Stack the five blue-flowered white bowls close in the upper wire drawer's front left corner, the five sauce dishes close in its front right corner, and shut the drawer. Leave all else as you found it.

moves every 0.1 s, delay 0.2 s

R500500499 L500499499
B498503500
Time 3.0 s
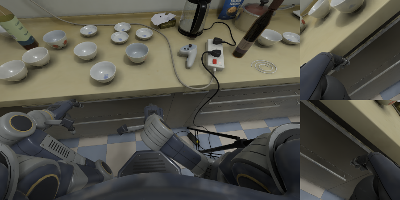C559 R503630295500600500495500600096t515488623i521606624m504606625r487607622l472604602e559629243 L426617295500600500505500400096t515512623i521394624m504394625r487393622l472396602e455629241 E497559

B494510501
R500499498 L500500498 B489520501
B484530502
R497499498 B480539503
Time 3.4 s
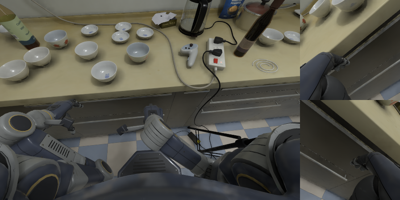C559 R503631295500600499495501600096t515488623i521606624m504606625r487607622l472604602e559629243 L426617294500600499505499400096t515512623i521394624m504394625r487393622l472396602e455629241 E497559

B476546503
B473551503
B470554504
B470555504
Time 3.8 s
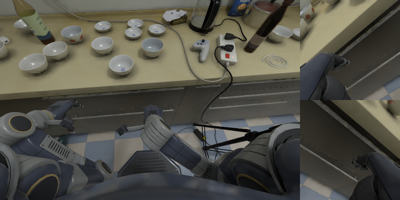C559 R503630295500600500495500600096t515488623i521606624m504606625r487607622l472604602e561629245 L426617295500600500505500400096t515512623i521394624m504394625r487393622l472396602e457629242 E497559

B470555504
B471553504
B473549503
B477544503
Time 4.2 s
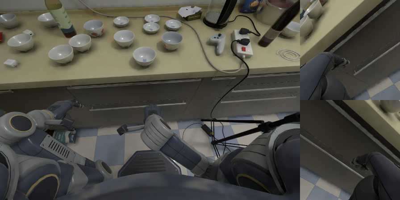C559 R503630295500600500495500600096t515488623i521606624m504606625r487607622l472604602e562629245 L426617295500600500505500400096t515512623i521394624m504394625r487393622l472396602e458629243 E497559

B480537503
B485529502
B490519501
B495509501
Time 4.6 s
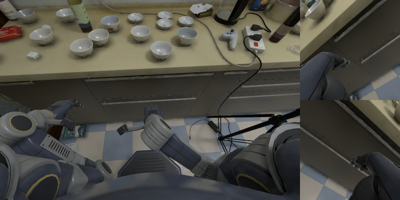C559 R504630296500600500495500600096t515488623i521606624m504606625r487607622l472604602e561629245 L427617295500600500505500400096t515512623i521394624m504394625r487393622l472396602e457629242 E497559

hold
hold
hold
hold
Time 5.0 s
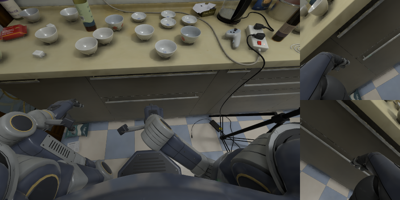C559 R504630295500600500495500600096t515488623i521606624m504606625r487607622l472604602e559629243 L427617295500600500505500400096t515512623i521394624m504394625r487393622l472396602e455629241 E497559

hold
hold
hold
hold
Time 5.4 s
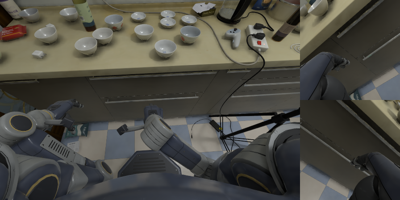C559 R503630295500600500495500600096t515488623i521606624m504606625r487607622l472604602e559629244 L426617295500600500505500400096t515512623i521394624m504394625r487393622l472396602e455629241 E497559

hold
Li501500500r500513502l500503502
Li502500500m501500500r500540494l502524507
Lm502500500r502562468l506556494
Li502500500r503552450l507562465
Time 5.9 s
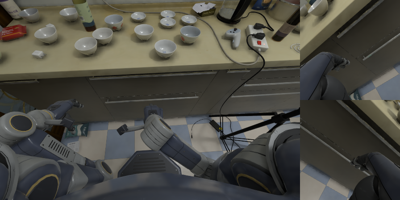C559 R503630295500600500495500600096t515488623i521606624m504606625r487607622l472604602e559629243 L426617295500600500505500400096t515512623i521394624m504394625r487396622l472396602e455629241 E497559

Lr502525453l505539454
Lr501505474l502511463
Ll500500487
Ll501500498
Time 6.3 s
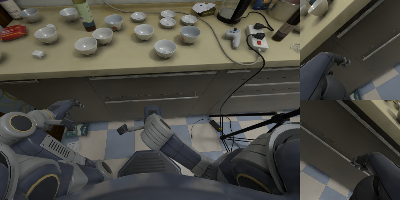C559 R503630295500600500495500600096t515488623i521606624m504606625r487607622l472604602e559629243 L426617295500600500505500400096t515512623i524395624m506394625r490460577l479462576e455629241 E497559

Lr500500498l500500498
Ri501500500r500487501l500497502 Ll501500498
Ri502500500m501500500r500460494l502476507
Rm502500500r502439468l506444494 Ll500499499
Ri502500500r503448451l507438465
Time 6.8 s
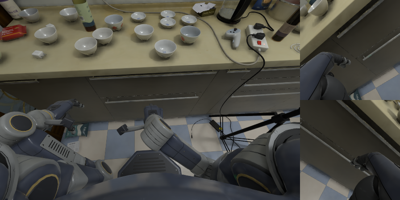C559 R503630295500600500495500600096t515488623i521606624m504606625r487604622l472604603e559629243 L426617295500600500505500400096t515512623i524395624m506394625r490460566l479462561e455629241 E497559

Rr502474452l505461454
Rr501495473l502489463
Rl500500487
Rt500501501i500497501m500498500l500501495 Lt500498501i500503501m500502500
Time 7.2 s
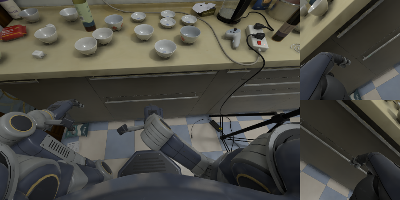C559 R503630295500600500495500600096t515488623i524605624m506606625r490540577l479538576e559629243 L426617295500600500505500400096t515512623i524395624m506394625r490460566l479461560e455629241 E497559

R501500501503500500500t500510501i500487501m500490500r500500499l500501498 L497499498501500500500t500490501i500513501m500510500
R501500505507500500500t500511501i500486501m500488500 L493499496503501500500t500489501i500515501m500512500
R501500508511500501500t500515501i500488500m500488500 L489498494504502500500t500487501i500512500m500512500
R501500510513500501500t500513500i500490499m500488500 L487498493504501501500t500488500i500510500m500512500
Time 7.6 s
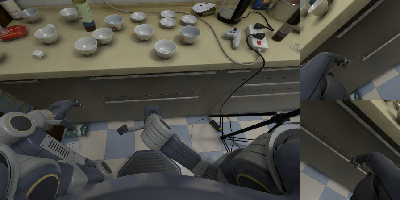C559 R503630296500600501495499600096t515491624i524601626m506603625r490540567l478539561e559629243 L426617295500600500505500400096t515509624i524399626m506397625r490460566l479461560e455629241 E497559

R502501512516500501500t500513500i500489500m500488500 L485498493505501501500t500487500i500511500m500512500
R503501514518500501500t500513500i500488500m501488500 L483498493506502500500t500488500i500511500m500512500
R502501513517500502500t500512500i500488500m501488500 L484497493506502500500t500488500i500511500m500512500
R501502510514500501500t500510500i500488500m500488500 L486497493505502500500t500490500i500512500m500512500e496500507
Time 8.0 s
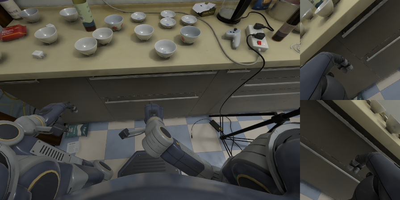C559 R504631301499598521495479598063t515508624i524584625m506587625r490540566l478539560e565628234 L420617293499600507503507400064t515493625i524416626m506413625r490460566l479461560e455629241 E497559

R501501509513500501500t500509500i500495500m500489500 L487497493505502500500t500491500i500512500m500512500e492500501
R501501509512500501500t500504500i500495500m500495500 L487497493505501500500t500491500i500506500m500511500e491501498
R501502509512500501500t500502500m500496500 L488498493504501500500t500491500i500505500m500505500e491501497
R502502510512500501500t500499500i500499500m500499500 L488497493504502500500t500496500m500503500e491500496
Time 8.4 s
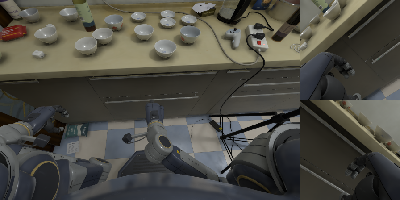C559 R504631308498591542496458590036t515521624i524571625m506572625r490540566l478539560e570626226 L413615290500599516499516401036t515480625i524430626m506428625r490460566l479461560e453629244 E497559

R502502510513500501500t501510498i499495499m500494498r500500499l501500498 L487497493505501500500e491500496
R502502512515500501500t500502500i500499500m500499500r501500500l501500500 L485497492506501500500t500499500e490500495
R502502514517500501500t501512497i499494498m500494498r500500498l500500498 L484497491506502500500e488500495
R502502515518500501500t499498501i500502501m500502501r500500501l500500501 L484496490505502500500e488499494
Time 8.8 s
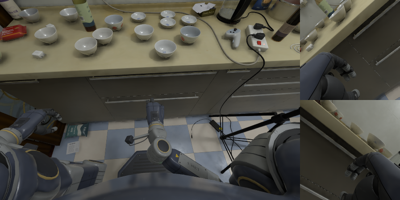C559 R505632313497581559496441581030t515524624i524569625m506568625r490540566l478539560e574624222 L407614288501597522497522403024t515473625i524435626m506434625r490460566l479461560e449629243 E497559

R503503516519500502500 L486496490505501500500e489499494
R503503516519500502500i501503501 L487496491505501500500e490499494
R502503516519500501500 L488497493505501500500e491499495
R502502517519500501500t500499500 L489497493504501500500e491499495
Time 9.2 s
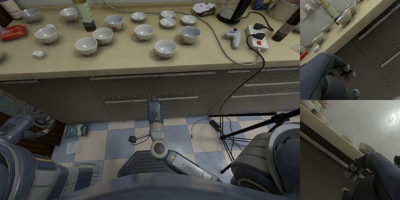C559 R506632321496562578497422562024t515528624i523567625m506567625r490540566l479539560e575623221 L400613285502595531494531405023t515472625i524435626m506434625r490460566l479461560e444629241 E497559

R501502517519500502500 L491497493503501500500e491499495
R502503517519500502500 L492497494503501500500e493499495
R502503517519500501500 L493497494503501500500
R502503517519500501500 L494498495503501500500
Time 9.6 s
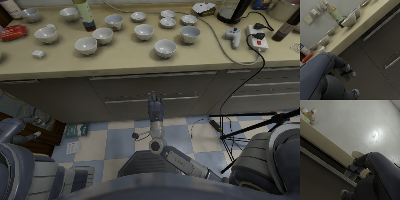C559 R506633329496537593498407537027t515526624i524568625m506568625r490540566l479539560e572625226 L395611282503593537493537407023t515472625i524435626m506434625r490460566l479461560e439629238 E497559

R502504517519500502500 L495498496
R502504517517500502500 L498499497501500500500
R502503516516500501500 L500499499
R502502514514500501500
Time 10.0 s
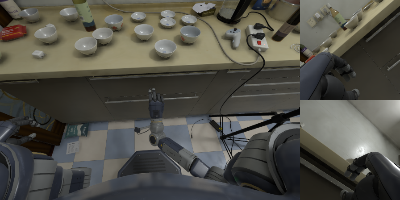C559 R507633337495508600500400508027t515526624i524568625m506568625r490540566l479539560e564628235 L392610280504592540491540409023t515472625i524435626m506434625r490460566l479461560e437628238 E497559

R502503512512500501500
R501503510510500501500
R501501508509500500500
R501501507507500500500
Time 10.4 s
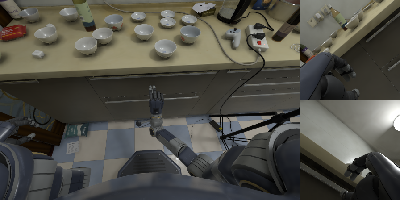C559 R508634344495485599501401485027t515526624i524568625m506568625r490540566l479539560e553629247 L392610280504591540491541409023t515472625i524435626m506434625r490460566l479461560e437628237 E497559

R501501505505500501500
hold
hold
hold
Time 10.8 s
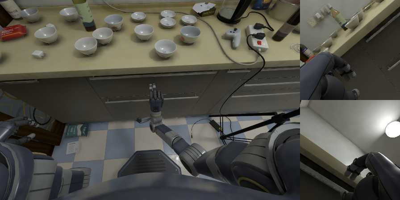C559 R508634347495474596502403474027t515526624i524568625m506568625r490540566l479539560e547628256 L392610280504591540491541409023t515472625i524435626m506434625r490460566l479461560e437628237 E497559

hold
hold
R501499499 L502499499
hold
hold
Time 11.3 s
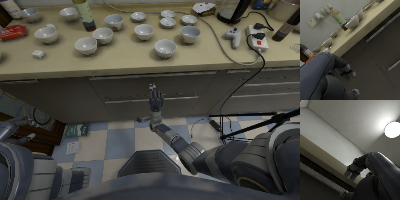C559 R508634347495474596502403474027t515526624i524568625m506568625r490540566l479539560e547628256 L392610280504591540492541409023t515472625i524435626m506434625r490460566l479461560e437628237 E497559

R501499501
R501497508e501498510
R500495517e501496517
R500494523e498495521
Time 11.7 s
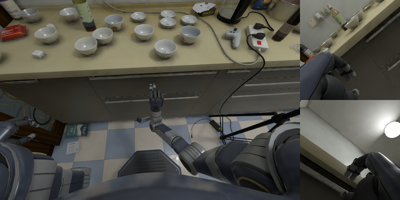C559 R508634347495474596502403474027t515526624i524568625m506568625r490540566l479539560e547628256 L392610280504591540492541409023t515472625i524435626m506434625r490460566l479461560e437628237 E497559

R500493525e497494523
R500493523500501499500e498493523
R500494519e498492520
R500495515e497493516
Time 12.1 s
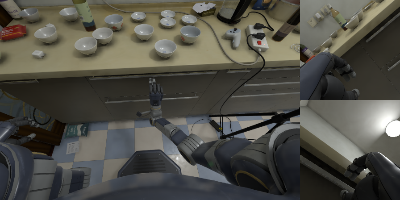C559 R508632357495474596502403474027t515526624i524568625m506568625r490540566l479539560e546626265 L392610280504591540492541409023t515472625i524435626m506434625r490460566l479461560e437628237 E497559

R500496512e497494513
R501497507
hold
hold
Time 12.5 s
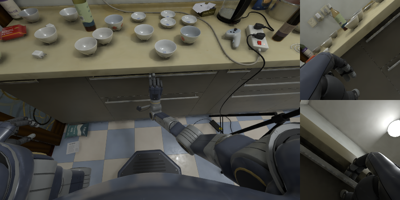C559 R508630364496474596500403474027t515526624i524568625m506568625r490540566l479539560e545623273 L392610280504591540492541409023t515472625i524435626m506434625r490460566l479461560e437628237 E497559

Rt500504500i500496500m500497500
Rt500505500i500495500m500496500
Rt500505500i500495500
Rt500504500i500495500m500496500
Rt500504500i500495500m500496500
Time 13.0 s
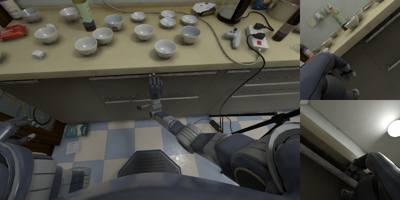C559 R508629365496474596501403474021t515528624i524565625m506564625r490540566l479539560e545622274 L392610280504591540492541409023t515472625i524435626m506434625r490460566l479461560e437628237 E497559

Rt500504500i500495500m500496500
Rt500504500i500494500m500495500
Rt500504500i499500500m500501500
Rt500504500i499500499m500501500
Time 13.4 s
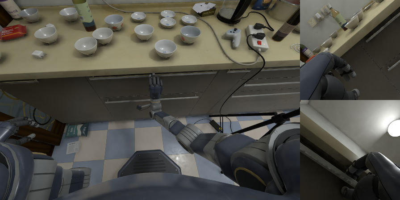C559 R508629365496474596501403474012t515533624i524560626m507560625r490540566l479539560e545623273 L392610280504591540491541409023t515472625i524435626m506434625r490460566l479461560e437628237 E497559

Rt500505500
Rt500505500
Rt500505500
Rt500504498i500497499m500497499l500500499
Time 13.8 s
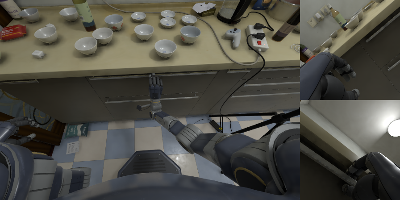C559 R508630365496474597501403474008t515538624i524561626m507560625r490540566l479539560e545623273 L392610280504591540492541409023t515472625i524435626m506434625r490460566l479461560e437628237 E497559

Rt502520491i498489496m499489495r500500498l500500498
Rt505534480i497481492m498482491r500500497l501500497
Rt506539474i496477489m498480488
Rt506536476m500483490r500500497l501501497 L501499498
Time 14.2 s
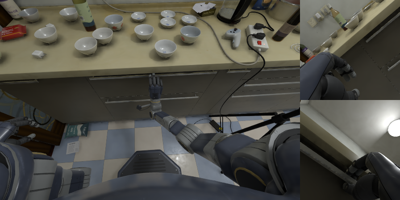C559 R508630365496474597501403474002t516542624i524560625m507558625r490540566l478539559e545622273 L392610280504591540492541409023t515472625i524435626m506434625r490460566l479461560e437628237 E497559

Rt505531479i496479490m501488493r500500497
Rt504529481l500500498
Rr500500497l500500498
Rl500500498
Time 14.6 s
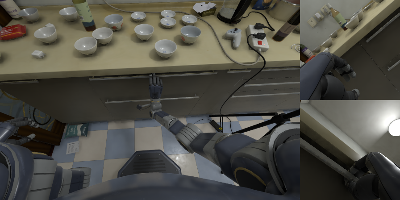C559 R508630365496475597500403475000t516550620i522557624m504551621r490540562l479540556e545622273 L392610279504591540492540409023t515472625i524435626m506434625r490460566l479461560e437628237 E497559

Rt504530480r500501497l500501498
Rm501490495r500501497l500501498
hold
hold
R500499491i495479490r499501499l500501499
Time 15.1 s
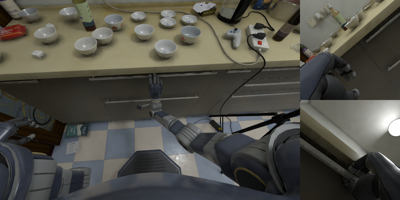C559 R508630365496475597501403475000t516549620i524556624m504550622r490541557l478541552e545622273 L392610279504591540492541409023t515472625i524435626m506434625r490460566l479461560e437628237 E497559

R501499488
R501499484
R501499482t503530481i495478489r500502499e511506488
R501499480e514506487
R501499478e514506485
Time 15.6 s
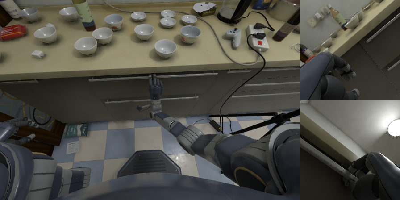C559 R508630363496475597501403475000t516549620i524556624m504550622r490542557l478542551e546623271 L392610279504591540491541409023t515472625i524435626m506434625r490460566l479461560e437628237 E497559

R502499475
R502499470
R502499462500499500500
R502499455499499501500
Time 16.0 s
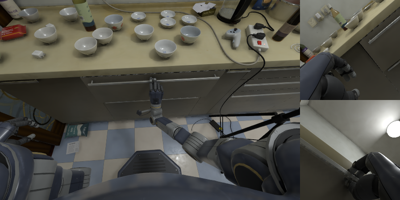C559 R508630355496475597501403475000t515550620i522556624m504550622r490543556l478542551e552626264 L392610279504591540492541409023t515472625i524435626m506434625r490460566l479461560e437628237 E497559

R502499448499499500500i497477488
R502499445499499500500
R502499444498500500500t503529481
R502498444498500500500t503529482
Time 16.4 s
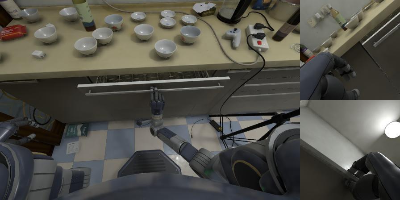C559 R509630338495477597501403477000t515550620i522556624m504550622r490543556l478542551e557629247 L392610279504591540491541409023t515472625i524435626m506434625r490460566l479461560e437628237 E497559

R502499445498500500500e515492460
R501499446497499500500e522491471
R501499450497499500500e524491480
R501499454498500499500e521491485
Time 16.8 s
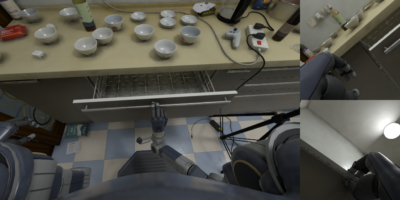C559 R510630315496480598501402480000t515549620i522555624m504550622r490543556l478542551e562627227 L392610280504591540492541409023t515472625i524435626m506434625r490460566l479461560e437628237 E497559

R501499459498500499500
R501499464498500500500
R500499469498500500500i497477488
R499499473m501491495
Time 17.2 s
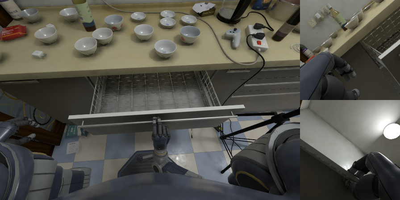C559 R511630296495485599501401485000t514549621i522555623m504550622r490543556l478542551e571623219 L392610280504591540491541409023t515472625i524435626m506434625r490460566l479461560e437628237 E497559

R499499478499500499500
R499499483
R499499489
Rt503530481
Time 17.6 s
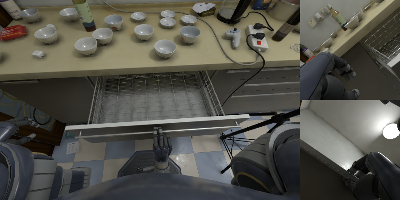C559 R512630285495487599501401487000t514549621i522555623m503549621r490543556l478542551e574621215 L392610280504591540491541409023t515472625i524435626m506434625r490460566l479461560e437628237 E497559

hold
hold
R500500499500500500500
Rt503529482
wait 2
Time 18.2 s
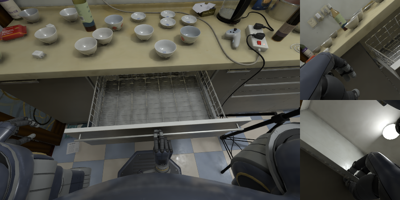C559 R512630283495486599501401486000t514549621i522555623m503549621r490543556l478542551e575621215 L392610280504591540491541409023t515472625i524435626m506434625r490460566l479461560e437628238 E497559

R500500500500500500500t502529482i496477487
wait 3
Rt501521488i497483492m502493496
Rt500506497i499495498m501498499
Rt500499500i501501500m499501500
Rt500498500i504501500m499502500
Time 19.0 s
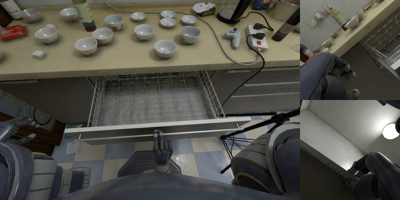C559 R512630283495486599501401487000t514549621i519556623m504550622r490543556l478542551e575621215 L392610280504591540491541409023t515472625i524435626m506434625r490460566l479461560e437628238 E497559

Rt500497500i502502500m499503500
Rt500494501i501503500m499505500
Rt500477503i501516501m500518502r500500503l500500503
Rt500464503i501523501m499521503r500498506l501498505
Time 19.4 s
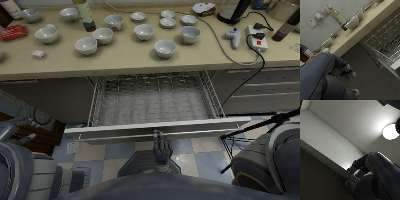C559 R512630283495486599501401486000t515548620i523558623m503552622r490543556l478542551e575621215 L392610280504591540491541409023t515472625i524435626m506434625r490460566l479461560e437628238 E497559

Rt501461502i500516501m502519503r500496505l500499503
Rt501465501i500505501m503510502r500498505l501498505
Rt501476499i500499501r500501503
Rm502502500r500501503
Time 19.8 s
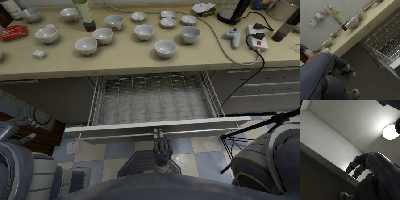C559 R512630282495486599501401486046t516516623i524578625m503574625r490540561l478540555e575621215 L392610280504591541491541409023t515472625i524435626m506434625r490460566l479461560e437628238 E497559

R502500501t500495500r500500502l500500502
Rt500501501m501501500
R501500501t499506501r500499501
Rt498509501
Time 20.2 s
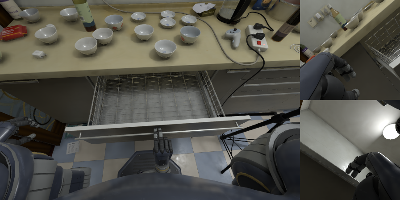C559 R512630282495487599501401487062t517500623i524577626m506577625r490541565l479539559e575621215 L392610280504591541492541409023t515472625i524435626m506434625r490460566l479461560e437628238 E497559

Rt498511500r500500501
Rt498511500
Rt499511500
Rt499509500
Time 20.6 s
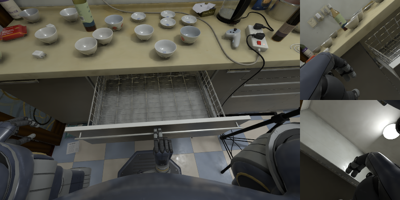C559 R512630282495487599501401487054t515508624i524577626m506577625r490540566l478539560e575621215 L392610280504591541491541409023t515472625i524435626m506434625r490460566l479461560e437628238 E497559

Rt500508500
hold
R500500499t500504500
R500499494498498500500t500502500
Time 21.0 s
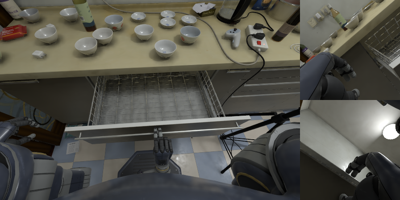C559 R512630283495487599501401487044t514519624i524577626m506577625r490540566l478539560e575621215 L392610280504591540491541409023t515472625i524435626m506434625r490460566l479461560e437628238 E497559

R500499489495495499500t500498501
R501499484493493499500t500496501
R502498482491492499500e522487492
R503490485488492498500e530484495
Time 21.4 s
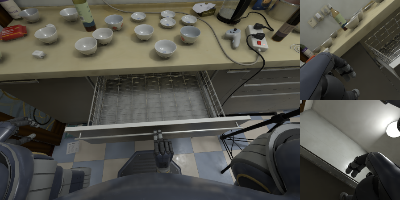C559 R512630279490492599501400492042t514520624i524577626m506577625r490540566l478539560e577619213 L392610280504591540491541409023t515472625i524435626m506434625r490460566l479461560e437628238 E497559

R503482489486493497500e535481498
R502475494485495497500e534478498
R501470498484496496500
R501470502483496496500
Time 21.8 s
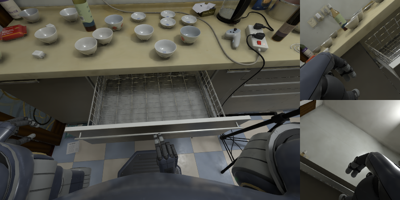C559 R512625273479512597497401512045t514517625i524577626m506577625r490540566l478539560e590612210 L392610280504591541491541409023t515472625i524435626m506434625r490460566l479461560e437628238 E497559

R501472506483497496500e521478496
R500476514484499496500e514487501
R499481522485500496500
R498486526486501496500
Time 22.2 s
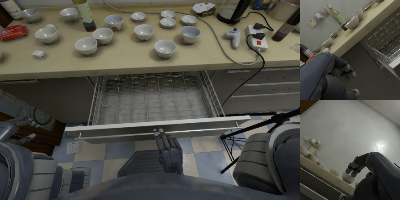C559 R512614275476539589490408537045t514517625i524577626m506577625r490540566l478539560e601601207 L392610280504591541492541409023t515472625i524435626m506434625r490460566l479461560e437628238 E497559

R498489526487502496500
R498491524489502497500
R499492522490502498500
R499493519492502498500
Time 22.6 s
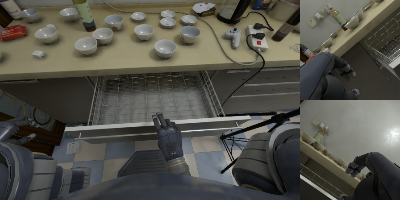C559 R511608286481558579486419556045t514517625i524577626m506577625r490540566l478539560e599599202 L392610280504591541491541409023t515472625i524435626m506434625r490460566l479461560e437628238 E497559

R499494515494501499500e476504485
R500497508
hold
R501500500500500500500
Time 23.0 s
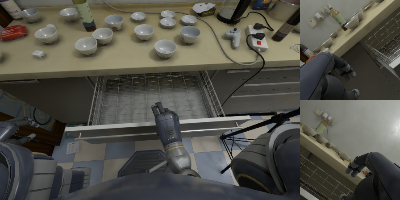C559 R511606293484567572485426566045t514517625i524577626m506577625r490540566l478539560e589601195 L392610280504591540491541409023t515472625i524435626m506434625r490460566l479461560e437628238 E497559

hold
hold
L500499500
R501496500e500495500 L500495500e499496497
R501489500e500488500 L501488500e500489497
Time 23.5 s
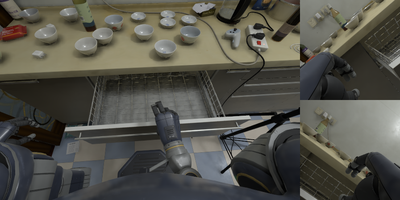C559 R511606294484568572485426566045t514517625i524577626m506577625r490540566l478539560e588601195 L392610280504591540491541409023t515472625i524435626m506434625r490460566l479461560e437628238 E497559

R501482499e500482500 L501482500e500482499
R500477499e499480500 L501477500e497479500
R500475500e498480499 L500475499e496479499
R500477500e499480500 L500477499e497479499
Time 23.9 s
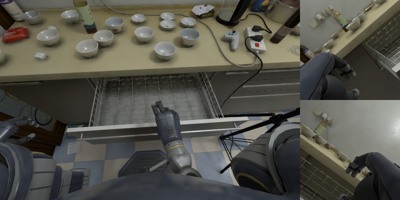C559 R511606293484567572485426566045t514517625i524577626m506577625r490540566l478539560e588600194 L392610280504591540491541409023t515472625i524435626m506434625r490460566l479461560e437628237 E497559

R501479500e500480500 L501479500e500480500
R501480500e500480500 L501480500e500480501
R501481500e500480500 L500481500e501480500
R500481500e500480501 L500480500e500480500
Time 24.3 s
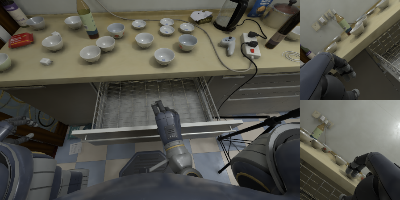C559 R511604294484568572485426566045t514517625i524577626m506577625r490540566l478539560e587601194 L392609280504591540491541409023t515472625i524435626m506434625r490460566l479461560e436628237 E497559

R500481499e500480501 L501480500e500480500
R500480499e500480500 L501480500e500480500
R501481500e500480500 L501481499e501480500
R501484500e501480501 L500484499e503481500
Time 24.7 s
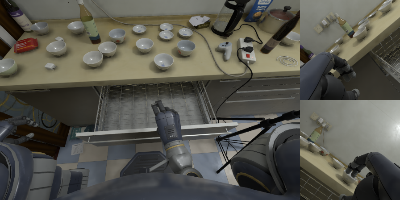C559 R511604293484567572485426566045t514517625i524577626m506577625r490540566l478539560e587601194 L392609280504591540491541409023t515472625i524435626m506434625r490460566l479461560e436628237 E497559

R500490500e502484501 L500490500e505485501
hold
hold
hold
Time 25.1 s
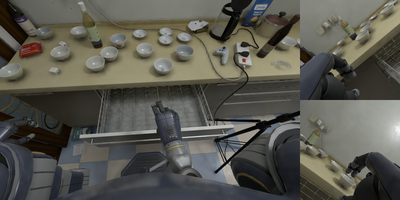C559 R511606294484568572485426566045t514517625i524577626m506577625r490540566l478539560e587601194 L392610280504591540491541409023t515472625i524435626m506434625r490460566l479461560e437628237 E497559

hold
hold
B502500500
B511502500
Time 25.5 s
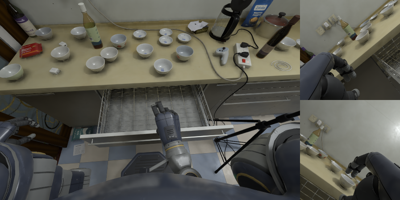C559 R511606294484567572485426566045t514517625i524577626m506577625r490540566l478539560e587601195 L392611280504591540491541409023t515472625i524435626m506434625r490460566l479461560e437628237 E497559

R501500500 B524505500
B538508500
B548510500
B554511500
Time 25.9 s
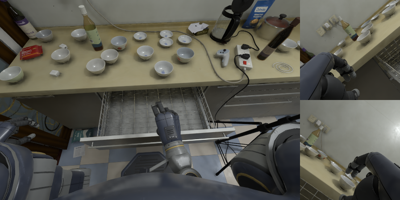C559 R511606294483567572485426565045t514517625i524577626m506577625r490540566l478539560e588601195 L392610281503591541492541409023t515472625i524435626m506434625r490460566l479461560e437628237 E497559

B556511500
B554511499
B548509499
R501499498 B539507500
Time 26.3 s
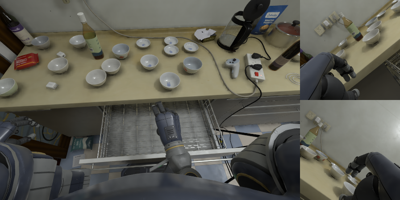C559 R511606293484568572485426566045t514517625i524577626m506577625r490540566l478539560e589601191 L392611280504591540491540409023t515472625i524435626m506434625r490460566l479461560e438628233 E497559

B527506500
L502498496 B513503500
hold
hold
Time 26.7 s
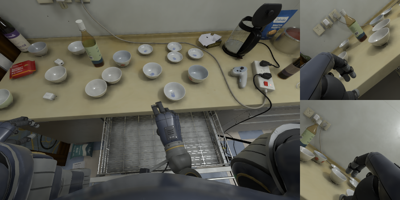C559 R511606293484568572485427566045t514517625i524577626m506577625r490540566l478539560e588600192 L392611279504592540491540409023t515472625i524435626m506434625r490460566l479461560e438628234 E497559

hold
hold
hold
hold
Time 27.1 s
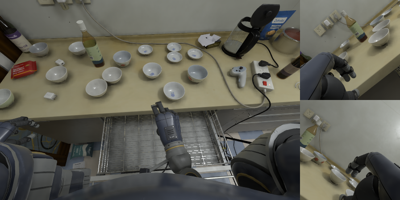C559 R511606294483567572485426566045t514517625i524577626m506577625r490540566l478539560e587601195 L392610280503591541491541409023t515472625i524435626m506434625r490460566l479461560e437628238 E497559

hold
hold
R504500510499498500500t501506500i500494500m500495500
R508501521498496499500
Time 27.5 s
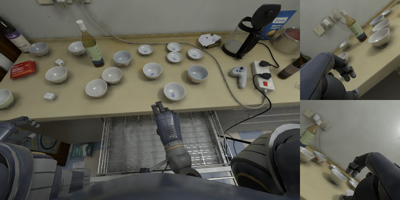C559 R511606294484568572485426566045t514517625i524577626m506577625r490540566l478539560e588601194 L392610280504591540491541409023t515472625i524435626m506434625r490460566l479461560e437628237 E497559

R510501525498495499500m500495500
R511500526498495500500t500504499i499497499m500498499
R512499526498495500500t501512497i499493498m500494498r500500498l501500498e501519520
R512498526498494499500t499500500i500499500m500499500r500499500l501500500e518522537
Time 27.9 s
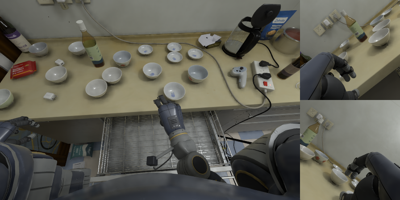C559 R514607302480570569480428567034t515523625i524571626m506572625r490540566l478539560e583602193 L392610280504591540491541409023t515472625i524435626m506434625r490460566l479461560e437628237 E497559

R512499527497493499500t500497501i500502501e521519540
R513500527497494500500r500500501l500500501e517515536
R515500525497494499500e517509532
R517501522497493498500e521501529
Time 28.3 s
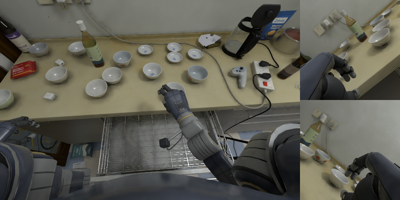C559 R519607314474572564473431567030t515525624i523570625m506570625r490540566l479539559e588610206 L392611280504591540491541409023t515472625i524435626m506434625r490460566l479461560e437628237 E497559

R518501521497492499500e526495527
R519501520497492499500
R522501515497492498500e543471525
R525501510497491498500e549453519
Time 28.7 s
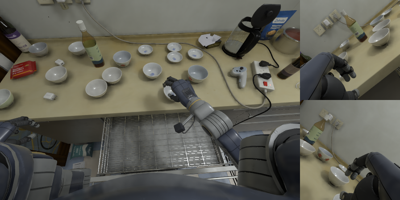C559 R526607324468576557463435566033t515523625i523571626m506571625r490540566l479539560e598611220 L392611280504591541492541409023t515472625i524435626m506434625r490460566l479461560e437628237 E497559

R526500506498490498500e549438517
R521499501498492499500e535446509
R517500497498496499500e515469498
R515500495498497499500e502489488
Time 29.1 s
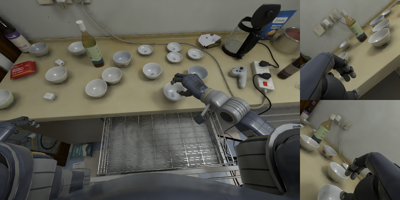C559 R536608328464580548451439563033t515523625i523571626m506571625r490540566l479539560e619590230 L392610280504591540491541409023t515472625i524435626m506434625r490460566l479461560e437628237 E497559

R514500495498495499500e498499485
R514500493499494499500e494505484
R518501490498493498500e488514479
R519500488498492498500e484520478
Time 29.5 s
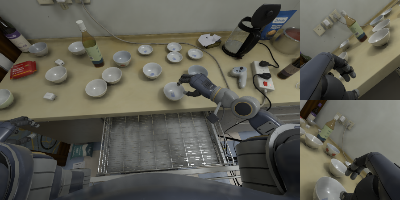C559 R543608326462582543446442561033t515523625i523571626m506571625r490540566l479539560e623582227 L392610280504591540491541409023t515472625i524435626m506434625r490460566l479461560e437628237 E497559

R517499488499493499500e484519483
R513499491499495499500e488514489
R507500495e494506496
Re499501500
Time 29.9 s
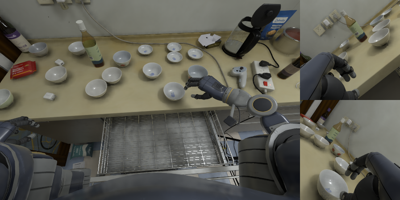C559 R551608321459583538439444556033t515523625i523571626m506571625r490540566l479539560e616590218 L392610280504591540491541409023t515472625i524435626m506434625r490460566l479461560e437628237 E497559

hold
hold
hold
hold
R499499499
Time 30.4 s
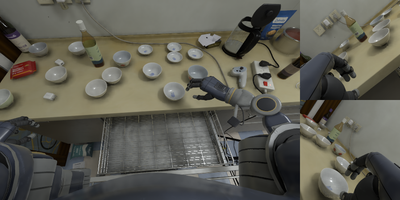C559 R552608320459584537438445556033t515523625i523571626m506571625r490540566l479539560e615591217 L392610280504591540491541409023t515472625i524435626m506434625r490460566l479461560e437628237 E497559

hold
hold
R497510502e493512502
R493520505e485524505
R491524508e480530506
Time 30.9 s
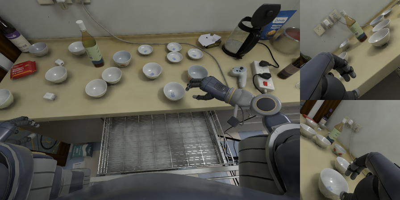C559 R551609320459584537438445556033t515523625i523571626m506571625r490540566l479539560e615591217 L392610280503591540491541409023t515472625i524435626m506434625r490460566l479461560e437628237 E497559

R491526508e482525507
R492524508499500499500e488517507
R493520506e493510506
R494516504e496506504
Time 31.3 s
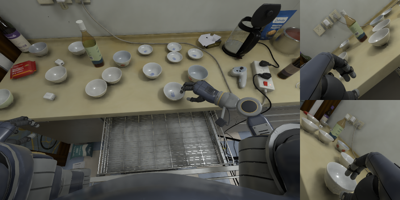C559 R548620324459584536438445556033t515523625i523571626m506571625r490540566l479539560e607602219 L392610280503591540491541409023t515472625i524435626m506434625r490460566l479461560e437628237 E497559

R495512503e497505503
R497506501e498503502
R499501500
hold
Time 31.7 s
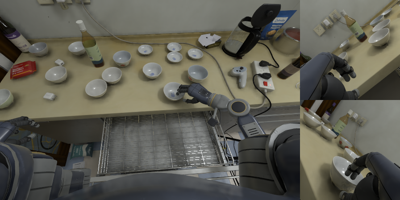C559 R545627326460584536438446557033t515523625i523571626m506571625r490540566l479539560e605606222 L392610280504591540491541409023t515472625i524435626m506434625r490460566l479461560e437628237 E497559

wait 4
R501499500
hold
hold
hold
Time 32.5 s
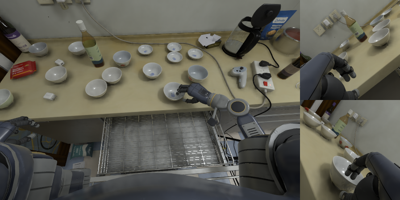C559 R545627327460584536438446557033t515523625i523571626m506571625r490540566l479539560e605606222 L392610280504591540491541409023t515472625i524435626m506434625r490460566l479461560e437628237 E497559

Rt500507500i500494500m500495500
hold
Ri500494500m500495500
Rt500505500i500494500m500495500
Rt500504500i500494500m500495500
Rt500505500i500493500m500495500
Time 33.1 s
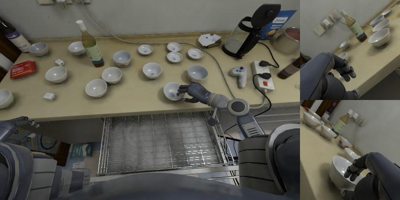C559 R545627327460584536438446557021t515529625i523565626m506566625r490540566l479539560e605606222 L392610280504591540491541409023t515472625i524435626m506434625r490460566l479461560e437628237 E497559

Rt500505500i500493500m500495500
Rt499505500i500493500m500495500
Rt499505500i500493500m500495500
Rt500500499i500495499m500495500
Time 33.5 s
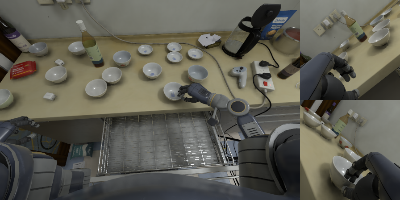C559 R545627327460584536438446557010t516534625i523557626m506560625r490540566l479539560e605606222 L392610280504591540491541409023t515472625i524435626m506434625r490460566l479461560e437628237 E497559

R500496499501501501500m500495500
R501491498503501502500t500503499i500497499m500499500
R501484497504500503500t502522493i498491497m499493496r500500499l500500499
R501478496503500504500t504537483i495483493m499486491r500500497l500500497
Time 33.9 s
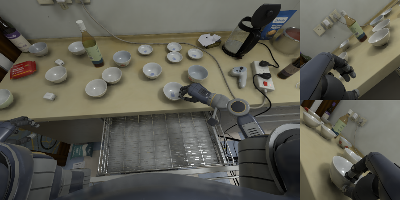C559 R545626327460584537438446557003t515535625i524552626m506554626r490540566l479539560e604606222 L392610280504591540491541409023t515472625i524435626m506434625r490460566l479461560e437628237 E497559

R501474495503500505500t507546473i493477488m498479486e500498495
R501472495504500505500t508544473m500479486r500500497e499498495
R501474495504500504500r500500497l501501498e498500495
R500476496504500504500l501501498e498500497
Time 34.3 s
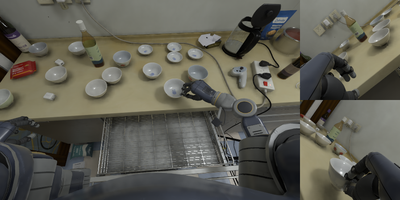C559 R546617325455579541442439554000t513538624i525550626m503553625r490540564l479539557e603606219 L392610280504591540491541409023t515472625i524435626m506434625r490460566l479461560e437628237 E497559

R500483497503500503500i493478488r500500497l501501498
R501492498r500500497l500500498
R500498499
Rt509543473r500501497l500500498
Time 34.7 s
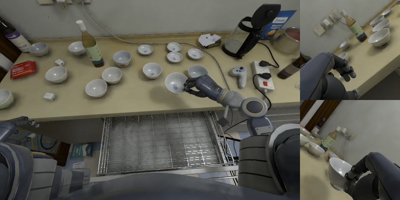C559 R546607324451575545445434551000t513539624i524550625m506553625r490540561l479540555e603606218 L392610280504591540491541409023t515472625i524435626m506434625r490460566l479461560e437628237 E497559

hold
hold
Rr499501499l500501499
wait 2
R488500494500496501500r500502499l500501499
R475500489500492501500
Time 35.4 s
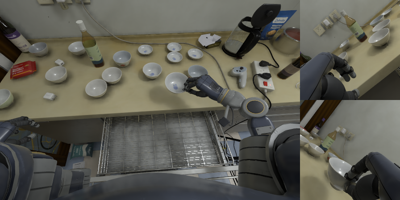C559 R545607324451575545445433550000t514539624i524550625m506553625r490541557l478541552e603606218 L392610280504591540491541409023t515472625i524435626m506434625r490460566l479461560e437628237 E497559

R467500485500490500500e504501508
R462502482499488500500e505500511
R459503479499487501500e503502514
R458504477499486501500e502505517
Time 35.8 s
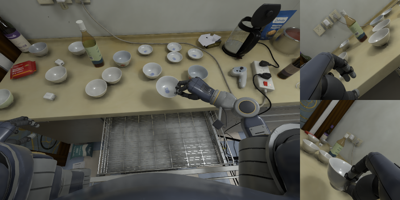C559 R534608319446575538439434544000t513539624i524550625m506553625r490543556l478542551e603607220 L392610280504591540491541409023t515472625i524435626m506434625r490460566l479461560e437628237 E497559

R458506476499485501500e501506520
R457507475499484501500e499506523
R459510474499484500500e497508524
R461512474499484500500e494510524
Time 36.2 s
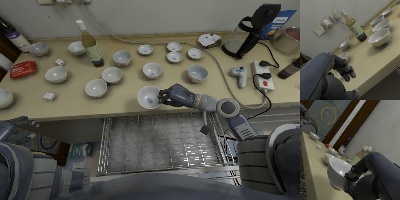C559 R514610309438575524432434530000t513539624i524550625m506553625r490543556l478542551e605608228 L392610280503591540491541409023t515472625i524435626m506434625r490460566l479461560e437628237 E497559

R463515473499484500500e491511523
R464518472499484500500e488511522
R466521473499484500500e478516515
R468524473499484500500t510543473i493477487e465523503
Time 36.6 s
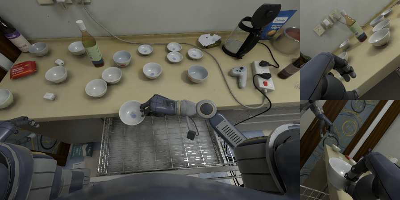C559 R496617297435575506426434513000t513539624i524550625m506553625r490543556l478542551e602613238 L392610280504591540491541409023t515472625i524435626m506434625r490460566l479461560e437628237 E497559

R470528473499484500500e458524494
R473531474499485500500e460519494
R477535477499486500500e465514495
R480538479499487499500
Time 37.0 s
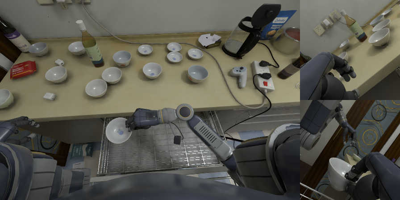C559 R482629285435575489424435496000t514539624i523550625m506553625r490543556l478542551e589622241 L392610280504591540491541409023t515472625i524435626m506434625r490460566l479461560e437628237 E497559

R484539482499489499500
R488539485499491500500
R492536490500493500500e479505497
R494533493500495500500
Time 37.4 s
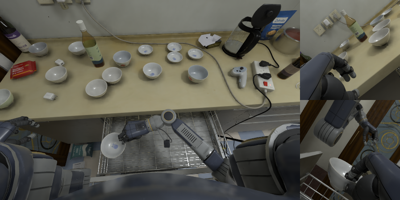C559 R473647276440576476426435483000t514539624i523550625m506553625r490543556l478542551e576626241 L392610280504591540492541409023t515472625i524435626m506434625r490460566l479461560e437628237 E497559

R496529496500497500500
R498525497
R500520499
R501515499500500500500
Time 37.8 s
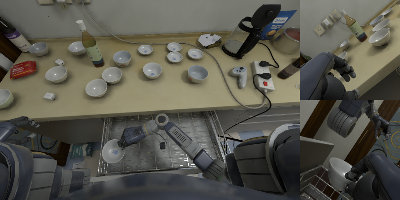C559 R470661273441576471427435478000t514540624i523550625m506553625r490543556l478542551e568628240 L392611280504591540492541409023t515472625i524435626m506434625r490460566l479461560e437628237 E497559

R502508499
hold
hold
hold
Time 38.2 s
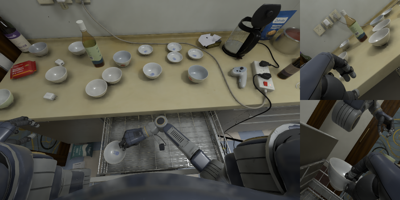C559 R470667273441576471427435478000t514540624i523550625m506553625r490543556l478542551e565629240 L392611280504591540492541409023t515472625i524435626m506434625r490460566l479461560e437628237 E497559

hold
hold
R502500500
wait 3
R498508496500499499500
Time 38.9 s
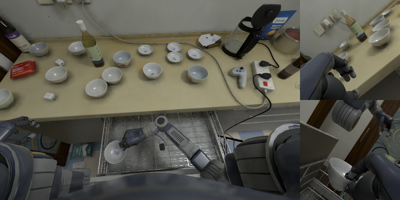C559 R471667273442576471427435478000t514540624i523550625m506553625r490543556l478542551e565629240 L392611280504591540492541409023t515472625i524435626m506434625r490460566l479461560e437628237 E497559

R496518493
R494525491500500499500
R494529491501500498500
R494531491501500498500t511542474i493476487
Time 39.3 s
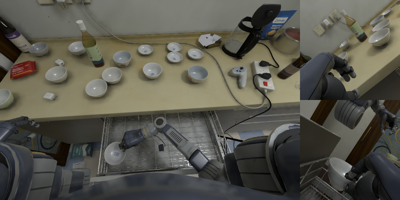C559 R470671271443576471426436477000t514540624i523550625m506553625r490543556l478542551e564629240 L392610280504591540492541409023t515472625i524435626m506434625r490460566l479461560e437628237 E497559

R494530492
R496528494500500499500
R498525497
R500521498
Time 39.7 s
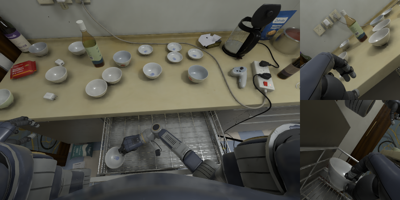C559 R467685268445578471425438477000t514539624i524550626m506553625r490543556l478542551e557629240 L392610280504591540492541409023t515472625i524435626m506434625r490460566l479461560e437628237 E497559

R502518499
R502514499
R501509499
R501505499
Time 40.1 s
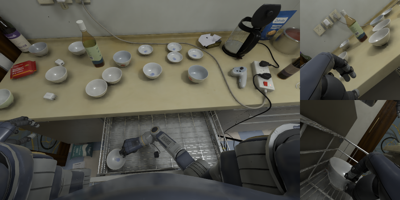C559 R466695267445578471424439477000t514539624i524550626m506553625r490543556l478542551e549629241 L392611280504591540492541409023t515472625i524435626m506434625r490460566l479461560e438628237 E497559

hold
hold
R501499500
Rt508534483i494481491m499484490
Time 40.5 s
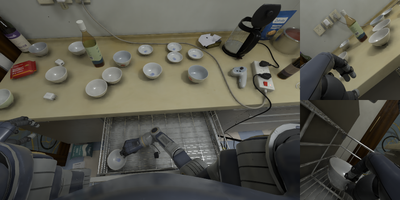C559 R466698267445578471424439477000t514539624i524550626m506553625r490543556l478542551e547629242 L392611280504591540492541409023t515472625i524435626m506434625r490460566l479461560e438628237 E497559

R501499500501500500500t503512496i498493497m500494497
Rt500499500i500501500m500501500
R501499499500500500500t500498500i500502500m500502500
Rt500497500i500503500m500503500
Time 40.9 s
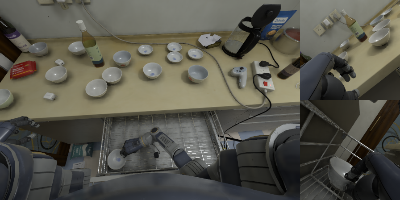C559 R466698267446579472424439477000t514538624i524550626m506553625r490543556l478542551e547629242 L392611280504591540492541409023t515472625i524435626m506434625r490460566l479461560e438628237 E497559

Rt500497500i500504500m500504500
R501500499t501489500i500515500m500512500r500498504l501498503
Rt501491500m500509500r500499503l500499503
Rt501494500i499510500r500498507l500499504
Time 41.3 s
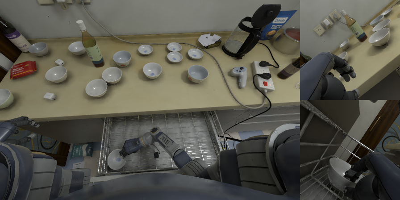C559 R466698267446579472424439477007t514535624i524554626m506558625r490543556l478542551e547629242 L392611280504591540492541409023t515472625i524435626m506434625r490460566l479461560e437628237 E497559

Rr500500504l500499502
Rm500501500r500499503l501497504
Rr500500502l501498503
Rr500500502l501499503
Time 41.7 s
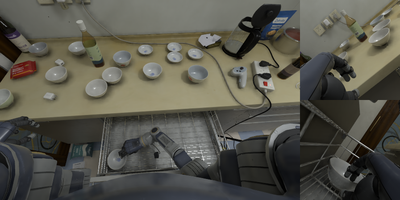C559 R466698267446579471424439477024t515527624i523567626m506566625r490541562l478540556e547629242 L392611280504591540492541409023t515472625i524435626m506434625r490460566l479461560e437628237 E497559

R504496500r500500502
R507492502r500500502
R509485502l500501501
R509478502r500499501
R509469503
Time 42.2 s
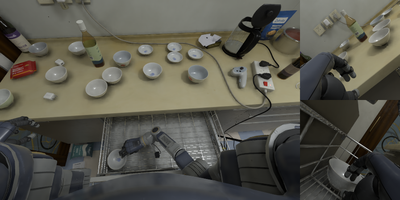C559 R468696267446579472424439477025t515527624i523567626m506567625r490541565l479539559e549629241 L392611280504591540492541409023t515472625i524435626m506434625r490460566l479461560e438628237 E497559

R509461503
R506456501e532497502
R502454501e527497503
R501451503500501501500
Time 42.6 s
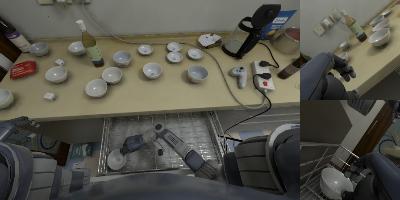C559 R471683269446579472424440477025t515527624i523567626m506567625r490540566l479539559e562629240 L392611280504591540492541409023t515472625i524435626m506434625r490460566l479461560e437628237 E497559

R502448506500503500500
R503448509500504500500
R504449512500505500500
R506450518501507500500e501499499
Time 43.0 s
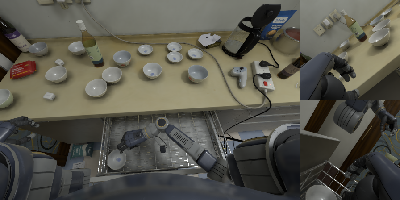C559 R472661271445579473423440478025t515527624i523567626m506567625r490540566l479539559e572627240 L392610280504591540491541409023t515472625i524435626m506434625r490460566l479461560e437628237 E497559

R507452522501509500500e496500499
R509456527501510500500e487503498
R511460532501511500500
R514464535501512500500
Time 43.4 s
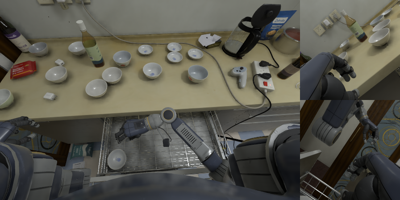C559 R474639279443580480421440486025t515527624i523567626m506567625r490540566l479539559e573627240 L392611280504591540491541409023t515472625i524435626m506434625r490460566l479461560e437628237 E497559

R516468538501514499500
R518472540501515499500
R520476541502515499500
R522480542502515499500
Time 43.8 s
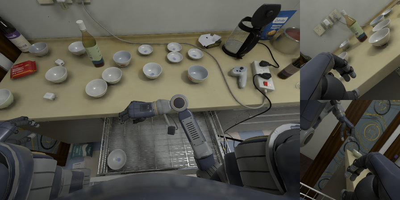C559 R480622295441581492419441500025t515527624i523567626m506567625r490540566l479539559e559629239 L392610280504591540492541409023t515472625i524435626m506434625r490460566l479461560e437628237 E497559

R523483543501515499500
R525486543501515498500e460489525
R527488542502515498500e468489527
R529490541502515498500e478490527
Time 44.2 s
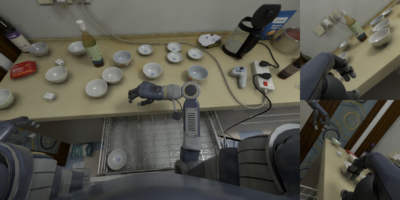C559 R490613315442581508421442518025t515527624i523567626m506567625r490540566l479539559e538627245 L392610280504591540492541409023t515472625i524435626m506434625r490460566l479461560e437628237 E497559

R531491540501515498500e485490528
R531493538501515498500e489490526
R530496536501514499500e492491524
R528497532501512499500e496492521
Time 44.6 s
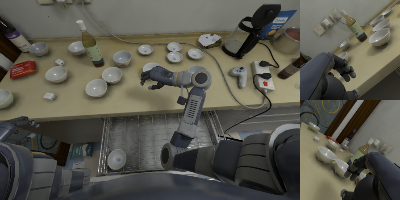C559 R503609334448583521425444535025t515527624i523567626m506567625r490540566l479539559e527622258 L392610280504591540491541409023t515472625i524435626m506434625r490460566l479461560e437628237 E497559

R526497527501511498500e498493518
R524498522501510499500e499494515
R521499519501509499500
R517499515501507499500
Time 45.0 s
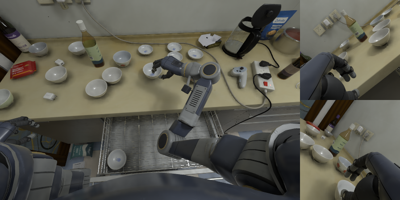C559 R516608349455584531432445549025t515527624i523567626m506567625r490540566l479539559e525618268 L392610280504591540491541409023t515472625i524435626m506434625r490460566l479461560e437628237 E497559

R513499511501505499500
R508500506500503500500
R503499501500501500500
R501499499
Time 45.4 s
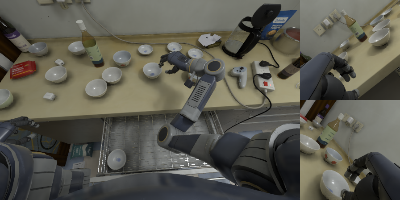C559 R524607357460584537437445555025t515527624i523567626m506567625r490540566l479539559e525617273 L392610280504591540492541409023t515472625i524435626m506434625r490460566l479461560e437628237 E497559

hold
hold
hold
R498510502t500496500i500504500m500504500
R494521505
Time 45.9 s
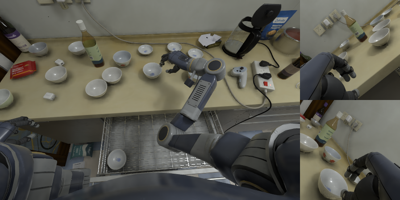C559 R524607357460584537437446556025t515527624i523567626m506567625r490540566l479539559e525617273 L392610280504591540491541409023t515472625i524435626m506434625r490460566l479461560e437628237 E497559

R492526507t500497500
R492528507499501500500e500504490
R492525507e499502492
R493521506e501502494
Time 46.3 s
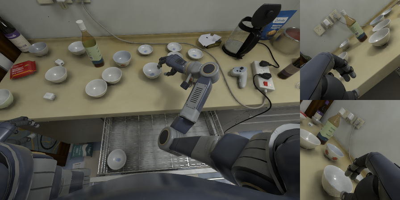C559 R522615360460584537437446556032t515523624i523570626m506570625r490540566l479539559e526619269 L392610280504591540491541409023t515472625i524435626m506434625r490460566l479461560e437628237 E497559

R494516505e501502496
R496512504e500501498
R498507502
hold
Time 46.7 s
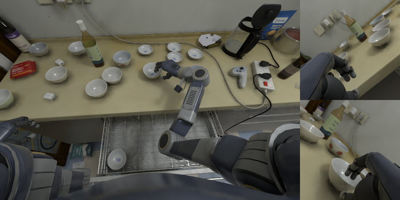C559 R518625363460584536438446557032t515523624i523570626m506571625r490540566l479539559e526620267 L392610280504591540492541409023t515472625i524435626m506434625r490460566l479461560e437628237 E497559

hold
hold
Rt500506500i500493500m500495500
hold
Rt500506500i500493499m500495500
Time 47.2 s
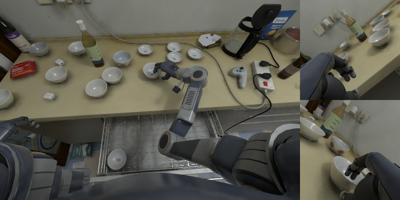C559 R517627364460584537438446557032t515523624i523570626m506571625r490540566l479539559e526620266 L392610280504591540492541409023t515472625i524435626m506434625r490460566l479461560e437628237 E497559

Rt500505500i500493499m500495500
Rt500504500i500494500m500495500
Rt500504500m500495500
Rt500505500i500495500m500495500
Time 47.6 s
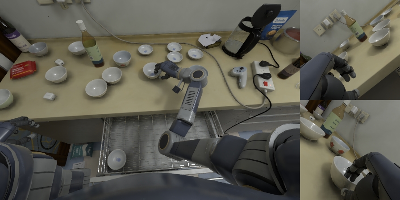C559 R517627364461584537438446557019t515530625i523562625m506565625r490540566l479539559e526620266 L392610280504591540491541409023t515472625i524435626m506434625r490460566l479461560e437628237 E497559

Rt500505500i500494500m500495500
Rt500505500i500494500m500495500
Rt500500499i500495500m500495500
Rt500499500m500495500
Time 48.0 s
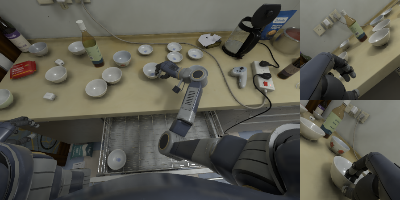C559 R517627364461584537438446557007t515535625i523556626m506558625r490540566l479539559e526620266 L392610280504591540491541409023t515472625i524435626m506434625r490460566l479461560e437628237 E497559

Rt500502499m500497500
Rt502518494i498491496m500494496r500500499l500500499
Rt503529488i496486493m499490493r500500497l500500497
R502496498501500501500t503525490i497487494m499492494l501500497
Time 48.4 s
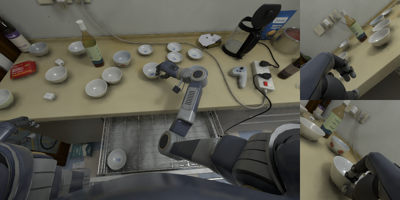C559 R517627364460584537438446557002t515535625i524552626m506553625r490540566l479539559e526620266 L392610280504591540492541409023t515472625i524435626m506434625r490460566l479461560e437628237 E497559

R504490497502499503500t503527488i496485493m499490494r500500497
R504483497503499504500t504530485i496483492m499487492r500500497l501501498
R503476496504500504500l500500498
R502472495504500504500m498485492r500500497l500500498
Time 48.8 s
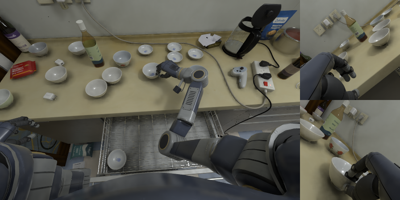C559 R518625363459583537439444556000t515539624i524551625m506554625r490540563l479539556e526620266 L392610280504591540492541409023t515472625i524435626m506434625r490460566l479461560e437628236 E497559

R501471494504500505500t506533482i495481490m500483490r500500497l500500498
R502473495504500505500t507537479i494479489m499481488l500501498e495496504
R502476495504500504500t507540476i493477488m496479486r500501498l500501498e494495505
R501483497503500503500i493478488r500501498l500501498
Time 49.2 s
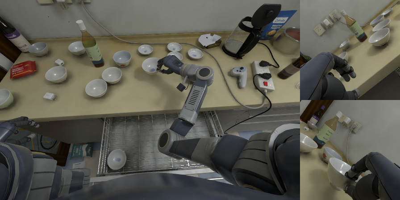C559 R519614362454578542442438553000t514540623i524551625m508554625r490540560l479540554e526619267 L392610280504591540491541409023t515472625i524435626m506434625r490460566l479461560e437628236 E497559

R501492498
Rr499501499l500501499
hold
hold
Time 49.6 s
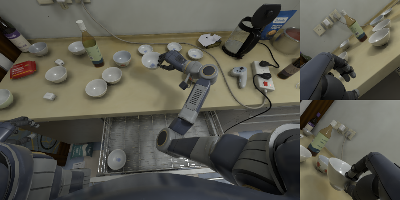C559 R519606361451574545445433550000t514540623i524551625m506554625r491541557l478541552e524618269 L392610280504591540492541409023t515472625i524435626m506434625r490460566l479461560e437628236 E497559

R492499490500496501500t509540476r500502499
R482499480500492501500
R475498472500490501500
R471498467500488501500
R469499462499486501500e503506480
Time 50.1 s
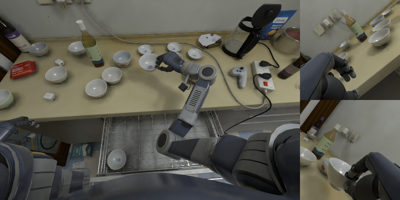C559 R514607357448574542442433547000t514540623i524551625m506554625r490543556l478542551e524619266 L392610280504591540491541409023t515472625i524435626m506434625r490460566l479461560e437628236 E497559

R469500459499485502500e504506479
R470501458499485502500
R472502457499485501500
R473503456499485501500
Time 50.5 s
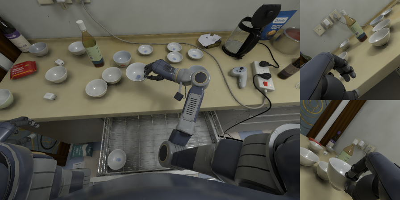C559 R500606340439574530435433535000t514540623i524551625m506554625r490543556l478542551e526622256 L392611280504591540492541409023t515472625i524435626m506434625r490460566l479461560e437628237 E497559

R474504455498485501500
R475506454498484501500e521506481
R476508455499484501500e524506483
R478511455499484501500e532506486
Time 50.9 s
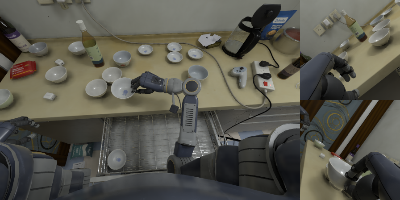C559 R487608320434574513429433521000t514540623i524551625m506554625r490543556l478542551e535626246 L392610280504591540491541409023t515472625i524435626m506434625r490460566l479461560e437628237 E497559

R481514454498484501500e539505490
R483518455498485501500e544504495
R485522456499485501500
R487527458499486501500
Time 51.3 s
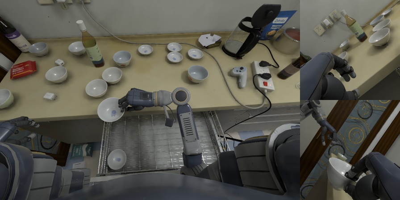C559 R476613300432573495426432504000t514540623i524551625m506554625r490543556l478542551e549629240 L392611280504591540492541409023t515472625i524435626m506434625r490460566l479461560e438628237 E497559

R489533462498487501500t510540475i493477487m498478485e530497502
R491539467499489500500e520497500
R493543472499491500500e515497501
R496547477499492501500e510498502
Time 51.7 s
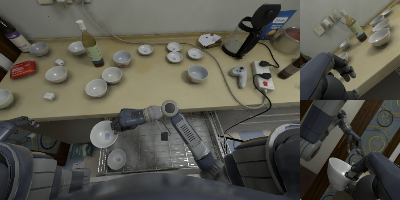C559 R469626281435573479427432490000t514540623i524551625m506554625r490543556l478542551e566629240 L392610280504591540491541409023t515472625i524435626m506434625r490460566l479461560e437628237 E497559

R498549483500494501500e504499502
R499548489500496500500e498501501
R500547493e492502500
R500543496500499500500e489502500
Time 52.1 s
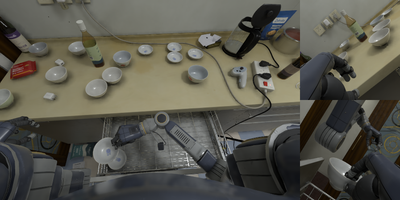C559 R466647271438572471429432482000t514540623i524551625m506554625r490543556l478542551e570628241 L392611280504591540492541409023t515472625i524435626m506434625r490460566l479461560e437628237 E497559

R501538498500499500500
R501532498
R500527499
R500523499
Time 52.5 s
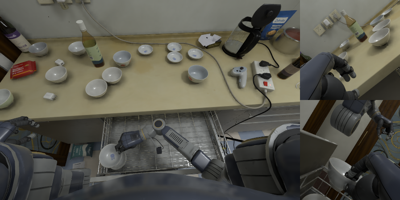C559 R466667268439572469430432480000t514540623i524551625m506554625r490543556l478542551e566629240 L392610280504591540491541409023t515472625i524435626m506434625r490460566l479461560e437628237 E497559

R501518499
R501509499
hold
hold
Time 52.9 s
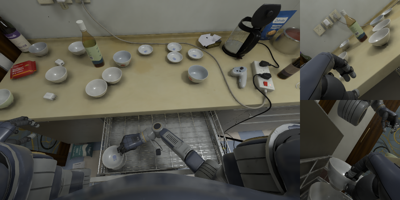C559 R466678268439572469430432480000t514540623i524551625m506554625r490543556l478542551e560629240 L392610280504591540492541409023t515472625i524435626m506434625r490460566l479461560e437628237 E497559

R499511499
R498522497501500500500
R498524497
R500521499
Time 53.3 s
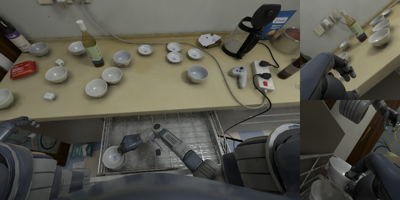C559 R466680268439573469429432480000t514540623i524551625m506554625r490543556l478542551e557629240 L392610280504591540491541409023t515472625i524435626m506434625r490460566l479461560e437628237 E497559

R501517500
R501512499
hold
R501501499
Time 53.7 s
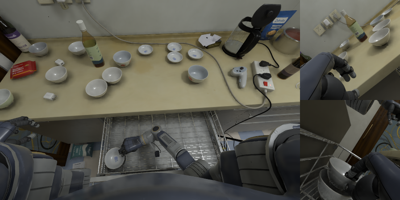C559 R465690268439573469429432480000t514540623i524551625m506554625r490543556l478542551e549629241 L392610280504591540492541409023t515472625i524435626m506434625r490460566l479461560e438628237 E497559

hold
hold
Rt508531484i495482491m498483490
Rt503511496i498494497m499494497
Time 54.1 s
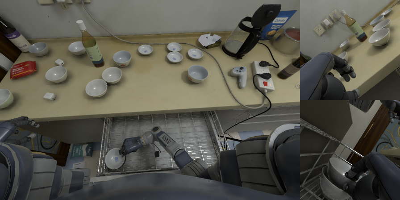C559 R465692268439573469429432480000t514540623i524551625m506554625r490543556l478542551e548629241 L392610280504591540492541409023t515472625i524435626m506434625r490460566l479461560e437628237 E497559

Rt500499500i500501500m500501500
Rt500498500i501502500m500502500
Rt500497500i500502500m500503500
Rt500496500i500503499m500503499
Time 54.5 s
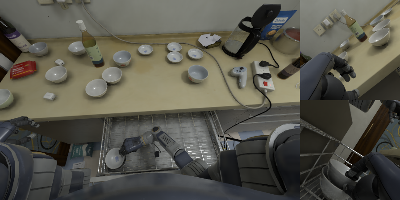C559 R465692268439573469429432480001t514539624i524553626m507555625r490543556l478542551e548629241 L392610280504591540492541409023t515472625i524435626m506434625r490460566l479461560e437628237 E497559

Rt501487500i500514499m500511499r500498504l501498502
Rt501485501i500512500m499512499r500499504l501497503
Rt501484501m499507500r500498507l501498506
Rt501487502l500499505
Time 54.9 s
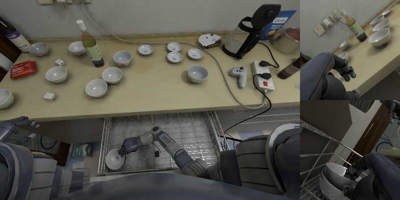C559 R465692268439573469430432480013t515534623i524561625m507563625r490542558l479541552e548629241 L392610280504591540492541409023t515472625i524435626m506434625r490460566l479461560e437628237 E497559

R501501499t500489501m500498501r500500504
R504499500t500491502r500500502l500500502
R507495501r500500502l500500502
R508486502t500497501
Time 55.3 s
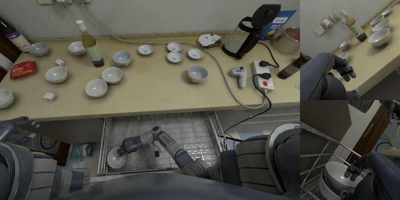C559 R465691268439573469429432480028t516524624i524566625m506567625r490541564l479539558e548629241 L392610280504591540492541409023t515472625i524435626m506434625r490460566l479461560e437628237 E497559

R509478502t500502500
R511469502t500508500r500500501
R510461503t500508500
R506457502e534496502
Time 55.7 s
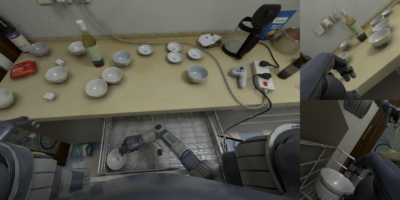C559 R469684269439573469429432480032t515520625i524566625m506566625r490541565l478539559e555629240 L392610280504591540492541409023t515472625i524435626m506434625r490460566l479461560e437628237 E497559

R503455501500501500500e530496504
R502452502500503500500
R502449505500505500500
R503448507501506500500
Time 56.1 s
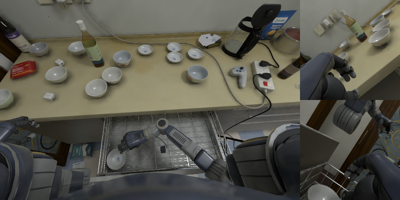C559 R471664270439574470429433480025t515527625i524566625m506566625r490541566l478539559e570628241 L392610280504591540492541409023t515472625i524435626m506434625r490460566l479461560e437628237 E497559

R504449509501508500500
R506451512501510500500e515495500
R507452514502512499500e513495500
R510453517502514498500e510496498
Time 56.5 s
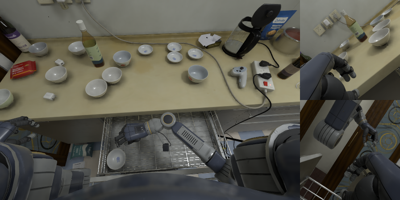C559 R473641275437574478426434488024t515527625i524566625m506566625r490541566l478539559e578626240 L392610280504591540491541409023t515472625i524435626m506434625r490460566l479461560e437628237 E497559

R513456520502516498500e508497496
R516463522502517498500e507497495
R519469522502517498500
R520476520502516498500
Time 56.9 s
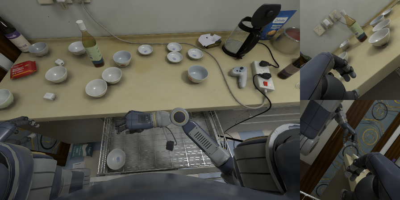C559 R477621283436577495423436502024t515527625i524566625m506566625r490541566l478539559e583624239 L392610280504591540491541409023t515472625i524435626m506434625r490460566l479461560e437628237 E497559

R520483519501516498500
R520488517501514498500
R520492515501512498500
R518495513501511498500
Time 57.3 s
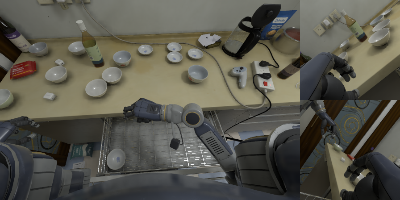C559 R486612293440579512424439521024t515527625i524566625m506566625r490541566l478539559e585623236 L392610280504591540491541409023t515472625i524435626m506434625r490460566l479461560e437628237 E497559

R515497510501510498500
R513498508501508498500
R511499506500506499500
R506499502
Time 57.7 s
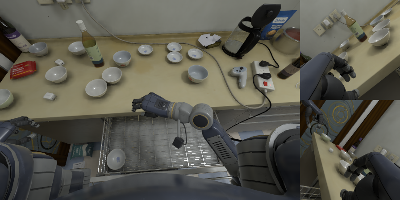C559 R494610299445581523426441532024t515527625i524566625m506566625r490541566l478539559e588621232 L392610280504591540491541409023t515472625i524435626m506434625r490460566l479461560e437628237 E497559

hold
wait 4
R500501500
hold
hold
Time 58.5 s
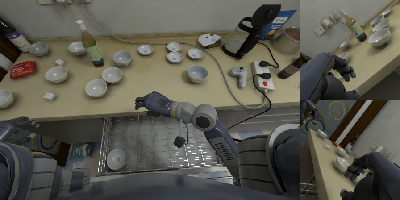C559 R496610301447581524427441535024t515527625i524566625m506566625r490541566l478539559e589620231 L392610280504591540491541409023t515472625i524435626m506434625r490460566l479461560e437628237 E497559

hold
B501503502
B502511506
B504523513
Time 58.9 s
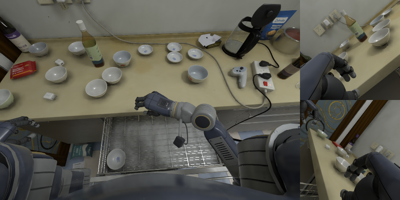C559 R496610301447581524427441535024t515527625i524566625m506566625r490541566l478539559e589620231 L392610280504591540491541409023t515472625i524435626m506434625r490460566l479461560e437628237 E497559

B507534520
B509544525
B509552529
B510557532
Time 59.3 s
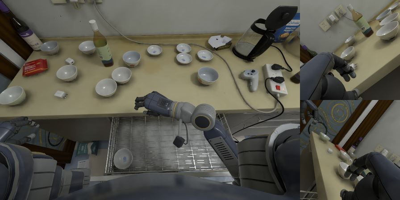C559 R495610301446581525427441535024t515527625i524566625m506566625r490541566l478539559e590620230 L392610280503591541491541409023t515472625i524435626m506434625r490460566l479461560e438628237 E497559

R500499498 B511559534
B510559535
B510557533
B510553530
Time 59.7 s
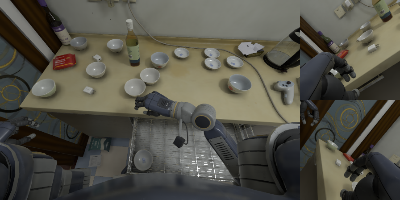C559 R496610301447581524427441535024t515527625i524566625m506566625r490541566l478539559e593620229 L392610280504591540491541409023t515472625i524435626m506434625r490460566l479461560e441628237 E497559

B508546526
B506536521
R504499498501500500500 B505525515
B503514509
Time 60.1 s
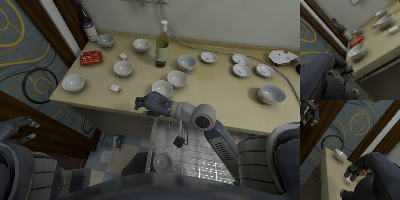C559 R497610300447581524427442535024t515527625i524566625m506566625r490541566l478539559e593620229 L393611280504591540492541409023t515472625i524435626m506434625r490460566l479461560e441628237 E497559

hold
hold
hold
hold
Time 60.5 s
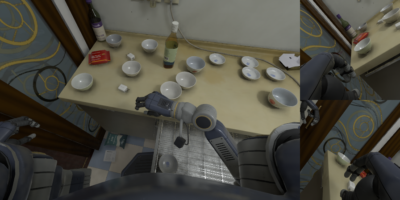C559 R497610301447581525427441535024t515527625i524566625m506566625r490541566l478539559e590620230 L393610280504591540491541409023t515472625i524435626m506434625r490460566l479461560e438628237 E497559

hold
hold
hold
hold
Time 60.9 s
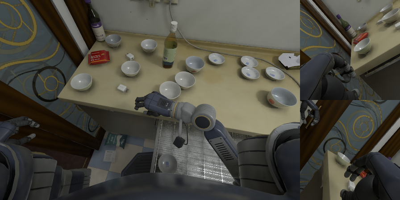C559 R496610301447581525427441535024t515527625i524566625m506566625r490541566l478539559e589620231 L392610280504591540492541409023t515472625i524435626m506434625r490460566l479461560e437628237 E497559

R500499510500503500500t500498500i500503500m500503500
R497499521500506500500t500496500i500504500m500504500
R495499530500508500500
R495499538500510499500
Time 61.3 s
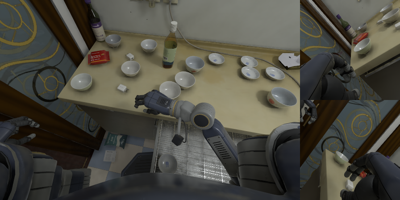C559 R496610304448581527428441537027t515526625i524568625m506567625r490541566l478539559e587621232 L392610280503591540491541409023t515472625i524435626m506434625r490460566l479461560e437628237 E497559

R496498544500512499500
R496498547500514500500
R497498550500515500500
R499498551500515499500
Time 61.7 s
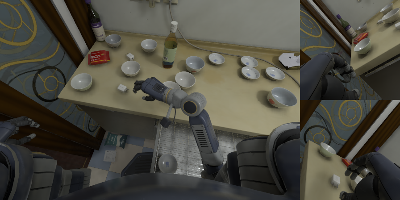C559 R494609322453582534434442548032t515523625i524570625m506570625r490541566l478539559e565628237 L392610280504591540492541409023t515472625i524435626m506434625r490460566l479461560e437628237 E497559

R500499551500515499500e439490519
R500499552500515499500
R502498552500516499500
R504498551501517500500
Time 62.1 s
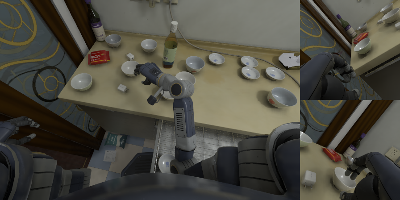C559 R493609346462582542447443563032t515523625i524570625m506570625r490541566l478539559e537627245 L392610280504591540492541409023t515472625i524435626m506434625r490460566l479461560e437628237 E497559

R505498551501517500500e467480522
R506498551501517499500e467476524
R507499551501518499500e470474525
R508500550500519500500
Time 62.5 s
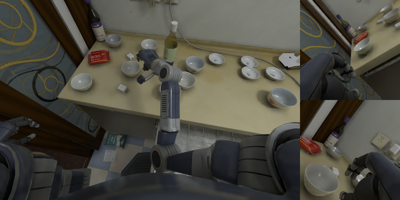C559 R495609369474583549463444574032t515523625i524570625m506570625r490541566l478539559e519619256 L392610280504591540491541409023t515472625i524435626m506434625r490460566l479461560e437628237 E497559

R509499547500519500500
R510498543501518499500
R509498537501516499500
R508498532501514500500
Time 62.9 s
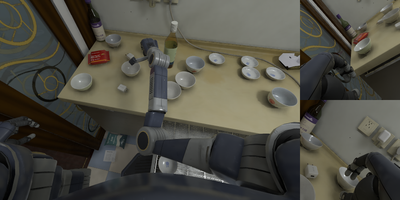C559 R499609391489584553485446583032t515523625i524570625m506570625r490541566l478539559e506605268 L393610280504591540492541409023t515472625i524435626m506434625r490460566l479461560e437628236 E497559

R507498527501512500500e488467519
R507499522501510499500e491470517
R506499517500508499500e497479516
R505499512500507500500e500487512
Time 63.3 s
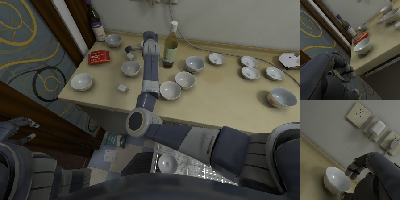C559 R502609405500584554501446584032t515523625i524570625m506570625r490541566l478539559e500591278 L393611280504591540492541409023t515472625i524435626m506434625r490460566l479461560e438628236 E497559

R504498506e500492506
R503499501501501500500
hold
hold
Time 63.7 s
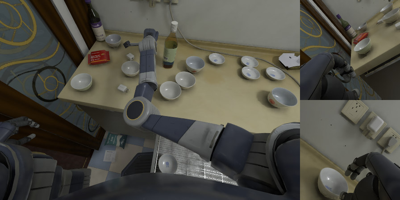C559 R503608410504584554507446584032t515523625i524570625m506570625r490541566l478539559e499584283 L393610279504591540492541409023t515472625i524435626m506434625r490460566l479461560e438628236 E497559

hold
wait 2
R502498498
hold
hold
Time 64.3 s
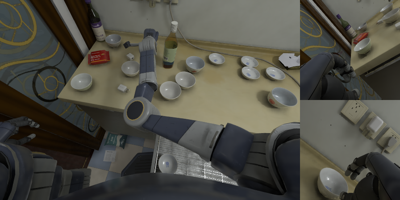C559 R503609410504584554507446584032t515523625i524570625m506570625r490541566l478539559e499584283 L393610280504591540492541409023t515472625i524435626m506434625r490460566l479461560e438628236 E497559

hold
R502509503
R502520506
R501526508
R501527509
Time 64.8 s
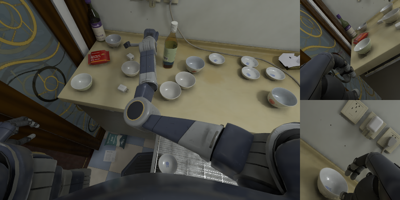C559 R504610411504584554507446584032t515523625i524570625m506570625r490541566l478539559e500585283 L393610280504591540492541409023t515472625i524435626m506434625r490460566l479461560e438628237 E497559

R502524509
R502519508
R501514507
R501511505
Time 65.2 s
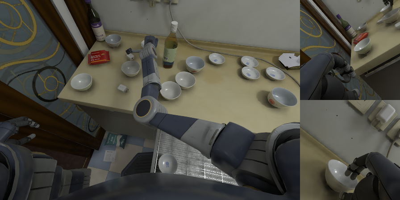C559 R504622415505584554507446584032t515523625i524570625m506570625r490541566l478539559e506590287 L393610280504591540491541409023t515472625i524435626m506434625r490460566l479461560e438628236 E497559

R502506502
hold
hold
hold
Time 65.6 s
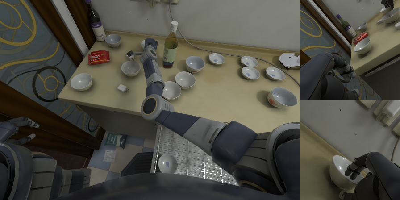C559 R504627418505584554507446584032t515523625i524570625m506570625r490541566l478539559e511592291 L393610279504591540492541409023t515472625i524435626m506434625r490460566l479461560e437628236 E497559

hold
Rt500507500i500496500m500496500
Rt500508500i500495500m500495500
Ri500495500m500495500
Rt500506500i500495500m500495500
Rt500506500i500495500m500495500
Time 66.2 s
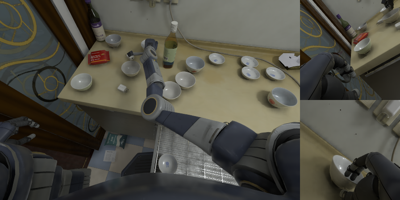C559 R504627418504584554507446584025t515528625i524567625m506567625r490541566l478539559e511592291 L393610279504591540492541409023t515472625i524435626m506434625r490460566l479461560e438628236 E497559

Rt499506500i500495500m500495500
Rt499506500i500494500m500495500
R501499499t500506500i500494500m500495500
Rt500506500i500494500m500495500
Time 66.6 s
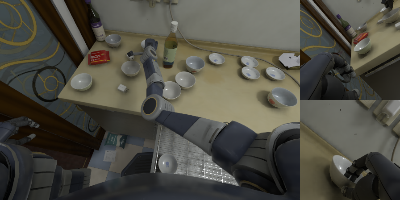C559 R504627418504584554507446584012t515535625i524561626m506561626r490541566l478539559e511592291 L393610279504591540492541409023t515472625i524435626m506434625r490460566l479461560e438628236 E497559

Rt500501499i500494500m500494500
R501498499t500502499m500499500
R501492499501500500500t502520492i498492496m500492495r500500499l501500499
R501486499503500500500t505537481i496485492m499486490r500500497l501500497
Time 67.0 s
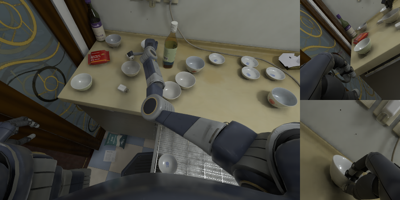C559 R504627418505584554507446584002t515539626i524555626m506556626r490541566l478539559e511592291 L393610279504591540492541409023t515472625i524435626m506434625r490460566l479461560e438628236 E497559

R500479497505500500500t507547470i495480488m498479486e492497494
R500474495506500499500t507544472i494478488r500500497
R500470495506500499500t507542473r500500497l501500497
R501470495506500500500
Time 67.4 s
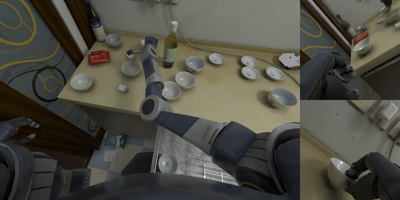C559 R504622417505582557507442581000t515542624i524554625m507556625r490541564l479539557e509592289 L393610279504591540491541409023t515472625i524435626m506434625r490460566l479461560e437628236 E497559

R501473495506500500500r500500497
R501478496505500500500m497477486r500500497l500500498
R501487497
R502495498502500500500
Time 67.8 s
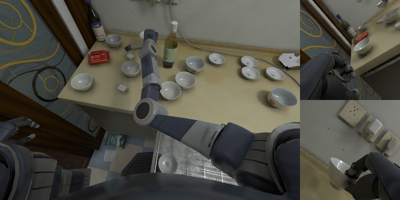C559 R503610416505576564507435576000t514543624i525554625m507556625r490540561l480539554e505591286 L393610279504591540492541409023t515472625i524435626m506434625r490460566l479461560e438628236 E497559

Rr500501498l500501499
hold
R501498497500499500500
R499497491500497500500t508541473m497477485r499501499l500501499
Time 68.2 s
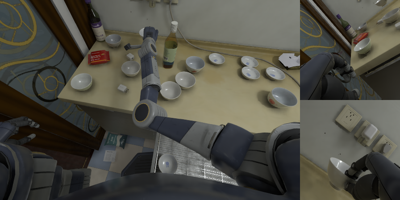C559 R503607416505574567506433574000t514543624i525554625m507556625r490540558l479539553e505591285 L393610279504591540492541409023t515472625i524435626m506434625r490460566l479461560e438628236 E497559

R499496485500495500500e491500488
R500496482500494500500e500514487
R499496478501492500500t508541474r500501499l500501499e517534486
R496495474501489500500
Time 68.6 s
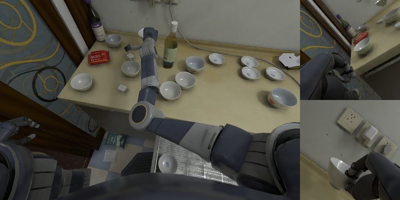C559 R502606413503575566503433575000t514543624i525554625m507556625r490542557l478541551e502590282 L393610279504591540492541409023t515472625i524435626m506434625r490460566l479461560e438628236 E497559

R495496470500488500500
R493495462500486500500
R492494453500483501500
R492493449500482501500
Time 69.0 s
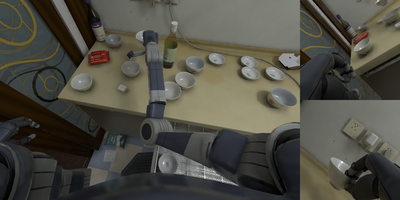C559 R500605402493574567492433574000t514543624i525554625m506556625r490542556l478542551e511606274 L393611279504591540491541409023t515472625i524435626m506434625r490460566l479461560e438628236 E497559

R493494448500482501500
R496495448499483501500e527520479
R498496448499483500500e525516479
R498496448500484500500
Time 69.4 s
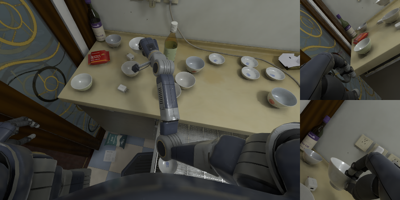C559 R495602380476574563473433569000t514543624i525554625m506556625r490542556l478542551e526620264 L392611280504591540491541409023t515472625i524435626m506434625r490460566l479461560e438628237 E497559

R500497448500485501500
R501498448499485501500t509541475m498476485r500501500
R503499449499485500500
R504500449499485500500
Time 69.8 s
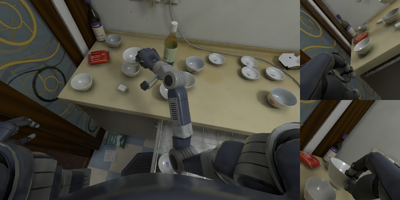C559 R493600357462574555457433560000t514543624i525554625m506556625r490542556l478542551e538627254 L392611280504591540491541409023t515472625i524435626m506434625r490460566l479461560e438628237 E497559

R504502448499486501500
R505503449499487501500
R506503451499487500500
R506504456499489500500
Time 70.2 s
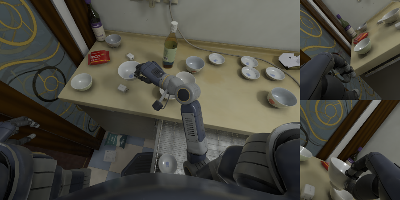C559 R493601334450574545444433549000t515543624i525554625m506556625r490543556l478542551e552629243 L392611280504591540491541409023t515472625i524435626m506434625r490460566l479461560e437628237 E497559

R506505460500490500500
R506505465500491500500e532492478
R505505470499492501500
R504506475499494501500
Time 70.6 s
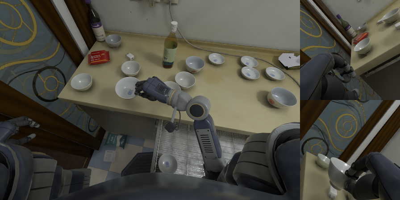C559 R494602313443575535436433538000t515543624i525554625m506556625r490543556l478542551e566627231 L392611280504591540491541409023t515472625i524435626m506434625r490460566l479461560e437628237 E497559

R504506481500496500500t509540474i494477487m498476484
R503503489500497500500
hold
hold
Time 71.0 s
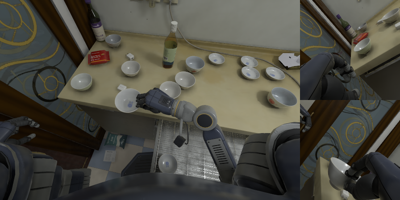C559 R495605302440574529433433532000t515543624i524554625m506556625r490543556l478542551e578623223 L392610280504591540491541409023t515472625i524435626m506434625r490460566l479461560e437628237 E497559

hold
hold
R501500499
B499497498
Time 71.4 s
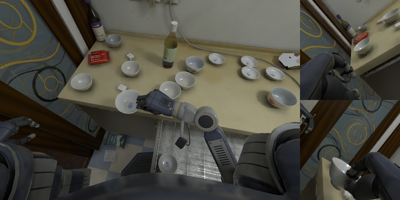C559 R496605301440575528433433532000t515543624i523555625m506556625r490543556l478542551e578623223 L392610280504591540491541409023t515472625i524435626m506434625r490460566l479461560e437628237 E497559

B497488493
B495476486
B492465479
B489455473
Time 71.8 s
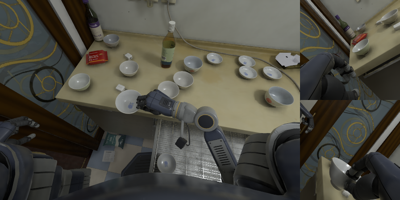C559 R496605301440575528432434532000t515543624i523555625m506556625r490543556l478542551e579623223 L393611280504591540492541409023t515472625i524435626m506434625r490460566l479461560e438628236 E497559

B486447468
B485442465
B485441464
Rt509539475 B485442464
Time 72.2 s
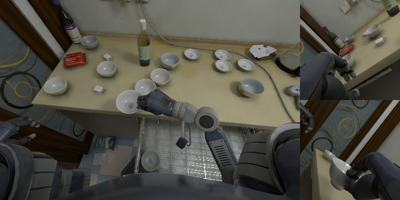C559 R496605301440575528433433532000t515543624i523555625m506556625r490543556l478542551e575622223 L393610280504591540491541409023t515472625i524435626m506434625r490460566l479461560e434628236 E497559

B486445466
B488451470
B490460475
B492470481
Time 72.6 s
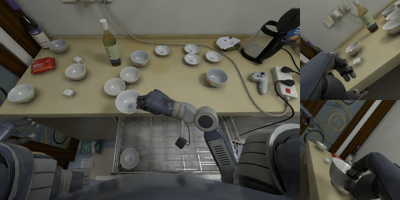C559 R495605301440574528433433532000t515543624i523555625m506556625r490543556l478542551e575623224 L392610280503591540491541409023t515472625i524435626m506434625r490460566l479461560e433628236 E497559

B495481489
hold
hold
hold
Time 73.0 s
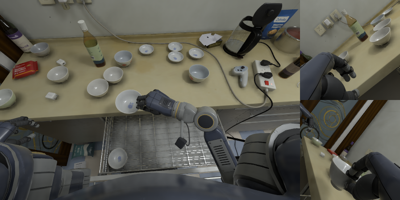C559 R495605301439574529433433532000t515543624i523555625m506556625r490543556l478542551e576623223 L392610280503591540491541409023t515472625i524435626m506434625r490460566l479461560e435628237 E497559

hold
hold
R502499498500499501500
R494500494500495501500
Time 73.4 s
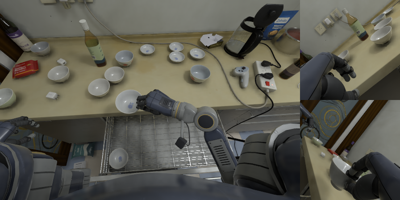C559 R496605301440575528432433532000t515543624i523555625m506556625r490543556l478542551e579623223 L393611280504591540492541409023t515472625i524435626m506434625r490460566l479461560e438628237 E497559

R485501489500491501500t508539476m498476484
R480503485500488502500
R478507482500485502500
R478512479499483502500
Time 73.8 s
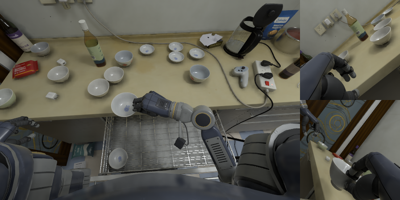C559 R491606298436574522431433525000t515543624i523555625m506556625r490543556l478542551e577624225 L392610280504591540491541409023t515472625i524435626m506434625r490460566l479461560e437628237 E497559

R479517478499482502500
R481523478499482502500
R484529478499482502500
R487537478499482502500
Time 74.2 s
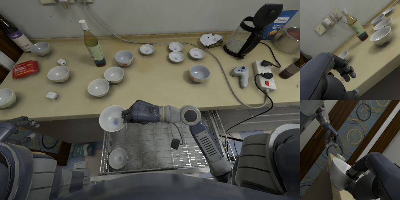C559 R481613288431572504428431507000t515543624i523555625m506556625r490543556l478542551e574626229 L392610280504591540491541409023t515472625i524435626m506434625r490460566l479461560e437628237 E497559

R489542479499483502500
R492546482499485501500
R495549486499488501500
R497548489499491501500
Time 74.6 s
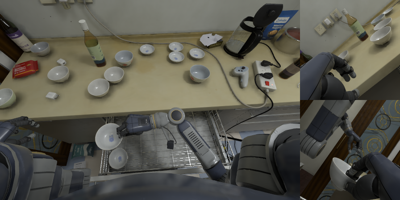C559 R474630278431571484430429489000t515543624i523555625m506556625r490543556l478542551e572627232 L392610280504591540491541409023t515472625i524435626m506434625r490460566l479461560e437628237 E497559

R498546491499493501500
R499541494500495500500
R500537496500496500500
R501532497
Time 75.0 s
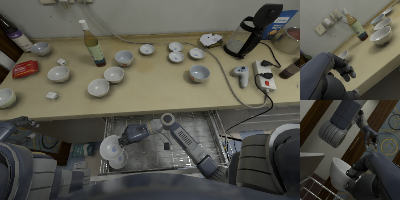C559 R473652274433569474433428481000t515543624i523555625m506556625r490543556l478542551e568628234 L392610280504591540491541409023t515472625i524435626m506434625r490460566l479461560e437628237 E497559

R501527498500499500500
R500522499
R500517500t508538477i495476487
R501509499
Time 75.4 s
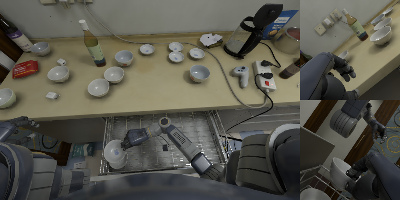C559 R472665272434569471434428479000t515543624i523555625m506556625r490543556l478542551e564628236 L392610280504591540492541409023t515472625i524435626m506434625r490460566l479461560e437628237 E497559

R501502499
hold
hold
hold
hold
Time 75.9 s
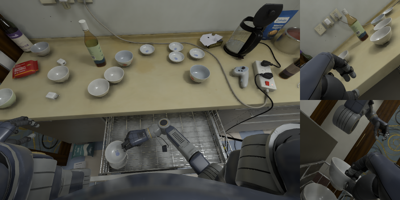C559 R472669272434569471434428479000t515543624i525555625m507556625r490543556l478542551e563629237 L392610280504591540492541409023t515472625i524435626m506434625r490460566l479461560e437628237 E497559

R500499500
hold
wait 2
R497509494501499499500
R493520488503499499500
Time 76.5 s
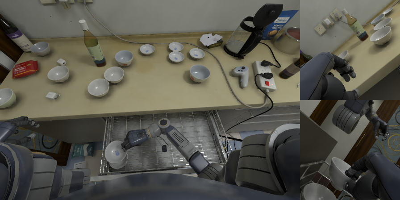C559 R472669273434569471433428479000t515543624i525555625m507556625r490543556l478542551e563629237 L392610280504591540492541409023t515472625i524435626m506434625r490460566l479461560e437628237 E497559

R492526487503500499500
R493527489502500499500
R496525493501500499500
R499522497
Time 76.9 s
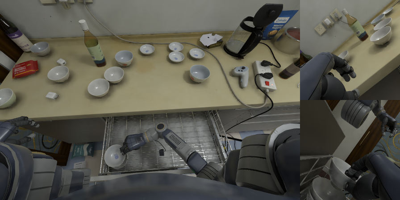C559 R469679269436572473432430476000t516543624i525554625m507556625r490543556l478542551e562629238 L392610280504591540492541409023t515472625i524435626m506434625r490460566l479461560e437628237 E497559

R501518500
R501512500
R501506499501500500500
hold
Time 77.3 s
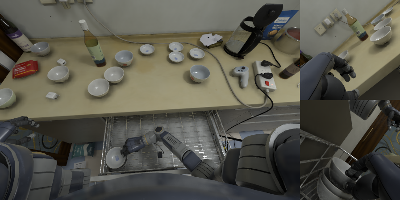C559 R468688267436572474432431476000t516543624i525554625m507556625r490543556l478542551e558629240 L392610280504591540492541409023t515472625i524435626m506434625r490460566l479461560e437628237 E497559

Rt507538477m498476483
hold
Rt505530485i495482491m498481488
Rt502511496i498494498m500493497
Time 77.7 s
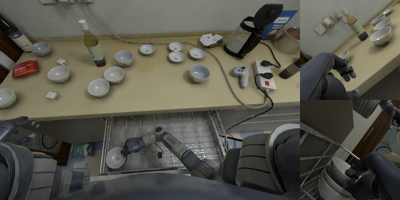C559 R468689268436573474431431476000t515543624i525554625m506555625r490543556l478542551e557629241 L392610280504591540492541409023t515472625i524435626m506434625r490460566l479461560e437628237 E497559

Rt500499500i500501500m500501500
Rt500498500i501502500m500502500
Rt500497500i501503500m500503500
Rt500496499i500503499m500503499
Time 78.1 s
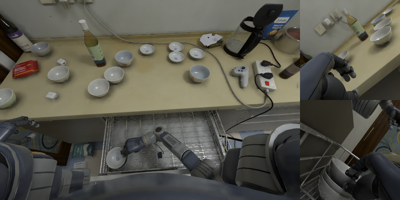C559 R468689267436573474432431476001t515541624i524556626m507557626r490543556l478542551e557629241 L392610280504591540492541409023t515472625i524435626m506434625r490460566l479461560e437628237 E497559

Rt500484500i501511499m500511499r500498503l500499504
Rt500482500i499509500m499511499l500499503
Rt500481501i499506501m500506501r500498507l501498506
Rt500485501m500499501r500500504l500499503
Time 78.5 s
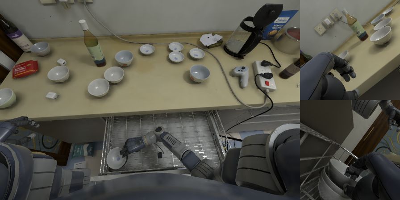C559 R468689268436572474432431476013t515536623i525563625m507565625r490542558l478541552e557629241 L392610280504591540492541409023t515472625i524435626m506434625r490460566l479461560e437628237 E497559

Rt500488501r500499503
R504498500t500490502r500500502l500500502
R507493501
R509486503t501495502r500500502
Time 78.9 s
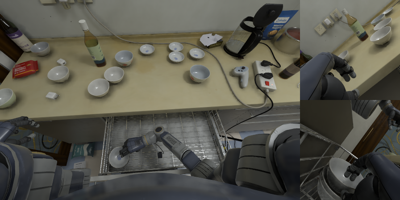C559 R468688268436572474432431476027t515525623i524567626m507567626r490541563l478540556e557629241 L392610280504591540492541409023t515472625i524435626m506434625r490460566l479461560e437628237 E497559

R509478503t501499501r500500502l501500502
R510468503t500507500
R510461503t500509500e520497492
R506458502
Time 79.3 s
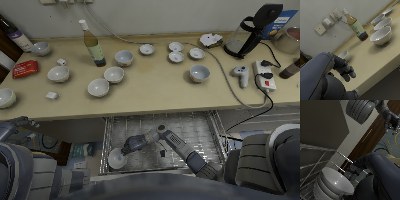C559 R472681269436573474431431476033t515518625i524567626m507566626r490541565l479539559e561629238 L392610280504591540492541409023t515472625i524435626m506434625r490460566l479461560e437628237 E497559

R502456501500501500500
R501453503500503500500
R502450505500504500500
R503450507500506500500
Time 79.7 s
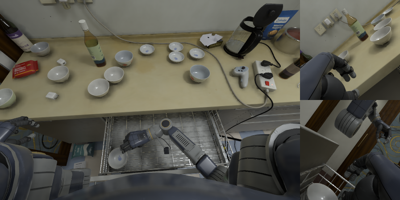C559 R474661270436573475431432476025t516527625i524567626m507566626r490541566l479539559e569628235 L392610280504591540491541409023t515472625i524435626m506434625r490460566l479461560e437628237 E497559

R503451510500509499500
R504452513501511499500e508498497
R506453516501512499500e506498498
R509455518500514498500
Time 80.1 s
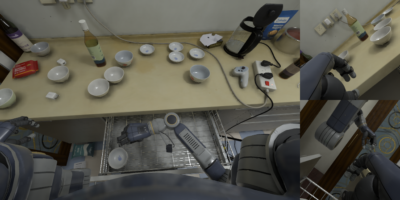C559 R475639275435574483427433484025t516527625i524567626m507566626r490541566l479539559e573626232 L392610280504591540492541409023t515472625i524435626m506434625r490460566l479461560e437628237 E497559

R512460521500516498500
R514466522501517498500
R516472523501517497500
R517478521500517497500
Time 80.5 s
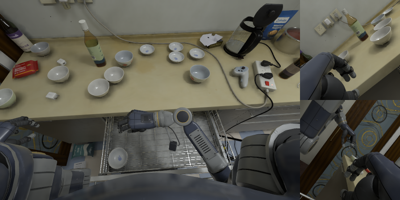C559 R480620284436576499424436501025t516527625i524567626m507566626r490541566l479539559e575626231 L392610280504591540491541409023t515472625i524435626m506434625r490460566l479461560e437628237 E497559

R518484519500516498500
R517489517500513498500
R516492515500512498500
R515495512500511498500
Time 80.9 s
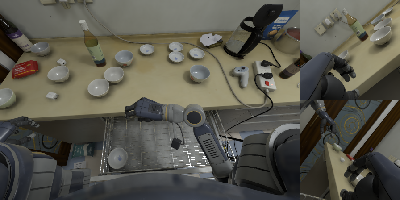C559 R488612294440579514423439520025t516527625i524567626m507566626r490541566l479539559e574625229 L392610280504591540492541409023t515472625i524435626m506434625r490460566l479461560e437628237 E497559

R514498509500509499500
R512499507500507499500
R510500506500506499500
hold
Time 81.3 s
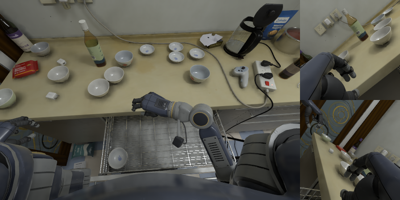C559 R494610300445581523426441532025t516527625i524567626m507566626r490541566l479539559e575625226 L392610280504591540491541409023t515472625i524435626m506434625r490460566l479461560e437628237 E497559

R501499501
R500499500
R501500499
hold
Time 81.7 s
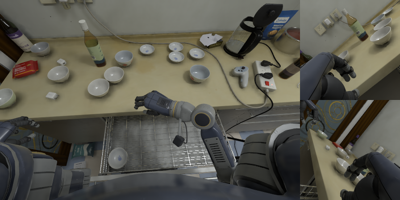C559 R496610302447581525427441535025t516527625i524567626m507566626r490541566l479539559e575624225 L392610280504591540491541409023t515472625i524435626m506434625r490460566l479461560e437628237 E497559

E498499
E483492
E456480
E422465
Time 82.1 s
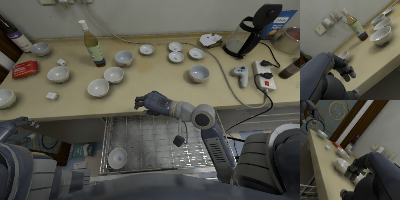C559 R495610301447581524427441534025t516527625i524567626m507566626r490541566l479539559e576624226 L392610279503591540492541409023t515472625i524435626m506434625r490460566l479461560e437628236 E496559

E393452
E374444
E368441
E377445
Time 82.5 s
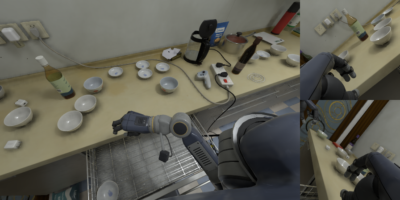C550 R471613292441581504419441507025t516527625i524567626m507566626r490541566l479539559e572628248 L382614235489591539524541412023t515472625i524435626m506434625r490460566l479461560e439632210 E476550

E399455
E433470
hold
hold
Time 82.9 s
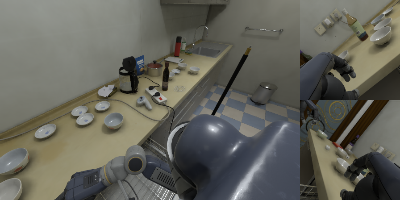C537 R443619264447581475427441466025t516527625i524567626m507566626r490541566l479539559e552633277 L394620170471591528565541436023t515472625i524435626m506434625r490460566l479461560e456638178 E447537

hold
hold
hold
hold
hold
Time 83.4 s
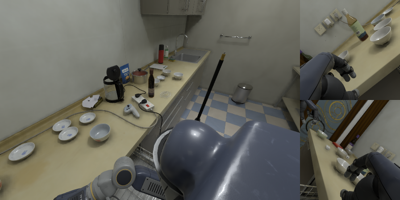C535 R440620259449581470430441460025t516527625i524567626m507566626r490541566l479539559e548634281 L399621161469591526570541441023t515472625i524435626m506434625r490460566l479461560e459638174 E442535

E509503
E532512
E565524
E598536
E623544
E635549
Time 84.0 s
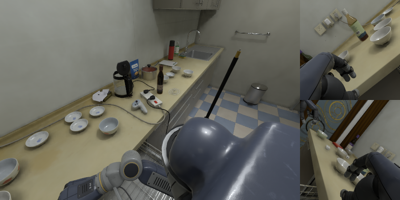C537 R445619267446581477425441469025t516527625i524567626m507566626r490541566l479539559e555633275 L392620175472591530562541433023t515472625i524435626m506434625r490460566l479461560e454637180 E449537

E634548
E619543
E592533
E556521
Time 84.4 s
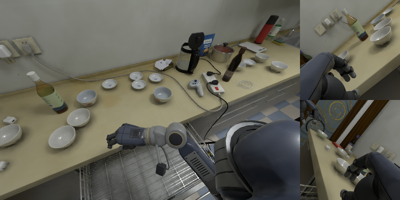C549 R477614294442581509420441514025t516527625i524567626m507566626r490541566l479540559e574628242 L383614245492591540517541410023t515472625i524435626m506434625r490460566l479461560e438632216 E481549

hold
hold
hold
hold
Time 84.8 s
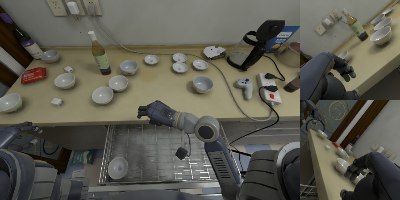C556 R499611301448581527429441538025t516527625i524567626m507566626r490541566l479539559e575626221 L395612284505591540487541410023t515472625i524435626m506434625r490460566l479461560e438630239 E499556

hold
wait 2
B498498500
B494495500
B490490500
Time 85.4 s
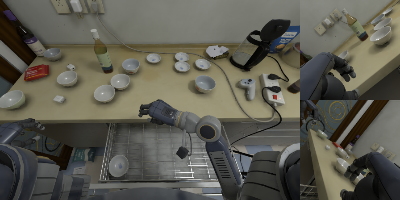C556 R500611301448581528429441539025t516527625i524567626m507566626r490541566l479539559e575625220 L395612285506591540486541410023t515472625i524435626m506434625r490460566l479461560e438629240 E500556

B485485500
B480480500
B476476500
B473472500
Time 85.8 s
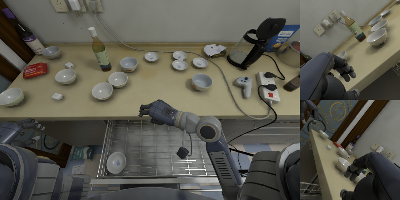C556 R500611300448581528429441539025t516527625i524567626m507566626r490541566l479540559e575625220 L396612285506591540486540410023t515472625i524435626m506434625r490460566l479461560e437629240 E500556

B470469500
B466466500
B462463500
B460459500
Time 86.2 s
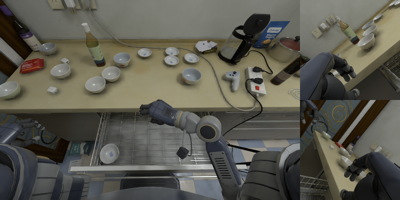C556 R500611301448581528429441539025t516527625i524567626m507566626r490541566l479540559e574625221 L396612285506591540486541410023t515472625i524435626m506434625r490460566l479461560e436629241 E500556

B457457500
B455455500
B453453499
B452451500
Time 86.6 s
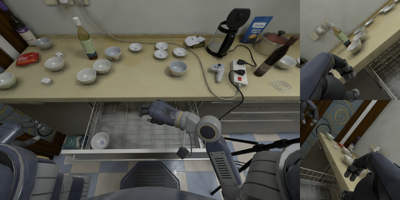C556 R500611300448581528429441539025t516527625i524567626m507566626r490541566l479539559e573625222 L396612285506591540486541410023t515472625i524435626m506434625r490460566l479461560e435629242 E500556

B451450500
B451450500
B450450500
B450450500
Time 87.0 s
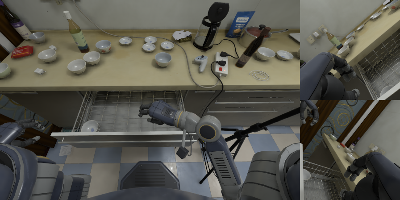C556 R500611301448581528429441539025t516527625i524567626m507566626r490541566l479539559e572625223 L395612285506591540486541410023t515472625i524435626m506434625r490460566l479461560e435629242 E500556

B451451500
B452452500
B453453499
B455455499
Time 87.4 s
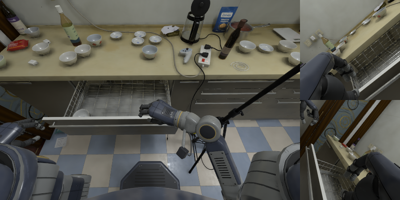C556 R500611301448581528429441539025t516527625i524567626m507566626r490541566l479539559e572625223 L395612285506591540486541410023t515472625i524435626m506434625r490460566l479461560e435629243 E500556

B458457500
B460459500
B463462500
B466466500
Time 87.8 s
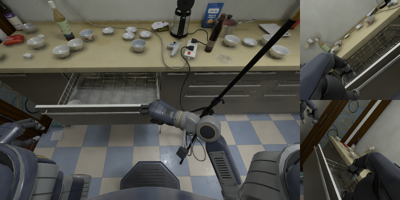C556 R500611301448581528429441539025t516527625i524567626m507566626r490541566l479539559e573625223 L395612285506591540486541410023t515472625i524435626m506434625r490460566l479461560e435630242 E500556

B470470500
B473473500
B477477500
B481481500
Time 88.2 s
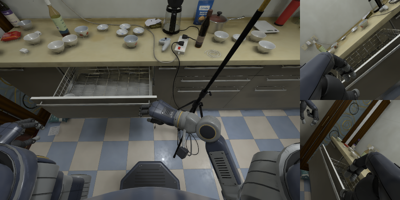C556 R500611301448581528429441539025t516527625i524567626m507566626r490541566l479539559e573625222 L395611285506591540486541410023t515472625i524435626m506434625r490460566l479461560e436630242 E500556

B486485500
B490489500
B494494500
B498497500
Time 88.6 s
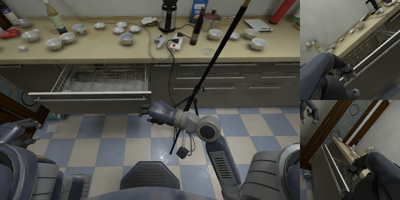C556 R500611301448581528429441539025t516527625i524567626m507566626r490541566l479539559e574625221 L395611285506591540486541410023t515472625i524435626m506434625r490460566l479461560e437630241 E500556

B500495500
B500487500
B500478500
B500470500
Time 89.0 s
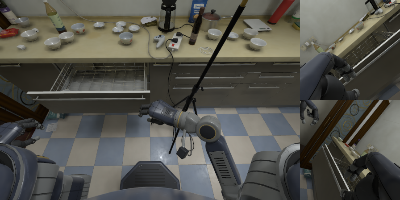C556 R500611301448581528429441539025t516527625i524567626m507566626r490541566l479539559e576625220 L396612285506591540486541410023t515472625i524435626m506434625r490460566l479461560e438629239 E500556

B499463500
B499457500
B499452500
B499446500
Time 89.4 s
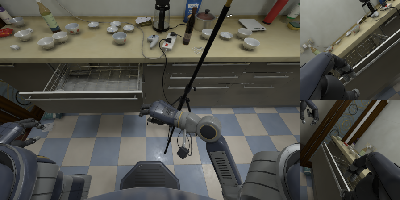C556 R501611301448581528429441539025t516527625i524567626m507566626r490541566l479540559e573625220 L396612285506591540486541410023t515472625i524435626m506434625r490460566l479461560e436629240 E500556

B499441500
B499437500
B499435500
B499433500
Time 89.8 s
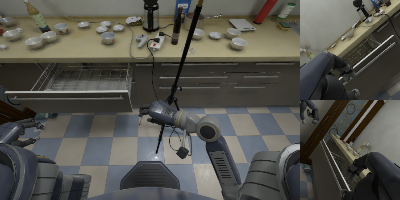C556 R500611301448581528429441539025t516527625i524567626m507566626r490541566l479539559e572625220 L396612285506591540486541410023t515472625i524435626m506434625r490460566l479461560e435629240 E500556

B498431500
B498431500
B499432500
B499434500
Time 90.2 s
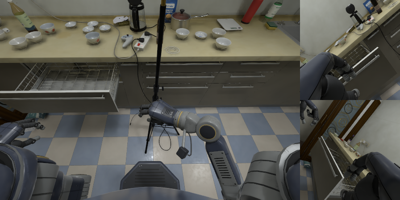C556 R500611301448581528429441539025t516527625i524567626m507566626r490541566l479539559e572625220 L395612285506591540486541410023t515472625i524435626m506434625r490460566l479461560e434629240 E500556

B499437500
B499440500
B499444500
B499449500
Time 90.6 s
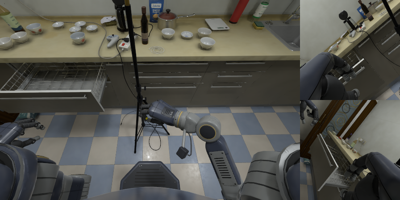C556 R500611301448581528429441539025t516527625i524567626m507566626r490541566l479539559e571625220 L395612285506591540486541410023t515472625i524435626m506434625r490460566l479461560e434629240 E500556

B499455500
B499462500
B499469500
B500476500
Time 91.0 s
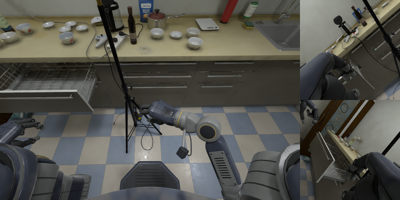C556 R500611301448581528429441539025t516527625i524567626m507566626r490541566l479539559e572625220 L395611285506591540486541410023t515472625i524435626m506434625r490460566l479461560e435629240 E500556

B500483500
B500491500
B501496500
B503493500
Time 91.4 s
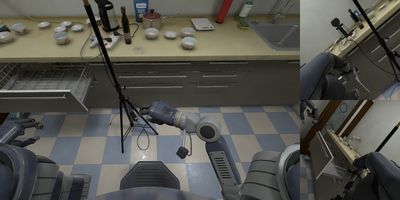C556 R500611301448581528429441539025t516527625i524567626m507566626r490541566l479539559e574625220 L395611285506591540486541410023t515472625i524435626m506434625r490460566l479461560e437629240 E500556

B506484500
B510475500
B513467500
B516460500
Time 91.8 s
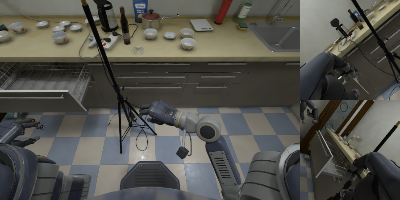C556 R501611301449581528429442539025t516527625i524567626m507566626r490541566l479540559e576625220 L396612285506591540487541410023t515472625i524435626m506434625r490460566l479461560e439629240 E500556

B518454500
B520449500
B522445500
B523441500
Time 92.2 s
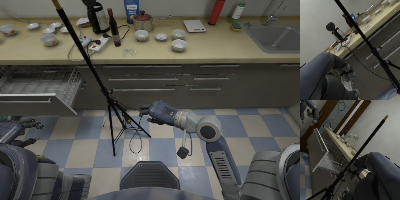C556 R500611301448581528429441539025t516527625i524567626m507566626r490541566l479540559e573625219 L396612285506591540486541410023t515472625i524435626m506434625r490460566l479461560e435629239 E500556

B524439500
B525438500
B525438500
B524439500
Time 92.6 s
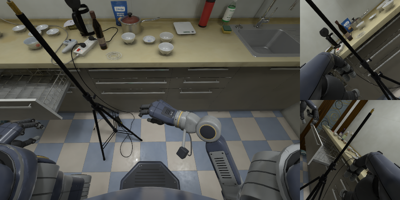C556 R500611301448581528429441539025t516527625i524567626m507566626r490541566l479539559e572625219 L396612285506591540486541410023t515472625i524435626m506434625r490460566l479461560e434629238 E500556

B523441500
B521445500
B520450500
B518455500
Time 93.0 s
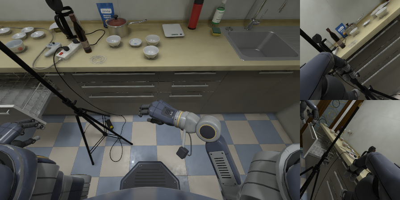C556 R500611301448581528429441539025t516527625i524567626m507566626r490541566l479539559e572625219 L395612285506591540486541410023t515472625i524435626m506434625r490460566l479461560e434629238 E500556

B515461500
B512469500
B509477500
B506485500
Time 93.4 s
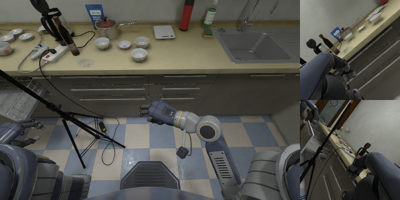C556 R500611301448581528429441539025t516527625i524567626m507566626r490541566l479539559e573625219 L395611285506591540486540410023t515472625i524435626m506434625r490460566l479461560e435629238 E500556

B503493500
B504498501
B511498505
B521495509
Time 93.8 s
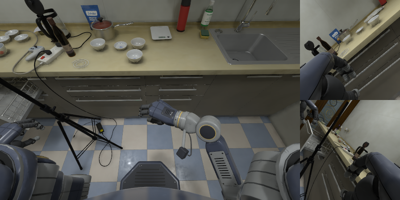C556 R500611301448581528429441539025t516527625i524567626m507566626r490541566l479540559e574625220 L395611285506591540486541410023t515472625i524435626m506434625r490460566l479461560e437629239 E500556

B530493512
B538491515
B545489519
B551487522
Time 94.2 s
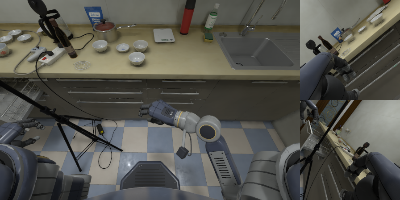C556 R500611301448581528429441539025t516527625i524567626m507566626r490541566l479539559e575625219 L396612285506591540486541410023t515472625i524435626m506434625r490460566l479461560e438630239 E500556

B556487523
B560487524
B562486525
B562485526
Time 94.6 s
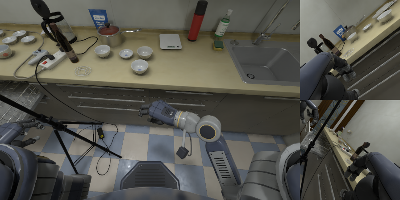C556 R500611301448581528429441539025t516527625i524567626m507566626r490541566l479539559e574625217 L395612285506591540486541410023t515472625i524435626m506434625r490460566l479461560e437630237 E500556

B561486526
B559486525
B555487523
B550488521
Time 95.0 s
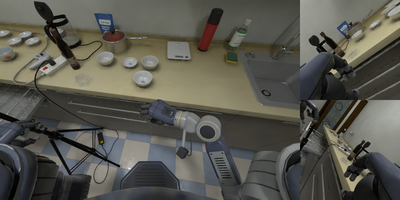C556 R500611301448581528429441539025t516527625i524567626m507566626r490541566l479539559e574625216 L395612285506591540486541410023t515472625i524435626m506434625r490460566l479461560e437629237 E500556

B544490518
B537491515
B528493512
B519495508
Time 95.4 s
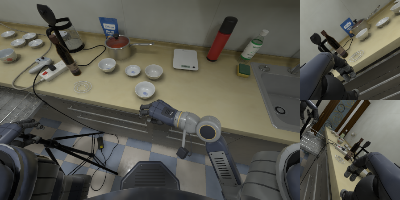C556 R500611300448581528429441539025t516527625i524567626m507566626r490541566l479539559e574625217 L395612285506591540486540410023t515472625i524435626m506434625r490460566l479461560e437629237 E500556

B510498504
hold
hold
hold
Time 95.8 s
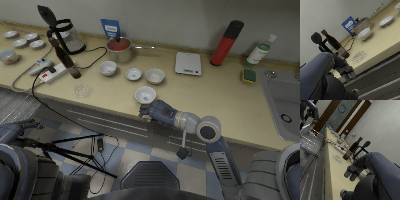C556 R500611300448581528429441539025t516527625i524567626m507566626r490541566l479539559e575625219 L395612284506591540486540410023t515472625i524435626m506434625r490460566l479461560e437629238 E500556

hold
hold
R495500509500501500500t499496500i500504500m500504500
R488499518500502500500
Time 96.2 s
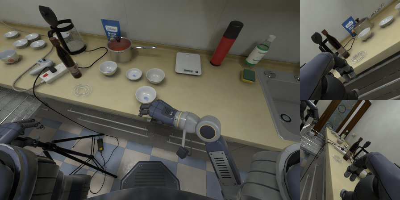C556 R500611301448581528429441539025t516527625i524567626m507566626r490541566l479539559e575625220 L395612285506591540486541410023t515472625i524435626m506434625r490460566l479461560e438629240 E500556

R483499527500503500500
R480499533500504499500
R476499539500504499500
R474499543500504499500
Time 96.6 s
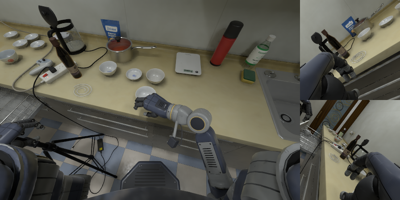C556 R494611311449581529430442541032t515523625i524570626m507570626r490541566l479539559e567629228 L395612285506591540486541410023t515472625i524435626m506434625r490460566l479461560e438629240 E500556

R473498544500505499500
R473497545500505500500
R474498545500505500500
R474498544500505499500
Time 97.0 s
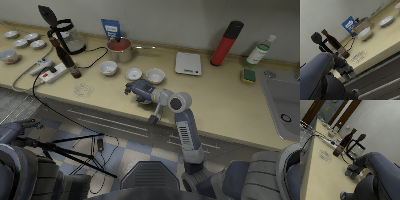C556 R482611330453582532432443546033t515523625i524571626m507570626r490541566l479540559e547630244 L395612285506591540486541410023t515472625i524435626m506434625r490460566l479461560e438629239 E500556

R474498544500506499500e466484527
R474498545500506500500e468481526
R475498543500505500500e473480526
R477498540501505499500e477479525
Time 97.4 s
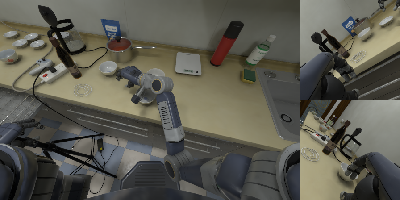C556 R470610351456583534435445552033t515523625i524571626m507570626r490541566l479540559e531624258 L396612285506591540486541410023t515472625i524435626m506434625r490460566l479461560e438629239 E500556

R480499536501505499500
R482499533501504500500
R484499528501504500500
R487499524500503500500
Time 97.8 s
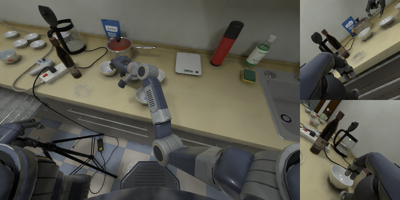C556 R460610369460584536438446556033t515523625i524571626m507570626r490541566l479540559e521614269 L396612285506591540486541410023t515472625i524435626m506434625r490460566l479461560e438629239 E500556

R490499519500503500500
R493499515
R497499508
hold
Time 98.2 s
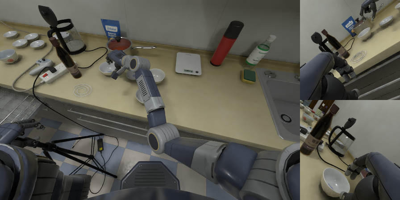C556 R454610379461584538440446559033t515523625i524571626m507570626r490541566l479540559e516607277 L396612285506591540486541410023t515472625i524435626m506434625r490460566l479461560e438629239 E500556

hold
hold
hold
hold
hold
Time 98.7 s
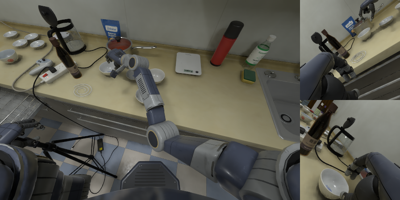C556 R453609381461584538440446559033t515523625i524571626m507570626r490541566l479540559e516605279 L396612285506591540486541410023t515472625i524435626m506434625r490460566l479461560e438629239 E500556

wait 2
R499510502
R497520505500501500500
R496525507
R495525507
R494523506
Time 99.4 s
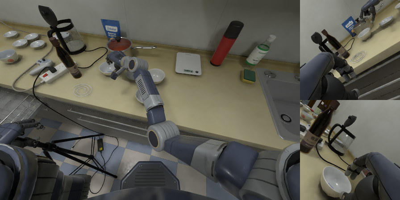C556 R452614382462584538441446560033t515523625i524571626m507570626r490541566l479540559e516605279 L396612285506591540486541410023t515472625i524435626m506434625r490460566l479461560e438629239 E500556

R494520505
R496515505
R497510504
R498505501
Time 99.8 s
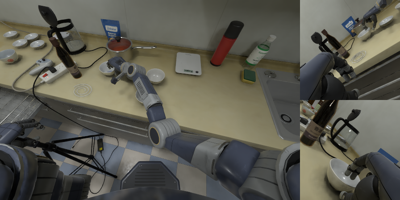C556 R450625385462584538441446560033t515523625i524571626m507570626r490541566l479540559e517604281 L396612285506591540486541410023t515472625i524435626m506434625r490460566l479461560e438629239 E500556

hold
hold
hold
Rt500507500i500494500m500495500
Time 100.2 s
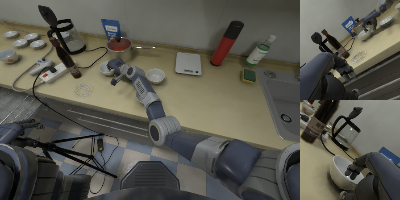C556 R448628386462584538441446560033t515523625i524571626m507570626r490541566l479540559e518603283 L396612285506591540486541410023t515472625i524435626m506434625r490460566l479461560e438629239 E500556

Rt500508500i500493500m500494500
Rt500508499i500493499
Rt500506499i500493499m500494499
Rt500506500i500494500m500494500
Rt500504500m500494500
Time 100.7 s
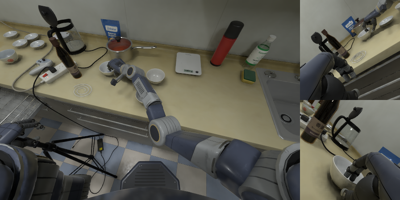C556 R448628386462584538441446560020t515530625i524564626m507565626r490541566l479540559e517603283 L396612285506591540486541410023t515472625i524435626m506434625r490460566l479461560e438629239 E500556

Rt500504500i500495500m500495500
Rt500505500i500494500m500494500
Ri500494500m500494500
Rt500505500i500494500m500494500
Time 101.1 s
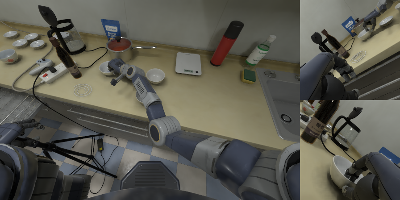C556 R448628386462584538441446560008t515535624i524558626m507558626r490541566l479540559e518603283 L396612285506591540486541410023t515472625i524435626m506434625r490460566l479461560e438629239 E500556

R501498499t501508497i499495498m499496498
R501493499502500501500t503526488i497488494m498489493r500500498l500500498
R501487499503500503500t506540476i494481489m498482487r500500497
R501480497504500504500t507543473i494479488m498479486l501500497
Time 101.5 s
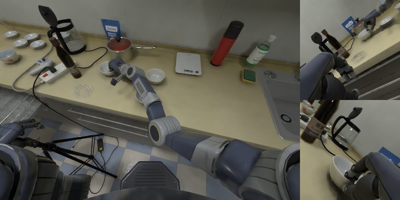C556 R448628387462584538441446560001t515538625i524553626m507554626r490541566l479540559e517603283 L396612285506591540486541410023t515472625i524435626m506434625r490460566l479461560e438629239 E500556

R501474496504500504500i493478488m499477485r500500497e496502494 L501499498
R501471495504500504500r500500497l501500498
R501471495505499504500t507540475i493477488l500500498
R500474495504499504500r500500497l500500498
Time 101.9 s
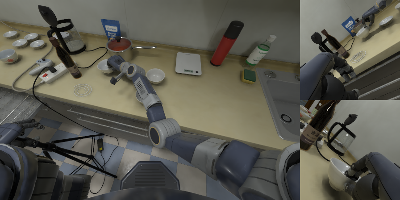C556 R448620386458580543444440557000t515541623i525553625m507555626r490541562l479540557e517604281 L396612285506591540486541410023t515472625i524435626m506434625r490460566l479461560e438629239 E500556

R500478496503500504500
R501487497r500501497l500501498
R501495498501500501500
hold
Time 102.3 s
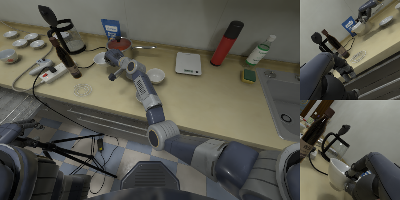C556 R448609385454575547447434553000t515541623i524553625m506554626r490541559l479540554e516605279 L396612285506591540486541410023t515472625i524435626m506434625r490460566l479461560e438629239 E500556

Rr499501498l500501498
R503499497
R509499488500499501500
R516498476500498501500
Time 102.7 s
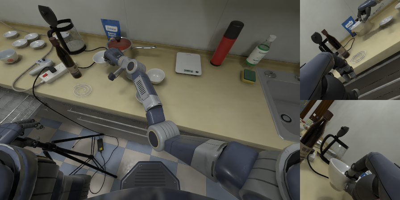C556 R448608385453575547447433552000t515541623i524553625m506554626r490542557l479541552e516605279 L396612285506591540486541410023t515472625i524435626m506434625r490460566l479461560e438629239 E500556

R522498466501497500500
R525498460500496500500
R528498456500495500500e519524471
R530499454500495500500e522523470
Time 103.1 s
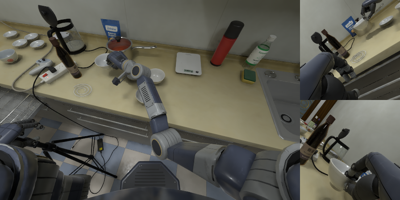C556 R454608375452574546446433551000t515541623i524553625m506554626r490542556l478541551e520613272 L396612285506591540486541410023t515472625i524435626m506434625r490460566l479461560e438629239 E500556

R531500454500495501500e526521471
R531500454500495501500
R531499454500495500500
R531499453499495500500
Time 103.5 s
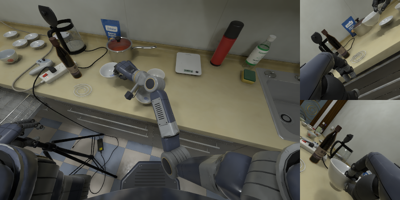C556 R466608356448574543443433547000t515541623i524553625m506554626r490542556l478541551e530623258 L396612285506591540486541410023t515472625i524435626m506434625r490460566l479461560e438629239 E500556

R531499453499495500500
R530499454500495500500
R530499454500495500500
R530499455499495500500
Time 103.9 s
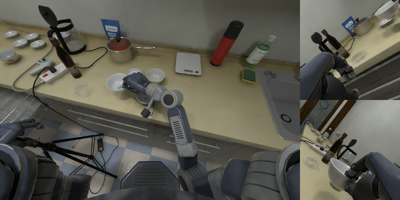C556 R479608335446574539440433543000t515541623i524553625m506554626r490542556l478541551e545630245 L395612285506591540486541410023t515472625i524435626m506434625r490460566l479461560e438629239 E500556

R528499459499496500500
R525499464500496501500
R521500469500496501500
R518500473500497500500
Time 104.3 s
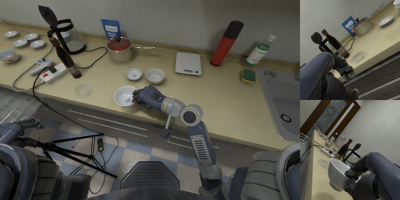C556 R491607316443574536437433539000t515541623i524553625m506554626r490542556l478541551e563630231 L395612285506591540486541410023t515472625i524435626m506434625r490460566l479461560e438629239 E500556

R515500477500498500500e526488479
R512500481500498500500
R508500489t507539476i493476487m498476484r500501500
R503499497
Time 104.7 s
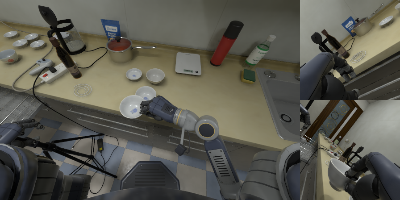C556 R499607303442574533435433536000t515541623i524553625m506554626r490542556l478541551e576625219 L395612285506591540486541410023t515472625i524435626m506434625r490460566l479461560e438629240 E500556

hold
hold
hold
hold
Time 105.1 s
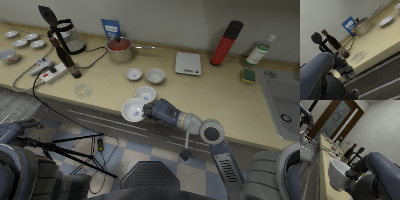C556 R501607301441574532435433535000t515541623i524553625m506554625r490543556l478541551e578623216 L395612285506591540486541410023t515472625i524435626m506434625r490460566l479461560e438629240 E500556

B498501499
B491503497
B481506493
B472509489
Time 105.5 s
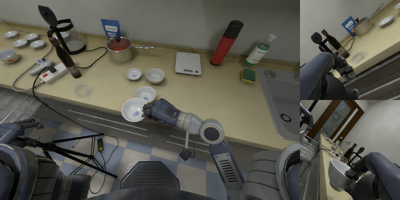C556 R501608301441574532435433536000t515541623i524553625m506554625r490543556l478541551e578623216 L395612285506591540486540410023t515472625i524435626m506434625r490460566l479461560e438629239 E500556

B463511485
B456514482
B450517480
B444518478
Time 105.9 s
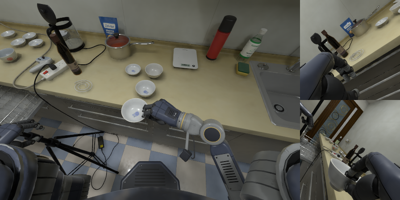C556 R501607300441574532435433535000t515541623i524553625m506554625r490543556l478541551e579623218 L395612284506591540486541410023t515472625i524435626m506434625r490460566l479461560e438629241 E500556

B440519476
B439521475
B438521475
B438520476
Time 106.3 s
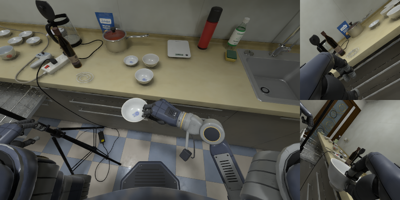C556 R501607301441574532435433535000t515541623i524553625m506554625r490543556l478541551e580623220 L395612285506591540486541410023t515472625i524435626m506434625r490460566l479461560e438629242 E500556

B440519476
B444518477
B449517480
B455515483
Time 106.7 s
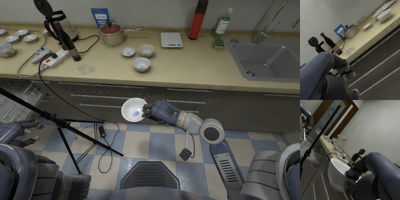C556 R501607301441574532435433535000t515541623i524553625m506554625r490543556l478541551e579623221 L395612285506591540486541410023t515472625i524435626m506434625r490460566l479461560e439629243 E500556

B463512485
B471509488
R502500502499500501500 B480506492
B490503496
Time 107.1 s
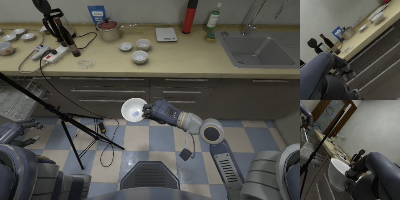C556 R501607301442574533435433535000t515541623i524553625m506554625r490543556l478541551e579623220 L396612285506591541486541410023t515472625i524435626m506434625r490460566l479461560e439630242 E500556

B497503499
Ri493476486m498476483 B497508500
B494516500
B490525500
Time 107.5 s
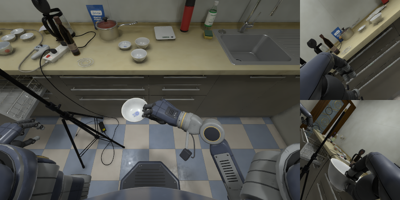C556 R501607301441574532435433536000t515541623i524553625m506554625r490543556l478541551e578623217 L395611285506591540486541410023t515472625i524435626m506434625r490460566l479461560e438629240 E500556

B487533500
B484540500
B482546500
B480551501
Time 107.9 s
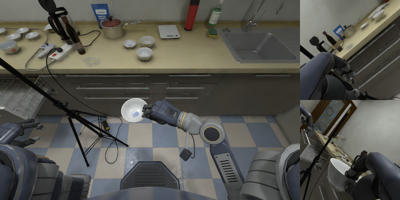C556 R500607300441574532435433536000t515541623i524552625m506554625r490543556l478541551e580623217 L395611285506591540486541410023t515472625i524435626m506434625r490460566l479461560e439629240 E500556

B479556501
Rt508539477 B477559500
B476561500
B476563500
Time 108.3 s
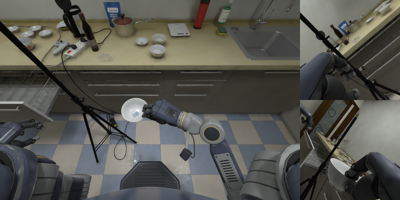C556 R501607301441574532435433536000t515541623i524552625m506554625r490543556l478541551e581623217 L395611285506591540486540410023t515472625i524435626m506434625r490460566l479461560e441629241 E500556

B476563500
B476561501
B477559501
B478556500
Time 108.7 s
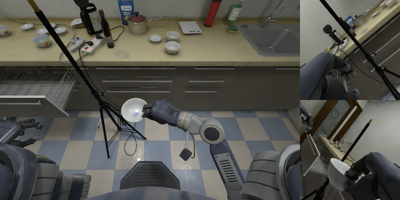C556 R501607301441574532435433536000t515541624i524552625m506554625r490543556l478541551e582623218 L395612285506591540486541410023t515472625i524435626m506434625r490460566l479461560e441629241 E500556

B480551500
B482545500
B485539500
R503500500 B488532500
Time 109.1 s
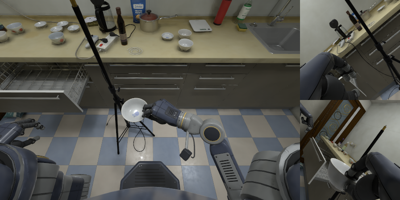C556 R501607301441574532435433536000t515541624i524552625m506554625r490543556l478541551e582623218 L396612285506591540486541410023t515472625i524435626m506434625r490460566l479461560e441629241 E500556

B491524500
B494516500
B497508500
B499504500
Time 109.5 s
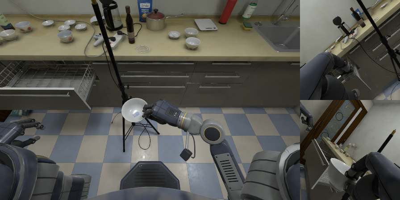C556 R501607301441574532435433536000t515541624i524552625m506554625r490543556l478541551e581623217 L396612285506591540486541410023t515472625i524435626m506434625r490460566l479461560e440629240 E500556

B500507500
B500515500
B500523500
B501530501
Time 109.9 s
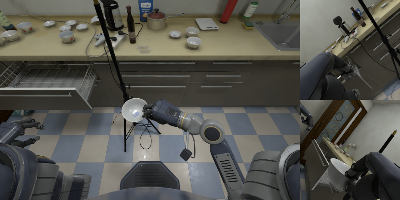C556 R500608301441574532435433536000t515541624i524552625m506554625r490543556l478541551e578623216 L395611285505591540486541410023t515472625i524435626m506434625r490460566l479461560e437629239 E500556

B501536501
B501542500
B501547499
B501552500
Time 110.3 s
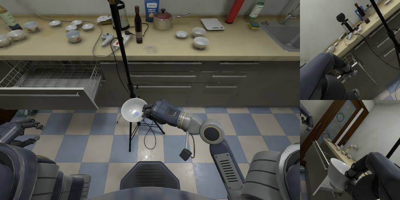C556 R501607301441574532435433536000t515541624i524552625m506554625r490543556l478541551e581623216 L395612285506591540486541410023t515472625i524435626m506434625r490460566l479461560e440629239 E500556

B501556500
B501560500
Rt508538477i493476486m497475482 B501563500
B501565500
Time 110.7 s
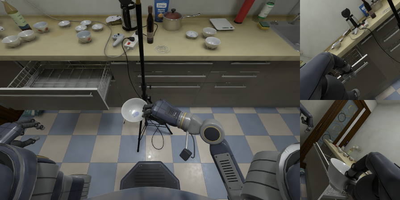C556 R501607301441574532435433536000t515541624i524552625m506554625r490543556l478541551e581623216 L395612285506591540486541410023t515472625i524435626m506434625r490460566l479461560e441629239 E500556

B501565500
B501566500
B501565500
B501564500
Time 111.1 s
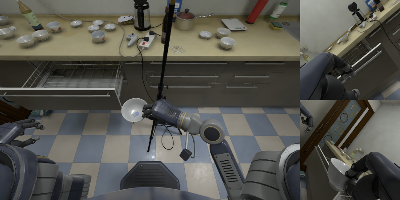C556 R501607301441574532435433536000t515541624i524552625m507554625r490543556l478541551e582623216 L395612285506591540486541410023t515472625i524435626m506434625r490460566l479461560e442629239 E500556

B501562501
B501559501
B501555500
B501551500
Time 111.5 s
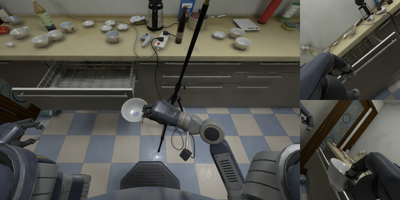C556 R501607301441574532435433536000t515541624i524552625m507554625r490543556l478541551e582623216 L395612285506591540486541410023t515472625i524435626m506434625r490460566l479461560e441629239 E500556

B501546500
B501540500
B501534500
B501528500
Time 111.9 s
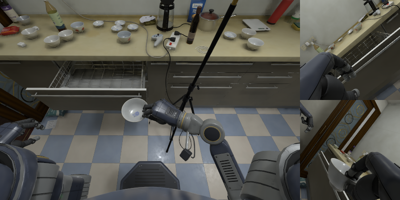C556 R501607301441574532435433536000t515541624i524552625m507554625r490543556l478541551e582623216 L396612285506591540486541410023t515472625i524435626m506434625r490460566l479461560e441629239 E500556

B501521500
B500513500
B500506500
B502503500
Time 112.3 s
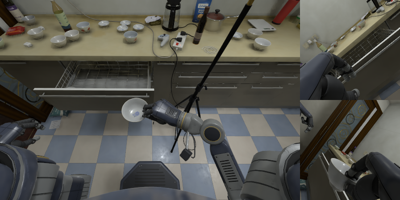C556 R501607301441574532435433536000t515541624i524552625m507554625r490543556l478541551e580623216 L396612285506591540486541410023t515472625i524435626m506434625r490460566l479461560e440629239 E500556

B506505500
B511509500
B517514500
B523518500
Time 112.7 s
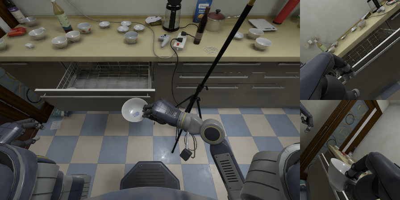C556 R501607301441574532435433536000t515541624i524552625m507554625r490543556l478541551e578623216 L395611285506591540486541410023t515472625i524435626m506434625r490460566l479461560e437630240 E500556

B528522500
B532526500
B536530500
B540532500
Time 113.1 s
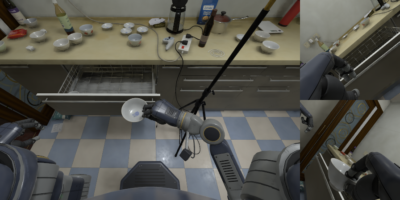C556 R501607301441574532435433536000t515541624i524552625m507554625r490543556l478541551e580623215 L395612285506591540486541410023t515472625i524435626m506434625r490460566l479461560e439629238 E500556

B544535500
B547538501
B550540501
B552541500
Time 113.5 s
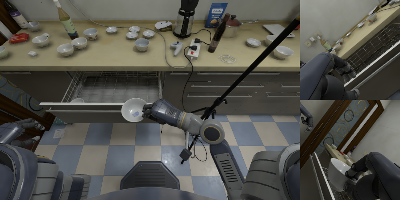C556 R501607301441574532435433536000t515541624i524552625m507554625r490543556l478541551e580623214 L395611285506591540486541410023t515472625i524435626m506434625r490460566l479461560e440629237 E500556

B553543500
B554544500
B555544500
B554544501
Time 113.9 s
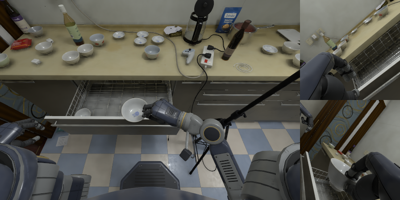C556 R501607301441574532435433536000t515541624i524552625m507554625r490543556l478541551e581623213 L395612285506591540486541410023t515472625i524435626m506434625r490460566l479461560e440629236 E500556

B553543501
B553542500
B551541500
B548539500
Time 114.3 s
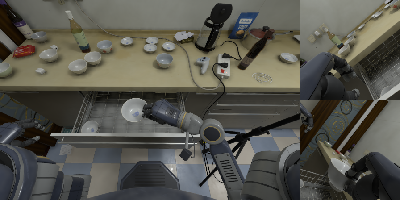C556 R501608301441574532435433536000t515541624i524552625m507554625r490543556l478541551e581623213 L395612285506591540486541410023t515472625i524435626m506434625r490460566l479461560e440629236 E500556

B545537500
B542534500
B539531501
B535528501
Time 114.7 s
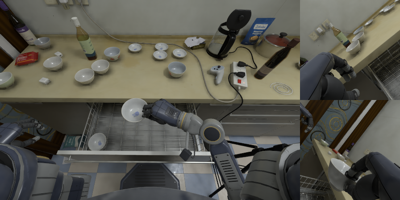C556 R501608300441574532435433536000t515541624i524552625m507554625r490543556l478541551e581623213 L395612285506591540486540410023t515472625i524435626m506434625r490460566l479461560e440629237 E500556

B530524500
B525520500
B520516500
Rt507538478 B514512500
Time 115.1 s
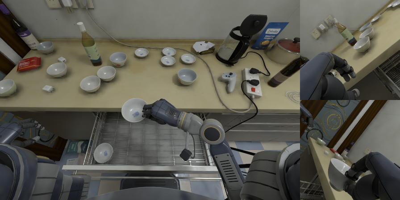C556 R501608300441574532435433536000t515541624i524552625m507554625r490543556l478541551e580623214 L396612285506591540486540410023t515472625i524435626m506434625r490460566l479461560e439629237 E500556

B509507500
hold
hold
hold
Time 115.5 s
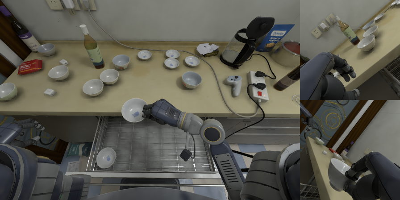C556 R501607300441574532435433536000t515541624i524552625m507554625r490543556l478541551e580623215 L396612285506591540486541410023t515472625i524435626m506434625r490460566l479461560e439629239 E500556

hold
hold
R488500497500496501500
R476501494500491501500
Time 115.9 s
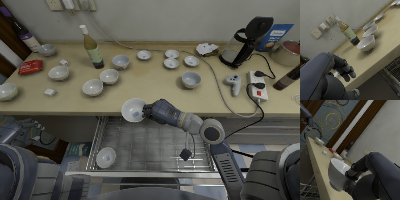C556 R501607301441574532435433536000t515541624i524552625m507554625r490543556l478541551e578623217 L395612285506591540486541410023t515472625i524435626m506434625r490460566l479461560e438629240 E500556

R468504491500487501500
R464507489500485502500
R462512488500483502500
R462518487500482502500
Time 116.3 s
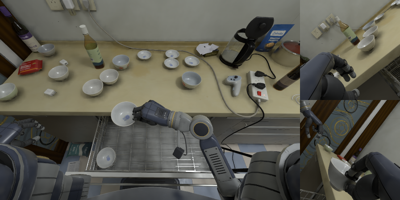C556 R489609298436573522431432526000t515541624i524552625m507554625r490543556l478541551e574626222 L395612285506591540486541410023t515472625i524435626m506434625r490460566l479461560e438629239 E500556

R464524487499482502500
R466530486499482502500
R470535487500483502500
R474540488500485502500
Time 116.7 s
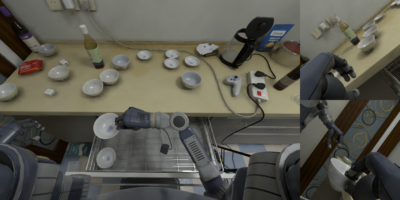C556 R472619292431572503428431507000t515541624i524552625m507554625r490543556l478541551e565630231 L395612285506591540486541410023t515472625i524435626m506434625r490460566l479461560e438629239 E500556

R479544490499487501500
R484547492499488501500
R489546494500491501500
R493544495500493500500
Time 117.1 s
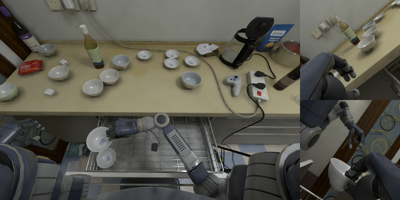C556 R460638287431571486430429491000t515541624i524552625m507554625r490543556l478541551e558631237 L395612285506591540486541410023t515472625i524435626m506434625r490460566l479461560e438629239 E500556

R495540496500495500500m497475481
R497536497500497501500
R499531498500498500500
R500527499
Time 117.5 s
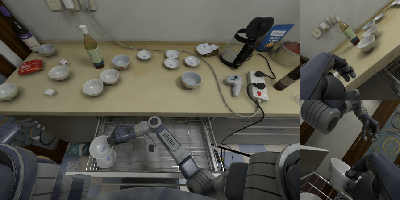C556 R457657285432570479432429485000t515541624i524552625m507554625r490543556l478541551e552630240 L395612285506591540486541410023t515472625i524435626m506434625r490460566l479461560e438629239 E500556

R500522499500499500500
R500518499
R500509499
hold
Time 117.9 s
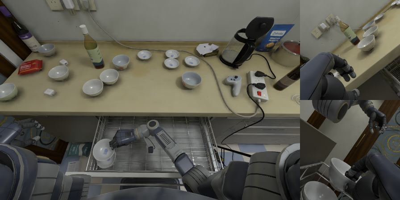C556 R456669284432570477432429484000t515541624i524552625m506553625r490543556l478541551e548630243 L395612285506591540486541410023t515472625i524435626m506434625r490460566l479461560e438629239 E500556

R502499499
hold
hold
hold
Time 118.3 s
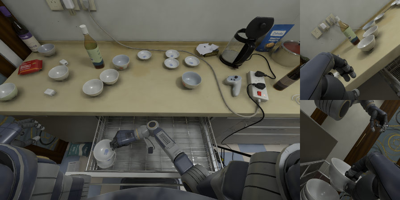C556 R456671284432570477432429483000t515541624i524552625m506553625r490543556l478541551e547630244 L395612285506591540486541410023t515472625i524435626m506434625r490460566l479461560e438629239 E500556

R495505492
R490511486501500499500
R490517485
R493521488e492499499
R496520493500501500500e490498502
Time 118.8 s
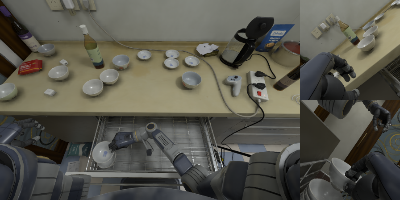C556 R454673281433571477431429483000t515540624i524552625m506553625r490543556l478541551e547630243 L395612285506591540486541410023t515472625i524435626m506434625r490460566l479461560e438629239 E500556

R499517497e491498505
R501514500e492498506
R501510500e494499505
R501505500
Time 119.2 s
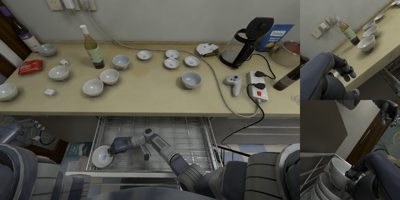C556 R451683278433571478431430484000t515540624i524552625m506553625r490543556l478541551e544629245 L396612285506591540486541410023t515472625i524435626m506434625r490460566l479461560e438629239 E500556

hold
hold
R501499499t505530485i495481490m498481487
Rt502511496i498493497m499493496
Rt500499500i500501500m500501500
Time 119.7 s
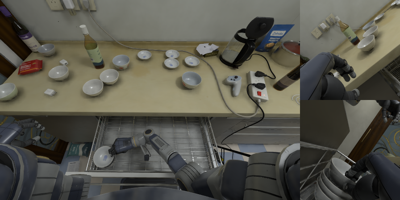C556 R451686278433571478431430484000t515540624i524552625m506553625r490543556l478541551e542629246 L396612285506591540486541410023t515472625i524435626m506434625r490460566l479461560e438629239 E500556

Rt500498500i500502500m500502500
Rt500497500i500503500m500503500
Rt500497500i500503499m500503499
Rt501489500i501512499m500511499r500499502l500500503
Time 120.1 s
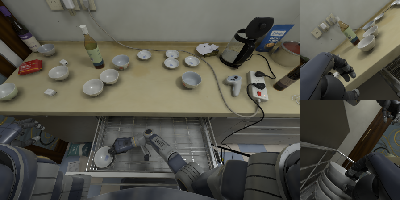C556 R451686278433571478431430484003t514538624i524555626m506556626r490543556l478541551e542629246 L396612285506591540486541410023t515472625i524435626m506434625r490460566l479461560e438629239 E500556

Rt501487500i500511500m500510500r500498506l500499503
Rt501486500i500508500m500507500r500499504l501498506
Rt500489501i499502501m500501501r500499503
R502500499t500492501r500500502l500500503
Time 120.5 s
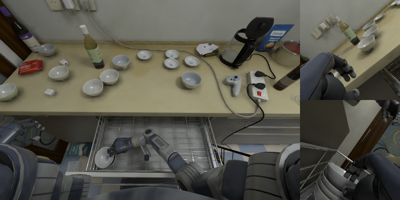C556 R451685278433571478431430484018t515532623i524564625m506565625r490542558l478541553e542629246 L395612285506591540486541410023t515472625i524435626m506434625r490460566l479461560e438629239 E500556

R504497500l500500502
R507492501t500501501r500500502l500500502
R509485501t500505500r500500502
R509478501t500506500r500500502
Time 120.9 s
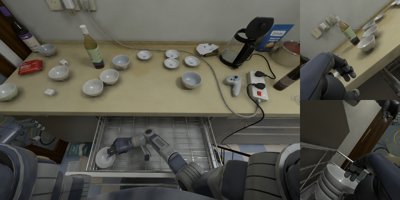C556 R452685279433571478431430484030t515521624i523566626m506566625r490541562l478540558e542629246 L395612285506591540486541410023t515472625i524435626m506434625r490460566l479461560e438629239 E500556

R509468502r500500502
R509460502
R507456501500500500500
R505453500500501500500
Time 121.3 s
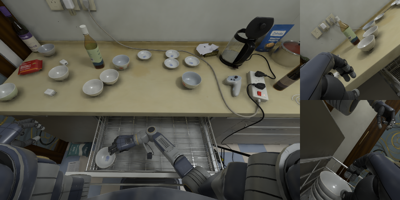C556 R456675280433571478430430484025t515526624i523566626m506566625r490541565l478540559e549630242 L395612285506591540486541410023t515472625i524435626m506434625r490460566l479461560e438629239 E500556

R505450502500503500500
R507447504501506499500
R511446506501508499500
R515448508501510499500
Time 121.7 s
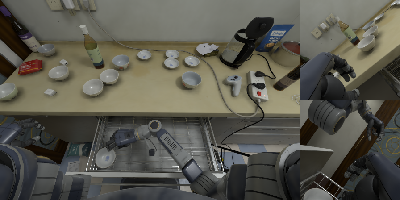C556 R458654281433572480430431485024t515527624i523566626m506566625r490541565l478540559e556631238 L395612285506591540486541410023t515472625i524435626m506434625r490460566l479461560e438629239 E500556

R520451511501513498500r500499501
R524454513501516498500
R528460514501517498500
R532466514500518497500
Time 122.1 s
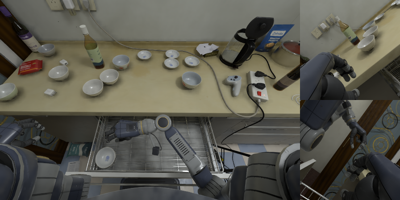C556 R465631285434574492426433495024t515527624i523566626m506566626r490541566l478540559e562630234 L395612285506591540486541410023t515472625i524435626m506434625r490460566l479461560e438629239 E500556

R535473514500518497500
R535480512501517497500
R533486511500515497500e516495489
R531490510500513497500
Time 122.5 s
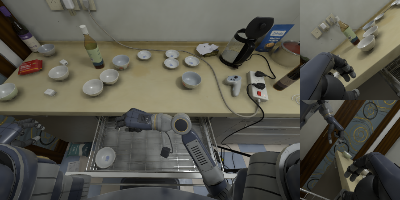C556 R478616292437577511424436516024t515527624i523566626m506566626r490540566l479540559e568629229 L395612285506591540486541410023t515472625i524435626m506434625r490460566l479461560e438629239 E500556

R528494508500512497500
R525496506500510498500
R521498505500508499500
R516499504500506499500
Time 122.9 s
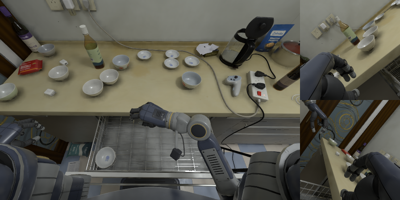C556 R493611297445580524427440532024t515527624i523566626m506566626r490540566l479540559e574626223 L395612285506591540486541410023t515472625i524435626m506434625r490460566l479461560e438629239 E500556

R509499501500504499500
R503500500
hold
hold
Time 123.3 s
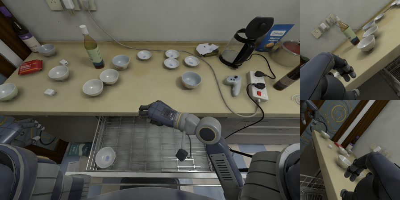C556 R500611299448581529429441539024t515527624i523566626m506566626r490540566l479540559e577625219 L395612285506591540486541410023t515472625i524435626m506434625r490460566l479461560e438629240 E500556

hold
B497497500
B493493500
B487488500
B482484500
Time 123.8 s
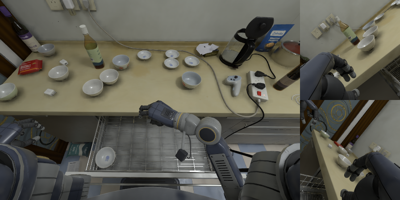C556 R500611299449581529429441539024t515527624i523566626m506566626r490540566l479540559e578625219 L396612285506591540486540410023t515472625i524435626m506434625r490460566l479461560e438629239 E500556

B477479499
B473475499
B468471500
B464467500
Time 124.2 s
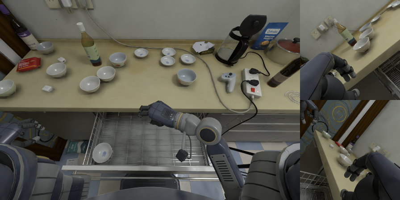C556 R500611299449581529429441539024t515527624i523566626m506566626r490540566l479540559e578624219 L396612285506591540486541410023t515472625i524435626m506434625r490460566l479461560e438629239 E500556

B461464499
R502499498 B458461499
B455458499
B452456499
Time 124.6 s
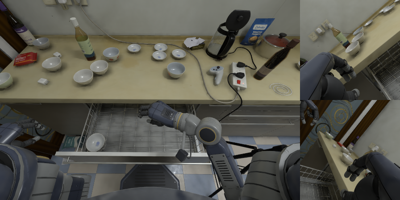C556 R500611299449581529429441539024t515527624i523566626m506566626r490540566l479540559e578624219 L396612285506591540486541410023t515472625i524435626m506434625r490460566l479461560e438629239 E500556

B450455499
L501499498 B449453499
B449452499
B449453499
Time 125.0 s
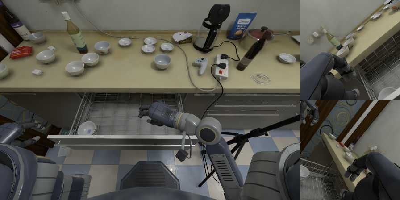C556 R500611299449581529429441539024t515527624i523566626m506566626r490540566l479540559e577625219 L395612285506591540486541410023t515472625i524435626m506434625r490460566l479461560e438629239 E500556

B449453499
B450454499
B451455499
B453457500
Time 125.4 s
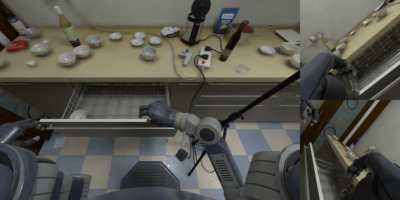C556 R500611299449581529429441539024t515527624i523566626m506566626r490540566l479540559e577625219 L395612285506591540486541410023t515472625i524435626m506434625r490460566l479461560e438629240 E500556

B455459500
B458462499
B462465499
B466468499
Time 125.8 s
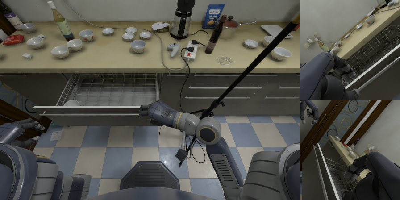C556 R500611300449581529429441539024t515527624i523566626m506566626r490540566l479540559e577625220 L395612285506591540486541410023t515472625i524435626m506434625r490460566l479461560e437630240 E500556

B469472500
B474476500
B479480499
B484485499
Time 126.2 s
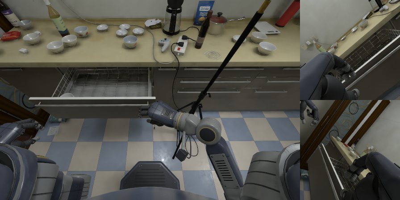C556 R500611300449581529429441539024t515527624i523566626m506566626r490540566l479540559e577625220 L395612285506591540486541410023t515472625i524435626m506434625r490460566l479461560e437630240 E500556

B488490500
B494494500
B498496500
B500494500
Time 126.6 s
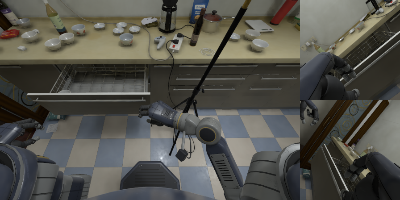C556 R500611300449581529429441539024t515527624i523566626m506566626r490540566l479540559e577625220 L395611285506591540486541410023t515472625i524435626m506434625r490460566l479461560e437630240 E500556

B500486500
B500477500
B499470500
B499463500
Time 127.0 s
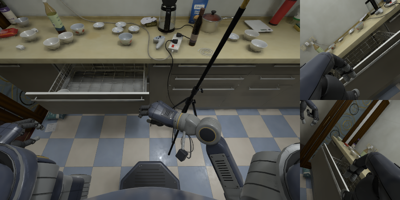C556 R500611299449581529429442539024t515527624i523566626m506566626r490540566l479540559e579625219 L396612285506591540487541410023t515472625i524435626m506434625r490460566l479461560e439629239 E500556

B499456500
B499450500
B499445500
B499441500
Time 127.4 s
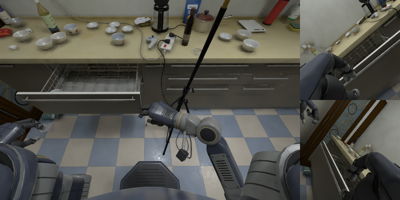C556 R500611300449581529429441539024t515527624i523566626m506566626r490540566l479540559e578625219 L396612285506591540486541410023t515472625i524435626m506434625r490460566l479461560e439630240 E500556

B499438500
B499434500
B499432500
B499431500
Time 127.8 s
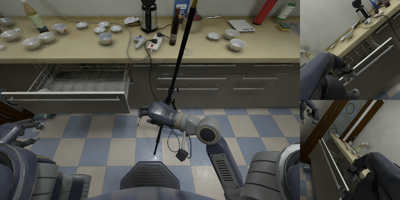C556 R500611299449581529429441539024t515527624i523566626m506566626r490540566l479540559e577625219 L396612285506591540486541410023t515472625i524435626m506434625r490460566l479461560e438629240 E500556

B499431500
B499432501
B499434501
B499437500
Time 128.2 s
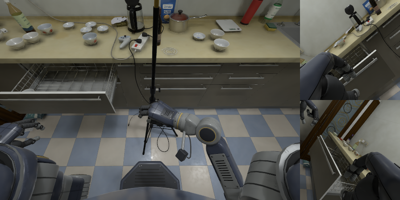C556 R500611299449581529429441539024t515527624i523566626m506566626r490540566l479540559e577625219 L395612285506591540486541410023t515472625i524435626m506434625r490460566l479461560e438629240 E500556

B499441500
B499445500
B499450500
B499456500
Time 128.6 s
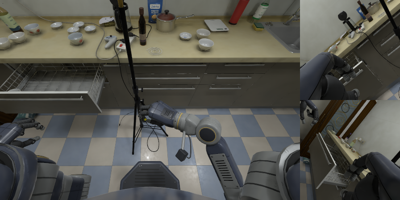C556 R500611299449581529429441539024t515527624i523566626m506566626r490540566l479540559e577625219 L395612285506591540486541410023t515472625i524435626m506434625r490460566l479461560e437629240 E500556

B499462500
B499469500
B499477500
B500484500
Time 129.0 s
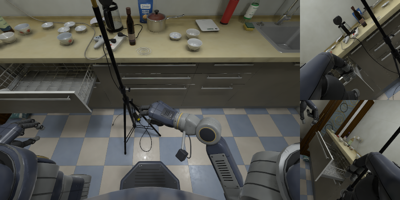C556 R499611299448581529429441539024t515527624i523566626m506566626r490540566l479540559e576625219 L395611285506591540486541410023t515472625i524435626m506434625r490460566l479461560e437629240 E500556

B500492500
B501496500
B503492500
B507483500
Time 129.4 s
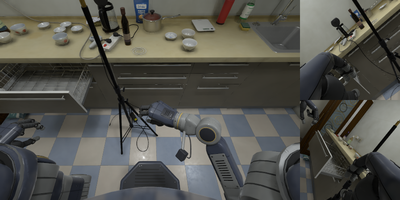C556 R499611299448581529429441539024t515527624i523566626m506566626r490540566l479540559e576625219 L395611285506591540486541410023t515472625i524435626m506434625r490460566l479461560e437629240 E500556

B510474500
B513466500
B516459500
B519453500
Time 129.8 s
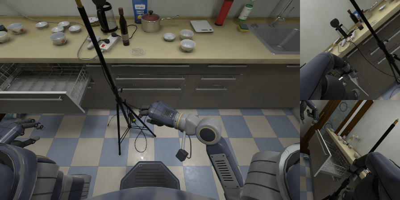C556 R501611300449581529429441539024t515527624i523566626m506566626r490540566l479540559e579625220 L396612285506591540486541410023t515472625i524435626m506434625r490460566l479461560e440629240 E500556

B520449500
B522444500
B524441499
B524439499
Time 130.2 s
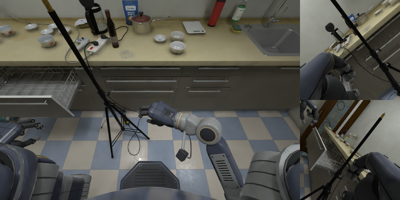C556 R500611300449581529429441539024t515527624i523566626m506566626r490540566l479540559e578625219 L396612285506591540486541410023t515472625i524435626m506434625r490460566l479461560e438629240 E500556

B524437500
B525437500
B524439500
B523442500
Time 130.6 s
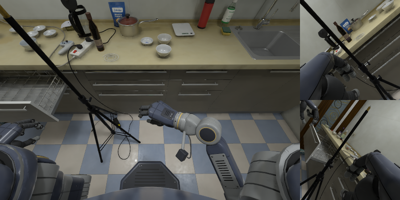C556 R500611299449581529429441539024t515527624i523566626m506566626r490540566l479540559e577625219 L395612285506591540486541410023t515472625i524435626m506434625r490460566l479461560e438629239 E500556

B522446500
B520450500
B517456500
B514462500
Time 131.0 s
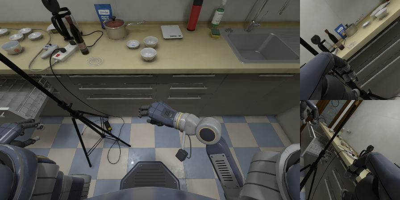C556 R500611299449581529429441539024t515527624i523566626m506566626r490540566l479540559e577625219 L395612285506591540486541410023t515472625i524435626m506434625r490460566l479461560e437629239 E500556

B512469500
B509477500
B506486500
hold
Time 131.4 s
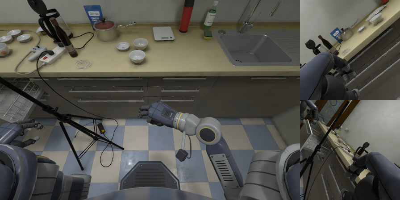C556 R499611299448581529429441539024t515527624i523566626m506566626r490540566l479540559e576625219 L395611285506591540486541410023t515472625i524435626m506434625r490460566l479461560e437629239 E500556

B505499500
B512498500
B522495500
B531492499
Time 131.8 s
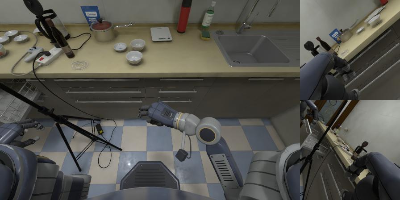C556 R500611300449581529429441539024t515527624i523566626m506566626r490540566l479540559e577625220 L395612285506591540486541410023t515472625i524435626m506434625r490460566l479461560e437629240 E500556

B540490499
B547489500
B553489500
B557488500
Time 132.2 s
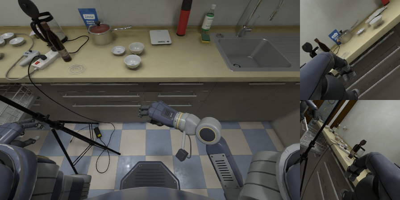C556 R500611300449581529429441539024t515527624i523566626m506566626r490540566l479540559e577625220 L396612285506591540486541410023t515472625i524435626m506434625r490460566l479461560e438630240 E500556

B560486500
B561486500
B561486500
B560486499
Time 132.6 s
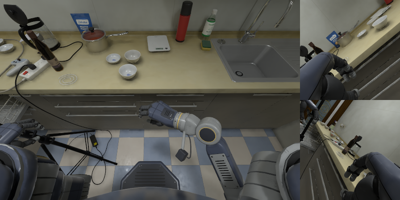C556 R500611300449581529429441539024t515527624i523566626m506566626r490540566l479540559e578625219 L396612285506591540486541410023t515472625i524435626m506434625r490460566l479461560e438629240 E500556

B557487499
B552488500
B546489500
B540491500
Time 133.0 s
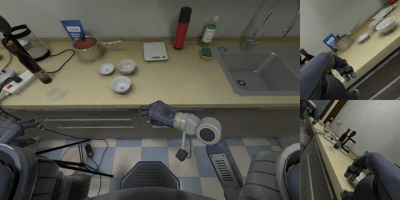C556 R500611299449581528429441539024t515527624i523566626m506566626r490540566l479540559e577625219 L395612285506591540486540410023t515472625i524435626m506434625r490460566l479461560e438629239 E500556

B532493500
B523495500
B513497500
hold
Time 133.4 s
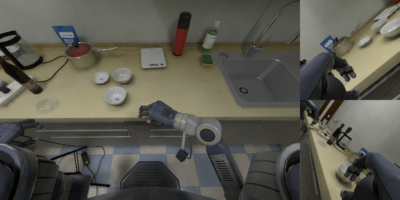C556 R500611299449581528429441539024t515527624i523566626m506566626r490540566l479540559e577624218 L395612284506591540486540410023t515472625i524435626m506434625r490460566l479461560e437629238 E500556

hold
hold
hold
hold
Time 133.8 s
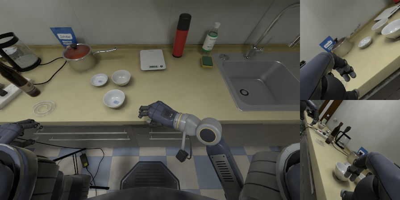C556 R500611299449581529429441539024t515527624i523566626m506566626r490540566l479540559e577624219 L395612284506591540486541410023t515472625i524435626m506434625r490460566l479461560e438629239 E500556

hold
hold
hold
L503500509501502500500t500498500i500501500m501501500
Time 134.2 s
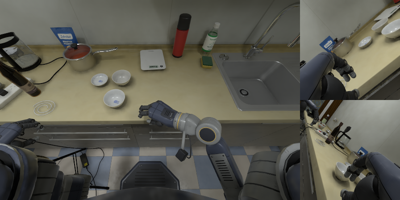C556 R500611299449581529429441539024t515527624i523566626m506566626r490540566l479540559e577625219 L395612285506591540486541410023t515472625i524435626m506434625r490460566l479461560e438629239 E500556

L505501521501504500500
L508501531501506500500m500501500
L509501537502507500500
L510501543503508499500
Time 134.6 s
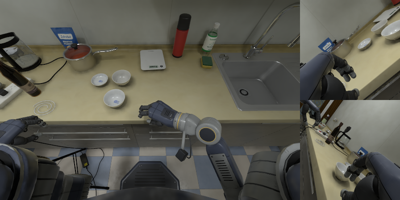C556 R500611300449581529429441539024t515527624i523566626m506566626r490540566l479540559e577625219 L397612290507591541483541410021t515471625i524436626m507435625r490460566l479461560e438630240 E500556

L511501547503508499500
L512502549503509499500
L513503550504510499500
L513503551504510500500
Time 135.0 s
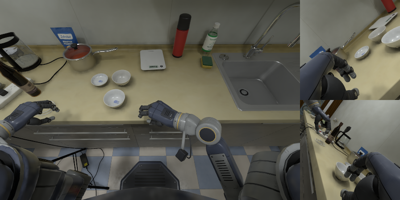C556 R500611299449581529429441539024t515527624i523566626m506566626r490540566l479540559e577625219 L401613309514590542473544414020t515470625i524436626m506435625r490460566l479461560e435629242 E500556

L512502551504509500500
L512501548504509499500e479491515
L512500545503509499500
L510500540503508499500
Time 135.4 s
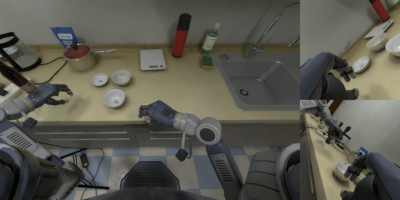C556 R500611299449581529429441539024t515527624i523566626m506566626r490540566l479540559e577625219 L407614332521588543461548421020t515470625i524436626m506435625r490460566l479461560e428627248 E500556

L510500536503507499500
L508501531503506499500
L506501526502505499500
L504500521502504499500
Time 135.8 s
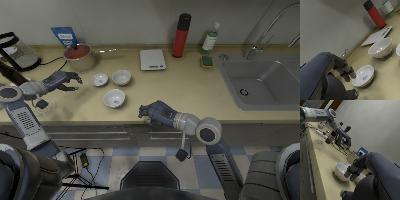C556 R500611299449581529429441539024t515527624i523566626m506566626r490540566l479540559e577625219 L412615350529586543452552429020t515470625i524436626m506435625r490460566l479461560e420622257 E500556

L504499516502504499500
L503499508
hold
hold
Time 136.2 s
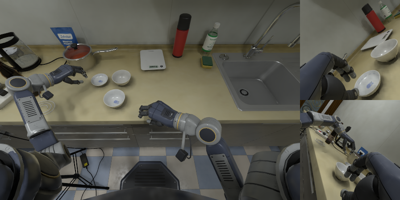C556 R500611299449581529429441539024t515527624i523566626m506566626r490540566l479540559e577624219 L415615361534584542448554434020t515470625i524436626m506435625r490460566l479461560e416618263 E500556

hold
hold
L503510502
L506520504
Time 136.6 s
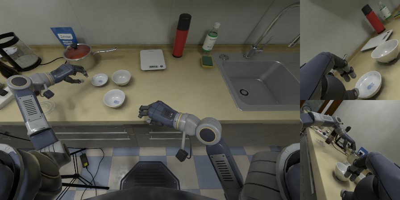C556 R500611299449581529429441539024t515527624i523566626m506566626r490540566l479540559e577624219 L415615361534584543448554434020t515470625i524436626m506435625r490460566l479461560e416618264 E500556

L508524505
L508526506
L508524506
L508520505
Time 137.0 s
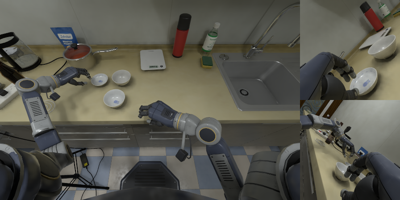C556 R500611299449581529429441539024t515527624i523566626m506566626r490540566l479540559e577624219 L417623363534584543448554434020t515470625i524436626m506435625r490460566l479461560e419619263 E500556

L506516504
L505511503
L503505502
L501501500
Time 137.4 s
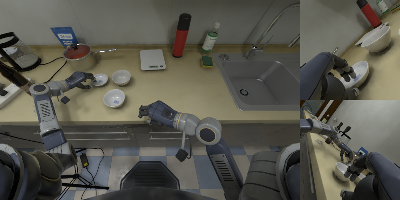C556 R500611299449581529429441539024t515527624i523566626m506566626r490540566l479540559e577624219 L420632366534584543448554434020t515470625i524436626m506435625r490460566l479461560e421621263 E500556

hold
hold
Lt499495500i500506500m500505500
hold
Lt500495500i500507500m500505500
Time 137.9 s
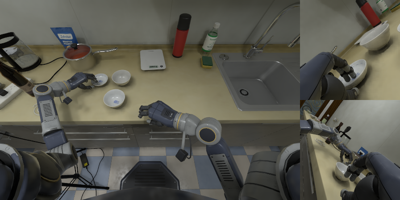C556 R500611299449581529429441539024t515527624i523566626m506566626r490540566l479540559e577624219 L420634366534584543448554434019t516470625i524436626m506435625r490460566l479461560e422621263 E500556

Lt500495500i500507500m500505500
Lt500495500i500507500m500505500
Lt500495500i500506500m500505500
Lt500499500i500503499m500506500
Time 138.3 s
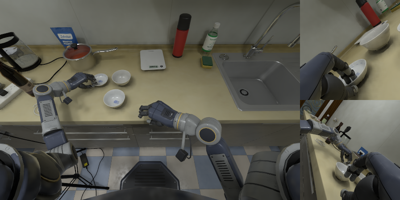C556 R500611299449581529429441539024t515527624i523566626m506566626r490540566l479540559e577624219 L420634366534584543448554434006t515464625i524445626m506442626r490460566l479461560e422621263 E500556

Lt500497499i499504499m500501500
Lt502480492i497512495m500507495r500500498l500500498
Lt505463481i494519491m499514490r500500497l501500497
Lt507455472i492525487m498519487
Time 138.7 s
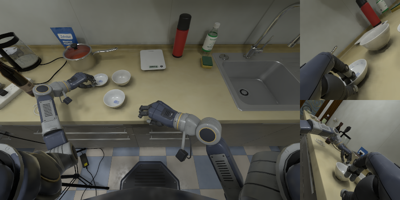C556 R500611299449581529429441539024t515527624i523566626m506566626r490540566l479540559e577624219 L420634366534584543448554434002t515463625i525447626m506446626r490460566l479461560e422621263 E500556

Lr500500497l501499497
Li491523488r500500497
Ll500500498
Li492524487r500500497l500500498
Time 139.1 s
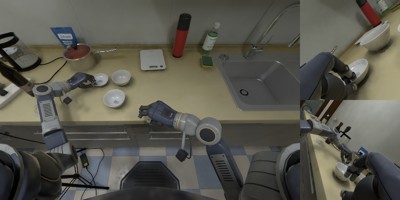C556 R500611299449581529429441539024t515527624i523566626m506566626r490540566l479540559e577624219 L420634366534584543448555434000t515460624i525449626m507447624r490460562l479460556e422621263 E500556

hold
Lr500499497l500499498
hold
hold
Lm498518489r500499498l500499498
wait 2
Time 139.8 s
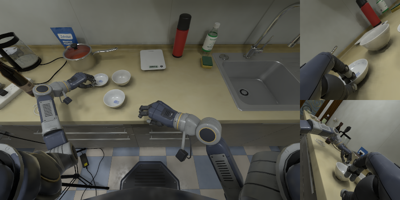C556 R500611299449581529429441539024t515527624i523566626m506566626r490540566l479540559e577624219 L420634366534584543448555434000t515460624i524448626m507447624r490459558l478459553e422621263 E500556

L500493500501500500500r499498499
L500486500503500498500
L500479498505500497500e496499498
L500475496506500496500m499520487
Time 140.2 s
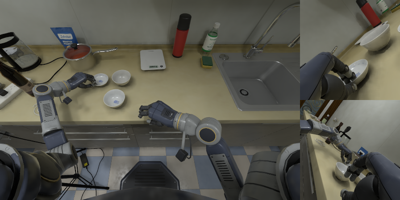C556 R500611299449581529429441539024t515527624i523566626m506566626r490540566l479540559e577624219 L420633366534583543448555435000t514460624i524449626m506447624r490458556l478459551e422621264 E500556

L499472495507500494500
L499472495507500494500
L500475496507500495500
L501479496506500496500
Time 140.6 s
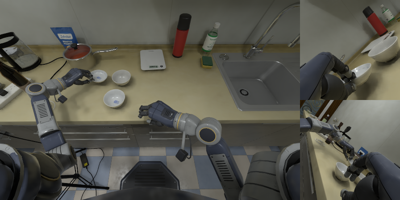C556 R500611299449581529429441539024t515527624i523566626m506566626r490540566l479540559e577624219 L420623366540577550452564440000t513459623i524449626m506445625r489457556l478458551e421621263 E500556

L501488497503500497500t509459474m499522486
hold
hold
L500498500500497501500
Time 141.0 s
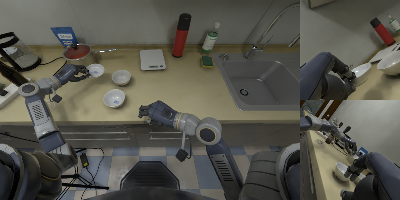C556 R500611299449581529429441539024t515527624i523566626m506566626r490540566l479540559e577624219 L420614365544570556456571445000t513459623i524449626m506445625r489457556l478458551e421621262 E500556

L498496500499492501500
L497496499498489501500
L496495499497487502500
L495494497496484503500
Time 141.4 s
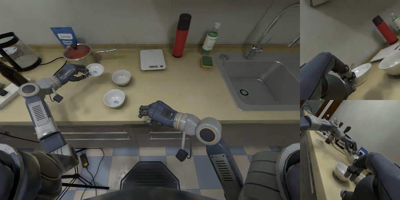C556 R500611299449581529429441539024t515527624i523566626m506566626r490540566l479540559e577624219 L420613365540571558459570442000t513459623i524449626m506445625r489457556l478458551e423622261 E500556

L493494495496483502500
L492493491496482502500
L490493486495482502500
L488493475495482501500
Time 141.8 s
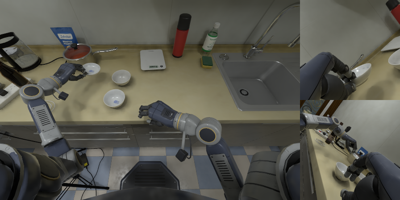C556 R500611299449581529429441539024t515527624i523566626m506566626r490540566l479540559e577624219 L416612364524576561472565430000t513459623i524449626m506445625r489457556l478458551e427625257 E500556

L487493465495483501500t510459474i492525486
L487494457495486501500
L487496451496489500500
L488497448496493500500
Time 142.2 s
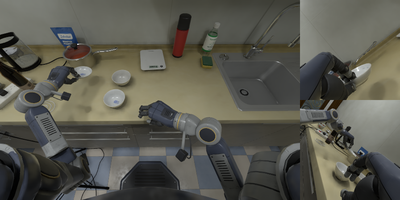C556 R500611299449581529429441539024t515527624i523566626m506566626r490540566l479540559e577625219 L410609354506581559492559420000t514459623i524449626m506445625r489457556l478458551e435628250 E500556

L490497448497497500500
L490499447498500500500
L490500447498502500500
L491500448499504500500
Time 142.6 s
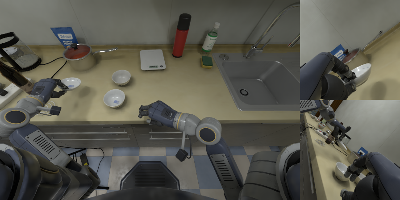C556 R500611299449581529429441539024t515527624i523566626m506566626r490540566l479540559e577625219 L404608332498584555502555417000t514459624i524449626m506445625r489457556l478458551e444630243 E500556

L492500449499505500500
L493500452499506500500
L493500457500506500500
L494499462500506500500
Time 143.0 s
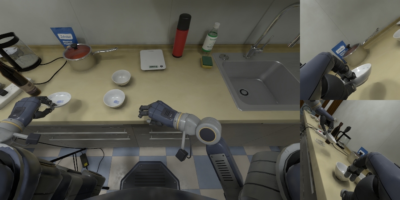C556 R500611299449581529429441539024t515527624i523566626m506566626r490540566l479540559e577625219 L399608309500585553500553415000t514459624i524449626m506445625r489457556l478458551e448631241 E500556

L495499467500505500500
L496500472500504500500
L497500478500504500500
L498499487
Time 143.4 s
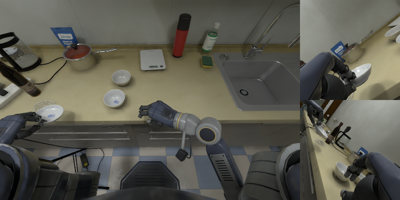C556 R500611299449581529429441539024t515527624i523566626m506566626r490540566l479540559e577625219 L396608292504585553494553416000t514459624i524449626m506446625r489457556l478458551e445630242 E500556

Lt511459474m499522485
hold
hold
R495500508500497500500t500496500i500504500m500504500
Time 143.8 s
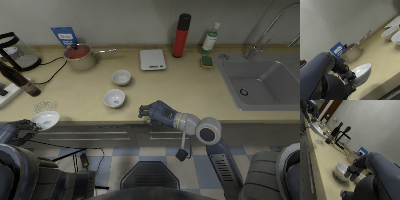C556 R500611299449581529429441539024t515527624i523566626m506566626r490540566l479540559e577625219 L395608286505585553491553416000t514459624i524449626m506446625r489457556l478458551e442630242 E500556

R488499518500493499500
R482499527499490499500
R479499532499488499500 L500500500
R477498536500486498500
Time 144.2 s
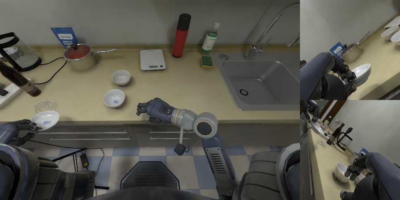C556 R497611304448581526427442536030t515524624i523569626m506569626r490540566l479540559e569628226 L395608286505585553491553416000t514459624i524449626m506446625r489457556l478458551e441630243 E500556

R478497538500486498500
R481496536500486499500
R484496532500487499500
R487497527500489499500
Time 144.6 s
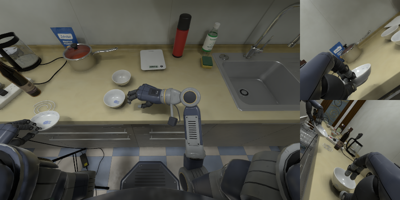C556 R487611319446583514420444520032t515523624i523570626m506570626r490540566l479540559e541629249 L395608286505585553491553416000t514459624i524449626m506446625r489457556l478458551e442630242 E500556

R490498523500491499500
R493498519500493499500
R495499515501495499500
R497499508
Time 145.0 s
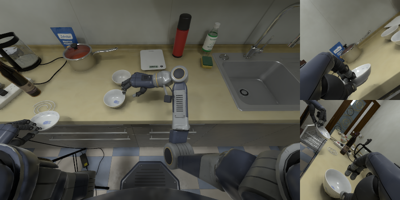C556 R481610332445584503417445506032t515523624i523570626m506570626r490540566l479540559e530620267 L395608286505585553491553416000t515459624i524449626m506446625r489457556l478458551e442630242 E500556

R500499501500499500500
R501499498500500500500
R501499499
R501501499
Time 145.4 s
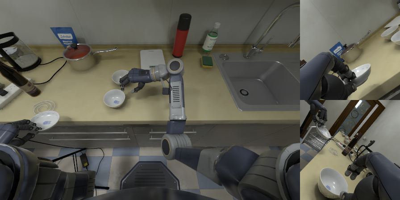C556 R479610336446584500416446501032t515523624i523570626m506570626r490540566l479540559e529617272 L395608286505585553491553416000t515459624i524449626m506446625r489457556l478458551e442630242 E500556

R497510499
R493519499
R491524499
R489525498
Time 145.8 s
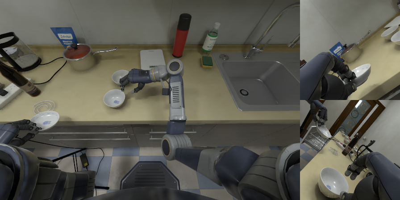C556 R478612336446584501416446501032t515523624i523570626m506570626r490540566l479540559e529618272 L395608286505585553491553416000t515459624i524449626m506446625r489457556l478458551e442630242 E500556

R490524498
R491520499501501501500e498503493
R493515499 Lt510459475i492526485
R495511499
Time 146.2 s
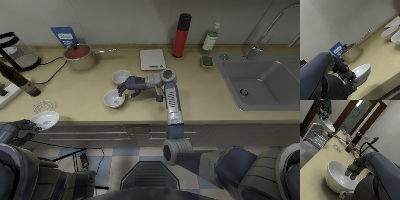C556 R474623336446584501416446501032t515523624i523570626m506570626r490540566l479540559e530620268 L395608286505585553491553416000t515459624i524449626m506446625r489457556l478458551e442630242 E500556

R498505499
R500501499
hold
hold
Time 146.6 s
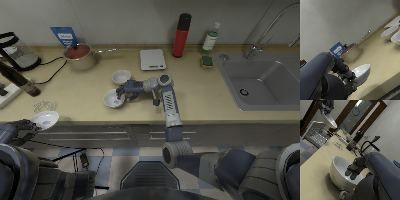C556 R471628336446584502416446502032t515523624i523570626m506570626r490540566l479540559e530621266 L395608286505585553491553416000t515460624i524449626m506446625r489457556l478458551e442630242 E500556

hold
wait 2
R501498499
hold
hold
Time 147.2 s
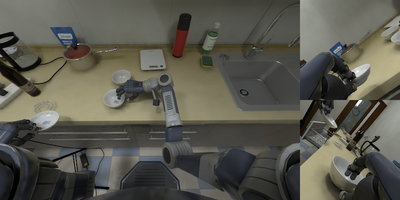C556 R471628336446584502416446502032t515523624i523570626m506570626r490540566l479540559e530621266 L395608286505585553491553416000t515460624i524449626m505446625r489457556l478458551e442630242 E500556

hold
Rt500506500i500494500m500494500
hold
Rt500506500i500494500m500494500 Lt508459475
Rt500505500i500493500m500494500
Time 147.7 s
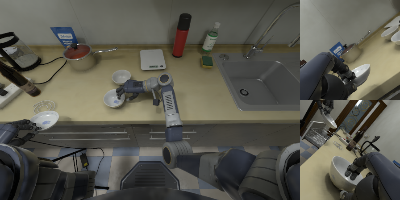C556 R471628336446584502416446502027t515526624i523568626m506567626r490540566l479540559e530620266 L395608286505585553491553416000t515460624i524449626m505446625r489457556l478458551e442630242 E500556

Rt500504500i500494500m500494500
Rt499504500i500493500m500494500
Rt499504500i500493500m500494500
Rt500505500i500493500m500494500
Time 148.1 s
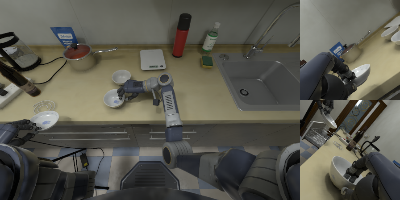C556 R471628336446584502416446502013t516532624i523560626m506560626r490540566l479540559e530620266 L395608286505585553491553416000t515460624i524449626m505446625r489457556l478458551e442630242 E500556

Rt500505500i500493499m500494499
Rt500505500m500495499
R501496499500499501500t501508497i499495498m500496498
R500491499500499503500t503525489i496487494m499489494r500500498l500500498
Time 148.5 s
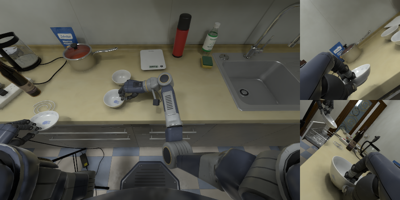C556 R471628336446584502416446502002t515536625i524552626m506553626r490540566l479540559e530621266 L395608286505585553491553416000t515460624i524449626m505446625r489457556l478458551e442630242 E500556

R501484498500499504500t506539477i494480489m498482488r500500497
R501478497500500505500t507542474i494477488m497480486l501500497
R502474497500500506500i494476488m497478486r500500497
R502473496500500506500r500500497l501501498
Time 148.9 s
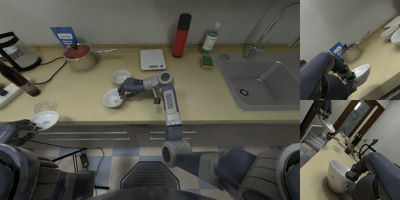C556 R471623336442581501419442501000t515539623i523551625m507552625r490540564l478540557e529620267 L395608286505585553491553416000t515460624i524449626m505446625r489457556l478458551e442630242 E500556

R502474496500500506500i493476487m497478485l501501498
R501477495500500505500r500500497l500500498
R501483496500500504500l500500498
R501492498
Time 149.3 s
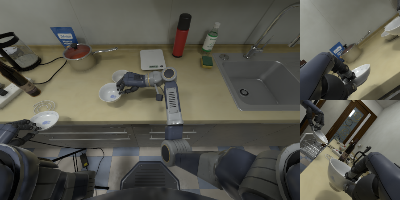C556 R471611335435576501424435501000t515539623i524550626m507552625r490540561l479540555e528619268 L395608286505585553491553416000t515460624i524449626m505446625r489457556l478458551e442630242 E500556

Ri493478488r500501497l500501498
R501499499
hold
R505499494500502500500 Lm499521486
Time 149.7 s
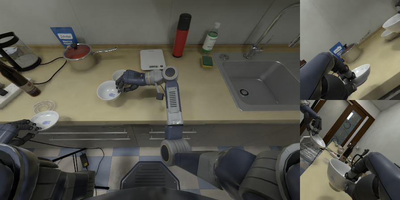C556 R470608334434575501425434501000t515539623i524550625m507552625r490540558l479541552e528619268 L395608286505585553491553416000t515460624i524449626m505446625r489457556l478458551e442630242 E500556

R512499484500506500500r500501499l500501499
R520498474500510501500
R525498467500512501500 Lt507460476
R528498465500514500500r499502499
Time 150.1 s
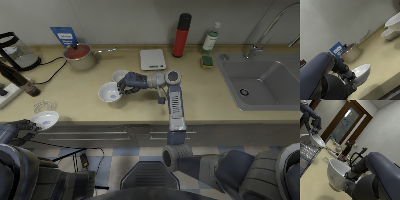C556 R474608329434575505425434506000t515539623i524550625m507552625r490541557l478542551e530621263 L395608286506585553491553416000t515460624i524449626m506446625r489457556l478458551e442630242 E500556

R530499465499514500500
R530498467500513501500
R528498470500512501500
R525498473500510501500
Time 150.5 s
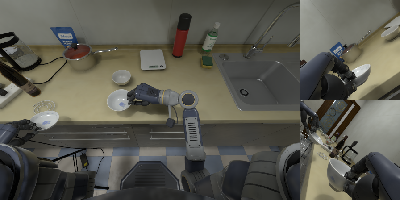C556 R486608315437575519428434522000t515539623i524550625m507552625r490543556l478542551e546630244 L395608286505585553491553416000t515460624i524449626m506446625r489457556l478458551e442630242 E500556

R522498477500508500500e552489468
R519498480500507500500e545485472
R516498483500506501500e535485474
R512499488500504501500
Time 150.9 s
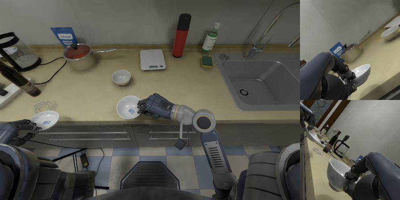C556 R497607305440575528432434533000t515539623i524550625m507552625r490543556l478542551e570628227 L395608286505585553491553416000t515460624i524449626m506446625r489457556l478458551e442630242 E500556

R505499495500502500500
hold
hold
hold
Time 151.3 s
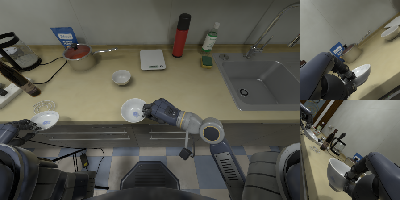C556 R500607301442575532435434536000t515539623i524550625m507552625r490543556l478542551e581623219 L395608286505585553491553416000t515460624i524449626m506446625r489457556l478458551e442630242 E500556

hold
hold
R501501499
hold
hold
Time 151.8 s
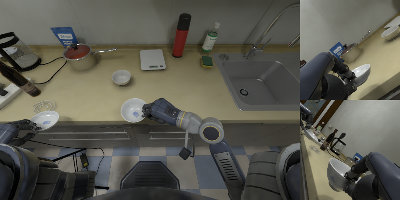C556 R500607301442575531435434536000t515539623i524550625m507552625r490543556l478542551e580623219 L395608286505585553491553416000t515460624i524449626m506446625r489457556l478458551e442630242 E500556

hold
Rt508540475i493477487m497477484 B498501500
B491502500
B482505500
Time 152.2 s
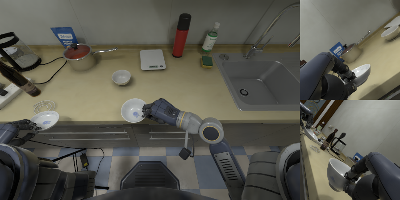C556 R500607301442575531434434536000t515539623i524550625m507552625r490543556l478542551e581623218 L395608286505585553491553416000t515460624i524449626m506446625r489457556l478458551e442630242 E500556

B472508500
B463510500
R499499496501500500500 B455512500
R500499498 B449514500
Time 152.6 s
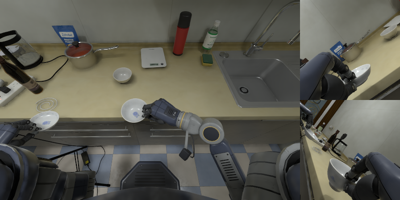C556 R500607300441575531435434536000t515539623i523550625m507552625r490543556l478542551e580623217 L395608285505585553491553416000t515460624i524449626m506446625r489457556l478458551e441630241 E500556

B444515499
B440516499
B438517500
B437518500
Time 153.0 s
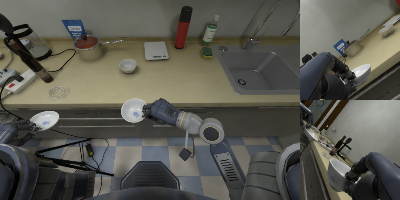C556 R500607301442575532434434536000t515539623i523550625m507552625r490543556l478542551e581623218 L395608286505585553491553416000t515460624i524449626m506446625r489457556l478458551e442630242 E500556

B437518500
B438517500
B442515500
B447514499
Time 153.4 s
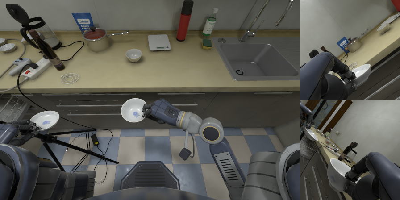C556 R500607301442575532434434536000t515539623i523550625m507552625r490543556l478542551e581623219 L395608286505585553491553416000t515460624i524449626m506446625r489457556l478458551e442630242 E500556

B453513499
B460511500
Rt509540476 B468508500
B477506500
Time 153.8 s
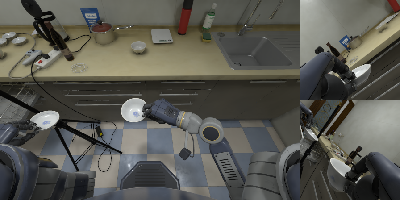C556 R500607301442575532434434536000t515539623i523550625m507552625r490543556l478542551e581623219 L395608287505585553491553416000t515460624i524449626m506446625r489457556l478458551e442630243 E500556

B487504500
B496502500
B498505500
B495513500
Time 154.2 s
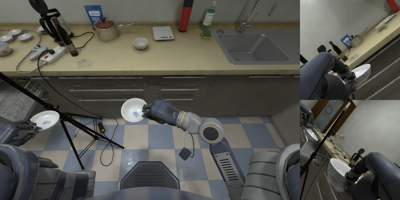C556 R500607301442575532434434536000t515539623i523550625m507552625r490543556l478542551e581623220 L395608287505584553491554416000t515460624i524449626m506446625r489457556l478458551e442630244 E500556

B491523500
R496498495 B488531500
B485538500
B483544500
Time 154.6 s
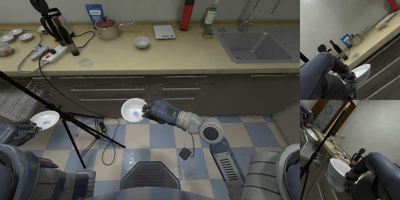C556 R500607301441575531435433536000t515539623i523550625m507552625r490543556l478542551e579623217 L395608286505585553491553416000t515460624i524449626m506446625r489457556l478458551e440630241 E500556

B481550500
B479554500
B477558501
B476561501
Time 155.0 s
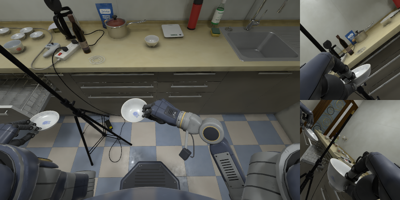C556 R500607301442575532435434536000t515539623i523550625m507552625r490543556l478542551e580623218 L395608286505585553491553416000t515460624i524449626m506446625r489457556l478458551e441630242 E500556

B476562500
Rt508539476m497477483 B476562500
B476562500
B477560500
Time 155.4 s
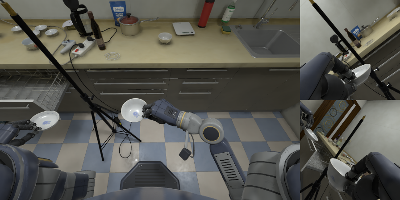C556 R500607301442575532434434536000t515539623i523550625m507552625r490543556l478542551e581623218 L395608286505585553491553416000t515460624i524449626m506446625r489457556l478458551e442630242 E500556

B478557500
B479552500
B482547500
B484541500
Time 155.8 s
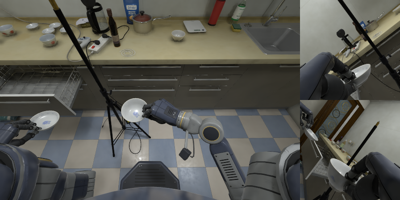C556 R501607301442575532434434536000t515539623i523550625m507552625r490543556l478542551e581623218 L395608286506585553491553416000t515460624i524449626m506446625r489457556l478458551e442630242 E500556

Lt506461477i492525486 B487534500
B490526501
B493518501
B496510500
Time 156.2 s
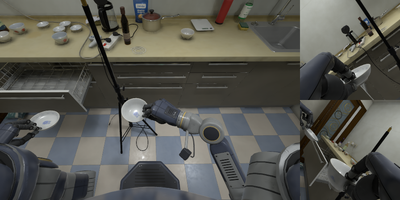C556 R501607301442575532434434536000t515539623i523550625m507552625r490543556l478542551e582623218 L396608286506585553491553416000t515460624i524449626m506446625r489457556l478458551e443630243 E500556

B499504499
B500506500
B500513500
B500521500
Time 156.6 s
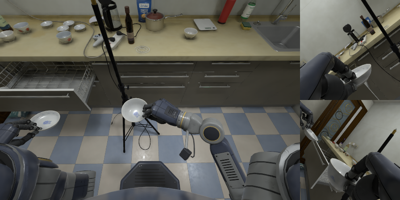C556 R501607301442575532434434536000t515539623i523550625m507552625r490543556l478542551e582623218 L396608286506585553491553416000t514460624i525449626m506446625r489457556l478458551e443630243 E500556

B501528500
B501535500
B501541500
B501547500
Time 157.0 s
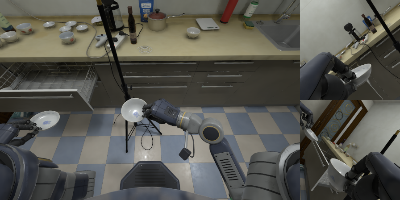C556 R500607301441575532435433536000t515539623i523550625m507552625r490543556l478542551e580623219 L395608286505585553491553416000t514460624i525449626m506446625r489457556l478458551e441630242 E500556

B501552500
B501556500
B501559500
B501562500
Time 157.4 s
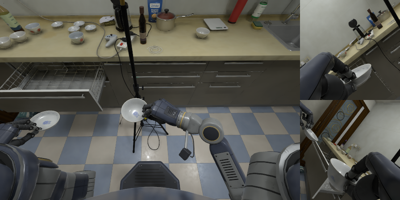C556 R500607301441575532435433536000t515539623i523550625m507552625r490543556l478542551e580623218 L395608286505585553491553416000t514460624i525449626m506446625r489457556l478458551e441630242 E500556

B501564500
B501566500
B501566500
B501566500
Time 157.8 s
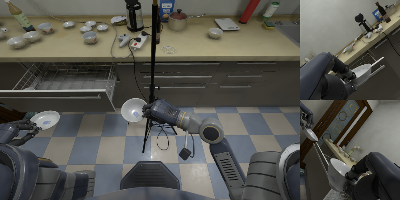C556 R500607301442575532434434536000t515539623i523550625m507552625r490543556l478542551e581623218 L395608286505585553491553416000t514460624i525449626m506446625r489457556l478458551e442630242 E500556

B502565500
Lt508460477 B502562500
B501559500
B501556499
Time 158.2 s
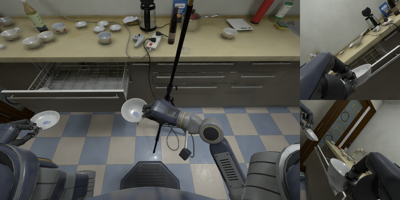C556 R500607301442575532434434536000t515539623i523550625m507552625r490543556l478542551e581623218 L395608286505585553491553416000t514460624i525449626m506446625r489457556l478458551e442630242 E500556

Rt507539477m497476482 B501552499
B501546500
B500541500
B500535500
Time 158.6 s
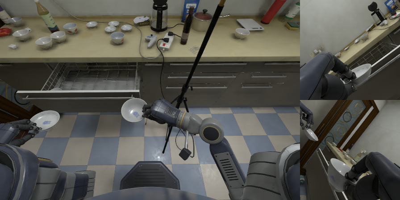C556 R501607301442575532434434536000t515539623i523550625m507552625r490543556l478542551e581623218 L396608286506585553491553416000t514460624i525449626m506446625r489457556l478458551e442630242 E500556

B501528500
B501521500
B500514500
B500506500
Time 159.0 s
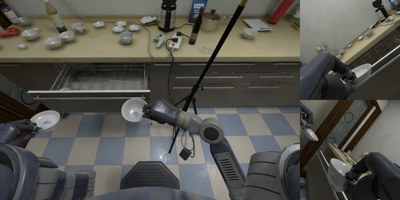C556 R501607301442575532434434536000t515539623i523550625m506552625r490543556l478542551e582623218 L396608286506585553491553416000t514460624i525449626m506446625r489457556l478458551e443630242 E500556

B502503500
B506504500
B512509500
B518514500
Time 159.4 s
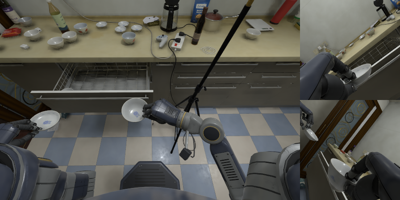C556 R501607301442575532434434536000t515539623i523550625m506552625r490543556l478542551e581623218 L396608286505585553491553416000t514460624i525450626m506446625r489457556l478458551e442630243 E500556

B523518500
B528522500
B533526500
B538529500
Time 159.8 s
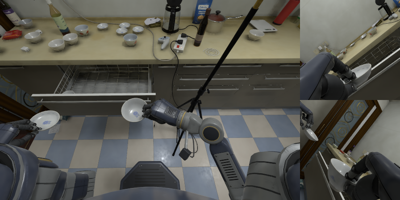C556 R500607301442575532434434536000t515539623i523550625m506552625r490543556l478542551e581623219 L395608286505585553491553416000t514460624i525450626m506446625r489457556l478458551e441630243 E500556

B542532500
B545535500
B548537500
B550539500
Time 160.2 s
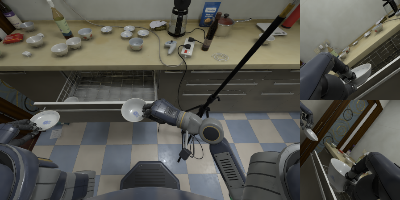C556 R500607301442575532435433536000t515539623i523550625m506552625r490543556l478542551e580623219 L395608286505585553491553416000t514460624i525450626m506446625r489457556l478458551e441630243 E500556

B552541500
B554542500
B556542500
B556542500
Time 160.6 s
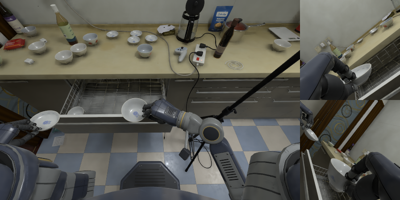C556 R500607301442575532434434536000t515539623i523550625m506552625r490543556l478542551e581623218 L395608286505585553491553416000t514460624i525450626m506446625r489457556l478458551e442630242 E500556

B555543500
B554542500
B553541500
B550539500
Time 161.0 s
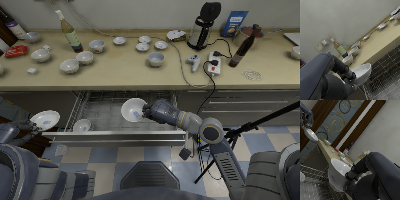C556 R500607301442575532434434536000t515539623i523550625m506551625r490543556l478542551e581623218 L395608286505585553491553416000t514460624i525450625m506446625r489457556l478458551e442630242 E500556

B548537500
Lt509459476m498521487 B545535501
B541532500
B537529500
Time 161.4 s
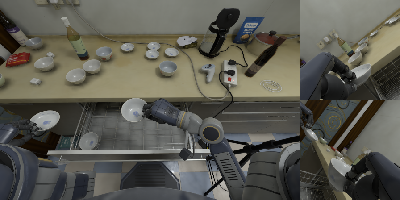C556 R500607301442575532434434536000t515539623i523550625m506551625r490543556l478542551e581623218 L395608286506585553491553416000t514460624i524450625m506446625r489457556l478458551e442630242 E500556

B533525500
B529522500
B523518500
B518514500
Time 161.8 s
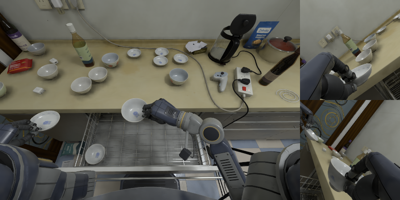C556 R501607301442575532434434536000t515539623i523550625m506551625r490543556l478542551e582623218 L396608286506585553491553416000t515460624i525450625m507446625r489457556l478458551e442630242 E500556

B512509500
Rt507538478 B507505500
hold
hold
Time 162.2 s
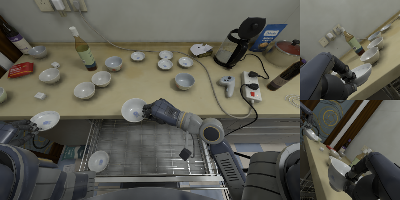C556 R501607300442575532434434536000t515539623i523550625m506551625r490543556l478542551e582623217 L396608286506585553491553416000t515460624i525450625m507446625r489457556l478458551e442630242 E500556

hold
hold
hold
hold
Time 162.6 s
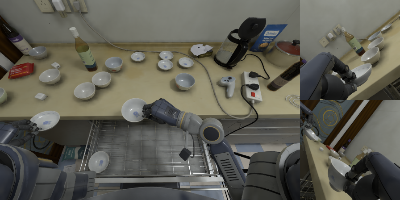C556 R500607301442575532434434536000t515539623i523550625m506551625r490543556l478542551e581623218 L395608286505585553491553416000t515460624i525450625m507446625r489457556l478458551e442630243 E500556

hold
hold
R489500495500496501500
R475501492500491501500
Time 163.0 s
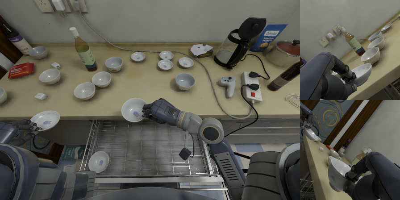C556 R500607301442575532434434536000t515539623i523550625m506551625r490543556l478542551e581623218 L395608286505585553491553416000t515460624i525450625m507446625r489457556l478458551e442630242 E500556

R465503489500487501500
R459506486500485501500
R456511484500483501500
R456516482500482502500
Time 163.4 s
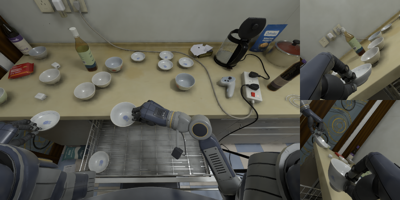C556 R488609297437574522430433526000t515539623i523550625m506551625r490543556l478542551e576626224 L395608286505585553491553416000t514460624i525450625m507446625r489457556l478458551e442630242 E500556

R459522482500482502500 Lt510459475m498521486
R462528482500482502500
R466534484500483502500
R471538485500484501500
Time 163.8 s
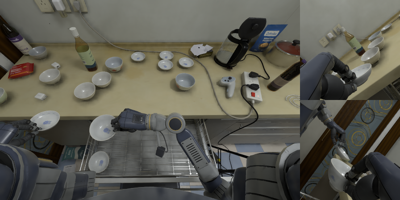C556 R468617289432573504427432506000t515539623i523550626m506551625r490543556l478542551e565630233 L395608286505585553491553416000t515460624i525450625m506446625r489457556l478458551e442630242 E500556

R476542487500486501500
R480545488499488501500
R485546490499490501500
R489544492500492501500
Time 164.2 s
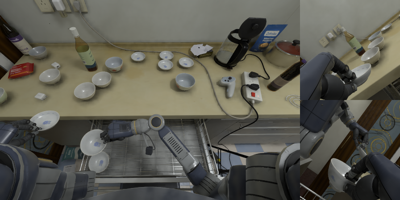C556 R455636283432572487429431489000t515539623i523550626m506551625r490543556l478542551e557631237 L395608286505585553491553416000t515460624i525450626m506446625r489457556l478458551e442630242 E500556

R492540494500495500500
R495537496500497500500
R498532497500497501500
R499527498
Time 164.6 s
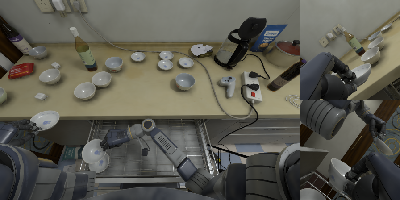C556 R450655279433572479431430483000t515539623i523550626m506551625r490543556l478542551e551630240 L395608286505585553491553416000t515460624i525450626m506446625r489457556l478458551e442630242 E500556

R500522499e491499501
R501517500
R501509499
hold
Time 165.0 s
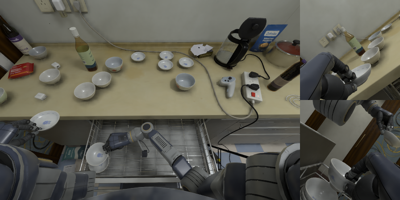C556 R449667279433571477432430481000t515539623i523550626m506551625r490543556l478542551e546630242 L395608286505585553491553416000t515460624i525450626m506447625r489457556l478458551e442630242 E500556

R501499499t506538478
hold
R500499498
R495503492501499499500
R489508486
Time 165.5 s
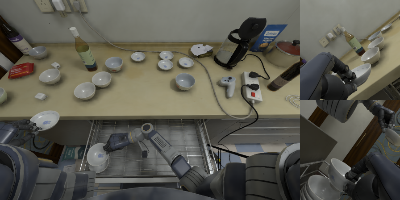C556 R449669279433571478431430481000t515539623i523550626m506551625r490543556l478542551e545630242 L395608286505585553491553416000t515460624i525450626m506447625r489457556l478458551e442630242 E500556

R489513486501500499500
R492518489
R496519493
R499517498
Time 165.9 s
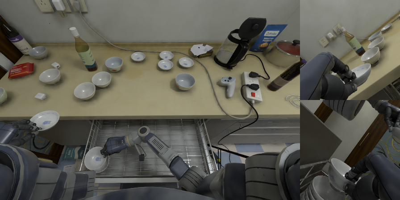C556 R445672275435573478430431480000t515539623i523550626m506551625r490543556l478542551e545630242 L395608286505585553491553416000t515460624i525450626m506447625r489457556l478458551e442630242 E500556

R501514500
R501510499
R501504499
hold
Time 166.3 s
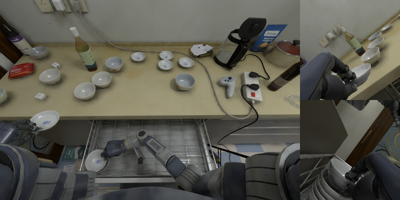C556 R444681273435573478430431480000t515539623i523550626m506551625r490543556l478542551e541629244 L395608286505585553491553416000t515460624i525450626m506447625r489457556l478458551e442630242 E500556

hold
R501500499t502521492i497488495m499487493 Lt508459475i491525485m499520487
Rt500501500i500499500m500499500
Rt500499500i500501500m501501500
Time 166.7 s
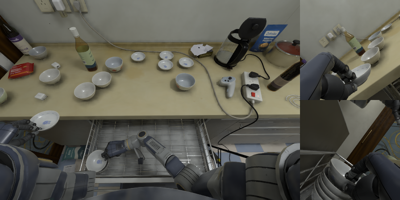C556 R444682273435573478430431480000t515539623i523550626m506551625r490543556l478542551e541629244 L395608286505585553491553416000t515460624i525450626m505447624r489457556l478458551e442630242 E500556

Rt501498500i500503500m503503500
Rt501498499i500504500m501504499
Rt501495499i500511499m500509499r500499502l500499501
Rt501490499i501517498m500512500r501497503l501498505
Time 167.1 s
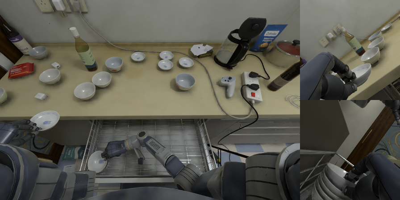C556 R444682273435573478430431480003t514534625i523552626m506553625r490543556l478542551e541629244 L395608286505585553491553416000t515460624i524450625m506447625r489457556l478458551e442630242 E500556

Rt501489500i500513497r500498506l500499503
Rt500490500i501508499r500499504l501498506
Rt500498501i500501501
R502497500t500503501r500501504
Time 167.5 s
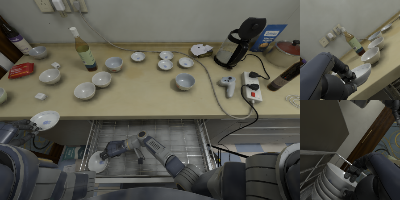C556 R444682273435573478430431480024t515527623i523566624m506564625r490540559l478540554e541629244 L395608286505585553491553416000t515460624i524450625m506447625r489457556l478458551e442630242 E500556

R506494501l500500502
R508489502i500499500r500500502
R509482502r500500502l500500501
R510473502
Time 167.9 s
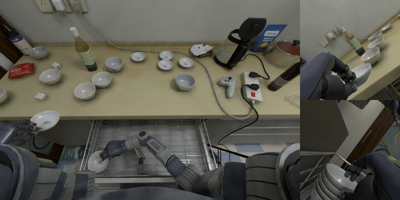C556 R445681273435573478430431480026t516526625i523567625m506566625r490541564l479539558e542629243 L395608286505585553491553416000t515460624i524450625m506447625r489457556l478458551e442630242 E500556

R510463502r500499501
R508468501
R504485500
hold
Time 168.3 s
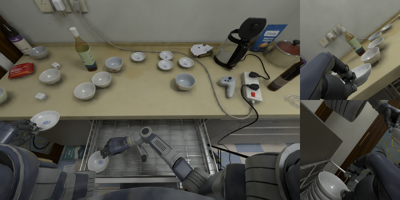C556 R449669275435573478430431480025t516527625i523566625m506566625r490541566l478539559e549630240 L395608286505585553491553416000t515460624i524450625m506447625r489457556l478458551e442630242 E500556

hold
hold
R499490505500502500500
R498480511500505499500
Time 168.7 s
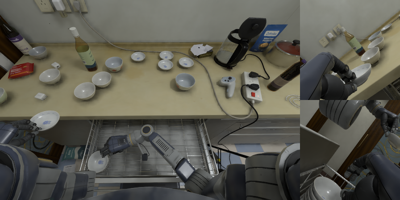C556 R450665275435573478430431480025t516527625i523566625m506566625r490540566l478539559e550630240 L395608286505585553491553416000t515460624i524450625m506447625r489457556l478458551e442630242 E500556

R497472515501507499500
R497467518501508498500
R498461522500509498500
R500457526500511498500
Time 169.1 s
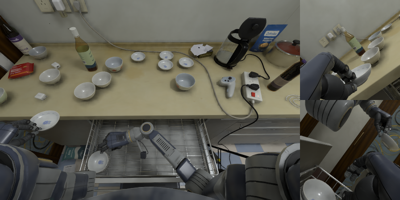C556 R448658280435574483428432484025t516527625i523566625m506566625r490540566l478539559e550630240 L395608286505585553491553416000t515460624i524450625m506447625r489457556l478458551e442630242 E500556

R503456528501513498500
R507457529501514498500
R512460530500515497500
R516464531500516497500
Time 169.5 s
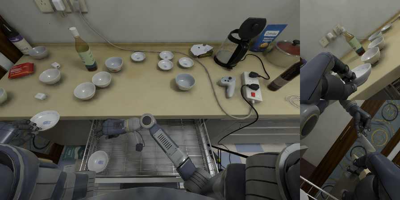C556 R448640292435576494424435496025t516527625i523566625m506566625r490540566l478539559e549630241 L395608286505585553491553416000t515460624i524450625m506447625r489457556l478458551e442630242 E500556

R522468532500517497500e491499502
R528472533500517497500
R533476531499517497500
R538480530499517497500
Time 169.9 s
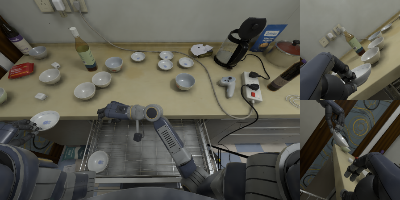C556 R456624307440579509422439515025t516527625i523566625m506566625r490540566l478539559e546630242 L395608286505585553491553416000t515460624i524450625m506447625r489457556l478458551e442630242 E500556

R542486527499517496500
R544491525499517496500
R546494522499516497500
R547496520499516497500
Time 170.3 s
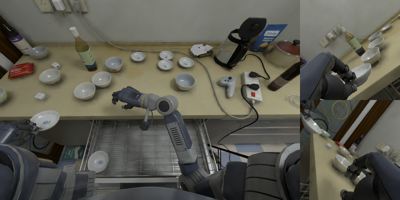C556 R472615321448582523426443537025t516527625i523566625m506566625r490540566l478539559e545630243 L395608286505585553491553416000t515460624i524450625m506447625r489457556l478458551e442630242 E500556

R548498518498516497500
R548498517498515498500
R549499516498515498500
R550499515498515497500
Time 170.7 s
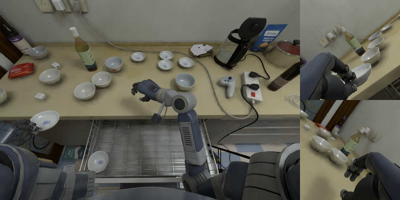C556 R493613331459585533435448556025t516527625i523566625m506566625r490540566l478539559e548630242 L395608286505585553491553416000t515460624i524450625m506447625r489457556l478458551e442630242 E500556

R551499513498514497500
R551499512498514498500e495499503
R551499510498514498500e493498505
R550498509498514498500e493498508
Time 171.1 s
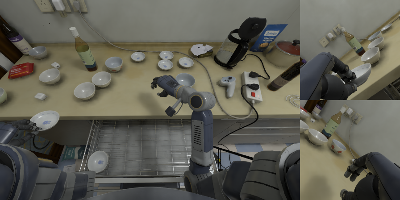C556 R516613338470587538448452570025t516527625i523566625m506566625r490540566l478539559e548630243 L395608286505585553491553416000t515460624i524450625m506447625r489457556l478458551e442630242 E500556

R552497508498515498500e493499512
R552498506498515498500e492498515
R552499504497514499500e492497516
R553499502497514499500e494496518
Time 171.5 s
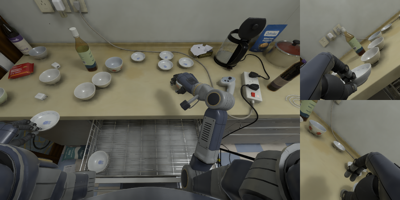C556 R539613342481589541464455582025t516527625i523566625m506566625r490540566l478539559e545630246 L395608286505585553491553416000t515460624i524450625m506447625r489457556l478458551e442630242 E500556

R553499498497514499500e495496519
R552498494498513499500e497496520
R551498489498512499500e500496519
R550498483497511499500
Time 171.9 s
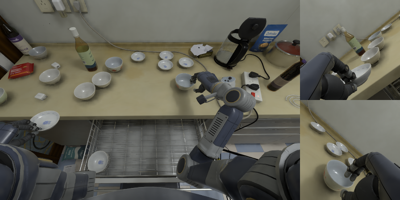C556 R563613343491591540482459590025t516527625i523566625m506566625r490540566l478539559e543628254 L395608286505585553491553416000t515460624i524450625m506447625r489457556l478458551e442630242 E500556

R547498478497510499500
R545498473498508499500
R541499468498506499500
R537500463498504500500
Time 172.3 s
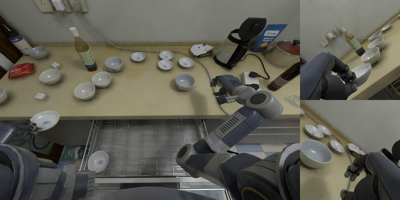C556 R585612336498593537498463593025t516527625i523566625m506566625r490540566l478539559e544626262 L395608286505585553491553416000t515460624i524450625m506447625r489457556l478458551e442630242 E500556

R533500459e515496514
R529499456499500500500e519496514
R523499455499498500500e526500503
R519499456499497500500e531504490
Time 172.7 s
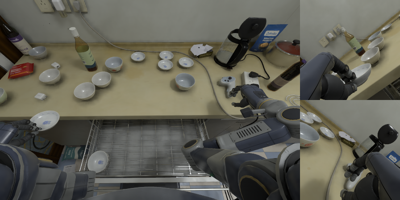C556 R602612320501594535504465594025t516527625i523566625m506566625r490540566l478539559e550625268 L395608286505585553491553416000t515460624i524450625m506447625r489457556l478458551e442630242 E500556

R513500463499497500500e527507477
R507501472499497500500e520509469
R504501477500497500500e515507468
R504500479500498500500e512505469
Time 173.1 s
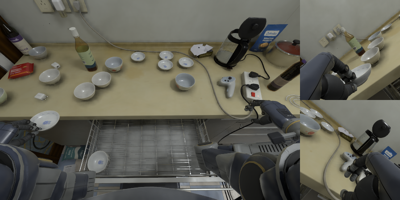C556 R610611301500594534500466594025t516527625i523566625m506566625r490540566l478539559e562626264 L395608286505585553491553416000t515460624i524450625m506447625r489457556l478458551e441630242 E500556

R504500479500498500500e511503471 Li492524486
R504500479500498501500e510502473
R505500480500498501500e510501474
R505500480500497500500e508500474
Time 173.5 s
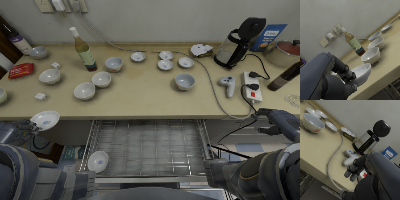C556 R612611292499594534496466594025t516527625i523566625m506566625r490540566l478539559e568629250 L395608286505585553491553416000t515460624i524450625m506447625r489457556l478458551e442630242 E500556

R504500480e506499476
R502500487500499500500e503499485
hold
hold
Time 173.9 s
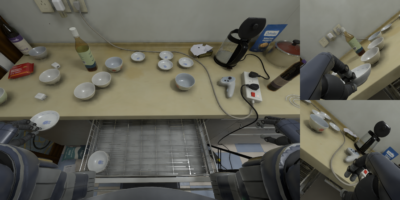C556 R613611283498594534493466594025t516527625i523566625m506566625r490540566l478539559e571629239 L395608286505585553491553416000t515460624i524450625m506447625r489457556l478458551e441630242 E500556

hold
B500499500
B502491500
B506477499
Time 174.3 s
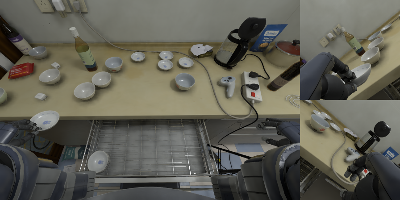C556 R614611282497594534493466594025t516527625i523566625m506566625r490540566l478539559e571629237 L395608286505585553491553416000t515460624i524450625m506447625r489457556l478458551e442630242 E500556

B509463498
B511454498
B512453498
R501500499 B510460498
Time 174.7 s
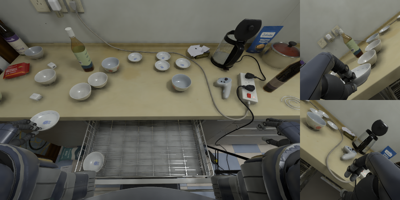C556 R615611283498594534493466594025t516527625i523566625m506566625r490540566l478539559e574629238 L396609286506585553491553416000t515460624i524450625m506447625r489457556l478458551e444630243 E500556

B506473498
hold
hold
hold
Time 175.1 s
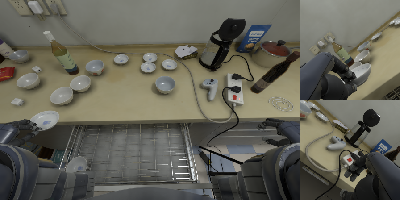C556 R613612282497594533493466594025t516527625i523566625m506566625r490540566l478539559e568629237 L394608286505585553491553416000t515460624i524450625m506447625r489457556l478458551e439630242 E500556

hold
hold
hold
hold
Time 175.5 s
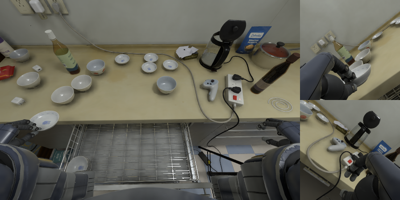C556 R614611282498594534493466594025t516527625i523566625m506566625r490540566l478539559e573629238 L396609286506585553491553416000t515460624i524450625m506447625r489457556l478458551e443630243 E500556

hold
hold
L508500509500503500500
L519499521500506500500
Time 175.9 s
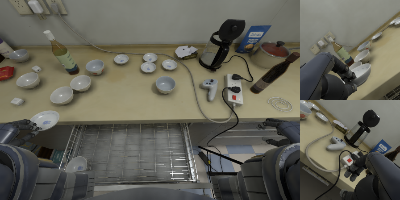C556 R614612282497594534493466594025t516527625i523566625m506566625r490540566l478539559e571629238 L395608286505585553491553416000t515460624i524450625m506447625r489457556l478458551e441630242 E500556

L526499529500507500500
L530498534501509500500
L533498537501510500500
L535498538501511500500
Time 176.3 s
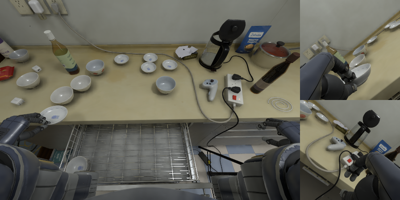C556 R614611282498594534493466594025t516527625i523566625m506566625r490540566l478539559e571629238 L403608294509585552485553416000t515460624i524450625m506447625r489457556l478458551e445630242 E500556

L536498539500511500500
L536498539500511500500
L537499538501512500500
L539499536501513500500
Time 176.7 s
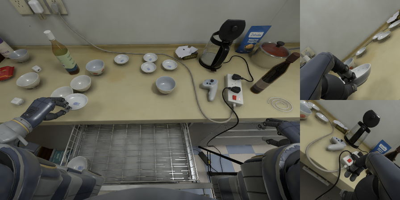C556 R614611282498594534493466594025t516527625i523566625m506566625r490540566l478539559e571629238 L419608312518585549471552420000t515460624i524450625m506447625r489457556l478458551e447631242 E500556

L543499532501513499500
L546500526501514499500
L549500518501515499500
L551500512501515499500
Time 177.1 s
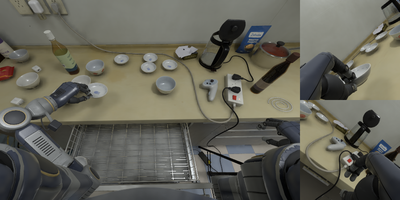C556 R614611282498594534493466594025t516527625i523566625m506566625r490540566l478539559e571629237 L437608328528585545456553427000t515460624i524450625m506447625r489457556l478458551e444630244 E500556

L552501504501516498500
L552501497501516498500
L551501490500516498500
L549502483500516498500
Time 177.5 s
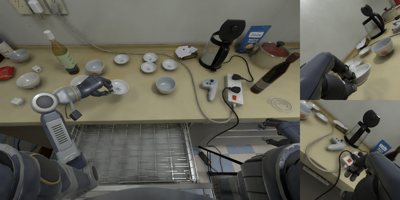C556 R614611282498594534493466594025t516527625i523566625m506566625r490540566l478539559e571629237 L460608333539584537441553440000t515460624i524450625m506447624r489457556l478458551e442630247 E500556

L547502477500515498500
L545503474500514497500
L542503471499514497500
L541503468499514498500
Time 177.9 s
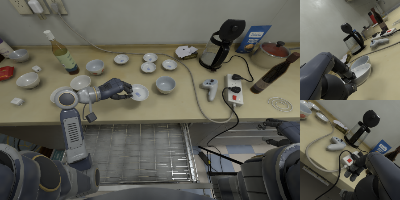C556 R614612282498594534493466594025t516527625i523566625m506566625r490540566l478539559e571629237 L483609326548584526429555455000t515460624i524450625m506447624r489457556l478458551e444630245 E500556

L540504466499514498500
L538506464499514498500
L536509463499514498500
L535512463499515498500
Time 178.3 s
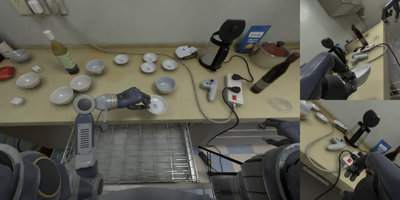C556 R614612282498594534493466594025t516527625i523566625m506566625r490540566l478539559e571629237 L502611312555582513423557470000t515460624i524450625m506447624r489457556l478458551e448631240 E500556

L533517463499515498500
L530523463499514498500
L526529465498514499500e511496477
L521535467498514499500e510496481
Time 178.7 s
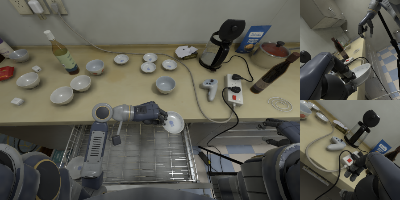C556 R614612282497594534493466594025t516527625i523566625m506566625r490540566l478539559e571629238 L518617295559581499420558488000t515460624i524450625m506447624r489457556l478458551e452630231 E500556

L516541471499513499500e506496483
L511545474499512499500e504496487
L506546480500510500500
L502545484500509500500
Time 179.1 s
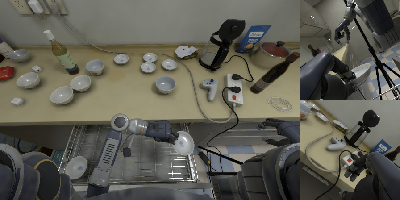C556 R614612282497594534493466594025t516527625i523566625m506566625r490540566l478539559e571629238 L528633280558580485419559503000t515460624i524450625m506447624r489457556l478458551e455628222 E500556

L500541488500507500500
L498537492500505500500t508459475i493523487m499519488
L498533494500504500500
L498529495500503500500
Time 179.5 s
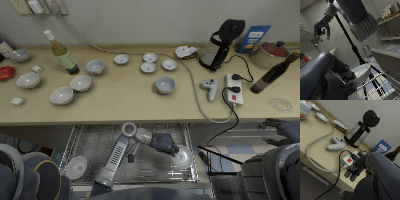C556 R614612282497594534493466594025t516527625i523566625m506566625r490540566l478539559e571629238 L530653272556580477421560514000t515460624i524450625m506447624r489457556l478458551e455628220 E500556

L498523496500503500500
L497518498
L498510499500501500500
L499502499
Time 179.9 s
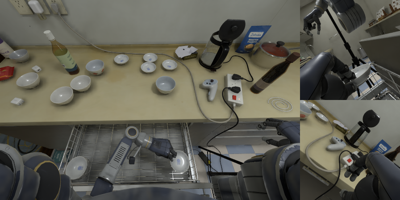C556 R614612282497594534493466594025t516527625i523566625m506566625r490540566l478539559e571629238 L530667270555579473422560518000t515460624i524449625m505447625r489457556l478458551e454628223 E500556

hold
hold
hold
hold
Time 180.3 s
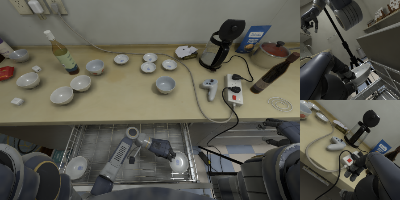C556 R614612282497594534493466594025t516527625i523566625m506566625r490540566l478539559e571629238 L530669269554579473422560519000t515460624i524449625m505447625r489457556l478458551e454629224 E500556

hold
L498500499
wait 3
L501509498500500499500
L504521496501500498500
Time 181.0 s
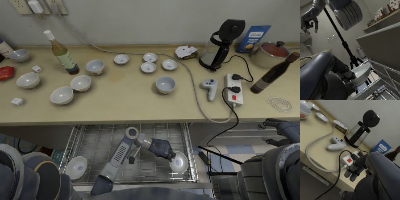C556 R614612282497594534493466594025t516527625i523566625m506566625r490540566l478539559e571629238 L529669269554579473422560519000t515460624i524449625m505447625r489457556l478458551e454629224 E500556

L507529495502500497500
L509534494501500496500
L509536494501500496500t507459475
L508536495502499497500
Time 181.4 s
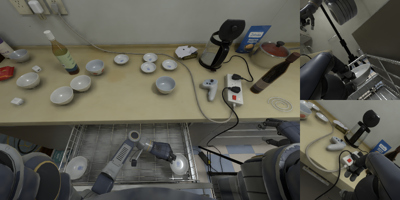C556 R614612282497594534493466594025t516527625i523566625m506566625r490540566l478539559e571629238 L532680268557578474424562520000t515460624i524449625m505447625r489457556l478458551e452629226 E500556

L506532495501499497500
L503529496
L501525499
L500520500
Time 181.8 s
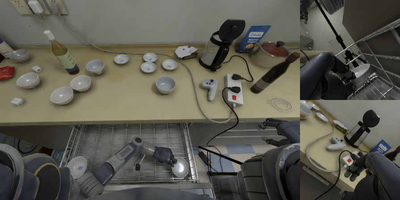C556 R614612282497594534493466594025t516527625i523566625m506566625r490540566l478539559e571629238 L536695265561575475427565520000t514460624i524449625m505447625r489457556l478458551e447631238 E500556

L499515500
L499511500
L499505500
L499501499501500500500
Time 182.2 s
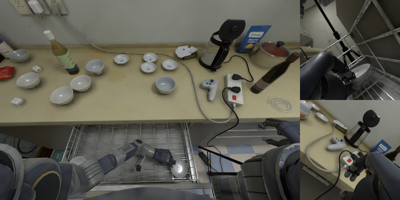C556 R614612282497594534493466594025t516527625i523566625m506566625r490540566l478539559e571629237 L536704265561575475427565520000t514460624i524449625m505447625r489457556l478458551e446630250 E500556

hold
hold
Lt505467484i495518491m500515492
Lt501488496i498506498m500505498
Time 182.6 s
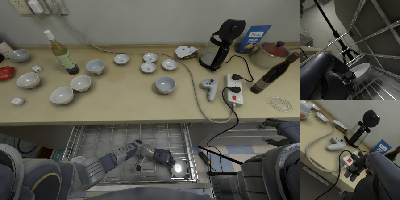C556 R614612282497594534493466594025t516527625i523566625m506566625r490540566l478539559e571629238 L536705266561576475427565520000t514460624i524450625m505447625r489457556l478458551e447630252 E500556

Lt500501500i500499500m500499500
Lt500502500i500498500m501498500
Lt500503500i500496500m500497500
Lt500503500i500496500m500496500
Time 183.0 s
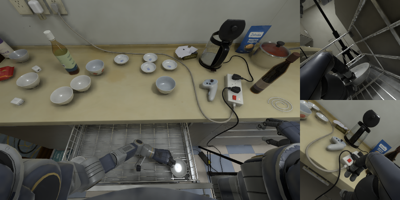C556 R614612282497594534493466594025t516527625i523566625m506566625r490540566l478539559e571629237 L536705265561576475427565520001t514462625i523448626m505445625r489457556l478458551e447630252 E500556

Lt501510500i500486500m500490500r500502504l500501504
Lt501508500i500489500m501492500r500501504l500501503
Lr500502507l501502506
Lt500501500r500500504l501500503
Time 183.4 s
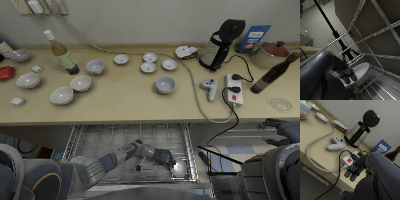C556 R614612282497594534493466594025t516527625i523566625m506566625r490540566l478539559e571629237 L536705265561576475427565520015t514469625i523439626m505438625r490458558l478459553e447630252 E500556

L499499500r500500504l500500503
L496497501m500499500r500500502l500500502
L493492501r500500502
L492485501
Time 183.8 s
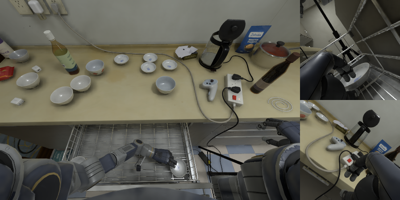C556 R614612282497594534493466594025t516527625i523566625m506566625r490540566l478539559e571629237 L535704266561576475427565520022t514472625i523434626m506435625r490459563l478460557e447630252 E500556

L492477501r500500501l501500501
L491467502r500501501
L491460503
L494456502l500501501e527495463
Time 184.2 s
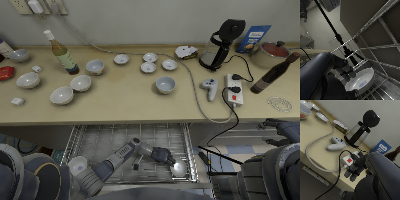C556 R614612282497594534493466594025t516527625i523566625m506566625r490540566l478539559e571629237 L532696267561575476427565520023t514472625i523434626m506434625r490459565l478460559e446631241 E500556

L497453501
L499450505500499500500
L499448508500498500500
L499447512500496500500
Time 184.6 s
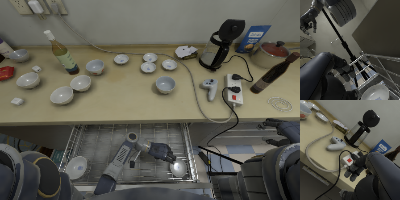C556 R614612282497594534493466594025t516527625i523566625m506566625r490540566l478539559e571629238 L530676268561576476427565520023t514472625i523434626m506434625r490460566l478461560e456629224 E500556

L500449516500495500500
L499451521500494500500
L498453526500492500500
L497457530500491500500
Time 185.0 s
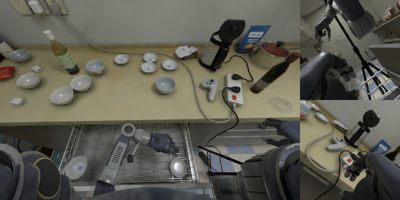C556 R614612282497594534493466594025t516527625i523566625m506566625r490540566l478539559e571629238 L530653275561577481425564515023t514472625i523434626m506434625r490460566l478461560e459627220 E500556

L496460533501490500500
L495461536501489500500
L494463539500489500500
L492467541500488500500
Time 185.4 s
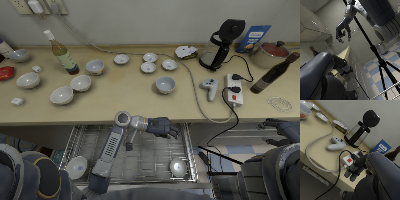C556 R614612282497594534493466594025t516527625i523566625m506566625r490540566l478539559e571629238 L529634290562578490422563505023t514472625i523434626m506434625r490460566l478461560e454630228 E500556

L491470542501487501500
L489472544501487501500e476495539
L488474545501487501500e477492538
L486478545501486501500e483490533
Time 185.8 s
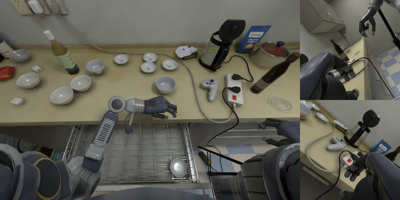C556 R614612282497594534493466594025t516527625i523566625m506566625r490540566l478539559e571629237 L526619309562579502422561490023t514472625i523434626m506434625r490460566l478461560e444630246 E500556

L485480546501485501500
L483483547501485501500
L482486547501486501500
L481489547500485502500
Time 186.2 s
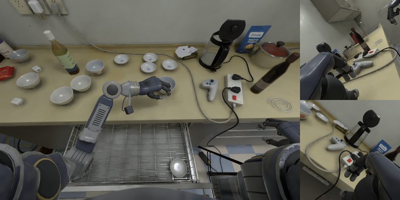C556 R614612282497594534493466594025t516527625i523566625m506566625r490540566l478539559e571629237 L520610331558580516424560474023t514472625i523434626m506434625r490460566l478461560e435626262 E500556

L479491548500485502500
L476495547501485501500
L475499545501485501500
L475502543500485502500e495491514
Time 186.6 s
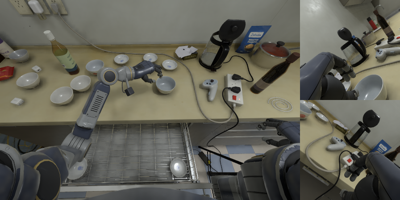C556 R614612282497594534493466594025t516527625i523566625m506566625r490540566l478539559e571629237 L511606353551582528430558458023t514472625i523434626m506434625r490460566l478461560e432620273 E500556

L475505540500486502500e495491513
L477509535500487502500
L479511530500489502500
L482511525500491501500
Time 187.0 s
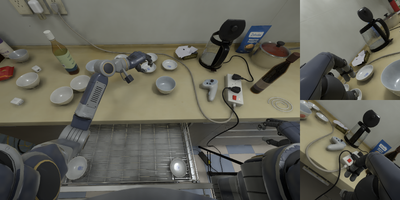C556 R614611282498594534493466594025t516527625i523566625m506566625r490540566l478539559e571629237 L500607373542583537440556443023t514472625i523434626m506434625r490460566l478461560e430616280 E500556

L484511521500492501500
L487511515500493501500
L491510510500495500500
L495506504
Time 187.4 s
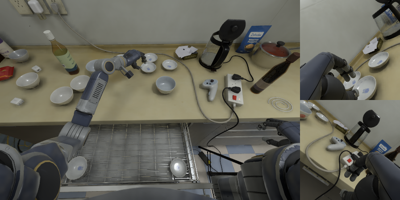C556 R614611282498594534493466594025t516527625i523566625m506566625r490540566l478539559e571629237 L492613384535584542447554435023t514472625i523434626m506434625r490460566l478461560e430615282 E500556

hold
L500500499
hold
L500501500t501498500i500502500
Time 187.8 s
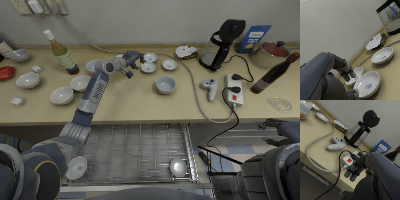C556 R614611282498594534493466594025t516527625i523566625m506566625r490540566l478539559e571629237 L490615387534584543449554433023t514472625i523434626m506434625r490460566l478461560e431615282 E500556

L502509503501500501500t501499500i500501500m500501500
L505518506
L507525508
L507527509
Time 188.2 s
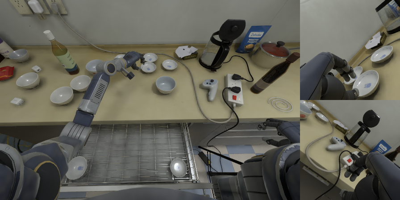C556 R614611282498594534493466594025t516527625i523566625m506566625r490540566l478539559e571629237 L491618388533584543449554434021t515471625i523436626m506435625r490460566l478461560e431615282 E500556

L507524508
L505520507
L504516505
L503511504
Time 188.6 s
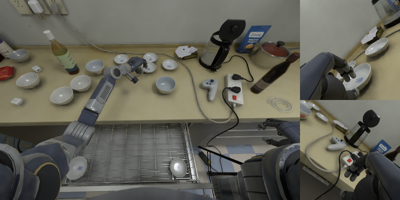C556 R614611282498594534493466594025t516527625i523566625m506566625r490540566l478539559e571629237 L495629392533584543448554434021t515471625i523435626m506435625r490460566l478461560e434615283 E500556

L502505502
L499501500
hold
Lt499500500
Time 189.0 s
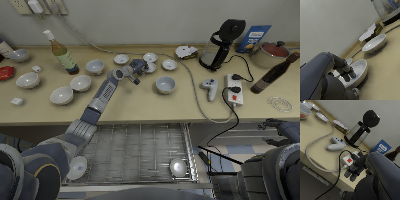C556 R614611282497594534493466594025t516527625i523566625m506566625r490540566l478539559e571629237 L496634394533584543449554434020t516470624i523435626m506435625r490460566l478461560e436615284 E500556

Lt499496500i500506500m500504500
Lt499495500
Li500507499m500505500
Lt500495500i500507499m500505500
Lt500495500i500506500m500505500
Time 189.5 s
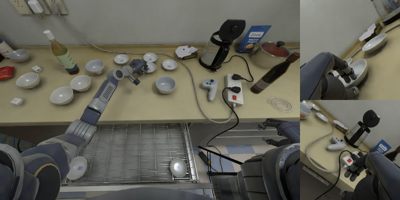C556 R614611282497594534493466594025t516527625i523566625m506566625r490540566l478539559e571629237 L496634394533584543449554434012t515466624i523440626m506439625r490460566l478461560e436615284 E500556

L500499499t500495500m500505500
Lt500501500i500505500m500505500
Li500501499m500505500
Lt500496499i500502499m501500500
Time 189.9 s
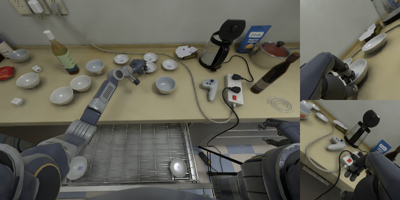C556 R614611282497594534493466594025t516527625i523566625m506566625r490540566l478539559e571629237 L496634394533584543449554434003t515463625i524446626m506445625r490460566l478461560e436615284 E500556

Lt502478492i498509496m500506496r500500499l501499498
Lt505462482i496516493m499513491r500500497
Lt507455472i494523488m498520487l501500497
Lt507457473r500500497l501500497
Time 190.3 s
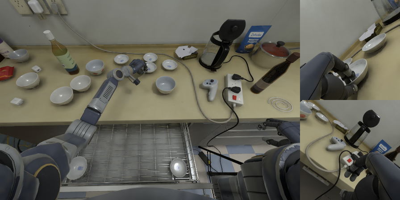C556 R614611282497594534493466594025t516527625i523566625m506566625r490540566l478539559e571629237 L496634394533584543449554434000t515461624i524447625m507447625r490460565l479461559e436615284 E500556

Lr500500497
Li494523488l501500498
Lr500500497l500500498
hold
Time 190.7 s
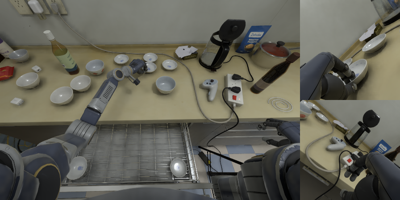C556 R614611282497594534493466594025t516527625i523566625m506566625r490540566l478539559e571629237 L496634394533584544449555434000t515460624i523448625m506447624r490460561l479461555e436615284 E500556

Lr500499497l500500498
hold
L499499498r500499498l500499498
L499495494501500500500
L498489490502501498500
L497482489504501496500r500499499l500499499
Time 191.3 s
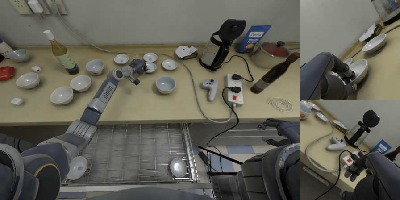C556 R614612282497594534493466594025t516527625i523566625m506566625r490540566l478539559e571629237 L496633393533584544449555434000t515460624i524448626m506447624r490459558l479460552e436615284 E500556

L497475490506500495500
L498471492507500495500e495504492
L499471493508500494500t507459474i493524487m498521486r500499499l500499499e496503494
L498473494507500494500
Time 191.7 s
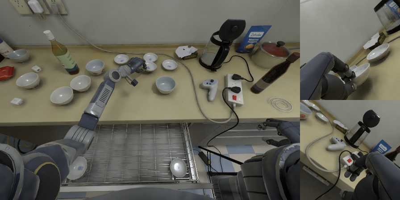C556 R614611282497594534493466594025t516527625i523566625m506566625r490540566l478539559e571629237 L495625389538578549452562438000t514459624i524448626m506446625r490458557l478459551e435618280 E500556

L498478495506500495500
L499487497
L500495498
hold
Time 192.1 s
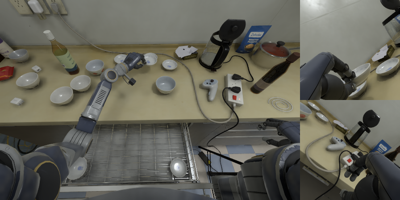C556 R614611282498594534493466594025t516527625i523566625m506566625r490540566l478539559e571629237 L495614388544570556457571445000t514459624i524448626m507446625r490458556l478458551e433619277 E500556

hold
L507495489500503500500
L514492478500507500500
L520492469499510500500
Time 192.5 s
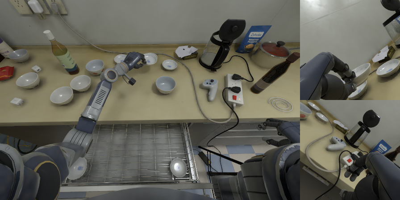C556 R614611282497594534493466594025t516527625i523566625m506566625r490540566l478539559e571629237 L495614387544570556457571445000t514459624i524448626m507446625r490458556l478458551e433619277 E500556

L524493463499512500500t508459475r499499500
L526493459499513501500
L526495456498514501500
L524496455498515501500
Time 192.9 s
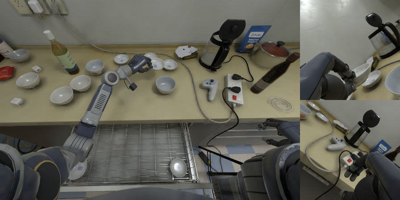C556 R614611282497594534493466594025t516527625i523566625m506566625r490540566l478539559e571629237 L505610373552571548448571452000t514459624i524448626m507446625r490457556l478458551e434621273 E500556

L523497454498515501500
L523499454498514500500e500504489
L522501454499514501500
L519504453499515501500
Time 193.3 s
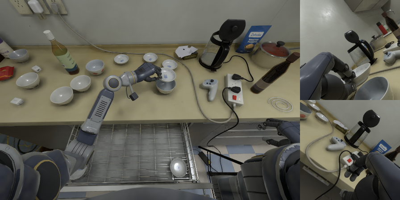C556 R614611282497594534493466594025t516527625i523566625m506566625r490540566l478539559e571629237 L517609352560573533437568463000t514459624i524448626m507446625r489457556l478458550e435624268 E500556

L518506452498515501500
L516507451498514501500
L514509450498514501500
L513512450499515501500
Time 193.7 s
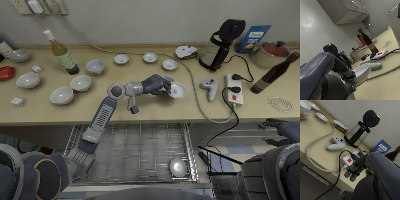C556 R614612282497594534493466594025t516527625i523566625m506566625r490540566l478539559e571629237 L525612330564575518429566476000t514459624i524448626m507446625r489457556l478458550e436626261 E500556

L511514451499515502500
L510517452499514502500
L509520453499513502500
L507523454499514502500t509460475i493524486m498522485
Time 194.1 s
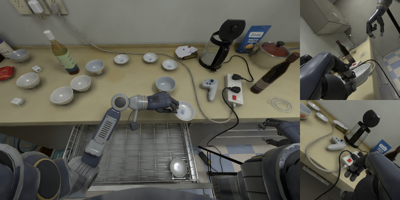C556 R614612282497594534493466594025t516527625i523566625m506566625r490540566l478539559e571629237 L531618308564577503424564491000t514459624i524448626m507446625r489457556l478458550e441629251 E500556

L505526456499513501500
L504531459499512501500
L503535462499512502500
L502540466499511502500e518495473
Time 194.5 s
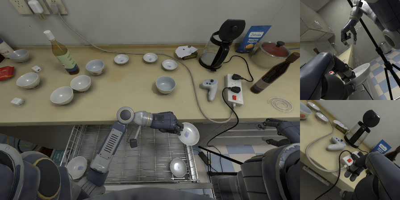C556 R614612282497594534493466594025t516527625i523566625m506566625r490540566l478539559e571629237 L534629287562578489422563506000t514459624i524448625m506447625r489457556l478458550e449630235 E500556

L501543471500509501500
L500546477500507501500
L499548481500506501500
L498548487500504501500
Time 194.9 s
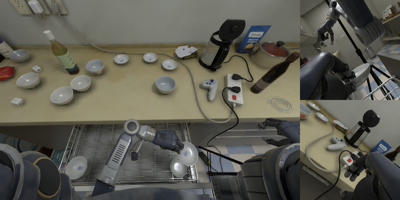C556 R614612282497594534493466594025t516527625i523566625m506566625r490540566l478539559e571629238 L535647273558579480423561517000t514459624i524448625m506447625r489457556l478458550e457628222 E500556

L498546492500502501500
L499542496
L499537498500501500500
L499532498
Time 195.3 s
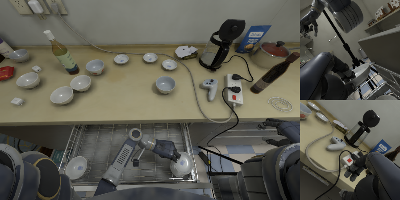C556 R614611282497594534493466594025t516527625i523566625m506566625r490540566l478539559e571629238 L535669268556579477423561521000t514459624i524448625m506447625r489457556l478458550e457628221 E500556

L499527499
L499522499
L499518500
L500510500
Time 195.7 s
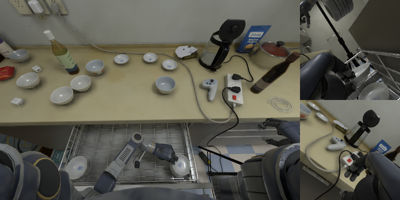C556 R614611282497594534493466594025t516527625i523566625m506566625r490540566l478539559e571629238 L535683267556579476423561521000t514459624i524448625m506447625r489457556l478458550e454629227 E500556

hold
hold
L499499499
L499500498
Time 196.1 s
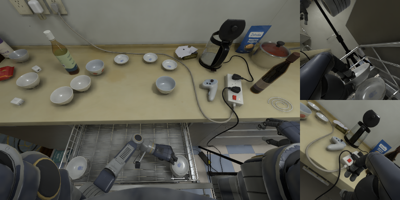C556 R614611282497594534493466594025t516527625i523566625m506566625r490540566l478539559e571629237 L535687268556579476423561521000t514459624i524448625m506447625r489457556l478458550e451630231 E500556

L500507496501500499500
L501514493502500497500
L501517494502500496500
L501518496
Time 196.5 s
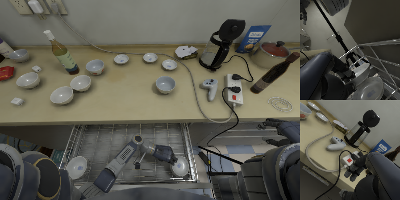C556 R614611282497594534493466594025t516527625i523566625m506566625r490540566l478539559e571629238 L535689267557579477424561522000t515459624i524448625m506447625r489457556l478458550e451630231 E500556

L500517498
L499515500
L499512500
L499509500
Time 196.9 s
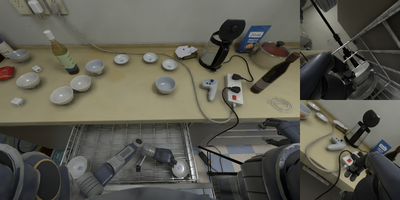C556 R614611282497594534493466594025t516527625i523566625m506566625r490540566l478539559e571629237 L536697265559578478426563523000t515459624i524448625m506447625r489457556l478458550e447631238 E500556

Le496499510
hold
hold
hold
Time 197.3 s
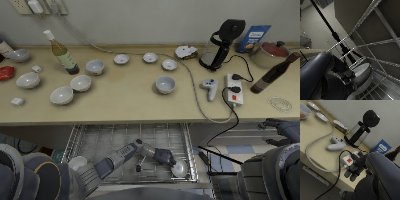C556 R614612282497594534493466594025t516527625i523566625m506566625r490540566l478539559e571629237 L535700265559578478426563523000t515459624i524448625m506447625r489457556l478458550e444630245 E500556

L500500499t507468484i495519490m499517489
Lt502489496i498507497m500506497
Lt500501500i500499500m500499500
Lt500502500i500498500m500498500
Lt500503500i500497500m499497500
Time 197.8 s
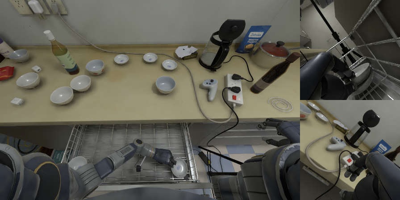C556 R614612282497594534493466594025t516527625i523566625m506566625r490540566l478539559e571629238 L536700265559578478426563523000t515460624i524448625m506446625r489457556l478458550e444630246 E500556

Lt500505500i500497499m499497499
Lt500512501i501488500m500490500r500502504l501502504
Lt500515501i500489500r500501503l500501503
Lt500516501i500493500m501494500r500502507l501502506
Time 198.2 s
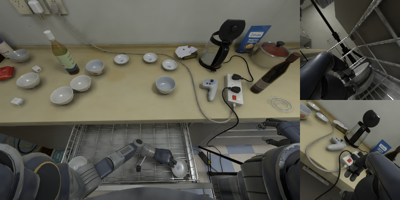C556 R614612282497594534493466594025t516527625i523566625m506566625r490540566l478539559e571629238 L536700265559578478426563523003t515461623i524444626m505443625r489457556l478458550e444630246 E500556

Lt500514501r500500504l500501503
L499500499r500500504l500500502
L496496500r500500502l500500502
L493491501t501501500r500500502
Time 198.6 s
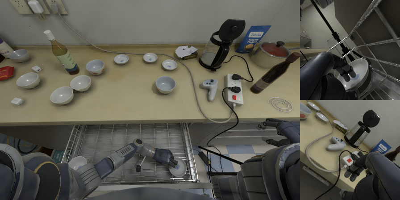C556 R614612282497594534493466594025t516527625i523566625m506566625r490540566l478539559e571629238 L536700265559578478426563523025t515474624i524434625m506435625r490459562l478460556e444630246 E500556

L492485501t500494500
L492477502t500493500r500500502l501500501
L491468503r500501501l501500501
L490461502t500497500
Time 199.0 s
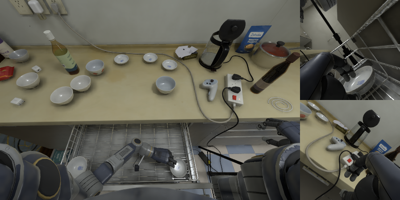C556 R614612282497594534493466594025t516527625i523566625m506566625r490540566l478539559e571629237 L533697266559577478426563523029t515478624i524434625m506435625r490459564l478460558e447630237 E500556

L492457500r500501501l500500501
L496453500
L499450501500500500500
L501448503500499500500e509494487
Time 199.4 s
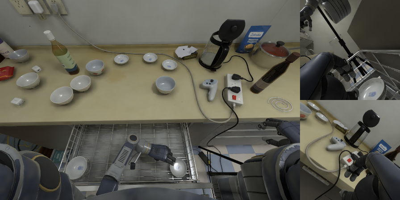C556 R614612282497594534493466594025t516527625i523566625m506566625r490540566l478539559e571629238 L530680267559578479426563522023t515472624i524434625m506435625r490460566l479460559e460628222 E500556

L502447507500498500500e507497494
L503447512500497500500e501500501
L505450517500495500500e495504510
L505453524500493500500e489508519
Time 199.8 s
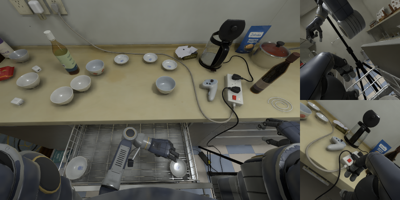C556 R614612282497594534493466594025t516527625i523566625m506566625r490540566l478539559e571629238 L530657270559578480425562521023t515472624i524434625m506435625r490460566l478460559e464625216 E500556

L506456531500492499500e480511530
L507460536500490499500
L507467539500489500500
L506471541501488500500
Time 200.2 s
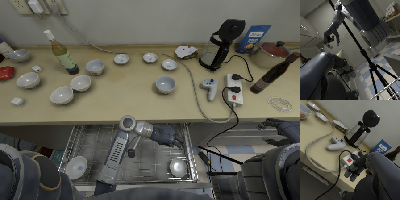C556 R614611282497594534493466594025t516527625i523566625m506566625r490540566l478539559e571629238 L533636280560579486422562514023t515472624i524434625m506435625r490460566l478460559e459628225 E500556

L505475544501487500500
L505477547500487500500
L504479549501486500500
L503481549501485500500
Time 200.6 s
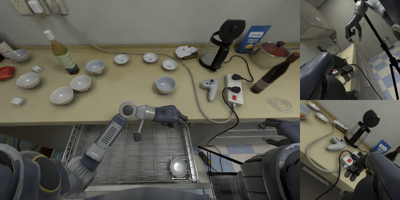C556 R614611282498594534493466594025t516527625i523566625m506566625r490540566l478539559e571629237 L536623299560580497420560501023t515472624i524434625m506435625r490460566l478460559e437628252 E500556

L502484550501485500500
L500487552501485500500
L498490552501485500500
L496492552501485501500
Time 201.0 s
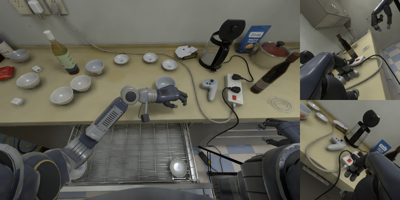C556 R614612282497594534493466594025t516527625i523566625m506566625r490540566l478539559e571629237 L538615321558581509421559484023t515472624i524434625m506435625r490460566l478460559e433622271 E500556

L495494552501485501500
L494495553500484501500e505486522
L492497553500484501500e506486521
L490499553501484501500e509488519
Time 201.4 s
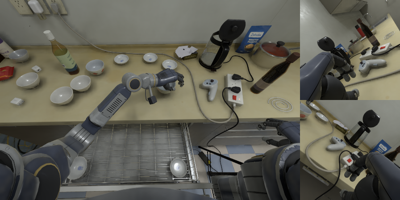C556 R614612282498594534493466594025t516527625i523566625m506566625r490540566l478539559e571629237 L537611344554582522425558467023t515472624i524434625m506435625r490460566l478460559e435616282 E500556

L489501551501484501500e510489516
L489502547500485501500
L488503542500486501500
L489505537500487501500
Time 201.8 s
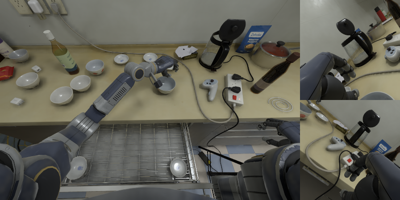C556 R614611282498594534493466594025t516527625i523566625m506566625r490540566l478539559e571629237 L534610368546583533434556450023t515472624i524434625m506435625r490460566l478460559e438610290 E500556

L490506531501489501500
L490506527501491501500
L491507522500493501500
L494506516500494501500
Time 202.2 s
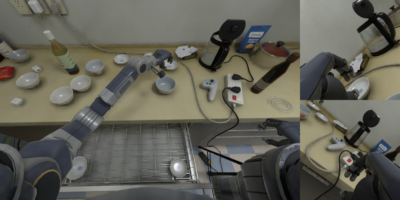C556 R614612282497594534493466594025t516527625i523566625m506566625r490540566l478539559e571629237 L529612385538583540444555438023t515472624i524434625m506435625r490460566l478460559e443607295 E500556

L496503508
hold
hold
hold
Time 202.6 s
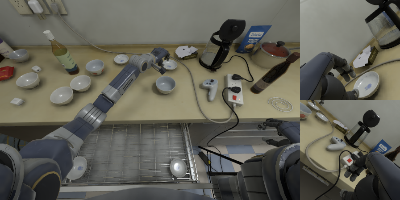C556 R614612282497594534493466594025t516527625i523566625m506566625r490540566l478539559e571629237 L527615393534584543448554434023t515472624i524434625m506435625r490460566l478460559e446605296 E500556

L501510503t500497500i500501500
L503521507t501490498i499505499m500504499r500500498l501500499
L504525508t500496499i500502500m500501500r500500499l501500500
L505525509t501489497i499505499m500505499r500500498l501500498
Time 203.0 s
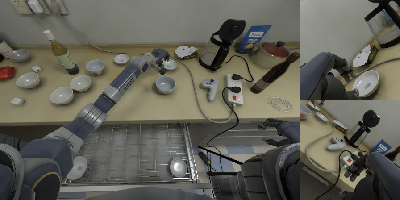C556 R614612282497594534493466594025t516527625i523566625m506566625r490540566l478539559e571629237 L527618394533584543448554434021t515471624i524435625m506435625r490460566l478460559e447605297 E500556

L506523509t499505501i500498501m500499501r500500501l500500501
L505520507
L504517506
L503512504
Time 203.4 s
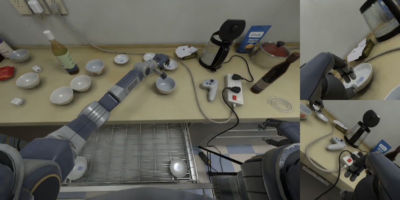C556 R614612282497594534493466594025t516527625i523566625m506566625r490540566l478539559e571629237 L530629398533584543448554434012t515465623i523438625m506438625r490460565l479461559e450604298 E500556

L501506502
hold
L499499498
hold
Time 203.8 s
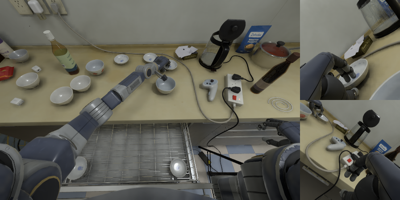C556 R614612282497594534493466594025t516527625i523566625m506566625r490540566l478539559e571629237 L531634400533584543449555434019t515470624i523436626m506436625r490460566l479460560e453601300 E500556

hold
Lt500502501
hold
L499499498
Lt501502501
L499499498
hold
Lt501503500
hold
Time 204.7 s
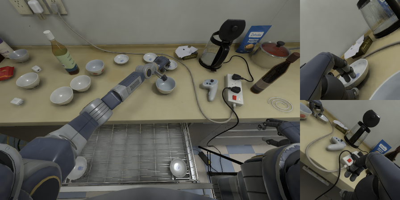C556 R614612282497594534493466594025t516527625i523566625m506566625r490540566l478539559e571629237 L531634400533584543448555434019t515470625i523436626m506436625r490460566l479460560e452601300 E500556

Lt500495500i500506500m500505500
hold
Li500506500m500505500
Lt500494500i500506500m500505500
Lt500494500i500506500m500505500
Lt500494500i500507500m500505500
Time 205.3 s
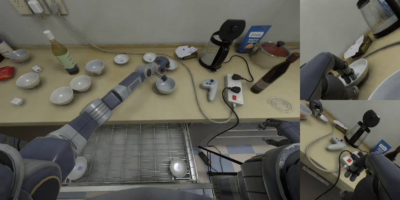C556 R614612282497594534493466594025t516527625i523566625m506566625r490540566l478539559e571629237 L531634400533584543448554434010t515466625i523441626m506441625r490460566l479460560e452601300 E500556

Lm500505500
Lt500489496i499506497m500504498
Lt503472487i497513493m499511493r500500497l500500498
Lt506457475i494520489m498518488
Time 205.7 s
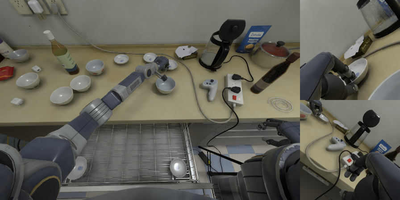C556 R614612282497594534493466594025t516527625i523566625m506566625r490540566l478539559e571629237 L531634400533584543448555434001t515462626i524447627m506446626r490460566l479460560e452601300 E500556

Lt507455471i494523488m498520487l501500497
Li493523488r500500497
Ll501499498
Lt507457472r500500497l501499498
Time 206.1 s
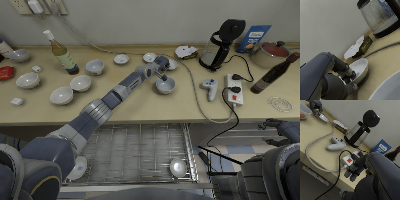C556 R614612282497594534493466594025t516527625i523566625m506566625r490540566l478539559e571629237 L531634400533584543449555434000t515460624i525448625m507447625r490460564l478460558e452601300 E500556

Lr500500497l500500498
Ll500500498
Lr500499497l500500498
hold
Lr500499498l500499498
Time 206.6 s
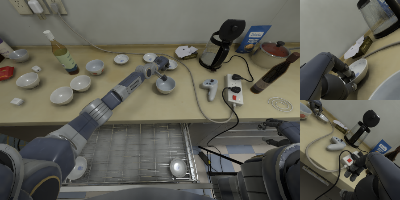C556 R614612282497594534493466594025t516527625i523566625m506566625r490540566l478539559e571629237 L531634400534584543449555434000t515459624i523447625m506446625r490460559l479460553e452602300 E500556

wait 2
L498493499501499499500r500499499l500499499
L498486498503499498500
L498479497505500496500
L498474495506500495500t507458473i494524487r500499499
L498471495507500495500
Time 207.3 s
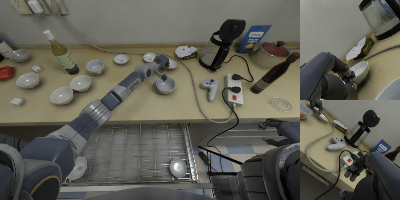C556 R614612282497594534493466594025t516527625i523566625m506566625r490540566l478539559e571629237 L531631400534582545450557435000t515459624i523447626m506446625r490458557l478458551e452603299 E500556

L499472494507500494500
L498474495507500495500
L498479496506500496500
L499487497504500497500
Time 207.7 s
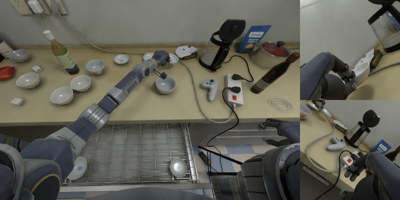C556 R614612282497594534493466594025t516527625i523566625m506566625r490540566l478539559e571629237 L531619399541574553455567441000t515458624i524447626m506446625r490458556l478458551e449606296 E500556

L499495498
Lm498522486
hold
L500498497
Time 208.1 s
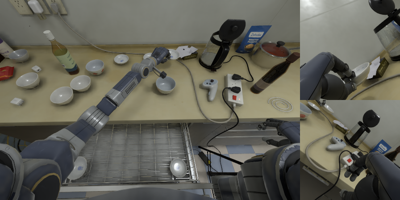C556 R614612282497594534493466594025t516527625i523566625m506566625r490540566l478539559e571629237 L531614398544570557458572445000t515458624i524447626m506446625r490458556l478458551e448607295 E500556

L503495487500503500500
L508491474499507500500e485500499
L510491465499510500500e480500498
L512492458499513501500e481501496
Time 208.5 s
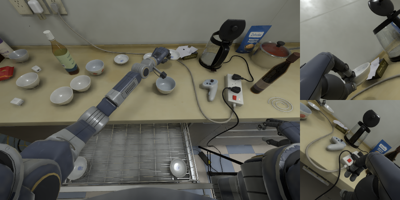C556 R614612282497594534493466594025t516527625i523566625m506566625r490540566l478539559e571629237 L531613396545570556456572446000t515458624i524447626m507446625r490458556l478458551e448608294 E500556

L513493452498514501500e481502494
L512494449498515501500e482503493
L511497447498515501500t508459474i493525487e483504492
L510497446498515501500e485504491
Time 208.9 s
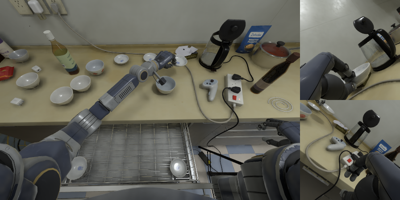C556 R614612282497594534493466594025t516527625i523566625m506566625r490540566l478539559e571629237 L537609378553571546447570453000t515458624i524447626m507446625r490458556l478458551e439609292 E500556

L508499446498515501500
L507501447499515501500
L505503447499515502500
L504504447499515502500
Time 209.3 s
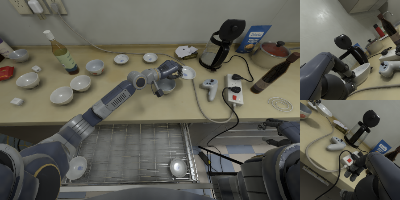C556 R614611282497594534493466594025t516527625i523566625m506566625r490540566l478539559e571629237 L542609354560573532436568464000t515458624i524447626m507446625r490458556l478458551e433612287 E500556

L502507447498515501500e492507485
L501510447498515501500e492508483
L499512447499514502500e494510481
L498514448499514502500e495510479
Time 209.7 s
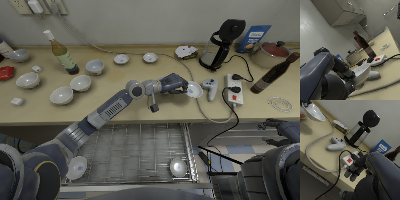C556 R614612282497594534493466594025t516527625i523566625m506566625r490540566l478539559e571629237 L543611331564575517428566478000t515458624i524447626m507446625r490458556l478458551e429615280 E500556

L497517449499514502500e496510477
L496520450499514502500e497511474
L494523451499513502500e498511472
L493525453500513502500e497509471
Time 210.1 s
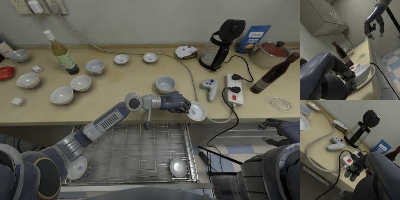C556 R614612282497594534493466594025t516527625i523566625m506566625r490540566l478539559e571629237 L543618307564577503423564493000t515458624i524447626m507446625r490458556l478458551e427620271 E500556

L493529456500513502500t508459474i493525486m497522485e496506473
L493532458499512501500e492502479
L492538463499510501500
L492542468500509502500
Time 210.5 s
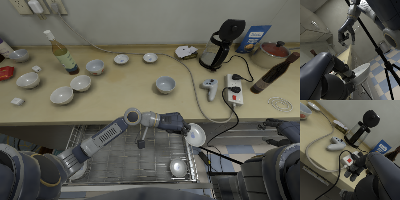C556 R614612282497594534493466594025t516527625i523566625m506566625r490540566l478539559e571629237 L540629287561579491422562508000t515458624i524447626m507446625r490458556l478458551e425624258 E500556

L493545473500508502500
L494548478500507501500
L495549485
L497547490500503500500
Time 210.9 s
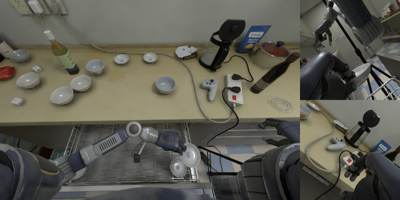C556 R614612282497594534493466594025t516527625i523566625m506566625r490540566l478539559e571629238 L537647272558580482422560519000t515458624i524447626m507446625r490458556l478458551e421623252 E500556

L498543494
L499538496
L499533498
L499529498500501501500
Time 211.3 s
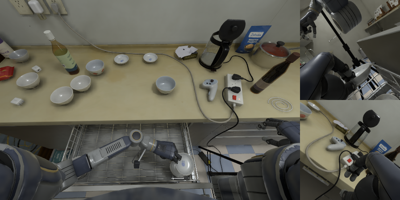C556 R614611282497594534493466594025t516527625i523566625m506566625r490540566l478539559e571629238 L536669267557580479423560523000t515458624i524448626m507446625r490458556l478458551e424625249 E500556

L499523499t509459474m497523484
L499517499500500500500
L499509499
hold
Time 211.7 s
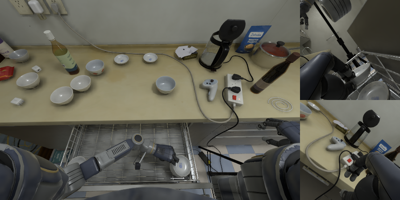C556 R614612282498594534493466594025t516527625i523566625m506566625r490540566l478539559e571629237 L535682267556580479423560523000t515458624i524448626m507446625r490458556l478458551e431628246 E500556

hold
L499500499
hold
L499504499500500499500
L498512498499500497500
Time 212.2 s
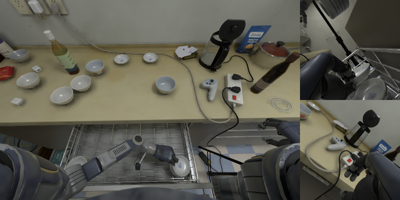C556 R614612282497594534493466594025t516527625i523566625m506566625r490540566l478539559e571629237 L535685266556580479423560523000t516459624i524447626m507446625r490458556l478458551e432628245 E500556

L497518497499500497500
L498519498500500498500
L499518499e532504482
L499517499e545503476
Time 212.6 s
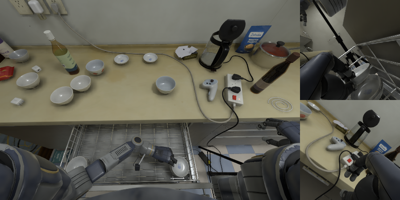C556 R614612282497594534493466594025t516527625i523566625m506566625r490540566l478539559e571629238 L535691266559578478425562522000t516459624i524447626m507446625r490458556l478458551e436629243 E500556

L499514498e544500480
L500510498e531499491
L500506499
L499502501500500500500
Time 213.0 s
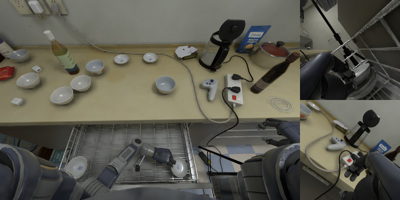C556 R614612282497594534493466594025t516527625i523566625m506566625r490540566l478539559e571629238 L535698265559577478426563522000t516459624i524447626m507446625r490458556l478458551e453630235 E500556

Lt508460475
hold
hold
Lt504478490i496513494m499512493
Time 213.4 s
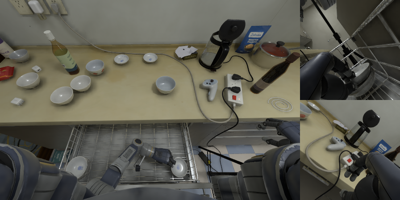C556 R614612282497594534493466594025t516527625i523566625m506566625r490540566l478539559e571629238 L535699266559577478426563522000t516459624i524447626m507446625r490458556l478458551e458630234 E500556

Lt500499500i500501500m500501500
Lt500502500i500499500m500499500
Lt500503500i501498500m499498500
Lt500504499i500497499m499497499
Lt500509500i500493499m500493499r500501502l500501501
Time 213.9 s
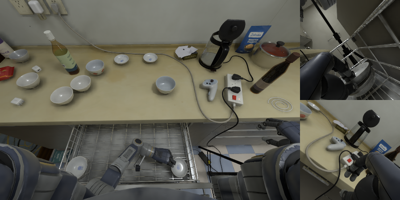C556 R614612282497594534493466594025t516527625i523566625m506566625r490540566l478539559e571629238 L535698266559577478426563522000t516459624i524445627m507444626r490458556l478458551e457630234 E500556

Lt499515501i500488499m500488500r500502506l501502505
Lt499517501i500491499m500491500r500501505l500501503
Lt498516501i500496500m499497500r500501503l501502505
Lt499513501r500500502l500501504
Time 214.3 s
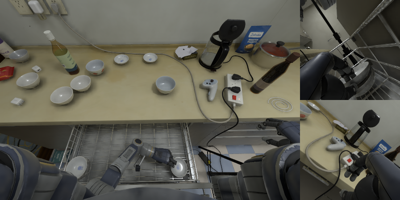C556 R614612282497594534493466594025t516527625i523566625m506566625r490540566l478539559e571629238 L535699266559577478426563522010t516463623i524439625m507437625r490459558l478459552e457630234 E500556

L497499499t499510501r500500502
L494496500t499507502r500500502l500500502
L493489504501500500500t500496501r500500502l501500501e464502511
L493484504t500492500r500500502l501500501e446499524
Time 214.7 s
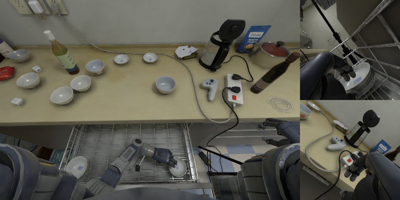C556 R614612282497594534493466594025t516527625i523566625m506566625r490540566l478539559e571629238 L534699266559578478425563522030t515479624i524434625m506434625r490459562l478461558e456630234 E500556

L492481501499500499500t501492500r500500502e450495524
L492472501499500499500r500500502
L491462502t500498500
L494456499
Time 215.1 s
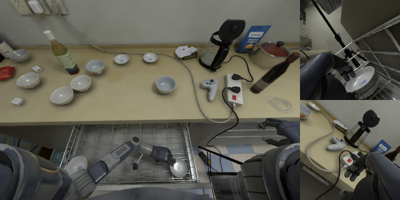C556 R614612282497594534493466594025t516527625i523566625m506566625r490540566l478539559e571629237 L531692267559578478425563523025t515474624i524434625m506434625r490459565l479461559e438630242 E500556

L498454498
L500451499
L501447500500499499500
L500445503500498499500
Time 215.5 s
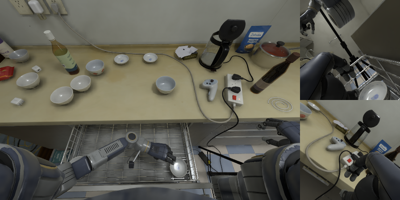C556 R614612282497594534493466594025t516527625i523566625m506566625r490540566l478539559e571629238 L529674268559578478425563522023t515472625i524434625m506434625r490460566l479461559e422625247 E500556

L498446507500498500500
L497448514500496500500
L497450521500493500500
L495456529500491500500
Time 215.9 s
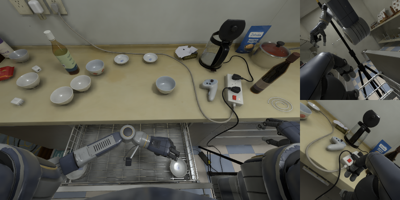C556 R614612282497594534493466594025t516527625i523566625m506566625r490540566l478539559e571629238 L529650269559578479425563521023t515472624i524434625m506434625r490460566l479461559e414620252 E500556

L493462535500489500500
L491467539500488500500
L490472542501487500500
L488477545501486501500
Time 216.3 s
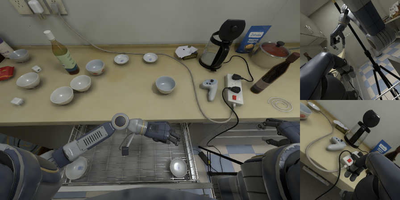C556 R614612282497594534493466594025t516527625i523566625m506566625r490540566l478539559e571629237 L527630283561578488422562511023t515472624i524434625m506434625r490460566l479461559e411617256 E500556

L487481546500485501500
L485484547500485501500e495493512
L482486548501485501500e494491512
L480489548501485501500e494492511
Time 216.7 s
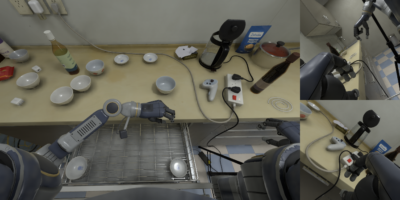C556 R614612282498594534493466594025t516527625i523566625m506566625r490540566l478539559e571629237 L522619303561579501421561494023t515472624i524434625m506434625r490460566l479461559e410616261 E500556

L479491547501485501500e495492510
L478491546501485500500e495492510
L477492546500484501500e495492510
L476494546500484501500e496491511
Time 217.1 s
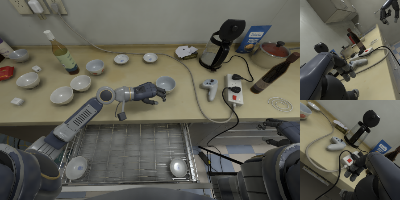C556 R614612282497594534493466594025t516527625i523566625m506566625r490540566l478539559e571629237 L514614326558580515423559476023t515472624i524434625m506434625r490460566l479461559e408612267 E500556

L474495545501485501500e496491510
L472496544500485501500e497492509
L471496543500485501500e498492509
L469497542500485501500e498492509
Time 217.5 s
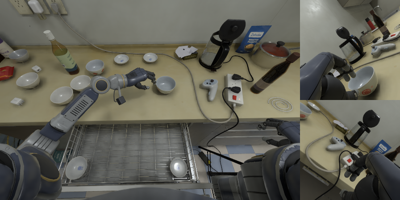C556 R614611282498594534493466594025t516527625i523566625m506566625r490540566l478539559e571629237 L503611347551581528430558459023t515472624i524434625m506434625r490460566l479461559e406607271 E500556

L468499541500485501500e498493509
L467500540500485501500e499493509
L466500540500485501500
L465500538500485502500
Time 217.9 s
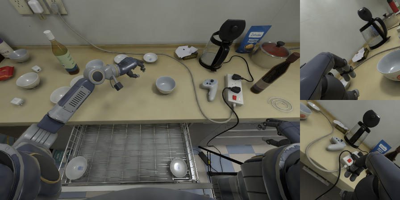C556 R614611282497594534493466594025t516527625i523566625m506566625r490540566l478539559e571629237 L489610367543582538440557443023t515472624i524434625m506434625r490460566l479461559e405604276 E500556

L465501536500484501500
L465502534500485501500
L466503532500486501500
L467504529500487501500
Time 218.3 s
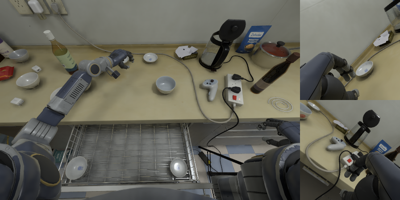C556 R614611282498594534493466594025t516527625i523566625m506566625r490540566l478539559e571629237 L474611386532583546454556431023t515472624i524434625m506434625r490460566l479461559e406601280 E500556

L469505525500488501500e504495509
L473505521500489501500e504496508
L477504517500491501500e504497507
L482504513500493501500
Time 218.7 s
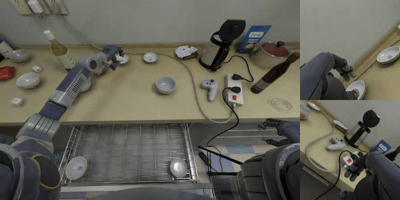C556 R614611282498594534493466594025t516527625i523566625m506566625r490540566l478539559e571629237 L459613399521584550468555422023t515472624i524434625m506434625r490460566l479461559e408599284 E500556

L486504510501494500500
L492503505
hold
L500499499500500501500
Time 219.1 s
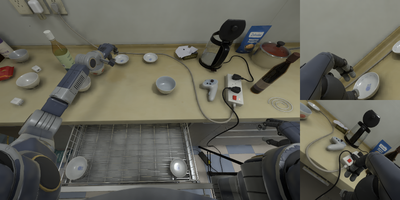C556 R614611282498594534493466594025t516527625i523566625m506566625r490540566l478539559e571629237 L450615406515584552477554419023t515472624i524434625m506434625r490460566l479461559e410598286 E500556

hold
L500500499t500499500i500501500m500502500
L501508501t501495499i500502500
L502518504t500499500i500501500
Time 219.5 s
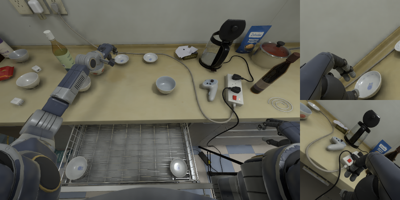C556 R614611282498594534493466594025t516527625i523566625m506566625r490540566l478539559e571629237 L449615407514584552477554419023t515472624i524434625m506434625r490460566l479461559e410598287 E500556

L504525506
L504527507
L504524508
L503519508
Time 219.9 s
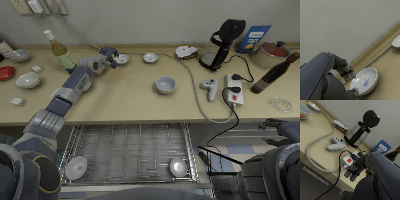C556 R614611282498594534493466594025t516527625i523566625m506566625r490540566l478539559e571629237 L450623409514584552477554419019t515470624i524436625m506436625r490460566l479461559e412599288 E500556

L502515506
L502512504
L500505502
L500500500
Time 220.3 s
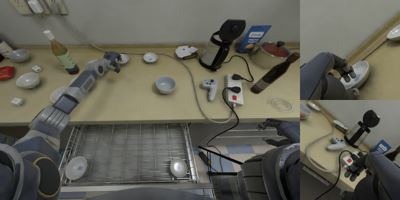C556 R614611282498594534493466594025t516527625i523566625m506566625r490540566l478539559e571629237 L452632413514584552477554419020t515471624i524436625m506436625r490460566l479461559e415598291 E500556

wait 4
L501500499
hold
hold
Lt500498500i500503500m500502500
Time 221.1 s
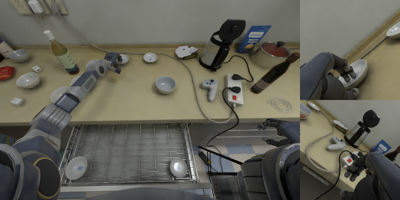C556 R614611282498594534493466594025t516527625i523566625m506566625r490540566l478539559e571629237 L452634414514584552477554419019t515470624i524436625m506436625r490460566l479461559e416598292 E500556

Lt500496500i500505500m500504500
Lt500496500i500505500
Lt500496500i500505500m500504500
Lt500496500i500505500m500504500
Lt500496500i500505500m500504500
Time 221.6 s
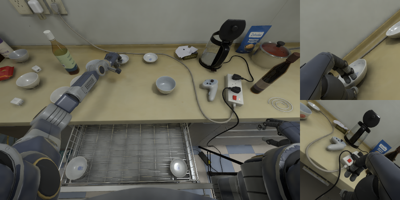C556 R614611282498594534493466594025t516527625i523566625m506566625r490540566l478539559e571629237 L452634414514584552477554419012t515467624i524440625m506440625r490460566l479461559e416598292 E500556

Lt500496500i500506500m500504500
Lt500495500i500506500m500504500
Lt500500499i500503500m500504501
Lt500500499i499501499m500504500
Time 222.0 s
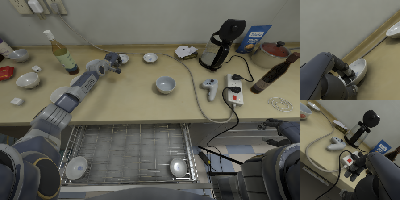C556 R614611282498594534493466594025t516527625i523566625m506566625r490540566l478539559e571629237 L452634414514584552477554419003t515463625i524446626m506444625r490460566l479461559e416598292 E500556

Lt502483494i497510496m500505497r500500499l500500499
Lt504466485i495517493m499512492r500500497l500500497
Lt507453472i494524488m498518487
Lt507456473r500500497
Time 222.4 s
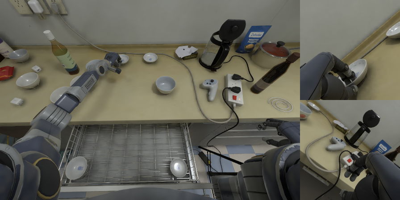C556 R614611282498594534493466594025t516527625i523566625m506566625r490540566l478539559e571629237 L452634414514584552477554419000t515463624i524448626m506448625r490460565l479461559e416598292 E500556

Li497525486m498519487r500500497l501499498
Li495525487l501499498
Li494524487m498519488r500500497l501499498
Lr499500497l500500498
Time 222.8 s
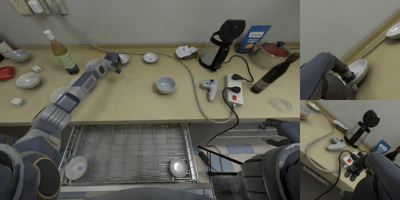C556 R614611282498594534493466594025t516527625i523566625m506566625r490540566l478539559e571629237 L452634414514584553478554419000t514461624i523448626m507448624r491460561l479460556e416598292 E500556

hold
Lr500499497l500500498
hold
hold
L500493498501500499500r499499499l500499499e497498500
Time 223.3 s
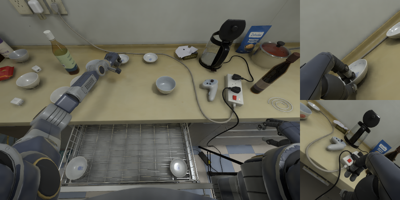C556 R614611282498594534493466594025t516527625i523566625m506566625r490540566l478539559e571629237 L452634414514584553478554419000t514461624i524448626m506448624r490459558l479460553e416598292 E500556

L499486498503500499500e496500497
L499479497506500499500e496503494
L499474495508500498500m498520487r500498499l500499499e496506491
L499471494509500498500e495506491
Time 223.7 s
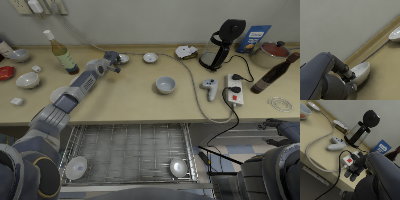C556 R614611282498594534493466594025t516527625i523566625m506566625r490540566l478539559e571629237 L452630413515582555478557421000t514460624i524448626m506447625r490458556l478459552e415598291 E500556

L500472495509500497500e496506492
L500474496508500497500e498505494
L500478495507500498500t508459474m497521485e498504495
L500487496e499501497
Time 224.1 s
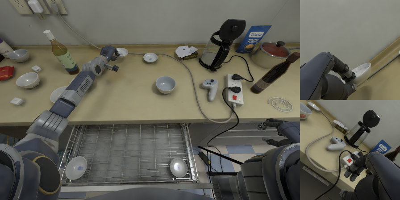C556 R614611282498594534493466594025t516527625i523566625m506566625r490540566l478539559e571629237 L452618412518573565481568429000t514460624i524448626m507446625r490457556l478458551e413601287 E500556

Le500499500
L501499499501500500500
hold
hold
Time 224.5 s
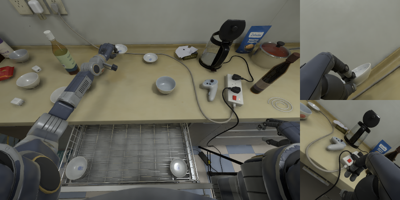C556 R614612282498594534493466594025t516527625i523566625m506566625r490540566l478539559e571629237 L452614411519570569482571432000t514460623i524448626m507446625r490457556l478458551e413602285 E500556

L511496491500503500500
L522492483499507500500
L529491476499510499500e485491496
L534492471499512499500e481487496
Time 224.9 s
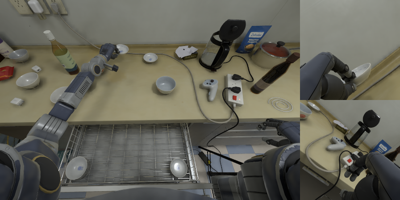C556 R614612282498594534493466594025t516527625i523566625m506566625r490540566l478539559e571629237 L456613409521570568479571433000t514459623i524448626m507446625r490457556l478458551e413603284 E500556

L537494468498514500500e483487496
L538495465498515500500e484487497
L538495462499515500500e485487497
L538495461498515500500e489490497
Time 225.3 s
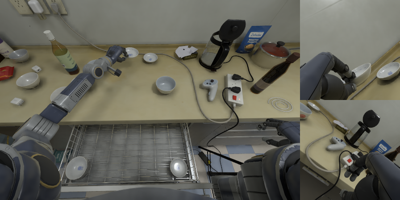C556 R614612282498594534493466594025t516527625i523566625m506566625r490540566l478539559e571629237 L471610396534572561467570437000t514459623i524448626m507446625r490457556l478458551e406600282 E500556

L537495460498515500500e493494497
L537496458498515500500t509459475m498522485e496498496
L535497457499514500500e499502496
L534498457499514500500e500505495
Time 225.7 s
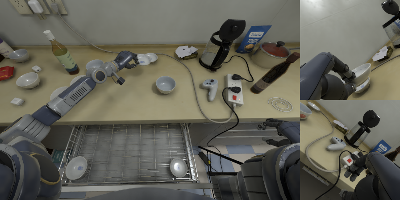C556 R614611282498594534493466594025t516527625i523566625m506566625r490540566l478539559e571629237 L488609379546573550453568444000t514459623i524448626m507446625r490457556l478458551e401596280 E500556

L532499456498515500500e502507496
L530500455498515500500e503507496
L528501455499515500500e503508495
L527502454499515500500
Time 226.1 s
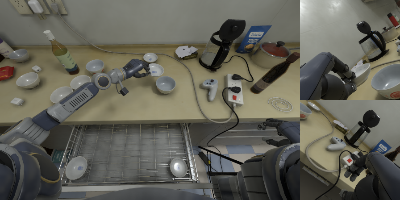C556 R614611282497594534493466594025t516527625i523566625m506566625r490540566l478539559e571629237 L503608359555574537442567454000t514460624i524448626m506446625r490457556l478458551e401597278 E500556

L526503453498515501500
L525504452498515501500e504505498
L524505451499515501500e504505498
L522506452499514501500e505506498
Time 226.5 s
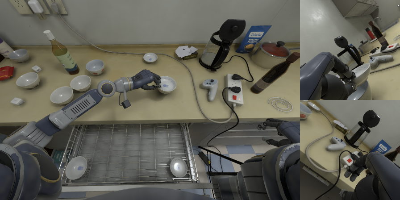C556 R614611282498594534493466594025t516527625i523566625m506566625r490540566l478539559e571629237 L515610338561576523432565467000t514460624i524448626m506446625r490457556l478458551e402601276 E500556

L520508451498515501500e505507498
L519510450498515501500e506508498
L517512450499515501500e506509497
L515514451499515501500e507509497
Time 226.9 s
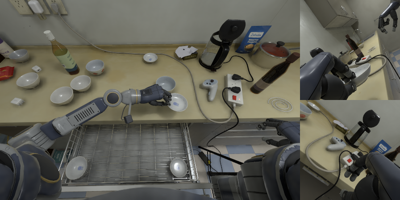C556 R614612282497594534493466594025t516527625i523566625m506566625r490540566l478539559e571629237 L524614316563577507425563482000t514460624i524448626m506446625r490457556l478458551e404603275 E500556

L514517452499515501500e507509497
L512521453499515501500e509510496
L510526455499514501500e510512493
L508530457499513501500e510513491
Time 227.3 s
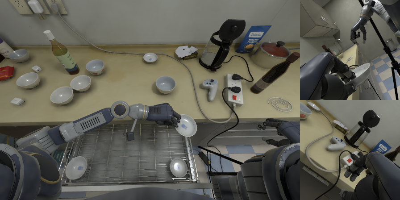C556 R614611282498594534493466594025t516527625i523566625m506566625r490540566l478539559e571629237 L531621293562578491421562499000t514460624i524448626m506446625r490457556l478458551e407607274 E500556

L506535462499512501500e510513489
L505541468500510501500e511514487
L503547475500508501500e512515484
L502549482500505501500e513515483
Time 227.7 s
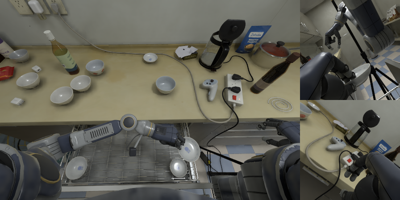C556 R614612282498594534493466594025t516527625i523566625m506566625r490540566l478539559e571629237 L534636275558579479422561513000t514460624i524448626m506446625r490457556l478458551e411613270 E500556

L500549489500503501500e514514483
L499548494500502500500e515513484
L500544497500501500500
L500539497
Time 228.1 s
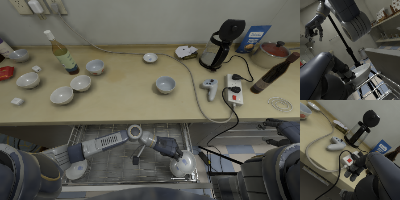C556 R614612282497594534493466594025t516527625i523566625m506566625r490540566l478539559e571629237 L535658268555579475422560519000t514460624i524448626m506446625r490457556l478458551e417619262 E500556

L499534499
L498529500
L498524499
L499518499t510460476
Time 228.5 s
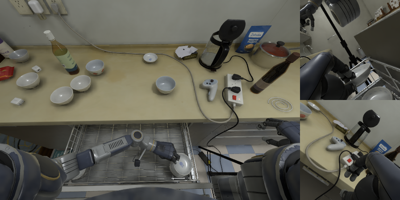C556 R614612282497594534493466594025t516527625i523566625m506566625r490540566l478539559e571629237 L535675268555579474422560519000t514460624i524448626m506446625r490457556l478458551e424624256 E500556

L500509499
L499502500
hold
hold
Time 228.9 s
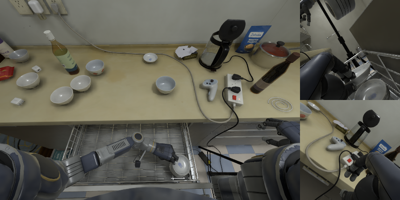C556 R614612282497594534493466594025t516527625i523566625m506566625r490540566l478539559e571629237 L535682267555579474422560519000t515460624i524448626m506447625r490457556l478458551e428626253 E500556

hold
hold
L500500500
L499500500
hold
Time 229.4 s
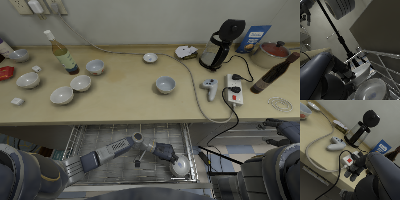C556 R614612282497594534493466594025t516527625i523566625m506566625r490540566l478539559e571629237 L535682268555580474422560519000t515460624i524448626m506447625r490457556l478458551e428626253 E500556

hold
hold
L499507495502500498500
L499515491503500496500
L499519492503501496500
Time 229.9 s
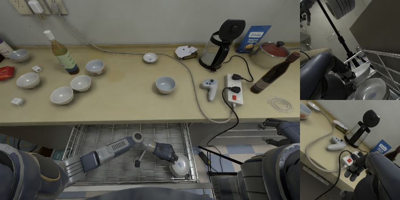C556 R614612282497594534493466594025t516527625i523566625m506566625r490540566l478539559e571629237 L535682268555580474422560519000t515460624i524448626m506447625r490457556l478458551e428626253 E500556

L499521496
L500519497501500499500e514504496
L500516498
L499513500
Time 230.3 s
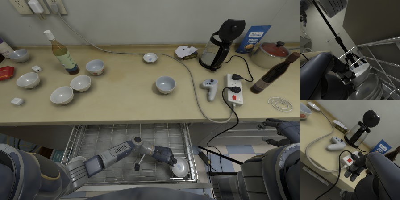C556 R614612282497594534493466594025t516527625i523566625m506566625r490540566l478539559e571629238 L535690265558578477425563522000t515460624i524448626m506447625r490457556l478458551e433628249 E500556

L499509499
L500504499
Lt508460476i492525486m499522485
hold
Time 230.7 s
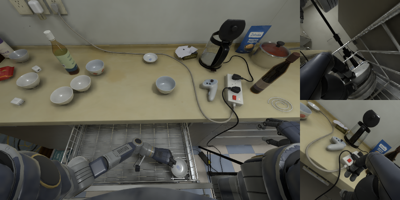C556 R614612282497594534493466594025t516527625i523566625m506566625r490540566l478539559e571629237 L535696265559578477426563522000t515460624i524448626m506447625r490457556l478458551e438629248 E500556

hold
hold
L499499499
hold
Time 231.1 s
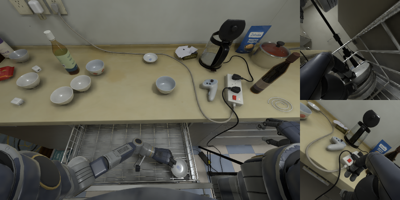C556 R614612282497594534493466594025t516527625i523566625m506566625r490540566l478539559e571629238 L535696265559578477426563522000t515460624i525448626m506447625r490457556l478458551e438629248 E500556

hold
L500500500
Lt505474488i495516493m499514491
Lt501495499i499503499m500503499
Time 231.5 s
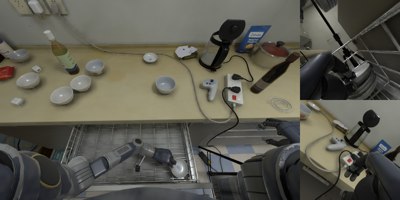C556 R614612282497594534493466594025t516527625i523566625m506566625r490540566l478539559e571629238 L535696265559578477425563522000t515460624i525448626m506447625r490457556l478458551e438629247 E500556

L499500499t500501500i500499500m499499500
Lt500503500i500498500m498498500
Lt500504500i500497500m499497500
Lt500507500i500493499m500494499r500501501l500501501
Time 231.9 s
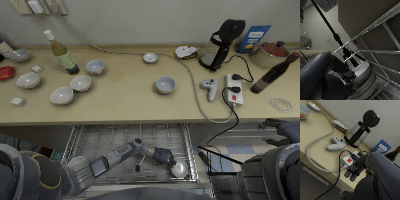C556 R614612282497594534493466594025t516527625i523566625m506566625r490540566l478539559e571629238 L535696265559578477425563522000t515461624i525446626m506445625r490457556l478458551e438629248 E500556

Lt500513501i501484500m501488500r500501502
Lt500515501i499489499m501492500r500502506l501502505
Lt500516501i499495499r500501504l501501503
Lt500514501r500502507l501502506
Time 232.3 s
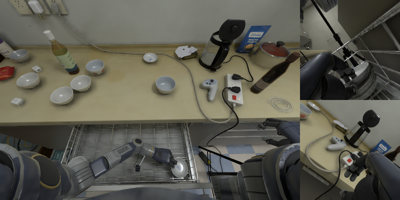C556 R614612282497594534493466594025t516527625i523566625m506566625r490540566l478539559e571629238 L535696265559578477425563522010t515464623i525439626m506439625r490457557l478459551e438629248 E500556

L498500500t500513501
L495498501t499511502r500501505l500501504
L492492503i500501501r500500502
L491484504t499504501
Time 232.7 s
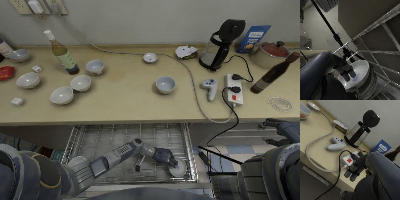C556 R614612282497594534493466594025t516527625i523566625m506566625r490540566l478539559e571629238 L535696265559578477425563522026t516475623i524434625m506434625r490460564l479461557e438629248 E500556

L491475503t500494500i500501500
L490466502t500490500
L491459501
L495456500
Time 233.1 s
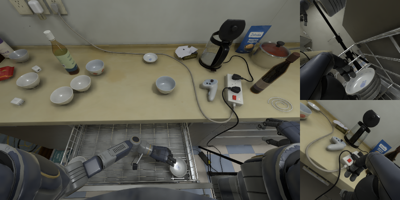C556 R614612282497594534493466594025t516527625i523566625m506566625r490540566l478539559e571629237 L531689267559578478425563522032t515481625i524435626m506434625r490460566l478461559e430628248 E500556

L499453499
L500450500
L500448502
L501447504500498500500e484486516
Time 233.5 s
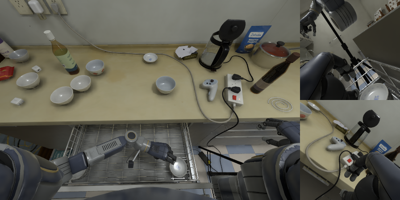C556 R614612282497594534493466594025t516527625i523566625m506566625r490540566l478539559e571629237 L529670267558578478425563522023t515472625i524435625m506434625r490460566l478461559e418622252 E500556

L502448509500496500500e486487518
L502451515500495499500e491489518
L503455523500493500500
L504460531500491500500
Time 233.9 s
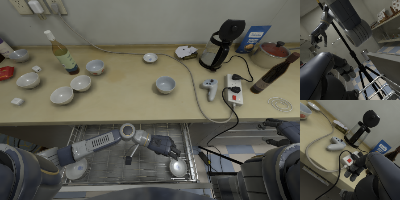C556 R614612282497594534493466594025t516527625i523566625m506566625r490540566l478539559e571629238 L530646270559578479424562520023t515472625i524435625m506434625r490460566l478461559e410616260 E500556

L503465537500489500500
L502471542500488500500e499489520
L501475545501487500500
L500479546501486501500
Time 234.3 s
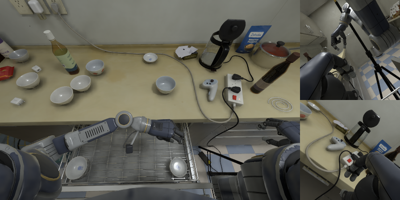C556 R614611282498594534493466594025t516527625i523566625m506566625r490540566l478539559e571629237 L531628284560579487422562510023t515472625i524435625m506434625r490460566l478461559e409611269 E500556

L498482547501486501500e500487519
L497485548501486500500e500486518
L496488549500485500500
L495490549500485501500
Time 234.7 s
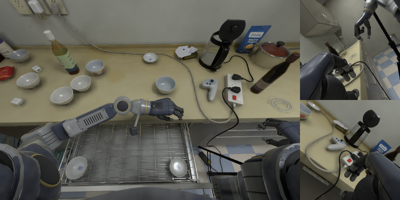C556 R614612282498594534493466594025t516527625i523566625m506566625r490540566l478539559e571629237 L532619305560580500420560495023t515472625i524435625m506434625r490460566l478461559e409605278 E500556

L493491549501485501500e502487516
L491492549501485501500e502487515
L490493549501485501500e504490513
L489494550501485501500
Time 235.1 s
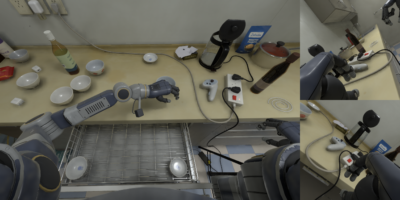C556 R614612282497594534493466594025t516527625i523566625m506566625r490540566l478539559e571629237 L530614328558580514423559477023t515472625i524435625m506434625r490460566l478461559e410599286 E500556

L487495549500485501500
L486497549500485501500
L485498549500485501500
L483499548500484502500e513500508
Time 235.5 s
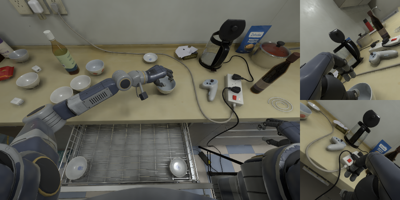C556 R614611282498594534493466594025t516527625i523566625m506566625r490540566l478539559e571629237 L525611352552581526429558460023t515472625i524435625m506434625r490460566l478461559e413596291 E500556

L481500547500484502500e513501508
L479501547501484501500e515503507
L478502545500484501500e516503507
L478504542500484501500e517502507
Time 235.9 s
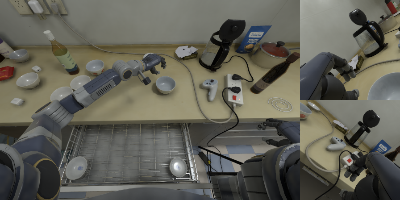C556 R614612282498594534493466594025t516527625i523566625m506566625r490540566l478539559e571629237 L518611374543583537439556444023t515472625i524435625m506434625r490460566l478461559e418596295 E500556

L478505538500485502500e517502507
L479505534500487502500
L481505530500488501500
L483506525500490501500
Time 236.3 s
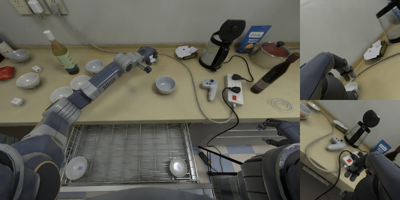C556 R614612282498594534493466594025t516527625i523566625m506566625r490540566l478539559e571629237 L508612394532583545453555431023t515472625i524435625m506434625r490460566l478461559e425596298 E500556

L485506520500491501500
L487505516500493501500
L491505510500495500500
L495502504501497500500
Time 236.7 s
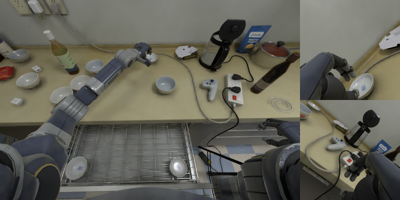C556 R614611282498594534493466594025t516527625i523566625m506566625r490540566l478539559e571629237 L501614407523584549464554424023t515472625i524435625m506434625r490460566l478461559e431596301 E500556

L499501500
L500499499
hold
hold
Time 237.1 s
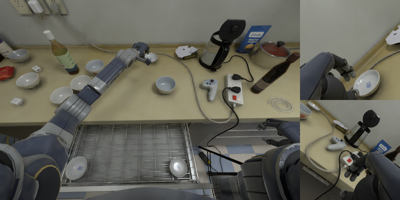C556 R614611282498594534493466594025t516527625i523566625m506566625r490540566l478539559e571629237 L498616410521584550468554422023t515472625i524435625m506434625r490460566l478461559e433596301 E500556

hold
hold
L499499498
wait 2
L501508503t500499499i500501500m500501500
L503518507t500495499
L504523509t500499500
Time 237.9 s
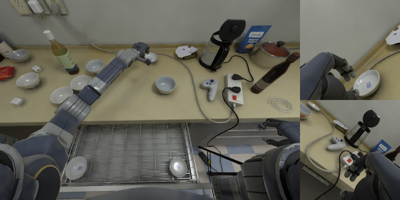C556 R614611282497594534493466594025t516527625i523566625m506566625r490540566l478539559e571629237 L498616410521584550468554422023t515472625i524435625m506434625r490460566l478461559e433597301 E500556

L503524510t501494499i499502500m500502500
L503522509500501500500t500501500i500500501m500501500
L503519507
L503515506i500499500
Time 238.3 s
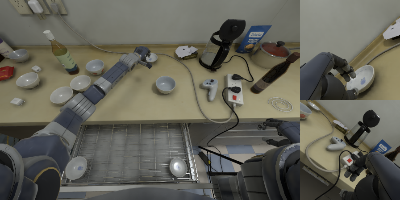C556 R614611282497594534493466594025t516527625i523566625m506566625r490540566l478539559e571629237 L500626414521584550468554422019t515469624i524436625m506435625r490460566l478461559e438596302 E500556

L502511505
L500505502
hold
hold
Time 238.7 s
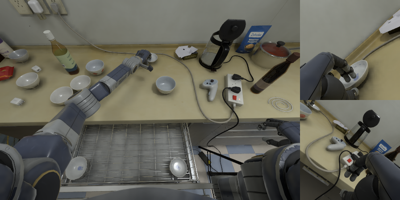C556 R614611282498594534493466594025t516527625i523566625m506566625r490540566l478539559e571629237 L502633417521584550467554423019t515470624i524436625m506436625r490460566l478461559e443592305 E500556

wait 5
Lt500496500i500505500m500504500
hold
Li500505500m500504500
Lt500497500i500505500m500505500
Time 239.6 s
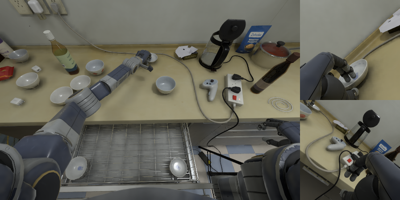C556 R614611282497594534493466594025t516527625i523566625m506566625r490540566l478539559e571629237 L501634418521584550467554423018t515470624i523436625m506437625r490460566l478461559e443592306 E500556

Lt500497500i500505500
Lt500497500i500505500m500505500
Lt500496500i500506500m500505500
Lt500496500i500505500m500505500
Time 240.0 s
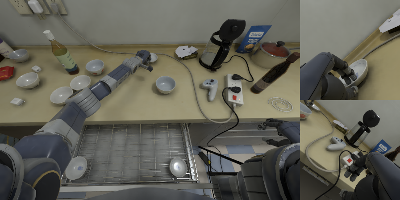C556 R614611282497594534493466594025t516527625i523566625m506566625r490540566l478539559e571629237 L501634418521584550467554423008t515465624i524443626m506443625r490460566l478461559e443592306 E500556

Lt500496500m500504500
Lt502484494i498508496m499507496r500500499l501500499
Lt504468484i496516492m498514491r500500497l501499498
Lt507457473i494522488m498520486l501499497
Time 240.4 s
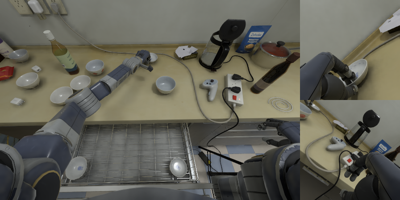C556 R614611282497594534493466594025t516527625i523566625m506566625r490540566l478539559e571629237 L501634418521584550467554423001t515464625i524448626m507447626r490460566l478461559e443592306 E500556

L500496498501499500500t506459474i493521488r500500497
L499490497503499499500t506458474i491520490m495522486r500500497l500500498
L499483496505500498500i493522489r500500497l500500498
L499478496507500497500i494523488m498523485r500500497l500500498
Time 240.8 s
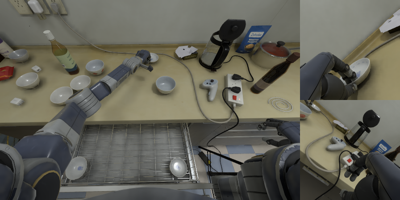C556 R614611282497594534493466594025t516527625i523566625m506566625r490540566l478539559e571629237 L501633418521584550467554423000t515460623i524450625m507447625r490460563l479460556e443593305 E500556

L499474495508500496500
L498472495509500496500t508460475r500499497l500499498
L498473495509500497500
L499477495508500497500
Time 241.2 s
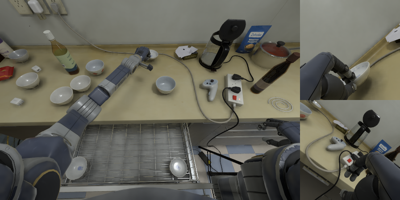C556 R614611282497594534493466594025t516527625i523566625m506566625r490540566l478539559e571629237 L501624416524578558470563428000t514460623i523449626m506447625r490460560l479460554e442599301 E500556

L499483497505500498500r500499498l500499498
L499492498502500499500
hold
Lr499499499
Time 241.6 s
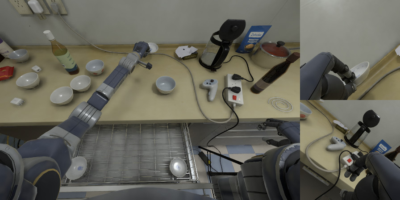C556 R614611282497594534493466594025t516527625i523566625m506566625r490540566l478539559e571629237 L501614415527570566473571435000t514460623i523449626m506447625r490459557l478459552e441604297 E500556

hold
L504497493500502500500
L511493484500505500500
L516491474499509500500
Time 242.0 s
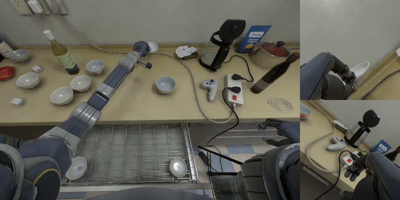C556 R614611282497594534493466594025t516527625i523566625m506566625r490540566l478539559e571629237 L501614415528570566473571436000t514460623i523449626m506447625r490458556l478458551e441604297 E500556

L521491465498512500500
L523492459498513500500e471488500
L525494455498515501500e471484502
L525495453497516501500
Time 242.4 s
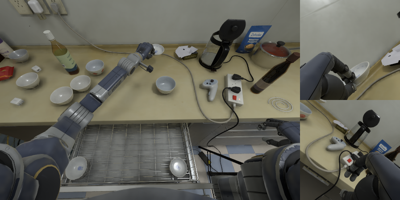C556 R614612282497594534493466594025t516527625i523566625m506566625r490540566l478539559e571629237 L510610403536571560463570439000t514460623i523449626m506447625r490458556l478458551e434603296 E500556

L524497452497515501500
L521498452497515501500
L520498451497515501500
L518499450497515501500
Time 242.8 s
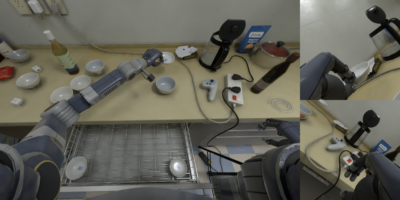C556 R614612282497594534493466594025t516527625i523566625m506566625r490540566l478539559e571629237 L521609382547574548449568447000t514460623i523449626m506447625r490458556l478458551e423597296 E500556

L517500450498515502500
L515501450498515502500
L514502449498515502500
L512503448498515502500
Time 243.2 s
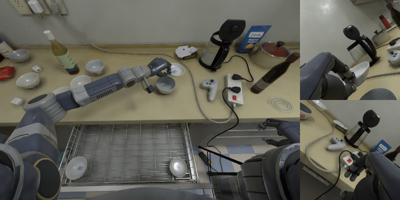C556 R614612282497594534493466594025t516527625i523566625m506566625r490540566l478539559e571629237 L529609360555576534437565457000t514460623i523449626m506447625r490458556l478458551e415589297 E500556

L511504448498515501500
L510505449498515501500i494524487m498524484r500499500
L509505449498515502500
L507506448499514503500
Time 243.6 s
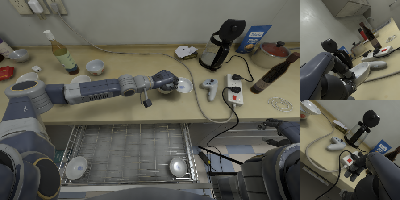C556 R614612282497594534493466594025t516527625i523566625m506566625r490540566l478539559e571629237 L534611337559579519427562471000t514460623i523449626m506447625r490458556l478458551e411576301 E500556

L506508447499514502500
L504510448499514502500
L502513449499515502500
L500516450499515502500
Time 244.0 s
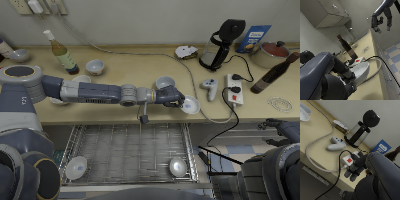C556 R614612282497594534493466594025t516527625i523566625m506566625r490540566l478539559e571629237 L537615313559581505420559487000t514460623i523449626m506447625r490457556l478458551e413565305 E500556

L499518451499514503500
L498522452499513503500
L496526455499513502500
L495531459500512501500
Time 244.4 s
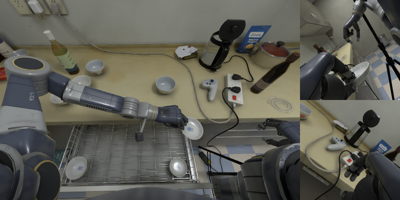C556 R614612282497594534493466594025t516527625i523566625m506566625r490540566l478539559e571629237 L537623291555583492417555504000t514460623i523449626m506447625r490457556l478458551e418560308 E500556

L495537464500511502500
L496542471500509502500
L496546479500506501500
L497547485500504501500t509460476
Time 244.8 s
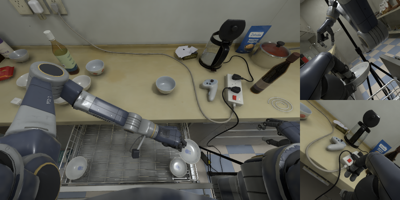C556 R614612282498594534493466594025t516527625i523566625m506566625r490540566l478539559e571629237 L535638274550585482417553519000t514460623i523449626m506447625r490457556l478458551e425567310 E500556

L498547490500503500500e520525498
L499544494
L499540497
L499535498
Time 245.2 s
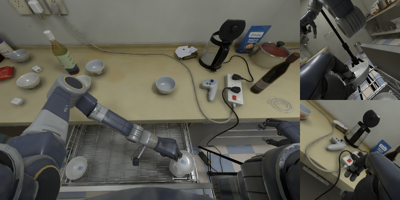C556 R614612282498594534493466594025t516527625i523566625m506566625r490540566l478539559e571629237 L534660268548585479418552523000t515460623i523449626m506448625r490457556l478458551e433580310 E500556

L499530499
L499525499
L500520500
L500513500
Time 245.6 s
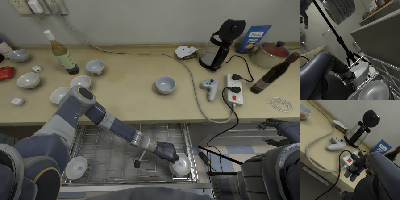C556 R614612282497594534493466594025t516527625i523566625m506566625r490540566l478539559e571629237 L534675267548585479418552523000t515460623i523449626m506448625r490457556l478458551e438590306 E500556

hold
hold
L499499499
L499499499500500500500
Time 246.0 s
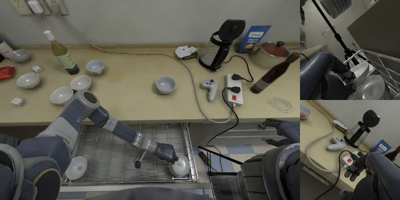C556 R614612282497594534493466594025t516527625i523566625m506566625r490540566l478539559e571629237 L534680267548585479418552523000t515460623i523449626m506448625r490457556l478458551e441594305 E500556

hold
L500501499
L499507495501501498500
L499514492501501496500e497519487
L499520493501500496500e498522485
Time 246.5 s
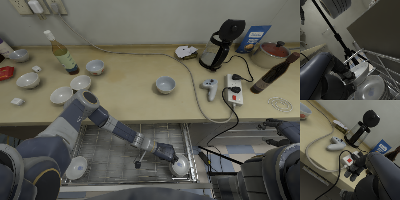C556 R614612282497594534493466594025t516527625i523566625m506566625r490540566l478539559e571629237 L534680267548585479418552523000t515460623i523449626m506448625r490457556l478458551e441594305 E500556

L499521496501500497500e502520486
L499519497e502516488
L499515499e503512490
L499512499e503509492
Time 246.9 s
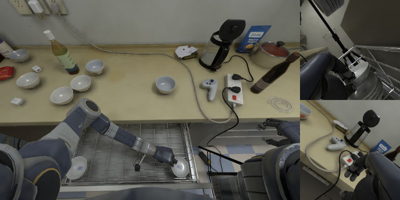C556 R614611282497594534493466594025t516527625i523566625m506566625r490540566l478539559e571629237 L534688265552583480421556525000t515460623i523449626m506448625r490457556l478458551e441602299 E500556

L499509499e502507494
L499504499
hold
hold
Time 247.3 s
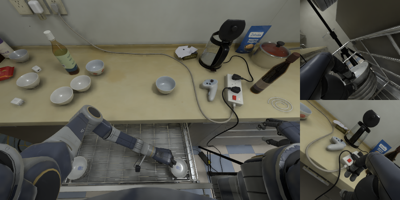C556 R614612282497594534493466594025t516527625i523566625m506566625r490540566l478539559e571629237 L534694265552583480421556525000t515460623i523449626m506448625r490457556l478458551e442607295 E500556

Lt507461476m498523483
Lt505469484i495519490m498518488
Lt502489496i499507497m499507496
Lt500501500i500499500m500499500
Lt500502500i499498500m500498500
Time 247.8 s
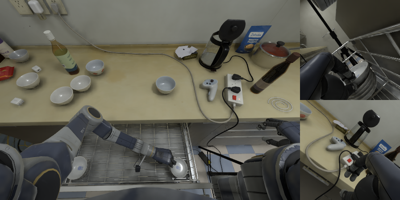C556 R614612282497594534493466594025t516527625i523566625m506566625r490540566l478539559e571629237 L534694265552583480421556525000t515460623i523449626m506448625r490457556l478458551e442607295 E500556

Lt500503500i499497500m500497500
Lt500504500i499496500m500497500
Lt500513501i500485500m500489500r500502503l500502504
Lt500515501i500488499r500502506l500501503
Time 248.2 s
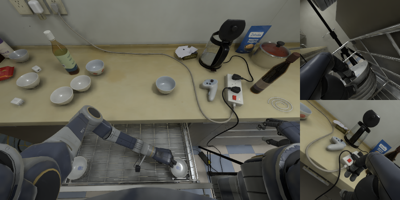C556 R614612282497594534493466594025t516527625i523566625m506566625r490540566l478539559e571629237 L534694265552583480421556525002t515462623i523446626m506445626r490457556l478458551e442607295 E500556

Lt500516501i501492499m500493499r500501504l501502506
Lt500514502i500499500m500498500r500500502l501501504
Lt500502501r500501505l501501504
L497496500t500495500i500501500r500500502
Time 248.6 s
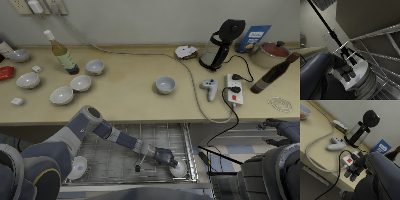C556 R614612282497594534493466594025t516527625i523566625m506566625r490540566l478539559e571629237 L534694265552583480421556525025t515474624i523434625m506435625r490459561l478460555e442607295 E500556

L493492501t500493500r500500502l500500502
L491485502r500500502
L491478502
L490469503
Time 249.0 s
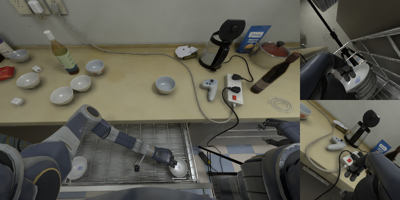C556 R614612282497594534493466594025t516527625i523566625m506566625r490540566l479539559e571629237 L532692265552583480421556525025t515474624i523435625m506434625r490459563l479461559e440605296 E500556

L491464502
L494476500
hold
hold
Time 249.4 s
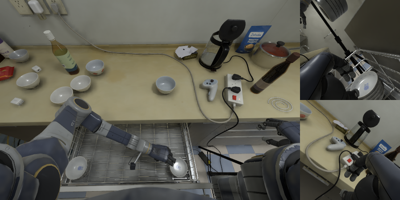C556 R614612282497594534493466594025t516527625i523566625m506566625r490540566l479539559e571629237 L528680267552583480421556525023t515472625i524435625m506434625r490460566l478461559e431597300 E500556

hold
hold
hold
L500500500
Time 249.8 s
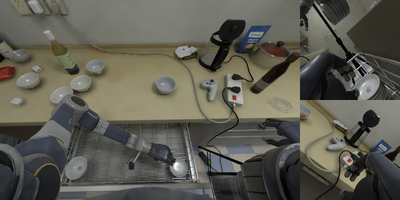C556 R614612282497594534493466594025t516527625i523566625m506566625r490540566l479539559e571629237 L528678266552583480421556525023t515472625i524435625m506434625r490460566l478461559e430596301 E500556

L500500501
hold
hold
hold
L499490501500498499500t500508500i500491500m500492500
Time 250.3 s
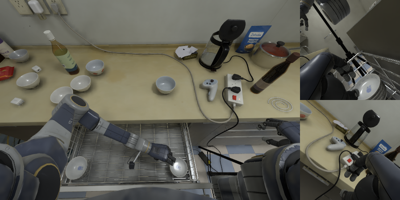C556 R614612282497594534493466594025t516527625i523566625m506566625r490540566l479539559e571629237 L528678267552583480421556525023t515472625i524435625m506434625r490460566l478461559e431596301 E500556

L498479502500496499500t500517500i500483500m500483500
L497471503500495498500t500518500i500483500m500483500
L497466504499495497500i500489500
L498461505499494497500
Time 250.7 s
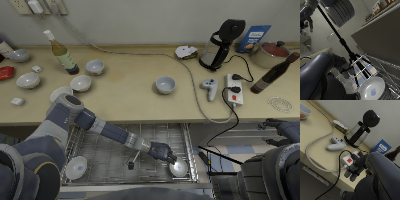C556 R614612282497594534493466594025t516527625i523566625m506566625r490540566l479539559e571629237 L528672268554582482421557522044t515482625i524423625m506423626r490460566l478461559e427594301 E500556

L498459505499493497500
L498460504499493497500m500499500
L498463504500494497500
L498468503500495498500
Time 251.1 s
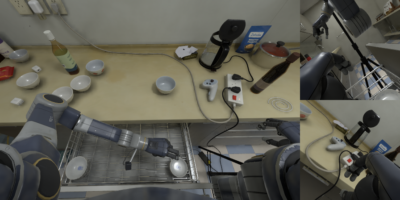C556 R614612282497594534493466594025t516527625i523566625m506566625r490540566l479539559e571629237 L527654270559579486422561513060t515491625i524416625m506416626r490460566l478461559e415589298 E500556

L498472503500495498500
L499477503500496498500
L499482502500497498500
L499490500
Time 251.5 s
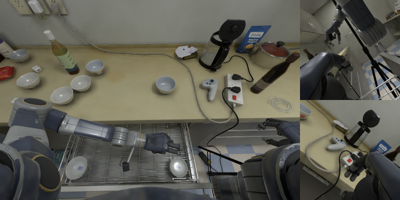C556 R614612282497594534493466594025t516527625i523566625m506566625r490540566l479539559e571629237 L527641272563577491423563507061t515491625i524416625m506416626r490460566l478461559e406587292 E500556

hold
L500499499
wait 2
B496503500
B488508500
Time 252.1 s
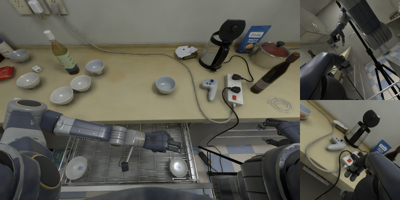C556 R614612282497594534493466594025t516527625i523566625m506566625r490540566l479539559e571629237 L527637273564577492424564505061t515491625i524416625m506416626r490460566l478461559e403586290 E500556

B479513500
B471517501
B464522501
B458526501
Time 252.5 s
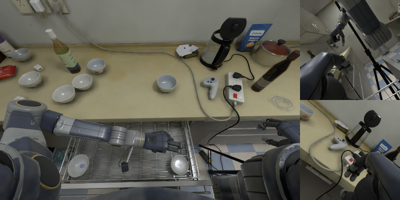C556 R613612281497594533493467594025t516527625i523566625m506566625r490540566l479539559e570629236 L526637272564577492423564505061t515491625i524416625m506416626r490460566l478461559e402586288 E500556

B453530501
B449532501
B447533501
B445534502
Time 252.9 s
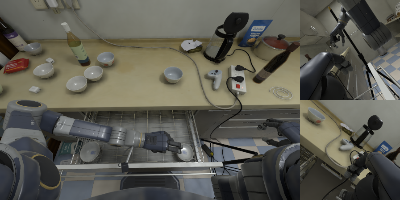C556 R613612282497594534493466594025t516527625i523566625m506566625r490540566l479539559e571629237 L526637273564577492424564505061t515491625i524416625m506416626r490460566l478461559e403586290 E500556

B444535502
B445535501
B447533501
B451530501
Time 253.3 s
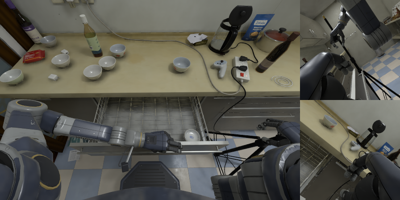C556 R614612282497594534493466594025t516527625i523566625m506566625r490540566l479539559e571629237 L527637273564577492424564505061t515491625i524416625m506416626r490460566l478461559e403586290 E500556

B456527501
B461524501
B468520501
B475516500
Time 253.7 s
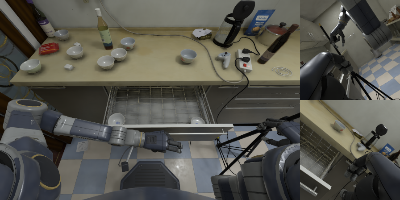C556 R614611283498594534493466594025t516527625i523566625m506566625r490540566l479539559e571629238 L527637273564576492424564505061t515491625i524416625m506416626r490460566l478461559e404586291 E500556

B483511500
B492505500
hold
hold
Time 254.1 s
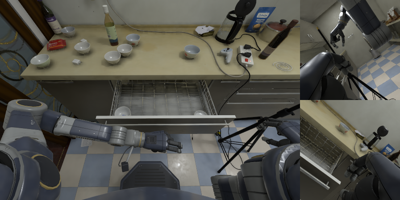C556 R614611283498594534493466594025t516527625i523566625m506566625r490540566l479539559e572629238 L527637273564576492424564505061t515491625i524416625m506416626r490460566l478461559e404586291 E500556

hold
hold
hold
R497508501501501500500t499496500i500505500m500505500
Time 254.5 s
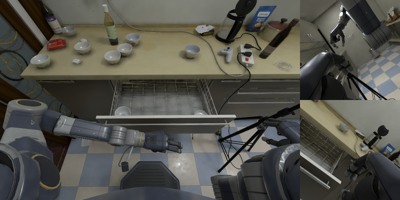C556 R613612282497594534493466594025t516527625i523566625m506566625r490540566l479539559e570629237 L526637273564577492424564505061t515491625i524416625m506416626r490460566l478461559e403586290 E500556

R496520505501502500500t499487500i500513500m500514500
R494529507502502500500t500479500i500521500m500521500
R492534509503502500500t500474500i500525500m500526500
R491539509503503500500t500473498i500523500m500527500
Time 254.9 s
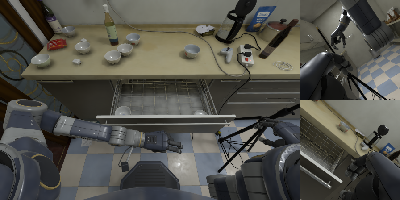C556 R613616284498594535494465594034t515523625i524571625m506571625r490540566l479539559e566630238 L527637273564577492424564505061t515491625i524416625m506416626r490460566l478461559e403586291 E500556

R490544509503504500500t500480498i500516499m500520500
R489546507503503500500i500509499e457494498
R488547505504502500500i500505499e463493495
R489546502505502499500e469493497
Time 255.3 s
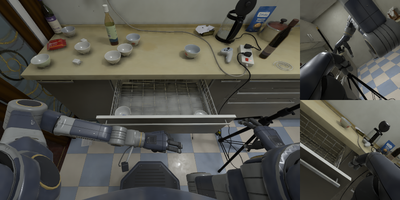C556 R609634288499592539499461592095t515492624i524601626m506603626r490540566l479539559e546630240 L527637273564577492424564505061t515491625i524416625m506416626r490460566l478461559e404586290 E500556

R490543499505502499500
R490538497504501500500
R491533497504500500500
R491528501503500500500
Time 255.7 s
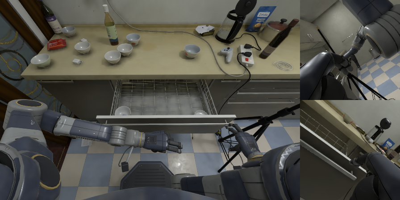C556 R604654290500589545501455589096t515487623i524605625m506606625r490540566l479539559e533627239 L527637273564577492424564505061t515491625i524416625m506416626r490460566l478461559e404586290 E500556

R491523505502500500500
R491516509
R493508512501500500500
R496503512
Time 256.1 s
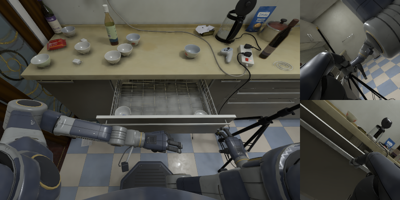C556 R600667291500587549501451587096t515487623i524605625m506606625r490540566l479539559e529626239 L527637273564577492424564505061t515491625i524416625m506416626r490460566l478461559e404586290 E500556

R499500512
R500499514
R500499517
R500500522i500503499m500506499
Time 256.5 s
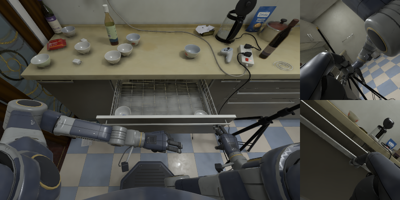C556 R599670296500587550501450587096t515487623i524605625m507604626r490540566l479539559e528625237 L527637273564576492424564505061t515491625i524416625m506416626r490460566l478461559e404586290 E500556

R500500526e505502500
R500499530i500504499m499507499
R500499533m499507499
R500498536m499508499
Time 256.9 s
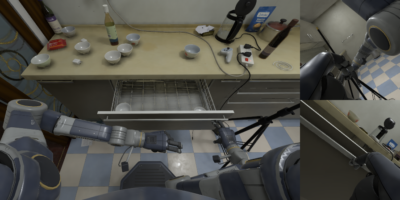C556 R599670305500586550501450586096t515487623i524604625m507603626r490540566l479539559e530626237 L527637273564576492424564505061t515491625i524416625m506416626r490460566l478461559e404586291 E500556

R500498539i500504498
R500498542m499509498
R501499543
R501499542i501502499m499510498
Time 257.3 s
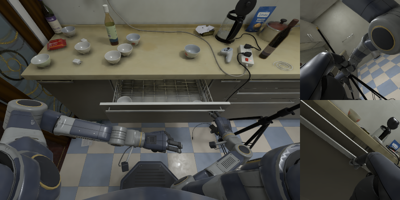C556 R599670321500587550501450587096t515487623i523605625m506603626r490540566l479539559e537628235 L527637273564577492424564505061t515491625i524416625m506416626r490460566l478461559e404586291 E500556

R500498541
R500497538i500502499m500509498
R500497535i500503499m500509498
R500498532
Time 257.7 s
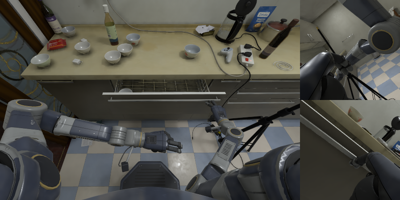C556 R599670340500587549501451587096t515487623i524603625m506605626r490540566l479539559e550630236 L527637273564577492424564505061t515491625i524416625m506416626r490460566l478461559e404586290 E500556

R499499530
R499499528
R499499526m500507498e526496514
R500498524
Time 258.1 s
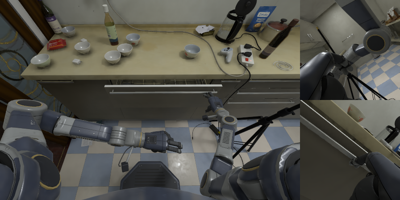C556 R599670355500587550501450587096t515487623i523604625m506607625r490540566l479539559e564630240 L527637273564577492424564505061t515491625i524416625m506416626r490460566l478461559e403586290 E500556

R500498521
R499498519
R500498517m500506498
R500498515m500506499
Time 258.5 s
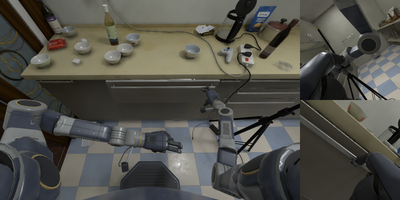C556 R599670366500587550501450587096t515487623i524604625m506607625r490540566l479539559e574628246 L527637273564577492424564505061t515491625i524416625m506416626r490460566l478461559e403586290 E500556

R500498513
R500498510m500506499
R500498507
R500498504
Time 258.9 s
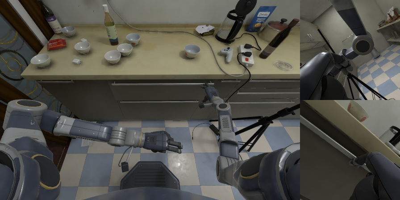C556 R599670373500587550501450587096t515487623i524604625m506607625r490540566l479539559e578626252 L527637273564577492424564505061t515491625i524416625m506416626r490460566l478461559e403586290 E500556

hold
Rm500503499
Rm500497500
Rm500495501
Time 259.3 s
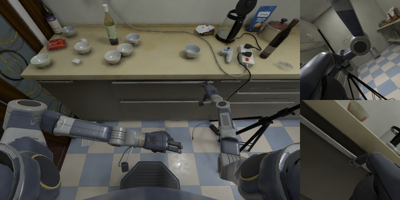C556 R599669375500587550501450587096t515487623i524604625m506611624r490540566l479539559e580625254 L527637273564577492424564505061t515491625i524416625m506416626r490460566l478461559e403586290 E500556

Rm500495501
R499500499
R498500498
hold
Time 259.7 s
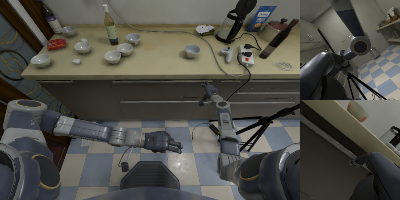C556 R599669375500587550501450587096t515487623i524604625m506608625r490540566l479539559e580625254 L527637273564577492424564505061t515491625i524416625m506416626r490460566l478461559e403586290 E500556

hold
hold
R500499493
R500498484
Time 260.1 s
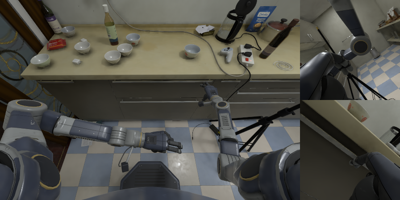C556 R599669375500587550501450587096t515487623i524604625m506607625r490540566l479539559e579625254 L527637273564577492424564505061t515491625i524416625m506416626r490460566l478461559e403586290 E500556

R500494470
R500490458
R500488454
R499486456
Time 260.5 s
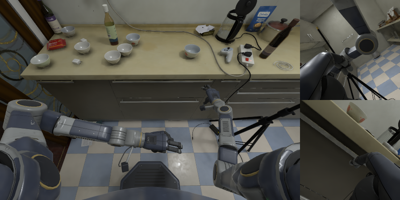C556 R599668365500587550501450587096t515487623i524604625m506607625r490540566l479539559e575628247 L527637273564577492424564505061t515491625i524416625m506416626r490460566l478461559e403586290 E500556

R499487467
R500490479
R500495489
hold
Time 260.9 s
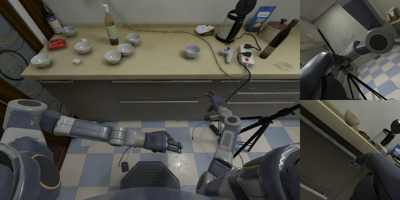C556 R599662349501586550501450586096t515487623i524604625m506606625r490540566l479539559e559631238 L527637273564576492424564505061t515491625i524416625m506416626r490460566l478461559e404586290 E500556

hold
hold
hold
hold
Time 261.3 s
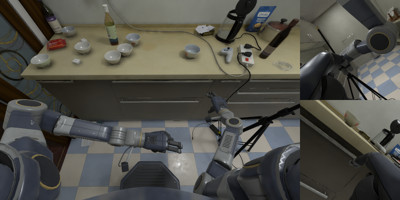C556 R599662347500587550501450587096t515487623i524604625m506606625r490540566l479539559e556631237 L527637273564577492424564505061t515491625i524416625m506416626r490460566l478461559e403586290 E500556

hold
hold
hold
hold
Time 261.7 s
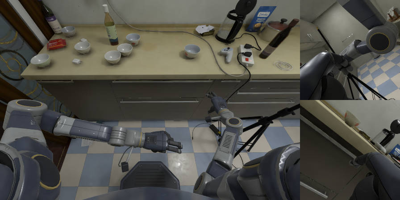C556 R599662347500587550501450587096t515487623i524604625m506606625r490540566l479539559e556631237 L527637273564577492424564505061t515491625i524416625m506416626r490460566l478461559e404586290 E500556

hold
hold
hold
hold
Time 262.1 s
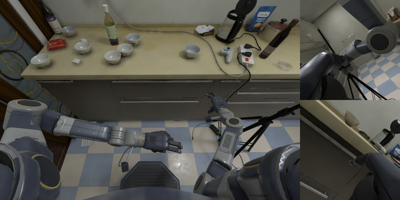C556 R599662347500587550501450587096t515487623i524604625m506606625r490540566l479539559e556631237 L527637273564577492424564505061t515491625i524416625m506416626r490460566l478461559e404586290 E500556

done
